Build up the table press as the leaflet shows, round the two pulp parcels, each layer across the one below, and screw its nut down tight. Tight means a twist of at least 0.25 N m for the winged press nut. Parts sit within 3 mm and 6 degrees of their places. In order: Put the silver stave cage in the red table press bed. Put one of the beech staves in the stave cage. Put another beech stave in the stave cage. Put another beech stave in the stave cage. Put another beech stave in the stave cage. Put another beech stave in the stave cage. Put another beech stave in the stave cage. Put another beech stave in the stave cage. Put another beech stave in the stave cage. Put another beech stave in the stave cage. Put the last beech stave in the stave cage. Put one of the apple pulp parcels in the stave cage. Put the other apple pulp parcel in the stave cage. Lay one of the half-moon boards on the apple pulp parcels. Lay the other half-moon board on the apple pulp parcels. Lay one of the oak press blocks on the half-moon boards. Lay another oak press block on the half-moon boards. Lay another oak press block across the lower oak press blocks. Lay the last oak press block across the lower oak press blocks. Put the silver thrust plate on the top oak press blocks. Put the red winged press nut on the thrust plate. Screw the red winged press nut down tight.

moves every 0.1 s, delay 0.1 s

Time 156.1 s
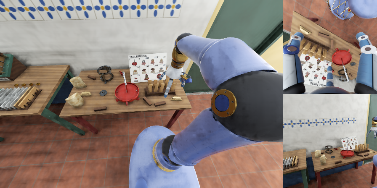C553 R548610348501600500400501494142t500418647i571541647m429541647e545532268

hold
B502503500
B509509500
B517518500
B524527500
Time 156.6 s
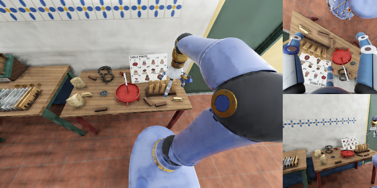C552 R548610348500600500400500494142t500418647i571541647m429541647e545532268

B531535500
B536541499
B540545499
B543547500
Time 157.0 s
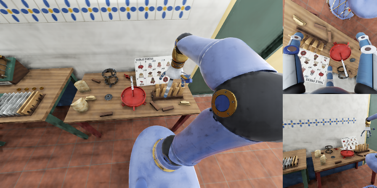C553 R548610348500600500400500494142t500418647i571541647m429541647e547532266

B543547500
B541546499
B537541500
B532536500
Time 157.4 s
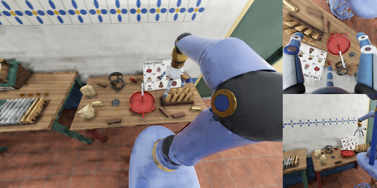C553 R548610348501600500400501494142t500418647i571541647m429541647e547532266

B525529500
B518520500
B510510500
hold
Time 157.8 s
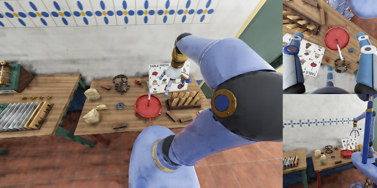C553 R548610348501600500400501494142t500418647i571541647m429541647e546532268

hold
hold
hold
hold
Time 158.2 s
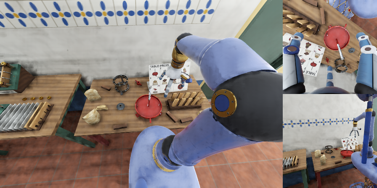C553 R548610348501600500400501494142t500418647i571541647m429541647e545532268

hold
R496500502500498500500t500501500i499500500m501500500
R490500504500496500500t500503500i498499500m502499500
R481500508500492499500t500504501i495497502m505497502
R474500512501489499500t500512503i485491504m515491504
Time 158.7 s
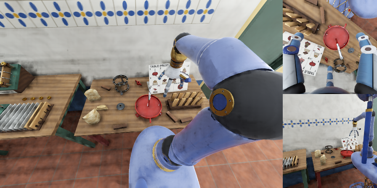C553 R546610349501600500400501491142t500419647i570540647m430540647e544532269

R467499517501486499500t500503500i497498500m503498500
R464499519501484499500t500501499i500500498m500500498
R462500519501483499500t500499498i503502497m497502497
R461500519501484499500t500502499i500500498m500500498
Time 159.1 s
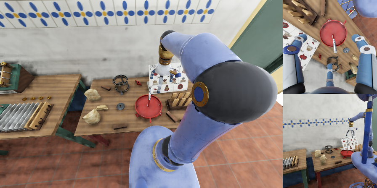C553 R532609356503600501404503471130t500426648i563536648m437536648e537533275

R461500519502484499500t500504499i497498499m503498499
R461501518502483499500t500505500i496498500m504498500
R463500517501483499500t500504500i496498500m504498500
R463499518501484499500t500506500i495497500m505497500
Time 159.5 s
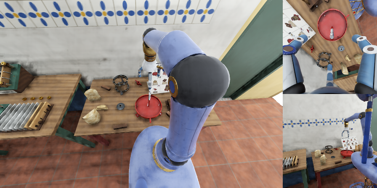C553 R515610364504600503415506448125t500429647i561535647m439535647e528535283

R462500518502484499500t500508500
R463503517502483499500t500509500i496497500m504497500
R465506518501483499500t500507500i495497500m505497500
R466509520501484499500t500506500i493496500m507496500e477514519
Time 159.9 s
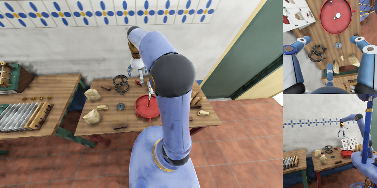C553 R499610372506600506431508428112t500438647i556532646m444532646e520539291

R466512521502484500500t500505500i495498500m505498500e478515518
R465515521503484500500t500506500i494497500m506497500
R467518522503484500500t500506500i495497500m505497500
R468521522503484500500t500506500i494496500m506496500
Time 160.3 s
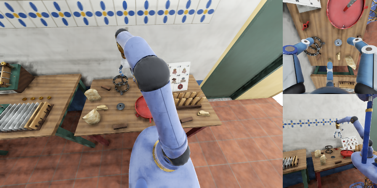C553 R484615381506599509451511414097t500445647i550529646m450529646e510546300

R471523522503484500500t500506500i491494500m509494500
R473523522503484501500t500506500i494496500m506496500
R473524522502485501500t500508500i491495500m509495500
R473525522502485500500i494497500m506497500
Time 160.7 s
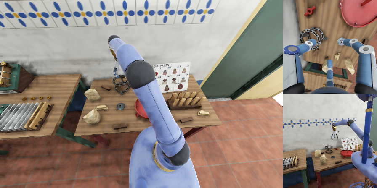C553 R471625391504599513474514405079t500453647i541523646m459523646e503555310

R473528522503484500500t500509500i491495500m509495500
R476529520503484500500t500505500i494497500m506497500
R480531518503487501500t500505500
R483533517502492501500t500505500i496498500m504498500
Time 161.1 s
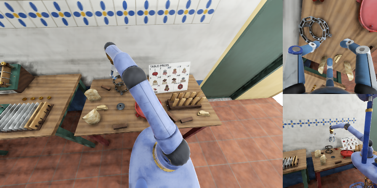C553 R459637400501599516497516401060t500462647i533519647m467519647e497568319

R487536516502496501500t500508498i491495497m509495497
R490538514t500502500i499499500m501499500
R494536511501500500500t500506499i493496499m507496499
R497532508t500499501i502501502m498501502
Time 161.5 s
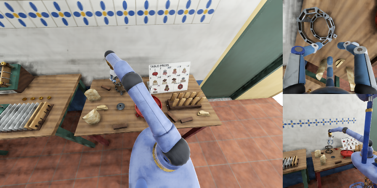C553 R452652407499598517505517402046t500468646i527515645m473516645e494581326

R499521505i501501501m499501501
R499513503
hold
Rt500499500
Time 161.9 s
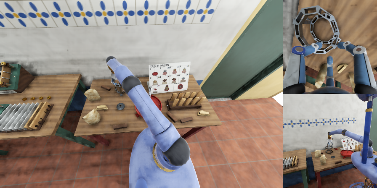C553 R451663409499598518505518402048t500468647i528516647m472516647e493589329

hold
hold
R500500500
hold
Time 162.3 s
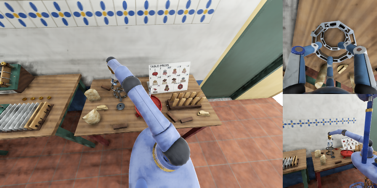C553 R451663409499598518505518402049t500467647i528517647m472517647e493589329

hold
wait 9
R501500497
R501500492e496489492
R501501486
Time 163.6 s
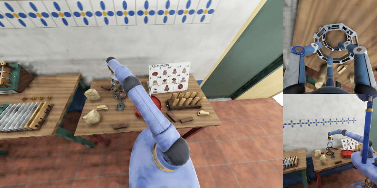C553 R451663409499598518505518402050t500467647i528517647m472517647e493588328

R501501480t500501500
R502502474
R502502471
R501502470
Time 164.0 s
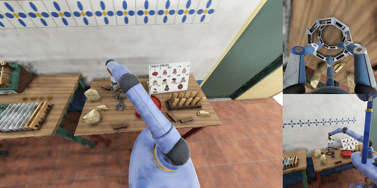C553 R452664401499598518505518402049t500468647i528517647m472517647e491578322

R501504471i500499500m500499500
R501508477499500500500
R500512485
R500514492
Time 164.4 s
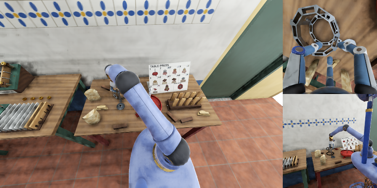C553 R452666389499598518505518402049t500468647i528516647m472516647e491569315

R500515495
R500513498
R500511500
R500508500
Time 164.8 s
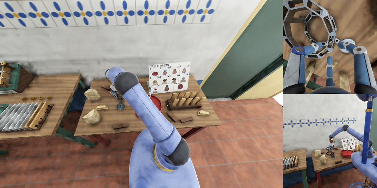C553 R452672386499598518505518402048t500468647i528516647m472516647e490571315

R499505500
hold
R500500500
hold
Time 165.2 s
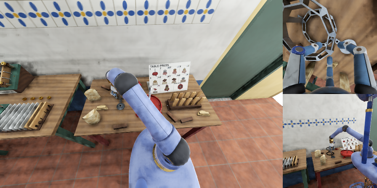C553 R452675386499598518505518402048t500468647i528516647m472516647e489572316

hold
R500500501t500505500i495498500m505498500
R500501502
Rt500505500i495498500m505498500
Rt500505500i495497500m505497500
R500499500t500505500i496497500m504497500
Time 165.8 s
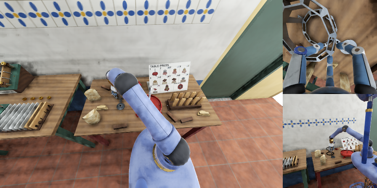C553 R452675387499598518505518402039t500473647i524514647m476514647e489572316

Rt500505500i496497500m504497500
Rt500505500i495497500m505497500
Rt500505500i495498500m505498500
Rt500505500i495498500m505498500
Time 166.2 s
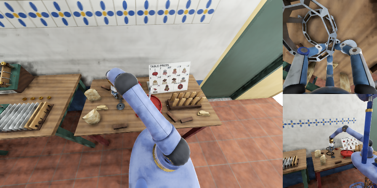C553 R452675387499598518505518402027t500479647i519511647m481511647e489572316

Rt500505500i495497500m505497500
Rt500501499i498499499m502499499
Rt500512494i485491491m515491491
Rt500522486i472483479m528483479
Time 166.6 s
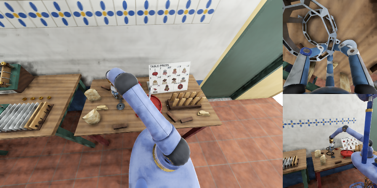C553 R452675387499598518505518402021t500482647i516510647m484510647e489572316

Rt500529481i465479470m535479470
Rt500528482i466480472m533480472
hold
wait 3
R500497500e497499496
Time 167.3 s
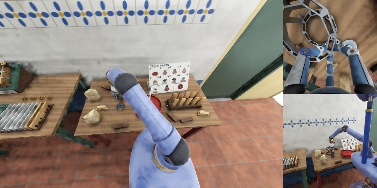C553 R452675387499598517505517402016t500484645i514508646m486508646e489573316

hold
hold
hold
R500497500
R500495500
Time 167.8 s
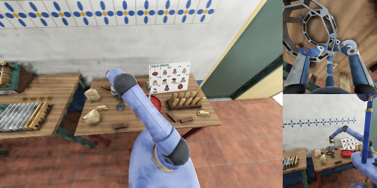C553 R452675387499598517505517402016t500484645i514508646m486508646e489573315

R500492500
R500488500
R500485500
R500485500
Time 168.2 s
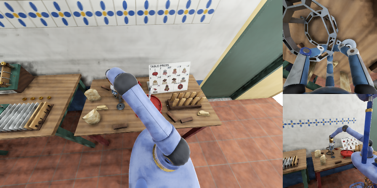C553 R452672387499599517505517402016t500484646i514508646m486508645e489571315

R500485501
R500485500
R500489500
R500493499
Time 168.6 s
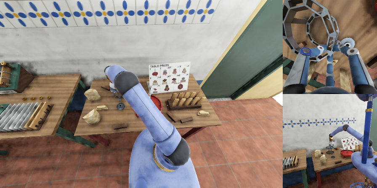C553 R452666387499599517505517402017t500483646i514508645m486508645e491569314

hold
hold
R500498500502500500500
hold
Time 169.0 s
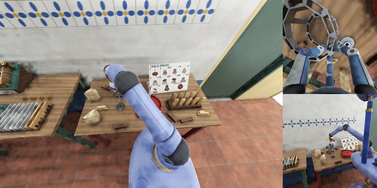C553 R452665387499599517505517402017t500483646i514508645m486508645e491568314

hold
hold
hold
hold
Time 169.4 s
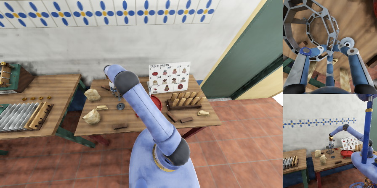C553 R452665387499598518505518402017t500483646i514508645m486508645e491568313

R500499500i468480473m532481474
hold
R500499500
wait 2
R501496499
R501493499501501500500
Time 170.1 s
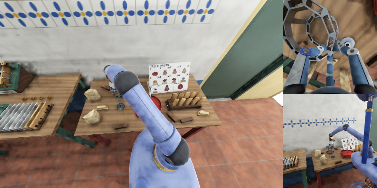C553 R452665387499598518505518402017t500483646i514508645m486508645e491568313

R501488499502502500500
R502482498502503500500
R502476497502504500500
R502473497503505500500
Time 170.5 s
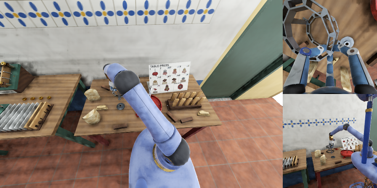C553 R452661386500598518502518402017t500483646i514508645m486508645e492566312

R501468496503506500500
R501464496503506500500
R503464497503506499500
R503465497502506499500e501491488
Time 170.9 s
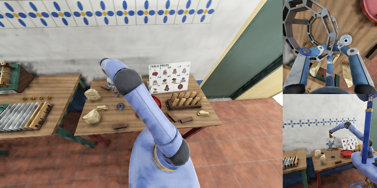C553 R453648385501598521494521403017t500483646i514508645m486508645e493560307

R503465496502506500500t500529481i468481474m531480474e501491488
R502466495503506500500e503490489
R503465495503506499500e504490490
R503465495503506499500e503491490
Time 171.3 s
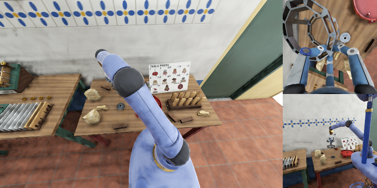C553 R454633383503597523485524404016t500483646i514508645m486508645e495555302

R503466494503506500500
R504467494503507500500
R505467493503509499500
R506467493502510499500
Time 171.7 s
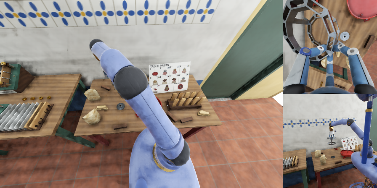C553 R456618381506596526476527407016t500483646i514508645m486508645e497552298

R508467492501512499500
R510468491501514499500
R512471490501514500500
R514474489501514500500
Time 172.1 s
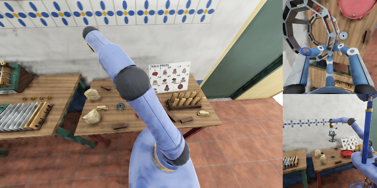C553 R459604377511596526459528413016t500483646i514508645m486508645e499550295

R515476489500514499500
R516478489500515499500
R517484490501515499500
R518487490501514499500
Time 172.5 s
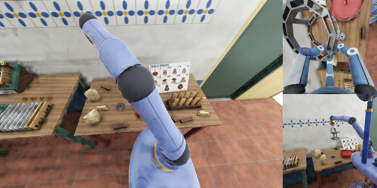C553 R466594373516596522441528424016t500483646i514508645m486508645e501547293

R518489491500514499500i469480475m531480475
R517491492500514499500e501497495
R518494493501514499500
R519496492501514499500
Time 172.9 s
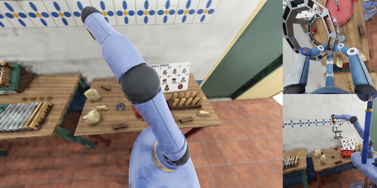C553 R473590369521596518426527438016t500483646i514508645m486508645e504545290

R521497492500515499500
R521497493500514499500
R521498492500514499500
R523497491501515499500
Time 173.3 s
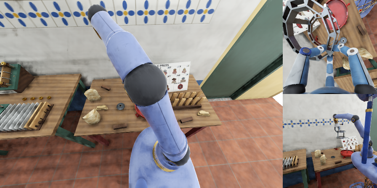C553 R482589365524596513415527456016t500483646i514508645m486508645e507542287

R523498492501514499500
R522498493500514499500
R520500493500515499500
R519502494500514499500
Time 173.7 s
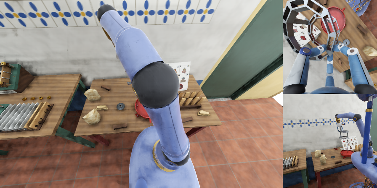C553 R492589362526596508407527475016t500483646i514508645m486508645e512539284

R517507495500512499500
R515513496500510499500
R510522496
R506529497500502499500
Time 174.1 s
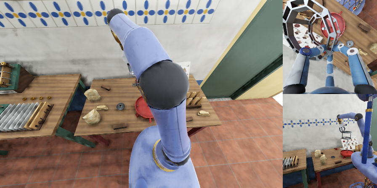C553 R500593359527596503404527493016t500483646i514508645m486508645e515538283

R503532498e494501499
R501533500t500530480i470479475m530480476e491502501
R499532500
R501532500
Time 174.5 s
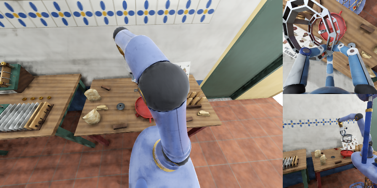C553 R501607358527596502404527495016t500483646i514508645m486508645e515538282

R501532501
R500532501
R500531500
R501531500
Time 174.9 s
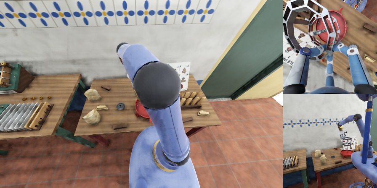C553 R502622359527596502404527495016t500483646i514508645m486508645e511539284

R501532499
R501533499
R500530499e485509507
R500526499
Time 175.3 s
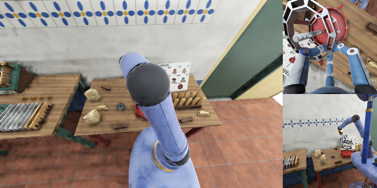C553 R502637359527596502404527495016t500483646i514508645m486508645e507542287

R500520499
R500516499
R499510500
R499505500
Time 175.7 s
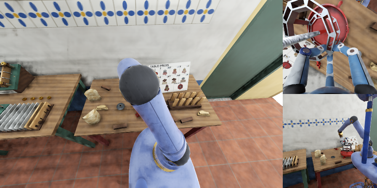C553 R502648359527596502404527495016t500483646i514508645m486508645e503545290

R500502500
hold
hold
hold
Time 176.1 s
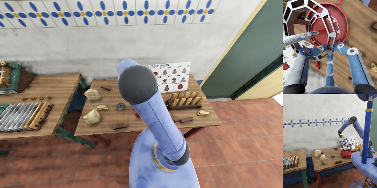C553 R502649359527596502404527495016t500483646i514508645m486508645e502546291

R500498500500500498500
Rt500530479i470479476m529479477
hold
hold
R500500499499500499500
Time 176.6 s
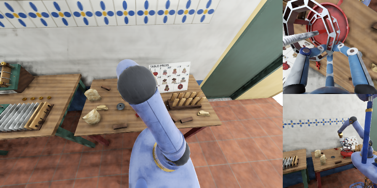C553 R502649359528596502404528495016t500483646i514508645m486508645e502546291

R500502499499499498500
R500504499500499497500
R499506499500500496500
R499508499500500496500
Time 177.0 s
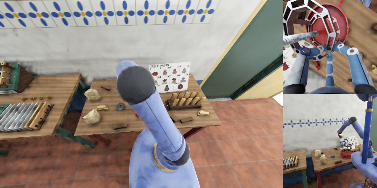C553 R502651358529596502405529494016t500483646i514507645m486507645e501547291

R500509499500499496500
R500509499
R500508500
R500506500
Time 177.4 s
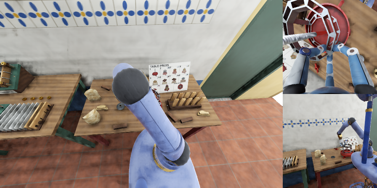C553 R502655358533594502406533493016t500483646i514507645m486507645e497549292

R500503500
hold
R500499500t500531478i471479476
hold
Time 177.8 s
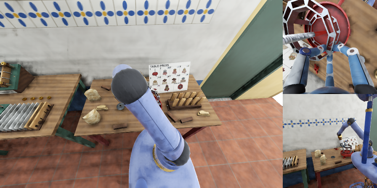C553 R501657358533594502406533493016t500483646i514507645m486507645e496550293

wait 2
R501499500
R501500500
R501501500
R501502500
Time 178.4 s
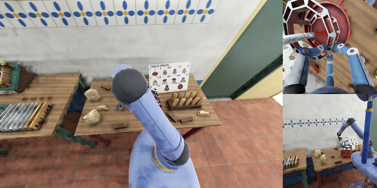C553 R502658358533594502406533493016t500483646i514507645m486507645e496550293

R501502500
R500501500
R500501500
R500502500
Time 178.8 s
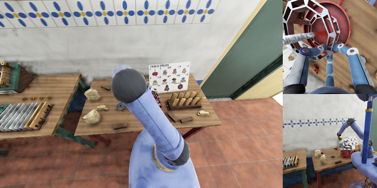C553 R502659358533594502406533493016t500483646i514507645m486507645e496551294

R500502500
R500502500i472479477m528480478
R500502499
R500502499
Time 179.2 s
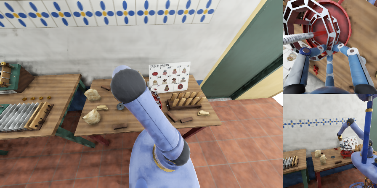C553 R502660359533594502406533493016t500483646i514507645m486507645e495551295

R500502499
R500502500
R500502500
R500502500
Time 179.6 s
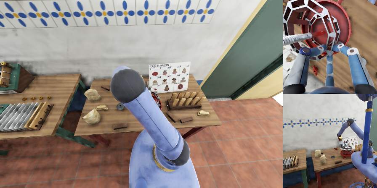C553 R502662358533594502406533493016t500483646i514507645m486507645e495552295

R500502500
R500502500
R500502500t500532477e495504500
R500499500
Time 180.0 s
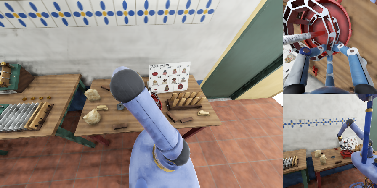C553 R502663358533594502406533493016t500483646i514507645m486507645e494553296

hold
hold
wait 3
R500500500500500500500t500529480i474482481m526482482
Rt500514492i488490493m512491493
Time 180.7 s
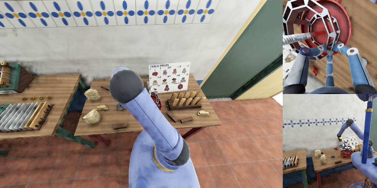C553 R502663358533594502406533493016t500483646i514507645m486507645e494553295

Rt500499500i500500501m500500501
Ri501500500m499500500
R501500500t500499500i501501500m499501500
Rt500499499i501501499m499501499
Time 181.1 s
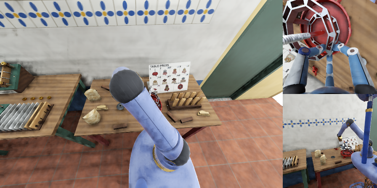C553 R502663359532595502406532493021t500480647i516508646m484508646e494553295

Rt500497499i503502499m497502499
Rt500492500i508505500m492505500
Ri510506501m491506501
Ri506504501m494504501
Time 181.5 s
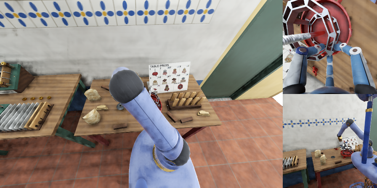C553 R502663358533594502406533493032t500475646i520511645m480511645e494553295

Rt500499500
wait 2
R500497500
R499493500
R499486500
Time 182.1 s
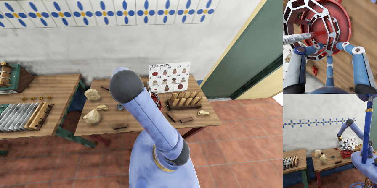C553 R502663358533594502406533493040t500472646i525514646m476514646e494553295

R498481500
R497476500
R497473498500502500500i499499500m501500500
R500468495501507503500t500503499i497498499m503498499
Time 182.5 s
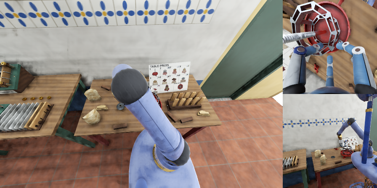C553 R501655359533594502406533493040t500472646i524514646m476514646e497549293

R502463491502512506500t500501500i499499500m501500500
R504460488503515507500t500502499i497498499m503498499
R505461487503516506500t500506498i493496497m507496497
R507464488502517507500t500501500i499500500m501500500
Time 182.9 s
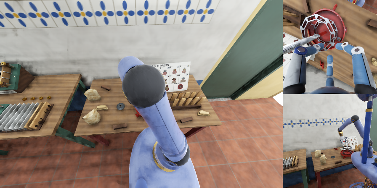C553 R501639355526597501404525509037t500474646i523513646m477513646e507542286

R511467489502516507500t500503499i496498499m504497499
R515472491502516506500t500497502i502501502m497501502
R518478493502517505500i503502502m497501502
R521484495501517504500
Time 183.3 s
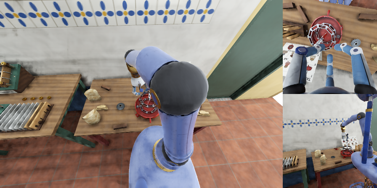C553 R505625350516599500407515533029t500477645i519511645m481511645e522535278

R525488496501517503500i502501501
R529491498501517503500
R531494500501517503500
R533496500500517503500
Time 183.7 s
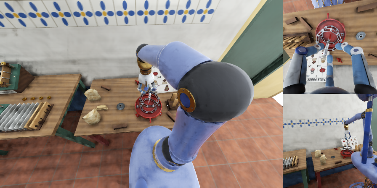C553 R516619348509600499418508557035t500474647i522513647m478512647e533533275

R534497500500518503500
R534499501501518503500
R533501501501517503500t500501500m501500500
R533504502501517503500
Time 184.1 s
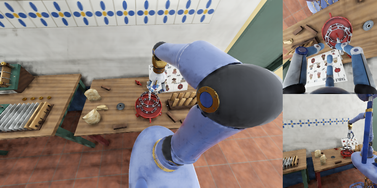C553 R530618348504600498436504577035t500474647i522513647m478512647e540533272

R534507505501517502500
R538513509501515501500
R541520512500514500500e470504525
R540526513500513499500e463508536
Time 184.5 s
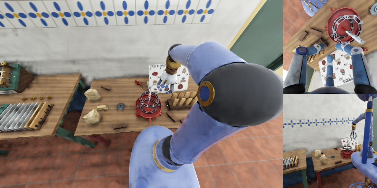C553 R545622351499600499456500590034t500475647i522513647m479512647e539533274

R537529514501513499500
R538530514501513499500
R540531514500513499500
R536532513500513500500
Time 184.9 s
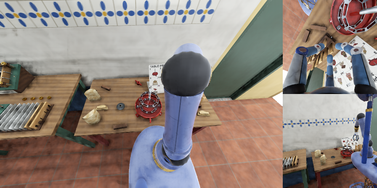C553 R562634356499600499476501597034t500475647i522513647m479512647e527538292

R532534512501512500500
R522531508501508499500
R513528505501504499500e502514522
R506524503e501511517
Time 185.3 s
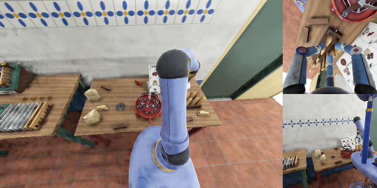C553 R576648361499600498493502600034t500475647i522513647m479512647e527546310

R504522503e502510514
R503521502
R501521501
R500520501
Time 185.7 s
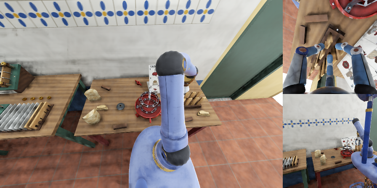C553 R578658362500600499493501600034t500475647i522513647m479512647e528551317

R500517501
R499512500
R499507499
hold
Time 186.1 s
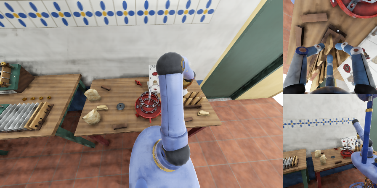C553 R578666363500600499493501600034t500475647i522513647m479512647e529554321

hold
hold
R501500500t500505500i495497500m504497500
R501501500501501500500
Rt500505500m504497500
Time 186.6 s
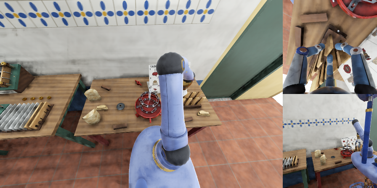C553 R578667362500600499494501600030t500477647i520512647m480511647e530554321

Rt500505500i495497500m505498500
Rt500505500i495497500m505498500
Rt500505500i495497500m505498500
Rt500505500i495497500m505497500
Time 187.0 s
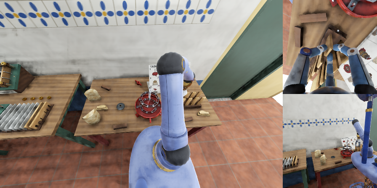C553 R578667362500600500494500600018t500484647i515508647m486509647e530554321

Rt500500499i499499500m505497500
Rt500500499m505496499
Rm505496499
Rt500506497i492495496m506495496
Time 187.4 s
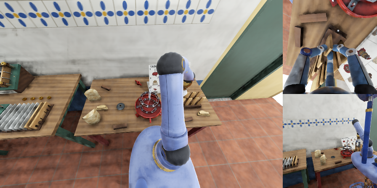C553 R578667362500600500494500600013t500483647i513508647m490507647e530554321

Rt500518491i478487486m519488486
Rt500528483i469482474m529482474
Rt500531480i472481474m529480472
R500499500i474481475m528480473
R500497500t500528482i472481473m529480472
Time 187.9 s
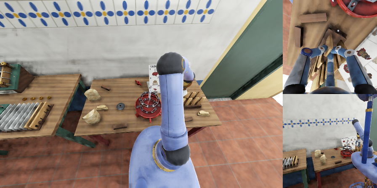C553 R578667362500600500494500600004t500486646i506506644m495506644e530554321

R501494500
R501489501
R500485501
R499482500
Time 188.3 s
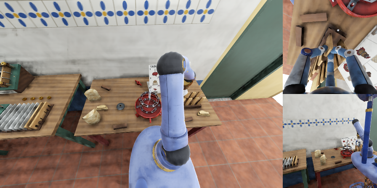C553 R579664363500600500494500600003t500486646i506506644m496506644e530553319

R500480500e495494491
R500478500
R500477500
R499475499
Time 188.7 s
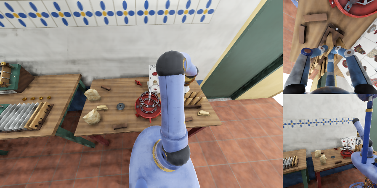C553 R578656363500600500494500600003t500486646i506506644m496506644e528550315

R497472498
R494466497
R492460496
R490459494e496487475
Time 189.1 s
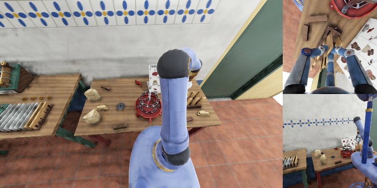C553 R577643362500600500494500600003t500486646i506506644m496506644e528545307

R488460493
R481464491
R474469490
R466477489
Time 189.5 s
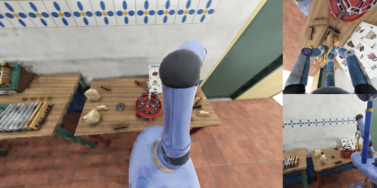C553 R571626359500600501494499600003t500486646i506505644m496506644e527538294

R461486489
R459493488
R459498489
R459500489
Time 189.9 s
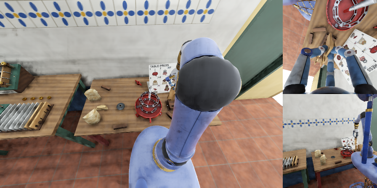C553 R555619354500600501494499600003t500486646i506505644m496506644e534534278

R459501488
R458500487
R458500487e516500495
R459501488e507500499
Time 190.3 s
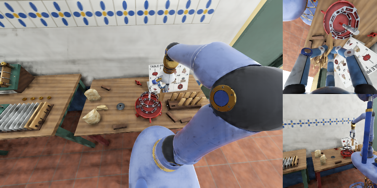C553 R537619349500600501494500600003t500486646i506505644m496506644e546533271

R462502489
R475503492
R489506496
R496506498
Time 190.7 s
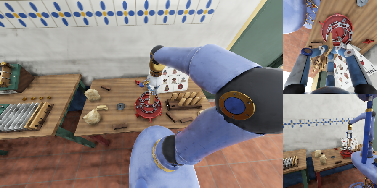C553 R522620345500600500494500600003t500486646i506505644m496506644e548533271

R499504500
hold
R501500500
hold
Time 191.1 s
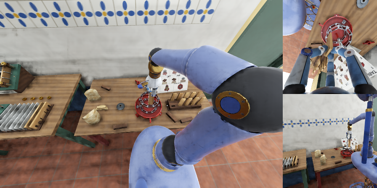C553 R521622344500600500494500600003t500486646i506505644m496506644e546533271

hold
hold
R500502500
R500505499499500500500
R500506499
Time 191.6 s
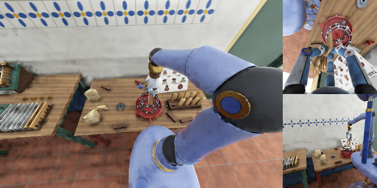C553 R521622344500600500494500600003t500486646i506505644m496506644e546533271

R500506499499501500500
hold
R500501500
hold
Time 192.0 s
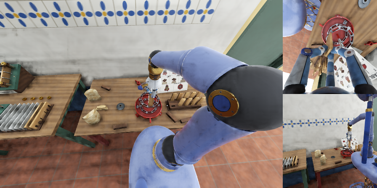C553 R521625344500600499495501600003t500486646i506505644m496506644e544533272

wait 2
R500502500
R500504501
R500505500
R500505499
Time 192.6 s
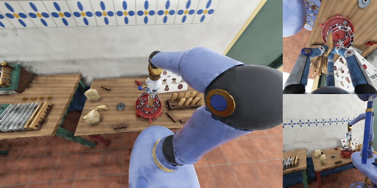C553 R521626344500600499495501600003t500486646i506505644m496506644e543533272

R500505500
R500505500
R500505500
R500505500
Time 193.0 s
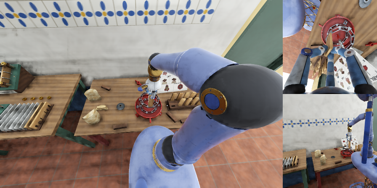C553 R521628344500600499495501600003t500486646i506505644m496506644e541533272

R500506500
R500506500
R500505500
R500505500
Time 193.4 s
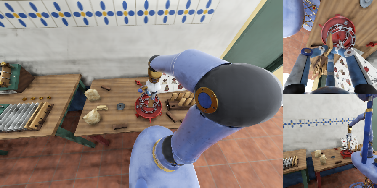C553 R521631344500600499495501600003t500486646i506505644m496506644e539533273

R500506500
R500505500
R500505500
R500505500
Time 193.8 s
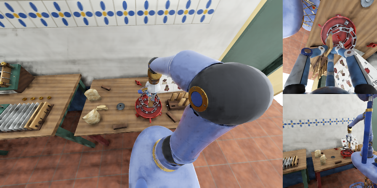C553 R521633344500600498495501600003t500486646i506505644m496506644e536533274

R500505500
R500505500
R500505500
R499506500
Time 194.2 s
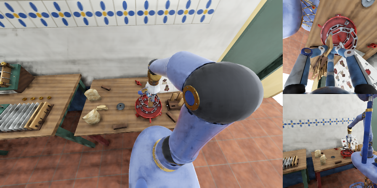C553 R521635344500600499495501600003t500486646i506505644m496506644e534533275

R499506500
R500505500
R500505500
R500505500
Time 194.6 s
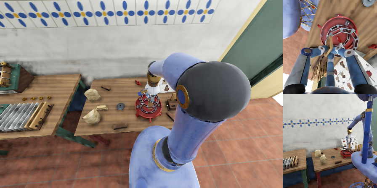C553 R521638344500600499495501600003t500486646i506505644m496506644e531533275

R500505500
R500505499
R500506499
R500505500
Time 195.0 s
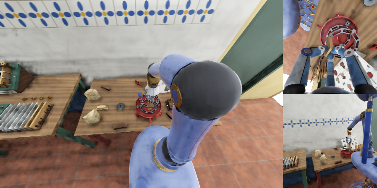C553 R521640344500600499495501600003t500486646i506505644m496506644e529534276

R500505500
R501505499
R501505500
R500505500
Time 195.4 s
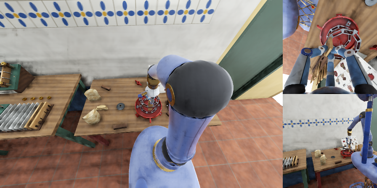C553 R521643343500600499495501600003t500486646i505505644m496506644e527534277

R500506500e490502502
R500506500e490502502
R500505500
R501505500
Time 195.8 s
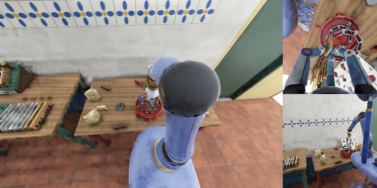C553 R521646344500600499495501600003t500486646i506505644m496506644e524535278

R501505500
R500505500
R500505500
R500506500
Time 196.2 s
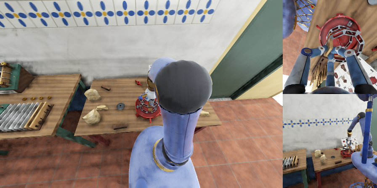C553 R521648344500600499495501600003t500486646i506505644m496506644e522536280

R500506500
R500505500
R500505500
R500506500
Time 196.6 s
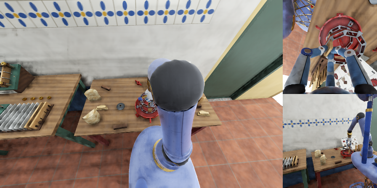C553 R521650344500600499495501600003t500486646i505505644m496506644e520536281

R500506500
R500506499
R500505499
R500505500
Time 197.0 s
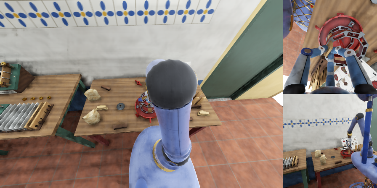C553 R521653344500600499495501600003t500486646i505505644m496506644e518537283

R500505500
R500505500
R500504500
R500504500
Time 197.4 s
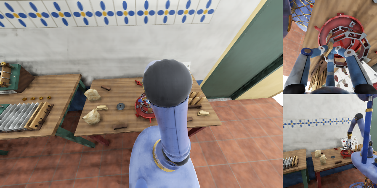C553 R521655344500600499495501600003t500486646i505505644m496506644e516538284

R500503500
R500503500
R499504500
R500500500
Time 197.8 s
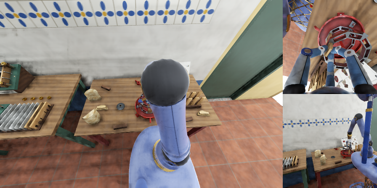C553 R521657344500600499495501600003t500486646i505505644m496506644e516538285

hold
R500500500
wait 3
Rt500522487i478485481m522484480
Rt500508497i492495495m508494495
Rt500499500i501500500m499500500
Rt500499500i501501500m499501500
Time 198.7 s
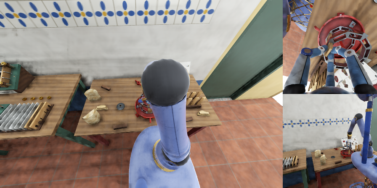C553 R521656344500600499495501600005t500485646i506506644m495506645e516538285

Rt500499500i501501500m499501500
Rt500498499i501500499m499500499
Rt500495499i506502500m494502500
Rt500494500i508503501m491503501
Rt500496501i508503502m490503502
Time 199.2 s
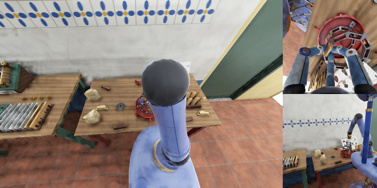C553 R521657344500600499495501600011t500481646i509508644m493508644e516538285

Rt500500501i506502502
Rm496501501
hold
hold
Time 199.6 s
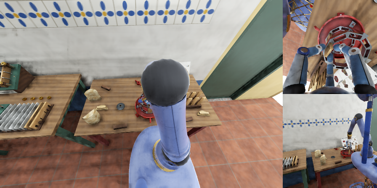C553 R521657344500600499495501600025t500479647i517510646m483510646e516538285

hold
R499497500
R500494500
R501489500
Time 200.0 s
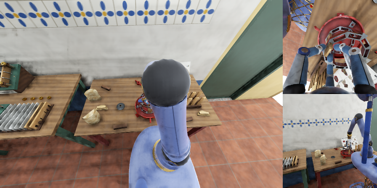C553 R521656344500600499495501600025t500479647i518510646m483511646e516538285

R501485501
R501481499
R504478497t500499500i501500500m499500500
R513475489500499499500
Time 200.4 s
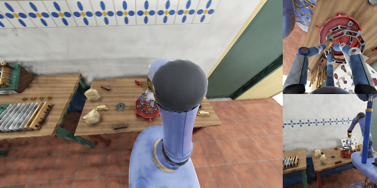C553 R522649343500600499495501600025t500479647i518510646m482511646e521536281

R523475483t500498500i502501500m498501500
R532482490500499500500t500499500
R537491503t500499500i502501500m498501500
R536499516t500499500
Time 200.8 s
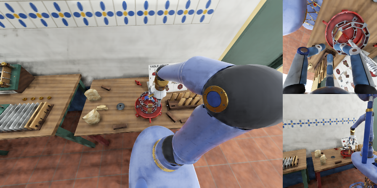C553 R532640340499600500494500600029t500477647i519511646m481511646e542533273

R534505526t500498500
R533508533i501501500
R533509534i501501500m499501500
R535510532i501501500
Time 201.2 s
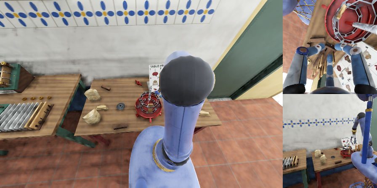C553 R548642351500600498494502600032t500476647i521512646m480512647e525536283

R534510531t500499500i502501500m498501500
R534510531
R533510531t500498500m498501500
R533509530e508521537
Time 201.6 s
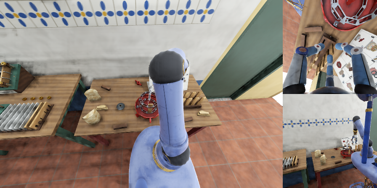C553 R562646364500600498494502600035t500475647i522513646m478513647e521544303

R531510529i501501500
R525514524t500499500
R520519518
R512520511
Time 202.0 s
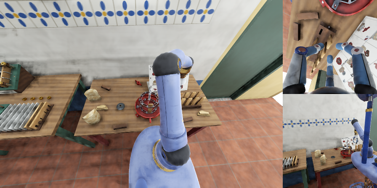C553 R574652375500600498494502600038t500473647i523514646m477513647e526554319

R506520506
R502520503
R501520501
R500518500
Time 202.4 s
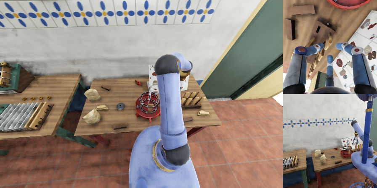C553 R577661378500600499494501600038t500473647i523514646m477513647e529559325

R500516500
R500512499
R501507499
hold
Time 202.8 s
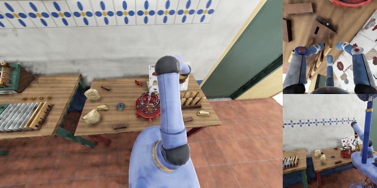C553 R577667378500600499494501600038t500473647i523514646m477513647e530562328

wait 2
Rt500506500i496497500m504497500
hold
Rt500506500m504497500
Rt500506500i496498500m505498500
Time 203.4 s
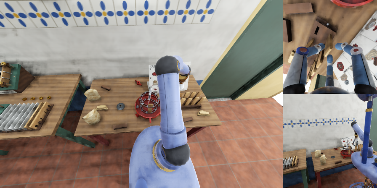C553 R577667378500600499494501600031t500477647i521512647m479512647e530562328

Rt500505500i496498500m505498500
Rt500506500i496498500m505498500
Rt500506500i496497500m505497500
Rt500506500i496497500m505497500
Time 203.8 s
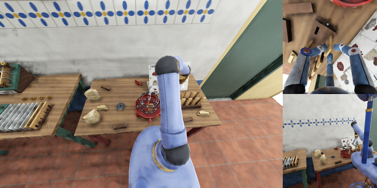C553 R577667378500600499494501600020t500484647i517510647m484509647e530562328

Rt500500499i498499500m500499500
Rt500512493i486492492m513491491
Rt500523486i474484481m526484480
Rt500530480i468480472m533480471
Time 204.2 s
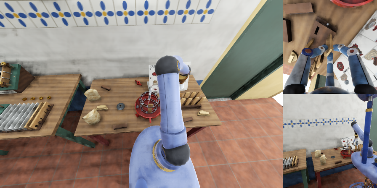C553 R577667378500600499494501600013t500486647i513508646m488508646e530562328

Rt500530480i477481479m524480478
Rt500530479
Ri475482476m521480479
Rt500529480
Rt500529481m520479480
R500498500
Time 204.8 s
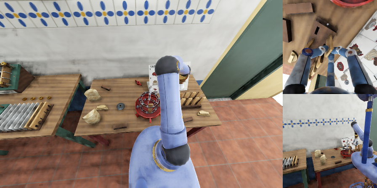C553 R577667378500600499494501600004t500487646i506507643m495507643e530562328

R500496500
R500491500e496498497
R500485500t501529480m520478480
R500480500
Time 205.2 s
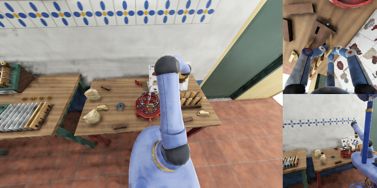C553 R577664378500600499494501600004t500487646i505507643m495507643e529561327

R500477500t501529480i476482477m519477480
R500475500
R499475499t501529480m526481476
R497474499500497500500t501530480m526481475
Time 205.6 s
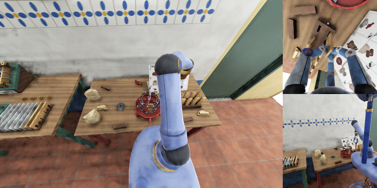C553 R577654378500600499494501600004t500487646i505507643m495507643e529557323

R495474498500494500500t501529480
R494472497500490500500t501529480
R493470496500486500500t501529480e498487485
R491469495499483500500t501529480
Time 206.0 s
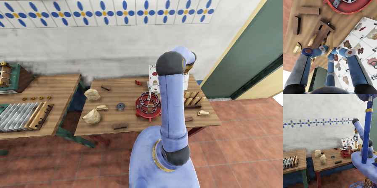C553 R575642377500600500482500598004t500487646i505507643m495507643e529552317

R489470495499482500500t501529480
R488471494500483500500t501529480
R488471493500483500500t501529480
R487472493499483500500t501529480
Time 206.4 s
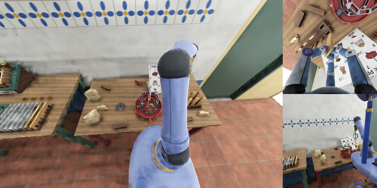C553 R570629374501600500457500590004t500487646i505507643m495507643e528546309

R485475492499483500500t501529480
R483479491500482500500t501529480
R482482489500482500500t501529480
R480486489499483500500t501529480
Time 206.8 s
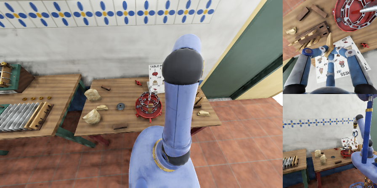C553 R563619370501600500435500576004t500487646i505507643m495507643e530540299

R476491489499483500500t501529480
R473495487500483501500t501529480
R472497485500483501500t501529480
R472499485499482500500t501529480
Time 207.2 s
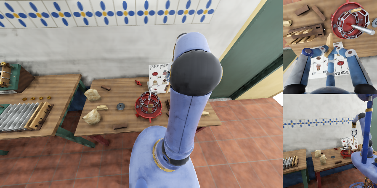C553 R553616365501600501418500557004t500487646i505507643m495507643e531536289

R471501485499482500500t501529480
R473501486499484500500t501529480
R476501487500486500500t501529480
R481500489500489501500t501529480
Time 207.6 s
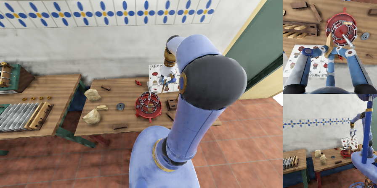C553 R541616359501600500406501534004t500488646i505507643m495507643e534534281

R488500493499493501500t501529480
R494500497499496500500t501529480
R497500499500498500500t501529480
Rt501529480
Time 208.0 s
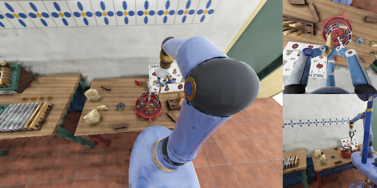C553 R536616356501600500403501524004t500488646i505507643m495507643e536533277

Rt501529480
Rt501529480
Rt501529480
Rt501529480
R500501500t501529480
R501503499t501529480
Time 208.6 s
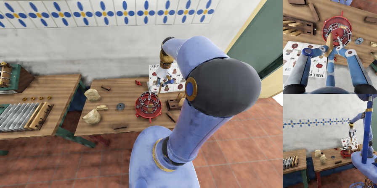C553 R536616356501600500403501524004t500488646i505507643m495507643e536533277

R501504499t501529480
R501504499500500499500t501529480
R501505499t501529480
R501505498t501529480
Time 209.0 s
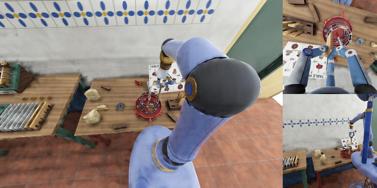C553 R536618356501600500403501524004t500488646i505507643m495507643e536533277

R501505498t501529480
R500505499t501529480
R500505500t501529480
R500505500500500499500t501529480
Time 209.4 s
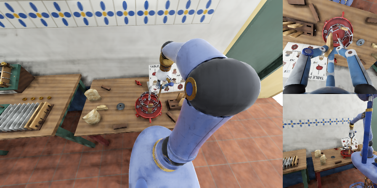C553 R537620355502600500403502524004t500488646i505507643m495507643e536533277

R500505500t501529480
R500505500t501529480
R500506500t501529480
R501506500t501529480
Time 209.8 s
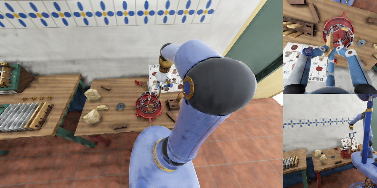C553 R537623355503600500403502524004t500488646i505507643m495507643e535533278

R501505500t501529480
R500505500t501529480
R500505500t501529480
R500505500t501529480
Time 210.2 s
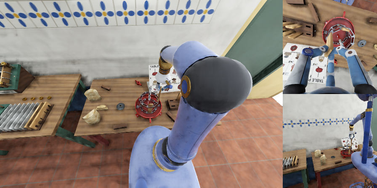C553 R537625355503600500403502524004t500488646i505507643m495507643e535534279

R500505500t501529480
R499505500t501529480
R499506500t501529480
R500506500t501529480
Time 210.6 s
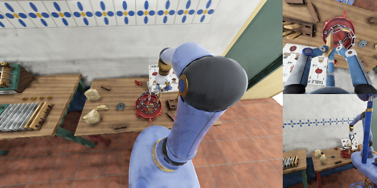C553 R537628355503600500403502524004t500488646i505507643m495507643e534534280

R500505500t501529480
R500505500t501529480
R500505500t501529480
R500505500t501529480
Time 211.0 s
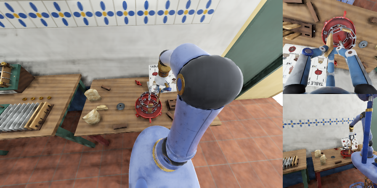C553 R537630355503600500403502524004t500488646i505507643m495507643e533534281

R500505500t501529480
R501505500t501529480
R501505500t501529480
R500505500t501529480e495501502
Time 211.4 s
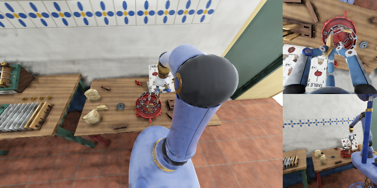C553 R537633355503600500403502524004t500488646i505507643m495507643e532534282

R500505499t501529480e495501502
R500505500t501529480
R501505500t501529480
R500505500t501529480
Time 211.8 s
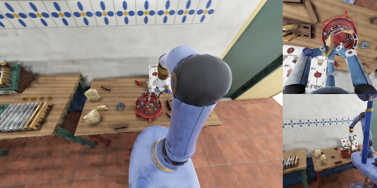C553 R537635355503600500403502524004t500488646i505507643m495507643e531535283

R500505500t501529480
R500506500t501529480
R500506500t501529480
R500505500t501529480
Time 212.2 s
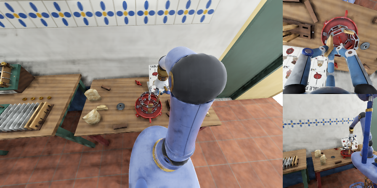C553 R537638355503600500403502524004t500488646i505507643m495507643e530535284

R500505500t501529480
R500505500t501529480
R500505500t501529480
R500506500t501529480
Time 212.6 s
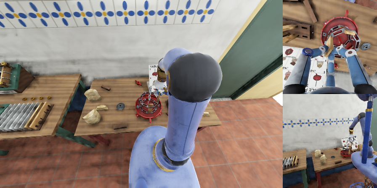C553 R537640355503600500403502524004t500488646i505507643m495507643e529536286

R500506500t501529480
R500505500t501529480
R500505500t501529480
R500505500t501529480
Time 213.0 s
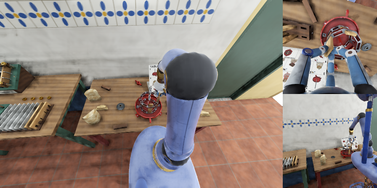C553 R537643355503600500403502524004t500488646i505507643m495507643e528536287

R500505500t501529480
R500506499t501529480
R500506499t501529480
R500505500t501529480
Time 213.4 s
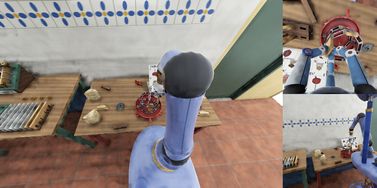C553 R537645355503600500403502524004t500488646i505507643m495507643e527537288

R500505500t501529480
R500506500t501529480
R501506500t501529480
R501505500t501529480
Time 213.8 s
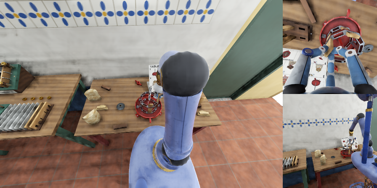C553 R537648355503600500403502524004t500488646i505507643m495507643e526537290

R500505500t501529480
R500506500t501529480
R500506500t501529480
R500505500t501529480
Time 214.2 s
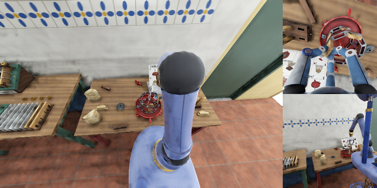C553 R537650355503600500403502524004t500488646i505507643m495507643e525538292

R500505500t501529480
R500506500t501529480
R500506500t501529480
R500505501t501529480
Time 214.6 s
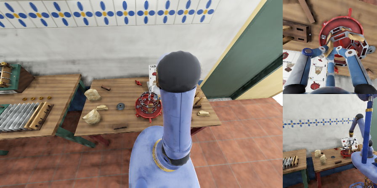C553 R537653355503600500403502524004t500488646i505507643m495507643e524539293

R500505501t501529480
R500505500t501529480
R500504500t501529480
R500502500t501529480
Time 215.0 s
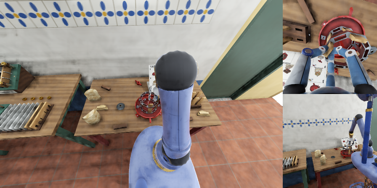C553 R537655355503600500403502524004t500488646i505507643m495507643e524539295

R500502500t501529480
R500503499t501529480
R500503500t501529480
R500503500t501529480
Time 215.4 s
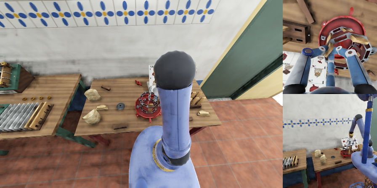C553 R537657355503600500403502524004t500488646i505507643m495507643e523540296

R500504500t501529480
R500500500t501529480
Rt501529481
Rt501529481
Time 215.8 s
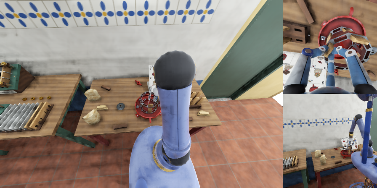C553 R537657355503600500403502524004t500488646i505507643m495507643e523540296

Rt500528481
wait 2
Rt500527482i477483478m524482477
Rt500514493i488491491m513490491
Rt500499500i499500500m501500500
Ri501500500m499500500
Rt500499500i501501500m499501500
Rt500499499i501501499m499501499
Rt500498499i502501499m498501499
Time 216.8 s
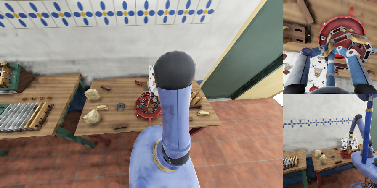C553 R537657355503600500403502524009t500485646i508509643m493509644e523540296

Rt500495500i506501501m493501501
Rt500495501i507501503m492501503
Ri507501503m492501503
Ri505501502m494501502
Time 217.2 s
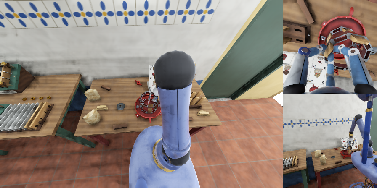C553 R537657355503600500403502524019t500480646i513510645m487510645e523540296

Ri504500501
hold
hold
R500497500
R500494500
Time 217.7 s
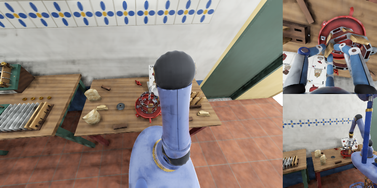C553 R537657355503600500403502524025t500479647i518510646m483511646e523540296

R500489501
R500484501
R501479499
R504478498500502500500t500499500i501501500m499500500
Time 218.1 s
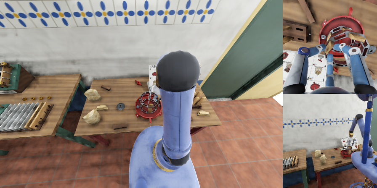C553 R537652356503600500403502524025t500479647i518510646m483511646e525539293

R512480497500508501500
R518484496500513501500t500499500m498500500
R524488496499516501500
R527491498499517501500t500499500i501501500m499501500
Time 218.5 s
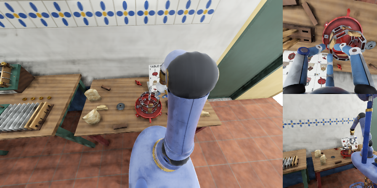C553 R541644354501600501406501534027t500478647i519511646m482511646e529536287

R528495500500517501500
R527498501500517500500t500499500i501501500m499501500
R526501503500517500500t500499500
R526503506500517500500t500499500i501501500m499501500
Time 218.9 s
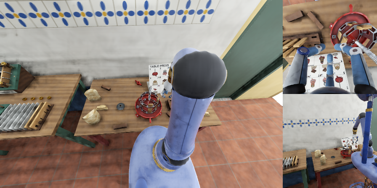C553 R553641354500600500418500557029t500477647i519512646m481511646e532536288

R526504506500517500500t500499500
R527505506500517499500t500499500i502501500m499501500e495507519
R528506506500517499500t500499500
R527506507500517500500t500498500m499500500
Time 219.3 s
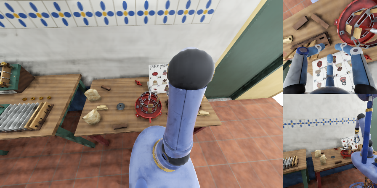C553 R564643356500600500436500577032t500476647i521512646m480512646e531539296

R528506507500517500500t500499500m499500500
R528506507501517499500t500499500i501500500m498500500
R527506507501517499500t500499500
R526506506500517500500m499501500
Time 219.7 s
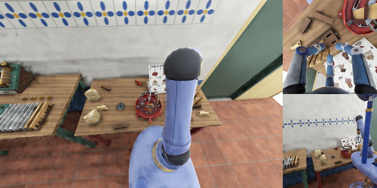C553 R576646359500600500458500591034t500475647i522513646m478512646e532543305

R526507506500517500500t500499500
R524509506500517499500t500499500i501501500m499501500
R520512505501515499500
R516515504501511500500e504513517
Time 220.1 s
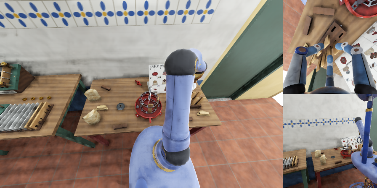C553 R588649362500600499483501599036t500474647i522513646m477513646e535548314

R512517503500506500500
R508519502
R504520500
R502521499
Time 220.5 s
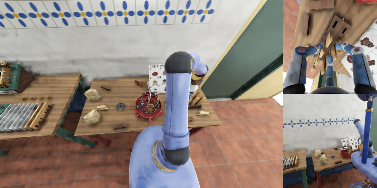C553 R593657364500600499494501600038t500473647i523514646m477514646e537554321

R500519500
R500515501
R500511500
R499507500
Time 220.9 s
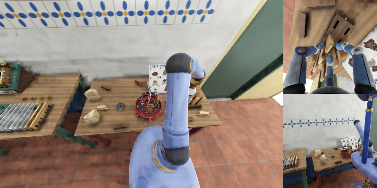C553 R594665364500600499494501600038t500473647i523514646m477514646e539557324

R500503500
hold
hold
hold
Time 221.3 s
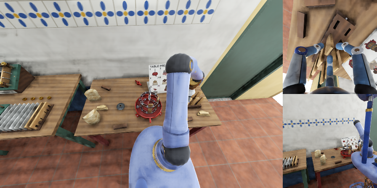C553 R594667364500600499493501600038t500473647i523514646m477514646e540558325

Rt500505500i496498500m504498500
hold
Rt500505500i496498500m504498500
Rt500505500i496497500m504497500
Rt500505500i496497500m504497500
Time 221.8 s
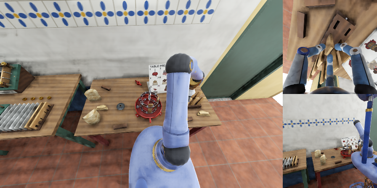C553 R594667364500600499493501600029t500478647i519512646m480512646e539558325

Rt500505500m504497500
Rt500505500i496498500m504498500
Rt500505500i496498500m504498500
Rt500505500i496498500m505498500
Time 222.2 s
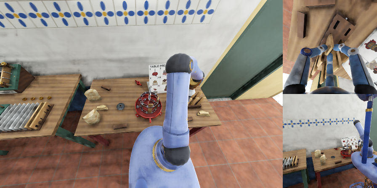C553 R594667364500600499493501600018t500484647i515509647m485509647e539558325

Rt500502499i499499499m501499499
Rt500512494i486491492m514491492
Rt500522486i474484480m526483480
Rt500529480i468480472m532479472
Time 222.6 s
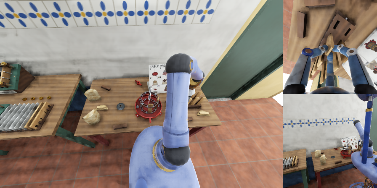C553 R594667364500600499493501600009t500486647i509508645m491508645e539558325

Rt500530479i477481478m523481478
Rt500530479i478481479m523480478
Ri475481477
Rt500529481m522479479
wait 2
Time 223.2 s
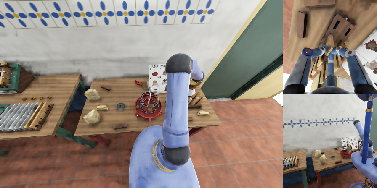C553 R594667364500600499493501600004t500487646i505507643m494507643e539558325

R499497500
R499494500t501529480m521478479
R500489500m526482476
R500484500
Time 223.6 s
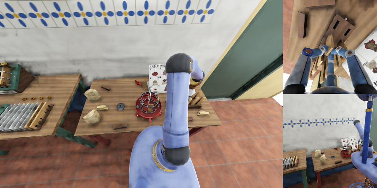C553 R593666364500600499493501600004t500487646i504507643m494507643e539557324

R500479500i476481476m526481475
R499476500m526481475
R499476499e494492490
R497476499500501500500e493492490
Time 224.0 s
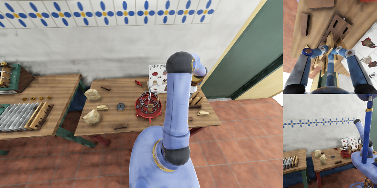C553 R593657364500600500493500600004t500487646i505507643m494507643e538553320

R492472497500504500500e491489486
R487468495500507500500
R479466493500511500500
R473465492500514500500
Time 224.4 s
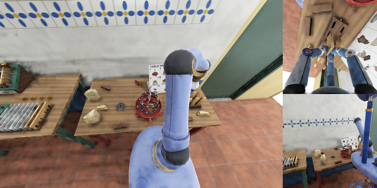C553 R590645362500600500499500600004t500487646i504507643m494507643e534548314

R472464492499515500500
R473464492499515501500
R472465492499516501500e489488470
R469468491499516500500e489489469
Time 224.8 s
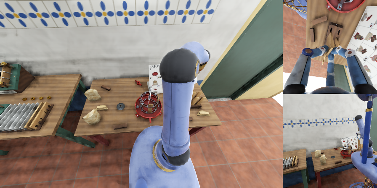C553 R578629359500600500521500598004t500488646i504507643m494507643e528541300

R464473490499516500500e492490467
R461479488499517501500e496490465
R459486486500517501500e496492467
R457492485500516501500e486497472
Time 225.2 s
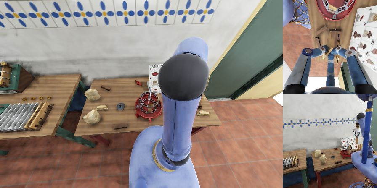C553 R564617355500600500544500590004t500488646i504507643m494507643e525536285

R456497485499515500500e471504480
R454499486499515500500
R454500487499515500500
R455500488499515501500
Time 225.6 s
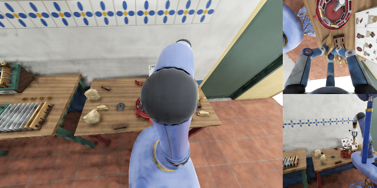C553 R544615348501600500564499577004t500488646i504507643m494507643e513537274

R455500491500516501500
R454500495500517501500
R453500504500517501500
R456500514500516500500
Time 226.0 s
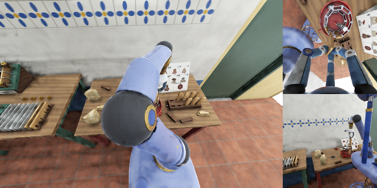C553 R525615345500600500580500560004t500488646i504507643m495507643e497544268

R462501520499514501500
R469502520500512501500
R480501515500508501500
R488501510500505501500
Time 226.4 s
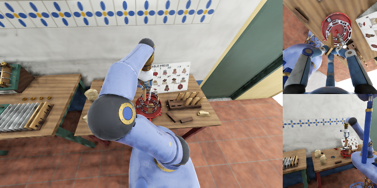C553 R508616351501600499591500541004t500488646i504507643m495507643e488550273

R495500505
hold
hold
hold
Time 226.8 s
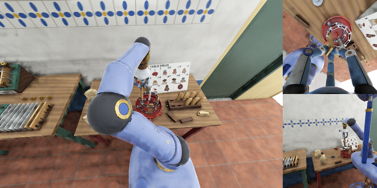C553 R505616354500600499593500537004t500488646i504507643m495507643e487552275

hold
R500501500
R500503499
R499505499500499501500
R499506499
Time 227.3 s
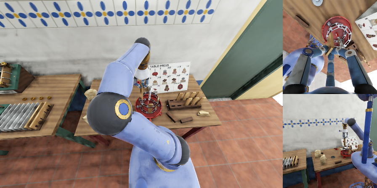C553 R505616354500600499593501537004t500488646i504507643m495507643e487552275

R500505499500499500500
R500505499500499500500
R500505499
R500505500
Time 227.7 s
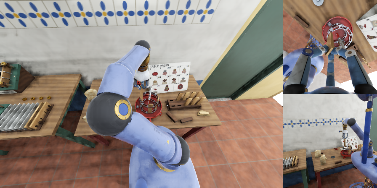C553 R505619354499600499592501538004t500488646i504507643m495507643e487552275

R500505500
R500506500
R500506500
R500505500
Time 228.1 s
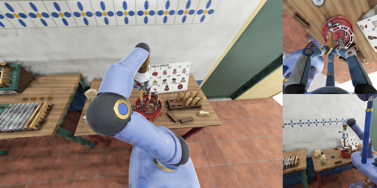C553 R505621354499600499592501538004t500488646i504507643m495507643e486552275

R500505500
R501505500
R501505500
R500506500
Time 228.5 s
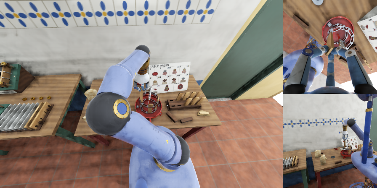C553 R505624354499600499592501538004t500488646i504507643m495507643e486552275

R500506499
R500505499
R500505500
R500505500
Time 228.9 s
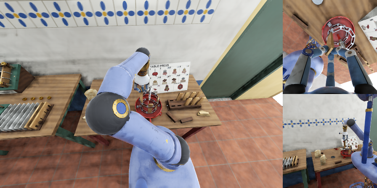C553 R505626353499600499592502539004t500488646i504507643m495507643e485553275

R501505500
R501505500
R500505500
R500505500
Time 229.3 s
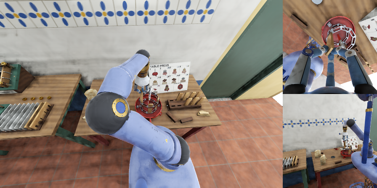C553 R505629353499600499592501539004t500488646i504507643m495507643e485553276

R500506500
R500506500
R500505500
R500505500
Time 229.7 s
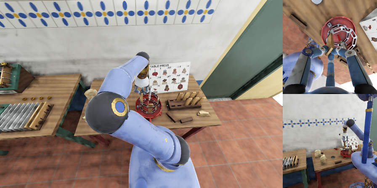C553 R505632353499600499592501538004t500488646i504507643m495507643e485554276

R500505500
R500505499
R500505499
R500506500
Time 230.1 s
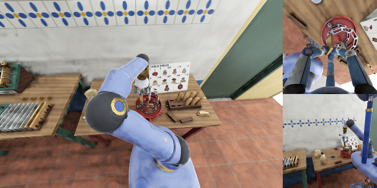C553 R505634353499600499592501538004t500488646i504507643m495507643e484554277

R500506500
R500505500
R500505500
R500506500
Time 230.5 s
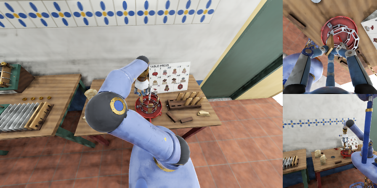C553 R505637353499600499592501538004t500488646i504507643m495507643e484555277

R500506500
R500505500
R500505500
R500505500
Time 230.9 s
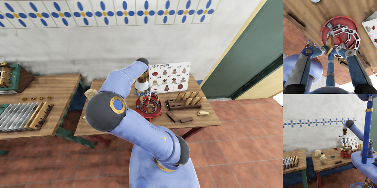C553 R505639353499600499592501539004t500488646i504507643m495507643e483555278

R500505500
R500505500
R501505500
R501505500
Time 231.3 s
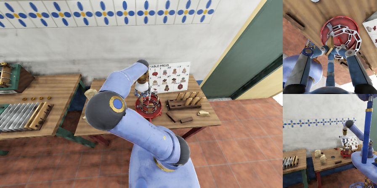C553 R505642353499600499592501538004t500488646i504507643m495507643e483556279

R500505500e497503501
R500505500e496504501
R500505500
R500505500
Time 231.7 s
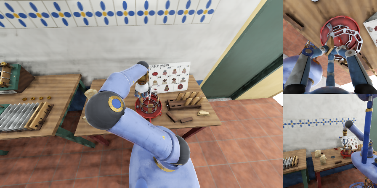C553 R505644353499600499592501539004t500488646i504507643m495507643e482557280

R500506500
R500506500
R500505500
R500505500
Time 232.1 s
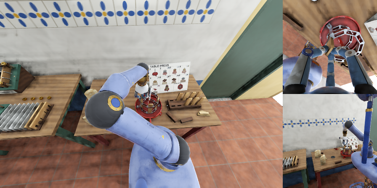C553 R505647353499600499592501539004t500488646i504507643m495507643e481558280

R500505500
R500506500
R500506500
R500505500
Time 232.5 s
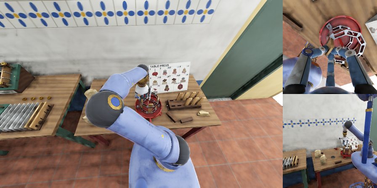C553 R505649353499600499592501539004t500488646i504507643m495507643e481559281

R500505500
R500506500
R500506500
R500505500
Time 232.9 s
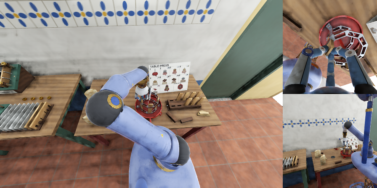C553 R505652354499600499592501539004t500488646i504507643m495507643e480559282

R500505499
R500505499
R500505500
R499504500
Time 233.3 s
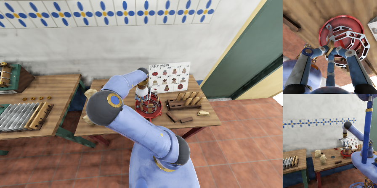C553 R505654353499600499592501538004t500488646i504507643m495507643e480560283

R499504500
R500503500
R500503500
R500503500
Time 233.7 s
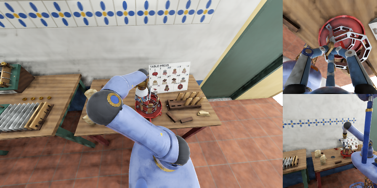C553 R505656353499600499592501539004t500488646i504507643m495507643e479561284

R500503500
R500505500
R500500500
Ri476481477
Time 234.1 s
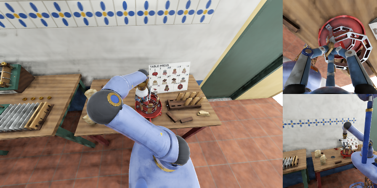C552 R505657354499600499592501538004t500488646i504507642m495507643e479561284

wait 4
Rt500524485i480484482m522484481
Rt500510495i492493494m509493494
Rt500499500i500500501m500500501
Rt500499500i501501500m499501500
Rt500499500i501501500m499501500
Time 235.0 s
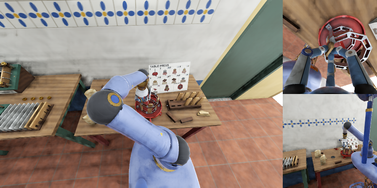C553 R505656353499600499592501538007t500486646i506508644m493508644e480561284

Rt500499499i501500499m499500499
Rt500495500i504501500m496501500
Rt500494500i507501502m493501501
Ri510501503m491501502
Rm493501502
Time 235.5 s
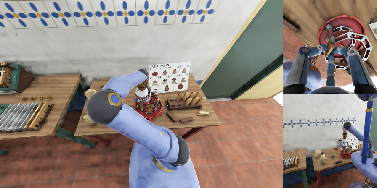C553 R505656353499600499592501538017t500480646i511510644m488510644e480561284

hold
Ri503500501
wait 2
R500497500
R500493500
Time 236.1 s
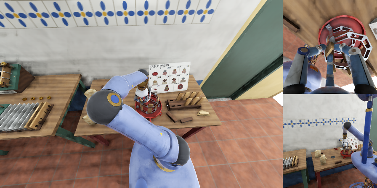C553 R505656353499600499592501538025t500479646i518510647m483511646e480561284

R500488500
R500483500
R500479500
R499475500500499500500m499500500
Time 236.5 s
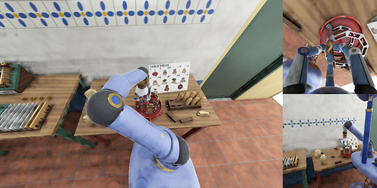C553 R505651353499600499592501539025t500479646i518510647m483511646e481559282

R493467498500495500500e506491486
R491460495500490499500t500499500i501501500m498500500e508489482
R500459491500487499500e514484480
R513462487500486499500i501501500e520481481
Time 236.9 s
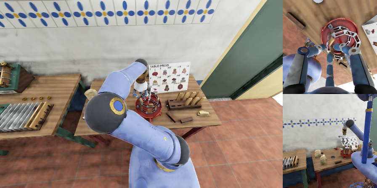C553 R502637352499600500589501546026t500479646i518510647m482511646e484554276

R525468484500485500500e524480483
R535476484499485500500t500499500i501501500m499501500
R542485488499485499500
R545492494499485499500t500498500i501501500
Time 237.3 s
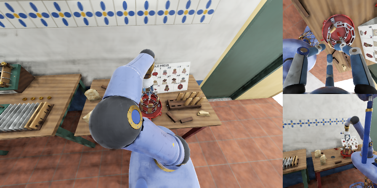C553 R512623346499600501577500564028t500478646i519511647m481511646e494546268

R546502503499484499500
R545511513500485499500i501500500m499501500
R542515519500486499500i501500500
R541516522500486499500
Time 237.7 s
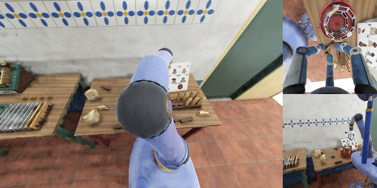C553 R531624347499600500561501580031t500476646i520512647m480512646e507539273

R540517522500486500500
R540518522501486500500t500499500i501501500m499500500
R540518523501487499500e505511540
R540517523501487499500i501501500e504514541
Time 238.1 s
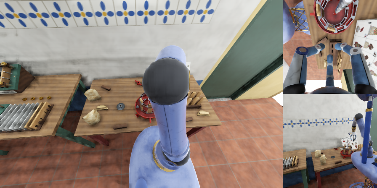C553 R548631356499600499543502590032t500476646i521512647m479512646e517539288

R540518522501486500500t500499500m499501500e510515539
R540518521501486500500i501500500e514515537
R540518521501487499500e517516536
R540519521501487499500t500499501i501500500e520518535
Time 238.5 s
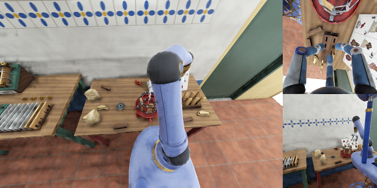C553 R566638366499600499524501597035t500475646i522513647m478513646e521545306

R541518521501486500500e523519532
R540519520501486500500t500499500i501501500m499501500e526520530
R535523517501487500500e524520526
R527526513501489500500
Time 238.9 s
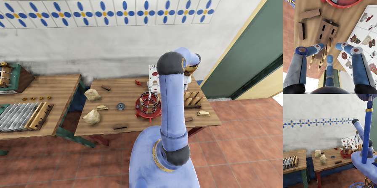C553 R583646375500600498504502600036t500474647i523513647m478513646e531554321

R518526509502494500500
R511525505
R504523502
R501522501
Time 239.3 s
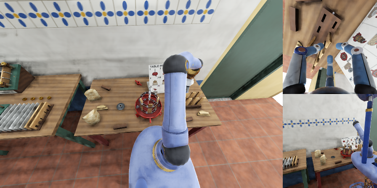C553 R591657379499600499494501600038t500473646i523514647m477514646e538561328

R501520501
R501517500
R500512499
R500507499
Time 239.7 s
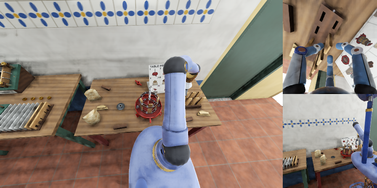C553 R592666379499600500494500600038t500473646i523514647m477514646e539564331

hold
hold
hold
Rt500505500i495497500m503498500
hold
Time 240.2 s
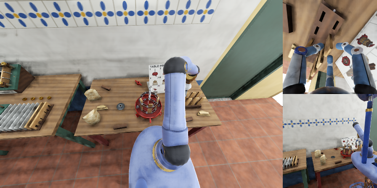C553 R592668379500600500494500600038t500473646i523514647m477514646e540565331

Rt500505500m503498500
Rt500505500i495497499m503498500
Rt500505500i495497500m503498500
Rt500505500m503498500
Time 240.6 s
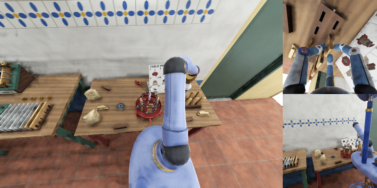C553 R592668379500600500494500600026t500480646i517510647m481512646e540565331

Rt500505500i496498500m504498500
Rt500505500i495497500m504498500
Rt500505500i495497500m504498500
Rt500499500i500499500m504497500
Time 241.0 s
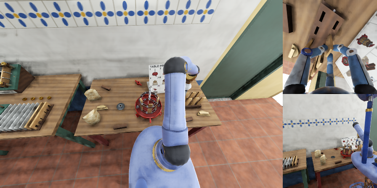C553 R592668379500600500494500600016t500485647i513508647m484510646e540565331

Rm504497500
Rm504497500
Rm504497499
Rm505496500
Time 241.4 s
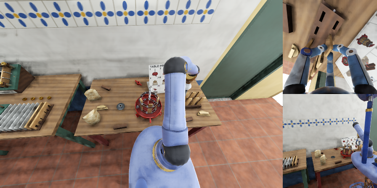C553 R592668379500600500494500600015t500483647i513508647m488508647e540565331

hold
R500498500m505497500
R500495500m506496499
R500490500t500508497i491495496m509494495
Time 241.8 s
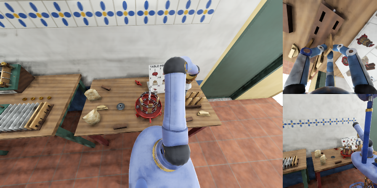C553 R592667379500600500494500600013t500483647i513508647m492506648e539565331

R500485500t500520490i478487485m521486483e495496497
R499481500t500529481i468482473m529480470
R498477500t500530480i470482472m529479469
R499475500t500530480i470482473
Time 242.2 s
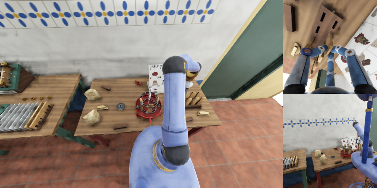C553 R591660379500600500494500600004t500485646i507505644m497505645e538563330

R499476499m528478470
R497476498499497500500t500529481m530479469
R495476496499493500500
R492477494500488500500
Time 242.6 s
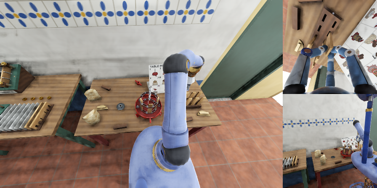C553 R590650378500600500490500600003t500486646i507505644m497505645e537558325

R489478493500484500500
R487479492500483500500
R486479492500482500500
R486479491499482500500
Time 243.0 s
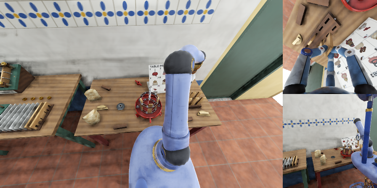C553 R586640375500600500468500595003t500486646i507505644m497505645e536551318

R486479491499483500500e494488483
R486479492499483500500
R485479492499482500500
R485479491500482500500
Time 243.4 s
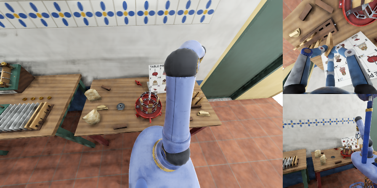C553 R579631371500600500443500582003t500486646i507505644m497505645e534545310

R485480491500483500500
R484481491499483500500
R483483491499482501500
R483485490500482501500
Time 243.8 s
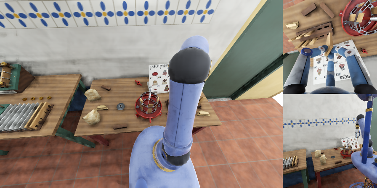C553 R573623367501600500424501564003t500486646i507505644m497505645e534540300

R483487489500483500500
R483489488499483500500
R482491488499482500500
R481492488500482500500
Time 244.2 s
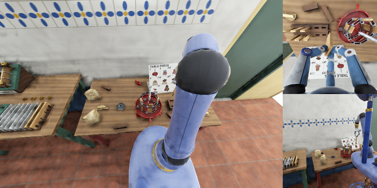C553 R565617362501600500409500542003t500486646i507505644m497505645e535536290

R480493487500483500500
R479496487499483500500
R478498487499482500500
R477500487499482501500
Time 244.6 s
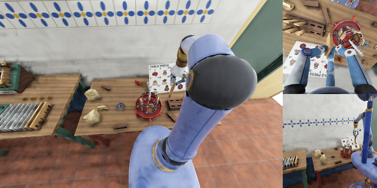C553 R556615357501600500401501516003t500486646i507505644m497505645e538534281

R478500487500483501500
R477500487500483500500
R477500487499482500500
R477500487499482501500
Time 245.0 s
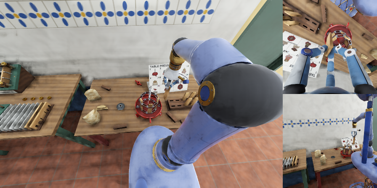C553 R546615351501600500401501489003t500486646i507505644m497505645e541533273

R477500487500482501500
R477500487500483500500
R477500488500483500500
R477501491499482500500
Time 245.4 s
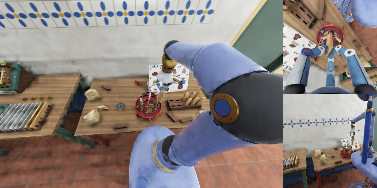C553 R536615346501600501407501463003t500486646i507505644m497505645e544532268

R477501493499482501500
R476500496500483501500
R475500497500483500500
R475500500500482500500
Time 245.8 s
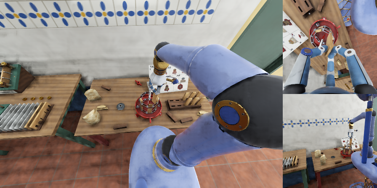C553 R526616343501600500420501440003t500486646i507505644m497505645e544532266

R475501502500482501500
R478501503500484501500
R479501504500485500500
R482500503500488500500
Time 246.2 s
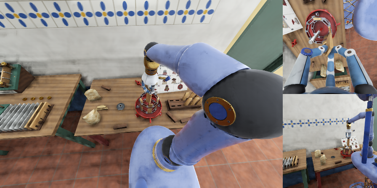C553 R515616344501600500438501421003t500486646i507505644m497505645e541532269

R488500502500493501500
R495500501500496501500
hold
hold
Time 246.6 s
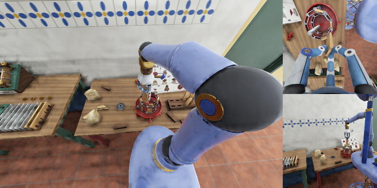C553 R511616345500600500447500415003t500486646i507505644m497505645e538532271

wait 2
R500500500
R500502500500502499500
R500504500500503499500
R500505500500503499500
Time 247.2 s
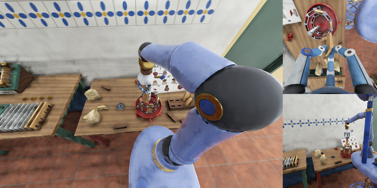C553 R511617345501600500445501416003t500486646i507505644m497505645e538532271

R500506500
R500506500500502500500
R500505500500502500500
R500505500
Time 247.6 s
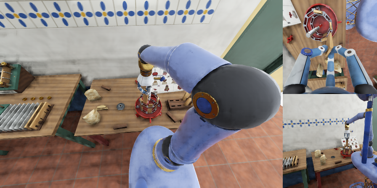C553 R511619345501600500442501418003t500486646i507505644m497505645e537533272

R500506500
R500505500
R500505500
R500505500
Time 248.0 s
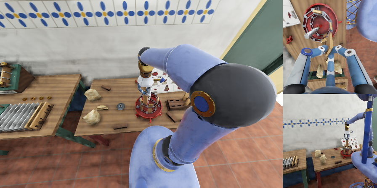C553 R511622345501600500442501418003t500486646i507505644m497505645e537533273

R500506500
R500506500
R500505500
R500505500
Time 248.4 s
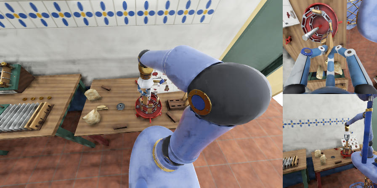C553 R511625345501600500442501418003t500486646i507505644m497505645e536533274

R500505500
R500505500
R500505500
R500505500
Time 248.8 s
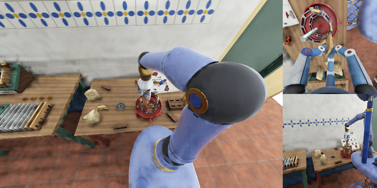C553 R511627345501600500442501418003t500486646i507505644m497505645e535533274

R500505500
R500505500
R500506500
R500506500
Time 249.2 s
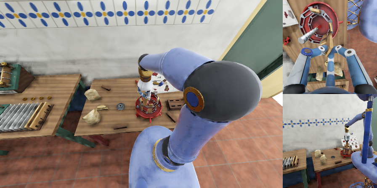C553 R511629345501600500442501418003t500486646i507505644m497505645e535533275

R500505500
R500505500
R500506500
R500506500
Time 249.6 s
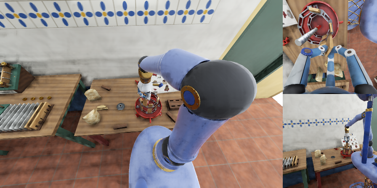C553 R511632345501600500442501418003t500486646i507505644m497505645e534533276

R500505500
R500505500
R500505500
R500505500
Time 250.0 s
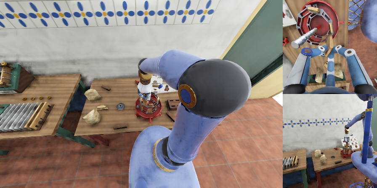C553 R511635345501600500442501418003t500486646i507505644m497505645e533533277

R500505500
R500506500
R500506500
R500505500
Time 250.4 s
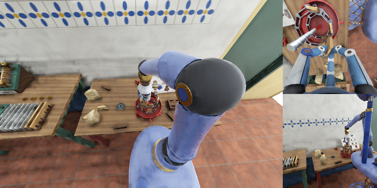C553 R511637345501600500442501418003t500486646i507505644m497505645e532534278

R501505500
R501505500
R500506500
R500506500
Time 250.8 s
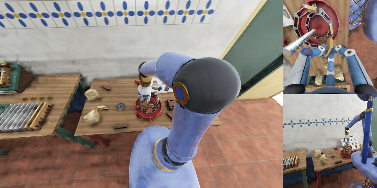C553 R511640345501600500442501418003t500486646i507505644m497505645e531534279

R500505500
R501505500
R501505500
R500505501
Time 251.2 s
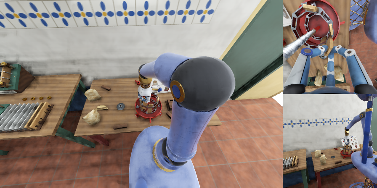C553 R511642345501600500442501418003t500486646i507505644m497505645e530534280

R500505500
R500506500
R501506500
R500505500e494502501
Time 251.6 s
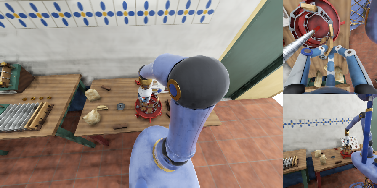C553 R511645345501600500442501418003t500486646i507505644m497505645e529535282

R500505500
R500505500501500499500
R501505501
R500505501
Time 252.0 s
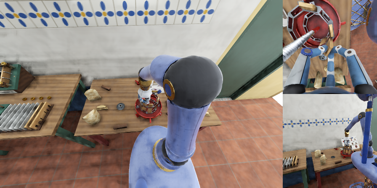C553 R511647345502600500442501418003t500486646i507505644m497505645e527535282

R500506501
R500506500
R500505500
R500505500
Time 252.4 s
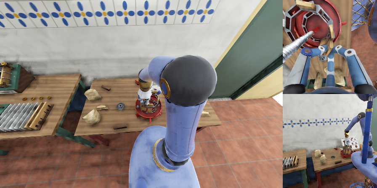C553 R511649345502600500442502418003t500486646i507505644m497505645e526535284

R501505500
R501505500
R500506500500500500500
R500506500
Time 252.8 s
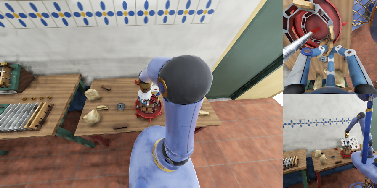C553 R511652345502600500442502419003t500486646i507505644m497505645e525536285

R500505500
R500505500
R500505500
R500505500
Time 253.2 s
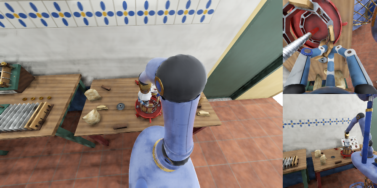C553 R511654345502600500442501419003t500486646i507505644m497505645e523537286

R500504500
R500503500
R500503500
R501503500
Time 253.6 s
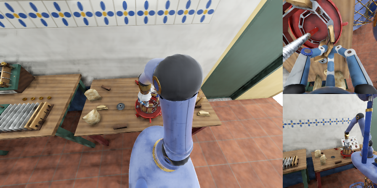C553 R511656345502600500442501419003t500486646i507505644m497505645e522537287

R501503500
R500503501
R500503501
R500504500
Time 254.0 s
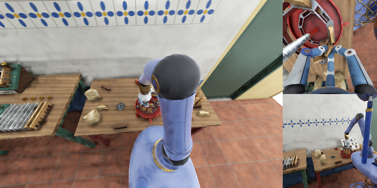C553 R511657345502600501442502419003t500486646i507505644m497505645e522537288

R500500500
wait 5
Rt500522487i477486481m524483478
Rt500508496i491495495m509494494
Rt500499500i501500500m499500500
Rt500499500i501501500m499501500
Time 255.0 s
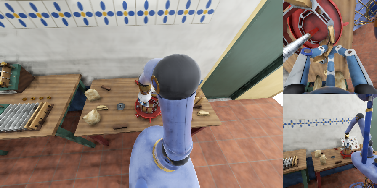C553 R511657345502600500442502419005t500485646i507506644m497506645e522537288

Rt500499500i501501500m499500500
Rt500498499i501501499m499500499
Rt500495500i505502500m494502500
Rt500493500i506503501m486505500
Rt500495500i507503502m484505500
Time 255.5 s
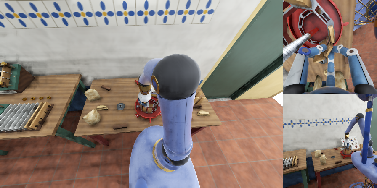C553 R511657345502600500442502419014t500480646i511508644m493508646e522537288

Rt500500501m491502501
Rt500502500i503501501m497500501
Ri502500501
Rt500501500
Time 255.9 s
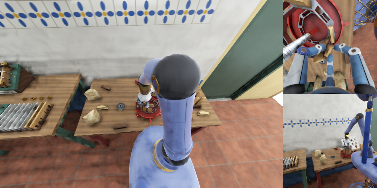C553 R511657345502600500442502419026t500478647i517510646m481511647e522537288

hold
hold
R500497500
R500494500
R500489499
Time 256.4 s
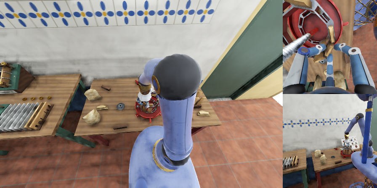C553 R511656345502600500442501419026t500479647i518510647m482511647e522537288

R500483499
R500478498
R499475498500501500500
R497471497500507501500
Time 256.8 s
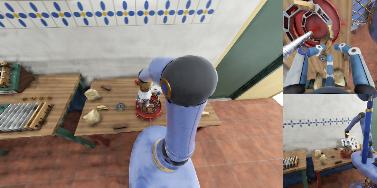C553 R511648344502600501442502419026t500479647i518510647m482511647e526535283

R497467496499513501500t500499500i501501500
R500465495499516501500
R503466495500517501500
R508470496500517500500
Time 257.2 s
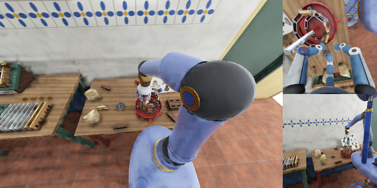C553 R510634342500600501427501432027t500478647i519511647m482511647e533533276

R513475498499517500500m499500500
R517479501499517500500
R522483502499517500500
R525489502500518500500
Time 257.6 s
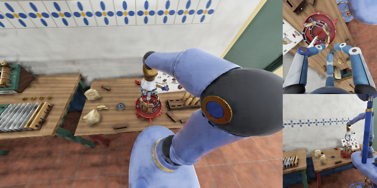C553 R516623342500600500412500453028t500478647i519511647m481511647e540532270

R527494503500517500500t500499500i501500500m499501500
R527499504499517499500
R526503506500517499500
R526507507500517499500
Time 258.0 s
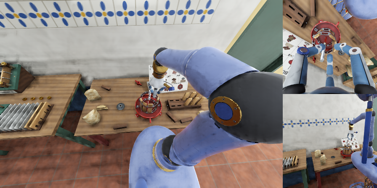C553 R528621343500600500403500478029t500477647i520511647m480511647e543532268

R527508507500517500500t500499500i501501500
R528509508500518500500
R527509509500517499500m499500500
R528509509500517499500
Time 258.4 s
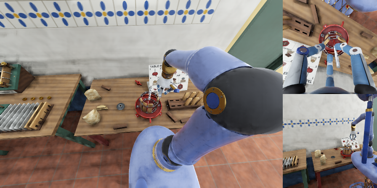C553 R540625346500600500400500504031t500476647i520512647m480512647e542532270

R528509508500517500500
R528510508500517500500
R528511508501517499500t500499500i501500500m499501500
R529511508501518499500
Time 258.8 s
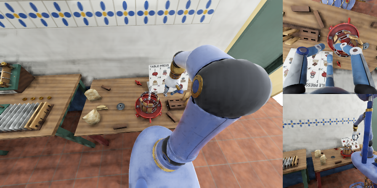C553 R552629350500600499404500529032t500476647i521512647m479512647e539533277

R529510507500518499500
R529510507500517499500e492505521
R528510507500517500500i501501500e493506521
R527509507501517500500e495507522
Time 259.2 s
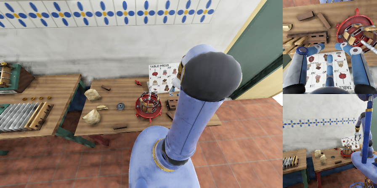C553 R564634353500600499416500554034t500475647i521512647m478512647e536535285

R527510507501517499500
R528510508500517499500
R529510508500517500500t500499500m499500500
R528510508500517500500
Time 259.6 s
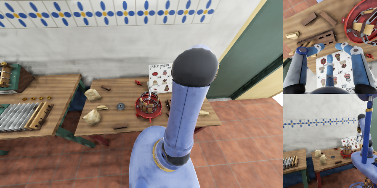C553 R577638356500600499433501574034t500475647i522513647m478513647e535538296

R527510507501517499500
R527510507501517499500
R527509507500517500500t500499500i501500500m499501500
R528509508500517500500
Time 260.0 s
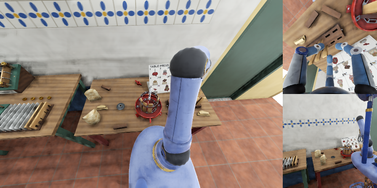C553 R589643360500600499454501589035t500474647i522513647m477513647e537544307

R528510508501518499500
R527510507501517499500
R526511506501517500500i500501500
R522514505500515500500e509516519
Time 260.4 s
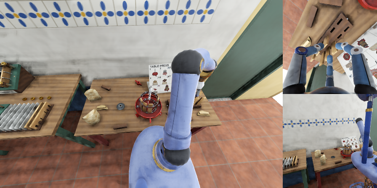C553 R601647363500600499479501598037t500474647i523513647m477513647e542550317

R516517504500512499500e506515517
R510519503e506512513
R507521502501502500500e506510510
R504522501
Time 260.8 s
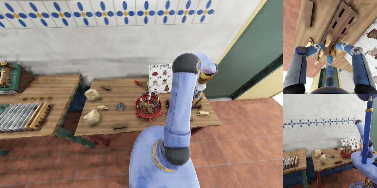C553 R607655365500600499493501600037t500474647i523514647m477513647e546557324

R501521501
R500519500
R499516500
R500512499
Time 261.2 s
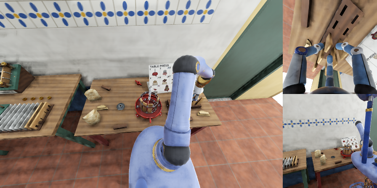C553 R608664365500600500493500600037t500474647i523514647m477513647e548561328

R500507500
R500503500
hold
hold
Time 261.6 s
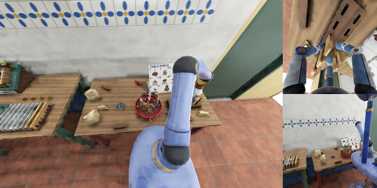C553 R607667365500600500493500600037t500474647i523514647m477513647e549562329

Rt500503500i497498500m503498500
Rt500505500i495497500m505497500
Rt500505500
Rt500505500i495497500m505497500
Rt500505500i495497500m505497500
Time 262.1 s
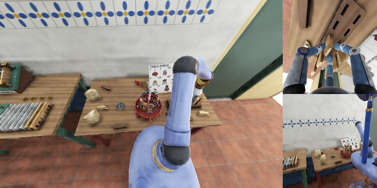C553 R607667365500600500493500600028t500478647i519511647m481511647e548562329

Rt500505500i495497500m505497500
Rt500505500i495497500m505497500
Rt500505500i495497500m505497500
Rt500501500i495497500m505497500
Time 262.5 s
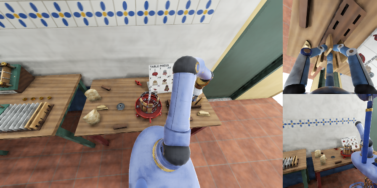C553 R607667365500600500493500600016t500484647i513508647m486508647e548562329

Ri494496499m501500499
Ri494495499
Ri494495499
Rt500513494i487491491m515491492
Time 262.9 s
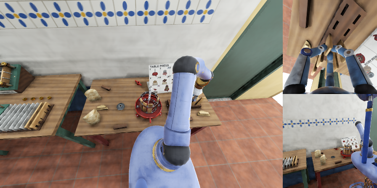C553 R607667365500600500493500600012t500483648i509506648m488508647e548562329

Rt500525486i475484479m528483481
Rt500532478i469480467m534479470
Rt500530480i469480468
hold
R500499500
R500497500
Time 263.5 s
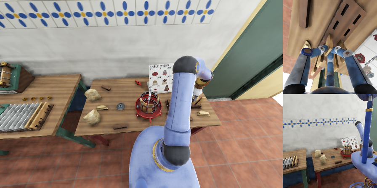C553 R607667365500600500493500600003t500486646i504505646m495505644e548562329

R499494500
R499488500
R500483500
R501479500
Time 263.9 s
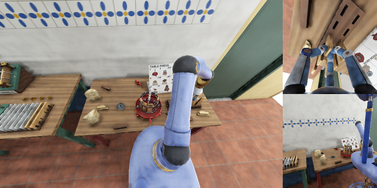C553 R607664365500600500493500600003t500486646i504505646m495505644e548561327

R500476500
R498474499e493492492
R496476499500501500500
R494478499500505500500
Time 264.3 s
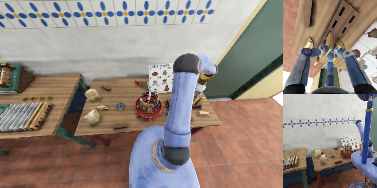C553 R607654365500600500493500600003t500486646i504505646m495505644e546557324

R492481498499510500500
R489483498499514500500
R487485498500516500500
R485486496500517500500
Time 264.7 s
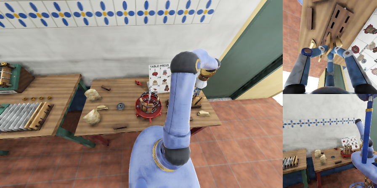C553 R603645364500600500507500600003t500486646i504505646m495505644e542553320

R483486495500518500500
R483485496500518500500
R484486496499518501500
R485486496499517501500e485496493
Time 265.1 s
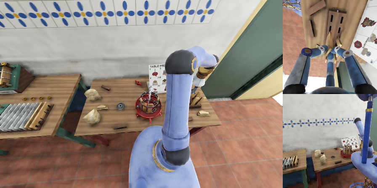C553 R596639363501600500533500594003t500486646i504505645m495505644e535549316

R485486496500517500500e484496492
R483486496500518500500
R483486496500518500500
R483486496499517501500
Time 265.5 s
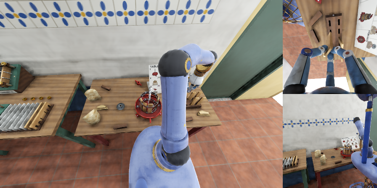C553 R589633361500600500557500582003t500486646i504505645m495505644e529547312

R482487496499517501500
R483487496500517500500
R484486495500518500500
R484487495499518500500e485500492
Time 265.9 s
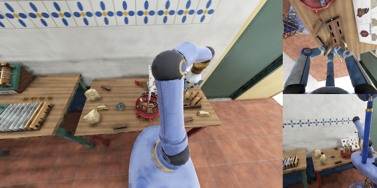C553 R582627359500600500577500564003t500486646i504505645m495505644e523545306

R484488495499517500500e484501493
R483489495500517500500e484500492
R482489495500518501500e484501492
R482490496500518501500
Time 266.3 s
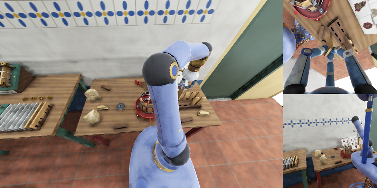C553 R575622357500600500591500541003t500486646i504505645m495505644e516545302

R482490496499517500500
R482491495499517500500
R481493495500518501500m529481472
R481495495500518501500
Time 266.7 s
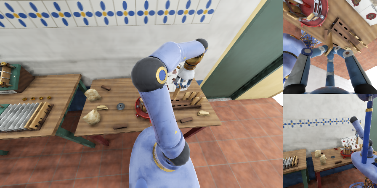C553 R567617355500600500599500516003t500486646i504505645m495505644e509546299

R480496495500517500500
R480498495499517500500
R480499495499518501500
R480499496500517500500
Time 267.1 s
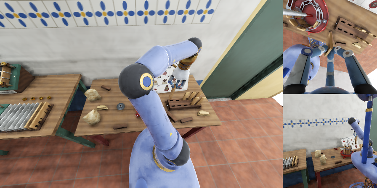C553 R558616353500600500599500489003t500486646i504505645m495505644e500549296

R480500495500517500500
R479500494500518500500
R479500495499517501500
R479501495499517501500e480516498
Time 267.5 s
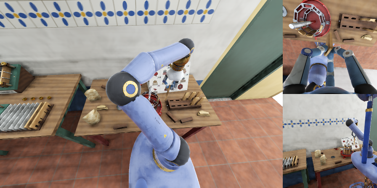C553 R549615351500600501593500463003t500486646i504505645m495505644e491554294

R480501495500518500500
R480500495500518500500
R480500494500517501500
R482500495500515501500
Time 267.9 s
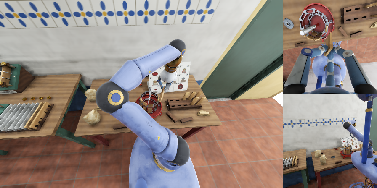C553 R540616349500600501579500439003t500486646i504505645m495505644e482561292

R484500496499513500500
R489500497499510500500
R494499498500506500500
R497499499500502501500
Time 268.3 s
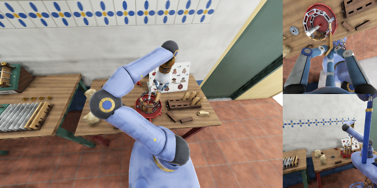C553 R533616347500600500566500425003t500486646i504505645m495505644e477566290

hold
hold
hold
R500500500
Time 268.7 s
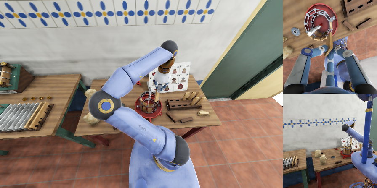C553 R533616347499600500564501423003t500486646i504505645m495505644e476567289

R500502500
R500505500
R500506500
R500505500
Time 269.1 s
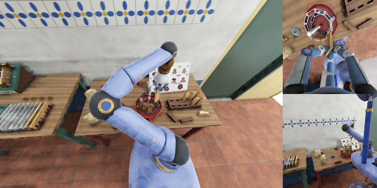C553 R532617347499600500564501423003t500486646i504505645m495505644e476567289

R500505500
R500505500
R500505500
R500506500
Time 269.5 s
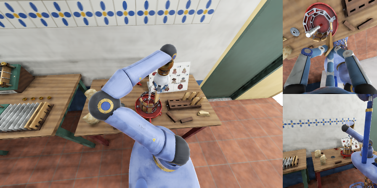C553 R532620347499600500564501423003t500486646i504505645m495505644e476568289

R500506500
R500505500500500501500
R500505500
R501506500
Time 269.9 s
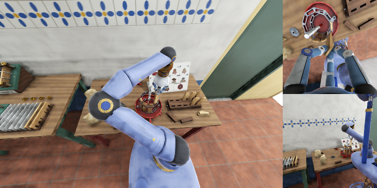C553 R532622347499600500564501423003t500486646i504505645m495505644e475568290

R500506500
R500505500
R500505500
R500506500
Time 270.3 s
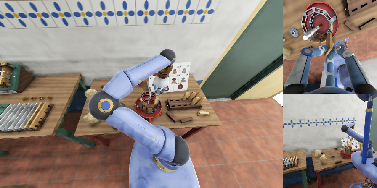C553 R532625347499600500564501423003t500486646i504505645m495505644e475569290

R500505500
R500505500
R500505500
R500505500
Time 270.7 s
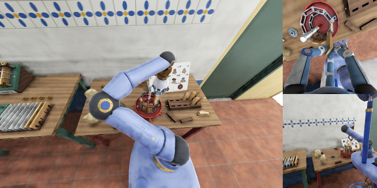C553 R532627347499600500564501423003t500486646i504505645m495505644e474570290

R500505500
R500505500
R500505500
R500505500
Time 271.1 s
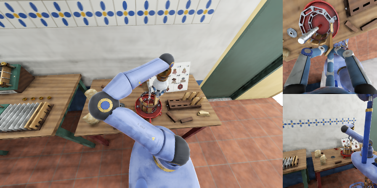C553 R532630347499600500564501423003t500486646i504505645m495505644e474570291

R500505500
R500505500
R500506500
R500506500
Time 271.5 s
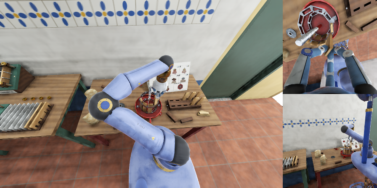C553 R532632347499600500564501424003t500486646i504505645m495505644e474571291

R500505500
R500505500
R500505500
R500505500
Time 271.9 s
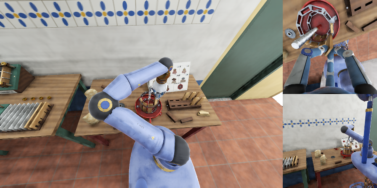C553 R532635347499600500564501423003t500486646i504505645m495505644e473572291

R500505500
R500505500e497505502
R500505500
R500506500
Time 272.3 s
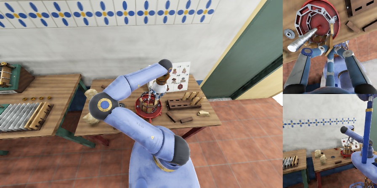C553 R532637347499600500564501423003t500486646i504505645m495505644e473573292

R500506500
R500505500
R500505500
R500505500
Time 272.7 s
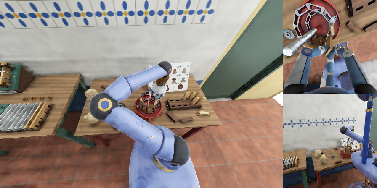C553 R532640347499600500564501423003t500486646i504505645m495505644e472574292

R500505500
R500505500
R500505500
R500505500
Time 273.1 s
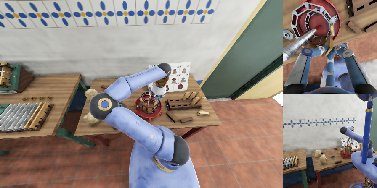C553 R532642347499600500564501423003t500486646i504505645m495505644e472575293

R500505500
R500505500
R500506500
R500506500
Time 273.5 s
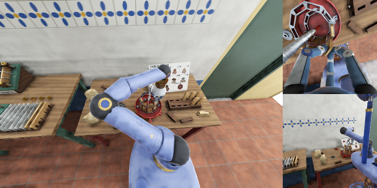C553 R532644347499600500564501423003t500486646i504505645m495505644e472576293

R500505500
R500505500
R500506500
R500506500
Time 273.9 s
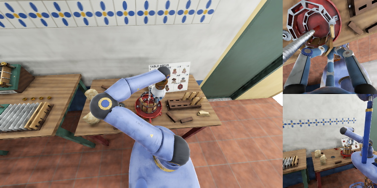C553 R532647347499600500564501423003t500486646i504505645m495505644e471576294

R500505500501500500500
R500505500
R500505500
R500506500
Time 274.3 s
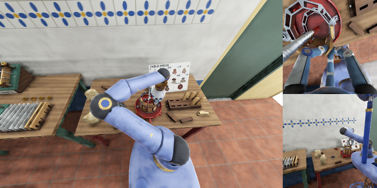C553 R532650347499600501564501423003t500486646i504505645m495505644e471577294

R500506500
R501505500
R501505500
R500505500
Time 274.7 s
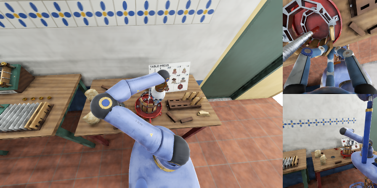C553 R533652347499600501564501423003t500486646i504505645m495505644e471578295

R499505500
R500505501
R500505501
R500504501
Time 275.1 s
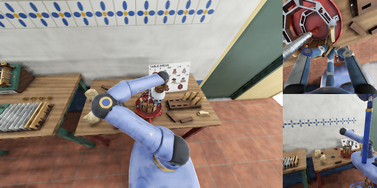C553 R532654347499600501564501423003t500486646i504505645m495506644e471579295

R500503500
R500503500e498505502
R500503501e498505502
R500503501
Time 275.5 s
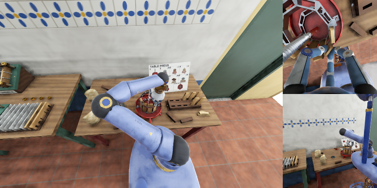C553 R532656347499600501564501424003t500486646i504505645m495506644e470580296

R500504500
R499504500
R500500500
hold
hold
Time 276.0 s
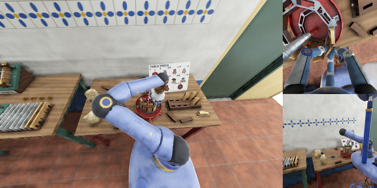C553 R532657347499600501564501424003t500486646i504505645m495506644e470580296

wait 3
Rt500525484i473482474m526483477
R499500500t500511494i487492491m512492492
Rt500499500i500500501m500500501
Rt500499500i501500500m499500500
Rt500499500i501500500m499500500
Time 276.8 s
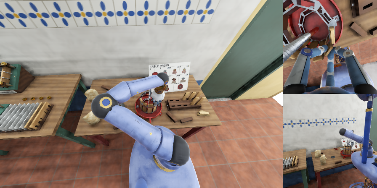C553 R532656347499600501564501423007t500484646i506507647m494507645e470580296

Rt500498500i501500499m499500499
Rt500496500i503501499m496502500
Rt500493500i511504499m490503501
Rt500495500i514504499m488504501
Rt500499500i511503500m492502501
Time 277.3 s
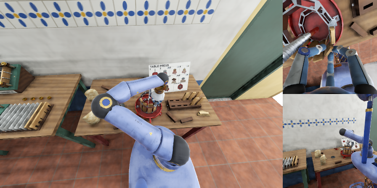C553 R532657347499600501564502423019t500478646i512509646m487509645e470580296

Ri504501501
Rt500502500
Rm500500501
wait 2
R501497501
R501494501
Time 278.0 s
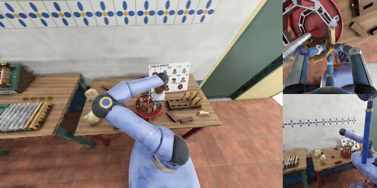C553 R532657347499600501564502423027t500479646i519511646m482511647e470580296

R500489500
R500484498
R502480497
R504479495499498500500
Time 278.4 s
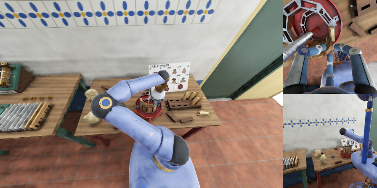C553 R533652347499600501564502423026t500479646i519511646m482511647e471578295

R507483492499492500500
R510487489500486499500t500499500
R513489488500483499500e506488495
R515491489499483500500m499500500
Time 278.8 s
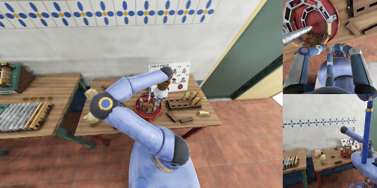C553 R535644343499600501573501431027t500479646i519511646m482511647e473572292

R517494495499482500500
R518497500500482499500
R516499503500483499500
R515500506500483499500t500499500i501501500
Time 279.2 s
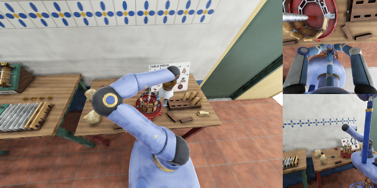C553 R542642341499600500588501453027t500478646i519511646m481511647e478566293

R516501508500483500500
R516502509500483500500m499501500
R518502511500483500500
R519503512500482499500
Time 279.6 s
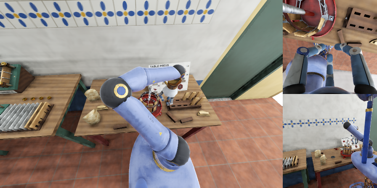C553 R549642344499600500597501478029t500477646i520512646m481511647e486560297

R519502512500483499500e518493514
R519502511501483500500t500499500i501500500e518494514
R518502511501483500500
R518503512500482500500m499500500
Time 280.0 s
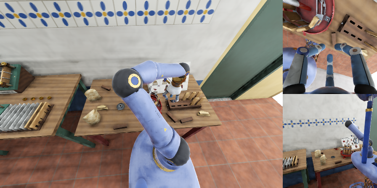C553 R557643349499600499600501504030t500477646i520512647m480512647e494557304

R518503513500482500500
R518503513501483500500
R519502512501483500500
R519502511501483500500t500499500i501501500m499501500
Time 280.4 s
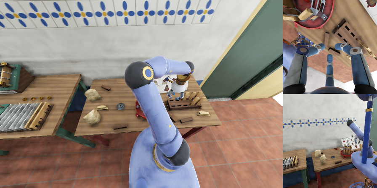C553 R565645354499600499595501531031t500476647i521512647m479512647e504555309

R519502511501483499500
R518502511500483499500
R518502511500483500500e517503512
R519503511500482500500e517503512
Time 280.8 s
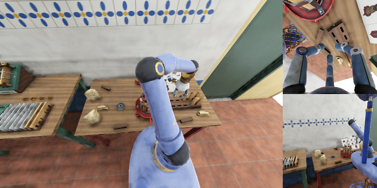C553 R573646359500600499584501554033t500475647i521512647m479512647e512554315

R519503511501482500500e517503511
R519502511501483500500t500499500
R519502511501483500500
R519503512500483500500
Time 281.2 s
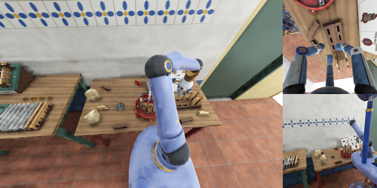C553 R582647364500600499566501575034t500475647i521513647m478512647e520556320

R519503512500483500500
R519503512501483499500i501501500m499501500
R518502512501483499500
R518501512501482500500
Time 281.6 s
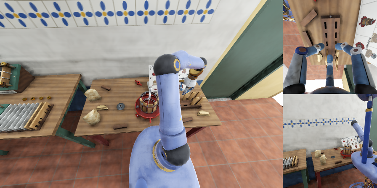C553 R590648369500600499545501590035t500474647i522513647m478513647e528558324

R519502512501483500500
R518503511500483500500t500499500i501500500
R516504510500483500500
R515505509501483500500e514509508
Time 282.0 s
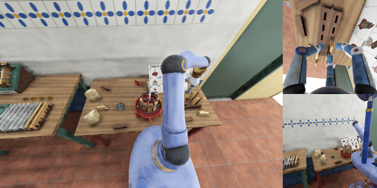C553 R598649374500600499519501598036t500474647i522513647m477513647e537561328

R514508509501484500500
R512512508500487500500
R509516506500492500500
R507519505
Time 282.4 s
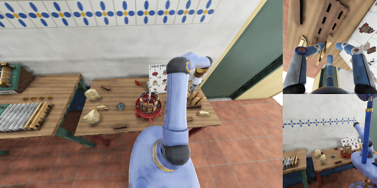C553 R604653378500600499496501600037t500473647i523513647m477513647e543565332

R504521503501500499500
R501521501
R500519500
R501516500
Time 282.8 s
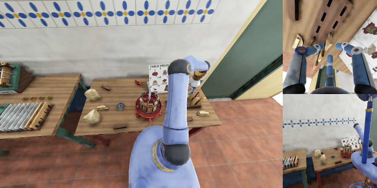C553 R606662380500600499493501600037t500473647i523513647m477513647e546570335

R500512500
R499508500
hold
hold
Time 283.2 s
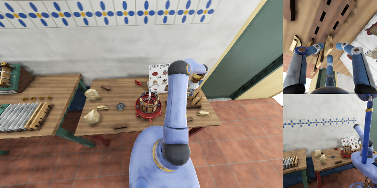C553 R606668380500600499493501600037t500473647i523513647m477513647e546572336

hold
Rt500505500i495497500m505497500
R500500500
Rt500505500m505497500
Rt500505500i495497500m505497500
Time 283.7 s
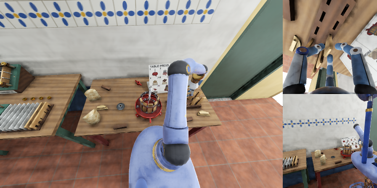C553 R606668380500600500493500600030t500477647i520512647m480512647e546572336

Rt500505500i495497500m505497500
Rt500505500i495497500m505497500
Rt500505500i495497500m505497500
Rt500505500i495497500m505497499
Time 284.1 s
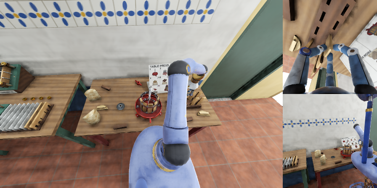C553 R606668380500600500493500600018t500483647i515508647m486508647e546572336

Rt500500499i499499500m506496500
Rt500499499m506496499
Rt500502499i498498499m502498499
Rt500515494i484491491m513491491
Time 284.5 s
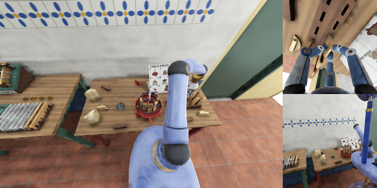C553 R606668380500600500493500600013t500483647i512507647m491506648e546572336

Rt500526486i472484479m524485479
Rt500532479i467480470m531479469
Ri473480474m529479471
Ri471480472m528479472
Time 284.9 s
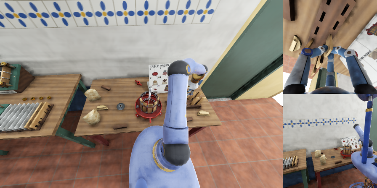C553 R606668380500600499493501600004t500486646i505506644m495506645e546572336

Rt500529480
R500498500t500529481m527479472
R500496500m530480470
R500492499
R500486499
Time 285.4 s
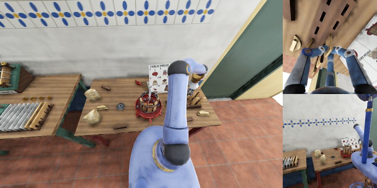C553 R606667380500600499493501600003t500486646i505506644m495506645e546572336

R500481500
R501477500e497493496
R500476500
R499476500
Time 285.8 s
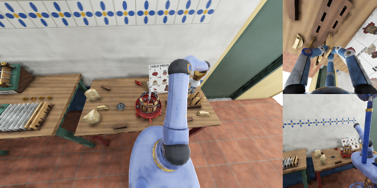C553 R606660380500600500493500600003t500486646i505506644m495506645e545568334

R494474501500498500500
R486471500500495500500
R477470499500491500500
R468470499499488500500
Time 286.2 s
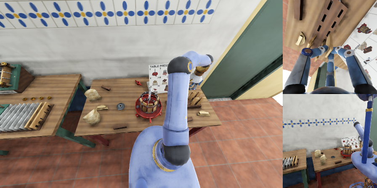C553 R603648380501600500490500599003t500486646i505506644m495506645e543563330

R464470499499486501500e479482482
R463470500500486501500
R464470501500486500500
R463470501499486500500
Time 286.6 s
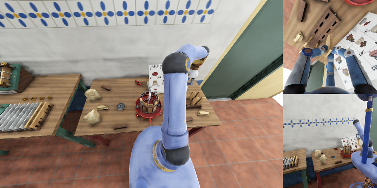C553 R589635379500600500471500596003t500486646i505506644m495506645e534554321

R463472501499486500500
R463474501499486501500
R461477501499486501500e488491484
R458482500499485500500e486492483
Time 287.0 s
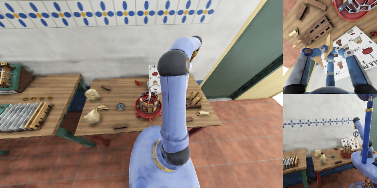C553 R573623380501600500451500587003t500486646i505506644m495506645e529548312

R456487499500485500500e488492483
R456490498500486501500e489493484
R454494498500486501500
R452499498499486500500
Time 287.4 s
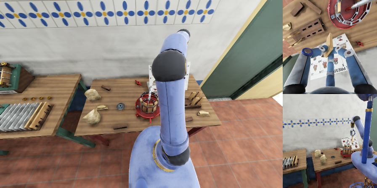C553 R554616380501600500433500574003t500486646i505506644m495506645e523544305

R453501498499486500500
R454500499500486501500
R455499497500486501500
R455500493500486501500
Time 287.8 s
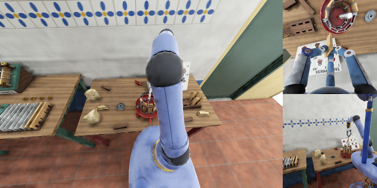C553 R533616379501600500419501558003t500486646i505506644m495506645e519543300

R457501487500486501500e492497486
R461502480500486500500
R465502477500486500500
R469501477500488501500
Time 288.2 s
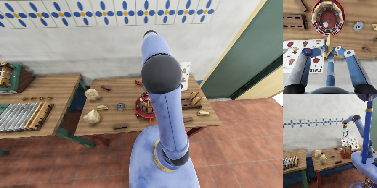C553 R514616373501600500408501539003t500487646i505506644m495506645e516541293

R475501480499491501500
R485500487499494500500
R492500493
R497500497500499500500
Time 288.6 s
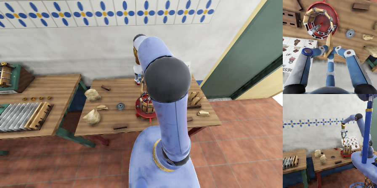C553 R504617365501600500403501525003t500487646i505506644m495506645e517538287

hold
hold
hold
R501502500499500500500
R501504500
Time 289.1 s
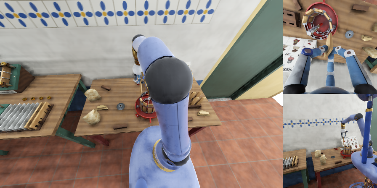C553 R503617364501600500403501525003t500487646i505506644m495506645e518538286

R500505500
R500504499500500499500
R500504499
R500505499
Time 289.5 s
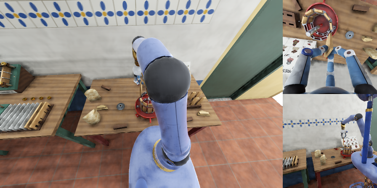C553 R503619364501600499403501524003t500487646i505506644m495506645e517538287

R500506500m529480471
R500505500
R500505500
R500505500
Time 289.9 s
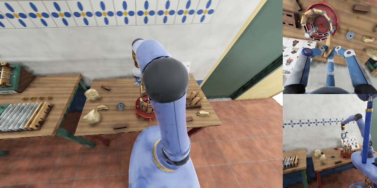C553 R503621364502600499403502524003t500486646i505506644m495506645e516539287

R500505500
R500505500
R500505500
R500505500
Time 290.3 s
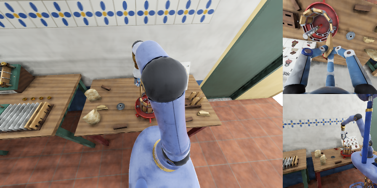C553 R503624364502600500403502524003t500486646i505506644m495506645e516539288

R500505500
R500505500
R500505500
R500505500
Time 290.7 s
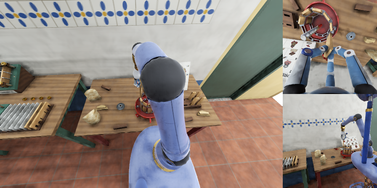C553 R503626364502600499403502524003t500486646i505506644m495506645e515539288

R500506499
R500506499
R500505500
R500505500
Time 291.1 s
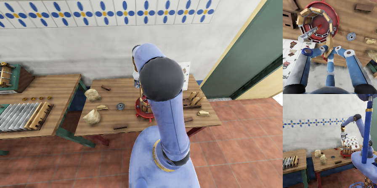C553 R503629364502600499403502524003t500487646i505506644m495506645e515540289

R500505500
R500505500
R500505500
R500505500
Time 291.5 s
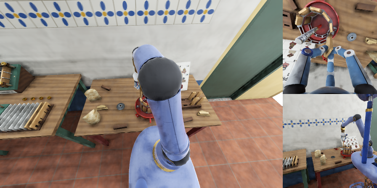C553 R503631364502600499403502524003t500487646i505506644m495506645e514540289

R500505500e494502500
R499505500e494502500
R499505500
R500505500
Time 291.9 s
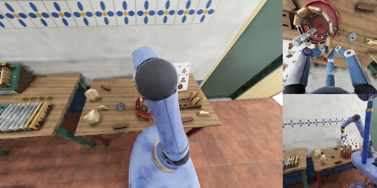C553 R502634364502600499403502524003t500487646i505506644m495506645e512541290

R500505500
R500505500
R500505500
R500505499
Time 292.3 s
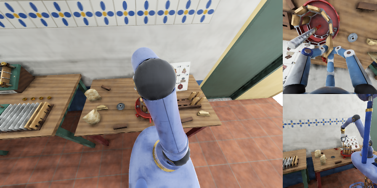C553 R502636364502600499403502524003t500487646i505506644m495506645e512541291

R500506499
R500506500
R500505500
R501505500
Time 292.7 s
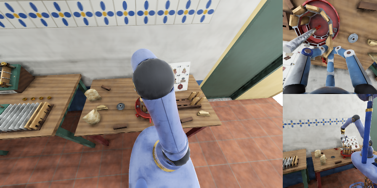C553 R502639364502600499403502524003t500487646i505506644m495506645e511542291

R501505500
R500505500
R500505500
R500506500
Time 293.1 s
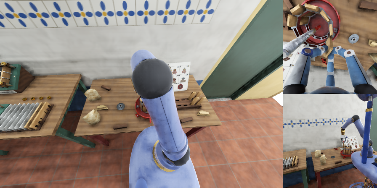C553 R502641364502600499403502524003t500487646i505506644m495506645e510542292

R500506500
R500505499
R501505499
R501506500
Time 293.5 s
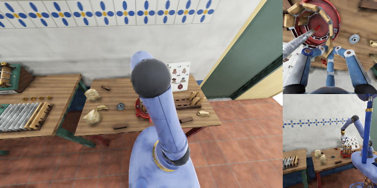C553 R502644364502600499403502524003t500486646i505506644m495506645e510543293

R500506500
R500505500
R500504500
R501505501
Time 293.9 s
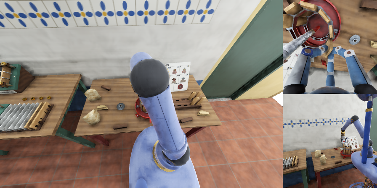C553 R503646364502600499403502524003t500486646i505506644m495506645e509544294

R501505501
R500505500
R500505500
R500506500
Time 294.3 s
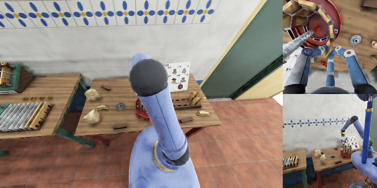C553 R503648364502600500403502524003t500486646i505506644m495506645e508544295

R500506500
R500506500
R500505500
R500505499
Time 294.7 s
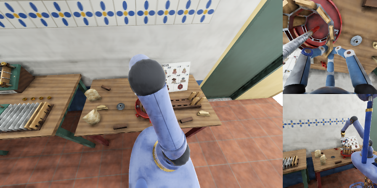C553 R503651364502600499403502524003t500486646i505506644m495506645e508545296

R500505499
R500505500
R500505500
R500506500
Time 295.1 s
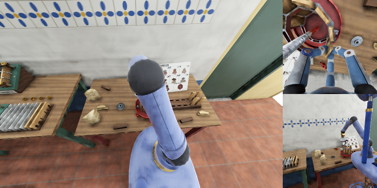C553 R503654364502600499403502524003t500486646i505506644m495506645e507546297

R500506500
R500504500
R500502500
R500503500
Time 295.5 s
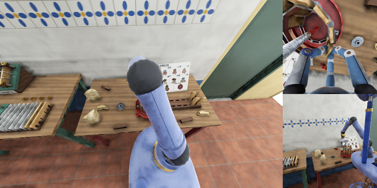C553 R503656364502600499403502524003t500486646i505506644m495506645e506547298

R500504500
R500503500
R500503500
R500504500
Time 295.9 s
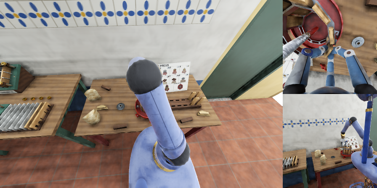C553 R503657364502600500403502524003t500486646i505506644m495506645e506547299

R500505500
R500500500
hold
hold
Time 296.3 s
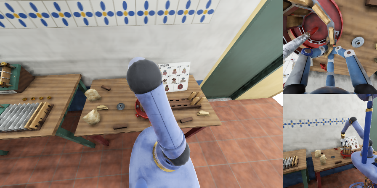C553 R503657364502600500403502524003t500486646i505506644m495506645e506547299

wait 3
Rt500516492i484489488m517489488
Rt500499500i499500500m501500500
Ri501500500m499500500
Rt500499500i501501500m499500500
Rt500499499i501500499m499500499
Rt500498499i502501499m499501499
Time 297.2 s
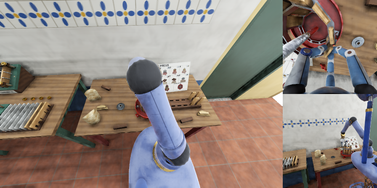C553 R503657364502600499403502524009t500484647i507508645m493507646e506547299

Rt500494500i508503501m492503500
Rt500493500i509503502m491503501
Rt500496500i508502502m491502501
Rt500501500i505501501m495501501
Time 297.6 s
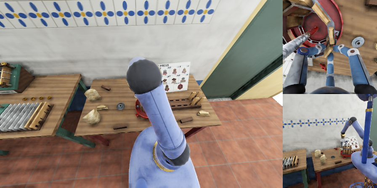C553 R503658364502600499403502524022t500477646i514510646m486510646e506547299

hold
hold
R501497500m499500500
R501494500i501500500
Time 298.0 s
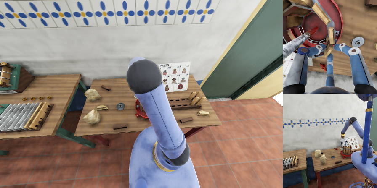C553 R503657364502600499403502524025t500479646i517511646m483510646e506547299

R500489500
R499484500
R499479499
R498475499
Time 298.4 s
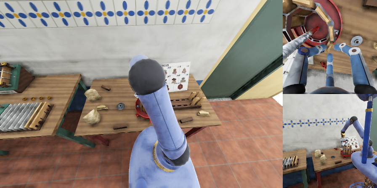C553 R503652364502600500403502525026t500479646i518510646m482510646e508545297

R496467501500504500500
R496461503500508500500t500499500m499501500
R501459507500510501500
R509460512500512501500i501501500
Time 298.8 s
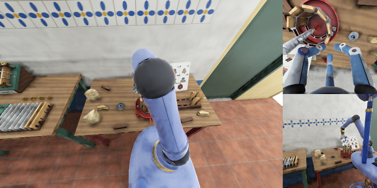C553 R501637365501600500405501532026t500479646i518511646m482511646e512542292

R520467517499513500500e502501505
R529475521499513500500t500499500m499500500e500504511
R535482521500512500500e503504513
R541487518500512500500t500499500i501500500
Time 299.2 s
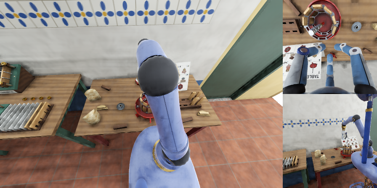C553 R511623372500600499413500549028t500478646i519511646m481511646e514541293

R543494512500512500500
R544500507500512500500t500499500m499501500
R544506502500511499500
R542511498500511499500i501501500
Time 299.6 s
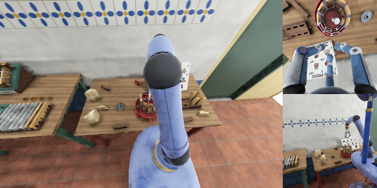C553 R530621377500600499423500564030t500477646i520511646m480511646e518542298

R543513496501511500500e507501506
R543513495501511500500t500499500m499500500
R544513494500511499500
R544513494500511499500i501500500m499501500
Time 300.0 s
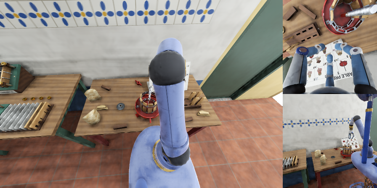C553 R548627375500600500435500576032t500476646i521512646m479512646e521543301

R544512494500511500500
R544512493500511500500t500499500
R543513494500511499500
R543513495500511499500i501501500m499500500e510509517
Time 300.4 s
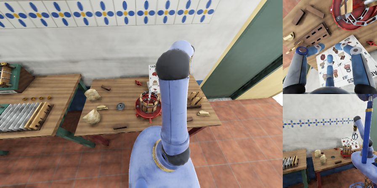C553 R568633372499600499449500586033t500475646i521512646m479513646e527544306

R543513495500511499500e511511519
R544513495500511499500t500499500e515511519
R545512495500511500500e518511519
R545512495501511500500e520512518
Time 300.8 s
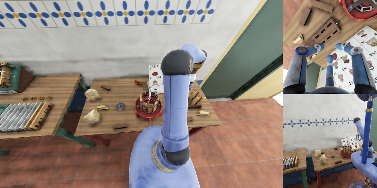C553 R587639370500600499464501593035t500475646i522513647m478513646e532549314

R545512495501511499500
R544513494500510499500t500499500i501500500m499501500
R543514495500510499500
R541514496501511500500
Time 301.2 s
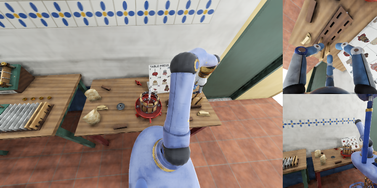C553 R606645368500600499479501598036t500474646i523513647m478513646e543555322

R535518496501510500500
R528522496500508499500
R517522497500505499500e510515511
R509521498
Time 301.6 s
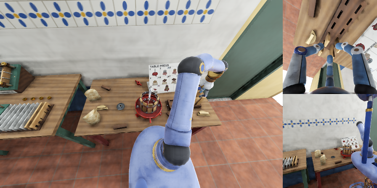C553 R620653366499600499493501600037t500473646i523513647m477513646e553563328

R504520499
R501520500
R500519500
R500516500
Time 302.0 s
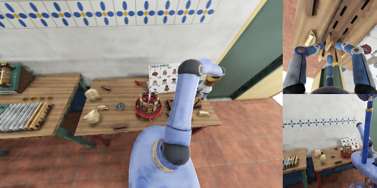C553 R622662366500600499493501600037t500473646i523513647m477513646e556567331

R500512500
R499507499
R499503499
hold
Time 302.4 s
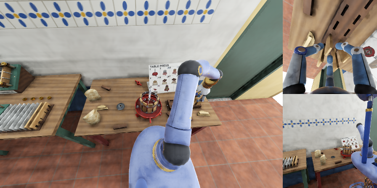C553 R622667366500600499493501600037t500473646i523513647m477513646e557569333

hold
Rt500504500i496498500m504498500
hold
Rt500504500i496498500m504498500
Rt500504500i495498500m504497500
Rt500504500i496498500m504497500
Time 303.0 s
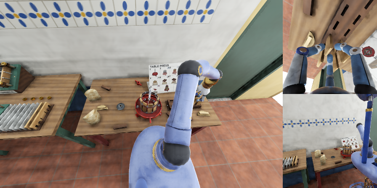C553 R622667366500600499493501600030t500477646i520511647m480512646e557569333

Rt500504500i496498500m504497500
Rt500504500i496497500m504498500
Rt500504500i496497500m504498500
Rt500504500i495497500m504498500
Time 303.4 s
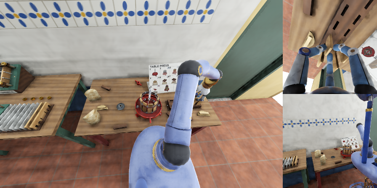C553 R622667366500600499493501600020t500482646i515509647m485509647e557569333

Rt500504500i495497500m504497500
Rt500499500i500500499m505497500
Rm505497500
Ri501500499m506496499
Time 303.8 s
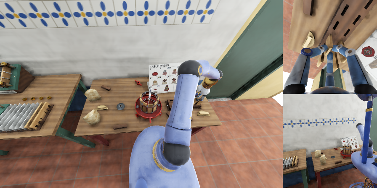C553 R622667366500600499493501600013t500484647i511507647m488507647e557569333

Rt500507497i493496497m507495496
Rt500519491i479488487m519488486
Rt500529483i469482475m528482474
Rt500530480i471481474m529480471
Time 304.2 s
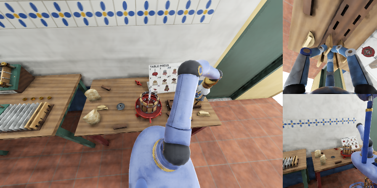C553 R622667366500600499493501600006t500484646i507506644m495505646e557569333

R500498500i472481473
R500496500t500529481m530480470
R500491500t500528482
R500486500
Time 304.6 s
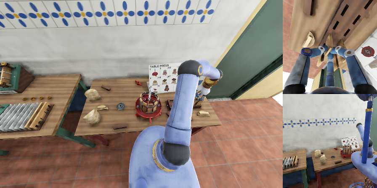C553 R622666366500600499493501600003t500486646i505506644m495505645e556569332

R500481500
R500477500e495493495
R499475500
R498474500
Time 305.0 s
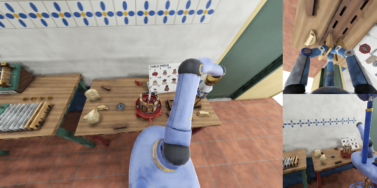C553 R622658366500600500493500600003t500486646i505506644m495505645e555566330

R492473501500499500500
R481473503500496500500
R471473504500494500500
R464474504499494500500
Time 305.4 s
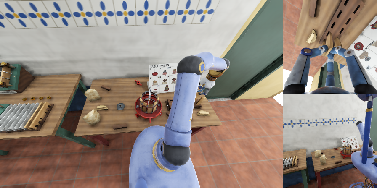C553 R618647366500600500491500600003t500486646i505506644m495505645e551560326

R460476505499494500500e473484486
R458476506500493501500e473485485
R458476506500493501500
R458476506499493500500
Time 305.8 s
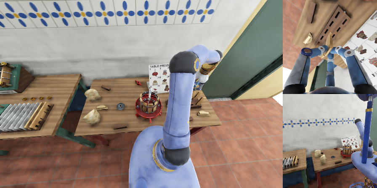C553 R601636368500600500481500598003t500486646i505506643m495505645e540552319

R458476505499493500500
R460476506500493501500
R460476507500493501500
R459478509499493501500
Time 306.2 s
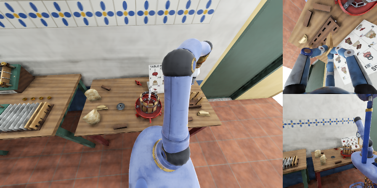C553 R583625371501600500471500596003t500486646i505506643m495505645e531546310

R457481509499493501500e486496489
R456485508500493500500e485497489
R454489507500493500500e486497489
R454493506500493501500e488498491
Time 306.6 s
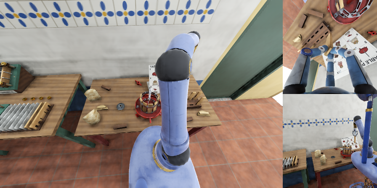C553 R564617375501600500461500592003t500486646i505506643m495505645e525543304

R454496506500493501500
R453498506500493501500
R452499506500493500500
R453501505499493500500
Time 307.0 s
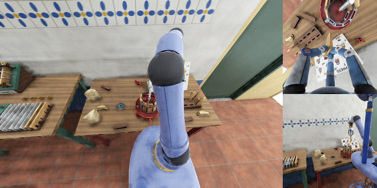C553 R544614378501600500451500587003t500486646i505505643m495505645e520543300

R453502501499493501500
R452502496500492501500e486501491
R455502492501493501500e487499489
R461501490500494500500
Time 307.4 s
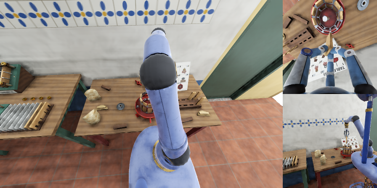C553 R523615378501600499442501581003t500486646i505505643m495505645e514543298

R471500491500496500500
R482500493500497501500
R490500496
hold
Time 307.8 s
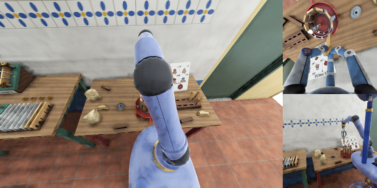C553 R510616374501600500436501577003t500486646i505505643m495505645e511543294

hold
hold
hold
hold
R500501500
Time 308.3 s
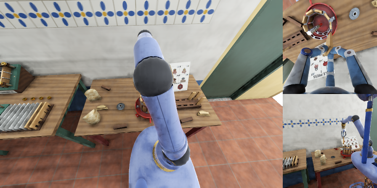C553 R508616374500600500436500577003t500486646i505505643m495505645e511543294

R501503500
R501505500
R501506500499500500500
R501505500
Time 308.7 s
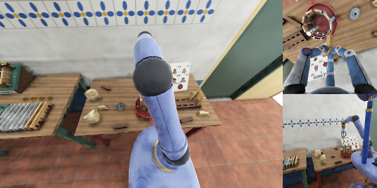C553 R509617374500600499436501577003t500486646i505505643m495505645e511543294

R501505501
R501505500
R501505500
R500505500
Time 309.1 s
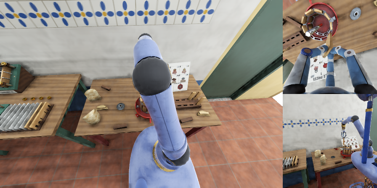C553 R509620374500600499436501577003t500486646i505505643m495505645e511543295

R500506500
R500506500
R500505500
R500505500
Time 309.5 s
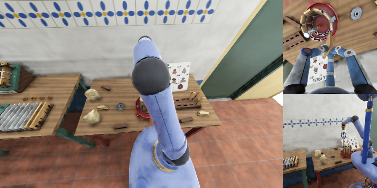C553 R509622374500600499436501577003t500486646i505505643m495505645e510544295

R500505500
R500506500
R500506499
R500505499
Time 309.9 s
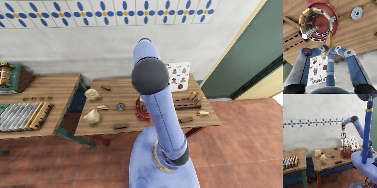C553 R509625374500600499436501577003t500486646i505505643m495505645e510544296

R500505500
R500505501
R500505501
R501505500
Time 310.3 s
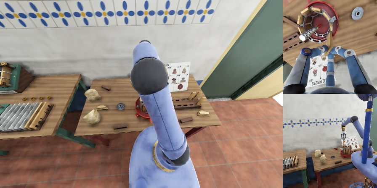C553 R509627374500600499436501577003t500486646i505505643m495505645e509544296

R501506499
R501506499
R500505500
R500505500
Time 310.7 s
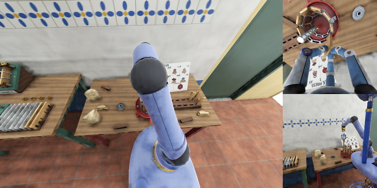C553 R509630374500600499436501577003t500486646i505505643m495505645e509545297

R500505500
R500505500
R500505500
R500505500e495503501
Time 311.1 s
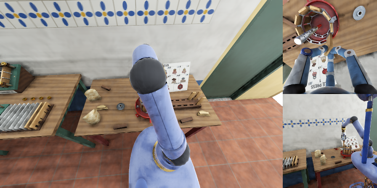C553 R509632374500600499436501577003t500486646i505505643m495505645e509545297

R500505500
R499505500
R500505500
R500506500
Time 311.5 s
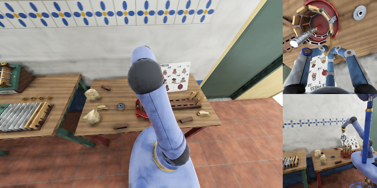C553 R509635374500600499436501577003t500486646i505505643m495505645e507546298

R500506500
R501506500
R501506500
R500505500
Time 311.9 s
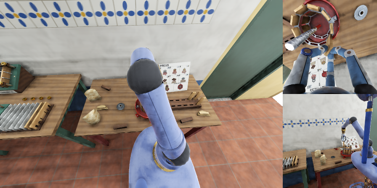C553 R509638374500600499436501577003t500486646i505505643m495505645e507547299

R500505500
R500505500
R500505500
R500505500
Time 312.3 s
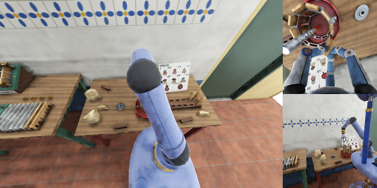C553 R509640374500600499436501577003t500486646i505505643m495505645e506547299

R500506500
R500506500
R500505500
R501505500
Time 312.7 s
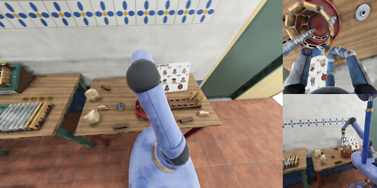C553 R509643374500600499436501577003t500486646i505505643m495505645e506548300

R501505500
R500505501
R500506500
R500506500
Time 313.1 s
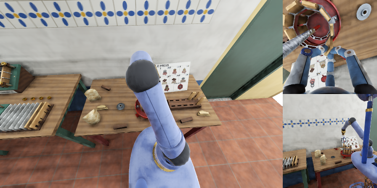C553 R509645374500600499436501577003t500486646i505505643m495505645e505549301

R500505500
R500505500
R500505500
R501505500
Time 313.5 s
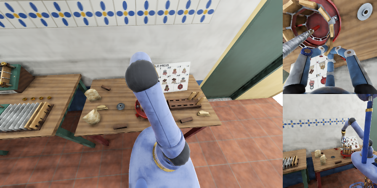C553 R509648374500600499436501577003t500486646i505505643m495505645e505550302

R501506499
R500506499
R500505500
R500505500
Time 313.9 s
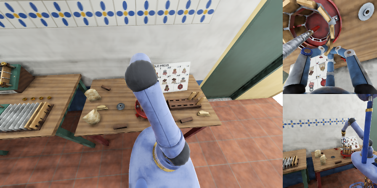C553 R509650374500600499436501577003t500486646i505505643m495505645e504550303

R500505500
R500505500
R500505500
R500506500
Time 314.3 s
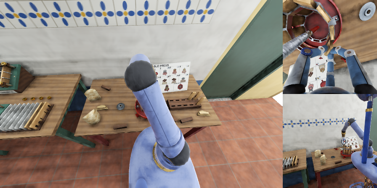C553 R509653374500600499436501577003t500486646i505505643m495505645e504551304

R500506500
R500505500
R500504500
R500503500
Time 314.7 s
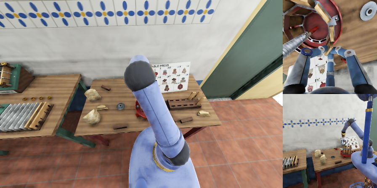C553 R509655374500600499436501577003t500486646i505505643m495505645e503552304

R501503500
R501503500
R501503500
R500504500
R500505500
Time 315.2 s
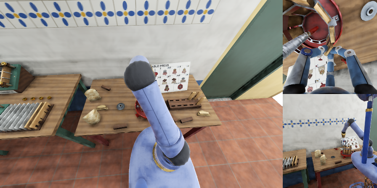C553 R509656374500600499436501577003t500486646i505505643m496505645e503552305

R500500500
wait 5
Rt500515492i485490489m517489487
Rt500499500i499500500m501500500
Ri501500500m499500500
Rt500499500i501501500m499501500
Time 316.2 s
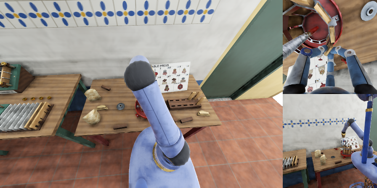C553 R509656374500600499436501577005t500485646i506506644m495506645e503552305

Rt500499499i501500499m499500499
Rt500498499i502501499m499500499
Rt500494500i507503501m491503500
Rt500494501i508503502m489504501
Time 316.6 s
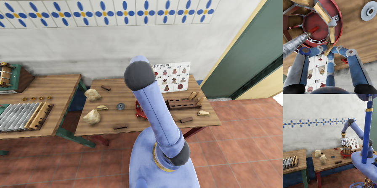C553 R509656374500600499436501577011t500482645i508508644m492507645e503552305

Rt500497501i508502502
Rt500501501i505501502m495502501
Ri504501501
hold
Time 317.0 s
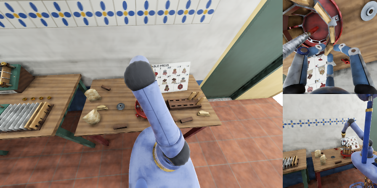C553 R509656374500600499436501577025t500478647i516510646m482511646e503552305

hold
R500497500
R500494500
R501488500
R501483500
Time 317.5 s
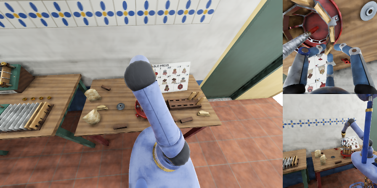C553 R509655374500600499436501577026t500479647i518511646m482511646e504552305

R499479500
R498475502m499500500
R498468504500502499500
R497461505500504500500t500499499i501500500
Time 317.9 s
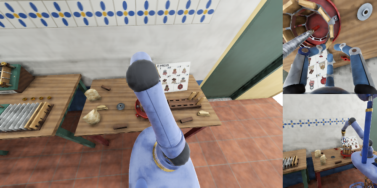C553 R509646374500600499436501577026t500479647i518511646m482511646e506549302

R502459506500505500500e505494493
R511458507500506500500t500499500m499500500e506495495
R522463506500507500500
R532471505500507500500t500499500i501501500
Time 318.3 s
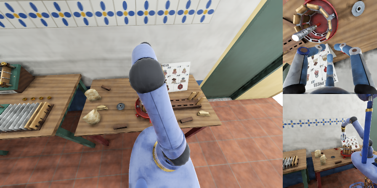C553 R510628377500600500442500581027t500478646i519511646m481511646e509546298

R540484504500506500500t500499500
R543497502500506500500m499501500
R543506502500507500500
R543511501499507499500t500499500i501500500m499501500
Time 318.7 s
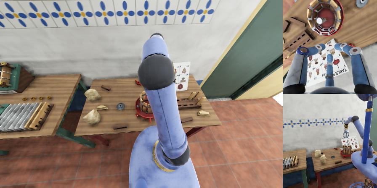C553 R526621379500600500450500587029t500477646i520511646m481511646e515544299

R544513501500506499500e506504513
R544513501500505500500t500499500
R544514500500506500500m499500500
R544514500500506499500t500499500i501501500
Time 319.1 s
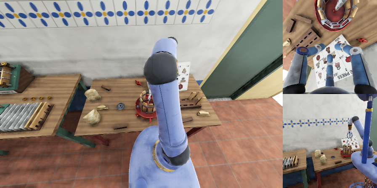C553 R545626379500600499458501591031t500476646i521512646m480512646e519545305

R543514501501506499500
R543514501501506499500t500499500m499501500
R544514502500506500500e513511520
R545514503500506500500t500499500e515514522
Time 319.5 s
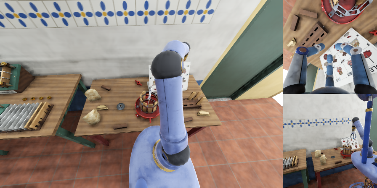C553 R564632379500600499467501594033t500476646i521512646m479512646e525548312

R545514502500506499500
R544513500500506499500t500499500i501501500m499500500
R543513500501506500500
R543513501501506500500t500499500
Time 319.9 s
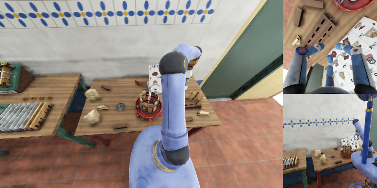C553 R584638380500600499476501597034t500475647i522513646m478513647e533554321

R544512500501506499500
R544512500500506499500i501500500m499501500e524519516
R543513501500506499500e526521516
R541515501501506499500e527520513
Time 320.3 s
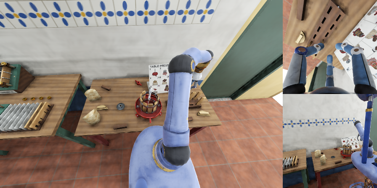C553 R603644380500600499485501599036t500474647i522513646m477513647e544561328

R535517500501505500500
R528520500501504500500
R518522501
R509522500
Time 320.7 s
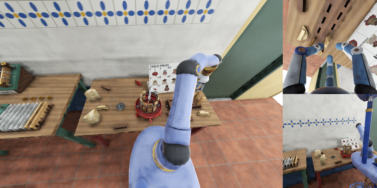C553 R618652380499600499492501600037t500474647i523513647m477513647e556570333

R503521499
R501521500
R501519500
R501516500
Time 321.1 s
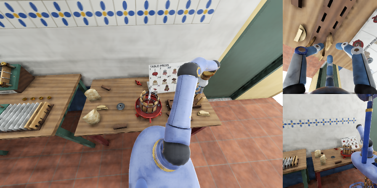C553 R621661380500600499493500600037t500474647i523513647m477513647e558574335

R500511500
R499506500
R499502500
hold
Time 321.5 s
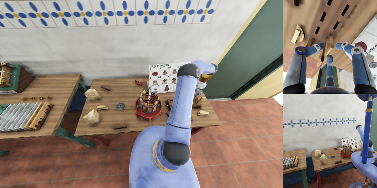C553 R621666380500600500493500600037t500474647i523513647m477513647e559576336

hold
Rt500503500i498499500m502499500
Rt500505500i496498500m504497500
hold
Rt500505500i496498500m504497500
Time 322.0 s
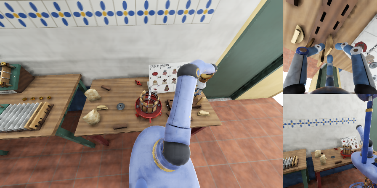C553 R621667381500600500493500600032t500477647i521512647m479512647e559576336

Rt500505500i496498500m505498500
Rt500505500i496498500m505498500
Rt500505500i496498500m505498500
Rt500505500i496497500m505497500
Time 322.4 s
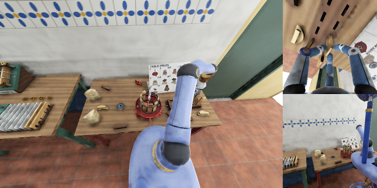C553 R621667381500600500493500600021t500483647i517510647m484509647e559576336

Rt500505500i496497500m504497500
Rt500499500i495497500m500499500
Rt500499499i495497499
Ri494496499
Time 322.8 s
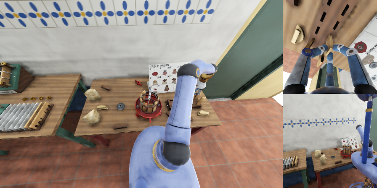C553 R621666381500600500493500600015t500484647i513508647m487508647e559576336

Rt500503499i498498499m502498499
Rt500514494i487491492m516491491
Rt500525486i475484479m529484479
Rt500531480i469480470m532480471
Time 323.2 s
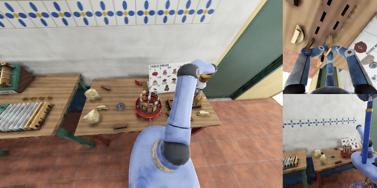C553 R621667381500600500493500600007t500485646i507506645m493506644e559576336

R500500500t500530480i473480474m525481477
Rm527481474
R500497500t500528481i472481472
R500493500
R500487499
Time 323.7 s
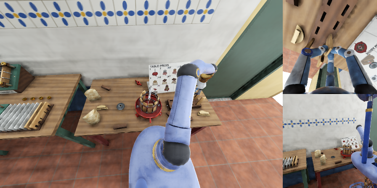C553 R621666380500600500493500600004t500486646i505506644m495506643e559576336

R500482499e496494498
R500479500
R500477501
R498476500
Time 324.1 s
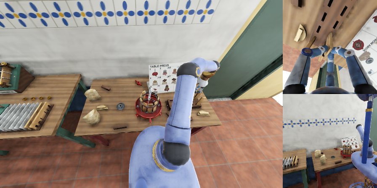C553 R621659380500600500493500600004t500487646i505506644m495506643e558574335

R495475500
R487473501
R478471500
R469473499
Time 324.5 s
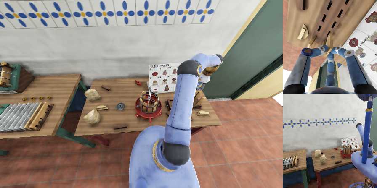C553 R618648381500600500493500600004t500487646i505506644m495506643e555568332

R462476498e470481489
R459477498
R459476499499501500500
R460477498
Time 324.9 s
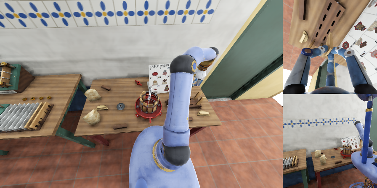C553 R603637380500600500493500600004t500487646i505506644m495506643e543559327

R460478498
R459478499
R460478499
R460478499e480490483
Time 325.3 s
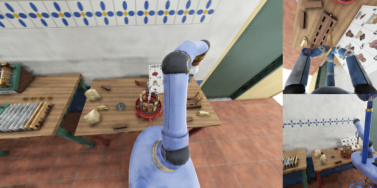C553 R585627380501600500494500600004t500487646i505506644m495506643e533552318

R458478499e481491483
R457482500e483492483
R457487499e484493484
R456492499e484494485
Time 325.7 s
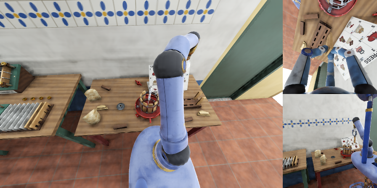C553 R567618379501600500494500600004t500487646i505506644m495506643e525547310

R454495499e485495485
R454498498e485497486
R454500498e485498488
R453500499e486499489
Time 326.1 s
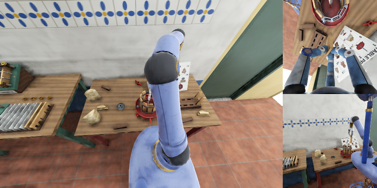C553 R547616379501600500494500600004t500487646i505506644m495506643e517545303

R453500499e486501491
R457500499e487502493
R463500500e489502495
R474500500e492502497
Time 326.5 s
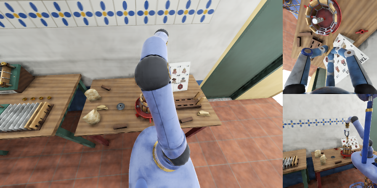C553 R527616378501600499494501600003t500487646i505506644m495506643e511545299

R485500499
R493499499
hold
hold
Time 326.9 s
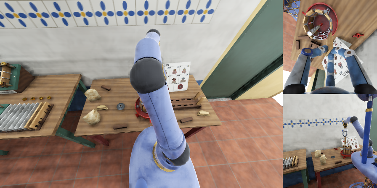C553 R519616378501600499494501600003t500487646i505506644m495506643e509546298

hold
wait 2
R500502500
R500505500
R500505500499500500500
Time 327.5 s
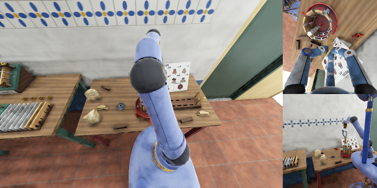C553 R519616378500600499494501600003t500487646i505506644m495506643e509546298

R500505500499500499500
R500506500
R500506499
R500505499
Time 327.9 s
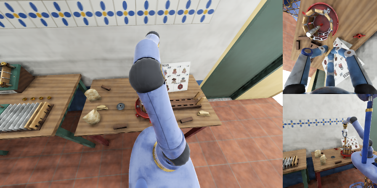C553 R519619378501600498494502600003t500487646i505506644m495506643e508546299

R500505500
R500505500
R500505500
R500505500
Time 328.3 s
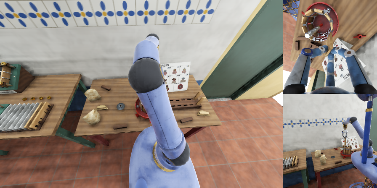C553 R519622378501600498494502600003t500487646i505506644m495506643e508547299

R501506500
R501505500
R500504499
R500505499
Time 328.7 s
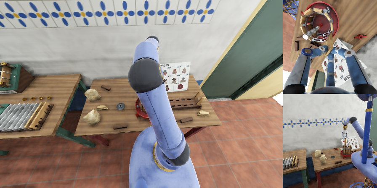C553 R519624378501600498494502600003t500487646i505506644m495506643e507547299

R500505500
R500505500
R500505500
R500506500
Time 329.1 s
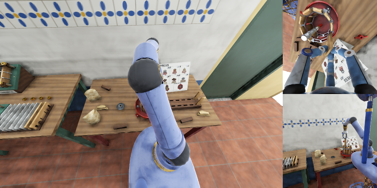C553 R519626378501600498494502600003t500487646i505506644m495506643e507547300

R500506500
R500506500
R500505500
R500505500
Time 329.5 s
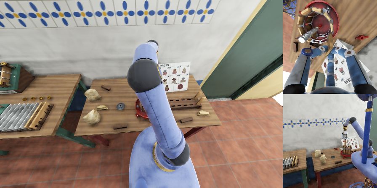C553 R519629378501600498494502600003t500487646i505506644m495506643e506548300

R501505500
R501504500
R501504499
R500505499
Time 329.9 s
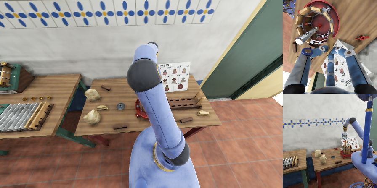C553 R519631378501600498494502600003t500487646i505506644m495506643e506548301

R500505500
R501505500
R501505500
R500505500e495503502
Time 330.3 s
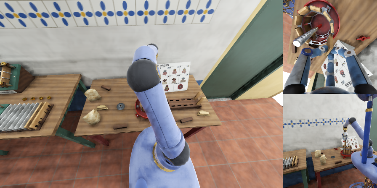C553 R519634378501600498494502600004t500487646i505506644m495506643e506549301

R500506500
R500506500
R500505500
R500505500
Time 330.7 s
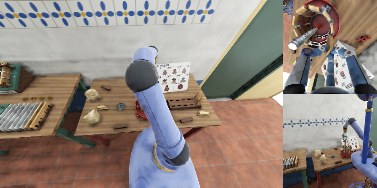C553 R519636378501600498494502600003t500487646i505506644m495506643e504550302

R500505500
R500505500
R500505500
R500505500
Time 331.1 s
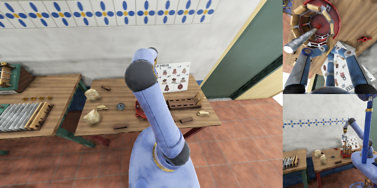C553 R519639378501600498494502600003t500487646i505506644m495506643e504550303

R500505500i472481473
R500506499
R501506499
R501505500
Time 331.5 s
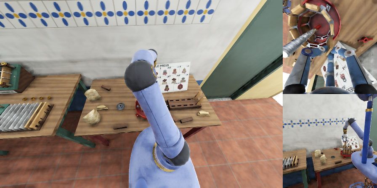C553 R519641378501600498494502600004t500487646i505506644m495506643e504551304

R500505500
R500505500
R500505500
R500505500
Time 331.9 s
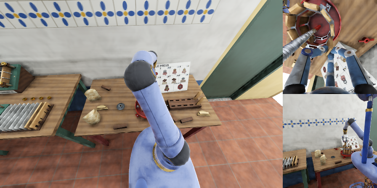C553 R519644378501600498494502600004t500487646i505506644m495506643e503552304

R500505500
R500505499
R500506499
R500506500
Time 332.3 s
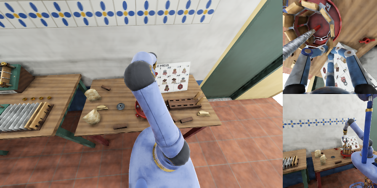C553 R519646378501600499494502600004t500487646i505506644m495506643e503552305

R500505500
R500505500
R501505500
R501506500
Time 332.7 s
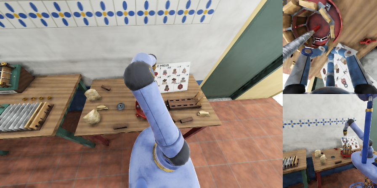C553 R519649378501600498494502600004t500487646i505506644m495506643e502553306

R500506500
R500505500
R500505499
R499505499
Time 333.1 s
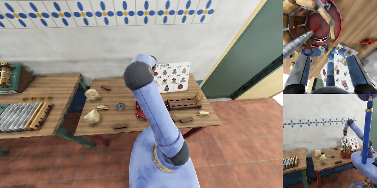C553 R519651378501600498494502600004t500487646i505506644m495506643e502554307

R499506500
R500506500
R501506500
R500504500
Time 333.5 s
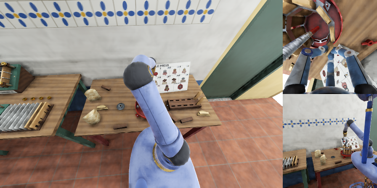C553 R519654378501600498494502600003t500487646i505506644m495506643e502555308

R500503500
R500503499
R500503499
R500503500
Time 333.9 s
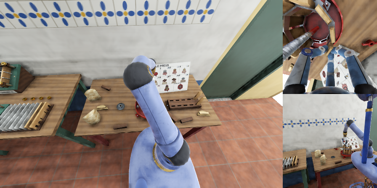C553 R519656378501600498494502600004t500487646i505506644m495506643e502555308

R500503500
R500504500m526481475
R500505500e496505502
R500500500e500500500
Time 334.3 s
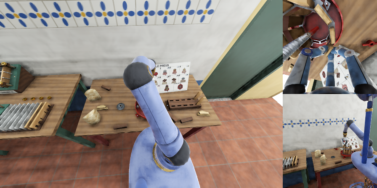C553 R519656378501600499494501600003t500487645i505506644m495506643e501556309

hold
hold
hold
hold
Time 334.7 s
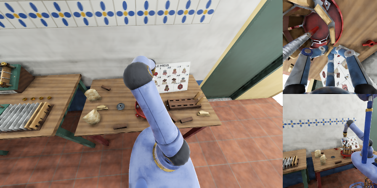C553 R519656378501600498494502600004t500487645i505506644m495507643e501556309

hold
Rt500520488i479485482m520486483
Rt500506497i493495496m506495496
R501500500t500499500i501500500m499500500
Rt500499500i501501500m499501500
Rt500499500i501501500m499501500
Rt500498499i501500499m499501499
Rt500495500i506502500m495502501
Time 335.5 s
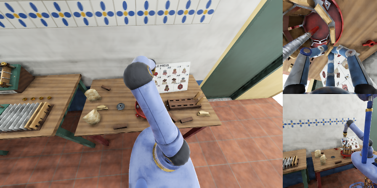C553 R519656378501600498494502600009t500484646i507508645m493508644e502556309

Rt500494500i508502501m492502502
Rt500496501i510502502m491501503
Rt500499501i506501502m493501502
hold
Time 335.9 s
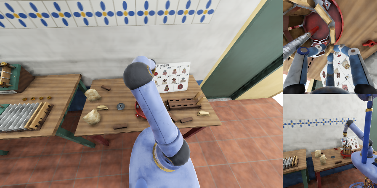C553 R519656378501600498494502600023t500478646i516510646m485510646e502556309

hold
Ri501500500
Rm499500500
hold
hold
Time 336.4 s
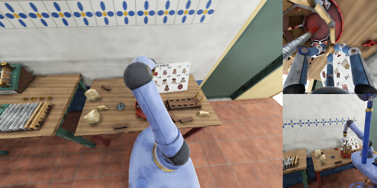C553 R519656378501600498494502600025t500479647i518510647m483511646e502556309

hold
R500497500
R500494500
R500488500
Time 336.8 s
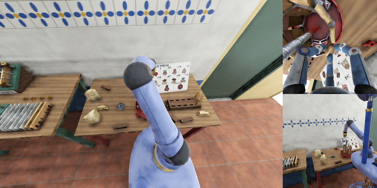C553 R519656378501600498494502600026t500479647i518510647m482511646e502556309

R501483501
R502480502
R504477504i501500500m499500500
R514474511
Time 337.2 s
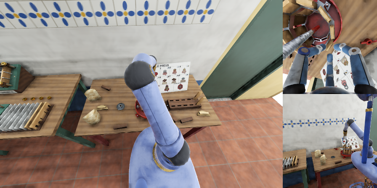C553 R519649378501600499494501600026t500479647i518510647m482511646e503553307

R525474516500500501500t500499500i501501500
R536482513
R543492505501500501500i501501500m499501500e516499510
R546499498t500499500
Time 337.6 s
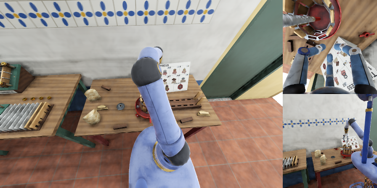C553 R529639383500600498494502600027t500478647i519511647m481511646e509552309

R547502494t500499500m499501500
R547503492500500499500
R547503492t500499500i501500500
R546504492m499500500
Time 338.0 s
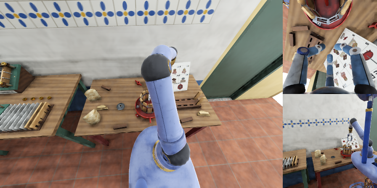C553 R550640382500600499493501600030t500477647i520511647m480511646e517551312

R545506493t500499500e516504511
R546506493e517505512
R547506492t500499500i501501500m499501500e520505512
R547506491e522505511
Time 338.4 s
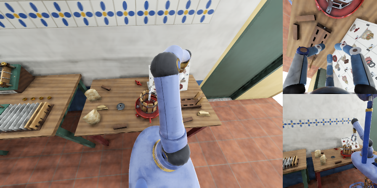C553 R570642378500600499493501600031t500476647i520511647m480511646e525552317

R545505491t500499500i501501500m499501500e522506511
R544505492e523507511
R545505492t500499500i501501500e524508510
R545507492e525510511
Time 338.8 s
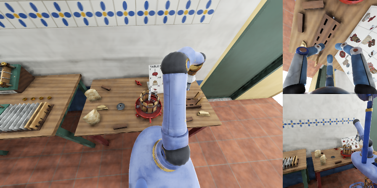C553 R590644374500600499493501600033t500475647i521512647m479512647e535555322

R545507492t500499500m499501500e527511511
R545507492i501500500e529512510
R546506492t500499500i501500500m499501500e531514508
R546506492e531515507
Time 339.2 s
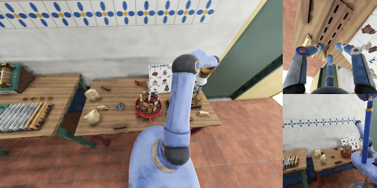C553 R610648371500600499493501600035t500474647i522513647m478513647e548560326

R545506491t500499500m499500500
R541510493
R535515495
R523519497
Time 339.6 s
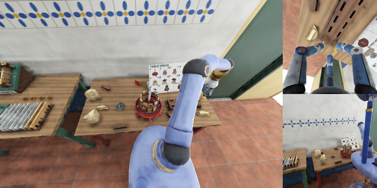C553 R629651368500600499493501600037t500473647i523513647m477513647e562567329

R511520499
R503520499
R501520499
R501519500
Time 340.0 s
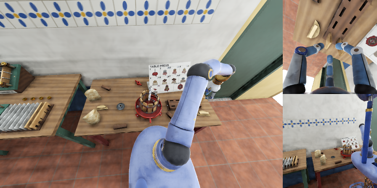C553 R636659367500600499493501600037t500473647i523513647m477513647e568572331

R501517500
R500512500
R500507500e499505504
R500503500
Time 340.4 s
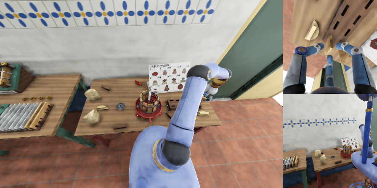C553 R636667367500600499493501600037t500473647i523513647m477513647e569575332

hold
hold
Rt500504500i497499500m502499500
Rt500506500i495497500m504498500
Rt500506500m504498500
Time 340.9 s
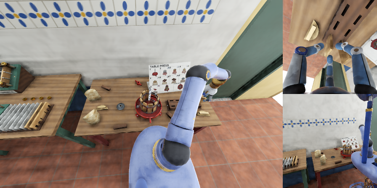C553 R636668367500600499493501600036t500474647i523513647m477513647e568576333

Rt500506500i495497500m504498500
Rt500506500i495497500m504497500
Rt500506500i495497500m504497500
Rt500506500i495497500m504497500
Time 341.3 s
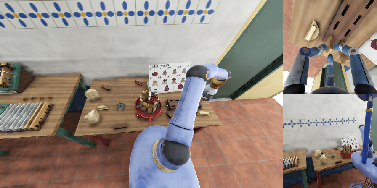C553 R636668367500600499493501600023t500482647i517510647m482511647e568576333

Rt500506500i495497500m505498500
Rt500500499i499500499m505497499
Rm505497500
Rm505496500
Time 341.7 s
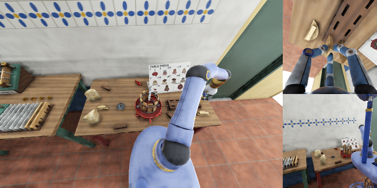C553 R636668367500600499493501600015t500486648i513509648m486509647e568576333

Rt500503499i499498499m501499499
Rt500515494i485490492m513492491
Rt500525486i473483480m525484479
Rt500531479i468480471m531480471
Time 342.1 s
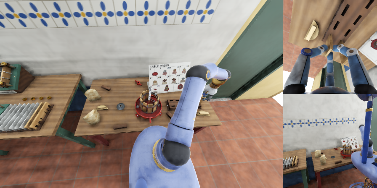C553 R636668367500600499493501600011t500485647i511508646m490507646e568576333

Ri474480475m525480475
R500497500i475480476m524480476
R500493500t500529481i473481474m527481474
R499488500
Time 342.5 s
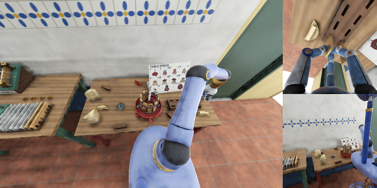C553 R636667367500600499493501600004t500487646i505507643m495507643e568576333

R499484501
R500480500
R500478500t500528481
R499476500
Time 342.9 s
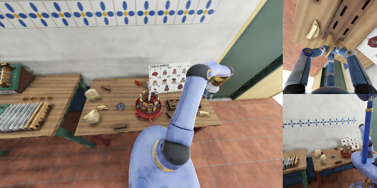C553 R636661367500600499493501600004t500487646i505507643m495507643e567573331

R497476500
R490476501500501500500
R482476501500503500500
R471477502500506500500e475484495
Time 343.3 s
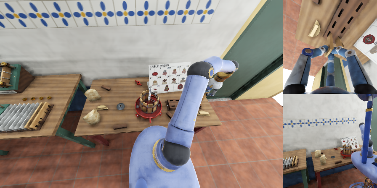C553 R634650367500600500494500600004t500487646i505507643m495507643e565568329

R463479502500507501500e469483495
R460481503499507501500
R459482504499507500500
R459482504499507500500
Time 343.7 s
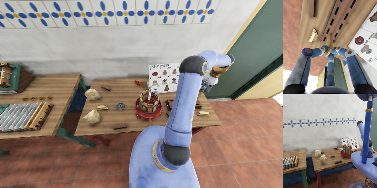C553 R619641368500600500504500600004t500487646i505507643m495507643e552560326

R459480503500507501500
R459480504500507501500
R460480504499507501500
R461481504499507501500e476491487
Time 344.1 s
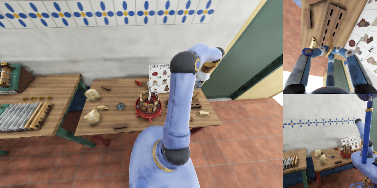C553 R601633370500600500514500599004t500487646i505507643m495507643e540552319

R461480503499507500500e476491486
R460481502500507500500e478491484
R459481502500507501500
R459483503499507501500
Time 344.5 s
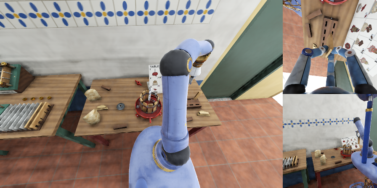C553 R584624371500600500525500597004t500487646i505507643m495507643e529548312

R458485504499507500500
R457488503500507500500
R456491502500507501500
R457494503500507501500e482500490
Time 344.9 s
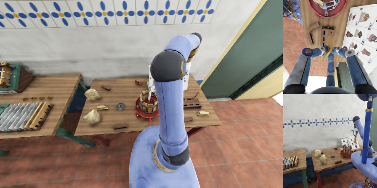C553 R566618372501600500535500594004t500487646i505507643m495507643e522544304

R456498505500507501500
R455500505500507501500
R456500504500507500500
R461501503500506500500
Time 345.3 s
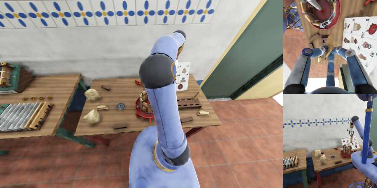C553 R546616374500600500545500589004t500487646i505507643m495507643e514544300

R466501502500505501500
R477500501500504501500
R487500501e491503501
R494500501499501500500e494503502
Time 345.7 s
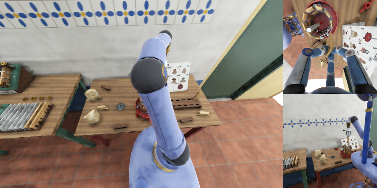C553 R532616375500600500552500585004t500487646i505507643m495507643e509545297

Re499501501
R500500500500500501500
hold
hold
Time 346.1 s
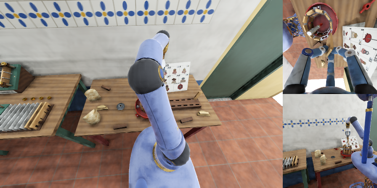C553 R530617376500600499553501585004t500487646i505507643m495507643e507546298

hold
R500501499
R500504500
R499505500499500501500
R499505500
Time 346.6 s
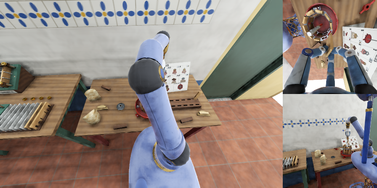C553 R530617376499600499553501585004t500487646i505507643m495507643e507546298

R499505499
R499506499
R499505500500501501500
R500505500
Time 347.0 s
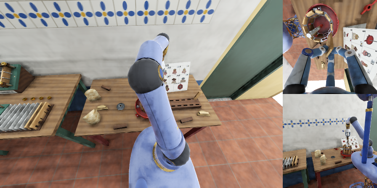C553 R529620375498600499553502585004t500487646i505507643m495507643e507547299

R500506500500500500500
R500506500
R500505500
R500505500
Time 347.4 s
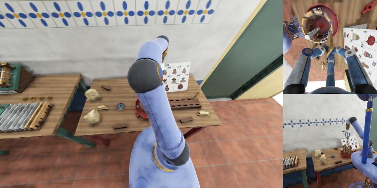C553 R529623375498600498554503584004t500487646i505507643m495507643e507547299

R500505500
R500505500
R500505500
R500505500
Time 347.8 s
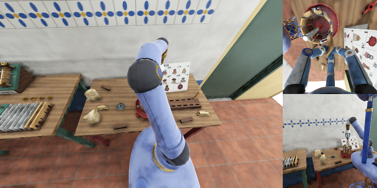C553 R529625375498600498554502584004t500487646i505507643m495507643e506547300

R500506500
R500506500
R500505500
R500505500
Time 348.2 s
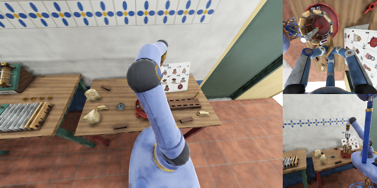C553 R529628375498600498554502584004t500487646i505507643m495507643e506548300

R500505500
R500505500
R501505500
R501506500
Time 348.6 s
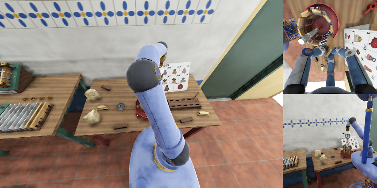C553 R529630375498600498554502584004t500487646i505507643m495507643e506548301

R500506500e496504503
R500505500
R499505500
R500506500
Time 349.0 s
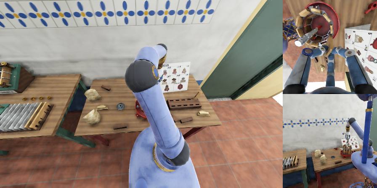C553 R529632375498600498554502584004t500487646i505507643m495507643e505550302

R500506500
R500505500
R500505500
R500505500
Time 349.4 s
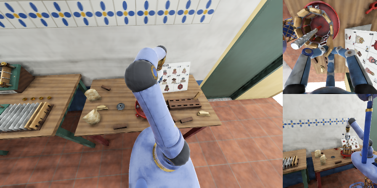C553 R529635376498600498554502584004t500487646i505507643m495507643e504550303

R500505500
R500505500
R500505500
R500505500
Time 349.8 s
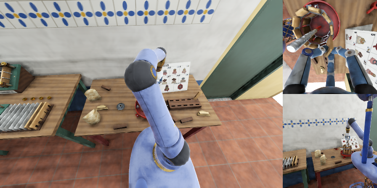C553 R529637376498600498554502584004t500487646i505507643m495507643e504551303

R501505500
R501506500
R500506500
R500505500
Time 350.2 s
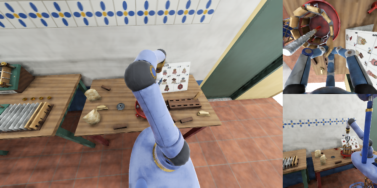C553 R529640376498600498554503584004t500487646i505507643m495507643e503551304

R500505500
R500505500
R500505500
R500505499
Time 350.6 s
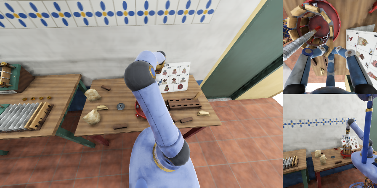C553 R529642376498600498554502584004t500487646i505507643m495507643e503552305

R500505500
R500505500
R500505500
R500505500
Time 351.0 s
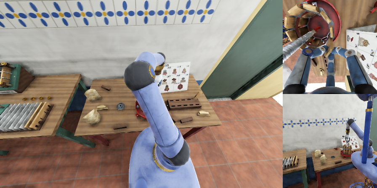C553 R529645376498600498554502584004t500487646i505507643m495507643e503553306

R500505500
R500505499
R500506499
R500506500
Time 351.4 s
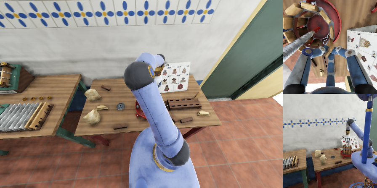C553 R529647375498600498554502584004t500487646i505507643m495507643e503553306

R500505500
R500505500
R500506500
R500506500
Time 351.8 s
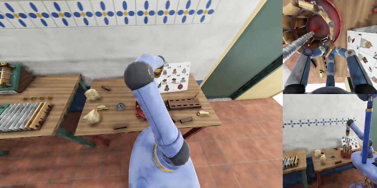C553 R529650375498600498554502584004t500487646i505507643m495507643e502554307

R500506500
R500506500
R500506500e496504503
R500505500
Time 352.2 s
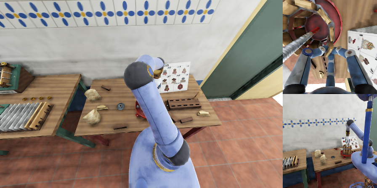C553 R529653376498600498554502584004t500487646i505507643m495507643e502555309

R499505500
R499505500
R500505500
R500504500
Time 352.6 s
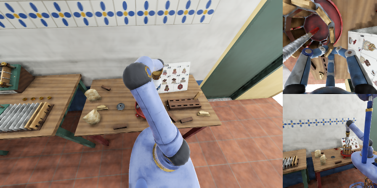C553 R529655376498600498554502584004t500487646i505507643m495507643e501557310

R500503500
R500503500
R500503500
R500503500
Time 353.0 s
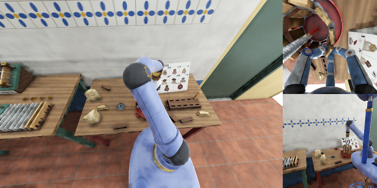C553 R529657376498600498554502584004t500487646i505507643m495507643e501557310

R499503500
R499504500
R500500500
hold
hold
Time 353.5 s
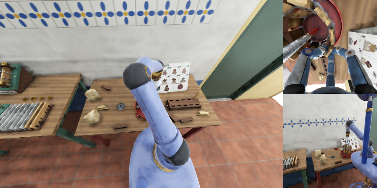C553 R529657376498600499554502584004t500488646i505507643m495507643e501557310

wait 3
Rt500522487i479484482m521484482
Rt500508496i492494495m508494495
Rt500499500i501500500m499500500
Rt500499500i501501500m499501500
Rt500499500i501501500m499501500
Rt500498499i501500499m499500499
Rt500495499i505502500m495502500
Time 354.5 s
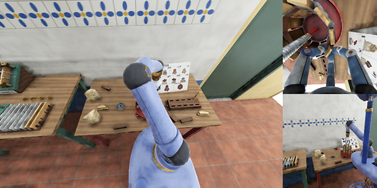C553 R529657376498600498554502584009t500485646i507509644m493509644e501557310

Rt500494500i507501502m492501502
Rt500496501i509501503m490501503
hold
hold
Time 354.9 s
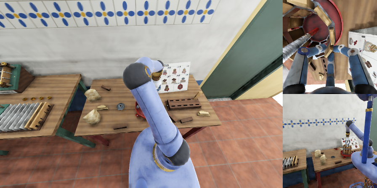C553 R529657376498600498554502584020t500479646i514510645m486510645e501557310

Ri502501500
hold
hold
R499497500
R499494500
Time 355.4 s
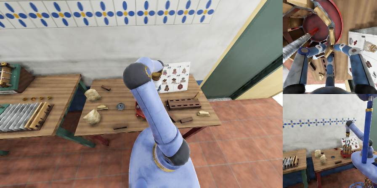C553 R529657376498600498554502584025t500479647i518511646m483510646e501557310

R500489499
R501483500
R502480502
R505479505t500499500i501500500m499500500
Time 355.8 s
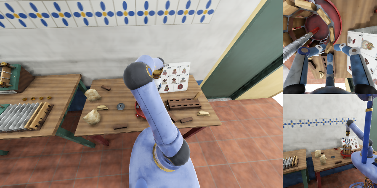C553 R529651376498600499554502584026t500479647i518511646m482510647e502555308

R513476515500497499500
R522477523501493499500m499501500
R533486520501492499500i501500500m499501500
R542495512500492499500t500499500i501501500m499501500e517505518
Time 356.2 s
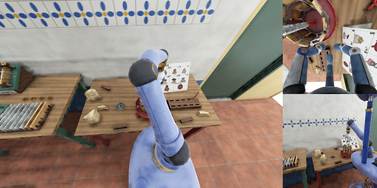C553 R536642383499600499548501588027t500478647i518511646m481511647e506554310

R545500504500491499500e518504516
R545503500501492500500t500499500i501501500m499501500e521501512
R546504499501493500500
R547505498500493499500t500499500i501500500m499501500
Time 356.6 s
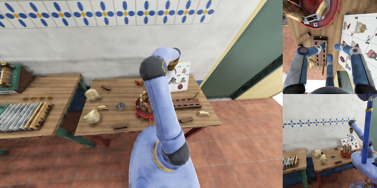C553 R556642384499600500537501593029t500477647i519512646m480512647e514556317

R546505498500492499500m499500500
R546504499500492500500t500499500i501500500m499500500
R546504499500493500500t500499500e525508514
R547505498501493500500t500499500i501501500m499501500e525509514
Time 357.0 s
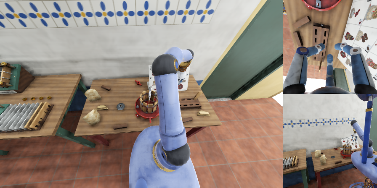C553 R576644384499600499526501597031t500476647i520512646m480512647e526557323

R546505498501493499500
R547505498500493499500t500499500i501501500m499501500
R547505499500492500500
R546504500501492500500t500499500i501501500m499500500
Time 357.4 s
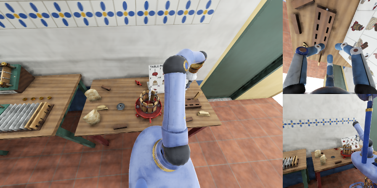C553 R597647383500600499515501599034t500475647i521512646m479513647e538562329

R546504499501493499500t500499500
R545504498500493499500t500499500i501501500m499500500
R545504498500493500500t500499500i501500500e534518506
R545505498501493500500t500499500i501500500m499501500e534520504
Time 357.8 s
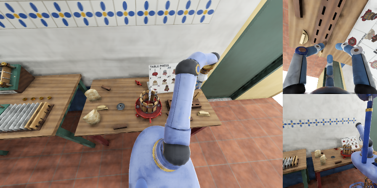C553 R617648382500600499503501600036t500474647i522513646m478513647e553568332

R541510498501493499500i501500500
R536516499501494499500
R524519500501496500500
R512521500
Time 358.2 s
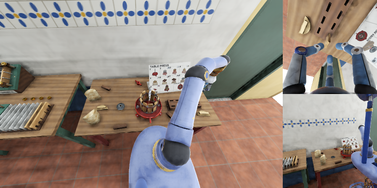C553 R633654382500600499494501600037t500473647i523513646m477514647e568577334

R504521501
R501520501
R500519501
R500516500
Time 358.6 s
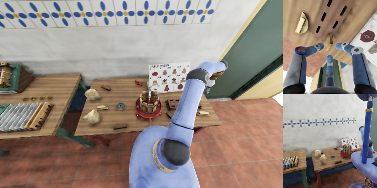C553 R635663382499600499493501600037t500473647i523513646m477514647e572582335

R500511499
R500507499
R499503500
hold
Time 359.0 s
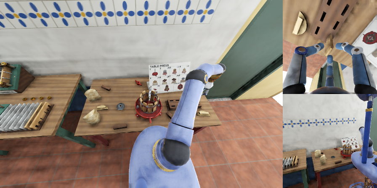C553 R635667382500600499493501600037t500473647i523513646m477514647e572584336

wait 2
Rt500505500i496498500m505497500
hold
Rt500505500i496498500
Rt500505500i496498500m505497500
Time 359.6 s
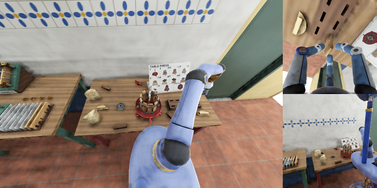C553 R635667382500600500493500600031t500477647i521512647m480512647e572584336

Rt500505500i496498500m505497500
Rt500505500i496497500m505497500
Rt500505500i496497500m505497500
Rt500505500i496497500m505497500
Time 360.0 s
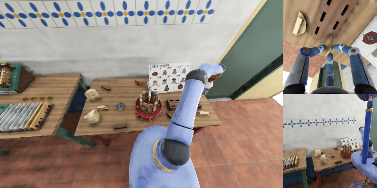C553 R635667382500600500493500600020t500483647i517510647m485509647e572584336

Rt500501500i496498500m503498500
Ri495497499m500499499
Ri495497499
Rt500500499i495497500
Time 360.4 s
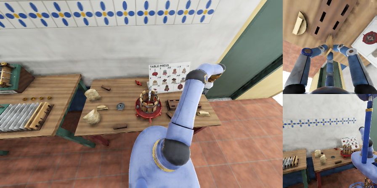C553 R635667382500600500493500600014t500484647i513508647m488508647e572584336

Ri496497500
Ri495496500
Rt500508497i493495495m507496496
Rt500519490i480487484m521488486
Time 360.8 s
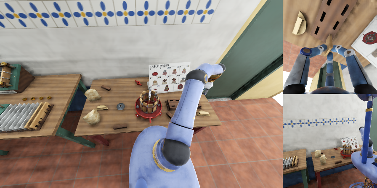C553 R635667382500600500493500600012t500483647i509506648m487507646e572584336

Rt500529482i471482472m531482475
R500498500t500530480i471480470m529482473
R500496500t500529481i472481471m528482474
R500491500
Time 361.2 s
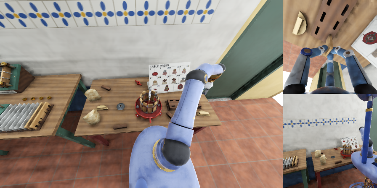C553 R635667382500600499493501600004t500486646i504505644m494505643e572584336

R500486500t500528482
R499481499
R500478499
R500476500e497493498
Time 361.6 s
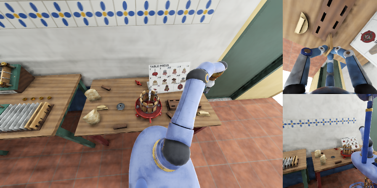C553 R635662382500600500493500600003t500486646i504505644m494505643e571582335

R498476500e496493499
R492475499500502500500e492488497
R485474498500506500500
R475476497500510500500
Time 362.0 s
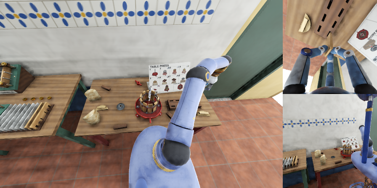C553 R634651381500600500495500600003t500486646i504506644m494505643e569577333

R465478495499513500500
R459480494499515500500
R458480494499516500500
R459480494499516501500e464480490
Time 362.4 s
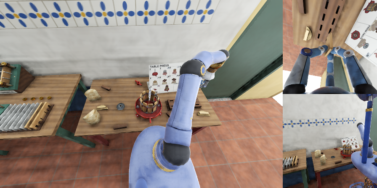C553 R620641380500600500513500599003t500486646i504506644m494505643e556566330

R460480494499515501500
R460480494499515500500
R459479494499516500500
R458479493500516501500
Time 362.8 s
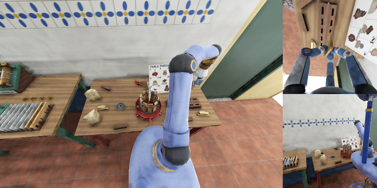C553 R602633377500600500535500594003t500486646i504505644m494505643e541558325

R458481493499516501500e470487481
R458482494499516500500e471490482
R459482495499515500500e474490481
R459482494499515501500e476490480
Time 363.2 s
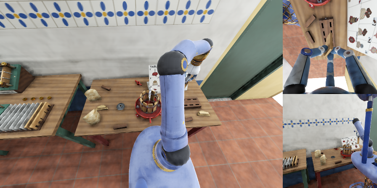C553 R584624374500600500557500582003t500486646i504505644m494505643e528551316

R457483493499516501500e476491479
R456485493499516500500e477493478
R456489493499515500500e477496479
R456494493500515501500e477498480
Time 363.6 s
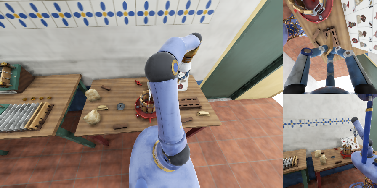C553 R566617372500600500575500566003t500486646i504505644m494505643e518547306

R455498493500516501500
R458500493499515500500
R463502494499513500500
R472502496500510501500
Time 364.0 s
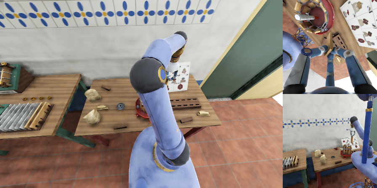C553 R546615369500600500588500547003t500486646i504505644m494505643e507546297

R482500497500506501500
R491500498
R496500500499501500500
R499500500
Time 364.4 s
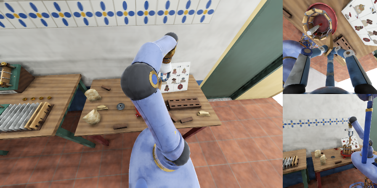C553 R537616367500600500593500538003t500486646i504505644m494505643e503546294

hold
hold
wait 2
R500502501500499501500
R500504501
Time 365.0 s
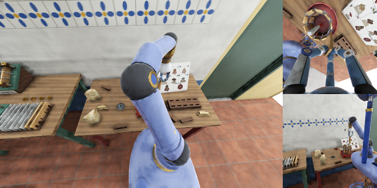C553 R537616367500600499593500537003t500486646i504505644m494505643e503547294

R501505501500499500500
R501506501499498500500
R500506500
R500505500500499501500
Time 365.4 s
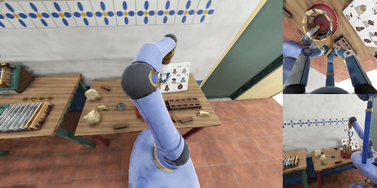C553 R537618368499600499592501539003t500486646i504505644m494505643e503547295

R500505500
R500505500
R500505500
R500505500
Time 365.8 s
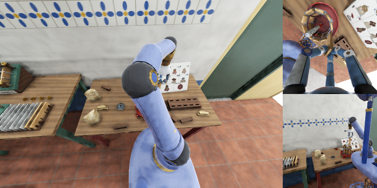C553 R537621368498600498592502540003t500486646i504505644m494505643e503547296

R500506500e496504503
R500506500e495504503
R500505500e498502502
R500505500e499501502
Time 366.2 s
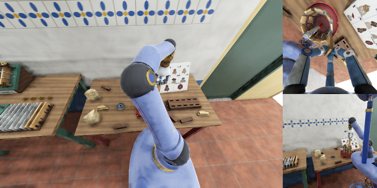C553 R537623368498600498592502540003t500486646i504505644m494505643e502548297

R500505500e499501501
R500505500e499501501
R501506500e499501502
R501506500e499501502
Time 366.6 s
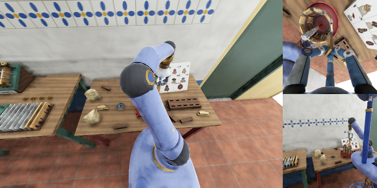C553 R537626368498600498592502540003t500486646i504505644m494505643e501549297

R500505500e500501501
R500504500
R500504500
R500505500
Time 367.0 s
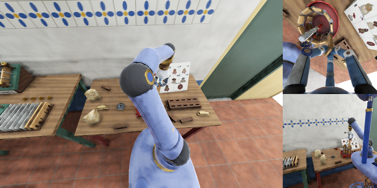C553 R537628368498600498592502540003t500486646i504505644m494505643e501549298

R500506499
R500506499
R500505500
R500505500
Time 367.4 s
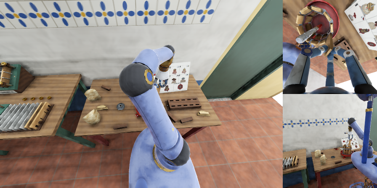C553 R537631368498600498592502540003t500486646i504505644m494505643e501550298

R500506500
R501505500
R501505500
R500506499
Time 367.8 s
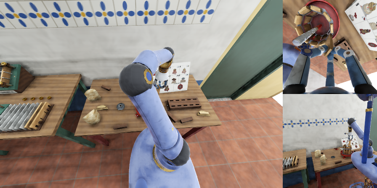C553 R537633368498600499592502540003t500486646i504505644m494505643e501550299

R500506499
R500505500
R500505500
R500505500
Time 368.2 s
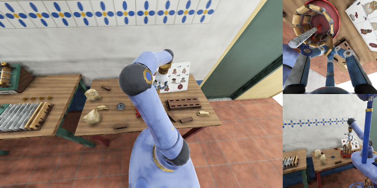C553 R537636368498600498592502540003t500486646i504505644m494505643e500551300

R500505500
R500505500
R500505500
R500505500
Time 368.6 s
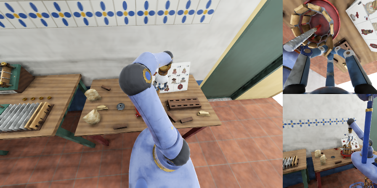C553 R537638368498600498592502540003t500486646i504505644m494505643e500552301

R500505500
R500505500
R500505500
R500505500
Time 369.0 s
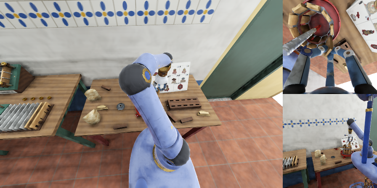C553 R537641368498600498592502540003t500486646i504505644m494505643e500552301

R500505500
R500505500
R500505500
R500505500
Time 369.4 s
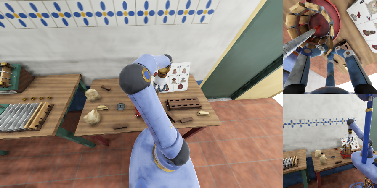C553 R537643368498600498592502540003t500486646i504505644m494505643e499553302

R500505500
R500506500
R500506500
R500505500
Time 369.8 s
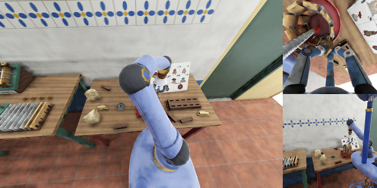C553 R537646368498600498592502540003t500486646i504505644m494505643e499554303

R500505500
R500505500
R500505500
R500505500e496505504
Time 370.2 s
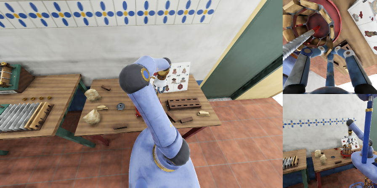C553 R537648368498600498592502540003t500486646i504505644m494505643e499554304

R501506500e496505504
R500506501e499503503
R500505501
R500505500
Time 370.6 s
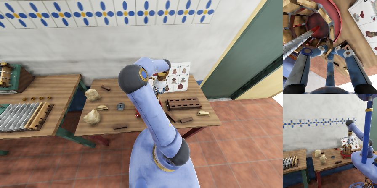C553 R537651368498600498592502540003t500486646i504505644m494505643e498556306

R500506499
R500506500
R500505500
R501505500
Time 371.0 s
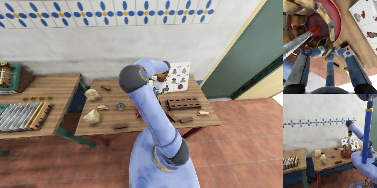C553 R537653368498600498592502540003t500486646i504505644m494505643e498557307

R501505500
R500504500
R500503500
R500503500
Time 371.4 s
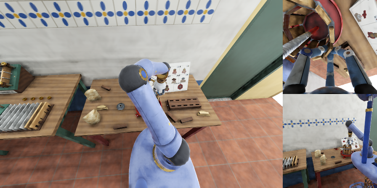C553 R537656368498600498592502540003t500486646i504505644m494505643e498557308

R500503500
R500503500
R500503500
R500504500
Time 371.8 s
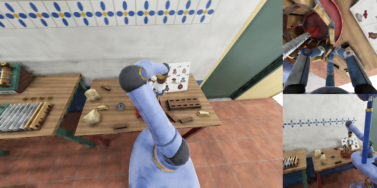C553 R537657368498600498592502540003t500486646i504505644m494505643e498558308

R500505500
R500500500
hold
hold
hold
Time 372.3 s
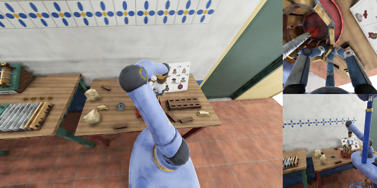C553 R537657368498600498592502540003t500486646i504506644m494505643e498558308

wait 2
Rt500516492i483488487m517489488
Rt500502499i498499499m502499499
Rt500499500i501500500m499500500
Rt500499500i501501500m499501500
Rt500499499i501500499m499500499
Rt500498499i501501499m499501499
Rt500495500i508503501m494502501
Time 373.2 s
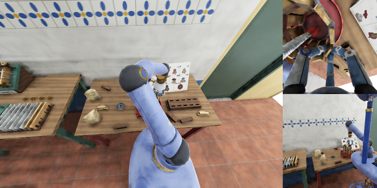C553 R537657368498600498592502540009t500483646i506507645m492507644e498558308

Rt500494500i510503501m493503502
Rt500496501i509503502m493503503
Rt500500501i506501501m495502502
hold
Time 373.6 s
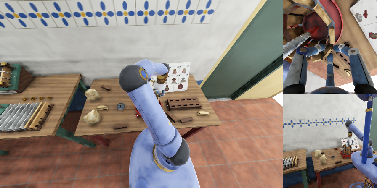C553 R537657368498600498592502540024t500477646i515510646m485510646e498558308

Rm498500500
hold
Ri501500500m499500500
hold
R500498500
R500496500
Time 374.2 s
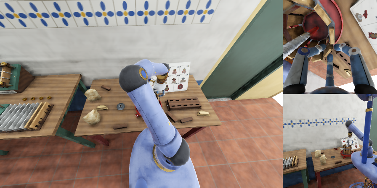C553 R537657368498600498592502540026t500479647i518510646m482510646e498558308

R501492500
R501487500
R501483500
R501479501
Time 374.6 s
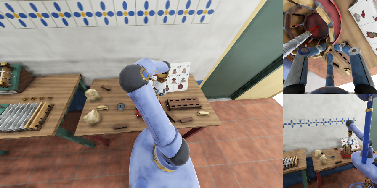C553 R537653368498600499592502540026t500479647i518510646m482510646e498556307

R502478502499497500500t500499500i501501501m498501501
R502480503500490500500
R502482503500485500500t500497500i503502500m497502500
R502483503500483499500t500498500m498501500
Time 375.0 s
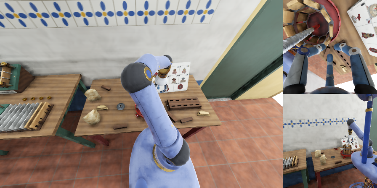C553 R538644369498600499587502549028t500478647i519511647m481511647e501553304

R503484503500483499500t500497500i503502500m497502500e506494495
R502484503501482500500i502501500m498501500e507494495
R501484502501482500500t500497500i503501500m497502500
R501483502500482500500i502501500m498501500
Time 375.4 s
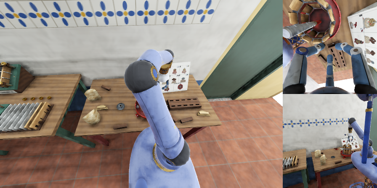C553 R539636370499600499571501570034t500475647i522513647m478513647e504549301

R499483503500482500500t500497500i503502500m497501500
R498485503500482500500m498501500
R497487503500483500500t500497500i503502500m497502500
R497488502500483500500i502501500
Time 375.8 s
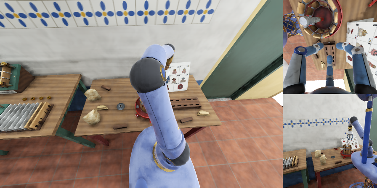C553 R538629371500600499549501587041t500472647i525514647m476514647e508546299

R496489502500482500500t500497500i503501500m497502500
R495490502500482500500i502501500m498501500
R495490502500483500500t500497500i503502500m497501500
R495490501500483500500m498501500e503497497
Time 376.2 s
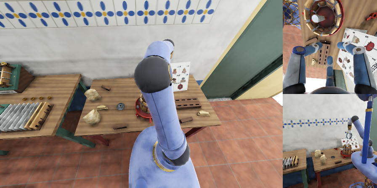C553 R537625372500600500524500597047t500468647i527515647m473516647e512544297

R495490501500482500500t500497500i502502500m497501500e502497498
R493489503500482500500m498501500
R493489503500482500500t500497500i503501500m498502500
R493490502500483500500i502501500
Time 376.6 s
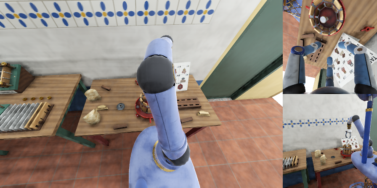C553 R534620373500600500497500600053t500465647i530517647m470517647e513543296

R493490502500484500500t500497500i503501500m498502500
R495490502500485500500m498501500
R496492502500488500500
R497495501500492500500
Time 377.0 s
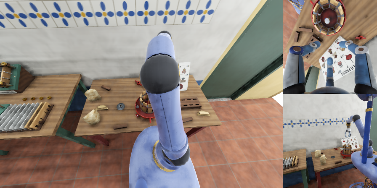C553 R531616374501600500474500596059t500462647i532518647m468519647e515542295

R498498500500495500500
R499499500
hold
hold
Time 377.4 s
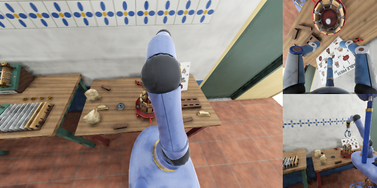C553 R531615374501600500468500595059t500462647i533519647m468519647e516541294

hold
B500503500
B500510500
B500518500
B500525500
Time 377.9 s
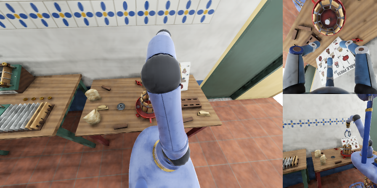C553 R531615374500600500468500595059t500462647i533519647m467519647e515541294

B500532500
B500538501
B500542501
B500547500
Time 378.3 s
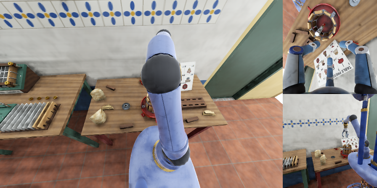C553 R531615374500600500468500595059t500462647i533519647m467519647e516541295

B500548500
B501551500
B501550501
B500550501
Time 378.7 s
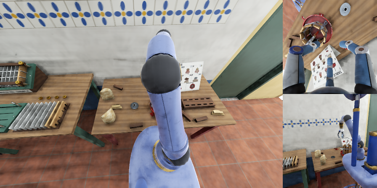C553 R531615374501600500468500595059t500462647i533519647m467519647e516541295

B500546501
B500543500
B500539500
B500533500
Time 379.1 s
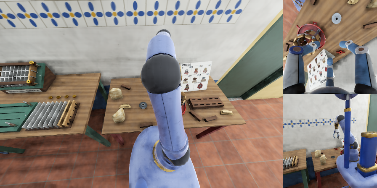C553 R531615374501600500468500595059t500462647i533519647m467519647e516541294

B500527500
B500519500
B500511500
hold
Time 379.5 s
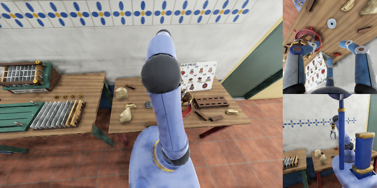C553 R531615374501600500468500595059t500462647i533519647m467519647e517541295

hold
hold
hold
R498500500500498500500
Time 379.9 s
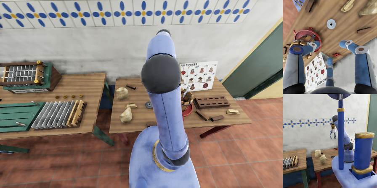C553 R531615374501600500468500595059t500462647i533519647m467519647e516541295

R497501501500496500500t500499500i501501500m499500500
R493502503500492500500
R489504504500488500500t500498500m498501500
R487505503500484500500i501501500
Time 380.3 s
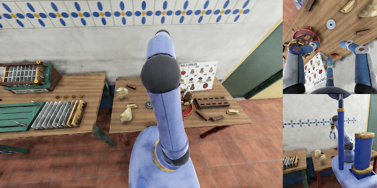C553 R529616374501600500462500592061t500462647i533519647m467519647e516542295

R486505503500482500500i502501500
R485506504500482500500
R485507505500482500500t500498500i502501500m498501500
R485506504500482500500
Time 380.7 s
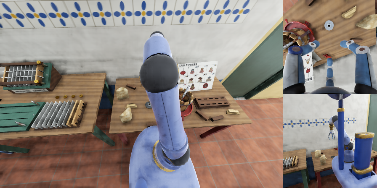C553 R523618376501600500439501580064t500460647i535520647m466520647e515542296

R485505503500482501500
R486505503500482501500m499501500
R486505504500482500500t500498500i502501500m498501500
R486506504501482500500
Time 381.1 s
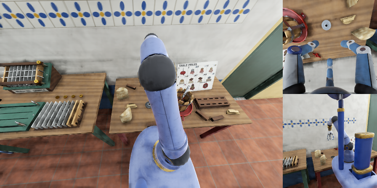C553 R517621378501600500420501560067t500459647i536521647m464521647e514543298

R486506504501482500500i502501500m498501500e494504503
R485506504500482500500t500499500
R484505504500482500500t500498500i502501500
R485505504500482500500m499501500
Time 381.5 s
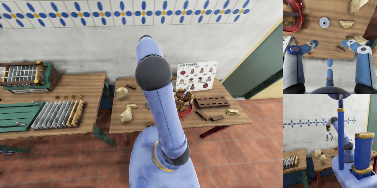C553 R510623380501600500406501535070t500457647i537522647m462522647e512545300

R486506503500482501500t500498500i502501500m498501500
R485507503500482501500
R485506504500482500500t500498500m498501500
R485506504500482500500i501501500
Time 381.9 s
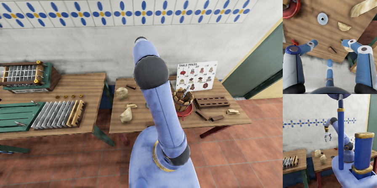C553 R504626381500600500400500508074t500455647i539522647m461522647e511547302

R485507504500482500500t500498500i502501500
R486506504501482500500m499501500
R486506504501482501500i502501500m498501500
R485507503500482501500t500499500
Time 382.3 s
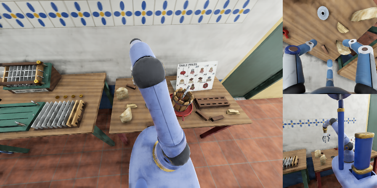C553 R497629383501600501402501481077t500453647i540523647m460523647e509549304

R485507503500482500500t500498500i502501500m498501500
R484508503500482500500e492506505
R483508503500482500500t500498500i502501500m498501500
R483509504500482500500
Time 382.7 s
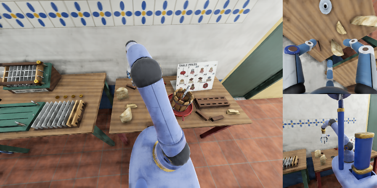C553 R490632385500600500411500454081t500451647i542524647m458524647e507551307

R483510504500482501500t500498500m498501500
R483510504501482501500i501501500m499501500
R483510504501482500500t500498500i502501500m498501500
R483511503500482500500m499501500
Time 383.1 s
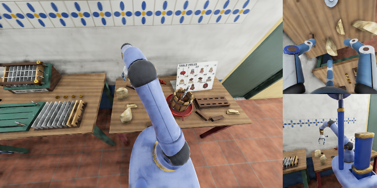C553 R483637386500600501427500432084t500450647i543525647m456525647e505555310

R483511504500482500500t500498500i502501500m498501500
R484511503500482500500
R484511503500482501500t500498500i502501500m498501500
R484511503500482501500i501501500
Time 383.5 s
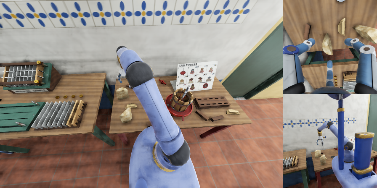C553 R475641388500600500449500414088t500448647i545526647m455526647e502559314

R483511503500482500500t500498500i502501500m498501500
R483511503501482500500i501501500m499501500e492512505
R484511503501482501500i502501500m498501500e492512505
R483511503500482501500t500499500m499501500e493512507
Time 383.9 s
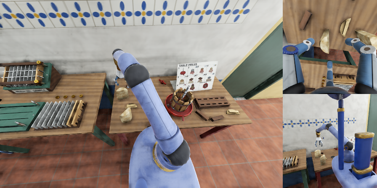C553 R468646390500600500474500403092t500446647i547527647m453527647e500564317

R484511503500482500500t500498500i502501500m498501500
R486513503500482500500
R488514503501483501500
R491517502501485501500
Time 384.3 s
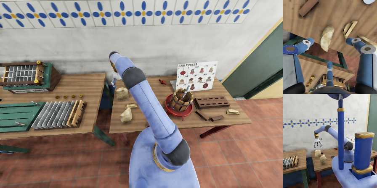C553 R461652391500600500502500400095t500444647i548528647m452528647e497570321

R495520500500486500500
R498516501500490500500
R499510501500494501500
R500504500
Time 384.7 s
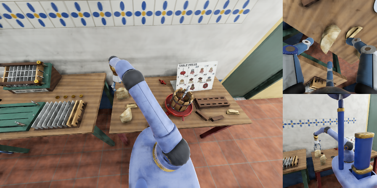C553 R458660392500600500522500403096t500444647i548528647m452528647e496574323

hold
hold
R501502500
R501505500
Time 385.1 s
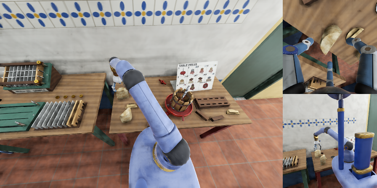C553 R458661392499600500524500403096t500444647i548528647m452528647e496574323

R500508500
R500511500
R500514500
R500516500
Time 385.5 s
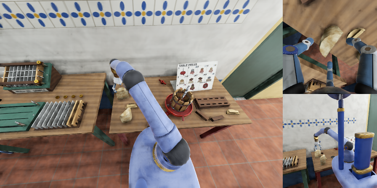C553 R458665392499600500524500403096t500444647i548528647m452528647e496576324

R500516500500499499500
R500513501
R500509501
R500505500
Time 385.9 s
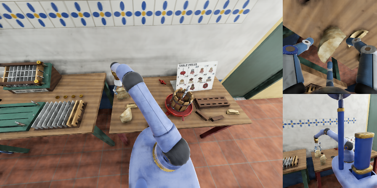C553 R458671392500600500525500403096t500444647i548528647m452528647e495579325

hold
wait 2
Rt500505500i496498500m504498500
R500500500
Ri496498500m504498500
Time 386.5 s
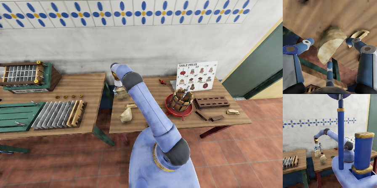C553 R458672392500600500525500403092t500446647i547527647m453527647e495580326

Rt500503500i496498500m504498500
Rt500504500i496498500m504498500
Rt500504500i496497500m504498500
Rt500504500i496497500m504497500
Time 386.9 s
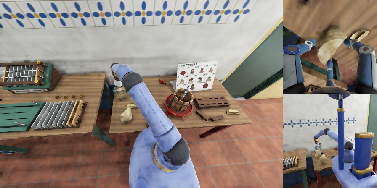C553 R458672392500600500525500403082t500451647i542525647m458525647e495580326

Rt500505500i496497500m504497500
Rt500505500i496498500m504497500
Rt500505500i495498500m505498500
Rt500505500i495498500m505498500
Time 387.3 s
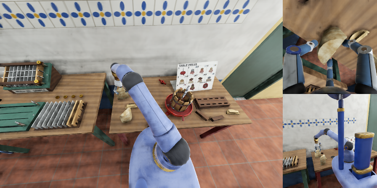C553 R458672392500600500525500403072t500457647i538522647m462522647e495580326

Rt500505500i495497500m505498500
Rt500502500i496497500m505497500
Rt500500499i496497500m500499500
Ri495497500
Ri495496500
Ri495496499
Rt500500501i495496499
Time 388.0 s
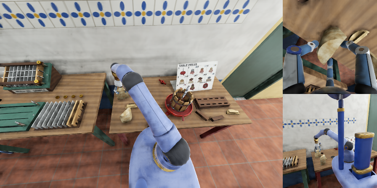C553 R458672392500600500525500403065t500458646i533520647m465521647e495580326

Ri495496499
hold
Rt500501500i495496500
Rt500501499
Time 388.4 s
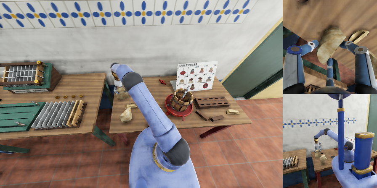C553 R458672392500600500525500403064t500457647i531519647m465520647e495580326

Ri495496499
Ri494496499
Rt500501500i494496499
hold
Ri494495499
Rt500501500
hold
Ri494495499
Rt500501500
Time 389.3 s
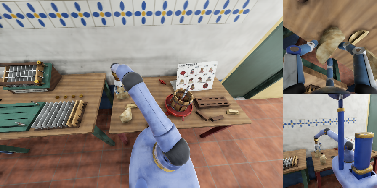C553 R458672392500600500525500403061t500456647i526517648m465520647e495580326

hold
Ri494495499
Rt500501500i494495499
Ri494495499
Ri493495499
Ri493495499
Rt500501499i493494498
Ri493494498
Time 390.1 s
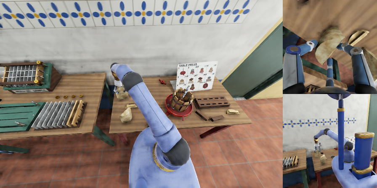C553 R458672392500600500525500403059t500454647i522515648m465520647e495580326

Ri493494498
Rt500501500i493494499
hold
Rt500501500i493494498
Rt500501500i492493498
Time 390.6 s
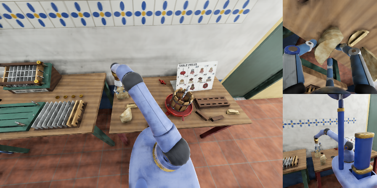C553 R458672392500600500525500403058t500453647i519513649m465520647e495580326

Rt500501500i492493498
Rt500506500i524511497m497502500
Rt500502500i533516495m494504500
Ri535517493
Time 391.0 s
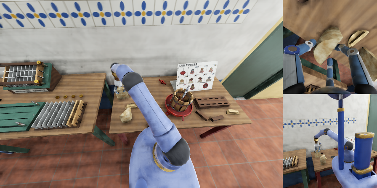C553 R458672392500600500525500403059t500452647i519513649m464520647e495580326

Rt500498499i516508497m495502499
Rt500498500i500501501
Ri493497503m499500500
hold
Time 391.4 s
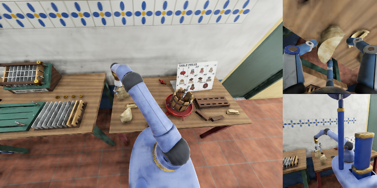C553 R458672392500600500525500403084t500453646i548527644m459524646e495580326

hold
hold
hold
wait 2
R500499501501498500500t500502500i498499500m502499500
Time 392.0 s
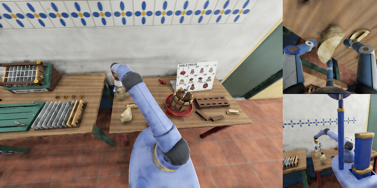C553 R458672392500600500525500403080t500452647i542524646m458524647e495580326

R500499501501496500500t500507499i491495499m509495499
R501499501500495500500t500504500i496498500m503498500
R501499502500496500500t500510498i488493498m512493497
Rt500499500i501501500m499501500e505501503
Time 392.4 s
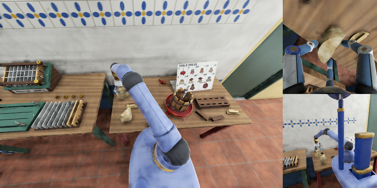C553 R458672392500600501530501405069t500457646i537521646m463521646e495579326

Rm498501500
Ri505503501m495501501
Rt500502501i499499501m501498501
Rt500504500i497497500m504497500
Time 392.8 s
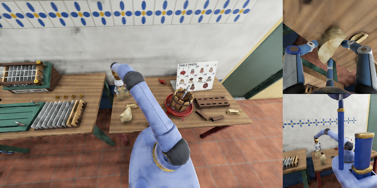C553 R459671393500600501531501405071t500456646i537522646m463522646e496579327

Rt500505500i496497500
Rt500505500i496497500m504497500
Rt500501500i500500501m504497500
Ri501500500
Rt500502499i498499499m501498499
Rt500514497i483490495m516490495
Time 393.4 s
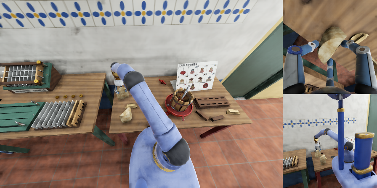C553 R458671393500600501531501405066t500459647i535520647m465521647e496579327

Rt500526492i469482487m530482487
Rt500534486i463478480m538476479
Rt500531488i474480486m527479486
Rt500525492i489483494m509484495
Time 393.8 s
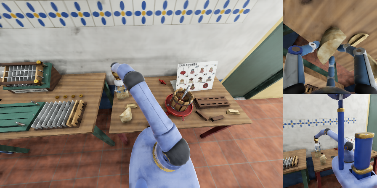C553 R459672393500600501531501405045t500461646i519518643m481518642e496579326

Rt500518495i503487499m495488500
Rt500513497i509489501m490490502
Rt500510498i511492501m488493502
Rt500507499i511496502m487497503
R500499500t500507499i511498502m487498502
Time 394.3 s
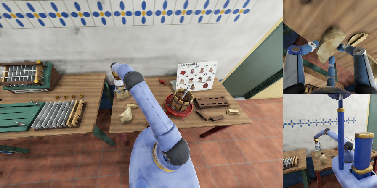C553 R458671393500600501531501405049t500459647i521518644m478518644e496579327

R500498500t500506499i510498502m490498502
R500495500t500511497i506495500m495494500e505497502
R500491500t500515496i500491498m501491498e507495502
R501487501t500518495i494488496m506488496
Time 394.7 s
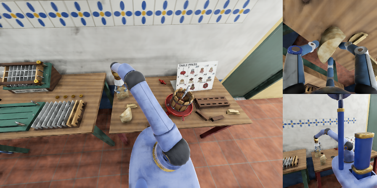C553 R458671392500600501532501405057t500460647i529519646m470519646e497579327

R500486500t500519495i492486496m508487496
R500487499m508487496
R500489499t500518495m507487496
R500491500i494487497m506487497
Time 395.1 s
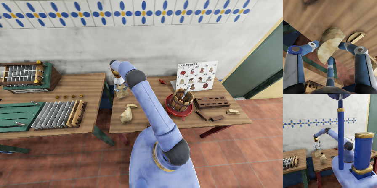C553 R459666393500600501531501405055t500460647i527517645m472518645e499577326

R500494500t500517495i495487497m505487497
hold
Ri497488497m503488497
hold
Rt500519495i496487497m504487497
Rm505487497
hold
Rm504487497
hold
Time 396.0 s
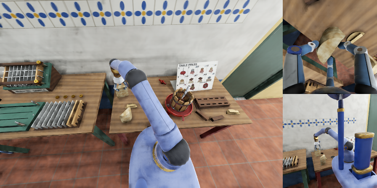C553 R458664393500600501531501405054t500459647i527516645m472517645e499576326

hold
Rt500531489i486482492m513481492
Rt500537485i480478488m520478488
Rt500537484i480478487
Rt500532488i482478488m518478489
Rt500531489i484479489m516478490
Rt500530489i485479490m515478490
hold
Ri486479491m514478491
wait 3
Rt500531489i487478491
hold
Rm513478491
hold
R501497500
R502495500i488478491m513477491
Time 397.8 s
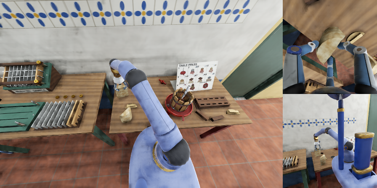C553 R458664393500600501531501405053t500459646i527515645m473517645e499576326

R504491500
R505487499500501500500
R507482499500502500500
R509476499500502500500
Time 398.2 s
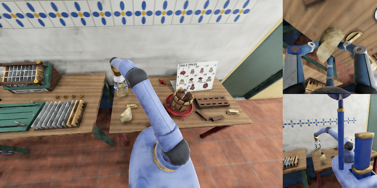C553 R460661392500600501530501405053t500459646i527515645m473516645e500574326

R511473499500503500500
R513473499500503500500t500532488i487478490
R514474499500503500500
R514473499500503500500
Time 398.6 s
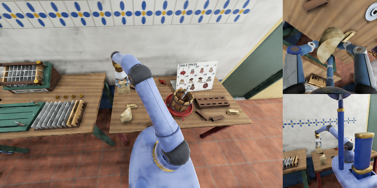C553 R465650392500600501527501404053t500458646i527515645m473516645e503568323

R515473498500503499500
R518476497500503499500t500533488i487477490m513477490
R523478496500503500500
R529478496500503500500
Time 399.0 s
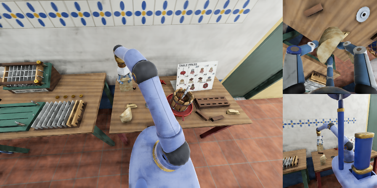C553 R473640391501600501522501402053t500458646i527515645m473516645e508562320

R534479496500503500500e514482488
R536483495500502500500
R536485494500502500500
R537486495500503499500
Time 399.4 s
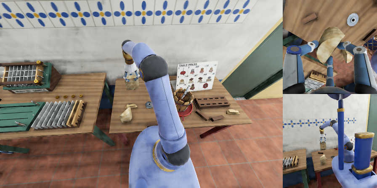C553 R487632389500600501518501402053t500458646i526515645m473516645e515554315

R537487496500503499500
R537488496500503500500e521489493
R537487496500503500500e526490494
R537487496i488478491e527491494
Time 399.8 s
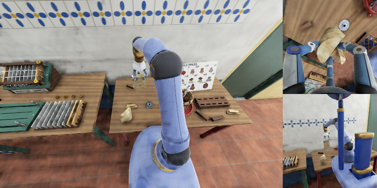C553 R503627388500600501514501401053t500458646i526514645m473516645e523548310

R537487496500502500500e527491494
R538487495500503500500e528493494
R538488495500503500500e528494494
R538489495500503500500e528496494
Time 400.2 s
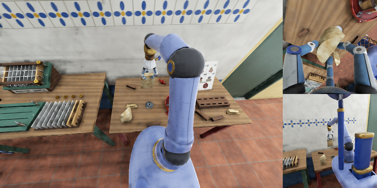C553 R520622386500600501510501400053t500458646i526514645m473516645e535544307

R539490495500503500500e528497494
R539491495500503500500e528498494
R538492496500504500500e527499494
R539493496500505500500e524500494
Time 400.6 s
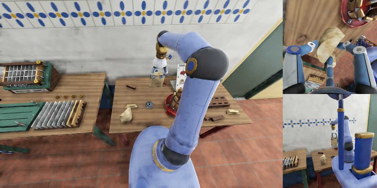C553 R537619384500600501505501400052t500458646i526514645m473516645e547542304

R539494495499506500500e521501494
R539494495500506499500i489479491m512478491e520501495
R540496496500506499500e520501494
R540498495500507500500e520502495
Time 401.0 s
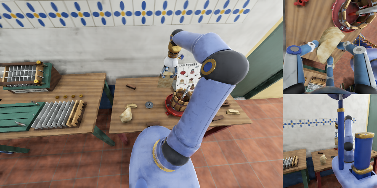C553 R554617382501600501497501400052t500458646i526514645m473516645e557543301

R539499495500507500500e519504495
R539498495500507500500e519505495
R539497495500507500500e519504495
R540498494500507500500e519504495
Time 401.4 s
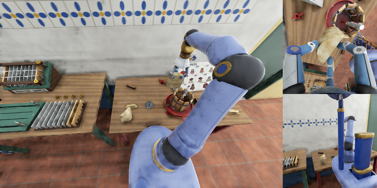C553 R571617380501600501486501401052t500458646i526514645m473516645e566544299

R534498494500508500500e514504496
R524498495500510499500
R516498496500512499500
R512498497500514500500
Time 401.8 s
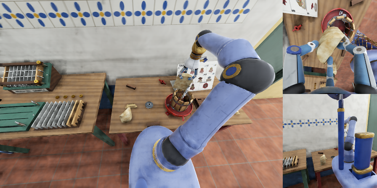C553 R584617377501600500472501404052t500458646i526514645m473516645e572546297

R511499497500514500500
R510499497500514499500
R509498496500514499500
R509498496501514500500
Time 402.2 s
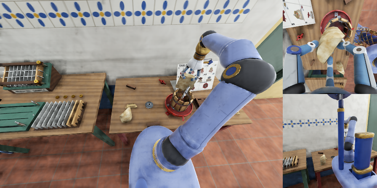C553 R589617376501600500452501412052t500458646i526514645m473516645e572546297

R510498496501514500500
R510498496500514500500
R509498496500514500500
R509499495500514500500
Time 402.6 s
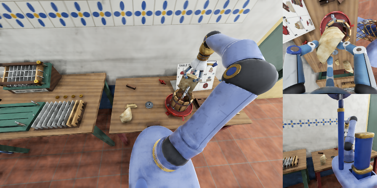C553 R593617374501600500435501424052t500458646i526514645m474516645e572545296

R507499495500514500500
R506499494500514500500
R505498494500514499500
R505498494500514499500
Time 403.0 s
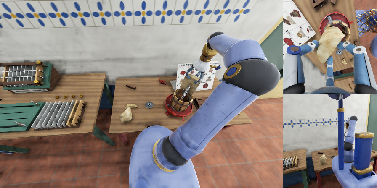C553 R597617372501600500420501440052t500458646i526514645m474516645e572545295

R503498494500514500500
R502498494500514500500
R501498493500514500500
R500498493500514500500
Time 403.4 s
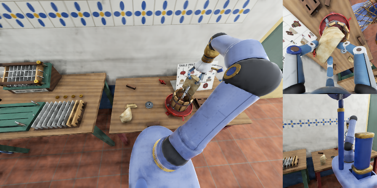C553 R598617369501600500409501459052t500458646i526514645m474516645e571544294

R499498493500514500500
R498499492500514500500
R499499493500514500500t500533487i490479492m511478492
R499499494500514500500
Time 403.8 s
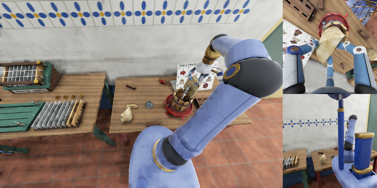C553 R597617366501600500402501480052t500458646i526514645m474516645e568542292

R498500495500511500500
R496500496500507500500
R496500498499504500500
R497500499
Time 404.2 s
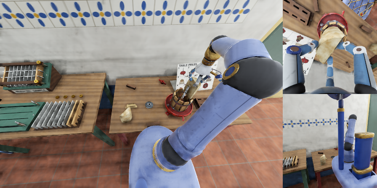C553 R596618364501600500400501494052t500458646i526514645m474516645e566541290

R498500500
hold
hold
hold
hold
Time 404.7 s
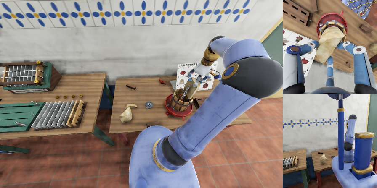C553 R596619364501600499400501495052t500458646i526514645m474516645e566541291

hold
R500499500501501499500
R499501500
R498503499
R499504500
R499504500
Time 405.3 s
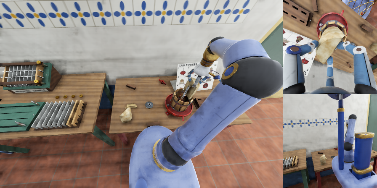C553 R595620364501600500400501496052t500458646i526514645m474516645e566541290

R499504499
R500504499
R501504500
R500504500
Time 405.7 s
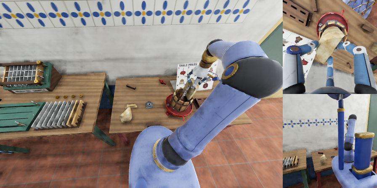C553 R595622364501600500400501496052t500458646i526514645m474516645e566541291

R500504499
R500503499
R500503500
R500504500
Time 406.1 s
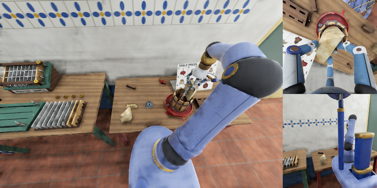C553 R595625364501600499400501496052t500458646i526514645m474516645e567541291

R500504500
R500503499
R499503500
R500504500
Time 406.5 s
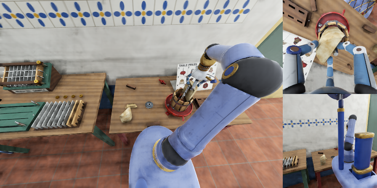C553 R595627364501600499400501496052t500458646i526514645m474516645e567541292

R500504500
R500503500
R499503500
R499504500
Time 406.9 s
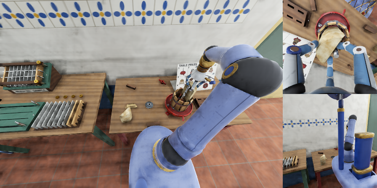C553 R595630364501600500400501496052t500458646i526514645m474516645e568542292

R500504500
R500504500
R500504499
R500504499
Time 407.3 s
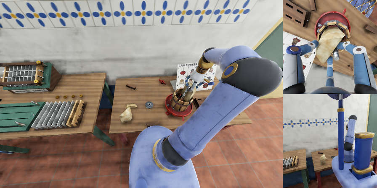C553 R595632364501600500400501496052t500458646i526514645m474516645e568542293

R500503500
R500503500
R500504500
R500504500
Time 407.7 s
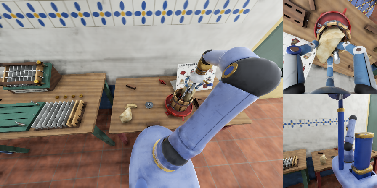C553 R595635364501600500400501496052t500458646i526514645m474516645e569543293

R500504500
R500504499
R500503499
R500503500
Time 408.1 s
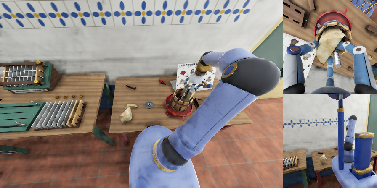C553 R595637364501600500400501496052t500458646i526514645m474516645e569543294

R500504500
R500504500
R499504500
R499504500
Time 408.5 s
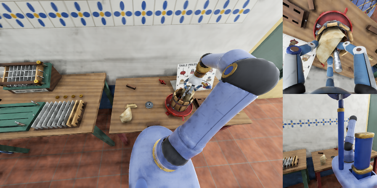C553 R595640364501600499400501496052t500458646i526514645m474516645e570544295

R500503500
R500503500
R500504499
R500504499
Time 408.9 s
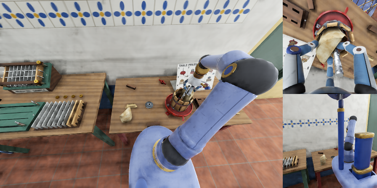C553 R595642365501600500400501496052t500458646i526514645m474516645e571544295

R500504500
R500504500
R500504500
R500504499
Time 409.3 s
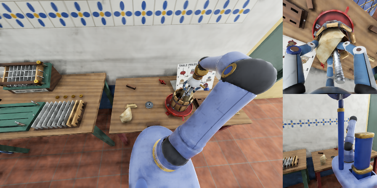C553 R595645364501600500400501496052t500458646i526514645m474516645e572545296

R500503499
R500501500
R500500500
R500500500
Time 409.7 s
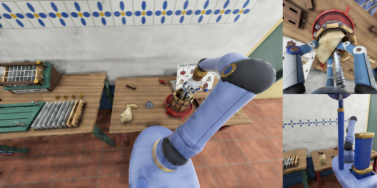C553 R595647364501600500400501496052t500458646i526514645m474516645e572546297

R500501499
R500501499
hold
hold
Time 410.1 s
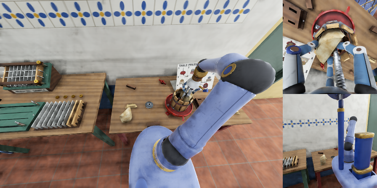C553 R595648364501600500400501496052t500458646i526514645m474516645e572546297

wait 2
R499499500
hold
R500500500
hold
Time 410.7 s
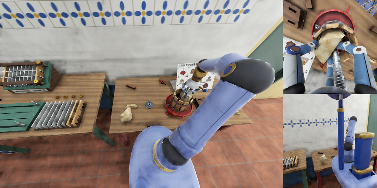C553 R595648364501600500400501496052t500458646i526514645m474516645e572546297

hold
R500499500
R500500500
hold
R500499499
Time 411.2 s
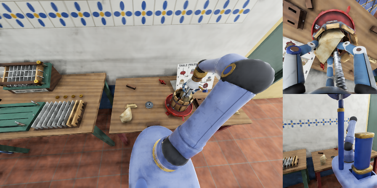C553 R595649364501600500400501496052t500458646i526514645m474516645e573546297

R500499499
R500499500
R500499500
R500499500
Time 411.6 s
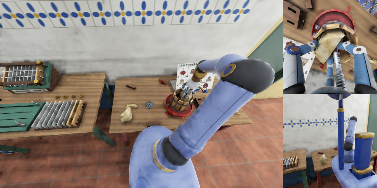C553 R595649364501600500400501496052t500458646i526514645m474516645e573546297

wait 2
R500500500t500522494i492489496m509487496
Rt500505499i499497499m502496499
Rt500499500i501500500m499500500
Rt500498500i502500500m499500500
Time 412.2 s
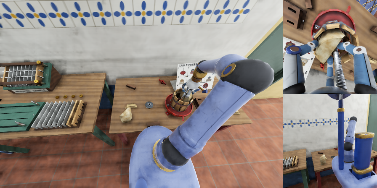C553 R595650364501600500400501496054t500457646i526515645m474517646e573546298

Rt500499500i502500500m498500500
Rt500496500i507504500m493504500
R500500500500501500500t500497500i510506501m490505501
Rt500499500
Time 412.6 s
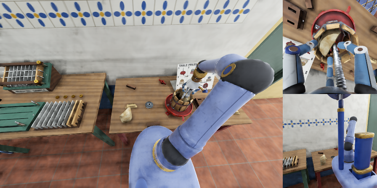C553 R595650364501600500400501496061t500454646i530517645m470518646e573546298

Rt500502500i506504501m494503501
Rt500503500
hold
hold
hold
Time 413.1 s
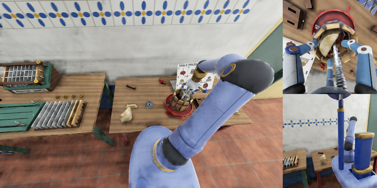C553 R595650364501600500400501497071t500456646i538522646m462522647e573546298

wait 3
R500496500
R499490499t500499500i501501500m499500500
R500481500
R500472500
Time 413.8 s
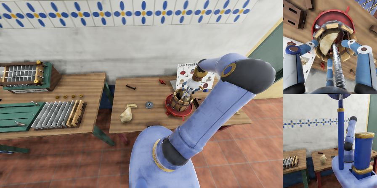C553 R595647364501600500400501497072t500456646i538522646m462522647e572546297

R500466499
R499462499i501500500m499501500
R499461500
R499462501t500499500i502501500m499501500
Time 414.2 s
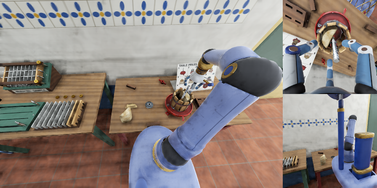C553 R595631364502600500400502497073t500455646i539522646m461522647e568542293

R491465498500501500500
R480471494500503500500t500497500i502502500m498501500
R467482491499506500500i502501500
R458495490499509501500t500497500i502501500m497501500
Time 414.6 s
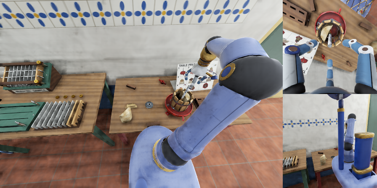C553 R589617363502600501400502500077t500453646i540523646m460523647e562539288

R452501489500510501500i502501500m497501500
R450502488500510501500t500498500i502501500m497502500
R450502489500509501500t500498500i502501500
R451503490500509501500t500498500i502501500m498501500
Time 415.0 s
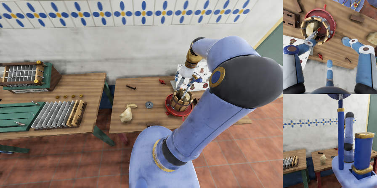C553 R568617358502600500401502515082t500451646i542524646m457524647e551535282

R452504490500509501500t500497500i503502500m498501500
R452506489500509501500m498501500
R453509489499509501500t500497500m498501500
R453511489499509501500i502501500m498501500
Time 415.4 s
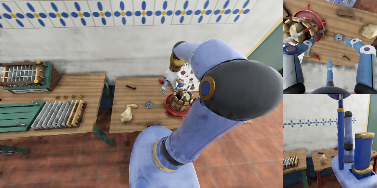C553 R547620353502600501404501528087t500448646i545526646m455526647e542533276

R453513490500508501500
R453515490500507501500t500499500
R454518490500507501500m499501500
R454521489500507501500t500499500i501501500m499501500
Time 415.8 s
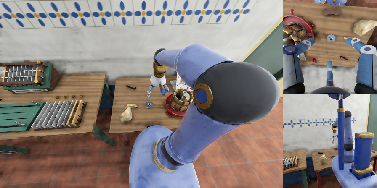C553 R526626348501600500408501540091t500446646i546527646m454526647e539533274

R455521489500507501500
R456520488500507501500t500499500i501501500m499501500e504503517
R457520488500507501500
R456520489500507501500t500499500i501500500m499501500
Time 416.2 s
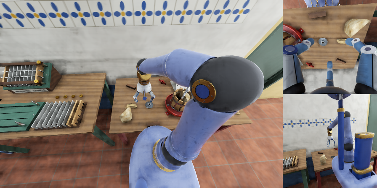C553 R506635343501600500413501550093t500446646i547527646m453527647e539533279

R453520489500507501500
R454520489500507501500t500499500m499500500
R455521489500507501500i501501500m499500500
R458521490500507501500
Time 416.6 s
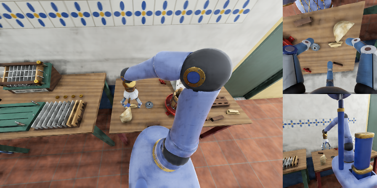C553 R486644338501600500419501559094t500445646i547527646m452528647e538537292

R467524493500506501500
R478527495
R489525498501501501500
R497521499
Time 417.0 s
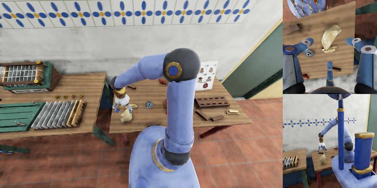C553 R474655335501600499423502564095t500444646i548528646m452528647e531543304

R500515500
R501509500
R501504500
R500501500
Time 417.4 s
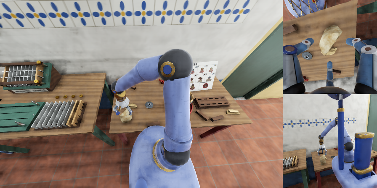C553 R473661335501600500423501564095t500444646i548528646m452528647e528545308

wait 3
R500501500
R500503500
R500507501
R500511501t500501500i499499500m501500500
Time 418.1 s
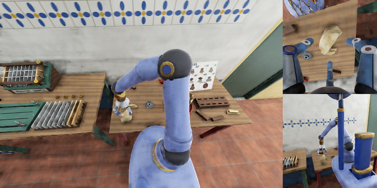C553 R473662335501600500423500564095t500444646i548528646m452528647e528545309

R500513500
R499514500m500500499
R500513500t500504500i495497500m505497500
R500511501t500501500i499500500m500499500
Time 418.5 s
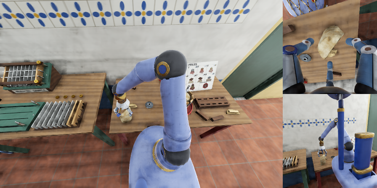C553 R473668335501600500423501564094t500445646i547527646m453528647e526548312

R500508500500501500500
R500505500i502501500m498501500
hold
R500500500
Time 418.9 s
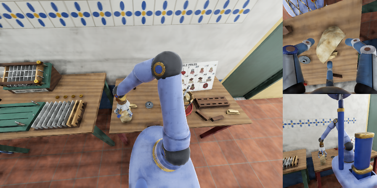C553 R473672335501600500424501565091t500446646i546527646m453527647e524550314

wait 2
Rt500506500i495497500m505497500
Rt500511500i490494500m510495500
Rt500512500i489494500m511494500
Rt500512500i490494500m510494500
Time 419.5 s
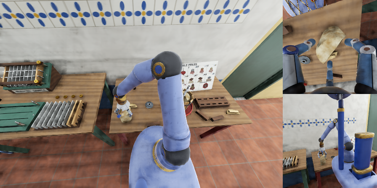C553 R473672336501600500424501565083t500451646i543525646m457525647e524550314

Rt500501500i490494500m510494500
Rt500505499i492496498m508495498
Rt500518495i480488493m521488493
Rt500532489i471482485m530482485
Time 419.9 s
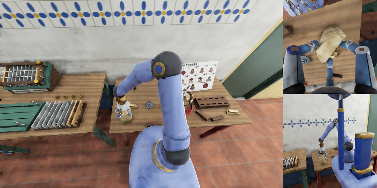C553 R473672335501600500424501565062t500457647i532519646m468519647e524550314

Rt500532488i472481485m529481484
Rt500538485i474478484m526478484
Rt500534488i481478488m516480490
Rt500531489i480482488m519482489
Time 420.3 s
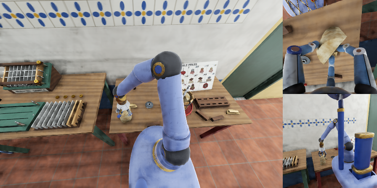C553 R473672335501600500424501565045t500460646i520518643m481517642e524550314

Rt500529491i482484490m516484491
R500499500t500527492i484485492m514485492
Rt500525493i487485493m512486493
Rt500523493i489486494m510487494
Rt500522494i490487495m508488495
Rt500521495i492488496m507489496
Rt500520495i493489496m506489497
Rt500519495
Ri494489496m505490497
Rt500518496i495490497
Rt500517496m504491497
Ri496490497
Rm503491498
Ri496491497
hold
hold
Ri495490497m505490497
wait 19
Rt500525493i487485493m513486493
Rt500530490i481482489m518483489
Rt500530489i481482488
Rt500529490i483483489
Rt500528491i484484491m515484491
Rt500527491i485484491m514485491
Rt500526492i486485492m513485492
Ri487485492m512485492
hold
Rt500525492m512486493
hold
hold
hold
hold
hold
hold
R500499500
R500497500
R500496500
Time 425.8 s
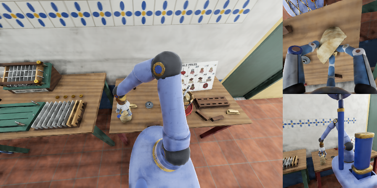C553 R473672335501600500424501565045t500460647i519518644m482518643e524550314

R500494500
R500492500
R501492500
R501489500
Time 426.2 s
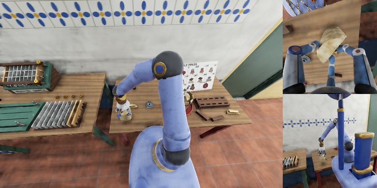C553 R473670336501600500424500565045t500460647i519518644m482518644e525549313

R500488500
R500492500
hold
hold
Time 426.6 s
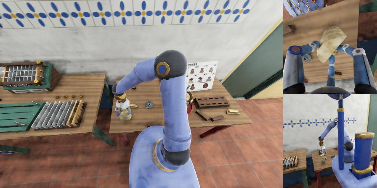C553 R473666336501600500424500565045t500460647i519518644m482518644e526547311

hold
Ri488486493m511486493
R501497500
R502494500500502500500
R504489500500504500500
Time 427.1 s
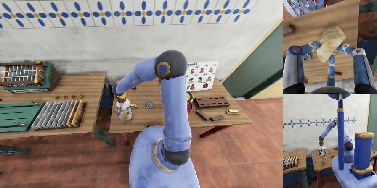C553 R473666336501600500424501565045t500460647i519518644m482518644e526547311

R506483502500507500500
R510477503500511500500
R515472503500513500500
R518471504499515500500
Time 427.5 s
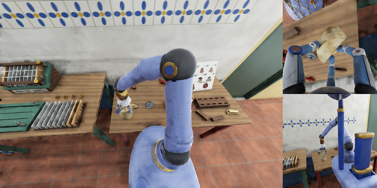C553 R477658336500600500433500575045t500460647i519519644m482518644e529544306

R519474505499516500500
R519479506500516499500
R519482506500516499500t500524493i490485493m509487494
R519484506500515500500t500523493i490486494
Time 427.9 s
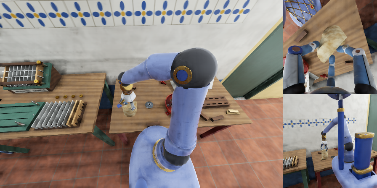C553 R485648339500600500453500588044t500460647i518519644m483517643e534538296

R520486507500515500500i491486494
R521487507499516499500m508488495
R522488507499516499500
R522488506500516500500
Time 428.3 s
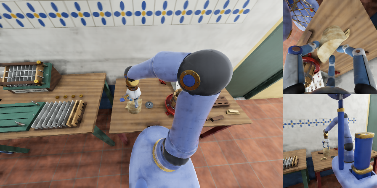C553 R494643342500600499475501597044t500461647i518519644m483518643e536536289

R522488505500516500500
R523488506500516499500
R523488507500516499500
R522488506500516500500
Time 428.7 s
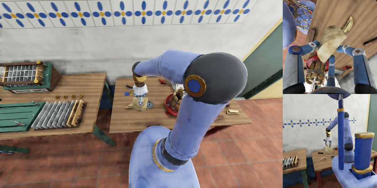C553 R503638345500600499500501600043t500461647i517518643m483518643e537534284

R523488506500516500500t500521494i494487496m506487496
R522489507500515500500
R522488507500516499500i495488496m505488496
R522488507500516499500t500520494m504488496
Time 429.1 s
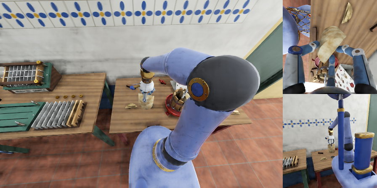C553 R513633347500600499523501597043t500461647i517518643m483518644e538534280

R522489507500516500500i496489496
R522489507500516500500t500519495i497489497m503488497
R522488507500516500500
R522488507500516499500
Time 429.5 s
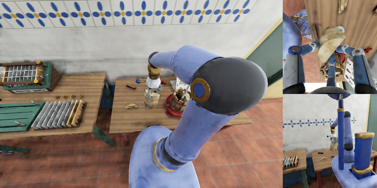C553 R523629351500600499547501588043t500461647i517518643m483518644e539533278

R522488507500516499500
R523488506500516500500
R523488506500516500500t500518495i498489497m502488496
R522488506499516500500
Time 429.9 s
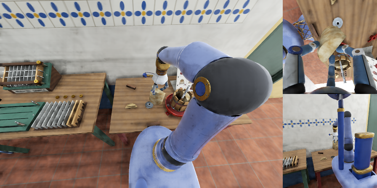C553 R532624354500600500567501575043t500461647i517518643m483518644e540533278

R522489507499516500500
R523490507500515500500
R523490506500515499500t500520494i496488496m504487496
R523491506500516499500
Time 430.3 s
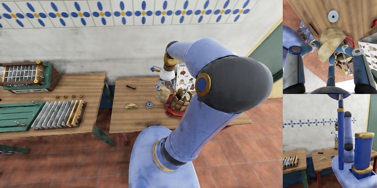C553 R542620357499600499582501557043t500460647i517518643m483518643e542533279

R524492507500516500500
R527493506500515500500
R530494507500514500500
R532496507500514500500
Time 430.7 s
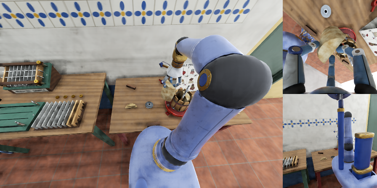C553 R554617360499600499593501536043t500461647i517518643m483518643e544534281

R533498507500514500500
R532498506500514499500e513503508
R532499506500514499500
R529500504501510500500t500521494m504486495
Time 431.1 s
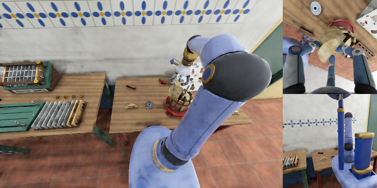C553 R568617363499600499599501515043t500461647i517518643m483518643e549535286

R522500503501505500500
R518500502
R517500501
R516500500
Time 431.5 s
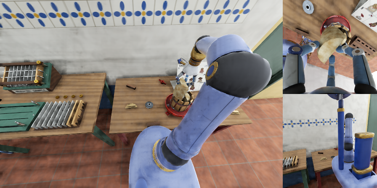C553 R578618364499600499600501508043t500461647i517518643m483517643e553537288

R512500500
R509500500
R506499500
R503498500i497487497m503485496
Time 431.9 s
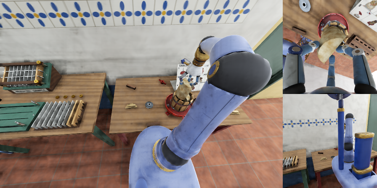C553 R583619364499600500600501508043t500461647i517518643m483517643e555538290

R501498500
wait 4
Rt500520494i498488497m502486496
R500499499
R500499499500500499500
R499499499501500498500
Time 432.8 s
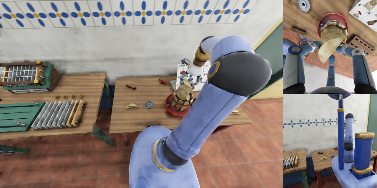C553 R583619364500600500600500508043t500460647i516518643m483517643e555538290

R499500499501499498500
R499500499500499497500
R500500500501500497500
R499501500501500498500
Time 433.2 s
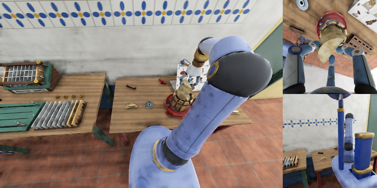C553 R583619364503600500600497509043t500460647i516518643m483517643e554537289

R499501500500500498500
R499501501500500498500
R500502500
R500503499i499487497m503485496
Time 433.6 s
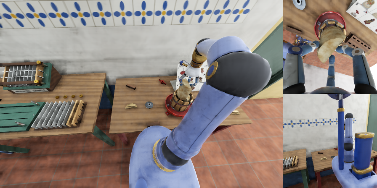C553 R583621364507600501599493508043t500460647i516518643m483517643e553537289

R500504499
R500504499
R500503499
R500503500
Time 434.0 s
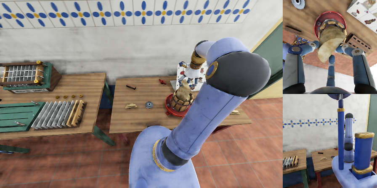C553 R583623364507600501599493508043t500460647i516518643m483517643e553537289

R500502500
R500501499
hold
hold
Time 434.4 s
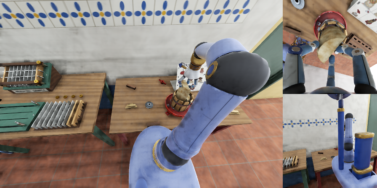C553 R583625364507600501599493508043t500460647i516518643m483517643e554537290

R500499500
hold
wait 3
R500499500
R500500500
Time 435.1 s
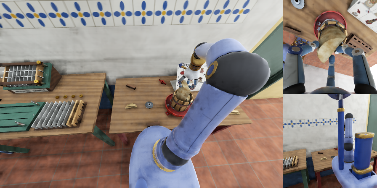C553 R583625364507600501599493508043t500460647i516518643m483517643e554537290

R500502500
R500503500
R501504500
R501504500
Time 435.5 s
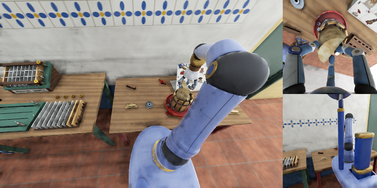C553 R583626364507600501599493508043t500460647i516518643m483517643e554537290

R500503500
R500503500
R500504500
R500504500
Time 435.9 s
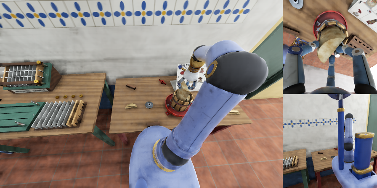C553 R584629364507600501599493508043t500460647i516518643m483517643e555538291

R500504500
R500504500
R500504500
R500504500t500521494i500487497m503484495
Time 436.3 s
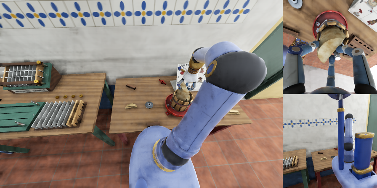C553 R584631364507600501599493508043t500460647i517518643m483517643e555538292

R500503499
R500503499
R500503500501500500500
R499504501
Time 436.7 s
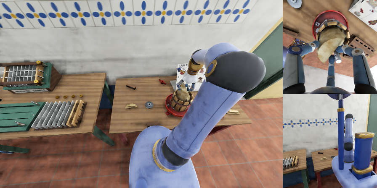C553 R584634364507600501599493508043t500460647i517518643m483517643e555539293

R499504500
R500504500
R500504500
R500504500
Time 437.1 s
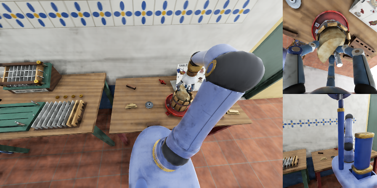C553 R584636365507600502599493508043t500460647i517518643m483517643e556539293

R500504499
R500504499
R500503499
R500503500
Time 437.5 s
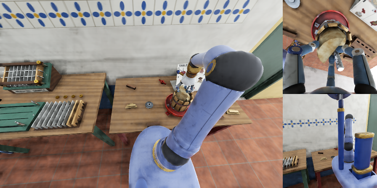C553 R584639364507600502599493508043t500460647i517518643m483517643e556539294

R500504500
R500504500t500522493i500486497
R500504500m503483495
R500503500
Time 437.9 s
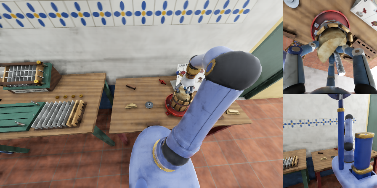C553 R584641365507600502599493508043t500460647i517517643m483517643e557540295

R500503499
R500504499
R500504499t500524493i499486497m504483495
R500504500
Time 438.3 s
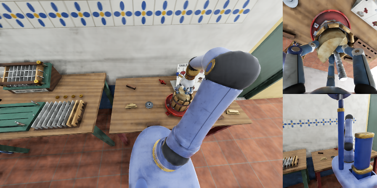C553 R584644364507600502599493508043t500460647i517517643m483516643e557540296

R500503499
R500504499
R500504500
R500504500t500523493i500487497m503483495
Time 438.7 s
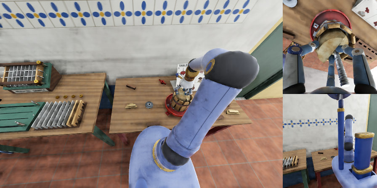C553 R584646364507600502599493508043t500460647i517517644m483516643e558541297

R500503500
R500502500
R500501499
hold
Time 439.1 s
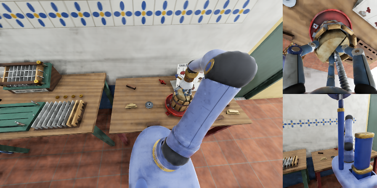C553 R584648364507600502599493508043t500460647i517517644m483516643e558541298

hold
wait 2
R499499500
hold
R500500500t500522494i501487498m502483495
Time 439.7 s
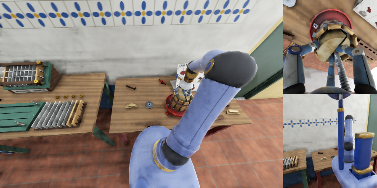C553 R584649364507600502599493508043t500460647i517517644m483516643e558541298

R500501500
hold
hold
hold
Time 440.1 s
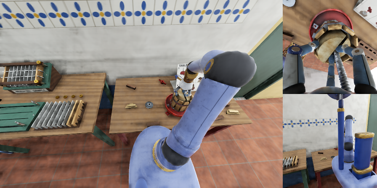C553 R584650364507600502599493508043t500459647i517517644m483516643e559542298

hold
Rt499519495i505490499m498487497
Rt499516496i508491501m496490499
Rt499514497i510492501m494492500
Ri508493501
R500498499500500501500t500513498i500495499m497495500
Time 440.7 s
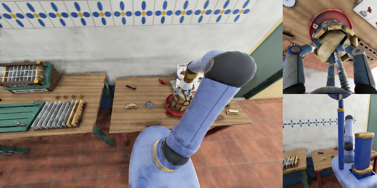C553 R584650364507600502599493508047t500460647i522517645m481517644e558542298

Rt500514497i497494498m499494499
Ri496493498m500494499
Ri498493498
Rt500511497i499493498m500494499
Rm499495499
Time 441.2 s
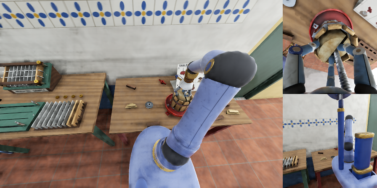C553 R584650364506600502599494508047t500461647i522518645m480518644e559542298

Rt500510498i500494499
hold
Rt500512497i498493498m500494499
R500499500i498492498m501493499
R499499500500500499500
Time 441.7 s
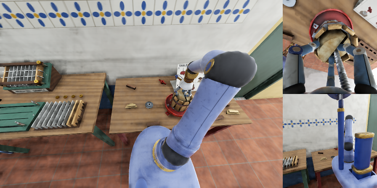C553 R584650364506600502599494508048t500461647i522518645m479518644e559542298

R499499500501500498500
R499498500501500498500
R499498499500500498500
R499499500500500498500
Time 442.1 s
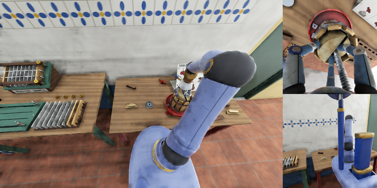C553 R584650364509600503599491508048t500461647i522518645m479518644e558541298

R499499500501500498500
R500499500501501498500i499493498m501494498
hold
hold
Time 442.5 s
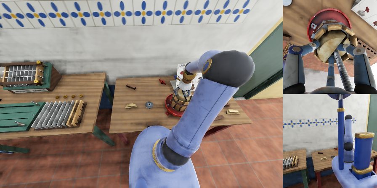C553 R584650364512599504599488508048t500461647i522518645m479518644e557541298

hold
Rt500513497i497492498m502494498
Rm503493498
Ri496491498
hold
R500498499
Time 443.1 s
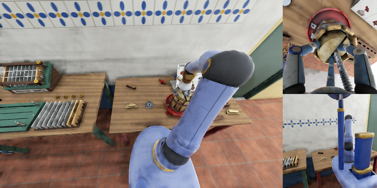C553 R584650364512599504599488507048t500461647i522518645m479518644e557541298

hold
R500498499i498492498m502494499
R500498499499500499500
hold
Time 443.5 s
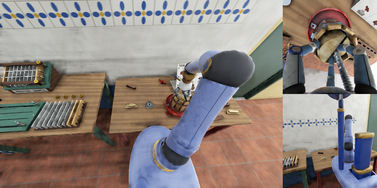C553 R584650364512599503599487507048t500461647i522518645m479518644e556541298

Rt500512497i499493498
Rt500511498m501495499
Ri500493499m500495499
Ri499494499m498495500
hold
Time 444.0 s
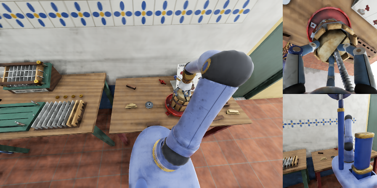C553 R584650364513599503599487508048t500461647i522518645m480518644e556541298

Rt500512497i497494498m501494499
R500501500t500497501i507503502m493502502
hold
Rt500496501i506503502m494503502
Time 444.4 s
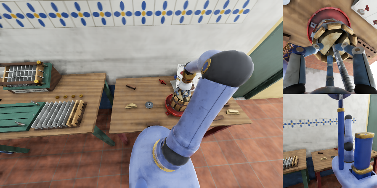C553 R584650364513599503599487508037t500471645i522513644m478513644e556541298

Rt500494500i507504501m493504501
Rt500492500i508504500m492505500
Rm493504500
hold
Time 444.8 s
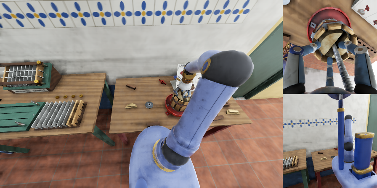C553 R584650364513599503599487508057t500463646i531518646m469518647e556541298

R500500500
hold
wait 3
R500496500
R500492500
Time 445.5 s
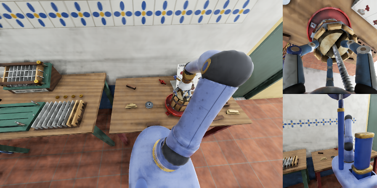C553 R584650364513599503599487508066t500459646i536520646m465520646e556541298

R499485500
R499479500
R499476500
R500476500
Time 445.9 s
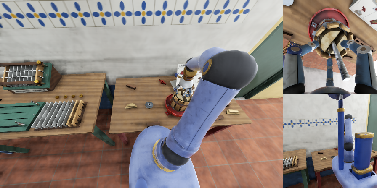C553 R583643364513599503599487508066t500459646i536520646m464520646e555539296

R500476500
R499476500
R498476500
R498476500
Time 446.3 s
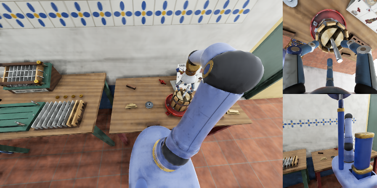C553 R583632364513599503599487508066t500459646i536520646m464520646e553538291

R499476499
R500479499
R501484500
R501490500
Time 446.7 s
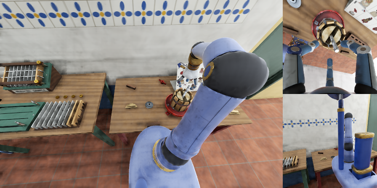C553 R583622364513599503599487508066t500459646i536520646m464520646e551536288

R500495500
hold
hold
hold
R500504500
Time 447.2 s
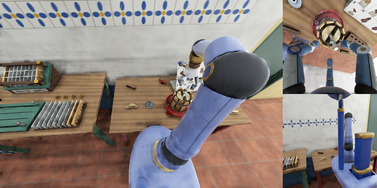C553 R583620364513599503599487508066t500459646i536520646m464520646e550536287

R498508501t500499500i501501500m499501500
R496515501500502499500
R495521501500503499500t500498500i502501500m498501500
R495524501500503499500
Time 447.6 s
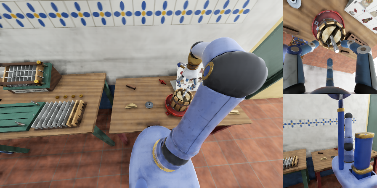C553 R582624364514599502599486506067t500458646i536521646m464521646e551536289

R494525501500502499500t500498500i502501500m498501500
R493526501499502499500e505504509
R493526501499503499500t500498500i502501500m498501500
R496524500500503499500
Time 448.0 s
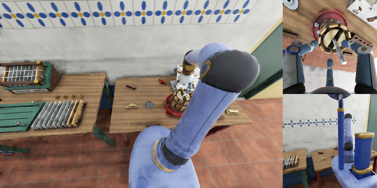C553 R579635365515599501599485503071t500457646i538521646m462522646e552538293

R496523500500502499500
R498521500
R499519500
R500518500
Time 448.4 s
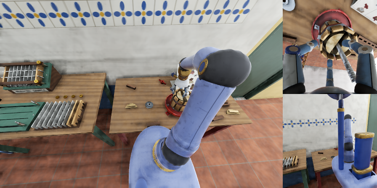C553 R578646365516599500599484499074t500455646i539522646m461522646e553540298

R500516500
R500512500
R500507500
hold
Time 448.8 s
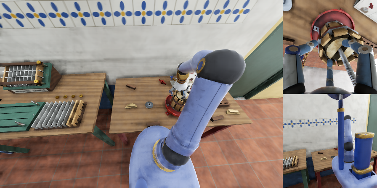C553 R578653365516599500599484500074t500455646i539522646m461522646e554542301

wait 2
R500500500
R500501500
R500502500
R500502500
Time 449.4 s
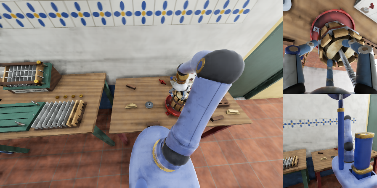C553 R578654365516599500599484500074t500455646i539522646m461522646e554542301

R500502500
R500502500
R500502500
R500502500
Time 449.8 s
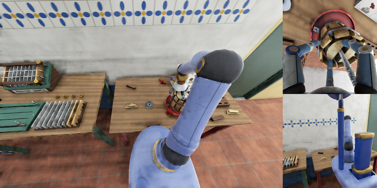C553 R578655365516599500599484500074t500455646i539522646m461522646e555542302

R500502500
R500502500
R500502499
R500503499
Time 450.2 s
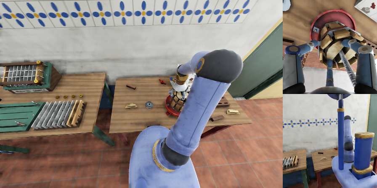C553 R578655365517599500599483500074t500455646i539522646m461522646e555543303

R500504500i500500501
R500505500500501500500m499500501
R500500500500500500500i499500501
hold
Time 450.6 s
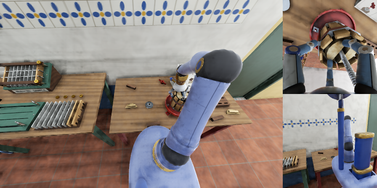C553 R578655365517598500598483499074t500455646i539522646m461523646e554543303

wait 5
R500502500
R500503500i499501500
hold
R500503500
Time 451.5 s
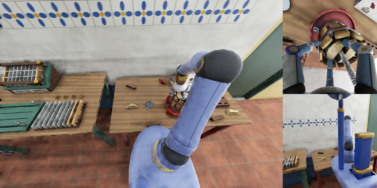C553 R578655365517598500598483500074t500455646i539523647m461523647e554543303

hold
Ri499500501
Rm500499500
hold
R500503500500501501500
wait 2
R500503499500499501500m501498500
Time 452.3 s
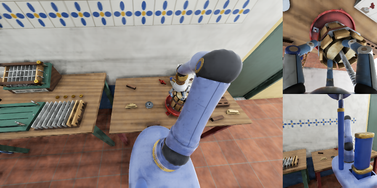C553 R578655365517598500598483499074t500455646i539523647m460523647e554542302

hold
R500503498500499501500
R500503498499498500500
Ri499500500
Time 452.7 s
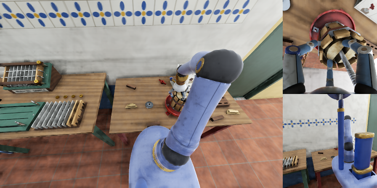C553 R578655365517599501599483501074t500455646i539523647m461523646e554542302

R500503498499499501500
R501503498500498501500i499499500m500499501
hold
R500503499i498498499
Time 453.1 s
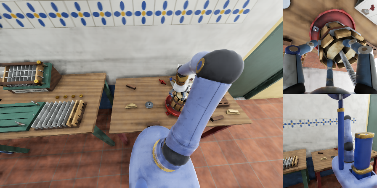C553 R578655364518598502598482504074t500455646i540524647m462521646e554542301

Rm498501501
hold
R500503500500500501500
Rm497501501
hold
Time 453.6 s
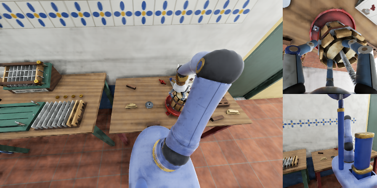C553 R578655364517598501598483504072t500455646i538522646m463521646e554542302

Ri501500501
Rm496502502
hold
R500503499500500501500
R501504500
R501505500499500502500m495502501
Ri502500500
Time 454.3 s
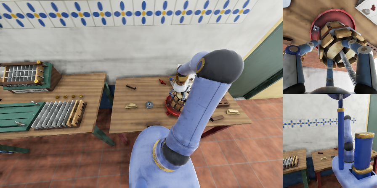C553 R578655364517599500598483504072t500455646i538523646m462522647e555542302

R501506500499500502500i502500501m495503501
Rm495503501
R501506499500500502500i503499501
Rm495503500
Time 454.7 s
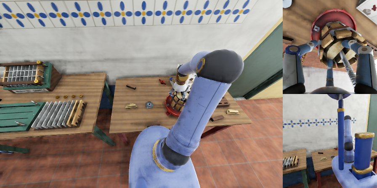C553 R578655365516599500599484504073t500455646i537523646m462522647e555543302

Ri504499501
Rm494503501
Ri504499502
Rm496501501
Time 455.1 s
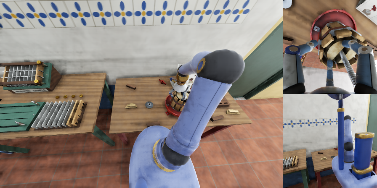C552 R578655364515599501599485504075t500455646i538523646m459524647e555542302

Ri504499502m497501501
hold
Rm499500500
R500507499498499501500i505499501
R500507499498498501500m500499500
R501506498498497502500m501499500
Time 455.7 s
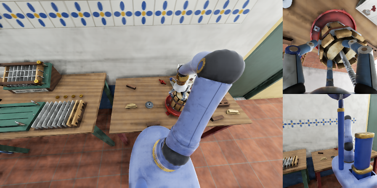C552 R578655364516599501599484505076t500455646i538523646m458524647e555542302

Ri505498502
R501506499498498501500m501500500
R500506499498497501500m501500501
R500506499498497501500m502500501
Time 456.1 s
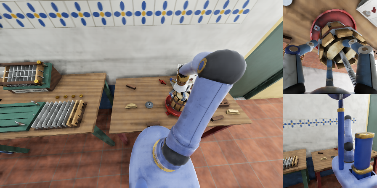C552 R578655364516599501598484508075t500455646i540523646m459522646e555542301

R500506499498497501500i504497502m502501501
hold
Ri503496501
Ri502495501
hold
Rm502502500
Ri501494501m502503500
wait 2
R500505500i501493501
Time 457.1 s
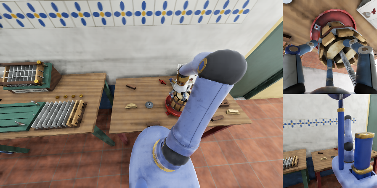C552 R578655364516599502598484511075t500455646i540524647m461522647e555542301

R500503500i500493501
R499498500m501502500
R499493500i499494500
R499489499i498497500m499499500
R499488499500500501500t500497500i500504499m497499500
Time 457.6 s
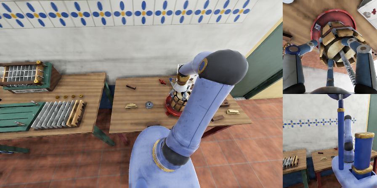C553 R578654363515599501598485512074t500455646i541518648m462524647e555541300

R499491498501502501500t500495500i503507499m495501500
R499494499503503501500t500498500i501505499m498500500
R498496498504504501500t500494501i505505500m494503500
R497496498504504501500t500498500i502502500m497501500
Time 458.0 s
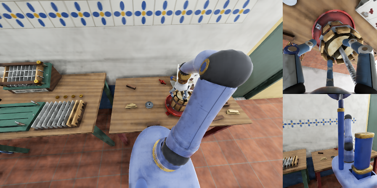C553 R577650363514599502599486509080t500452646i542523647m459524647e554540296

R497497498504504500500t500493500i507505500m493504500
R496498498504504500500t500498500i502502500m498501500
R496497497504504501500t500493500i506504500m494503500
R497497497505504501500t500498500i502501500m498501500
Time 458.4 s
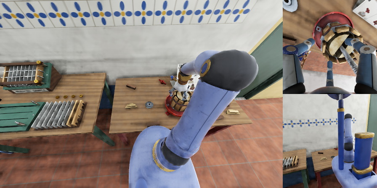C553 R576648362514599508599486502091t500446647i546527647m454527647e552538293

R497498497505504501500t500493500i507504500m493504500
R497499497504504501500t500498500i502501500m498501500
R497499498504504501500t500493500i506504500m494504500
R497500498504504501500t500498500i502501500m498501500
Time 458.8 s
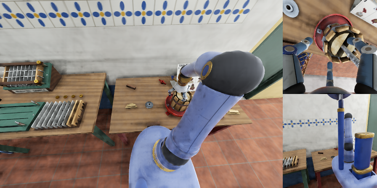C553 R574647361513598514599488495102t500441647i551530647m449530647e550536289

R497502498504504501500t500493500i506503500m494504500
R498504499503503500500t500490500i509505500m491505500
R499508499502502500500t500488500i514508499m487508499
R500513500t500487500i514508499m486508499
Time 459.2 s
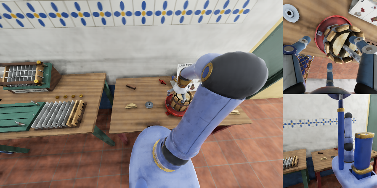C553 R573648360513597519599489489116t500434647i557533647m443533647e549536287

R500515501
R500515501t500494500
R500514500t500496499
R500513499
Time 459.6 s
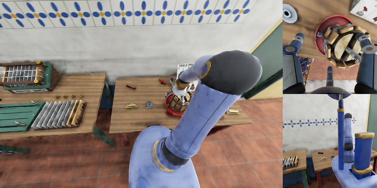C553 R573654361513597519599489488142t500420647i571541646m429541646e551537291

R500510500t500499500
R500506500
hold
hold
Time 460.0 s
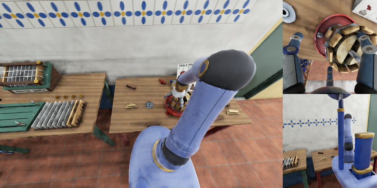C553 R573659360513597519599489488142t500418647i571541646m429541646e552538294

R500500500
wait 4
R499500501
R498500501
hold
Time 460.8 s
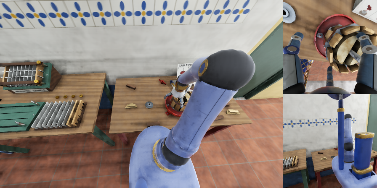C553 R573659361513597519599489488142t500418647i571541646m429541646e552538294

R499501500
R499502499
R499502499
R499502499
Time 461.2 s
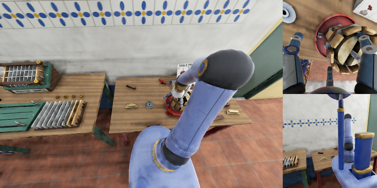C553 R572659360513597519599489488142t500418647i571541646m429541646e551538294

R499502499
R499502499
Ri499500501
Ri499499501
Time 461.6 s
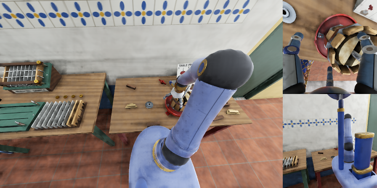C553 R572660360513597520599489488142t500418647i572542646m429541646e551539295

Ri498499502
Ri498498502
Ri497498502
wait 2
Ri497498501
R501502499
R501503499i496498501
R500504499
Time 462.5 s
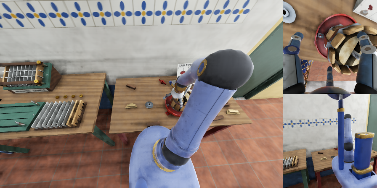C553 R572660360513597520599489488142t500418647i573542646m429541646e551538295

R500504499i495498502
R500504499i494497502
R501504499i493496503
R501505499i492496503
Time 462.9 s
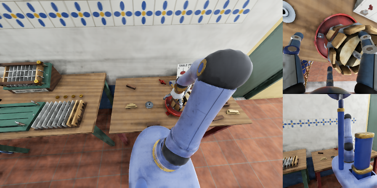C553 R572661360514597521599489488142t500418647i574542645m429541646e551539295

Ri491496504
Ri490496504
Ri489496505
Ri488495505
hold
Ri487495506
Ri486495506
hold
Ri485495506
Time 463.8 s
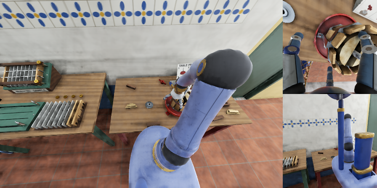C553 R572661360514597522599488488142t500418647i574542645m429541646e551538295

R500505498i485494506
Ri484494506
R500506498i483494506
R500507497i482494506
Ri481493506
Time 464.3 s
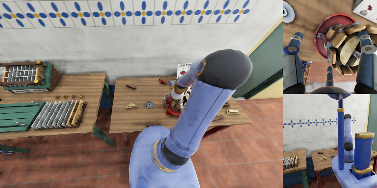C553 R572661360514596522599488488142t500418647i575542645m429541646e551538295

R500507497
R500507497i479492507
R500507497i477492507
Ri476491508
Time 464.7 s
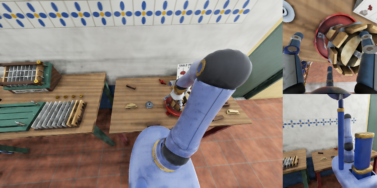C553 R572662359515596523599488488142t500418647i576543644m429541646e551538295

Ri474490508
Ri473490508
Ri472490508
Ri471489509
Ri471489509
Ri470489509
Ri469488509
Ri468488509
R500507496i467487509
R501507495
Ri466487509
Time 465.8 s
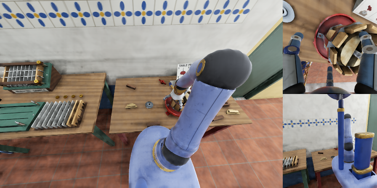C553 R572662359515596523599488488142t500418647i575543645m429541646e550538295

R500507495i465487509
R500507494i464487509
R500507494i463486509
R500507494i462486509
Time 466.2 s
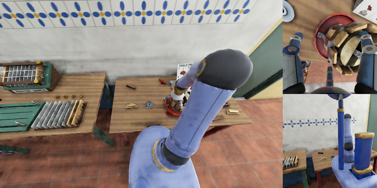C553 R572662359515596523599487489142t500418647i575542645m429541646e550538294

Ri462486508
R500508494i461486508
Ri460485508
Ri459485508
Ri459485508
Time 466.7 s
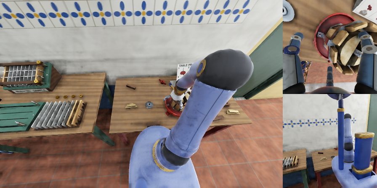C553 R572662358515596524599487489142t500418647i574542645m429541646e550538294

Ri459485508
Ri458484508
hold
Ri457484508
hold
R500508496i456484507
R500508497
R499508498i456483507
R499507498i456483507
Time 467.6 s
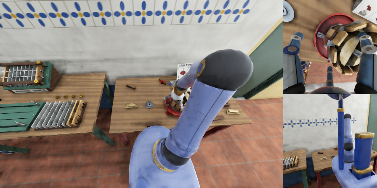C553 R572662359515596524599487489142t500418647i572542646m429541646e550538294

hold
R500506497
R500506497i459482506
R499506498i461483506
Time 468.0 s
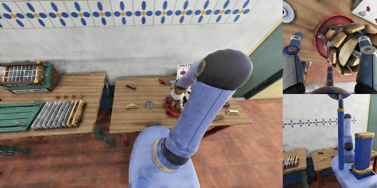C553 R572661359515596524599487489142t500418647i568542647m429541646e550538294

R499506498i463483505
R499506498i465483505
R499506497i467483505
Ri469483505
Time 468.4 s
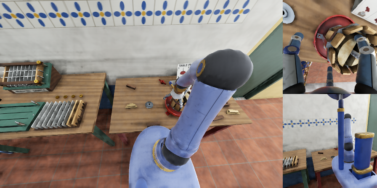C553 R572660360515596523598487488142t500418647i565541649m429541646e550538294

Ri470483505
Ri471483505
Ri473484505
Ri474484505
R499507497i475484505
Ri476485505
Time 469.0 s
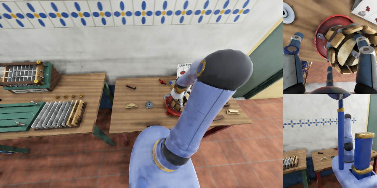C553 R572660360515596523598488488142t500418647i565540649m429541646e550538294

Ri477485505
Ri478486505
Ri479487505
Ri480487505
hold
Ri481488504
Ri482488504
Ri483488504
Ri483489505
Ri483489505
Ri484489505
Ri484489505
Ri485490505
hold
Ri486490505
Ri486491505
hold
Ri486491505
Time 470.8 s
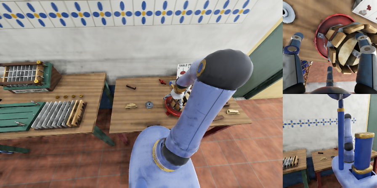C553 R572660359515596522598488487142t500418647i570540647m429541646e550538294

hold
Ri487491505
Ri487491504
Ri487492504
hold
R500505500i488492504
R500504500
R500504501i489493504
R500503501
Ri490494504
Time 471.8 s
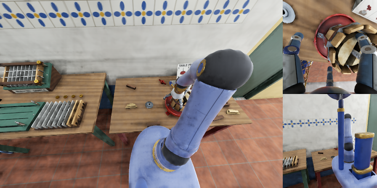C553 R572660360514597522598488487142t500418647i568540647m429541646e550538294

R500503500i491494504
R499502500i492494504
R499502501i493495503
R500502501
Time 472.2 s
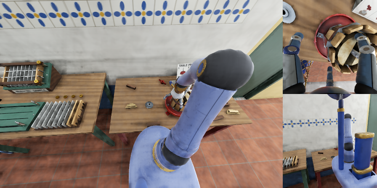C553 R572660360514597521599488487142t500418647i568539648m429541646e550538294

Ri495496502
R500502501
Ri497497501
hold
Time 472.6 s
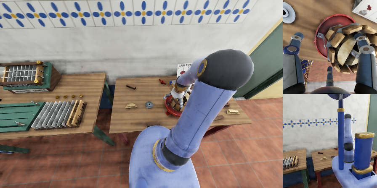C553 R572660360514597521599489487142t500418647i567539649m429541646e551538294

Ri498498501
Ri499498501
Ri500498501
Ri500498500
hold
Ri500499500
hold
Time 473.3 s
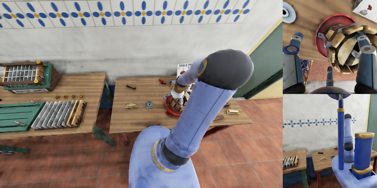C553 R572660360514597520599489488142t500418647i569540647m429541646e551538294

Ri501499500
Ri501499500
R500501500i501500500
hold
R500500500i501500500
R500500501
R500500501
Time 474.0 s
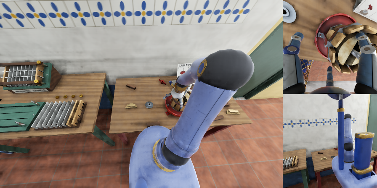C553 R572660360513597520599489488142t500418647i570540647m429541646e551538294

Ri501500499
R500499500
R500498500
R500497500i500501500
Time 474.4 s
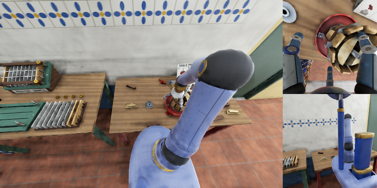C553 R572659360513597519599489488142t500418647i571540646m429541646e551538294

R500496500
R500496501
R499496501
R499495500
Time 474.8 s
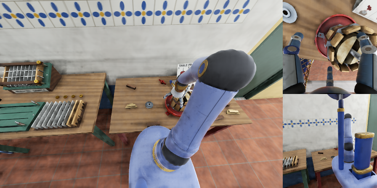C553 R572658360513597519599489488142t500418647i571541646m429541646e551538293

hold
hold
hold
R501500500
R503500500
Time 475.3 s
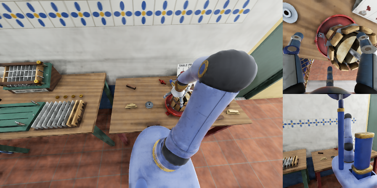C553 R572657360513597519599489488142t500418647i571541646m429541646e550538292

R504501499
R504501499
R505501499
R505501499
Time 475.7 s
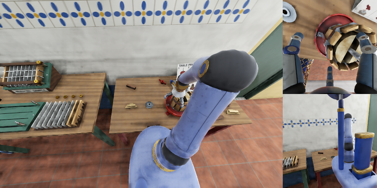C553 R573657360513597519599489488142t500418647i571541646m429541646e551538292

R506501499
R506500499500500499500
R505501500
R504502500
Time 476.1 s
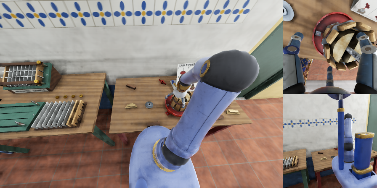C553 R576657359513597519599489488142t500418647i571541646m429541646e552538293

R503504499
R502505499
R501506500
R500505501
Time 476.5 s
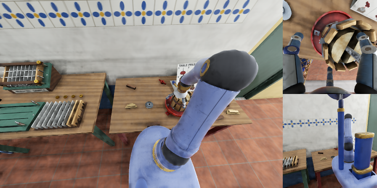C553 R577659359514597519599489488142t500418647i571541646m429541646e552538294

R500504500
hold
R500501500
hold
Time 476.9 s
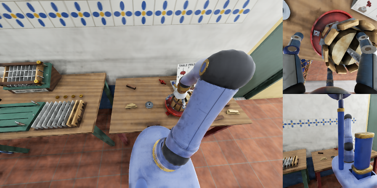C553 R577661359514597519599489488142t500418647i571541646m429541646e553539295

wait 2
R499500499
R499501499
R499501499
R499501499
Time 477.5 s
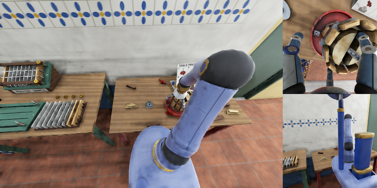C553 R577661359514597519599488488142t500418647i571541646m429541646e553539295

R499501500
R499500500
hold
R499499500
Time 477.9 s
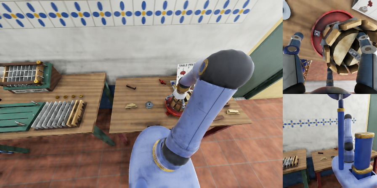C553 R576661359514597519599488488142t500418647i571541646m429541646e553539295

hold
R499500501
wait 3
Ri500499500
hold
hold
R499500500
hold
R499500500
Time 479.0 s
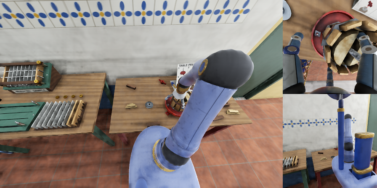C553 R576661359514597519599489488142t500418647i571542646m429541646e552539295

R499500501
R499500501i500498501
R499500500
R498500500
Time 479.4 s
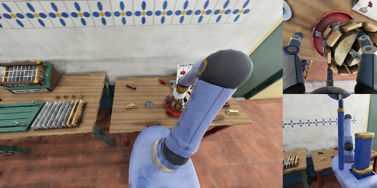C553 R576661359514597519599488488142t500418647i571542646m429541646e552539296

hold
Ri499498501
Ri498498501
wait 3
R500499501
R500497501500501500500i498498500
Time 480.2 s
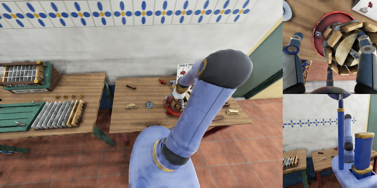C553 R575661359514597519599488488142t500418647i572541647m429541646e552539296

R499495502500503500500
R499493502500505500500
R500493503500506500500i501501500
R499493504500508500500
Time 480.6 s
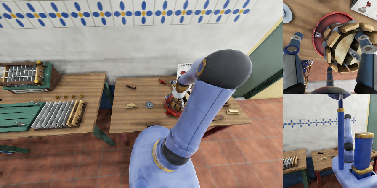C553 R575660360515597519598489483142t500418647i569539647m429541646e551539295

R498496506500510500500e499501502
R498498507500511500500i500501500e499502505
R499498507500511500500e497502507
R498498507500511500500e496502507
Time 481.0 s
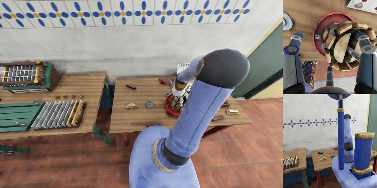C553 R574658362517597517595489470142t500418647i571541647m429541646e550539296

R498499507500512499500e496503508
R498499508500512499500
R499498508500512500500
R500499508500511500500
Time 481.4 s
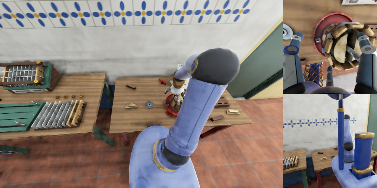C553 R574657366520597513588488453142t500418647i571541647m429541646e548540299

R501500508500511500500
R501500507500512500500
R503500507501512500500
R502500508501511500500
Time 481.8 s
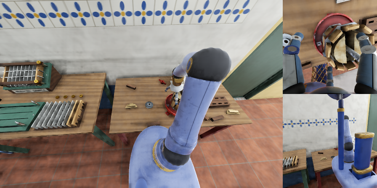C553 R574657369522597509578488438142t500418647i571541647m429541646e547542303

R501502507500509500500
R501504505500507500500
R501504502500504500500
R500503501
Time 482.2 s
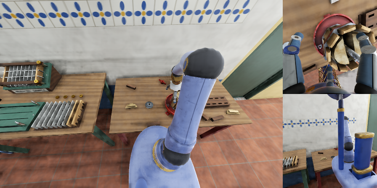C553 R575658371523597507568489428142t500418647i571541647m429541646e547544307

hold
hold
hold
R500501500
R500502500
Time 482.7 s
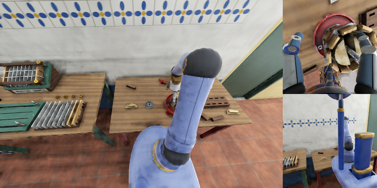C553 R575659372523597506568489427142t500418647i571541647m429541646e547544308

R501502499
R501502499
R500502500
R499502500
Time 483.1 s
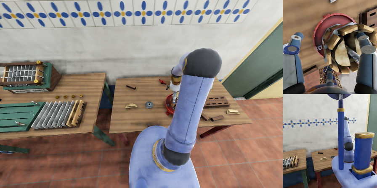C553 R575660372523597506568489427142t500418647i571541647m429541646e547545308

R499502500
R500502499
R500502499i499499501
R500502500i498498501
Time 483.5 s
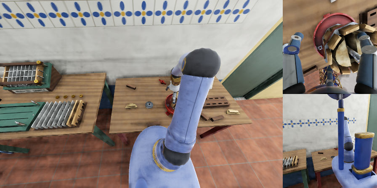C553 R575660371523597506568489427142t500418647i573542646m429541646e547545309

R500502500
R500502500
R500502499i497498502
Ri496497502
R500502499i495497502
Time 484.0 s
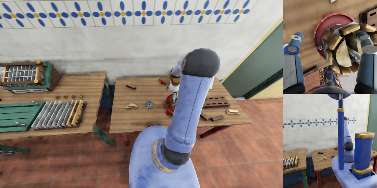C553 R575661371524597507568488427142t500418647i574542645m429541646e546545309

hold
R500502499i494497502
hold
Ri493497503
hold
Ri492497504
hold
Ri491497504
R500502499
hold
Ri491497503
Ri490497503
R500502498
hold
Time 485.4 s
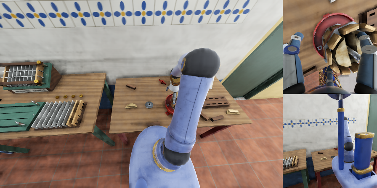C553 R575661371524597507568488427142t500418647i572541646m429541646e546545309

R499503497i490498504
hold
hold
R500502498i488498504
R500502497
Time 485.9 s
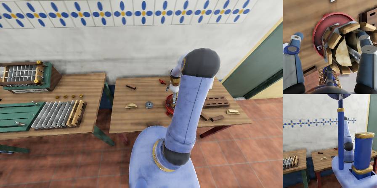C553 R575661371524597507568488428142t500418647i573541646m429541646e546545308

Ri487498504
hold
Ri486499504
hold
Ri486500504
hold
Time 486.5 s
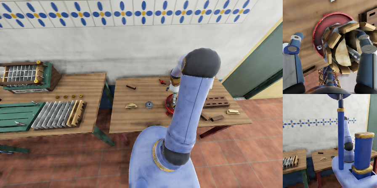C553 R575661370525597507568488428142t500418647i572540646m429541646e546544308

hold
Ri486500504
Ri485501504
hold
hold
R500503497i485501504
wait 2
R500503497i485500504
hold
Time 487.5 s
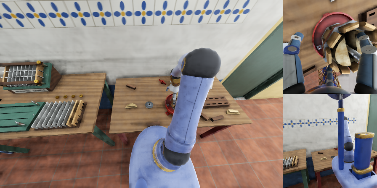C553 R575661370525597507568488428142t500418647i571541646m429541646e546544308

R500503497
R500503497
hold
Ri485500504
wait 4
R500503499
R501503500
R501502501i485499504
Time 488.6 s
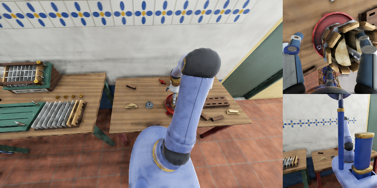C553 R575661370525597507568488428142t500418647i571542646m429541646e546544308

R501501501
R501500500
R501500500i489498504
R500499499i490498503
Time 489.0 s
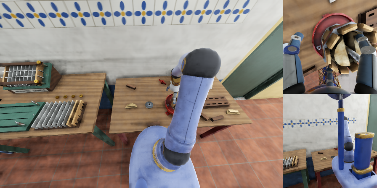C553 R576660371524597507568488428142t500418647i567542648m429541646e546544308

R500498499i492498503
R500496498i494498502
R500494498i496499501
R500492499i499499500
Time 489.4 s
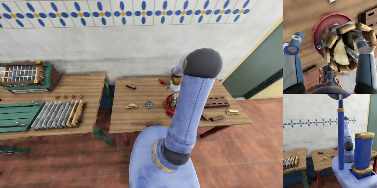C553 R576658371524597507568488427142t500418647i562540650m429541646e546544307

R499492499i507501498
R499495500i510501497
hold
hold
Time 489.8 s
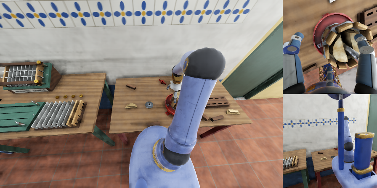C553 R575656370523597506568489427142t500418647i568540648m429541646e546543305

hold
R499498499
R496496499
R492493500
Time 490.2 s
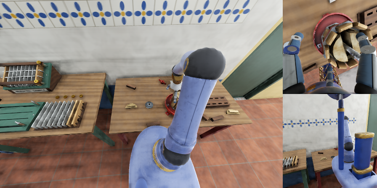C553 R575655370523597506568489427142t500418647i570541647m429541646e546543305

R488491501
R483489500
R478489499500501500500t500503500i499499500m502499501
R472493498499504501500t500505502i495497502m507496503
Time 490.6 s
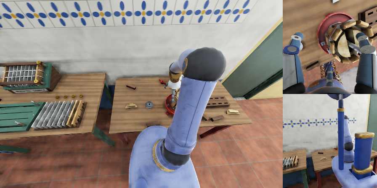C553 R569651370523597506567489427142t500418647i570541647m429541646e544541303

R467498498499505502500t500502499i499499499m502499500
R464500499499505502500t500503501i496498502m505497502
R463501498499506502500t500512503i484491504m516491504
R463504499500506502500t500503500i498499499m502499499
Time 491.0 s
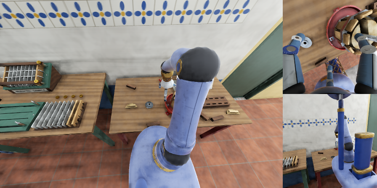C553 R554650369521598504562489422138t500423647i567538648m434538648e540541301

R464506500500506502500t500503501i496498501m504498501
R462509499499508503500t500512501i485491501m515491501
R459512498499510503500t500500498i502501497m498501497e491507512
R459516498499511503500t500503497i500500496m500500496e488508513
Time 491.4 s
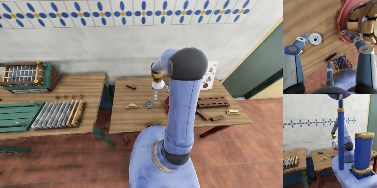C553 R537653369519598501553491416111t500434650i554531651m447531651e534542304

R461518498499511504500t500499497i502501496m494504496e478510512
R461519498499510504500t500508499i496498498m500500498e466511508
R461519497499510504500t500506500m505497500e460513505
R461519498499511504500t500506500i495498500m509494500e459514504
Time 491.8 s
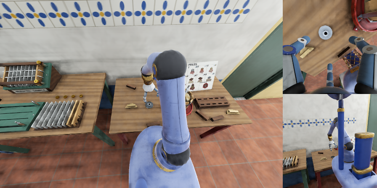C553 R520661368514599496539491408112t500436647i554531646m443533646e525546309

R462519498500511504500t500505500i493496500m506496500e460516502
R462519497500510504500t500508500i495497500m508495500e461517500
R462519497499510503500t500508500i494496500m506497500e461520498
R462521497499511503500t500507500i495497500m510495500e461523497
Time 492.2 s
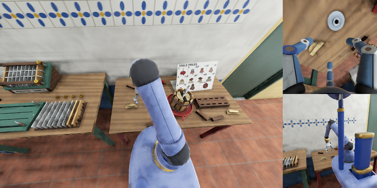C553 R503670367508599493524492403095t500444647i548528646m452528647e507553310

R462522497500510504500t500506500i493496500m506497500e462525496
R468520498500507503500t500506500i495497500m504497500e468523496
R474519498500505502500t500507500i495497500m504497500e474521497
R479518499500504501500t500504500i496497500m504497500e480519498
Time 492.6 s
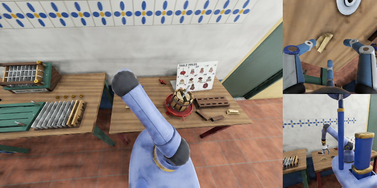C553 R488679366503600491512491401080t500452647i541524646m459524647e490564308

R484516500500502501500t500505500i496498500m504498500e484517499
R489512500500501501500t500505500i496498500m504498500e489512499
R493507500500501501500t500502500e494507499
Rt500510498i487492497m514492497e497503499
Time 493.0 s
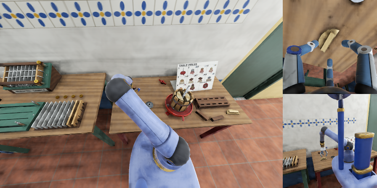C553 R481685366502600491508491401068t500458647i537522646m463521647e483571308

Rt500501500i499499500m502499500
R500500500t500506499i494496499m506496499
Rt500497501i504503502m495503502
Ri503502501m496502501
hold
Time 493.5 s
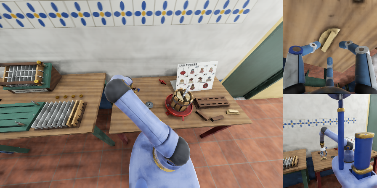C553 R480686366501600491508491401055t500464646i531518646m470517646e482573308

hold
R501502499t500499500m499501500
R501505499t500501500i499500500m501500500e496504499
R501508500t500501500m501500500e493508499
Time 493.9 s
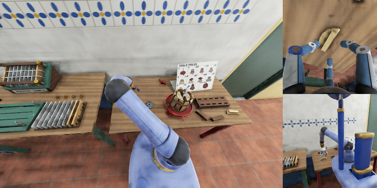C553 R481686365501600491508491401063t500461647i534520647m466519647e482573308

R500511500e494510500
R501514500i499499500e496510502
R501514500t500502500i498499500m502499500e497508504
R500512500t500504499i496497499m505497499e498506504
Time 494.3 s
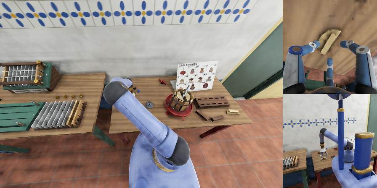C553 R481691365501600491508491401062t500461647i534520647m467520647e480576308

R500510501t500502500i498499500m502499500e499505503
R500508501t500504499i496497499m504497499e499505502
R500506501t500507499i491495498m509495498
R500504500t500501500i499499500m502499500
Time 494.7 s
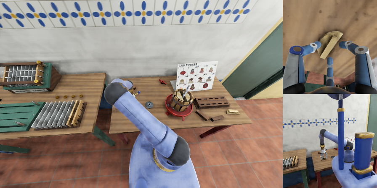C553 R481696366501600491508491401055t500465646i531518646m470518646e479580310

R500502500t500498501i502501501m498501501
R500501500
Rt500502501i499499501m502499501
Rt500509500i492496500m506496500
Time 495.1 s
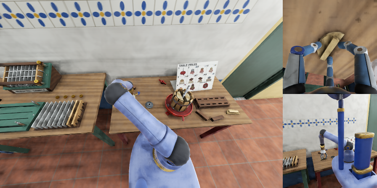C553 R481697366501600491508491401052t500466647i529517646m471517647e479580310

Rt500503499i496498499m504498499
Rt500508498i490494497m510494497
Rt500508497i490494496m511494496
Rt500501501i500500501m500500501
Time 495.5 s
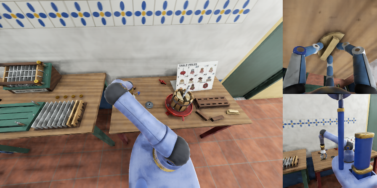C553 R481697366501600491508491401039t500472646i523514646m477513646e479580310

Rt500502501i500500502m499501502
Rt500506498i493496497m508495497
Rt500518492i478487488m523487487
Rt500500501i501501501m499501501
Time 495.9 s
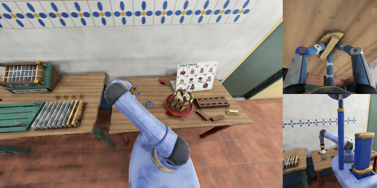C553 R481697366501600491508491401028t500477646i519511645m481511646e479580310

Rt500504499i502499501m498499501
Rt500509497i500494500m499494500
Rt500509496i493494496m507493496
Rt500507498i495495498m505495498
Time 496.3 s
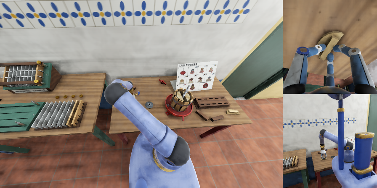C553 R481697366501600491508491401020t500479645i514510644m487509644e479580310

Rt500504499i499498500m502497500
Rt500503500i502499501m498498501
Rt500502500i503499501m497499501
Rt500501500i504500501m496500501
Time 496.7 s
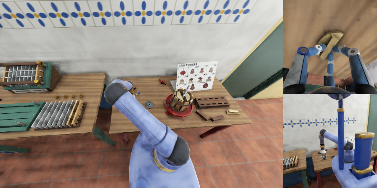C553 R481697366501600491508491401018t500479646i512509644m488509645e479580310

Ri505500502m496500501
Rt500500499i504500501m496500501
R500499500i503500501
R500498500
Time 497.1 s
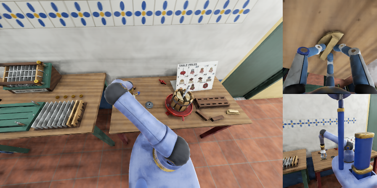C553 R481697366501600491508491401024t500478646i516510646m485510646e479580310

R500496500m498500500
R500494500i501500500
R500493500t500500501
R501493499i501501500m498501500
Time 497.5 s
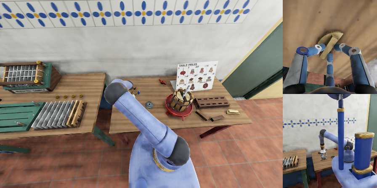C553 R481695366501600491508491401026t500478646i518510646m483510646e479579310

R501493499t500499501i502501501m498501501
R500500500
hold
Ri501500500
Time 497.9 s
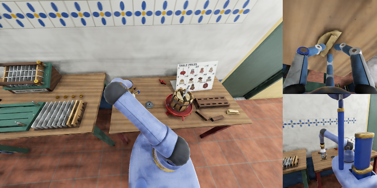C553 R481693366501600491508491401029t500477647i519511647m481511647e479578309

hold
hold
R499500501m499500500
R499500501501501501500t500494500i505503500m494503500
R499502500
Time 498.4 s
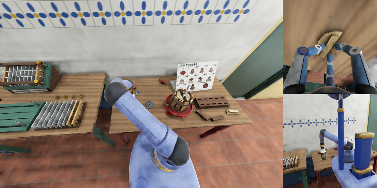C553 R481694366501600491508491401030t500477647i520511647m480511647e479579309

R500503500
R500504501
R500504500
R500504500
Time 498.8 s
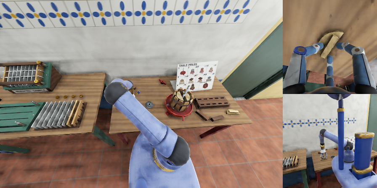C553 R480695366500600492507492401041t500471647i525514647m475514647e479579310

hold
R500501500
hold
hold
hold
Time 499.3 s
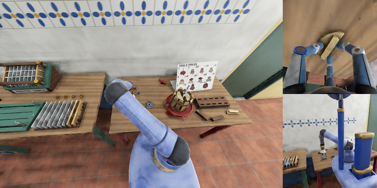C553 R480697366500600492507492401042t500471647i525514647m475514647e479580310

Rt500502499i497499499m503499499
Rt500508497i490495496m510495496
Rt500502499i497499499m503499499
Rt500507498i492495497m509495497
Rt500498502i502501502m498501502
Rt500501500i498498500m502498500
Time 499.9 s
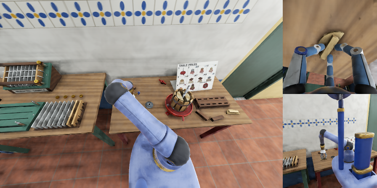C553 R480696366500600492507492401030t500476645i519511645m481512645e479580310

Rt500509497i488493495m512493495
Rt500517493i480488489m520488489
hold
Rt500517492i486490491m514490491
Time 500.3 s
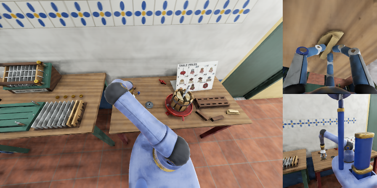C553 R480696366500600492507492401014t500479645i509508642m490508642e479580310

Rt500516492i493491494m507491494
Rt500518492i491489494m509490494
Rt500521490i488487491m512487491
Rt500526486i482484486m517484486
Rt500527484i481483483m518483483
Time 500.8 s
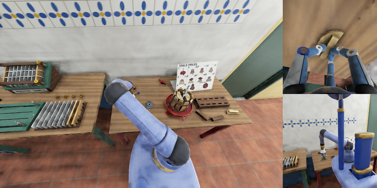C553 R480696366500600492507492401011t500480645i506508641m494508641e479580310

Ri481482482m519482482
Rt500527484
hold
Ri482481482
hold
hold
hold
Rt500528483i482480482m518481482
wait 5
R500500500
Rt500529482i483480483m517480483
Rt500527485i479483481m521484481
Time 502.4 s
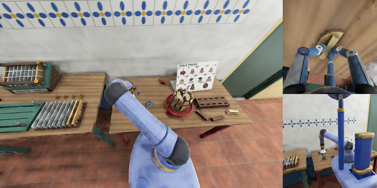C553 R480696366500600492507492401010t500480645i505508641m494508641e479580310

hold
R500500500
hold
Ri479482480
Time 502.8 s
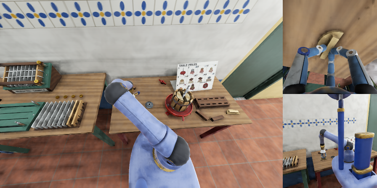C553 R480696366500600492507492401010t500481645i505509642m494509641e479579310

hold
Rt500525485i479484481m521484481
Rt500518491i487488489m514488489
Rt500507498i501497500m500497500
Rt500499502i511503505m490502505
Rt500498502i511503505m489503505
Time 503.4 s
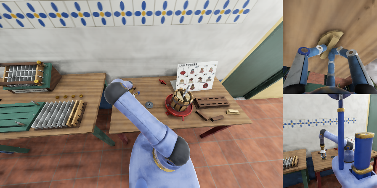C553 R480696366500600492507492401011t500481645i505509642m494509642e479579310

Ri511502504m489502504
Ri508500502m491500502
Rm495499501
Rm499499501
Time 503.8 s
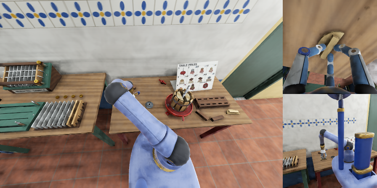C553 R480696366500600492507492401025t500479647i517511646m483511646e479579310

Ri501499500m500499500
Rm501499500
Rt500501499i500498500
hold
Rt500502499m501499499
Ri499499500
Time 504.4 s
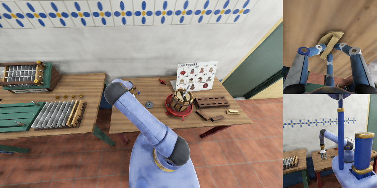C553 R480696366500600492507492401026t500479647i519510647m482511646e479579310

Rm501499499
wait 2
R500502500t500503499i499498499
R500503501m501498500
R500503501i498498499
R500503500
hold
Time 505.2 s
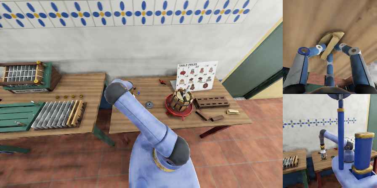C553 R480697366500600492507492401025t500479647i518510647m482511647e479580310

hold
hold
Rt500503499i497498499m503497499
Ri496497498m505497498
Rm504497498
hold
Ri498497499m501497499
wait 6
Ri500497499m500497499
hold
hold
hold
hold
R500499500
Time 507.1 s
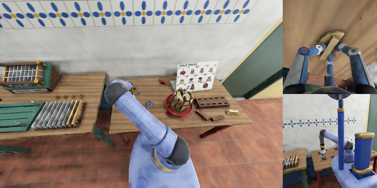C553 R480697366500600492507492401023t500479647i516510646m485510646e479580310

R500496500
R500492500
R501488500
R502486501
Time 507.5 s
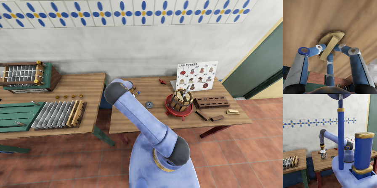C553 R480695366500600492507492401023t500479647i516509646m485510646e479579310

R504484502
R512478504
R521472506
R527469507t500505498i500497500m500497500
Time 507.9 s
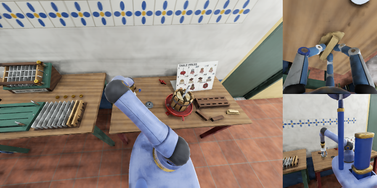C553 R484687367500600492507492401023t500479647i516509646m485510646e481574308

R530470506
R531470507
R531469508
R530470507
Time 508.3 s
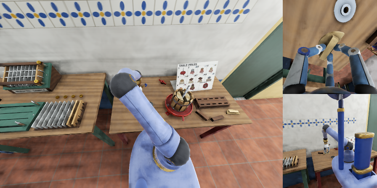C553 R497673370500600493507493401023t500479647i516509646m485509646e488566308

R531472507
R533475507
R535478508
R537480507
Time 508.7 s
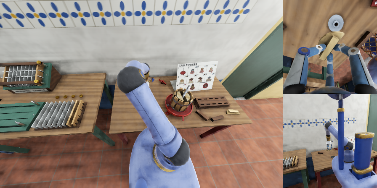C553 R511662373500600492507492401022t500479647i516509646m485509646e496560309

R539482506
R540484506
R542485507
R543486507
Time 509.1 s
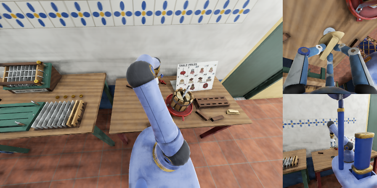C553 R528654376500600492507492401022t500479647i516509646m485509646e504556311

R543485507
R543485506
R543485506
R543487505
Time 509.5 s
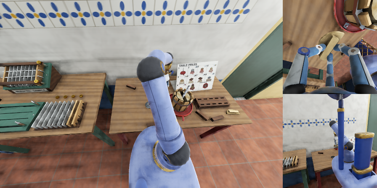C553 R547648379500600492507492401022t500479647i516509646m485509646e512555316

R542489504
R540491503
R537494503
R535497502
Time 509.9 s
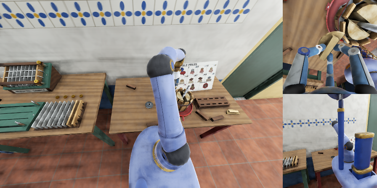C553 R565643381500600492507492401022t500479647i516509646m485509646e521556320

R534500501
R533501500
R531502500e513508510
R529504498
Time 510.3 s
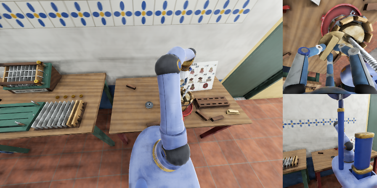C553 R580643381500600492507492401022t500479647i516509646m485509646e529558325

R525504495
R517503491
R508501488
R503501487500500499500
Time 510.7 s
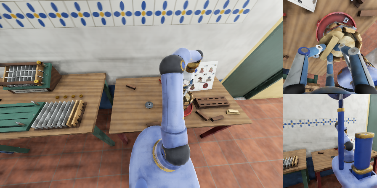C553 R589645378500600492507492401022t500479647i516509646m485509646e534560327

R502502487
R501501489
R501501490
R500500493
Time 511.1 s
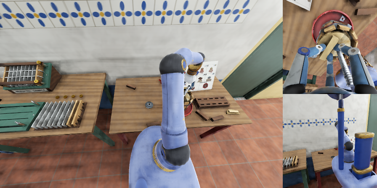C553 R590646373501600492507492401022t500479647i516509646m485509646e533558325

R500499496
hold
hold
R500500500
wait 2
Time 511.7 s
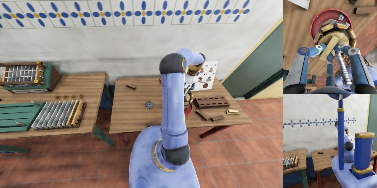C553 R590646371501600492507492401022t500479647i516509646m485509646e533557324

hold
R500500500
R501501499
R501502499
R500503499
R500503499
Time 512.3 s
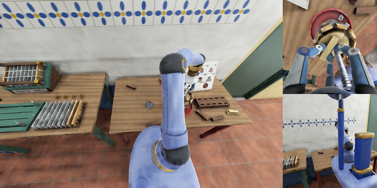C553 R590646371501600492507492401022t500479647i516509646m485509646e533557324

R500503499
R500503499
R500502499
R500502499
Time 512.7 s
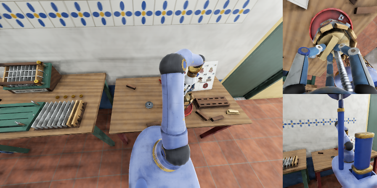C553 R590648371501600492507492401022t500479647i516509646m485509646e533557324

R500502500
R500502500
R500503500
R500503499
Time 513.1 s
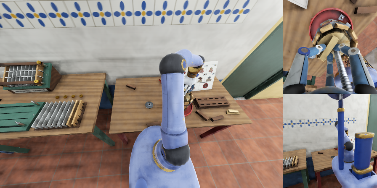C553 R590649371501600492507492401022t500479647i516509646m485509646e533557324

R501502499
R501502499
R500502500
hold
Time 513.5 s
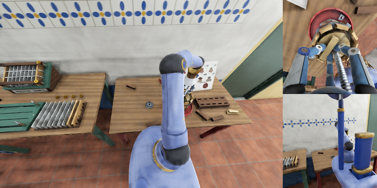C553 R590650370501600492507492401022t500479647i516509646m485509646e533558325

R500501501
hold
R500500500
hold
hold
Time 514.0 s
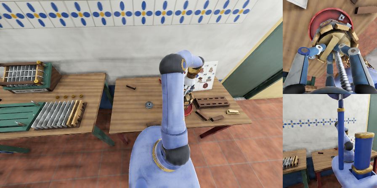C553 R590650371501600492507492401022t500479646i516509646m485510646e533558325

hold
hold
hold
hold
hold
hold
R500500499
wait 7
Rt500502500i500499500m500499500
Rt500501500i499500500m501500500
Rt500499500i501500500m499500500
Rt500498500i502501500m498501500
Rt500497500i503501500m497501500
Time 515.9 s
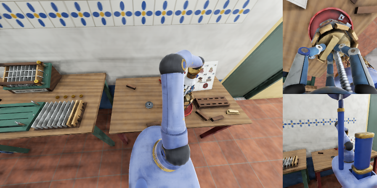C553 R590650370501600492507492401024t500478647i516510646m484510646e533558325

Rt500497500i503501500m497501500
Rt500492499i507503500m492503500
Rt500492499m493503500
Rt500494500i505503500
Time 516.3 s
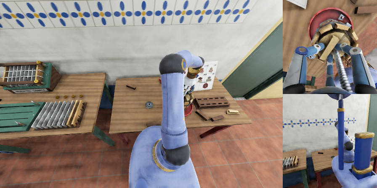C553 R590650370501600492507492401035t500472646i521512646m479512646e533558325

Rt500500501
hold
Rt500502500
Ri501500500
Rt500502499
Rt500501500
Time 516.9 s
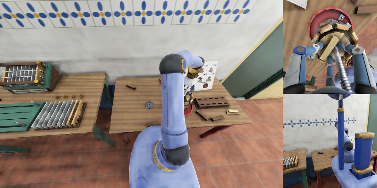C553 R590650370501600492507492401041t500471646i525514646m475514646e533558325

hold
R500498500
R500494500t500499500
R500491499
R500489499
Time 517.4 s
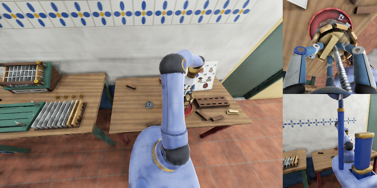C553 R590649370501600492507492401042t500471647i525514646m475514646e533557324

R500488500
R500486500
R500484500
R500480501
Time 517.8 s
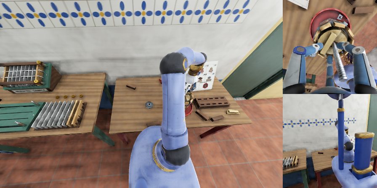C553 R590643370501600492507492401042t500471647i525514646m475514646e533555322

R499475501
R499472501
R500470502
R500470502
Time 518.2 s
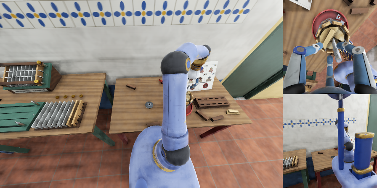C553 R590632371501600492507492401042t500471647i525514646m475514646e533553319

R500472501
R500477501
R500485501
R500491501
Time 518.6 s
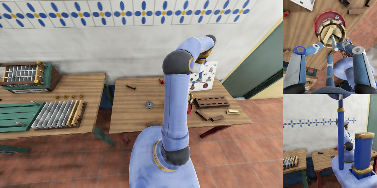C553 R590621371501600492507492401042t500471647i525514646m475514646e534550317

hold
hold
hold
B500497500
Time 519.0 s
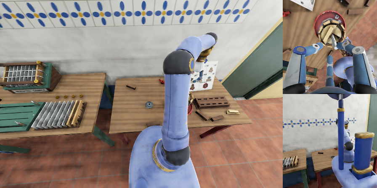C553 R590619371501600492507492401042t500471647i525514646m475514646e534550316

B500490500
B500479500
B500468500
B500460500
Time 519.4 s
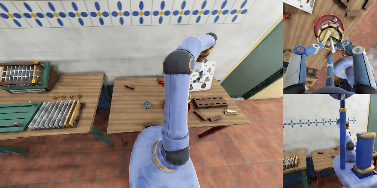C553 R590619371501600492507492401042t500471647i525514646m475514646e533550316

B500454501
B500451501
B500449500
B500452500
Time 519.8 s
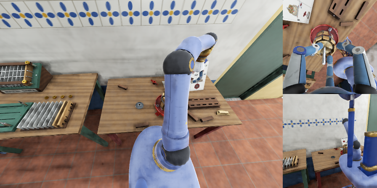C553 R590619371501600492507492401042t500471647i525514646m475514646e531550316

B500456501
B500463501
B500472500
B500482500
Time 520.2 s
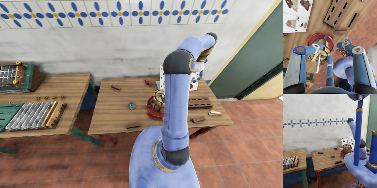C553 R590619371501600492507492401042t500471647i525514646m475514646e532550316

hold
hold
hold
hold
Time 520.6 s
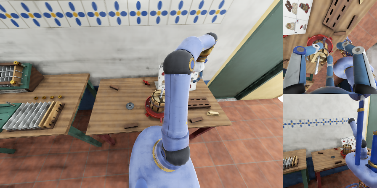C553 R590619371501600492507492401042t500471647i525514646m475514646e535550317

hold
hold
R504503499t500496500i504502500m496502500
R510507497t500493500i506504500m494504500
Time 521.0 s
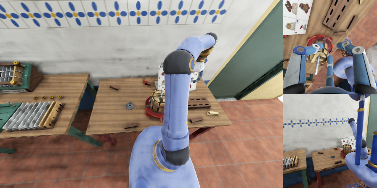C553 R590619371501600492507492401042t500471647i525514646m475514646e534550317

R519513494500501500500t500494500
R527518491500502500500i503502500m496502500
R533523488500502500500
R537526486500502500500
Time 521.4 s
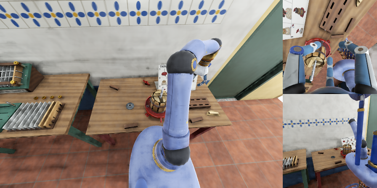C553 R599626368500600492505492400055t500464647i531518646m469518647e538552319

R538527486500503499500
R538529487
R537528487501502500500
R537528487501503500500
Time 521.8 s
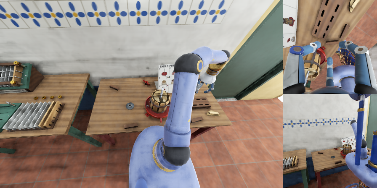C553 R616638362500600491502491400056t500464647i531518646m469518647e547557324

R538527488
R537526489500502499500
R538527488500503499500
R539528488
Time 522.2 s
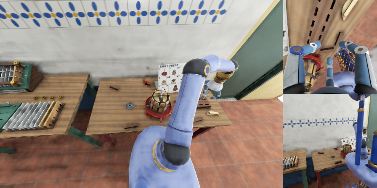C553 R632650357499600491498491400056t500464647i531518646m469518647e560565328

R539527488501502499500
R538527488501503499500
R535528488
R532529488501502499500
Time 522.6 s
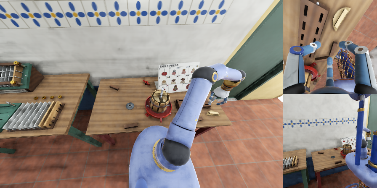C553 R649663352499600491495491401056t500464647i531518646m469518647e574576330

R527526490
R523524492
R520524494
R518526494
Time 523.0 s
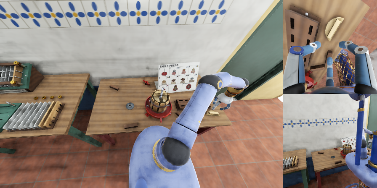C553 R660674347499600492493492401056t500464647i531518646m469518647e586586328

R515524495
R513521495
R510515497
R506508499
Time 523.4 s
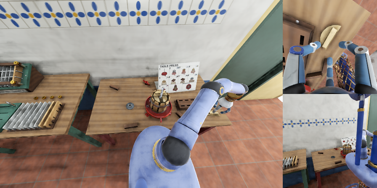C553 R667684345500600492493492401056t500464647i531518646m469518647e593595326

R502504499500500500500
hold
hold
hold
hold
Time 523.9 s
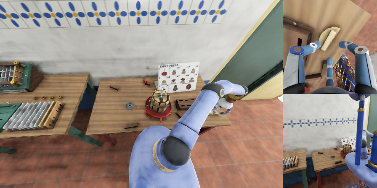C553 R668686345500600492493492401056t500464647i531518646m469518647e595597326

R501501500
R501504500
R501509500
R501512501
R501513502
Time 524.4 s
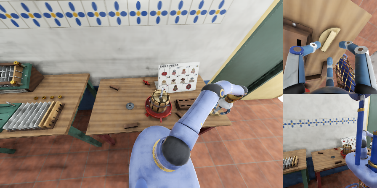C553 R668688345500600492493492401056t500464647i531518646m469518647e595599326

R501513501t500503500i498499500m502499500
R501511500t500502500
R501508500t500503499i495497499m505497499
R500506500t500503500i497498500m503498500
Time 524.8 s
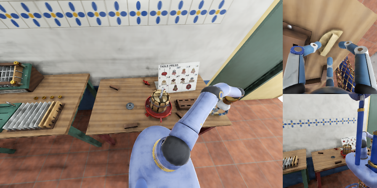C553 R669694345499600492493492401053t500466647i530517646m470517647e597603326

R499506500t500503499i497498499m503498499
R499505500t500501501i500500501m501500501
R499503500t500501500i498499500m502499500
Rt500502499i496498499m504498499
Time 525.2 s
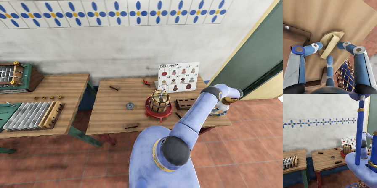C553 R668696345500600492493492401046t500469646i527515646m473515646e597604326

Rt500501500i500500501m499500500
Ri501501500m499501500
Rt500499501m498501501
Rt500501500i498499500m502499500
Rt500507500i492495500m507496500
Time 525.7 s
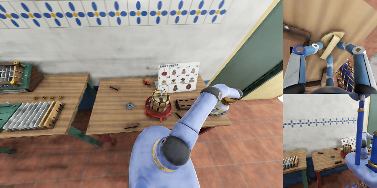C553 R668696345500600492493492401045t500469646i526515646m474515646e597604326

Rt500509500i493496500m508496500
Rt500504499i496498499m504498499
Rt500501500i499499500m501500500
Rt500504500i496498500m504498500
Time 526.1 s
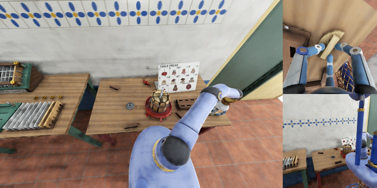C553 R668696345500600492493492401030t500477646i520512646m480512646e597604326

Rt500503501i497498501m503498501
Rt500504500i497498500
Rt500501499i498498499m502498499
Rt500502499i497498498m502498498
Rt500504499i495497498m504497498
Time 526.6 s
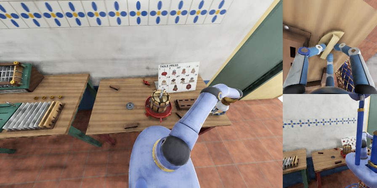C553 R668696345500600492493492401026t500479647i517511647m482511647e597604326

Rt500505499i496497499
Ri498497499
Rm501497499
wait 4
R500498500i500496499
R500495500
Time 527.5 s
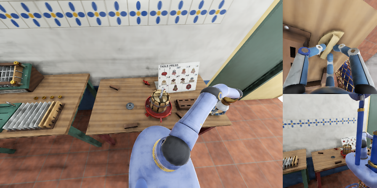C553 R668696345500600492493492401022t500479647i515510646m485510646e597604326

R500490499
R500487499t500505498i500497500m500497500
R499484500
R498483500500499500500
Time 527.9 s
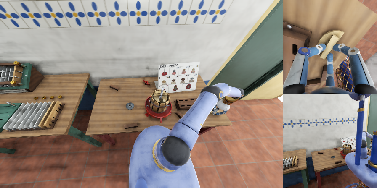C553 R668693345500600492493492401022t500479647i515509646m485510646e596602326

R495484500500494500500
R493485500500488500500e489486505
R491485500499484500500
R489485500499483500500
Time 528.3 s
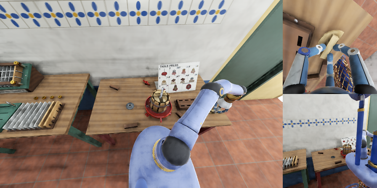C553 R667686345501600492502492400022t500479647i515509646m485510646e593596327

R488485500500482500500
R488486500500481501500
R487486500500482501500
R487486500500482500500
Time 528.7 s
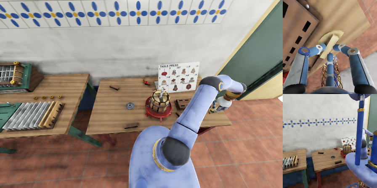C553 R662680345503600492529492405022t500479647i515509646m485510646e587587328

R487486500500482500500
R487486500499482500500
R488485499499482500500
R488485499499482501500
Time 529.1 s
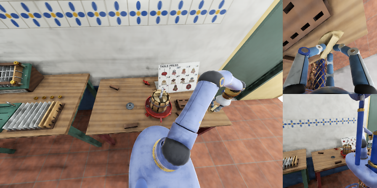C553 R656674345505600494554492416022t500479647i515509646m485510646e582578327

R487486499500482501500
R487487500500481500500
R487488499500482500500
R486489499500482501500
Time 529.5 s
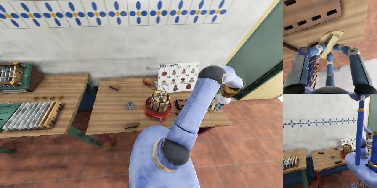C553 R650668345507600495576491435022t500479647i515509646m485510646e577569324

R486489499499482501500
R486488500499482500500
R484488500500482500500
R481488500500482500500
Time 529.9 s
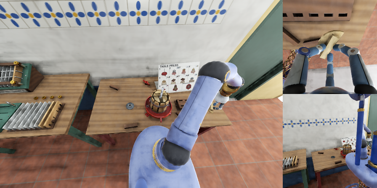C553 R644663345508600497591491459022t500479647i515509646m485510646e572562320

R478487499500482501500
R476487499500482501500
R475489499500482500500
R474490500499482500500
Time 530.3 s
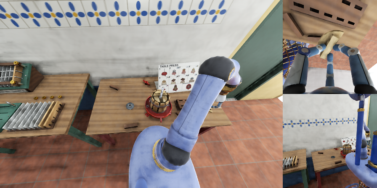C553 R635657345508600499599492485022t500479647i515509646m485510646e566554314

R473491500499482501500
R472492500500482501500
R472492499500482501500
R473491499500481500500
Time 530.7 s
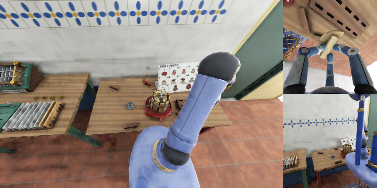C553 R623654345508600502599491513022t500479647i515509646m485510646e560547307

R472492500500481500500
R472492499499482501500
R472492500499482501500
R473492501500482501500
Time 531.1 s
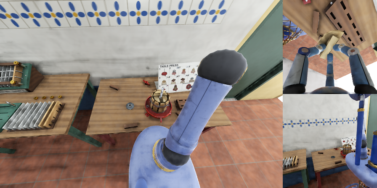C553 R611650344508600504591491540022t500479647i515509646m485510646e554541299

R473492501500482500500
R473492501500482500500
R472492499499482501500
R472492498499482501500
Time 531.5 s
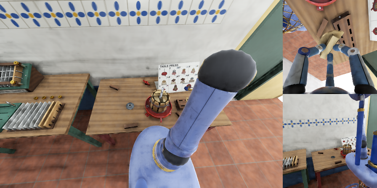C553 R599647345507600506577491563022t500479647i515509646m485510646e550537292

R473492499500482500500
R472492500500481500500
R472493500500482501500
R472493500500482501500
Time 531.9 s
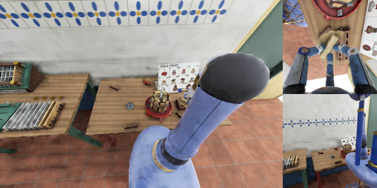C553 R586643344505600507556491583022t500479647i515509646m485510646e546535283

R472495499499482501500
R470496499499483501500
R470498499500485500500
R469499499500487500500
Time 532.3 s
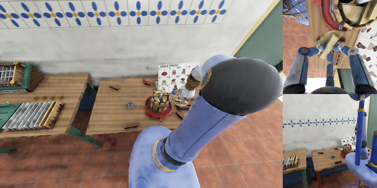C553 R574641344503600508532492594022t500479647i515509646m485510646e544533277

R469501499500488501500
R469501501500488501500
R469501501500488501500
R469501501500489501500
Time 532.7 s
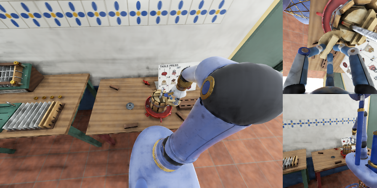C553 R560641344501600508513492599022t500479647i515509646m485510646e542533274

R469502502500488501500
R471502504500488500500
R480502507500492500500
R489502510
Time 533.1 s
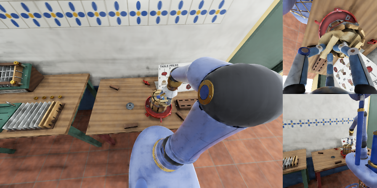C553 R547642345500600508495492600022t500479647i515509646m485510646e541533273

R495502513500499501500
R497502514
R499502513
R500501512
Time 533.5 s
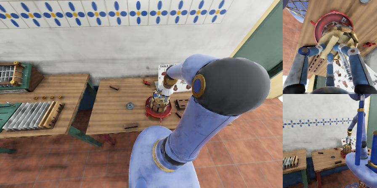C553 R543643350499600508492492599022t500479647i515509646m485510646e540533279

R501501509
R500501505
R500500502
hold
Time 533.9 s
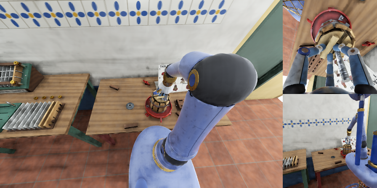C553 R543644354499600508492492599022t500479647i515509646m485510646e540534283

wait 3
R500500500
R501501501
R501502501
R501503501500501500500
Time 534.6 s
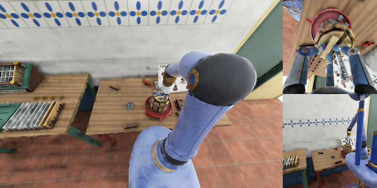C553 R543644354499600508492492599022t500479647i515509646m485510646e540534283

R501503502
R501503502
R501503502
R501502501
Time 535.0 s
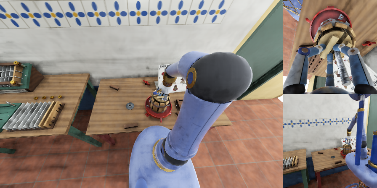C553 R544646355499600508493492599022t500479647i515509646m485510646e540535284

R500502501
R500502500
R500502500
R500503500
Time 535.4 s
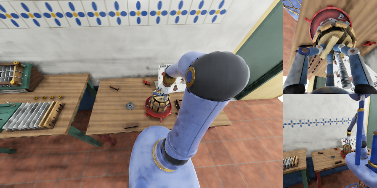C553 R544647355499600508493492599022t500479647i515509646m485510646e540535285

hold
R500502500
R500502500
R500502500
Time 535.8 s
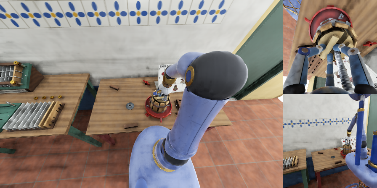C553 R544648355499600508493492599022t500479647i515509646m485510646e539535286

R500502500
R500502500
R500502500
R500502500
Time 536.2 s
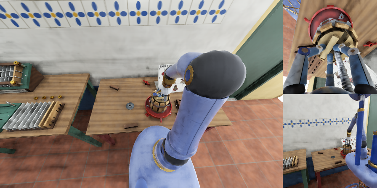C553 R544649355499600508493492599022t500479647i515509646m485510646e539535287

hold
R500500500
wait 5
Rt500504498i499498499
Rt500501500i500499500m500499500
Rt500499500i501500500m499500500
Rt500499500i502501500m499501500
Rt500498500i502501500m498501500
Rt500498500i503501500m497501500
Rt500495500i506503500m494502500
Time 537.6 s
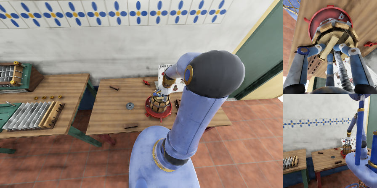C553 R544649356499600508493492599026t500477647i517511646m483511646e539535287

Rt500494499i508504500m493503500
Rm494503500
Rt500498500
hold
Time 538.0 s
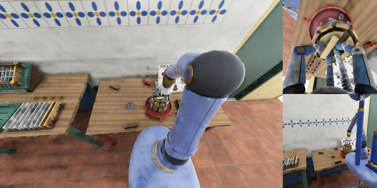C553 R544649356499600508493492599040t500471646i524514646m477514646e539535287

hold
R500498500
R500495500
R500492500
R501489501m499500500
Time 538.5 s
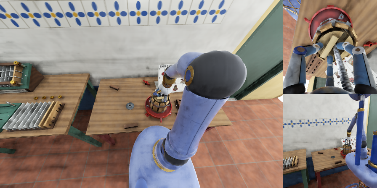C553 R544648355499600508493492599042t500471647i525515646m476514646e539535287

R501487500
R500487498
R501490492
R502492485
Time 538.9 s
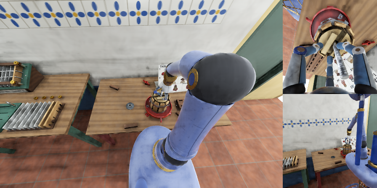C553 R544643355499600509493491599042t500471647i525515646m475514646e540534283

R504495480
R507497478t500497500i503501500m498501500
R515499480499498500500t500492500i507504500m493504500
R523500482498497500500t500486500i512507500m488507500
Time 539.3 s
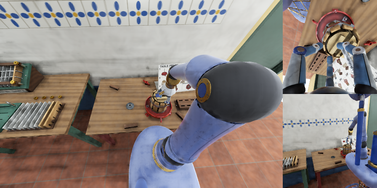C553 R547641346499600509493491599045t500470647i526515646m474515646e541533275

R531502487497496499500t500489500
R537504492496494499500
R540505495496494499500
R540505495497494499500
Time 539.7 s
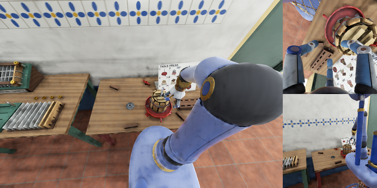C553 R561642341498600504485495599069t500457647i537521646m463521646e542533273

R539507494497494499500
R539510494497494498500
R540515494
R538518494499499499500
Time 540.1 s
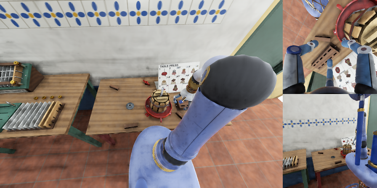C553 R578646338499600500476500597070t500457647i537522646m463522646e545534281

R537522494
R537527495
R536528496
R535528495501500499500
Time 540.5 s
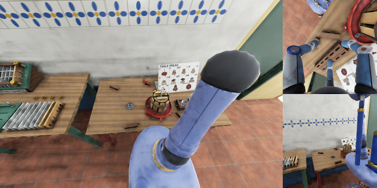C553 R595656336499600499476501597070t500457647i537522646m463522646e552538292

R536528496
R535528496
R533528497
R530528498
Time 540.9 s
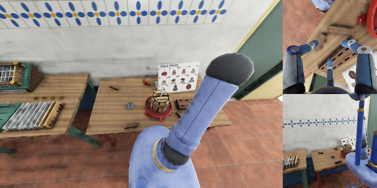C553 R610669334499600500476500597070t500457647i537522646m463522646e563545302

R525527499
R519525499
R515525499
R513524498
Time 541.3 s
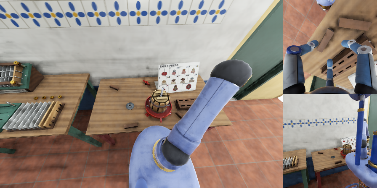C553 R620681333499600499476500597070t500457647i537522646m463522646e575554309

R510518499
R506510499
R503504500
R501501500
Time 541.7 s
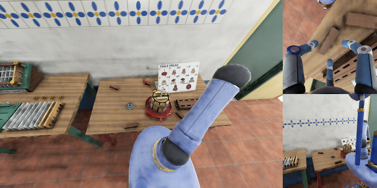C553 R624687332500600500476500597070t500457647i537522646m463522646e581559311

hold
hold
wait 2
R500502500
R500504500
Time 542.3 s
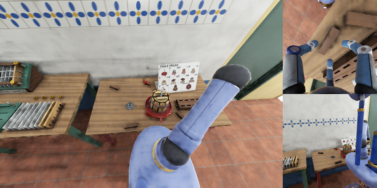C553 R624688333500600500476500597070t500457647i537522646m463522646e581559311

R500508500
R499511500
R499514499
R499514498t500503500i498499500m502499500
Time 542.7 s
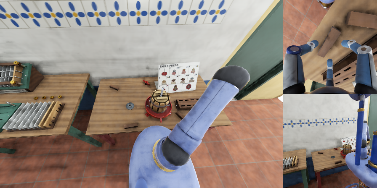C553 R624692332500600500476500597070t500457647i537522646m463522646e583561312

R500510499t500505500i496498500m504498500
R500507500
R500505500t500503499
R500505500t500504499i495497499m505497499
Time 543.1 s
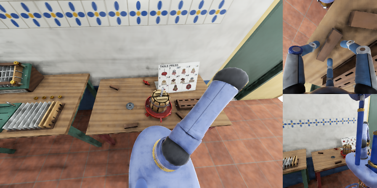C553 R624696332500600500476500597063t500461647i534520647m466520646e585564313

R500504500t500501500i499499500m501499500
R500502500t500499500
R500501500
Rt500499500
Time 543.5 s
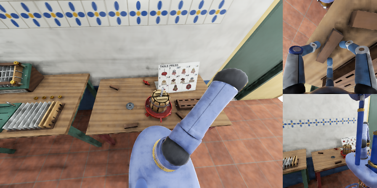C553 R624698332500600500476500597059t500463646i532519646m468519646e586565313

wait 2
Rt500505500i495497500m504498500
Rt500511500i491495500m509495500
Rt500511500i490494500m510494500
Rt500501500i498499500m501499500
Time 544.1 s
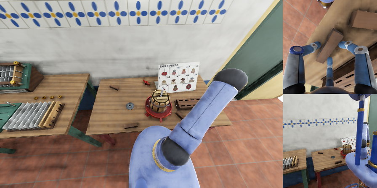C553 R624698332500600500476500597051t500467646i529517647m470517646e586566313

Rt500503499i494497498m505497498
Rt500503499
Rt500505499i495497499m505497499
hold
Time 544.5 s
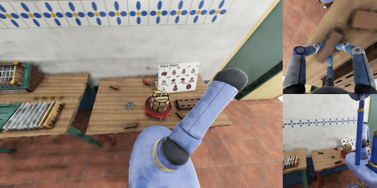C553 R624698332500600500476500597038t500472646i522514645m477514645e586565313

Ri499498500
Rt500504499
Ri499497499
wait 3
R500498500m500497500
R500495500
R499490499
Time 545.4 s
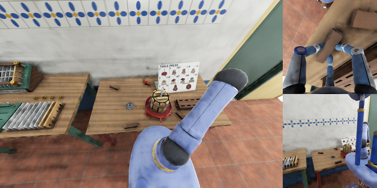C553 R624697332500600500476500597036t500472646i521513645m478513646e586565313

R499486499
R499483500
R498482501499499500500
R496479503499496500500
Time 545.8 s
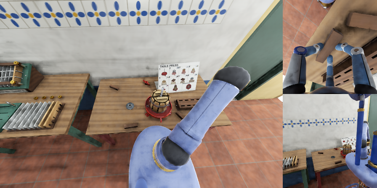C553 R624692332500600500476500597036t500472646i521513645m478513646e583562312

R494476504500491500500i500497500
R492473507500487500500e484484493
R489472509500484501500e482485493
R487472510500482501500e483485491
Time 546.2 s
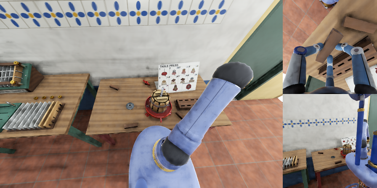C553 R621682334500600500464500593036t500472646i521513646m478513646e577555309

R487472509500482500500e485485489
R487471511500482500500
R485472512499483500500
R484473511499483500500
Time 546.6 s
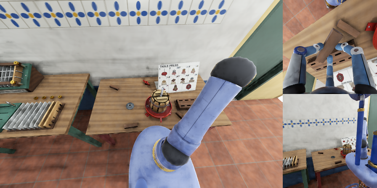C553 R616669338500600500440500580036t500472646i521513646m478513646e570548304

R483474511500483501500
R481476511500483501500
R478478512500482500500
R474479513500482500500
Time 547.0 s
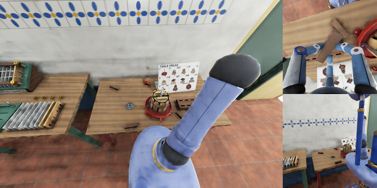C553 R608658343500600500422500562036t500472646i521513646m478513646e563543299

R470481513500483501500
R467483514500483501500
R464486515500483500500
R463487515500483500500
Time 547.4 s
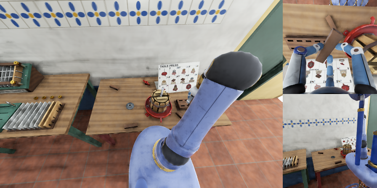C553 R595649349500600500408500539036t500472646i521513646m478513646e557540295

R464486515500483501500
R464484516500482501500
R465485515500482501500
R466488513500483500500
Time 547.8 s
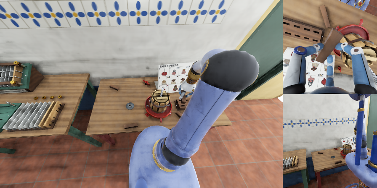C553 R579643356500600500401500514036t500472646i521513646m478513646e551538293

R467492511500485500500
R471496507500491501500
R477499504
R480500501
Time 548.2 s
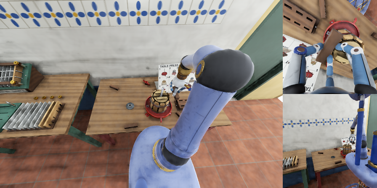C553 R565640360500600500400500493036t500472646i521513646m478513646e548537292

R480501500
R480502500
R480502500
R482502500
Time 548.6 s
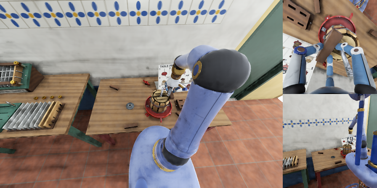C553 R556640361500600500400500492036t500472646i521513646m478513646e546537291

R484501500
R488501501
R492500501
R496500500
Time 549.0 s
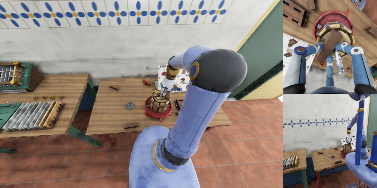C553 R550641361500600500400500493036t500472646i521513646m478513646e544537292

hold
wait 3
R500500500
R499500500
R498501500
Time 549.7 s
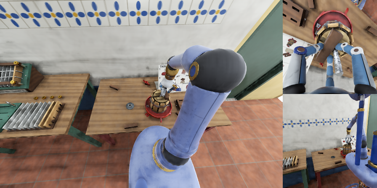C553 R548641361500600500400500493036t500472646i521513646m478513646e544537292

R498502500
R499502499500501500500
R500502499
hold
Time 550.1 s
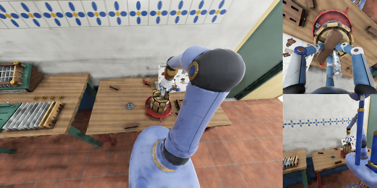C553 R548642361500600500400500493036t500472646i521513646m478513646e544537292

R500501500
R500501500
R500502499
R500502499
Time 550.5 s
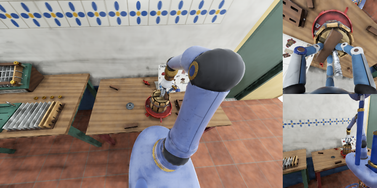C553 R548643361500600500400500493036t500472646i521513646m478513646e544537292

R500502500
R500502500
R500499500
hold
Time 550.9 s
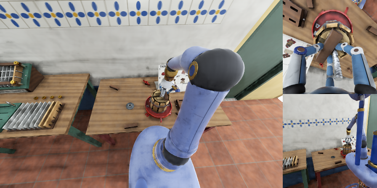C553 R548643361500600500400500493036t500472646i521513646m478513646e544537292

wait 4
R500500500
R500501500
hold
hold
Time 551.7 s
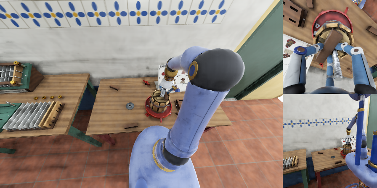C553 R548643361500600500400500493036t500472646i521513646m478513646e544537292

R501501500
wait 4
Rt500502500i500499500m500498500
Rt500501500i499500500m501500500
Rt500499500i501500500m499501500
Rt500498500i502501500m498501500
Rt500497500i503501500m497501500
Rt500497500i504501500m497501500
Rt500495500i507503500m494503500
hold
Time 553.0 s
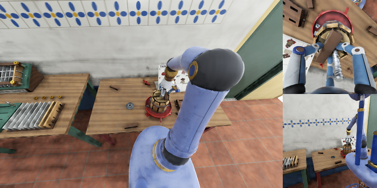C553 R548644361500600500400500493042t500469647i523514646m476515646e544537292

Ri505502501
Rm497501501
hold
hold
R500498500
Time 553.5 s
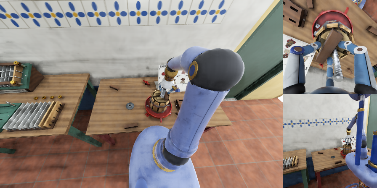C553 R548644361500600500400500493054t500465647i530517647m470518647e544537292

R500495500
R499492500
R499489500
R500488500
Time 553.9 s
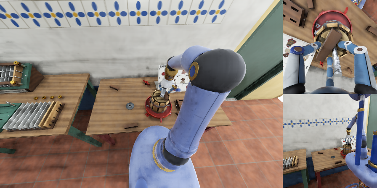C553 R548641361500600500400500493054t500465647i530517647m469518647e544537292

R503488500
R510491500
R518493500
R523496500
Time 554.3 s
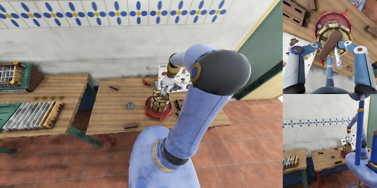C553 R551637361500600500400500493054t500465647i530517647m469518647e544536289

R524498500
R523500498500503499500
R521501496500507499500
R518502495500512500500
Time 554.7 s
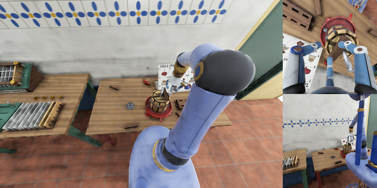C553 R561636360500600500400500497054t500465647i530517647m469518647e546536289

R515503495500516500500t500498500i502502500m498501500
R514504494500518500500t500492500i507504500m494504500
R514505493500518500500m494504500
R514505493499518500500
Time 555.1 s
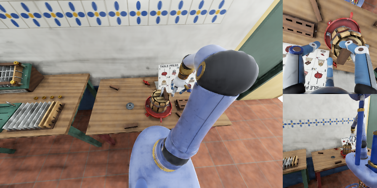C553 R568637358500600500402500521062t500461647i534519647m466520647e547536289

R513505492499518500500
R513505492500518500500
R513505493500518499500
R513506493500518499500
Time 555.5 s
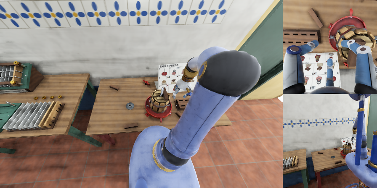C553 R573640354500600500411500546069t500457647i537521647m464521647e548536289

R512508493500518500500
R512508493500518500500
R511509494500518500500
R510509494500518500500
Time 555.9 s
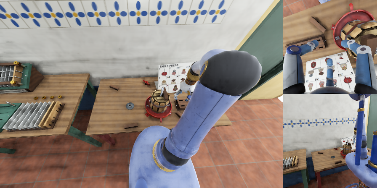C553 R578643351500600500427500569069t500457647i537521647m463521647e549537290

R510510494500518500500
R509510494500518500500
R509510495500517499500
R508510495500517500500
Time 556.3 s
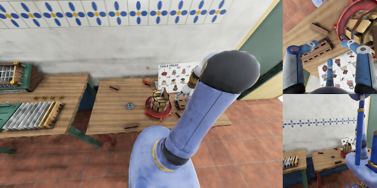C553 R583648349500600500449500586069t500457647i537521647m463521647e551537291

R508511495500518500500
R507512495500518500500
R506513496500518500500
R506514496500518500500
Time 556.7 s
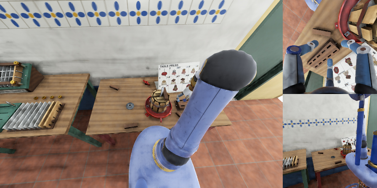C553 R586653347499600500474500597069t500457647i537521647m463521647e552538294

R506513496500518499500
R507513495500518499500
R507513495500518500500
R506513495500517500500
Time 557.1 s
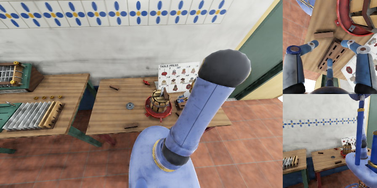C553 R589659345500600500502500600069t500457647i537521647m463521647e553540297

R506513496500517500500
R505513497500518500500
R505514497500518500500
R505514497500518500500
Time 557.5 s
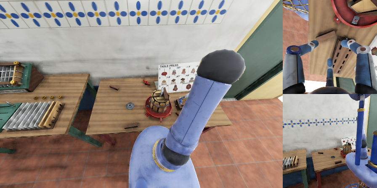C553 R591665343499600500529501596069t500457647i537521647m463521647e555542301

R505514496500518499500
R505516495500518499500
R504520495501517500500
R504523496500517500500
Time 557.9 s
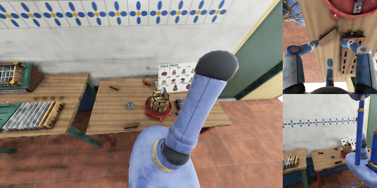C553 R593672342500600500554500584069t500457647i537521647m463521647e556545306

R504525496500518500500
R503526497500518500500
R503524497500516500500
R502517498500512500500
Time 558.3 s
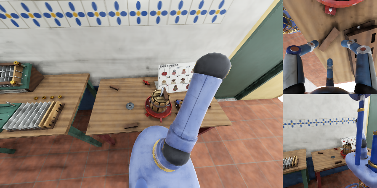C553 R595683340499600499574501567069t500457647i537521647m463521647e560551313

R501510499501507500500
R500505499501503500500
hold
hold
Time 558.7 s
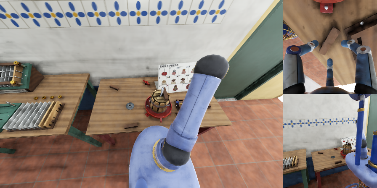C553 R595688340499600500580501560069t500457647i537521647m463521647e563554316

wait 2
R500501500
R500504501
R500508501
R500511501
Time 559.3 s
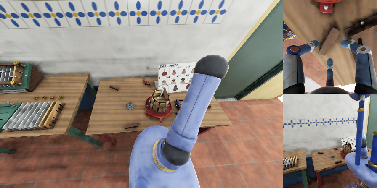C553 R595689340499600500580501560069t500457647i537521647m463521647e563554317

R500512501
R500512501t500503500i497499500m503498500
R500510500t500502499i497498499m503498499
R500507500t500504500i494497499m506496499
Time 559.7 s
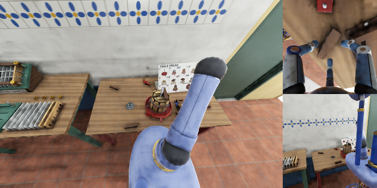C553 R595694340499600500580501560067t500459647i536521647m464521647e566558319

R500506499t500501500i499500500m501499500
R499505499t500503500i496498500m504497500
R499503500t500501500i500500501m499500500
R500502500
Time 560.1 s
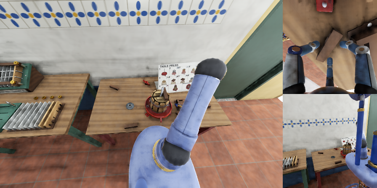C553 R595697340499600500580501560059t500461646i532519646m468518646e568560320

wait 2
R500500500
hold
Rt500502500i497498499m502499500
Rt500508500i492495499m507496500
Rt500511500i489494499m510495500
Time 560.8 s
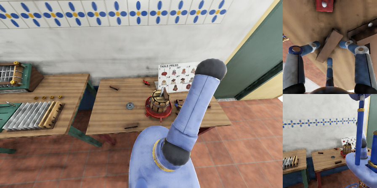C553 R595697340499600500580501560058t500463646i531518647m468518646e568560321

Rt500511500i491495500m510495500
Rt500502499i496498499m504498499
Rt500503499i496497499m504498499
Rt500504499i495496499m504497499
Rt500505499i496497499m503497499
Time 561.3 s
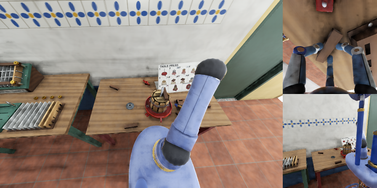C553 R595697340499600500580501560038t500471646i522514646m477514646e568560321

Rt500505499i498497499
hold
Rt500504499
Rm501497500
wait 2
R500498500i500496499m500497499
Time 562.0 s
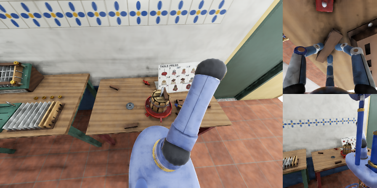C553 R595697340499600500580501560035t500472646i520513646m479513646e568560321

R500495500
R500489500
R499484500
R499481500
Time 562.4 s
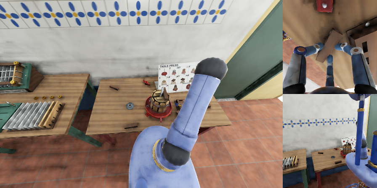C553 R595694340499600500580501560035t500472647i520512646m479513646e567559320

R499479501
R498476501499501500500
R496473501499503500500
R493466501500506500500
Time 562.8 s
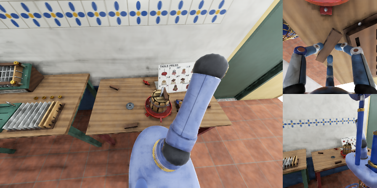C553 R594684340499600500581501559035t500472647i520512646m478513646e561553315

R490460502500508500500
R487458502500509500500
R486457504499509500500
R487457505499509500500
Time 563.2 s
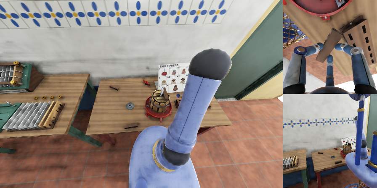C553 R590667341500600501587500549035t500472647i520512646m478513646e551544306

R487457505499509500500
R487457505499509501500
R486458505500509501500
R484459506500510500500
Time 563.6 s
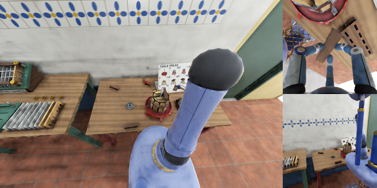C553 R584648343499600501593500536035t500472647i520512646m478513646e544537293

R482460507499510500500
R478462509499509500500
R474463511500508500500
R470467512500507501500
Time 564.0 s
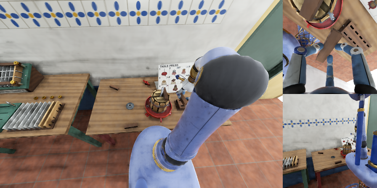C553 R575631347500600501597500523035t500472647i520512646m478513646e542534281

R467472512499506501500
R465476513499506500500
R463478513500506500500
R462481513500506501500
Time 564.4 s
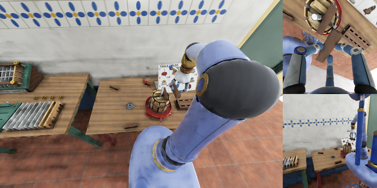C553 R560618352500600500599500513035t500472647i520512646m478513646e541533276

R463485513500506501500
R465491512
R467497511
R470505510
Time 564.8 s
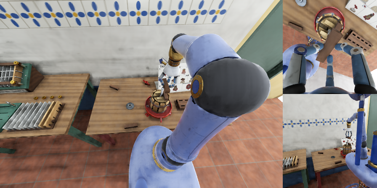C553 R544613357500600500600500507035t500472647i520512646m478513646e539533277

R472512509
R482519506
R493525503
R500527502
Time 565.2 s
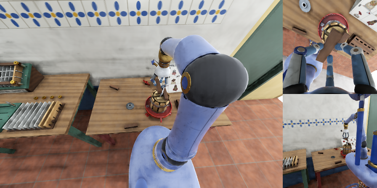C553 R535620361500600500600500507035t500472647i520512646m478513646e536534282

R503527501
R504525500
R504522500
R504519500
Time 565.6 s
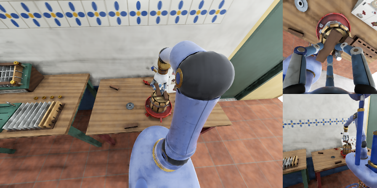C553 R536631361499600500600501507035t500472647i520512646m478513646e534535286

R503517500
R502514500
R502511500
R502508499
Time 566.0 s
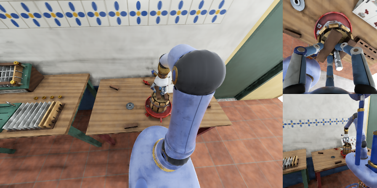C553 R537639361499600500600501507035t500472647i520512646m478513646e533536290

R502505500
R501502500
hold
hold
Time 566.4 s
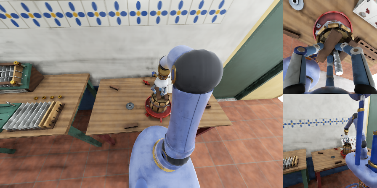C553 R537641361499600500600501507035t500472647i520512646m478513646e533537291

hold
R501500500
R502501500
R502502500
hold
R501501500
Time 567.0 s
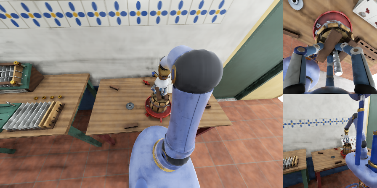C553 R538641361499600500600501507035t500472647i520512646m478513646e533537291

R501501500
R501502500
R500502500
hold
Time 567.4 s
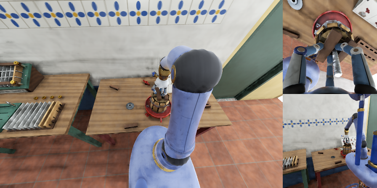C553 R538642361499600500600501507035t500472647i520512646m478513646e533537292

R500501500
hold
hold
hold
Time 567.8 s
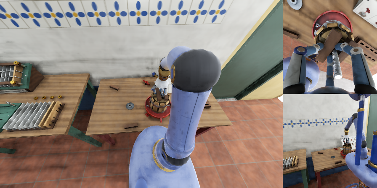C553 R538642362499600500600500507035t500472647i520512646m478513646e533537292

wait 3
R500500500
hold
hold
R500500500t500504499i500498500
Rt500501500i500499500m500499500
Rt500499500i501500500m499500500
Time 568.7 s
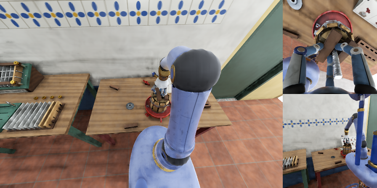C553 R538643362499600500600501507035t500472647i521512646m479513646e533537292

Rt500499500i501501500m499501500
Rt500498500i502501500m498501500
Rt500498500i503501500m497501500
Rt500497500i503501500m497501500
Rt500499500
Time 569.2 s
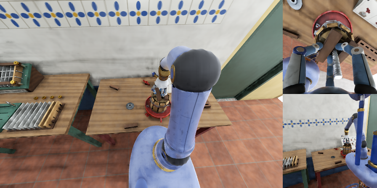C553 R538643362499600500600501507040t500469647i522513646m477514646e533537292

Ri503502500m498501500
Ri503502501m498501501
Rm498501501
Ri502501501
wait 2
R500498500m499500500
R499496500
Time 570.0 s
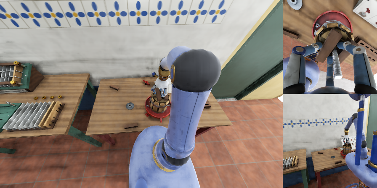C553 R538643362499600500600501507047t500468647i527516647m473516647e533537292

R500492500
R501489500
R500487500
R498487499
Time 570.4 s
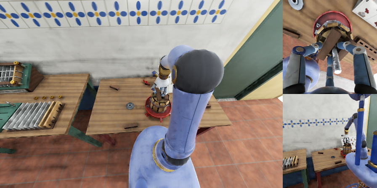C553 R538639362499600500600501507047t500468647i527516647m472516647e533536290

R491490498
R483493497
R478495496
R476498495500501500500
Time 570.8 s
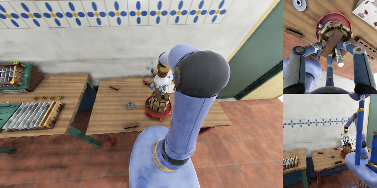C553 R534635361500600501600500507047t500468647i527516647m472516647e533536287

R476500493500503500500
R476502490500507500500t500498500i502501500m498501500
R476504486500511501500t500492500i507504500m493504500
R476506483500515501500t500489500i510506500m491506500
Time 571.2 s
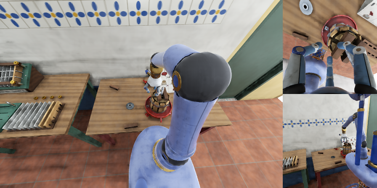C553 R524635358500600501600500501048t500468647i527516647m472516647e532535285

R477508481500517500500
R478509481500517500500
R478508481500517501500m498501500
R477507482500517501500
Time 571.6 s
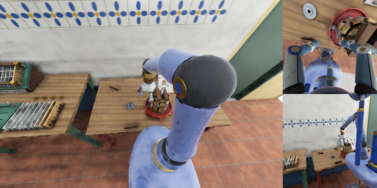C553 R514638350500600501597500478069t500457647i537521647m464521647e532534281

R478507481499517500500
R478509480499517500500
R479511480500517500500
R481513481500517501500
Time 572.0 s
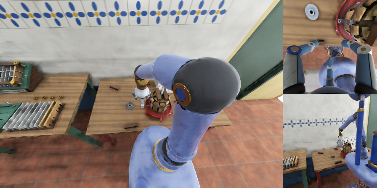C553 R504642342500600501588500453070t500457647i537522647m463521647e531534279

R483516482500517501500
R484519483500517500500
R484521483500516500500
R485521484499515501500e480503500
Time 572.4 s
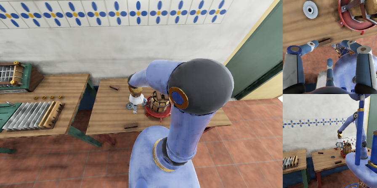C553 R496649334500600501573500432070t500457647i537522647m463521647e528534279

R486522484499515501500e470505494
R487522485500515500500e464507489
R488523486501516500500e462510487
R487524486501517500500e462512487
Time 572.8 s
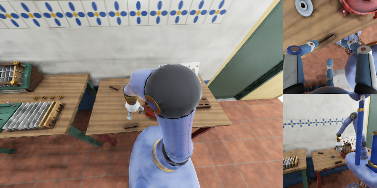C553 R490659327500600500555500417070t500457647i537522647m463521647e516537277

R488525486500516500500e463514489
R489525487500515501500e466515491
R492526488500513501500e469517494
R494529489500510500500e470519498
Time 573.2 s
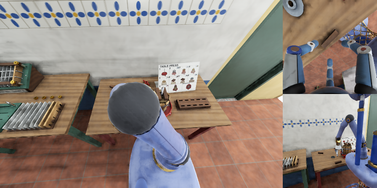C553 R485670321501600501533501406070t500457647i537522647m463521647e499543272

R496530492500509501500e470521500
R498529495500508501500e474521503
R499523496500506501500e482515507
R499516497500504501500e491509508
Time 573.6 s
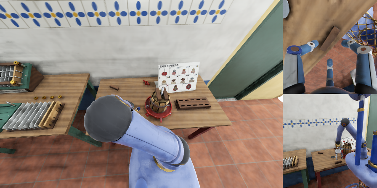C553 R483683317501600501519501402070t500457647i537522647m463521647e486552272

R500508498e497503505
Re500501502
hold
hold
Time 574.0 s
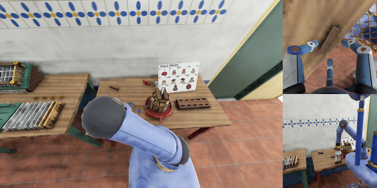C553 R483687316500600501515501401070t500457647i537522647m463521647e483555274

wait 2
R500501500
R500504499
R500508499
R501512500
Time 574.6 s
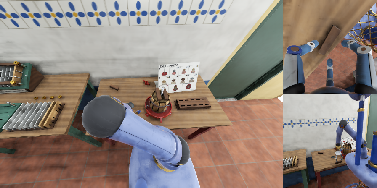C553 R483689316500600501516501401070t500457647i537522647m463521647e483555275

R501514500
R500513500t500503500i497498500m502498500
R500510500t500502499
R500507500t500505499i494496499m506497499
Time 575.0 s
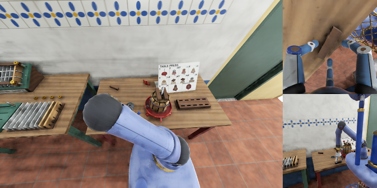C553 R483694316500600501516501401068t500458647i536521647m464521647e480558279

R500505500t500503500i497498500m503499500
R501504500t500504500i496498499m504498499
R501504500t500501500i500500501m500500501
R500503500i501500500
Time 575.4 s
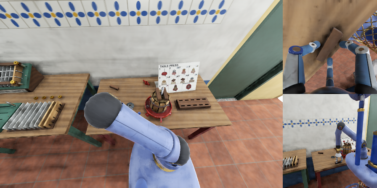C553 R483697316500600501516501401058t500463646i532518646m468519646e479560281

Rm499501500
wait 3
Rt500505500i495498500m505497500
Rt500511500i490495500m510494500
Rt500511500i490494500
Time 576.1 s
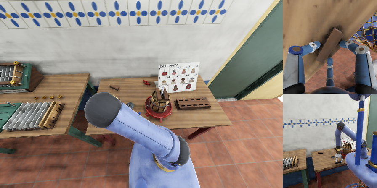C553 R483697316500600501516501401058t500463646i532518647m468519646e479561282

Rt500501500i498499500m502499500
Rt500504499i495497498m505497498
hold
Rt500505499i495497499m505497499
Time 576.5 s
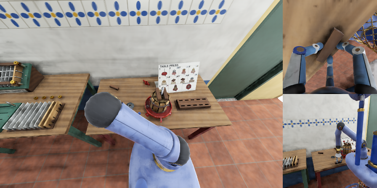C553 R483697316500600501516501401040t500472646i524514646m476514646e479561282

hold
Rm501498500
hold
Rt500504499i499497499
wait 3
R500497500m500497500
R500494500
R500489499
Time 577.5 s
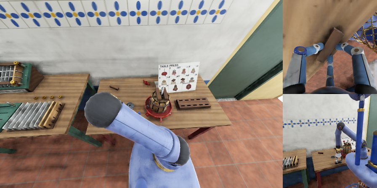C553 R483697316500600501516501401036t500473646i521513646m479514646e479560281

R500485499
R500482500
R501480502i500497500
R502477505
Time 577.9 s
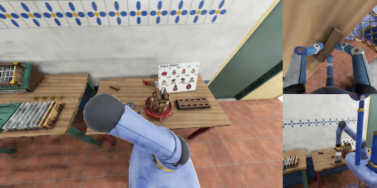C553 R483691316500600501516501401036t500472646i521513646m478513646e482556277

R504475508
R506470514500501499500e506492483
R509465520e499498478
R509463524500501500500e495503480
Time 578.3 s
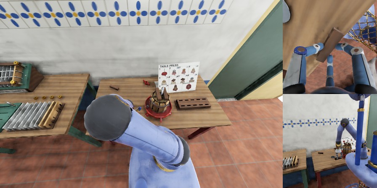C553 R484680320500600501515501401036t500472646i522513646m478513646e487551271

R509465525500502500500e494505486
R509465524e496504492
R509465524500501499500e495504497
R511466526500501500500e494505503
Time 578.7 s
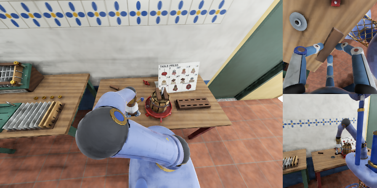C553 R489663330499600501513501401036t500472646i522513646m478513646e486552265

R513468528500501500500
R515470530500501499500
R517473532500502499500
R517476533
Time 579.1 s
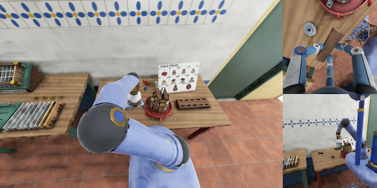C553 R494649342500600500511501401036t500472646i522513646m478513646e485552268

R519477534500501500500
R522480535
R523483536501501500500
R523483535501501500500
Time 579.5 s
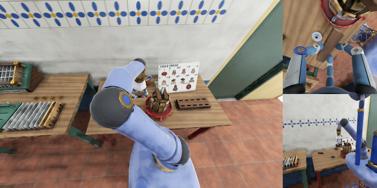C553 R503639357500600500509500400036t500472646i522513646m478513646e488552281

R524483533
R526485530501501500500
R528488525
R530492515
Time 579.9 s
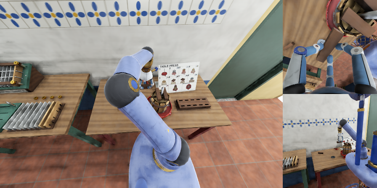C553 R513632371500600500508500400036t500472646i522513646m478513646e492554294

R532497507
R532500502
R531501501
R531502502500500500500
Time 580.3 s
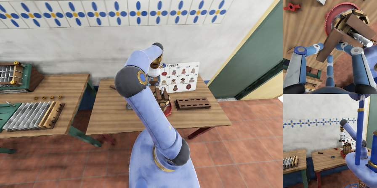C553 R527631375500600501508501400036t500472646i522513646m478513646e497553301

R530503502
R526503497
R519503491
R511503487
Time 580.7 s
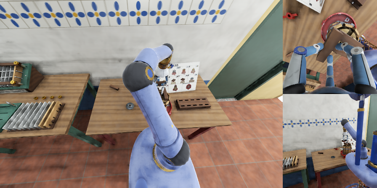C553 R540632375500600500508500400036t500472646i522513646m478513646e502552305

R506503487e498497492
R503502487
R501502488
R500501491
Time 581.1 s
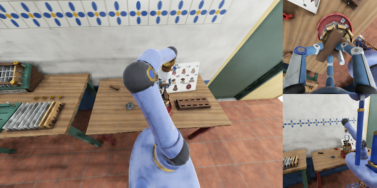C553 R543633370500600501508501400036t500472646i522513646m478513646e503550302

R500500495
R500500498
hold
hold
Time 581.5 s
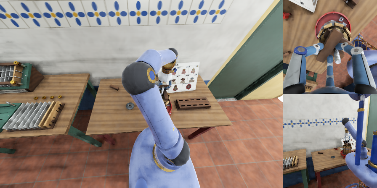C553 R543634367500600501508501400036t500472646i522513646m478513646e502549300

R500499500
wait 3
R500500499
hold
R500500498
R500500498i501497499m500497499
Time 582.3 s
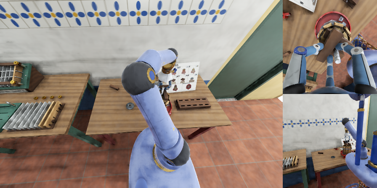C553 R543634367500600501508501400036t500472646i522513646m478513646e502549300

R500501498500501500500
R500501498
R500501498
R500501499
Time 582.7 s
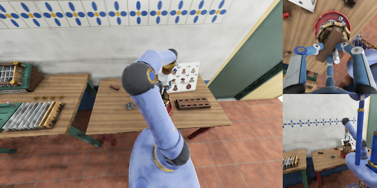C553 R543634366500600501507501400036t500472646i522512645m478513645e502549299

R500501500
R499502500
R499502500
R500501500
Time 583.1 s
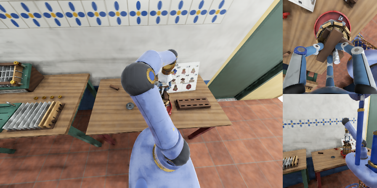C553 R543635366500600501507501400036t500472646i522512645m478513645e502549299

R501501500
hold
hold
hold
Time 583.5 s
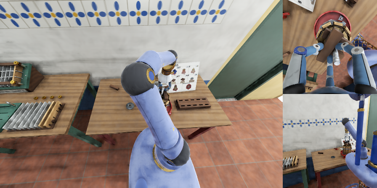C553 R543635366500600501507501400036t500472646i522512645m478513645e502549299

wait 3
R500500500
hold
R500501499
R500501499
R500501499
hold
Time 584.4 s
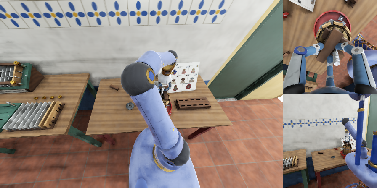C553 R543636366500600501507501400036t500472646i522512645m479513645e502550299

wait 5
Rt500502499i500499500m500499500
Rt500501500i500501500m500500501
Rt500499500i501501500m499501500
Rt500498500i502501500m498501500
Rt500498500i503501500m497501500
Rt500497500i503501500m497501500
R500500500t500496500i505502500m495503500
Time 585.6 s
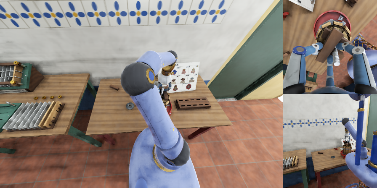C553 R543636366500600501507501400041t500470647i524514645m477514646e502549299

Ri505503501m495503501
hold
Rt500499500m497501501
hold
hold
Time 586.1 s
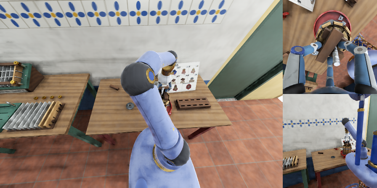C553 R543636366500600501507501400052t500466647i529517646m471517647e502550299

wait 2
R500498500
R499496500
R499492500
R500489500
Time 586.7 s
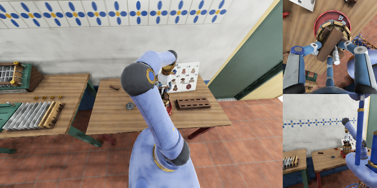C553 R543635366500600501507501400052t500466647i529517646m471517647e502549299

R501487500
R500486500t500499500i501501500m499501500
R500483500
R500479501t500498500i502501500m498501500
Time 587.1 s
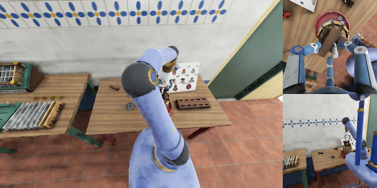C553 R543629366500600501507501400053t500465647i530517646m470517647e503548297

R500476502
R499475502i502501500m498501500
R499481502t500499500
R500488501
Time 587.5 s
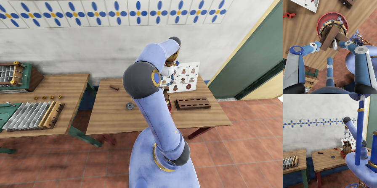C553 R542619366500600501507501400057t500464647i531518646m468518647e504546295

R500494500
R500498500
hold
hold
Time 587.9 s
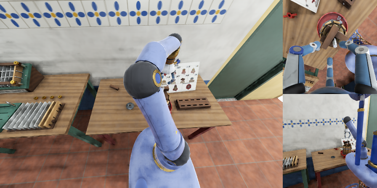C553 R542617367500600501507501400058t500463647i532519646m468519647e505546294

B502503500
B509510500
B519520500
B527529500
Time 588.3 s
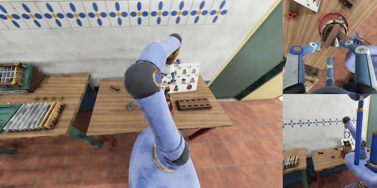C552 R542616367500600501507501400058t500463647i532519646m468519647e506546294

B533535500
B537539500
B538541500
B536539501
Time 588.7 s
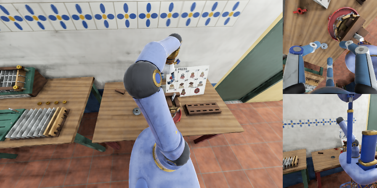C553 R542617367500600501507501400058t500463647i532519646m468519647e507546292

B531534501
B524526500
B515516500
hold
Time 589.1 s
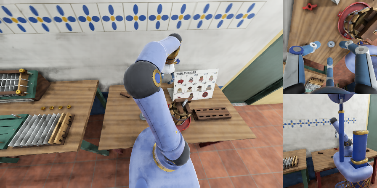C553 R543617366500600500507500400058t500463647i532519646m468519647e506546293

hold
hold
hold
R498502501500498500500
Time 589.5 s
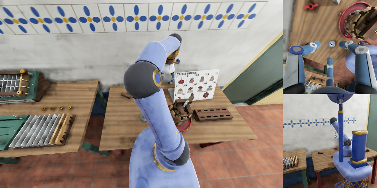C553 R542617367500600501507501400058t500463647i532519646m468519647e505546294

R496503502500496500500
R491506504500492500500
R487509505500488500500t500499500
R484511507500485500500
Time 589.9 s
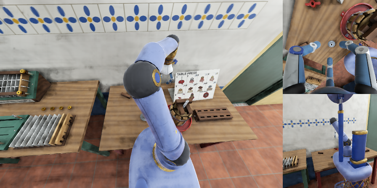C553 R539619368500600500516500401058t500463647i532519646m468519647e505546295

R483513508500483500500i501500500m499500500
R482513508500482500500
R482513506501482500500
R482512506501482501500
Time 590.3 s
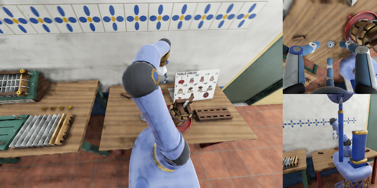C553 R532624371500600500540500409059t500462647i533518646m467519647e504547296

R482511506500482501500t500499500i501501500m499501500
R483512507500482500500
R483513508501482500500
R482512509501482500500
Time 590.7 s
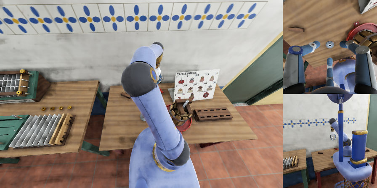C553 R524630374500600500564500423061t500461647i533519646m466519647e503548297

R481512509500482500500t500499500
R481513508500482500500
R482512508500483501500
R483512508501483501500
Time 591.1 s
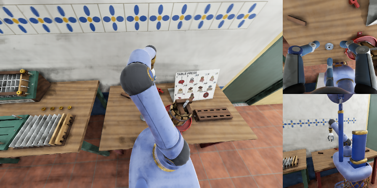C553 R516636378500600500582500443062t500461647i534519646m466519647e501551300

R483512508501482500500i501501500m499501500
R482512507500482500500
R482513507500482500500
R483513507501482501500
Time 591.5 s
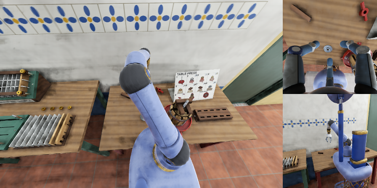C553 R508641381500600500595500468063t500461647i534520646m466520647e499553304

R483512507500483501500t500499500i501500500m499500500
R483512507500483500500
R482513507501482500500
R483513507501482501500
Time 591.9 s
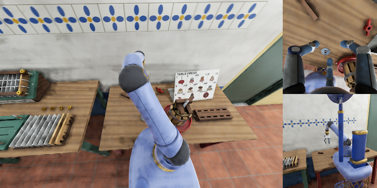C553 R500647384500600500600500494064t500460647i535520646m465520647e498557307

R483512507500483501500t500499500i501501500m499501500e494510508
R482512507500483500500e493512507
R481513507500482500500t500499500e495511508
R482513507500482500500t500499500e496510508
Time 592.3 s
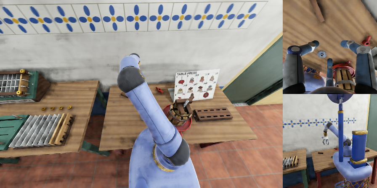C553 R492652387500600500598500522066t500459647i536521646m464521647e495561310

R482512507501483501500e496510508
R481512507501482501500
R481513507500482500500t500499500i501501500m499500500
R482513508500482500500
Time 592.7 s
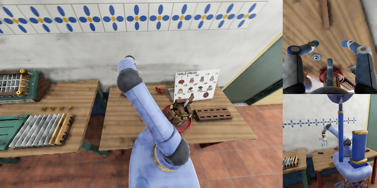C553 R484658391500600500588500547067t500458647i536521646m464521647e493566314

R483514508500482501500
R484514507500483501500
R485515506501483500500t500499500i501500500m499501500
R485517507501482500500
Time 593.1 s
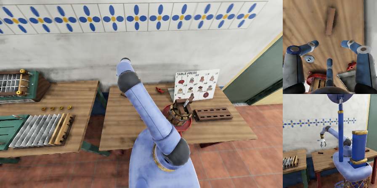C553 R476664394500600499573500569068t500458647i536521646m464521647e492573319

R484519507500483501500
R481526508500486501500
R480533509500489500500
R482535508501491500500
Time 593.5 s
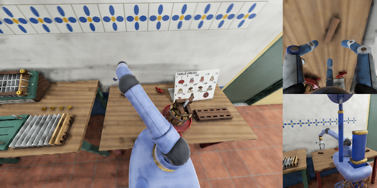C553 R468674397500600499554501584070t500457647i537521646m463521647e491581323

R487531506501492501500
R493522503500494501500
R496514502500497501500
hold
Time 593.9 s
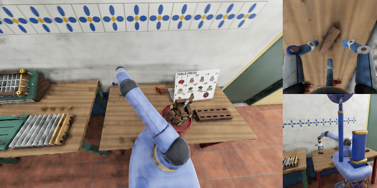C553 R464686399500600499545501589070t500457647i537521646m463521647e489593328

R499501500
hold
hold
R501502500
R501504500m501500500
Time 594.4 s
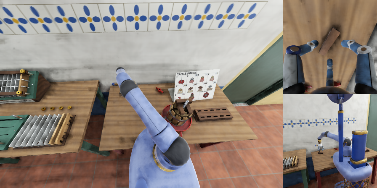C553 R463687399500600499545501589070t500457647i537521646m463521647e489594328

R501507500t500504499i495497499m505497499
R502510500t500502500i498499500m502499500
R502512500t500502500i497498500m503498500
R501512501t500504500i496498500m504497500
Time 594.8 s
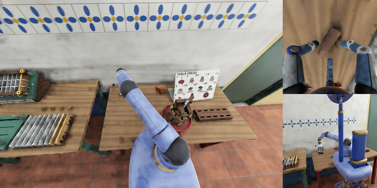C553 R464690399500600499545501589064t500459646i534520646m466520646e489596329

R501511501t500501500i499500500m501499500
R502511500t500504499i496498499m505497499
R501508500t500501500i500500501m499501500
R500504500
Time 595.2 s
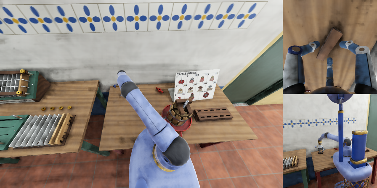C553 R464696400500600499545501589059t500462646i532519646m468518646e489599330

R500502500t500499501
Ri501500500
hold
hold
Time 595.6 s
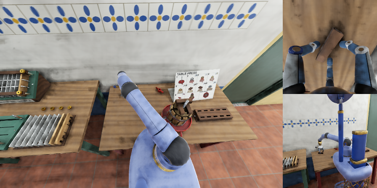C553 R464697400500600499545501589060t500462647i533519647m467519646e489600330

R500500500t500501500i499500500m501499500
R500501501
hold
R500501500
hold
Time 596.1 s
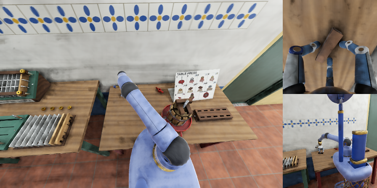C553 R464697400500600499545501589058t500463647i532519647m468518646e489600330

Rt500506500i495497500m504498500
Rt500512500i490494500m509495500
Rt500512500i490494500m510494500
Rt500503499i496497499m504498499
Rt500504498i495497498m505497498
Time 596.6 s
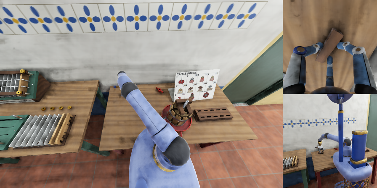C553 R464697400500600499545501589041t500472647i525514647m475515647e489600330

Rt500506498i495496498m505496498
hold
Rm503497500
Rt500505499i498496499m501497500
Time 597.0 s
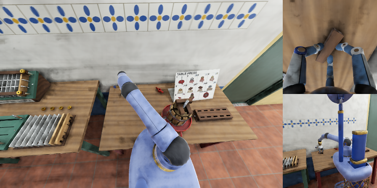C553 R464697400500600499545501589036t500473647i521513646m478513645e489600330

hold
Ri499496499
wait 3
R501497500
R501494500i500496499m500496499
R501489499
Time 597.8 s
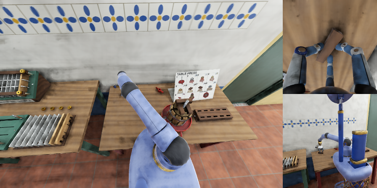C553 R464697400500600499545501589036t500473647i521513646m479513646e489600330

R502485498
R503481498
R504478497
R506475494500499500500e498478490
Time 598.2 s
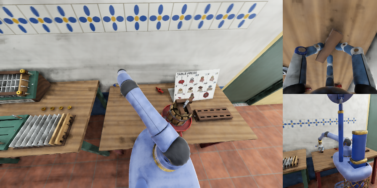C553 R465690399500600500545500589036t500472647i521513646m478513646e490595329

R510474490500498500500
R517472485500497499500
R524470481500496499500
R526470478499496500500
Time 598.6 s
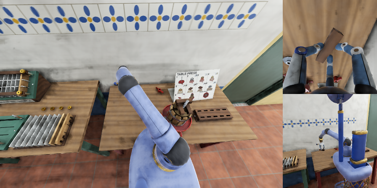C553 R471679394500600500542500591036t500472647i521513646m478513646e490583323

R526471477499496500500
R526471478499496499500
R525472478499496499500
R524473478499496499500
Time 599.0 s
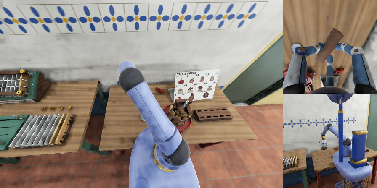C553 R482666384499600500536500593036t500472647i521513646m478513646e495565315

R526471478499496499500
R527471479499496499500
R527472479499496499500
R526472478499496499500
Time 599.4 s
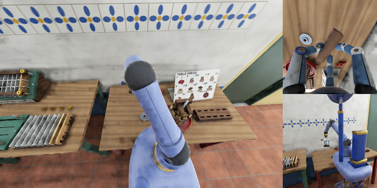C553 R493654375500600500530500595036t500472647i521513646m478513646e503552306

R526471478499496500500
R527471479499496500500
R528471480499496499500
R528471479499496499500
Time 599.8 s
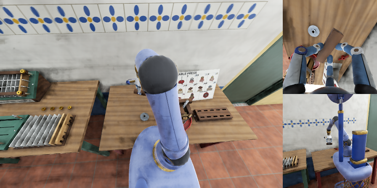C553 R505642365499600500524500597036t500472647i521513646m478513646e514542295

R528472478500496499500
R529473478500496499500
R530474479499496499500
R532477480499496499500
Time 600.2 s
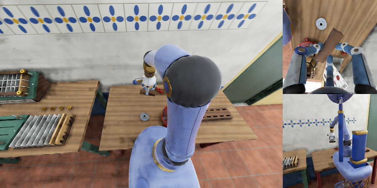C553 R517630356499600501518499598036t500472647i521512646m478513646e527535283

R533481480499496499500
R533484481499496499500
R532486483499496499500
R532488484499496499500
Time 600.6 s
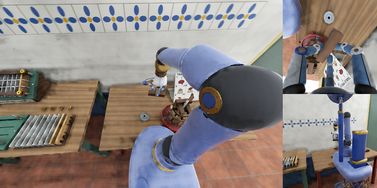C553 R531622347500600500512500599036t500472647i521512646m478513646e541532272

R533489485499496499500
R534491485499496499500e523503482
R534492485500496500500e522504482
R534492485500496500500e519504482
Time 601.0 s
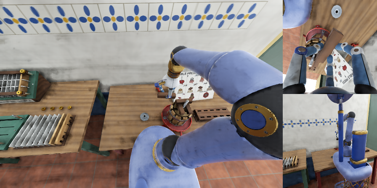C553 R545618340499600500505500600036t500472647i521512646m478513646e551533263

R534493484499496499500e516504483
R534495484499496499500
R533495485500497499500
R533494485500497499500
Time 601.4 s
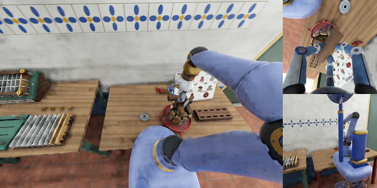C553 R560616333499600500499500600036t500472647i521512646m478513646e559535254

R533495485499496499500
R532500487499496499500
R528506490500497499500e509504493
R517511494500498499500
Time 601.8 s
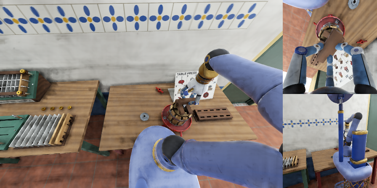C553 R574615327499600500494500600036t500472647i521512646m478513646e563537248

R508515498
R502517501
R501518502
R500518502
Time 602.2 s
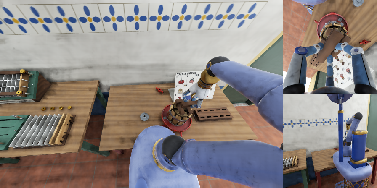C553 R577622326500600500492500600036t500472647i521512646m478513646e564537248

R499517502
R499515502
R500513502
R500510501
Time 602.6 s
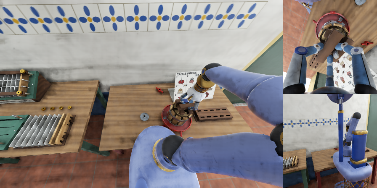C553 R577629327500600500492500600036t500472647i521512646m478513646e562536253

R500506500
R500502500
hold
hold
hold
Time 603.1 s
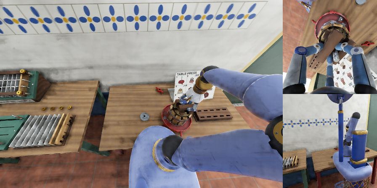C553 R577632327500600500493500600036t500472647i521512646m478513646e561536255

R500500501
R501500501
R501501501
R501502501
R501503502
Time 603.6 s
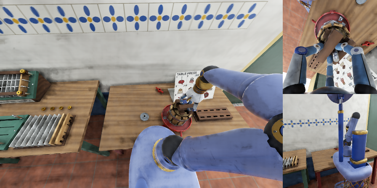C553 R577632328500600500492500600036t500472647i521512646m478513646e561535255

R501503502e501500504
R500503502
R500502501
R500502501
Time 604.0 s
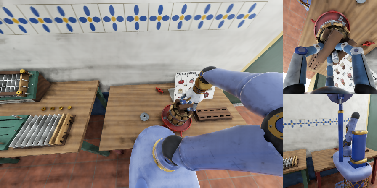C553 R577634328500600500493500600036t500472647i521512646m478513646e561535257

hold
hold
R500500500
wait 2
R500500500
R500501500
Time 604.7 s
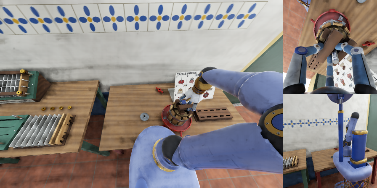C553 R578634329500600500493500600036t500472647i521512646m478513646e561535258

R500502500
R500502500
R500502500
R500502501
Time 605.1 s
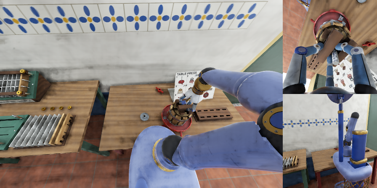C553 R577635329500600500492500600036t500472647i521512646m478513646e560535258

hold
R500501500
hold
hold
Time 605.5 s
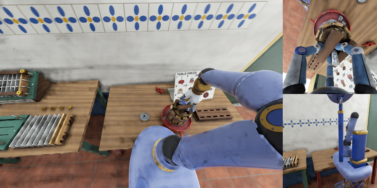C553 R578636329500600500493500600035t500472647i521512646m478513646e560535259

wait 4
R500500499
hold
hold
hold
Rt500503499i500498500m500498500
Rt500500501i499500500m501500500
Rt500499500i501500500m499501500
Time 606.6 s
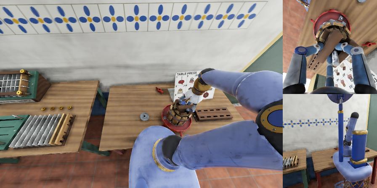C553 R578636328500600500492500600036t500472647i521513646m478513646e560535259

Rt500498500i502501500m498501500
Rt500498499i503501500m497501500
Rt500497500i503501500m497501500
Ri503501500m497501500
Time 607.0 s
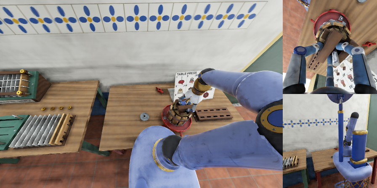C553 R578636328500600500492500600041t500469647i524514646m476514646e560535259

Rt500498500
Ri502501500
Rt500500499m498501500
Ri502501501m499501501
hold
Rm499500501
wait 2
R501497500
R501494500
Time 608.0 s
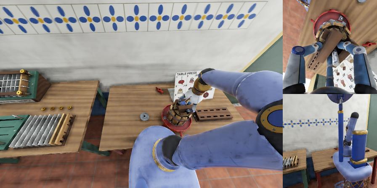C553 R578636328500600500492500600048t500468647i527516647m473516647e560535259

R500490500
R500486500
R500482500
R499478499i501500500m499501500
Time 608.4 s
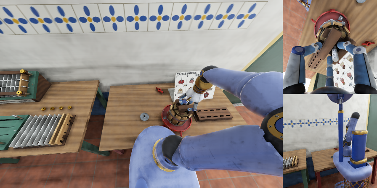C553 R578632328500600500492500600048t500468647i527516647m472516647e561535256

R498473498
R495471499t500498500i502501500
R484479502
R471490504m499501500e500500500
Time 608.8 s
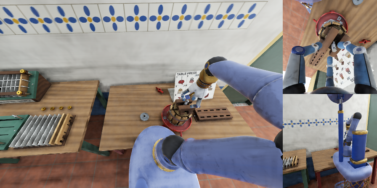C553 R577620328501600500493500600049t500468647i528516647m472516647e563537250

R463501506e498499505
R460510507t500499500i501501500m498501500e493497510
R459514507499501501500e490496513
R458514507t500499500i501501500
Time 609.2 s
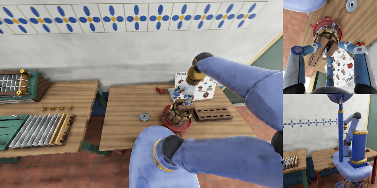C553 R562620330501600500493500600052t500466647i529517647m471517647e561536252

R458514507t500499500
R458514507t500499500i501501500m499501500
R458515507t500499500
R460516508t500498500i502501500m498501500
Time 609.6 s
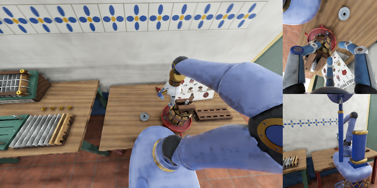C553 R544626333501600499494501600055t500465647i530518647m469518647e555534259

R462521508
R465525507501501501500t500499500
R468529505
R473533504
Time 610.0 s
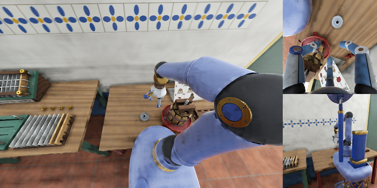C553 R527635337501600499494501600058t500463647i532519647m468519647e544532269

R478537504
R483541504
R487543503
R489544503
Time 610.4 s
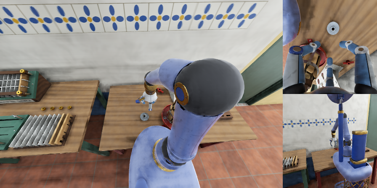C553 R517651338501600499494501600059t500463647i532519647m468519647e529534279

R492543502e468515530
R494542502i499500500m501500500e472517531
R495539501e480517529
R497536500t500501500i498499500m502499500e487517528
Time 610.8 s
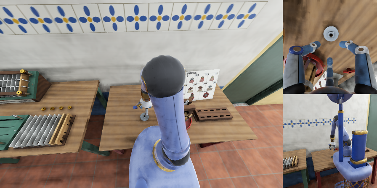C553 R513670339501600499495501600059t500463647i532519647m468519647e515541293

R499532500i499499500m501499500e492516526
R500529500
R500522500
R500513500
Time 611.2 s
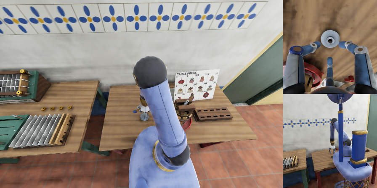C553 R511685339501600499494501600056t500464647i531518647m469518647e510548305

R500506500
hold
hold
hold
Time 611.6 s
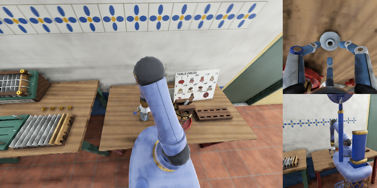C553 R511689339500600499494501600056t500464647i531518647m469518647e510551308

hold
hold
R500499500
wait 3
R500501501
R499503501t500501500i498499500m502499500
R499507500i499500500m501500500
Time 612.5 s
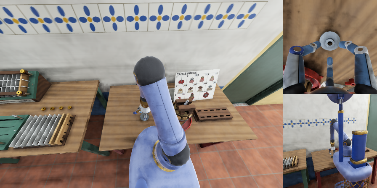C553 R511689339500600499494501600056t500464647i531518647m469518647e510551308

R499511499t500502500i499499500m501499500
R500513499
R500514500t500502500i499499500m501499500
R500514500
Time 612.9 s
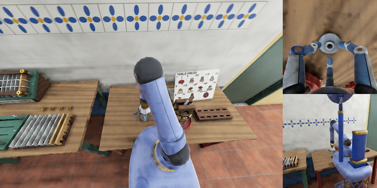C553 R511694339500600499494501600053t500466647i530517647m470517647e510553312

R499512500
R499508499
R500505500
R500502500
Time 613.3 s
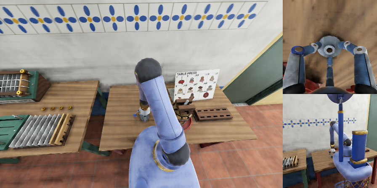C553 R511698339500600499494501600051t500467647i529517647m471517647e510557317

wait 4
R500500500
hold
R501501500
R501502500
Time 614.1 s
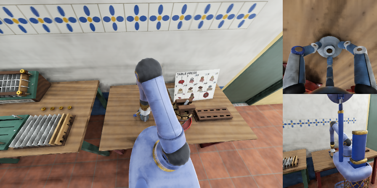C553 R511699339500600499494501600051t500467647i529517647m471517647e511558317

hold
R501501501
hold
R501501501
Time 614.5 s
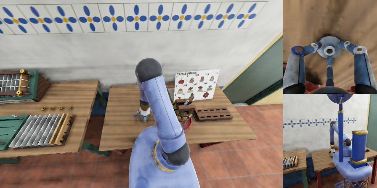C553 R511699339500600499494501600051t500467647i529517647m471517647e511558318

hold
hold
Rm500501500
hold
Ri499501500
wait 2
Rt500501500i498500500m501499500
Rt500505499i493497498m506497498
Rt500509497i488493496m512493496
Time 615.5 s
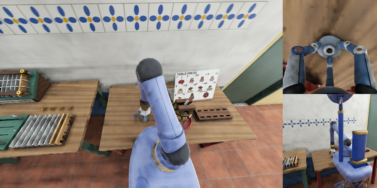C553 R511699340500600500494500600049t500467647i529516647m472516647e511558318

R501500499t500514495i483490493m517490493
Rt500511497i487492495
Rt500494503i507505503m493504503
Rt500492503i509506504m491506504
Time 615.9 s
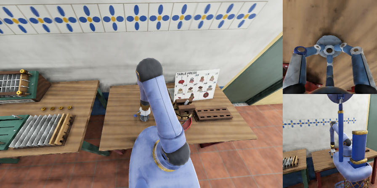C553 R511700339500600500494500600028t500476644i519510643m481511644e511558319

R500500500t500499501i500500501m500500501
Rt500508497i489494496m511494496
Rt500514495i482490492m518490492
Rt500511496i486492494
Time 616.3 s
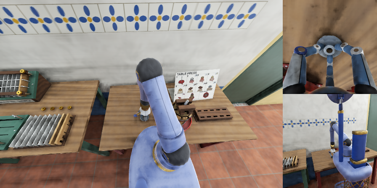C553 R511700339500600500494501600029t500476645i519511644m481511645e511558318

hold
Rt500509497m512493495
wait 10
R499499500
R499497499
R500495500
R501493500
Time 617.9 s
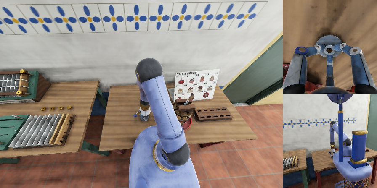C553 R511699339500600499494501600027t500477645i518510645m482510645e511558318

R500491500
R499490500
R500491500
R500492500
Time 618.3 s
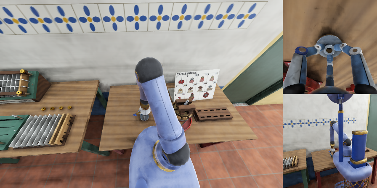C553 R511696339500600500494500600027t500477645i518510645m482510645e511556315

R500494500
R500496500
hold
R500498500
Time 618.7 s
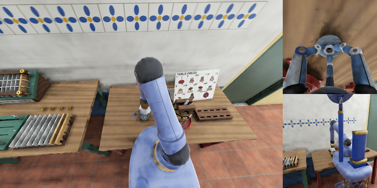C553 R511694339500600499494501600027t500477645i518510645m482510645e510554313

hold
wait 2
R500497500
R501493500
R501487500
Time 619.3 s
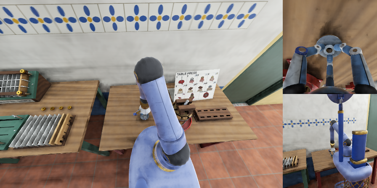C553 R511693339500600500494500600027t500477645i518510645m482510645e510554312

R501481500
R501475500
R502472500
R502469499
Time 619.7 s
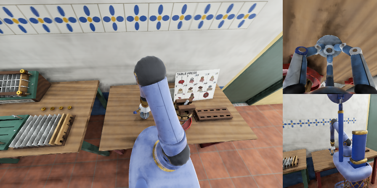C553 R511686339500600500494500600027t500477645i518510645m482510645e511549306

R503468499i488493494m513494493
R504468499
R505468498
R506467498
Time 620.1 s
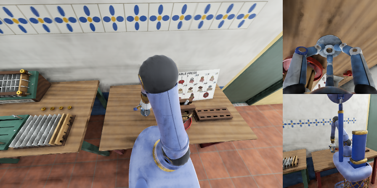C553 R513672339500600500494500600027t500476645i518510645m482510645e515541294

R508465499
R511463499
R513463499
R513463500
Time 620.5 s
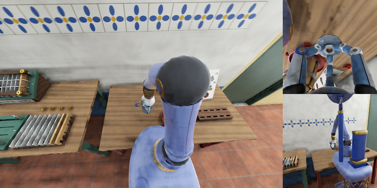C553 R516657338500600500494500600027t500476645i518510645m482510644e525535283

R513463501
R513462500499499500500
R513462499m512494494
R515464498
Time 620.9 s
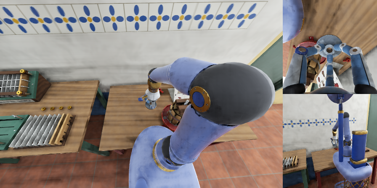C553 R522641338499600499494500600027t500476645i518510645m482510644e539533273

R518467498
R522469498e525502485
R525473497
R527477497
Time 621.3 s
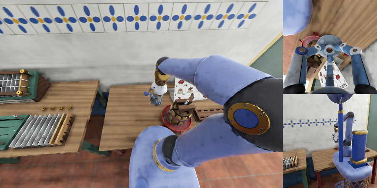C553 R530626337499600499494501600027t500476645i518510645m482510644e550533264

R528480498
R529484498
R531488498
R532491498
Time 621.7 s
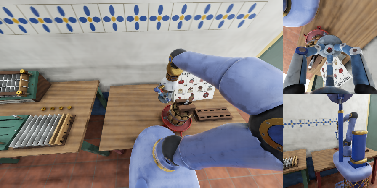C553 R542618335499600499494501600027t500476645i518510645m482510644e557534259

R532493499
R533494499e507502495
R532495498
R532496497
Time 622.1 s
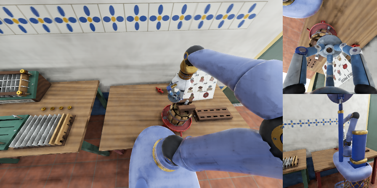C553 R557615335499600499494501600027t500476645i518510645m482510644e561535256

R533498497
R531500497
R527502498t500510496m511494495
R519505499e502500502
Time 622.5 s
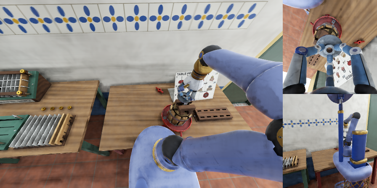C553 R570615333499600499493501600027t500476645i518510645m482510644e562536255

R512507500
R507507501
R504506501
R503504501
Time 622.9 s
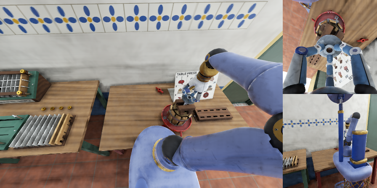C553 R577618333499600499493501600027t500477645i518511645m482510645e562536256

R502502500
hold
hold
hold
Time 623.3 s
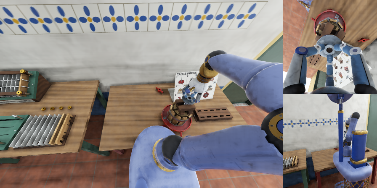C553 R578619333500600499494501600027t500477645i518511645m482510645e562535257

hold
R501500500i488492494
R501502500
R500503500
R500503500
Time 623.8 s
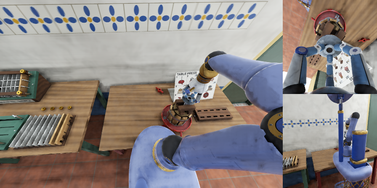C553 R578620333500600499494501600027t500477645i518510645m482510645e561535257

R501503500
R501502500
R500502500
R500502500
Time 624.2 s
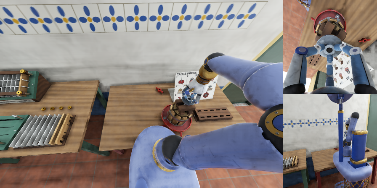C553 R578622333500600499494501600027t500477645i518510645m482510645e561535258

R500502500
R500502500
R500502499
R500502499
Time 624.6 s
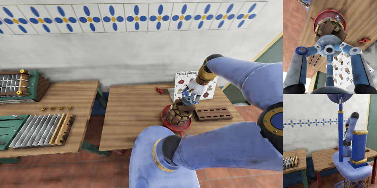C553 R578623333500600499493501600027t500477645i518510645m482510645e561535259

R501503500
R501504500
R500504500
R500504500
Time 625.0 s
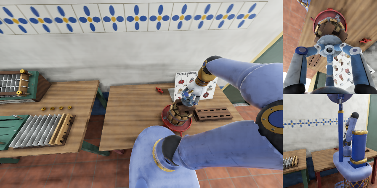C553 R578625333499600499494501600027t500477645i518510645m482510645e560535259

R500504500
R501504500
R501504500
R500504500
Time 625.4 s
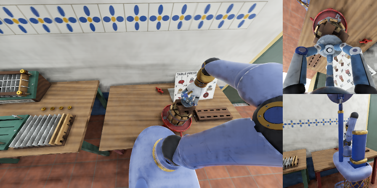C553 R578627333500600499494501600027t500477645i518510645m482510645e560535260

R500505500
R500504500
R500502500e502501500
R500501500
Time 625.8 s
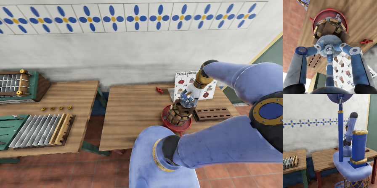C553 R578629333500600499494501600027t500477645i518510645m482510645e559534262

hold
hold
hold
hold
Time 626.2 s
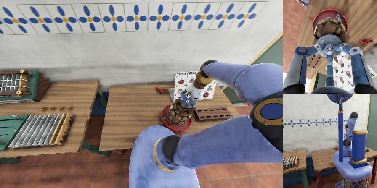C553 R578630333500600499494501600027t500477645i518510645m482510645e559534262

R500500500
hold
R500501501
R500501501
R500501501
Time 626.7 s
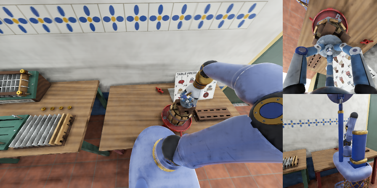C553 R578630333500600499494501600027t500477645i518510645m482510645e559534262

hold
R500500500
hold
hold
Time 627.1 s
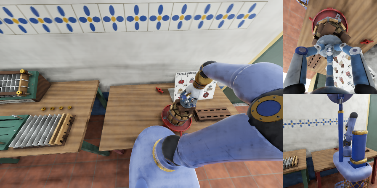C553 R578631333500600499493501600027t500477645i518510645m482510645e559534263

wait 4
R500500500
hold
R500500501
hold
hold
R500500500
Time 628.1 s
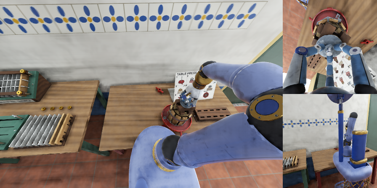C553 R578631334500600499494501600027t500477645i518510645m482510645e558534263

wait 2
R500501500t500505498i493495497m506497498
Rt500499500i499500500m501500500
Ri501500500m499500500
Rt500499500i501501500m499501500
Rt500498500i502501500m498501500
Rt500497500i502501500m498501500
Rt500494500i506504500m494504500
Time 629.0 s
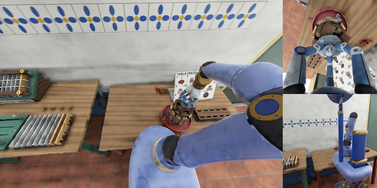C553 R578631334500600499494501600032t500474645i520511645m480511645e558534263

Rt500496501i506504501m493504501
Rt500497501
Ri504502501m496502501
Ri503502501m496502501
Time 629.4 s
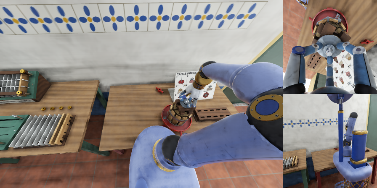C553 R578631334500600499494501600045t500469646i526515646m474515646e559534263

R500500500t500499500i503502501
Rm496502501
Ri503501501m497502501
hold
Ri502501501m498501501
hold
R500499500t500499500i502501501m498502501
R500497500
R500494500t500498500i502501500
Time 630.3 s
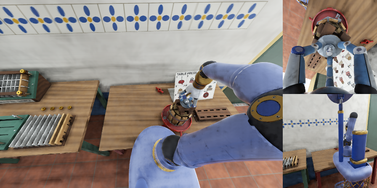C553 R578631334500600499493501600050t500468646i529517647m471517647e559534263

R500489500i500500499m500499500
R500483501t500498500i501501499m499500499
R499478501
R493480507500502500500t500497500i502501500m498501499
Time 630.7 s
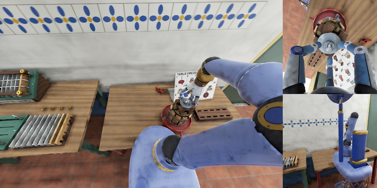C553 R578625334500600499494501600053t500466646i530517646m470517647e560535260

R485487518500506500500i502501500m498501500
R478496528500510500500t500497500i502501500
R474504533500512500500
R473508534500513500500i502501500m498501500e427502552
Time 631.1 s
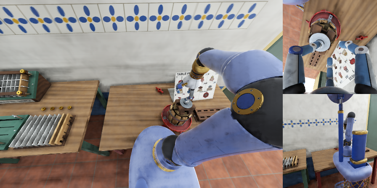C553 R571621342500600499504501600058t500463646i532518646m468518646e553533266

R473510536501513499500
R474512535501513500500t500498500i502501500m498501500
R475512534501513501500
R476514534501514500500t500498500i502501500m498501500
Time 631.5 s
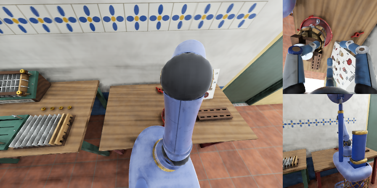C553 R559625358500600499524501597061t500461646i533519646m467519646e526536287

R478518535501514500500
R481521536501513500500t500499500
R485523535501512500500m499501500
R489526535501512501500e486526535
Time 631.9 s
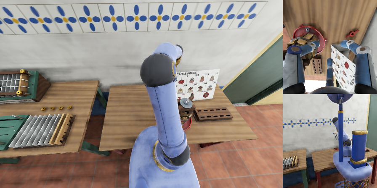C553 R550633373501600498543501590065t500460646i535520646m465520646e515545302

R494528535501510501500e490528534
R498529533502509500500
R501530531502509500500
R503530530501509500500
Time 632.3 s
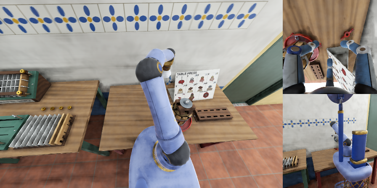C553 R547645388500600499556501583065t500459646i535520646m465520646e511558318

R505531530501509500500
R505533531501509501500
R504533530502508501500
R505533529502508500500
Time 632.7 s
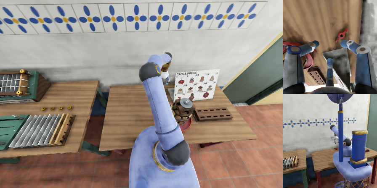C553 R549659401500600498567502575065t500459646i535520646m465521646e514571331

R505534527501508500500
R506534522501506500500e509534519
R506534516
R506533510
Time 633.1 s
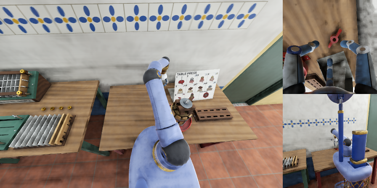C553 R550674412500600498573501568065t500459646i535520646m465521646e518587340

R507531506
R506525505
R504518504
R502511502
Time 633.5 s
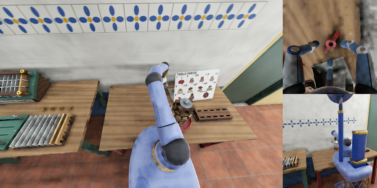C553 R553687414500600499573501568065t500459646i535520646m465521646e522596344

hold
hold
hold
R501501500
R501503500
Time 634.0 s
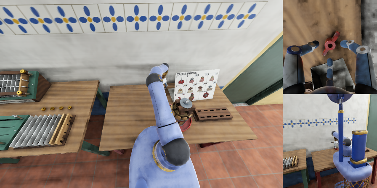C553 R553689415500600499573501568065t500459646i535520646m465521646e522598345

R501507500
R501511500500501500500
R501513501
R500514500i499500500m501500500
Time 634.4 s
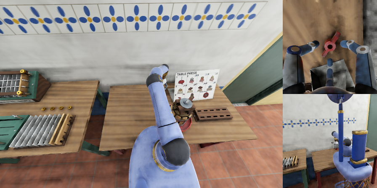C553 R553692415500600499574501567065t500459646i535520646m465521646e523600346

R500514499i499500500
R501512499i499500500
R501508500i501500500
R500505500i501500500
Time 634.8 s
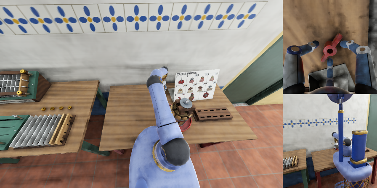C553 R554698415500600499574501567065t500459646i534520646m465521646e524603346

R500503500
hold
hold
R500499500
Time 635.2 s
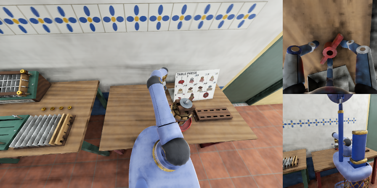C553 R554699415500600499574501567065t500459646i535520646m465521646e524604347

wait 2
Rt500502500i498499500m502498500
Rt500508500i493496500m507496500
Rt500511500i490494500m510494500
Rt500511500i490494500m510494500
Rt500511500i490494500m510494500
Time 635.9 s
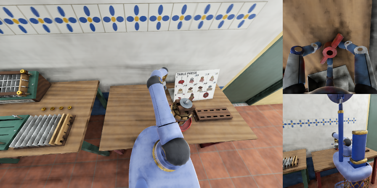C553 R554699415500600499574501567048t500468646i528516647m472516646e524604347

Rt500502500i497498499m503498499
Rt500507498i490495497m509494497
Rt500512495i485491493m515491493
Rt500515494i483490492m517490492
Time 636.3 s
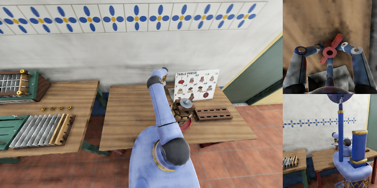C553 R554699415500600499574501567033t500474646i521512646m479512646e524604347

hold
hold
hold
Ri485490492m514491492
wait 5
R500496499500499500500
R499493499500498500500
R498488499500496500500
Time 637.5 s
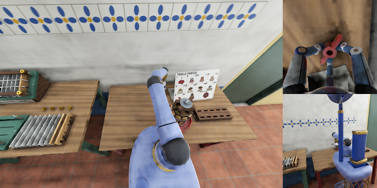C553 R554699415500600499573501568031t500475646i520512645m481512645e524603346

R498483498500494500500
R497477497500492500500i486489492m514490493e493485495
R497475496500491500500
R496475496500491500500
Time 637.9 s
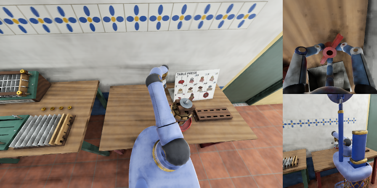C553 R552691414500600500566501575031t500475646i520511645m481511645e522598345

R496476495500490500500
R495476493500486500500
R495476491500483500500
R495476488499483500500
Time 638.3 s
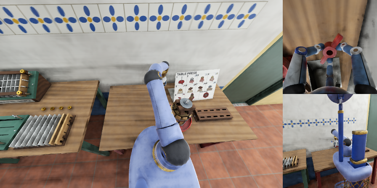C553 R551681411500600500551500586031t500475646i520511645m481511645e520590342

R495477487499482500500
R495477486500482500500
R496478486500482500500e494480487
R496477487499482500500t500514494m513490493
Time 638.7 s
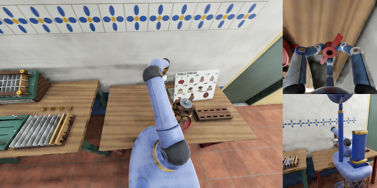C553 R548671405500600501526500597031t500475646i520511645m481511645e518579337

R496476487499482500500
R496476487499482500500
R496476487499482500500
R497477487500482500500
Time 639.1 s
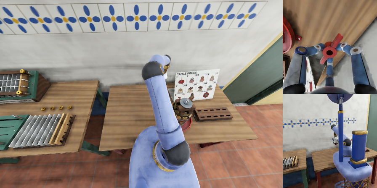C553 R547661399500600500498500600031t500475646i520511645m480511645e517570331

R498479487500483500500
R499479486499482500500
R499479486499482499500
R499479485500482500500i487489493
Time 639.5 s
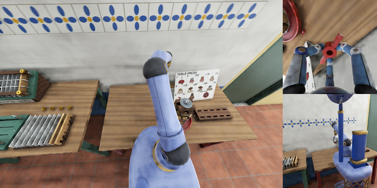C553 R546652394500600500471500596031t500475646i520511645m480511645e518561324

R499480485500483500500e501484484
R501481485499483500500
R502481486499482500500
R503481485500482500500
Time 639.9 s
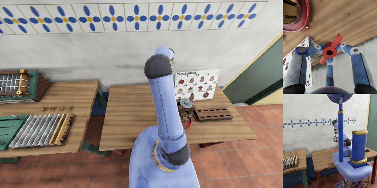C553 R546644387500600500447500585031t500475646i520511645m481511645e519554317

R504481484500482500500m512490494
R503481485499482500500
R504482485499482500500
R505482484500482500500
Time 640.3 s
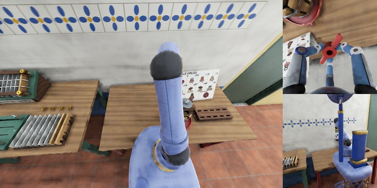C553 R548636380500600500425500567031t500475646i520511645m480511645e523547309

R506481483500483500500
R505482483499483499500
R505483484499482499500
R506483484500482500500
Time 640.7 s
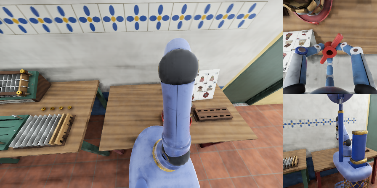C553 R550628373501600500410501544031t500475646i520511645m480511645e527541300

R506484484500482500500
R506485483499482500500
R506486483499483500500
R508487483500482500500t500515493i488488493m512490493
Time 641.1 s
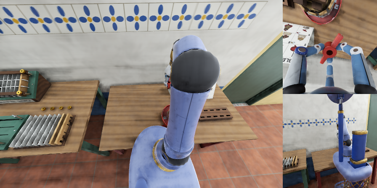C553 R553622366500600500402500518031t500475646i520511645m480511645e532537291

R509488483500482500500
R510489484499482500500
R510490484499482500500
R510492485500482500500
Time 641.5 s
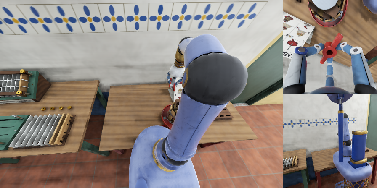C553 R557617359500600500400500490031t500475646i521511645m481511645e537534283

R511493485500482500500
R511495485499483500500
R512496485499482499500
R512496485500482499500m511490494
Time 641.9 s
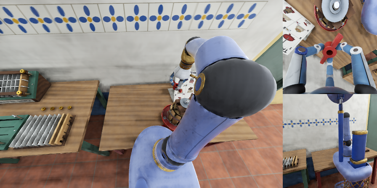C553 R562615352500600500407500464031t500475646i521510645m481511645e540533277

R513496485500482500500
R513497485500482500500
R513498485500482500500
R513498485500482500500
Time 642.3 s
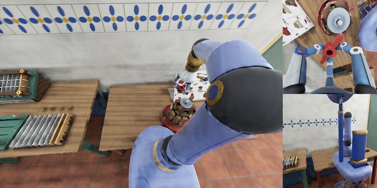C553 R567614346500600501420501440031t500475646i521510645m481511645e544532270

R513498485499483500500
R513498485499483499500
R512499485500482500500
R511501486500482500500e510501487
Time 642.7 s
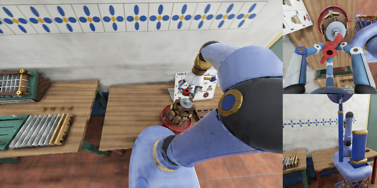C553 R573614339500600500439500421031t500475646i521510645m481510645e546532265

R511503488500483500500e513501488
R508506491500485500500e521503487
R506508493500488499500e528506487
R504509495500490499500e527506490
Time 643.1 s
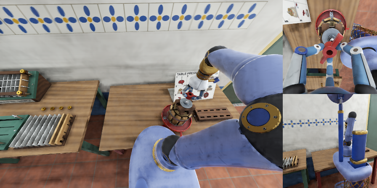C553 R577616335500600501460501408031t500475646i521510645m481510645e552533259

R502508497500492500500e522505493
R501506499500494500500e515504496
R500503499500496500500e508503498
Rt500516493m510490494e503501499
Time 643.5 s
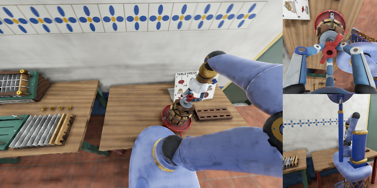C553 R578620333500600500471500404031t500475646i521510645m481510645e562535256

R500499500
hold
hold
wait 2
R500500500e505502499
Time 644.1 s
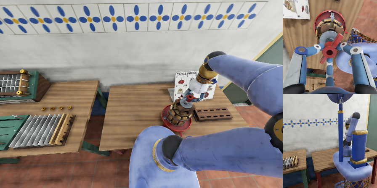C553 R578620333500600500472500404031t500475646i521511645m481510645e562536256

R500501500e509503498
R500503499e509503498
R500503499e508503498
R500502500e508503499
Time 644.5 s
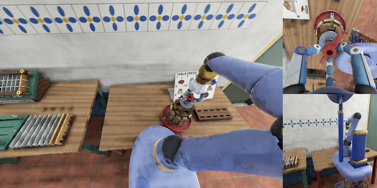C553 R578621333500600500471500404031t500475646i521511645m481510645e565537255

R501501499e508503499
R500501499e509503498
R500501500e509504499
Re508504499
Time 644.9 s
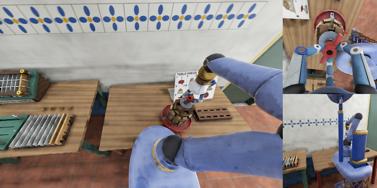C553 R578622333500600500471500404031t500475646i520511645m480510645e569538255

R500499500e500500500
hold
hold
Ri489488493m510490495
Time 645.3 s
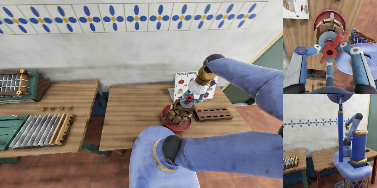C553 R578622333500600500472500404031t500475646i520511645m480510645e570538255

hold
hold
hold
R500499501
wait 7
R500500500500502500500
R500501500500505500500
R500501500500508500500
R500500500500512500500
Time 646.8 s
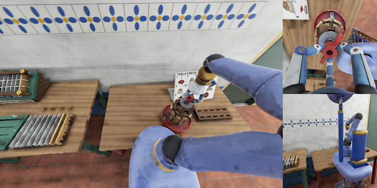C553 R578622333500600500468500405031t500475646i521510645m481511645e569538255

R500500500500517500500
R500500501500521500500
R500500501500525500500
R500500501500528500500
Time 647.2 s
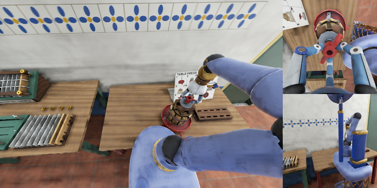C553 R578622333500600501447500415031t500475646i521510645m481511645e565536256

R500500500500530500500
R500500500500531500500i489488494m508490495
R500500501499530500500
R500500501499530500500
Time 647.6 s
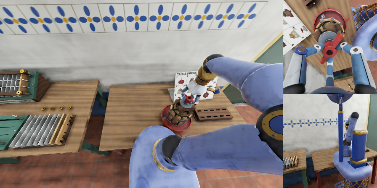C553 R578622333500600501415501447031t500475646i521510645m481511645e558534258

R500500501500530500500
R500499500500530500500
R500500500500530500500
R500500500500530500500
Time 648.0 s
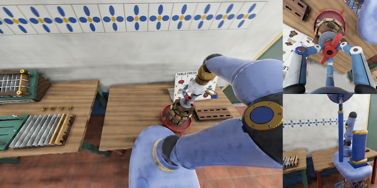C553 R578622333500600500401500490031t500475646i521510645m481511645e553533260

R500500500500530500500
R500500501500530500500i488489494m507489495
R500500500500531500500
R500500500500530500500
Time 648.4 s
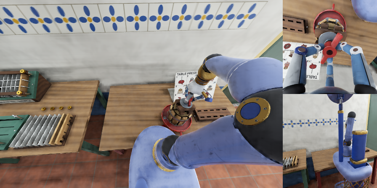C553 R578622333500600500406500535031t500475646i521510645m481511645e551533261

R500500501500527500500
R500499501500522500500
R500500500500514500500
hold
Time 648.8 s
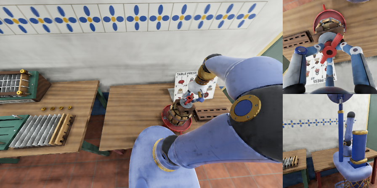C553 R578622333500600500428501569031t500474646i521510646m481510645e549533262

hold
hold
hold
R500500500500502500500
R500500500500507500500
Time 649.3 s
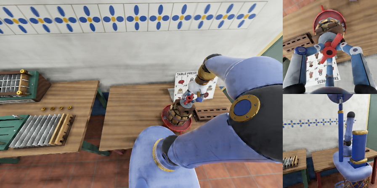C553 R578623333500600500431500572031t500474646i521510646m481510645e549533262

R500500500500514500500
R501500500500522500500
R501500500500530500500
R501500500500538500500
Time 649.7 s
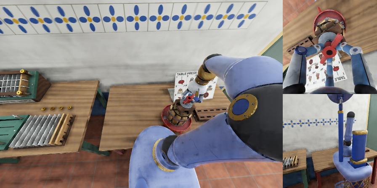C553 R578623333500600500447500585031t500475646i521510646m481510645e549533263

R501500500500543500500
R501499500500545500500
R500499500500545500500m506489496
R500500500500546500500
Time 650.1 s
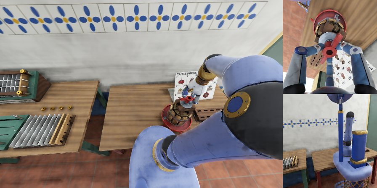C553 R578623333500600499507501600031t500474646i521510646m481510645e547532263

R500500500500546500500
R500500500500546500500
R501500499500546500500
R500500499500546500500
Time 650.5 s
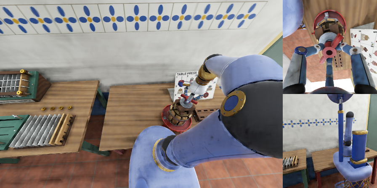C553 R578623333499600500570501572031t500474646i520510646m480509645e546532264

R500500500500546500500
R500500500500546500500
R500500500500546500500
R500500499500546500500
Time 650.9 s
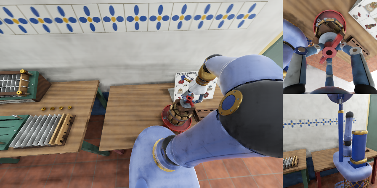C553 R578623333499600500599501511031t500474646i520510646m480509646e546532264

R499500500500546500500
R499500500500546500500i491488493m508491495
R499500500500546500500
R499499500500546500500
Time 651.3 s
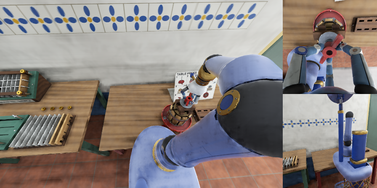C553 R578623333499600500583501444031t500475646i520510646m480509646e545532264

R499499500500546500500
R499500500500546500500
R500500501500545500500t500517492i490488494m507490496
R500500501500539500500
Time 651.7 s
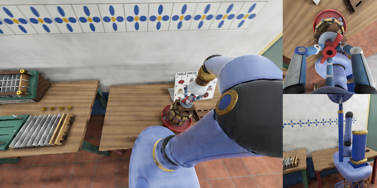C553 R578623333500600500528500404031t500475646i520510645m481510645e544532264

R500500501500531499500
R500500500500523499500
R500500500500517500500
R500500500500509500500
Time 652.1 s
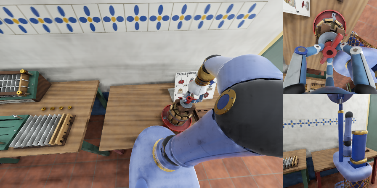C553 R578623333500600500479500402031t500475645i520510645m481510646e544532264

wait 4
Rt500512495i493492496m505494497
Rt500503499i498497499m501498499
Rt500499500i501500500m499500500
Rt500499500i501501500m499501500
R500501501t500499500i502501500m498501500
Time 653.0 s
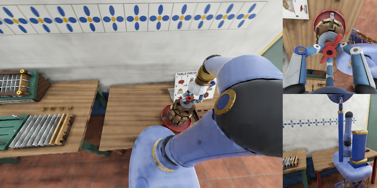C553 R578623333500600500471500404033t500473646i521511646m480511646e544532264

Rt500498500i502501500m498501500
Rt500493500i507503500m492504500
Rt500487500i514508500m485508500
Rt500483500i519511500m481511500
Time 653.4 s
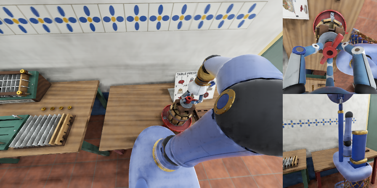C553 R578623333501600500471500404043t500468646i525514646m475514646e544532264

Rt500482501i517511501m482510501
Rt500482501i516510501m484510501
Rt500482500i515509500m485509500
Rt500482500i515509500m485509500
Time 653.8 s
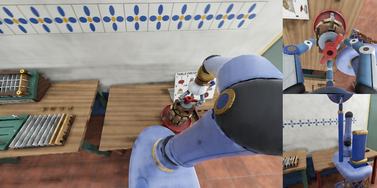C553 R578623333501600500471500404090t500446647i546526647m454526647e544532264

Rt500486500i513507500m487507500
Rt500492500i508505500m492505500
hold
hold
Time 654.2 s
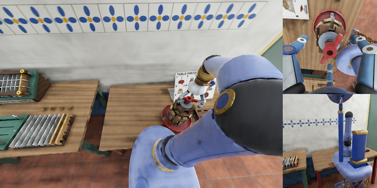C553 R578623333501600500471500404123t500430647i560534647m440534647e544532264

hold
hold
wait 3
R500499500500493500500
R500499499500485500500
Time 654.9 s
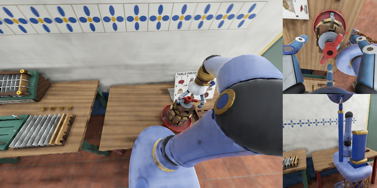C553 R578623333501600500471500404124t500430647i560535647m440535647e544532264

R500499499500476500500
R500499500500467500500
R500500500500458500500
R500500500500452500500
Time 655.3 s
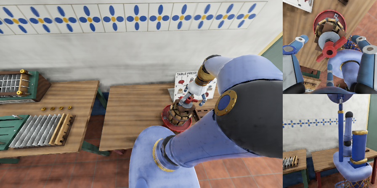C553 R578623333500600500506500400124t500430647i560535647m440535647e544532264

R500500500500449500500
R500500500500448500500
R500500501500448500500
R500500501500448500500
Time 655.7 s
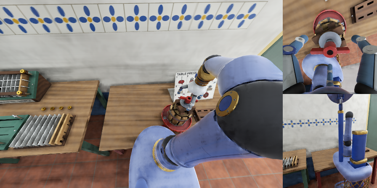C553 R578623333500600501573500432124t500430647i560535647m440535647e544532263

R500500500499449500500
R500500500499449500500
R500500500500448500500
R500500499500448501500
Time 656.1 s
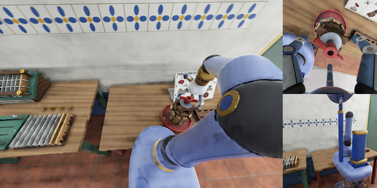C553 R577623333500600500600500503124t500430647i560535647m440535647e545532264

R500500499500448500500
R501500501500449500500
R501500500500448500500
R500500500500448500500
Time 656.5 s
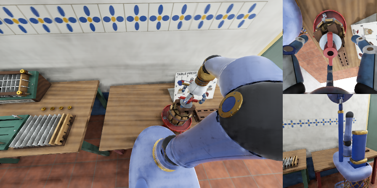C553 R577623333500600500568500573124t500430647i560535647m440535647e545532263

R500500500500449500500
R500499501500449500500
R500500500500448500500e505500499
R500500500500449500500e505500498
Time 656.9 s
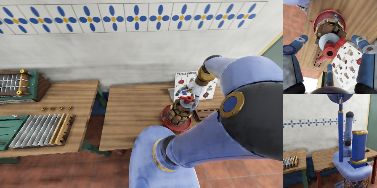C553 R577623333500600500496500600124t500430647i560535647m440535647e546532263

R500500500500449500500e503501499
R500500501500448499500e503501499
R500499500500448499500
R500499500500448500500
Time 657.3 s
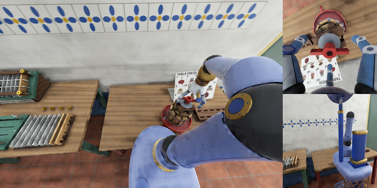C553 R578623333500600500427500568124t500430647i560535647m440535647e548533262

R500500500500448500500
R500500500500449500500
R499500500500448500500
R500499500500448500500
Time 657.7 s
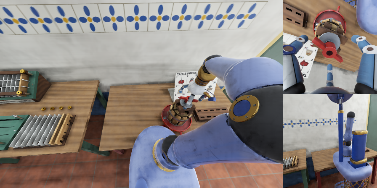C553 R578623333500600500400500496124t500430647i560535647m440535647e549533262

R500499500500448500500
R500500500500450500500
R500500500500455500500e510501495
R500500500500463500500e517503492
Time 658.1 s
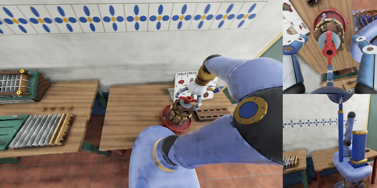C553 R578623333500600500432500427124t500430647i560535647m440535647e551533261

R500500499500473500500e526506489
R500500500500483500500e530508488
R500500501500491500500e521505493
hold
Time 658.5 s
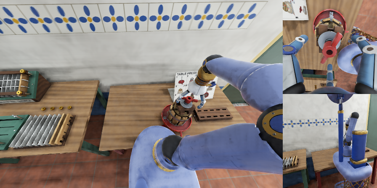C553 R578623333500600500469500405124t500430647i560535647m440535647e561535257

hold
hold
Rt500504500i498499500m502499500
Rt500509500i493496500m507496500
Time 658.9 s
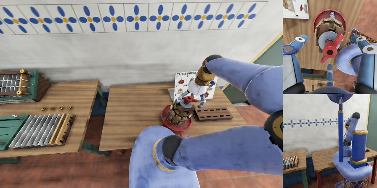C553 R578623333500600500471500404124t500430647i560535647m440535647e563536257

Rt500512500i490494500m510494500
Rt500509500i490494500m510494500
Rt500506500i490494500m510494500
Rt500504500i490494500m510494500
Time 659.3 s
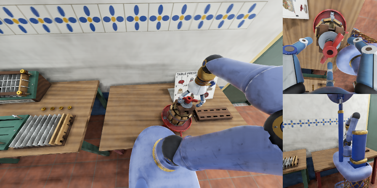C553 R578623333500600500471500404100t500442647i550529647m450529647e563536257

Rt500504500i490494500m510494500
Rt500506500i490494500m510494500
Rt500508500i490494500m510494500
Rt500509500i490494500m510494500
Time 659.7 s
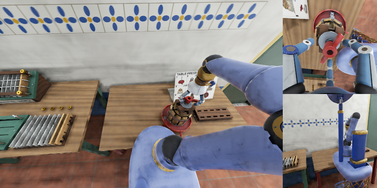C553 R578623333500600500471500404078t500448647i538522647m462522647e563536257

Rt500510500i489494500m511494500
Rt500512500i489494500m511494500
Rt500512500i489494500m511494500
Rt500513500i495497500m505497500
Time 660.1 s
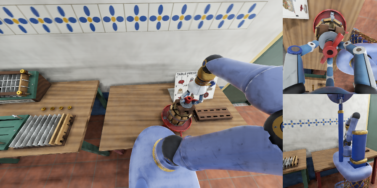C553 R578623333500600500471500404051t500461647i526515647m474515647e563536257

Rt500513500i495497500m505497500
Rt500507499i498499499m502499499
Rt500501498i493496497m506496497
Rt500504497i487492494m512493494
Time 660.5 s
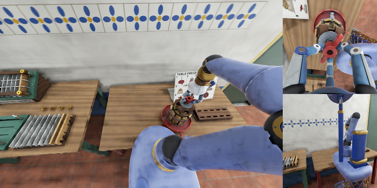C553 R578623333500600500471500404035t500473646i522513647m480512646e563536257

Rt500503498i489493495m510494496
Rt500504499i488493495m510494496
Rt500505498i486493494m511494495
Rt500507498i484492493m513493494
Rt500508497i483491492m515492493
Rt500510496i481490490m517491491
hold
R501499501500501500500
R501499501500506500500
R500500501501513500500
R500500501501522499500
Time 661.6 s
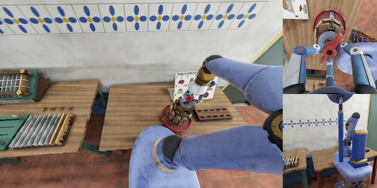C553 R578623333500600500468500405031t500474645i521511646m482510645e562535257

R500500501500530499500
R500500501500539500500t500507497i483492492m515492493
R501500501500545500500t500509497i481491491m516492492
R501501501500548500500
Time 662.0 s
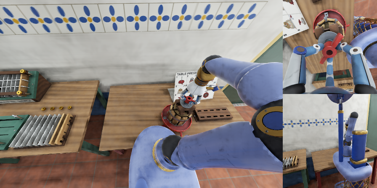C553 R578624333500600500430501428031t500474645i521511646m482510645e557534259

R501501501500549500500
R501501501500549500500
R501501501500549500500
R501501501500550500500
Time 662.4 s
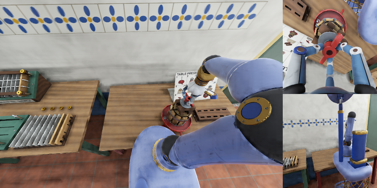C553 R578624333501600500400501493031t500474645i520511646m482510645e551533262

R501500500500549500500
R501500500500549500500
R501501500500549500500
R500501500500549500500
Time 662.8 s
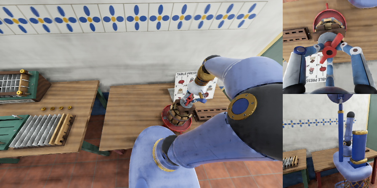C553 R578624333501600500422500563031t500474645i520511646m482510645e549533263

R500501500500549500500
R500500499500549501500
R500500499500549501500
R500501499500549500500
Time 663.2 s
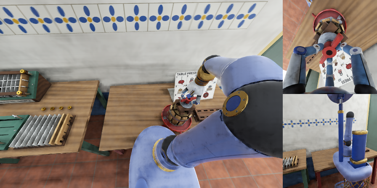C553 R578624333500600500485500599031t500474645i520511646m481510645e547532264

R500501499500549500500
R500501499500549500500
R499500500500549500500t500509496m518493491
R499500500500549500500
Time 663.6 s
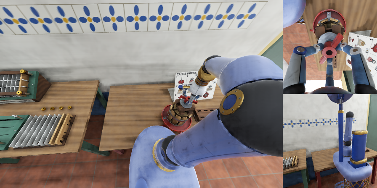C553 R578624333500600500556500583031t500474645i520511646m481510645e546532264

R499501500500549500500
R499500500500549500500
R499500500500549500500
R499501500500549500500
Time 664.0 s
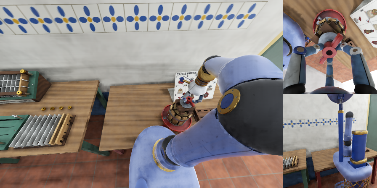C553 R578624333500600500597500523031t500474645i520511646m482510645e545532265

R499501500501549500500
R499500501501549500500
R499500501500550500500
R499500501500549500500
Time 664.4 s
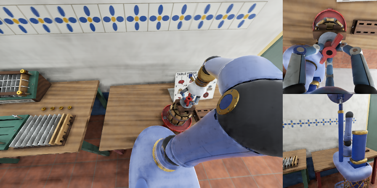C553 R578624333500600500587500451031t500474645i520511646m482510645e545532264

R499501501500549500500
R499500501500549500500
R499500501500548500500
R499501501501542500500
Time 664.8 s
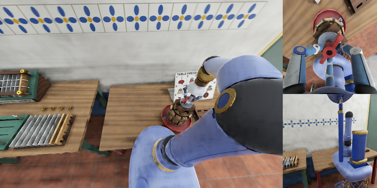C553 R578624333500600500531500405031t500474645i520511646m482510645e544532265

R500501501501534500500
R500500501500525500500
R500500501500517500500
R500501501500509500500
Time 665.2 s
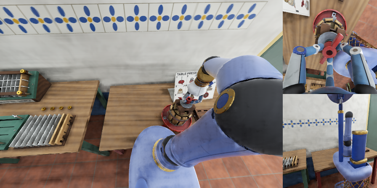C553 R578625333500600500479500402031t500474645i520511646m482510645e544532265

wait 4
Rt500504499i490495496m509497496
Rt500499500i499500500m501500500
Ri501500500m499500500
Rt500498500i501501500m499501500
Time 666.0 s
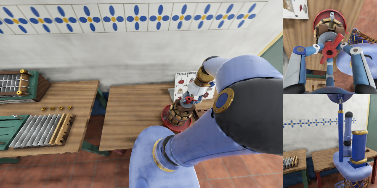C553 R578625333500600500471500404033t500473645i521512646m481511646e544532265

Rt500498500i501501500m498501500
Rt500497500i502501500m498501500
Rt500491501i511506500m488507500
Rt500485502i515509500m484509501
Rt500480502i517510500m481511501
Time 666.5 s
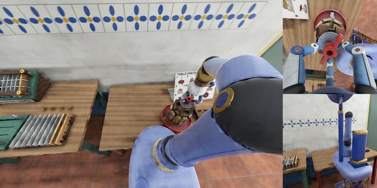C553 R578625333500600500471500404048t500466645i528516647m474515646e544532265

Rt500480501i516510500m482510501
Rt500480500i516510500m483510500
Rt500481500i516510500m483510500
Rt500484500i515508500m485509500
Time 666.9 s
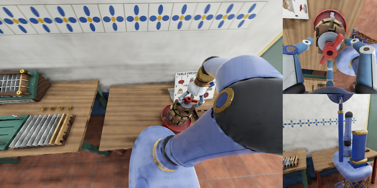C553 R578625333500600500471500404096t500441647i547528647m453527647e544532265

Rt500492500
Rt500498499
Rt500501499
hold
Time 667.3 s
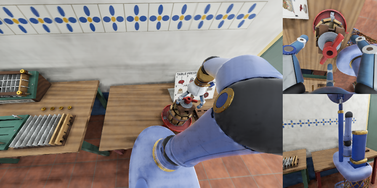C553 R578625333500600500471500404122t500430647i559534647m441534647e544532265

hold
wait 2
R500499500500493500500
R500498500500485500500
R500498500500476500500
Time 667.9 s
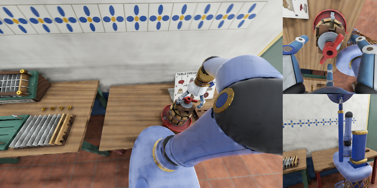C553 R578625333500600500475500403122t500431646i559534647m440535647e544532265

R500499500500467500500
R500499500500458500500
R500500500500452500500
R500500500500450500500
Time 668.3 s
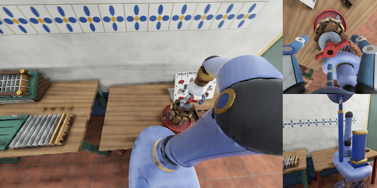C553 R578624333500600500524500403122t500431646i559534647m441535647e544532264

R500500499500448500500
R500500499500448500500
R500500500500448500500
R500500501500449500500
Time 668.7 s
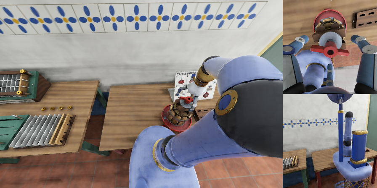C553 R577624333500600500585500447122t500431646i559534647m441535647e544532264

R501500500500448500500
R501500500500448500500
R500500500500448500500
R500500500499448500500
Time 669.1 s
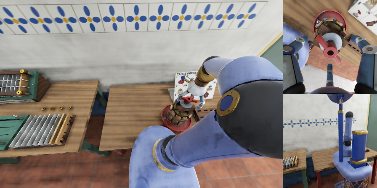C553 R577624333500600500597500523122t500431646i559534647m441535647e545532264

R500500500499449500500
R500500501500448500500
R500499500500448500500
R500499500500448500500
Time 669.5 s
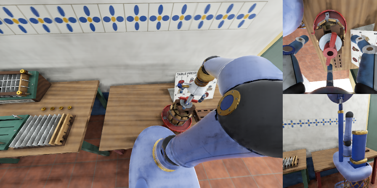C553 R577624333500600500553500585122t500431646i559534647m441535647e545532264

R500500500500449500500
R500500500500448500500
R500500500500448500500e505500499
R501500500500448500500e505500499
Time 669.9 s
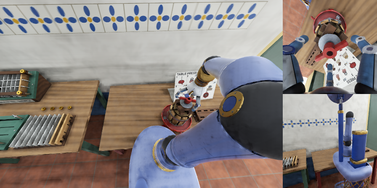C553 R577624332500600500477500597122t500431646i559534647m441535647e546532263

R500500500500448500500e503501500
R500500500500449500500e502501499
R500499500500449499500e503500499
R500499500500448499500e503500498
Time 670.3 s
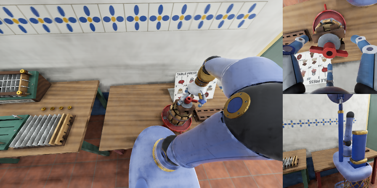C553 R578624332500600500415500552122t500431646i560534647m441535647e547532263

R500500500500448500500e504501498
R500500500500448500500
R500500500500449500500
R499500500500449500500
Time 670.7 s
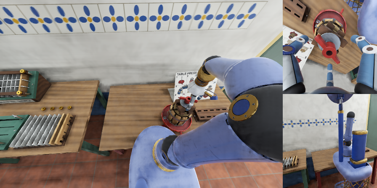C553 R578624332500600500403500476122t500431646i560534647m440535647e549533262

R500500500500450500500
R500500500500460500500
R500499500500469500500
R500499500500476499500e521503490
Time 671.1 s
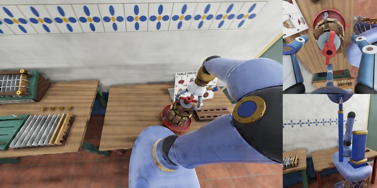C553 R578624333500600500442500418122t500431646i560534647m440535647e551533262

R500499500501481500500e534507486
R501501500500485501500e532508489
Re518505495
R499500501500498499500
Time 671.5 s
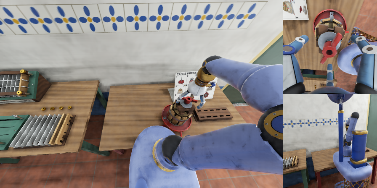C553 R578624333500600500470500405122t500431646i560534647m440535647e561535257

hold
hold
Rt500505500i497499499m502499499
Rt500511500i493496499m507496499
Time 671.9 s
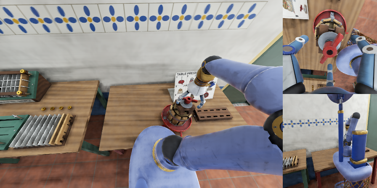C553 R578624333501600500472500404122t500431646i559534647m440535647e563536257

Rt500512501i490495500m509494500
Rt500509500i489494500m510494500
Rt500505500i489494500m511494500
Rt500503500i490494500m510494500
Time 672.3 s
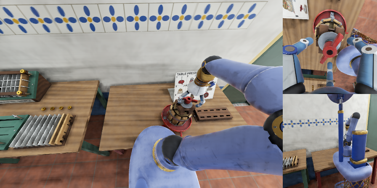C553 R578624333501600500471500404097t500444647i548528647m450529647e563536257

Rt500504500i489494500m510494500
Rt500506500i489494500m510494500
Rt500508500i490494500m510494500
Rt500509500i490494500m510494500
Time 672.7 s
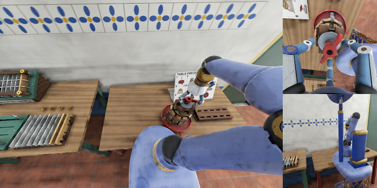C553 R578624333501600500471500404075t500449647i536521647m462522647e563536257

Rt500512500i490494500m510494500
Rt500512500i490494500m511494500
Rt500512500i490494500m511494500
Rt500512500i496497500m505497500
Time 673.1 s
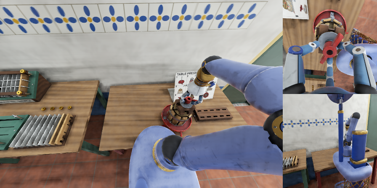C553 R578624333501600500471500404048t500463647i525514647m474515647e563536257

Rt500512500i496498500m505497500
Rt500501500i497498499m503498499
Rt500502498i490495496m509495496
Rt500506496i486491493m513493493
Rt500504498i489494495m509495496
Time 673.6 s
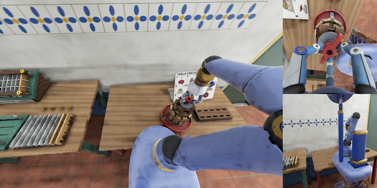C553 R578624333501600500471500404033t500472646i521512647m481511646e563536257

Rt500504498i488494494m510495495
Rt500505498i486493494m511494495
Rt500507497i484492492m513493493
Rt500509496i483491491m515492492
Rt500510496i481490490m516491491
hold
R500499501500502500500t500509497
R500499501500508500500m516492492
R500499501500515500500
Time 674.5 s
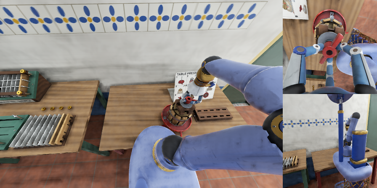C553 R578625333501600500469500405031t500474645i520511646m481510645e562536257

R500500501500523500500
R500500501500531500500
R500500501500540500500
R500500501501547500500
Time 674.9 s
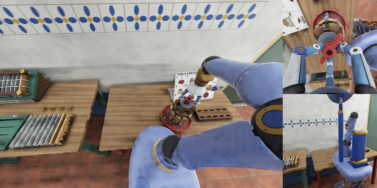C553 R578625333501600500435500424031t500474645i520511646m482510645e558534259

R500501501501549500500
R501501501500550500500
R501501501499549501500
R501501500500549500500
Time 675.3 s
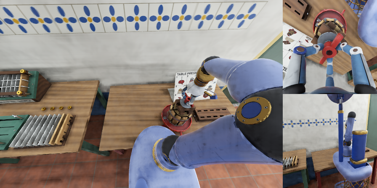C553 R578625333501600500401501488031t500474645i520511646m482510645e552533261

R501501500500549500500
R501500500500548500500
R501500500500549500500
R501501500500549500500
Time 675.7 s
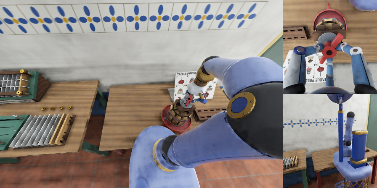C553 R578625333501600500419501558031t500473645i520511646m481510645e549533263

R501501499500549500500
R501501499500550500500
R500500499500550500500
R500500499500549500500
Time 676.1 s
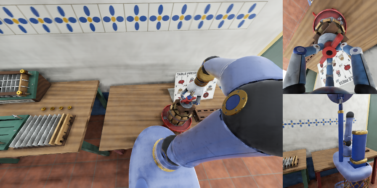C553 R578625333500600499480501598031t500474645i520511646m481510645e547532264

R500501499500549501500i481491491m517493492
R500501499500549500500
R500501499500549500500
R499500499500549500500
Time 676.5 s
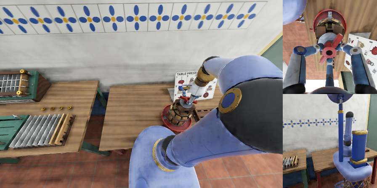C553 R578625333500600499552501586031t500474645i520511646m481510645e546532265

R499500499500548500500
R499501499500549500500
R499500499500549500500
R499500500500549500500
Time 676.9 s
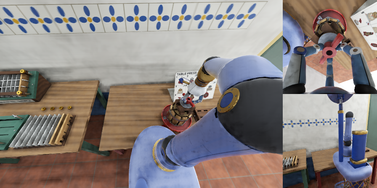C553 R578625333500600500596501528031t500474645i520511646m481510645e546532265

R499500500500549500500
R499501500500549500500
R499501500500549500500
R499501500500549500500
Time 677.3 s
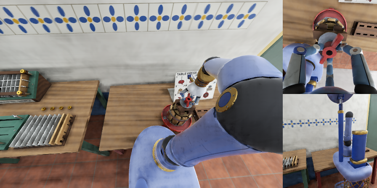C553 R578625333499600500590501456031t500474645i520511646m481510645e545532265

R499500500500549500500
R499500501500549499500
R499501501500549499500
R499501501500547500500
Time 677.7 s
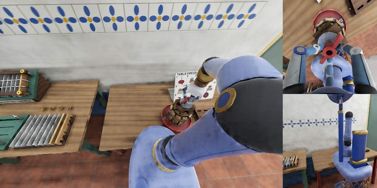C553 R578625333500600500537500407031t500474645i520511646m481510645e545532265

R499500501500541500500
R500500501500532500500
R500501501500523500500
R500501501500515500500m518493492
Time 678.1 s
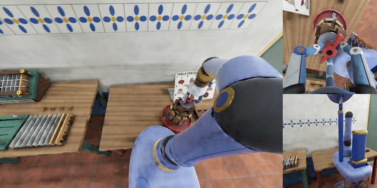C553 R578626333500600500481500402031t500474645i520511646m481510645e544532265

R500500500500508500500
hold
R500501501t500508497i481492491m517494492
Rt500504499i486495494m512497495
Rt500505498i484494493m513496494
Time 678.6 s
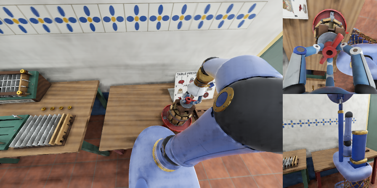C553 R578626333500600500471500404033t500473645i521512646m481511645e544532265

Rt500506498i482493492m515494493
Rt500508497i480491490m517493491
hold
Rt500505498i487494494m512495495
Rt500501500i497499499m503499499
Rt500499500i501500500m499500500
Rt500498500i501501500m499501500
Rt500498500i501501500m498501500
Rt500497500i501501500m498501500
Rt500493501i508505500m491505501
Rt500487501i513508500m485508501
Rt500482501i516509500m482510501
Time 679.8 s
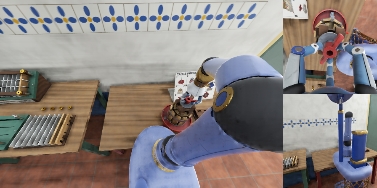C553 R578626333500600500471500404045t500467646i526515646m476514646e544532265

Rt500480500i517509500m482510500
Rt500480500i517509500m483510500
Rt500481500i517510500m483510500
Rt500484500i516510500m483510500
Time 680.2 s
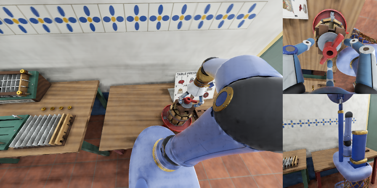C553 R578626333500600500471500404092t500443646i546526647m454526647e544532265

hold
Rt500496500
hold
hold
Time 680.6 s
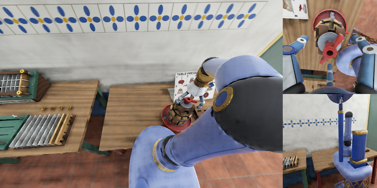C553 R578626333500600500471500404121t500431646i559534647m441534647e544532265

Ri501500500
hold
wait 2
R500499500500493500500
R500498499500485500500
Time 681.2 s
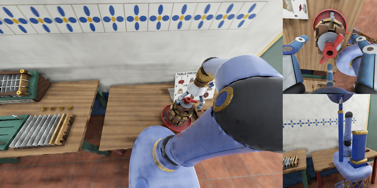C553 R578626333500600500472500404122t500431646i560534647m440534647e544532265

R500498499500476500500
R500499500500467500500
R500500500500458500500
R500501500500452500500
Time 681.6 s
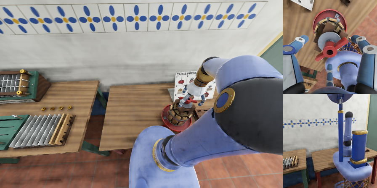C553 R578625333500600500515500401122t500431646i560534647m440534647e544532265

R500500500500450500500
R500499500500448500500
R500499500500448500500
R500500500500448501500
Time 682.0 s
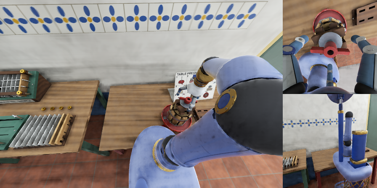C553 R577625333500600500579500439122t500431646i560534647m440535647e544532265

R500500500500448501500
R500500500500448500500
R500500500500449500500
R500500500500449500500
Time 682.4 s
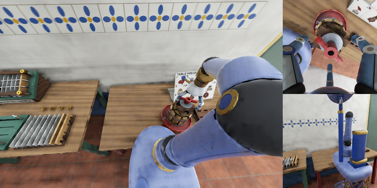C553 R577625333500600500599500513122t500431646i560534647m440535647e545532264

R500500500500448500500
R500500500500448500500
R500500500500448500500
R500500501500448500500
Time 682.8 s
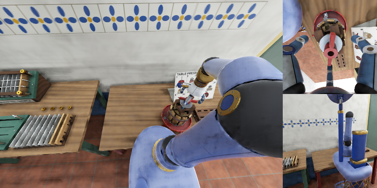C553 R577625333500600500561500579122t500431646i560534647m440535647e545532264

R500500500500448500500
R500500500500448500500
R500499500500449500500e505500499
R500499500500449500500e505500499
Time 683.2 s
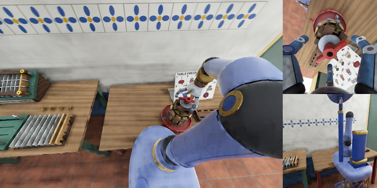C553 R577625332500600500486500599122t500431646i560534647m440535647e546532264

R500500500500448500500e503501500
R500500500500448499500
R501500500500449499500
R500500500500448500500
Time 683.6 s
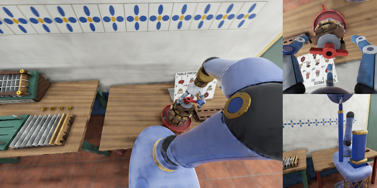C553 R577625332500600500420500560122t500431646i560534647m440535647e547532263

R500500500500449500500
R500500500500449500500
R500500500500449500500
R500500501500448500500
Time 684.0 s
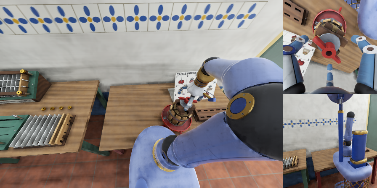C553 R577625332500600500401500486122t500431646i560534647m440535647e548533263

R500500501500449499500
R500500500500450499500e508501496
R500500499500459500500
R500499500500469500500
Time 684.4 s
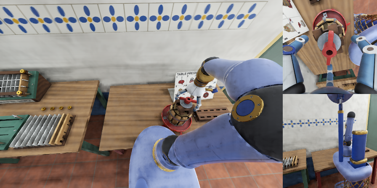C553 R578626333501600500437501422122t500431646i560534647m440535647e550533262

R500499500500475500500e520504491
R500500500500480500500e534507487
R501501500500486500500e531507490
Re516504495
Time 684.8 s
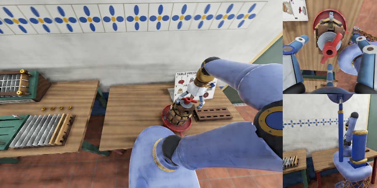C553 R577626333500600500468500405122t500431646i560534647m440535647e558535259

R499500500500499500500
hold
hold
Rt500505500i496498500m503498500
Rt500511500i491495500m508495500
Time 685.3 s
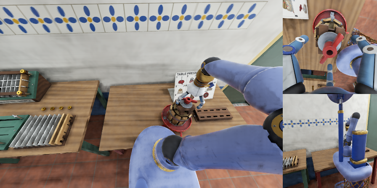C553 R577626333500600500471500404122t500431646i560534647m440535647e563536257

Rt500512500i490494500m510494500
Ri490494500m510494500
Rt500505500i490494500m510494500
Rt500503500i490494500m510494500
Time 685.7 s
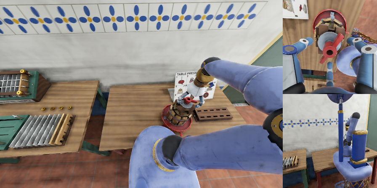C553 R577626333500600500471500404097t500443646i549528647m451528647e563536257

Rt500505500i490494500m510494500
Rt500507500i490494500m510494500
Rt500508500i489494500m511494500
Rt500510500i489494500m511494500
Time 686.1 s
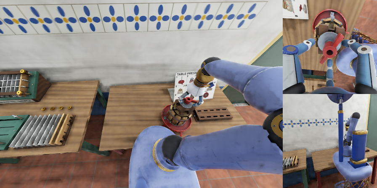C553 R577626333500600500471500404075t500450646i537521647m463521647e563536257

Rt500512500i489494500m511494500
Rt500512500i489494500m511494500
Rt500512500i489494500m511494500
Rt500512500i495497500m505497500
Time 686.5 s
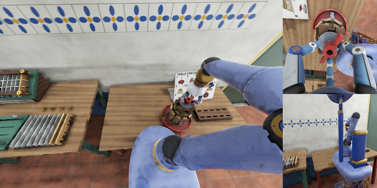C553 R577626333500600500471500404046t500463647i524514647m475514647e563536257

Rt500512500m505497500
Rt500501500i496498499m502498499
Rt500502498i489494495m509495496
Rt500508496i482490491m515491492
Rt500508496i483490492
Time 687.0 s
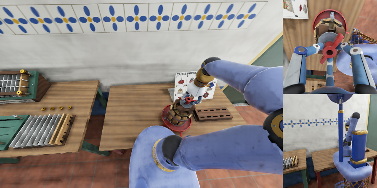C553 R577626333500600500471500404033t500472646i521512647m481511646e563536257

Rt500510496i482490491m516491492
Rt500511495i479489489m518490490
Rt500513495i477488488m520489489
Rt500514494i475486486m522488487
hold
Rt500514494m522489487
R500499501500502500500
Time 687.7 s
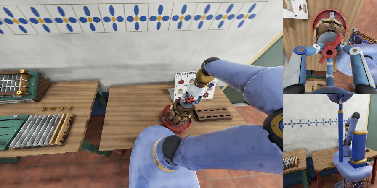C553 R577626333500600500471500404030t500474645i520511646m482509646e563536257

R500499501500509500500
R500500501500517500500
R500500501500525500500
R500500501501533500500t500513495i476488487m521490488
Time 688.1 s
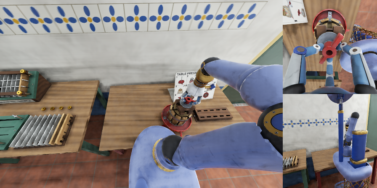C553 R577626333500600500455500411030t500474645i520511646m482509646e561535258

R501500501501541500500t500509497i480490490m517493492
R501501501500547500500t500511496i478489488m519491490
R500501501500549500500t500513495i476487487m522490488
R501501501500549500500t500514494i475487486m523489487
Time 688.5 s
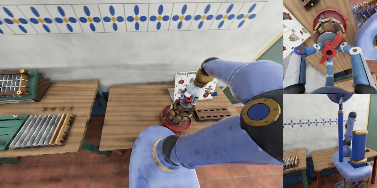C553 R577626333501600500410501456031t500474645i520511646m482510646e554533261

R501501500500549500500
R501500500500549500500
R501500500500549500500
R501501500500549500500
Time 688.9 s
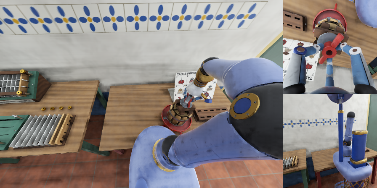C553 R577626333501600500404501528030t500474645i520511646m482509646e550533263

R501501499500549500500
R500501499500549500500
R500501499500549501500
R500500499500549501500
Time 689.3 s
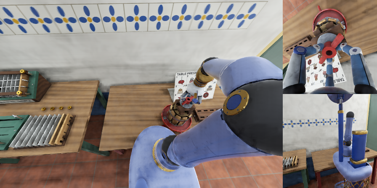C553 R577626333501600500448500586030t500474645i520511646m482509646e548533264

R500501499499549500500
R499501499499549500500m524491487
R499500499500549500500
R499500499500546500500
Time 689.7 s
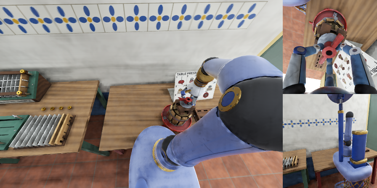C553 R578626333500600499521501598030t500474645i520511646m482509646e546532265

R499501499500541500500
R498501499500535500500
R498501499500530500500
R498501500500526500500
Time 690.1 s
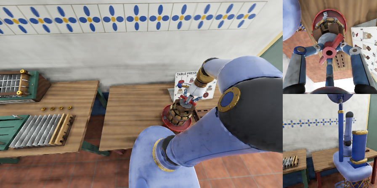C553 R578627333500600500571500570030t500474645i520511646m482509646e546532265

R498500500500523500500
R498500500500521500500
R498501500500519501500
R498501500500519501500
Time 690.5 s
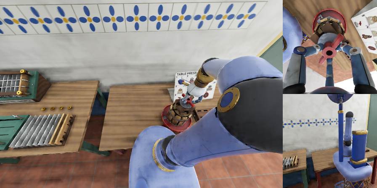C553 R578627333500600500591500541030t500474645i520511646m482510646e546532265

R498500500500520500500
R498500500500520500500
R498500501500519500500
R498501501500519500500t500513495i475486485m524491486
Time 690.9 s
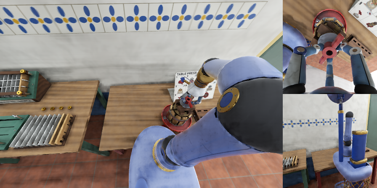C553 R578627333500600500599500512030t500474645i520511646m482510646e545532265

R498501501500519500500
R498500501500520500500
R498500501500520501500
R498500501500520501500
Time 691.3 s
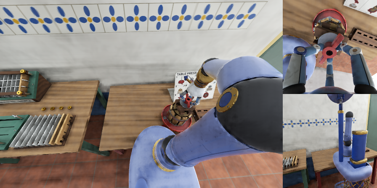C553 R578627333500600500598500482030t500474645i520512646m482510646e545532265

R498500501500519500500
R498501501500519500500
R499501501500520500500
R499500501500520500500
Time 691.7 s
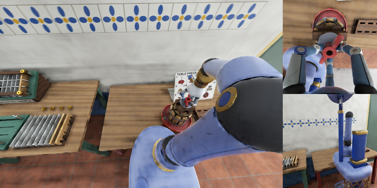C553 R578627333500600500589500454030t500474645i520511646m482510645e545532265

R499500501500520500500
R499500501500519500500
R499500501500519500500
R499501501500519500500m525492486
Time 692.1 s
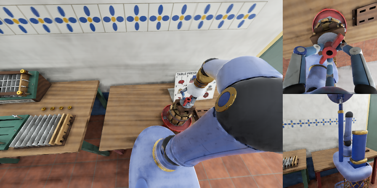C553 R578627333500600500571500430030t500474645i520511646m482510646e545532265

R499501501501519500500
R499500502501520500500
R499500502500520500500
R500500502500520500500
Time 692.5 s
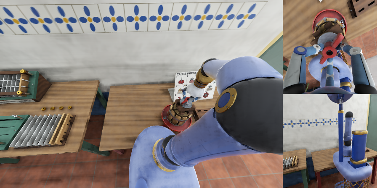C553 R578627333500600501547500412030t500474645i520511646m483511645e545532265

R500500501500519500500
R500501501500519500500
R500501501500520500500
R500500501500520500500
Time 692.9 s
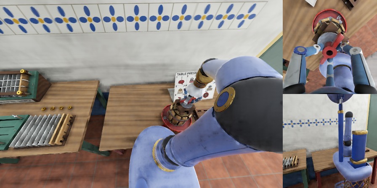C553 R578627333500600500519500402030t500474645i521511646m483511645e545532265

R500500501500519500500
R500500501500519500500
R500501501501520500500
R500501501501518500500i473487485
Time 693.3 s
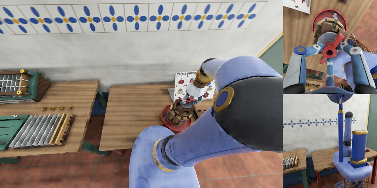C553 R578627333501600500489500401030t500474645i521511646m483511645e544532266

R500500501500515500500
R501501501500510501500
hold
R501500500500501500500
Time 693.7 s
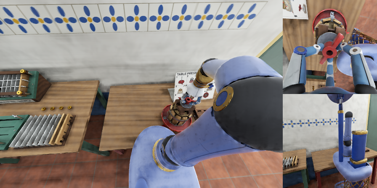C553 R578627333500600501470500405030t500474645i520511646m483511645e544532266

hold
hold
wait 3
Re495500503
hold
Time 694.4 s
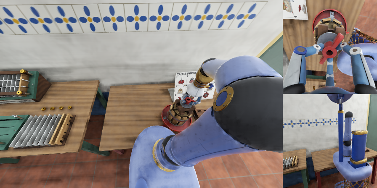C553 R578627333500600500469500405030t500474645i520511646m483511645e544532266

Rt500512495i473488484m524491486e495500503
hold
Re495500503
hold
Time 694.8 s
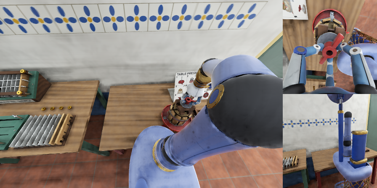C553 R578627333500600500469500405030t500474645i520512646m483510645e542532267

Rt500510496i475489486m522492488e495500503
Rt500512496i473488485m524491487
Re495500503
Rm524491486
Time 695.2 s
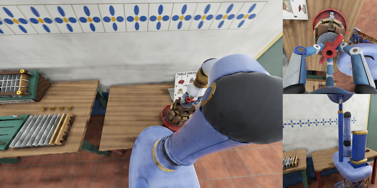C553 R578627333500600500469500405030t500474645i520512646m482510645e540532268

Rm525491486e495500504
hold
Re493501504
Re491501506
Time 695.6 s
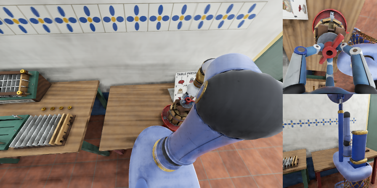C553 R578627333500600500470500405030t500474645i520512646m482510645e538532269

Re491501506
Re490501507
Re487502509
Re484503511
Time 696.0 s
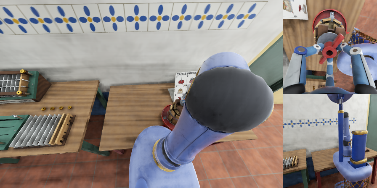C553 R578627333500600500470500405030t500474645i520512646m482510645e534533272

Re480504514
Re476506518
Re472509523
Re469513527
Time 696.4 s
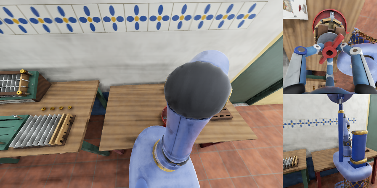C553 R578627333500600500470500405030t500474645i520512646m482510645e525534278

R500500501500501500500i473487484m525492486e472514526
R500500501500503500500e484509516
R501500500500505500500
R501501500500508500500
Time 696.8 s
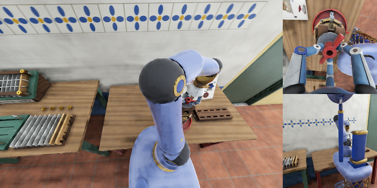C553 R578627333500600500468500405030t500475645i520512646m483511645e515539288

R500501500500509500500
R500500500500509500500
R501500500500510500500
R501500500500510500500
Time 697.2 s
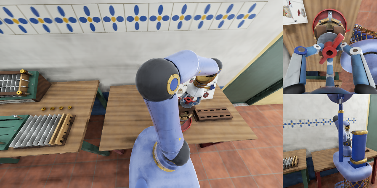C553 R577627333500600500457500410030t500474645i520512646m483511645e513541289

R500500500500510500500
R500500500500510500500e492506509
R500500500500509500500e491508511
R501500500500509500500
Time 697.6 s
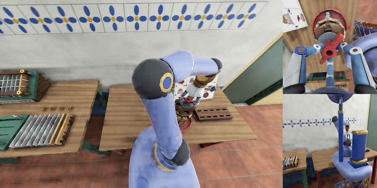C553 R577627333500600500444500417030t500474645i520511646m483511645e510543292

R501500500500510500500
R500500500500510500500
R500500500500510500500i472489484m523490487
R500500500500510500500e494507510
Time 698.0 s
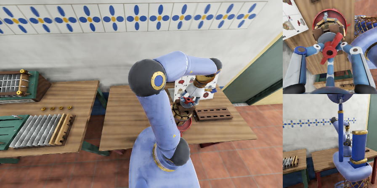C553 R577627333501600500434501425031t500474645i522511646m484512645e507545295

R501500500500509500500i470490484m521489487e493509512
R500500500500506500500e495507509
R500500500500504500500i470492484m521487487e497504506
R500500500500504501500e498503504
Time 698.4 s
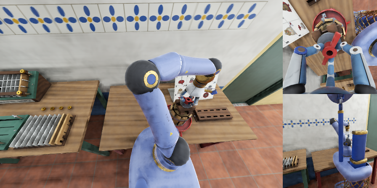C553 R577627333501600500425501434031t500474645i522509646m485513645e505548299

R500500500500504501500i469493484m520486487e498504504
R500500500500504500500e497504504
R500500500500504500500t501512495i469494484m520485487e496505506
R500500501500507500500e495508509
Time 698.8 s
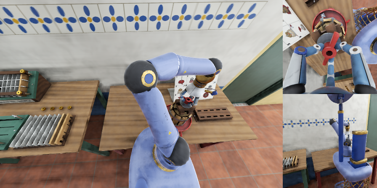C553 R577627333500600500422500438030t500474645i522509646m484513645e504549301

R500500501500508500500t501512495i469496484m520483487e494509510
R499500501500505500500e496507508
R500500501500503500500t501512495i468498484m519482487e497504505
R500500501500503500500e498504504
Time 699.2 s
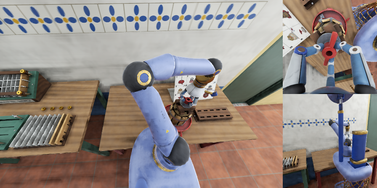C553 R577627333500600500417500444030t500475645i522508646m485514645e502553305

Rt501511495i467499484m518481487e498504504
R499500501500502500500
R499500501500502500500t501511495i467500484m518480487
R500500501500502500500
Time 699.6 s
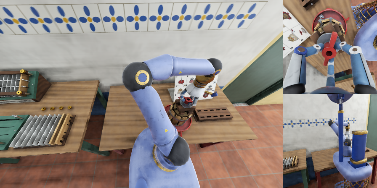C553 R577627333500600500416500446030t500474645i521508646m484514645e501554306

Rt501512495m517479487
hold
hold
hold
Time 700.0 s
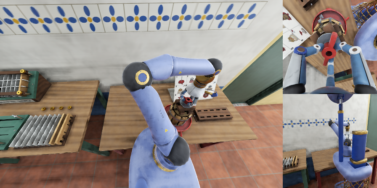C553 R578627333500600500415500447030t500474645i521508646m483513645e501554306

hold
Rt501512495i468501484m517478486
hold
hold
R499500502
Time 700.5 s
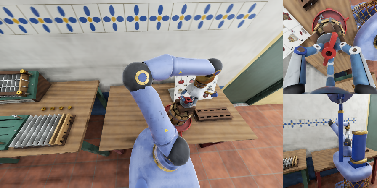C553 R578627333500600500415500447030t500474645i520509646m483513645e501554306

Rt501512495i469500485m517477486
Rt501514495i485489492
Rt501516493i503487501m515478486
Rt501517493i509486504
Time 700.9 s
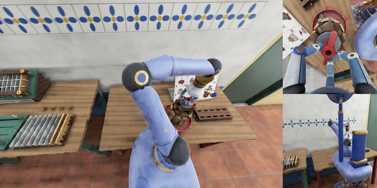C553 R577627333500600500415500448027t500472645i496518637m485511645e501554306

Ri509485502m515478486
Rt500516493i509484502m514478486
R501500500t500516494i510483502
Rt500517493i511482502m513478487
Ri513482502
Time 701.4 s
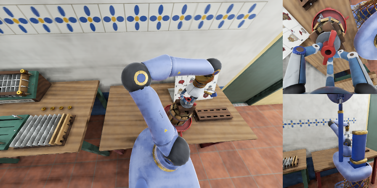C553 R577627332500600500415500448026t500471646i499516639m485509644e501554306

Ri514481503m512480488
Rt500513496i509490503m510487492
Rt500504499i502498501m502496498
Rt500499500i500500499m499500500
Ri501500500m498500500
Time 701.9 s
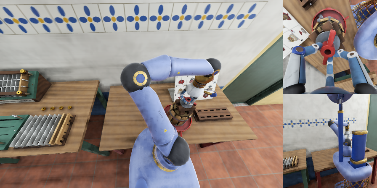C553 R577627332501600500414500448026t500470646i500516640m486509645e500554306

Rt500498500i502500500m498500500
Rt500497500i503499501m498499500
Rt500493500i512503503m491503500
Rt500488501i530506506m480509501
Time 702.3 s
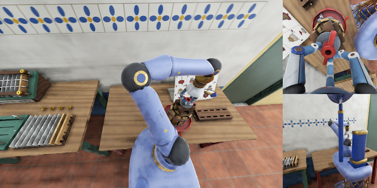C553 R577627332500600500415500448031t500468646i500518639m484511645e501554306

Rt500484500i540511505m472513500
Rt500482500i544508502m468515499
Rt500482500i527506501m472514498
Rt500482500i517505501m485509500
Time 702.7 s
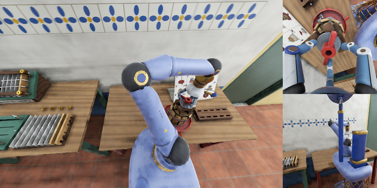C553 R577627332500600500415500448079t500451646i537527645m459523646e501554306

Rt500483500i511506501m491506501
Rt500487500i509505501m496504502
Rt500493500
Rt500499500i503502500
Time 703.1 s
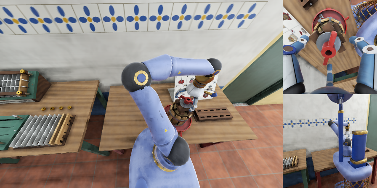C553 R577627333500600500415500448120t500429647i556533646m441533646e501554306

Rt500503500
Rt500504500
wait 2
R502497501500493500500
R503494501500485500500
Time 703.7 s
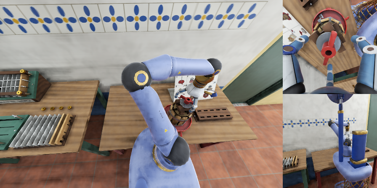C553 R577627332500600500415500447122t500431647i559534647m440535647e501554306

R502496501500475500500
R500499500500466500500
R500500500500457500500
R500500499500451500500
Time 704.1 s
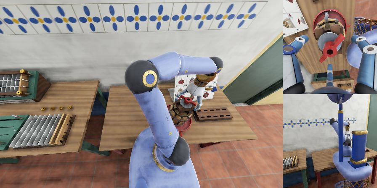C553 R578626333500600500446500416122t500431647i559535647m440535647e505548300

R500499500500449500500
R500499500500448500500e522483473
R500500500500447500500e523485474
R500500500500447500500e525486475
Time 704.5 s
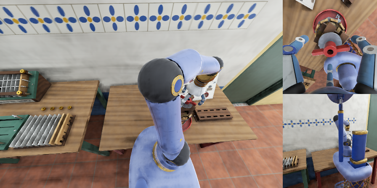C553 R578625333500600500521500402122t500431647i559535647m440535647e514539288

R500500500500449500500e524489477
R500500499500449500500e522491480
R500500499500454500500e517494486
R500500500500463500500e512497491
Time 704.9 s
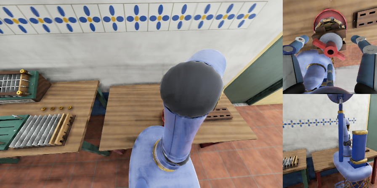C553 R577626333500600500584500445122t500431647i559535647m440535647e525535278

R500500501500473500500
R500499500500482500500
R500499500500491500500
R500500500
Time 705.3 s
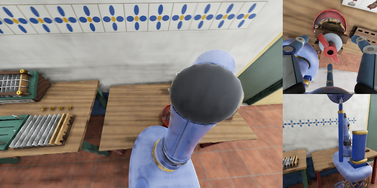C553 R577625333500600500598500480122t500431647i559535647m440535647e529533275

hold
hold
R500500500500501500500t500502500i498498500m502499500
R500500501500502500500t500507500i496497500m506496500
R500500501500503500500t500510500i496497500m509495500
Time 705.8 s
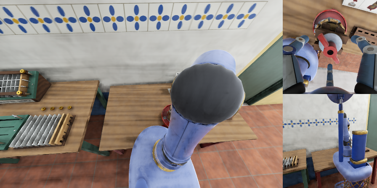C553 R577626333500600500598500479120t500432647i558534646m441534647e529533274

R500500500500503500500t500510500i494496500m510494500
R500500500500502500500t500507500i490495500m509495500
R500499500500502500500t500505500i489494500m505497500
R500499501500503500500t500504500i490494500m504497500
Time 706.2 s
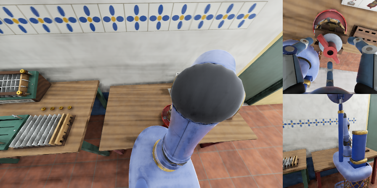C553 R577626333500600500597500475097t500443647i550529646m452528647e529533275

R500500501500503500500t500505500i495497500m506496500
R500500500500503500500t500507500i496497500m509494500
R501500500t500508500i496497500m504498500
R501500500500501500500t500504500i496498500m504498500
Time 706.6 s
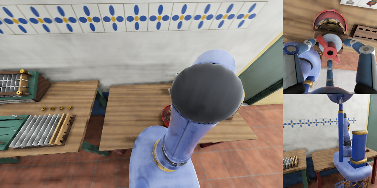C553 R577625334500600500596500471081t500450647i543524646m459523647e529533275

Rt500505500i495498500m503499500
Rt500502500i497499500m503498500
Rt500509499i489494498m511493498
Rt500502500i498499500m502499500
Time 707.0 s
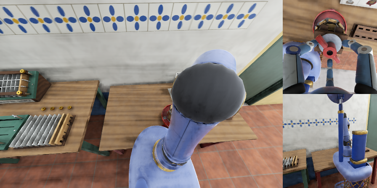C553 R578626334500600500596500471072t500455647i538522646m462522647e529533275

Ri501500500m499501500
R500500500500501500500i504502501
R500500500500503500500
R500500500500504500500
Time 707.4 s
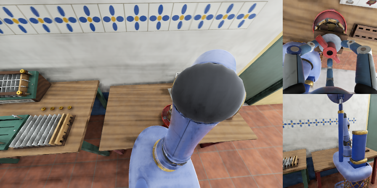C553 R578626334500600500595500470068t500457647i536521646m464521646e529533275

R500499500500505500500
R500499501500505500500
R499500501500505500500
R499500500500505500500
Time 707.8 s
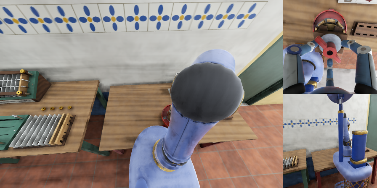C553 R578625334500600500593500463069t500457647i537521647m463521646e529533275

R500500500500505500500
R500500500500504500500
R501500500500503500500
R500500500500503500500
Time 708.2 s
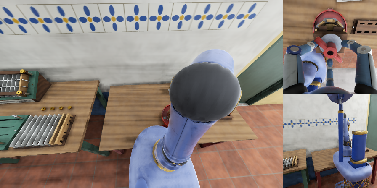C553 R577626334500600500590500457069t500457647i537521647m463521646e528534275

R501500500500503500500
R501500500500504500500
R501500501500504500500e497501503
R501500501500504500500
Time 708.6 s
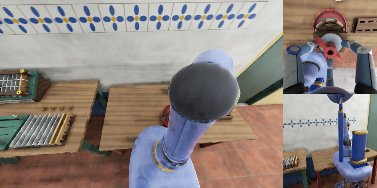C553 R577626334500600500588500452070t500456647i537521647m463521646e528534276

R501500501500503500500
R501500501501503500500
R501500502501503500500
R501500502500503500500
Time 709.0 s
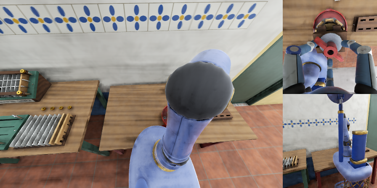C553 R577626333499600500586501449070t500456647i537521647m463521646e527534277

Rt500501499
R501500502500502499500
hold
R502499502500502500500t500502500
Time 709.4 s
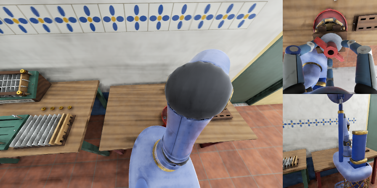C553 R577626334500600500585500448070t500457646i537521647m463521646e527534277

hold
R502500502501503500500
hold
Rt500502500
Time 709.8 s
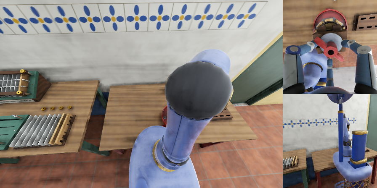C553 R577626333499600500584501446070t500457646i537521647m463521646e527534277

R502499502500502500500
R501500501500500500500
hold
R501500501t500502500
hold
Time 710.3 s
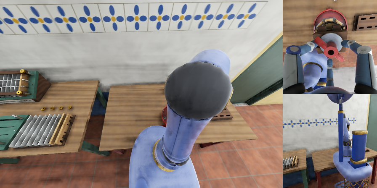C553 R577626333499600500584501446069t500457647i537521647m463521646e527534277

hold
R501500501500502500500
hold
R501500501500503500500
R501500501500503500500
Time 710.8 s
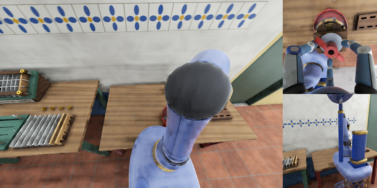C553 R577626333499600500584501445069t500457647i537521647m463521646e527534277

R502500501500503499500
R502500502500503499500
hold
hold
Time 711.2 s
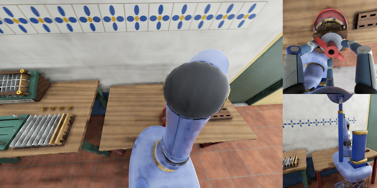C553 R577626333499600500582500443069t500457647i537521647m463521646e526534277

hold
hold
Rt500501500
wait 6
R502500502501502500500
hold
R502500502500503500500
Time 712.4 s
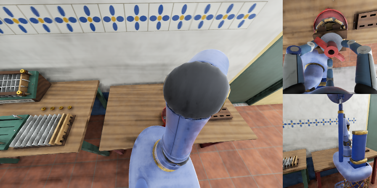C553 R577626333499600500582501442069t500457647i537521647m463521646e526534277

hold
R502500502
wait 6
R502500502500503499500
R502500502500504499500
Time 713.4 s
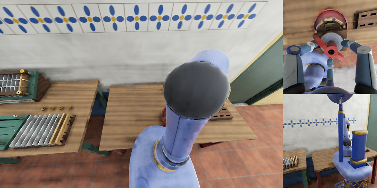C553 R577626333499600500581501441069t500457647i537521647m463521646e526534277

R502500502501505500500
R502500502501505500500
R502500502500504500500
R502500502500504499500
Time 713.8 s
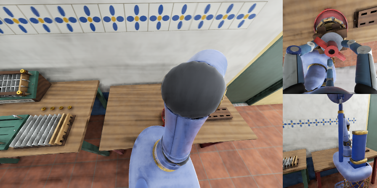C552 R577626333499600500578501437069t500457647i537521647m463521646e525534277

R503500502500504499500
hold
R503500503500503500500
hold
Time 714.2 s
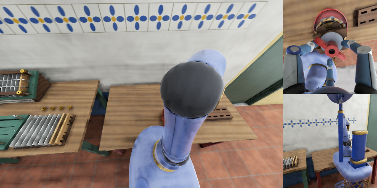C552 R577626333499600500576501435069t500457647i537521647m463521646e525534278

hold
R503500502501503499500
hold
R503500503500503500500
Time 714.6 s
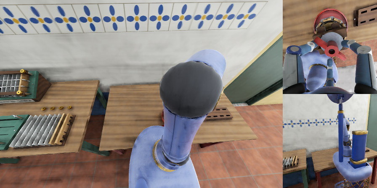C552 R577626333499600500575501434069t500457647i537521647m463521646e525534278

R503500503500503500500
hold
R501500501500500500500
hold
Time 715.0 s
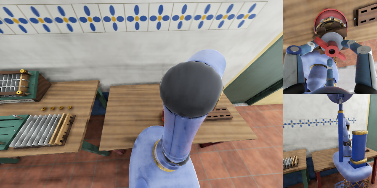C552 R577626333499600500574501433069t500457647i537521647m463521646e525534278

hold
R501500501
hold
Rt500500499m499500500
R502500501500500500500
R502500502500498500500t500499500i502501500m498501500
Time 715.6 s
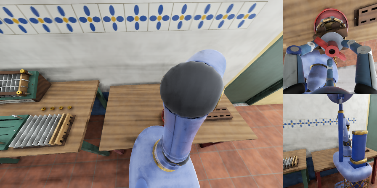C553 R576626333498600500575501434069t500457646i537521647m463521646e525534278

R502500502500496499500t500498500m499501500
R502499501500494499500t500497500i502501500m498501500
R501496501500493499500t500496500i502501500m498501500
R501491501501494499500t500496500i502501500
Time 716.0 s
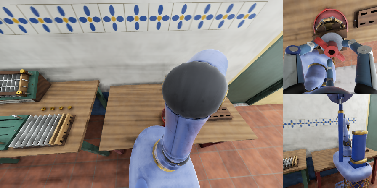C553 R577626333499600500579501439072t500456646i538522647m462522646e526534277

R500486500500496499500t500494500i504502500m496502500
R500482499500497500500t500498500i502502500m498502500
R499479500500496500500t500495500i506503500m494504500
R497477501500495500500t500499500i503502500m498502500
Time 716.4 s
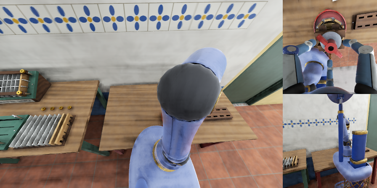C553 R577620333500600500583500444080t500450646i541524647m459524646e523535276

R492476501500493500500t500494500i507504500m493504500
R487477501499492501500t500499500i502501500m498501500
R484484500499491501500t500494500i506503500m494503500e485504498
R482492500500491500500t500498500i501501500m499501500e484504497
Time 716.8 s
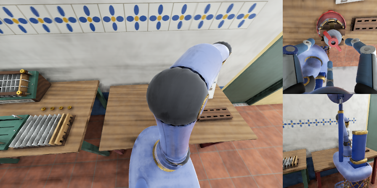C553 R574610333500600500588500453091t500446646i546527647m454527646e518536274

R478497501500491500500t500493500i506503500m494503500e485504494
R475500500500491501500t500499500i501501500m499501500e485505493
R474501500499491501500t500494500i505503500m495503500
R474501500499492500500t500499500i501501500m499500500
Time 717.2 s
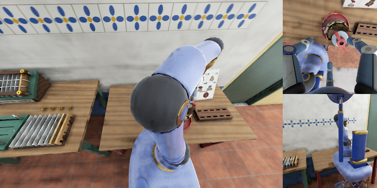C553 R564608334500600501594500466101t500441646i550529647m450529647e510538272

R474501499500492500500t500495500i505503500m495502500
R474501499500491501500t500500501i501500500m499500500
R474501500500491501500t500495500i504502500m496503500
R475502500500491501500t500499500i501500500m499501500e488506491
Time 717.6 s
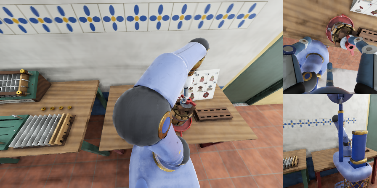C553 R552608333500600500598500479108t500438646i554531647m447531647e504540268

R474501499500491500500t500495500i504503500m496503500e487506490
R473500498500491500500t500499500i501501500m499501500e490505489
R474501499500491501500t500496500i504502500m496502500e492504489
R474502500500491501500t500499500i501501500m499500500
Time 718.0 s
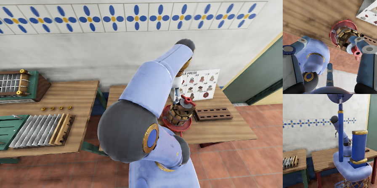C553 R541609333500600500600500492115t500434647i556533647m444533647e499543263

R474501501500491501500t500496500i504502500m496502500
R474500500500491500500t500499500i501501500m499501500
R475500500500491500500t500496500i504502500m496502500
R475501500500491501500t500499500i501501500m498501500
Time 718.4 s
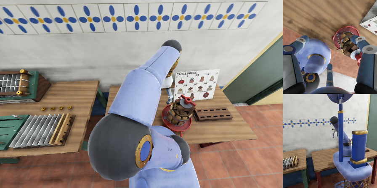C553 R529609333500600500600500506121t500431647i559534647m441534647e496545258

R475501499500492501500t500496500i503502500m496502500
R476502499500492501500t500499500m499501500e496504493
R481502499500494501500t500498500i503501500m498501500
R488500500500496500500t500499500
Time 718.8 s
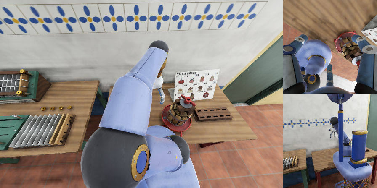C553 R518610333500600500598500519127t500428647i562536647m438536647e495546255

R494500500
R498500500
hold
hold
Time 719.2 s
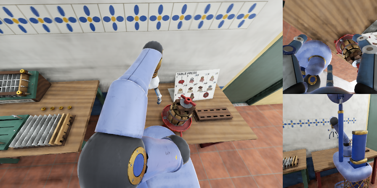C553 R515610333500600500597500523130t500427647i564536647m437536647e494546253

hold
hold
hold
hold
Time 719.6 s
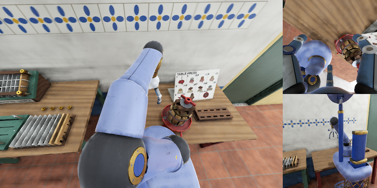C553 R515610333500600500597500523130t500427647i564536647m437536647e494546253

hold
hold
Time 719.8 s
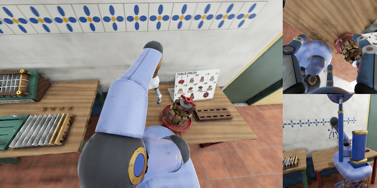C553 R515610333500600500597500523130t500427647i564536647m437536647e494546254

hold
hold
hold
hold
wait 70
done
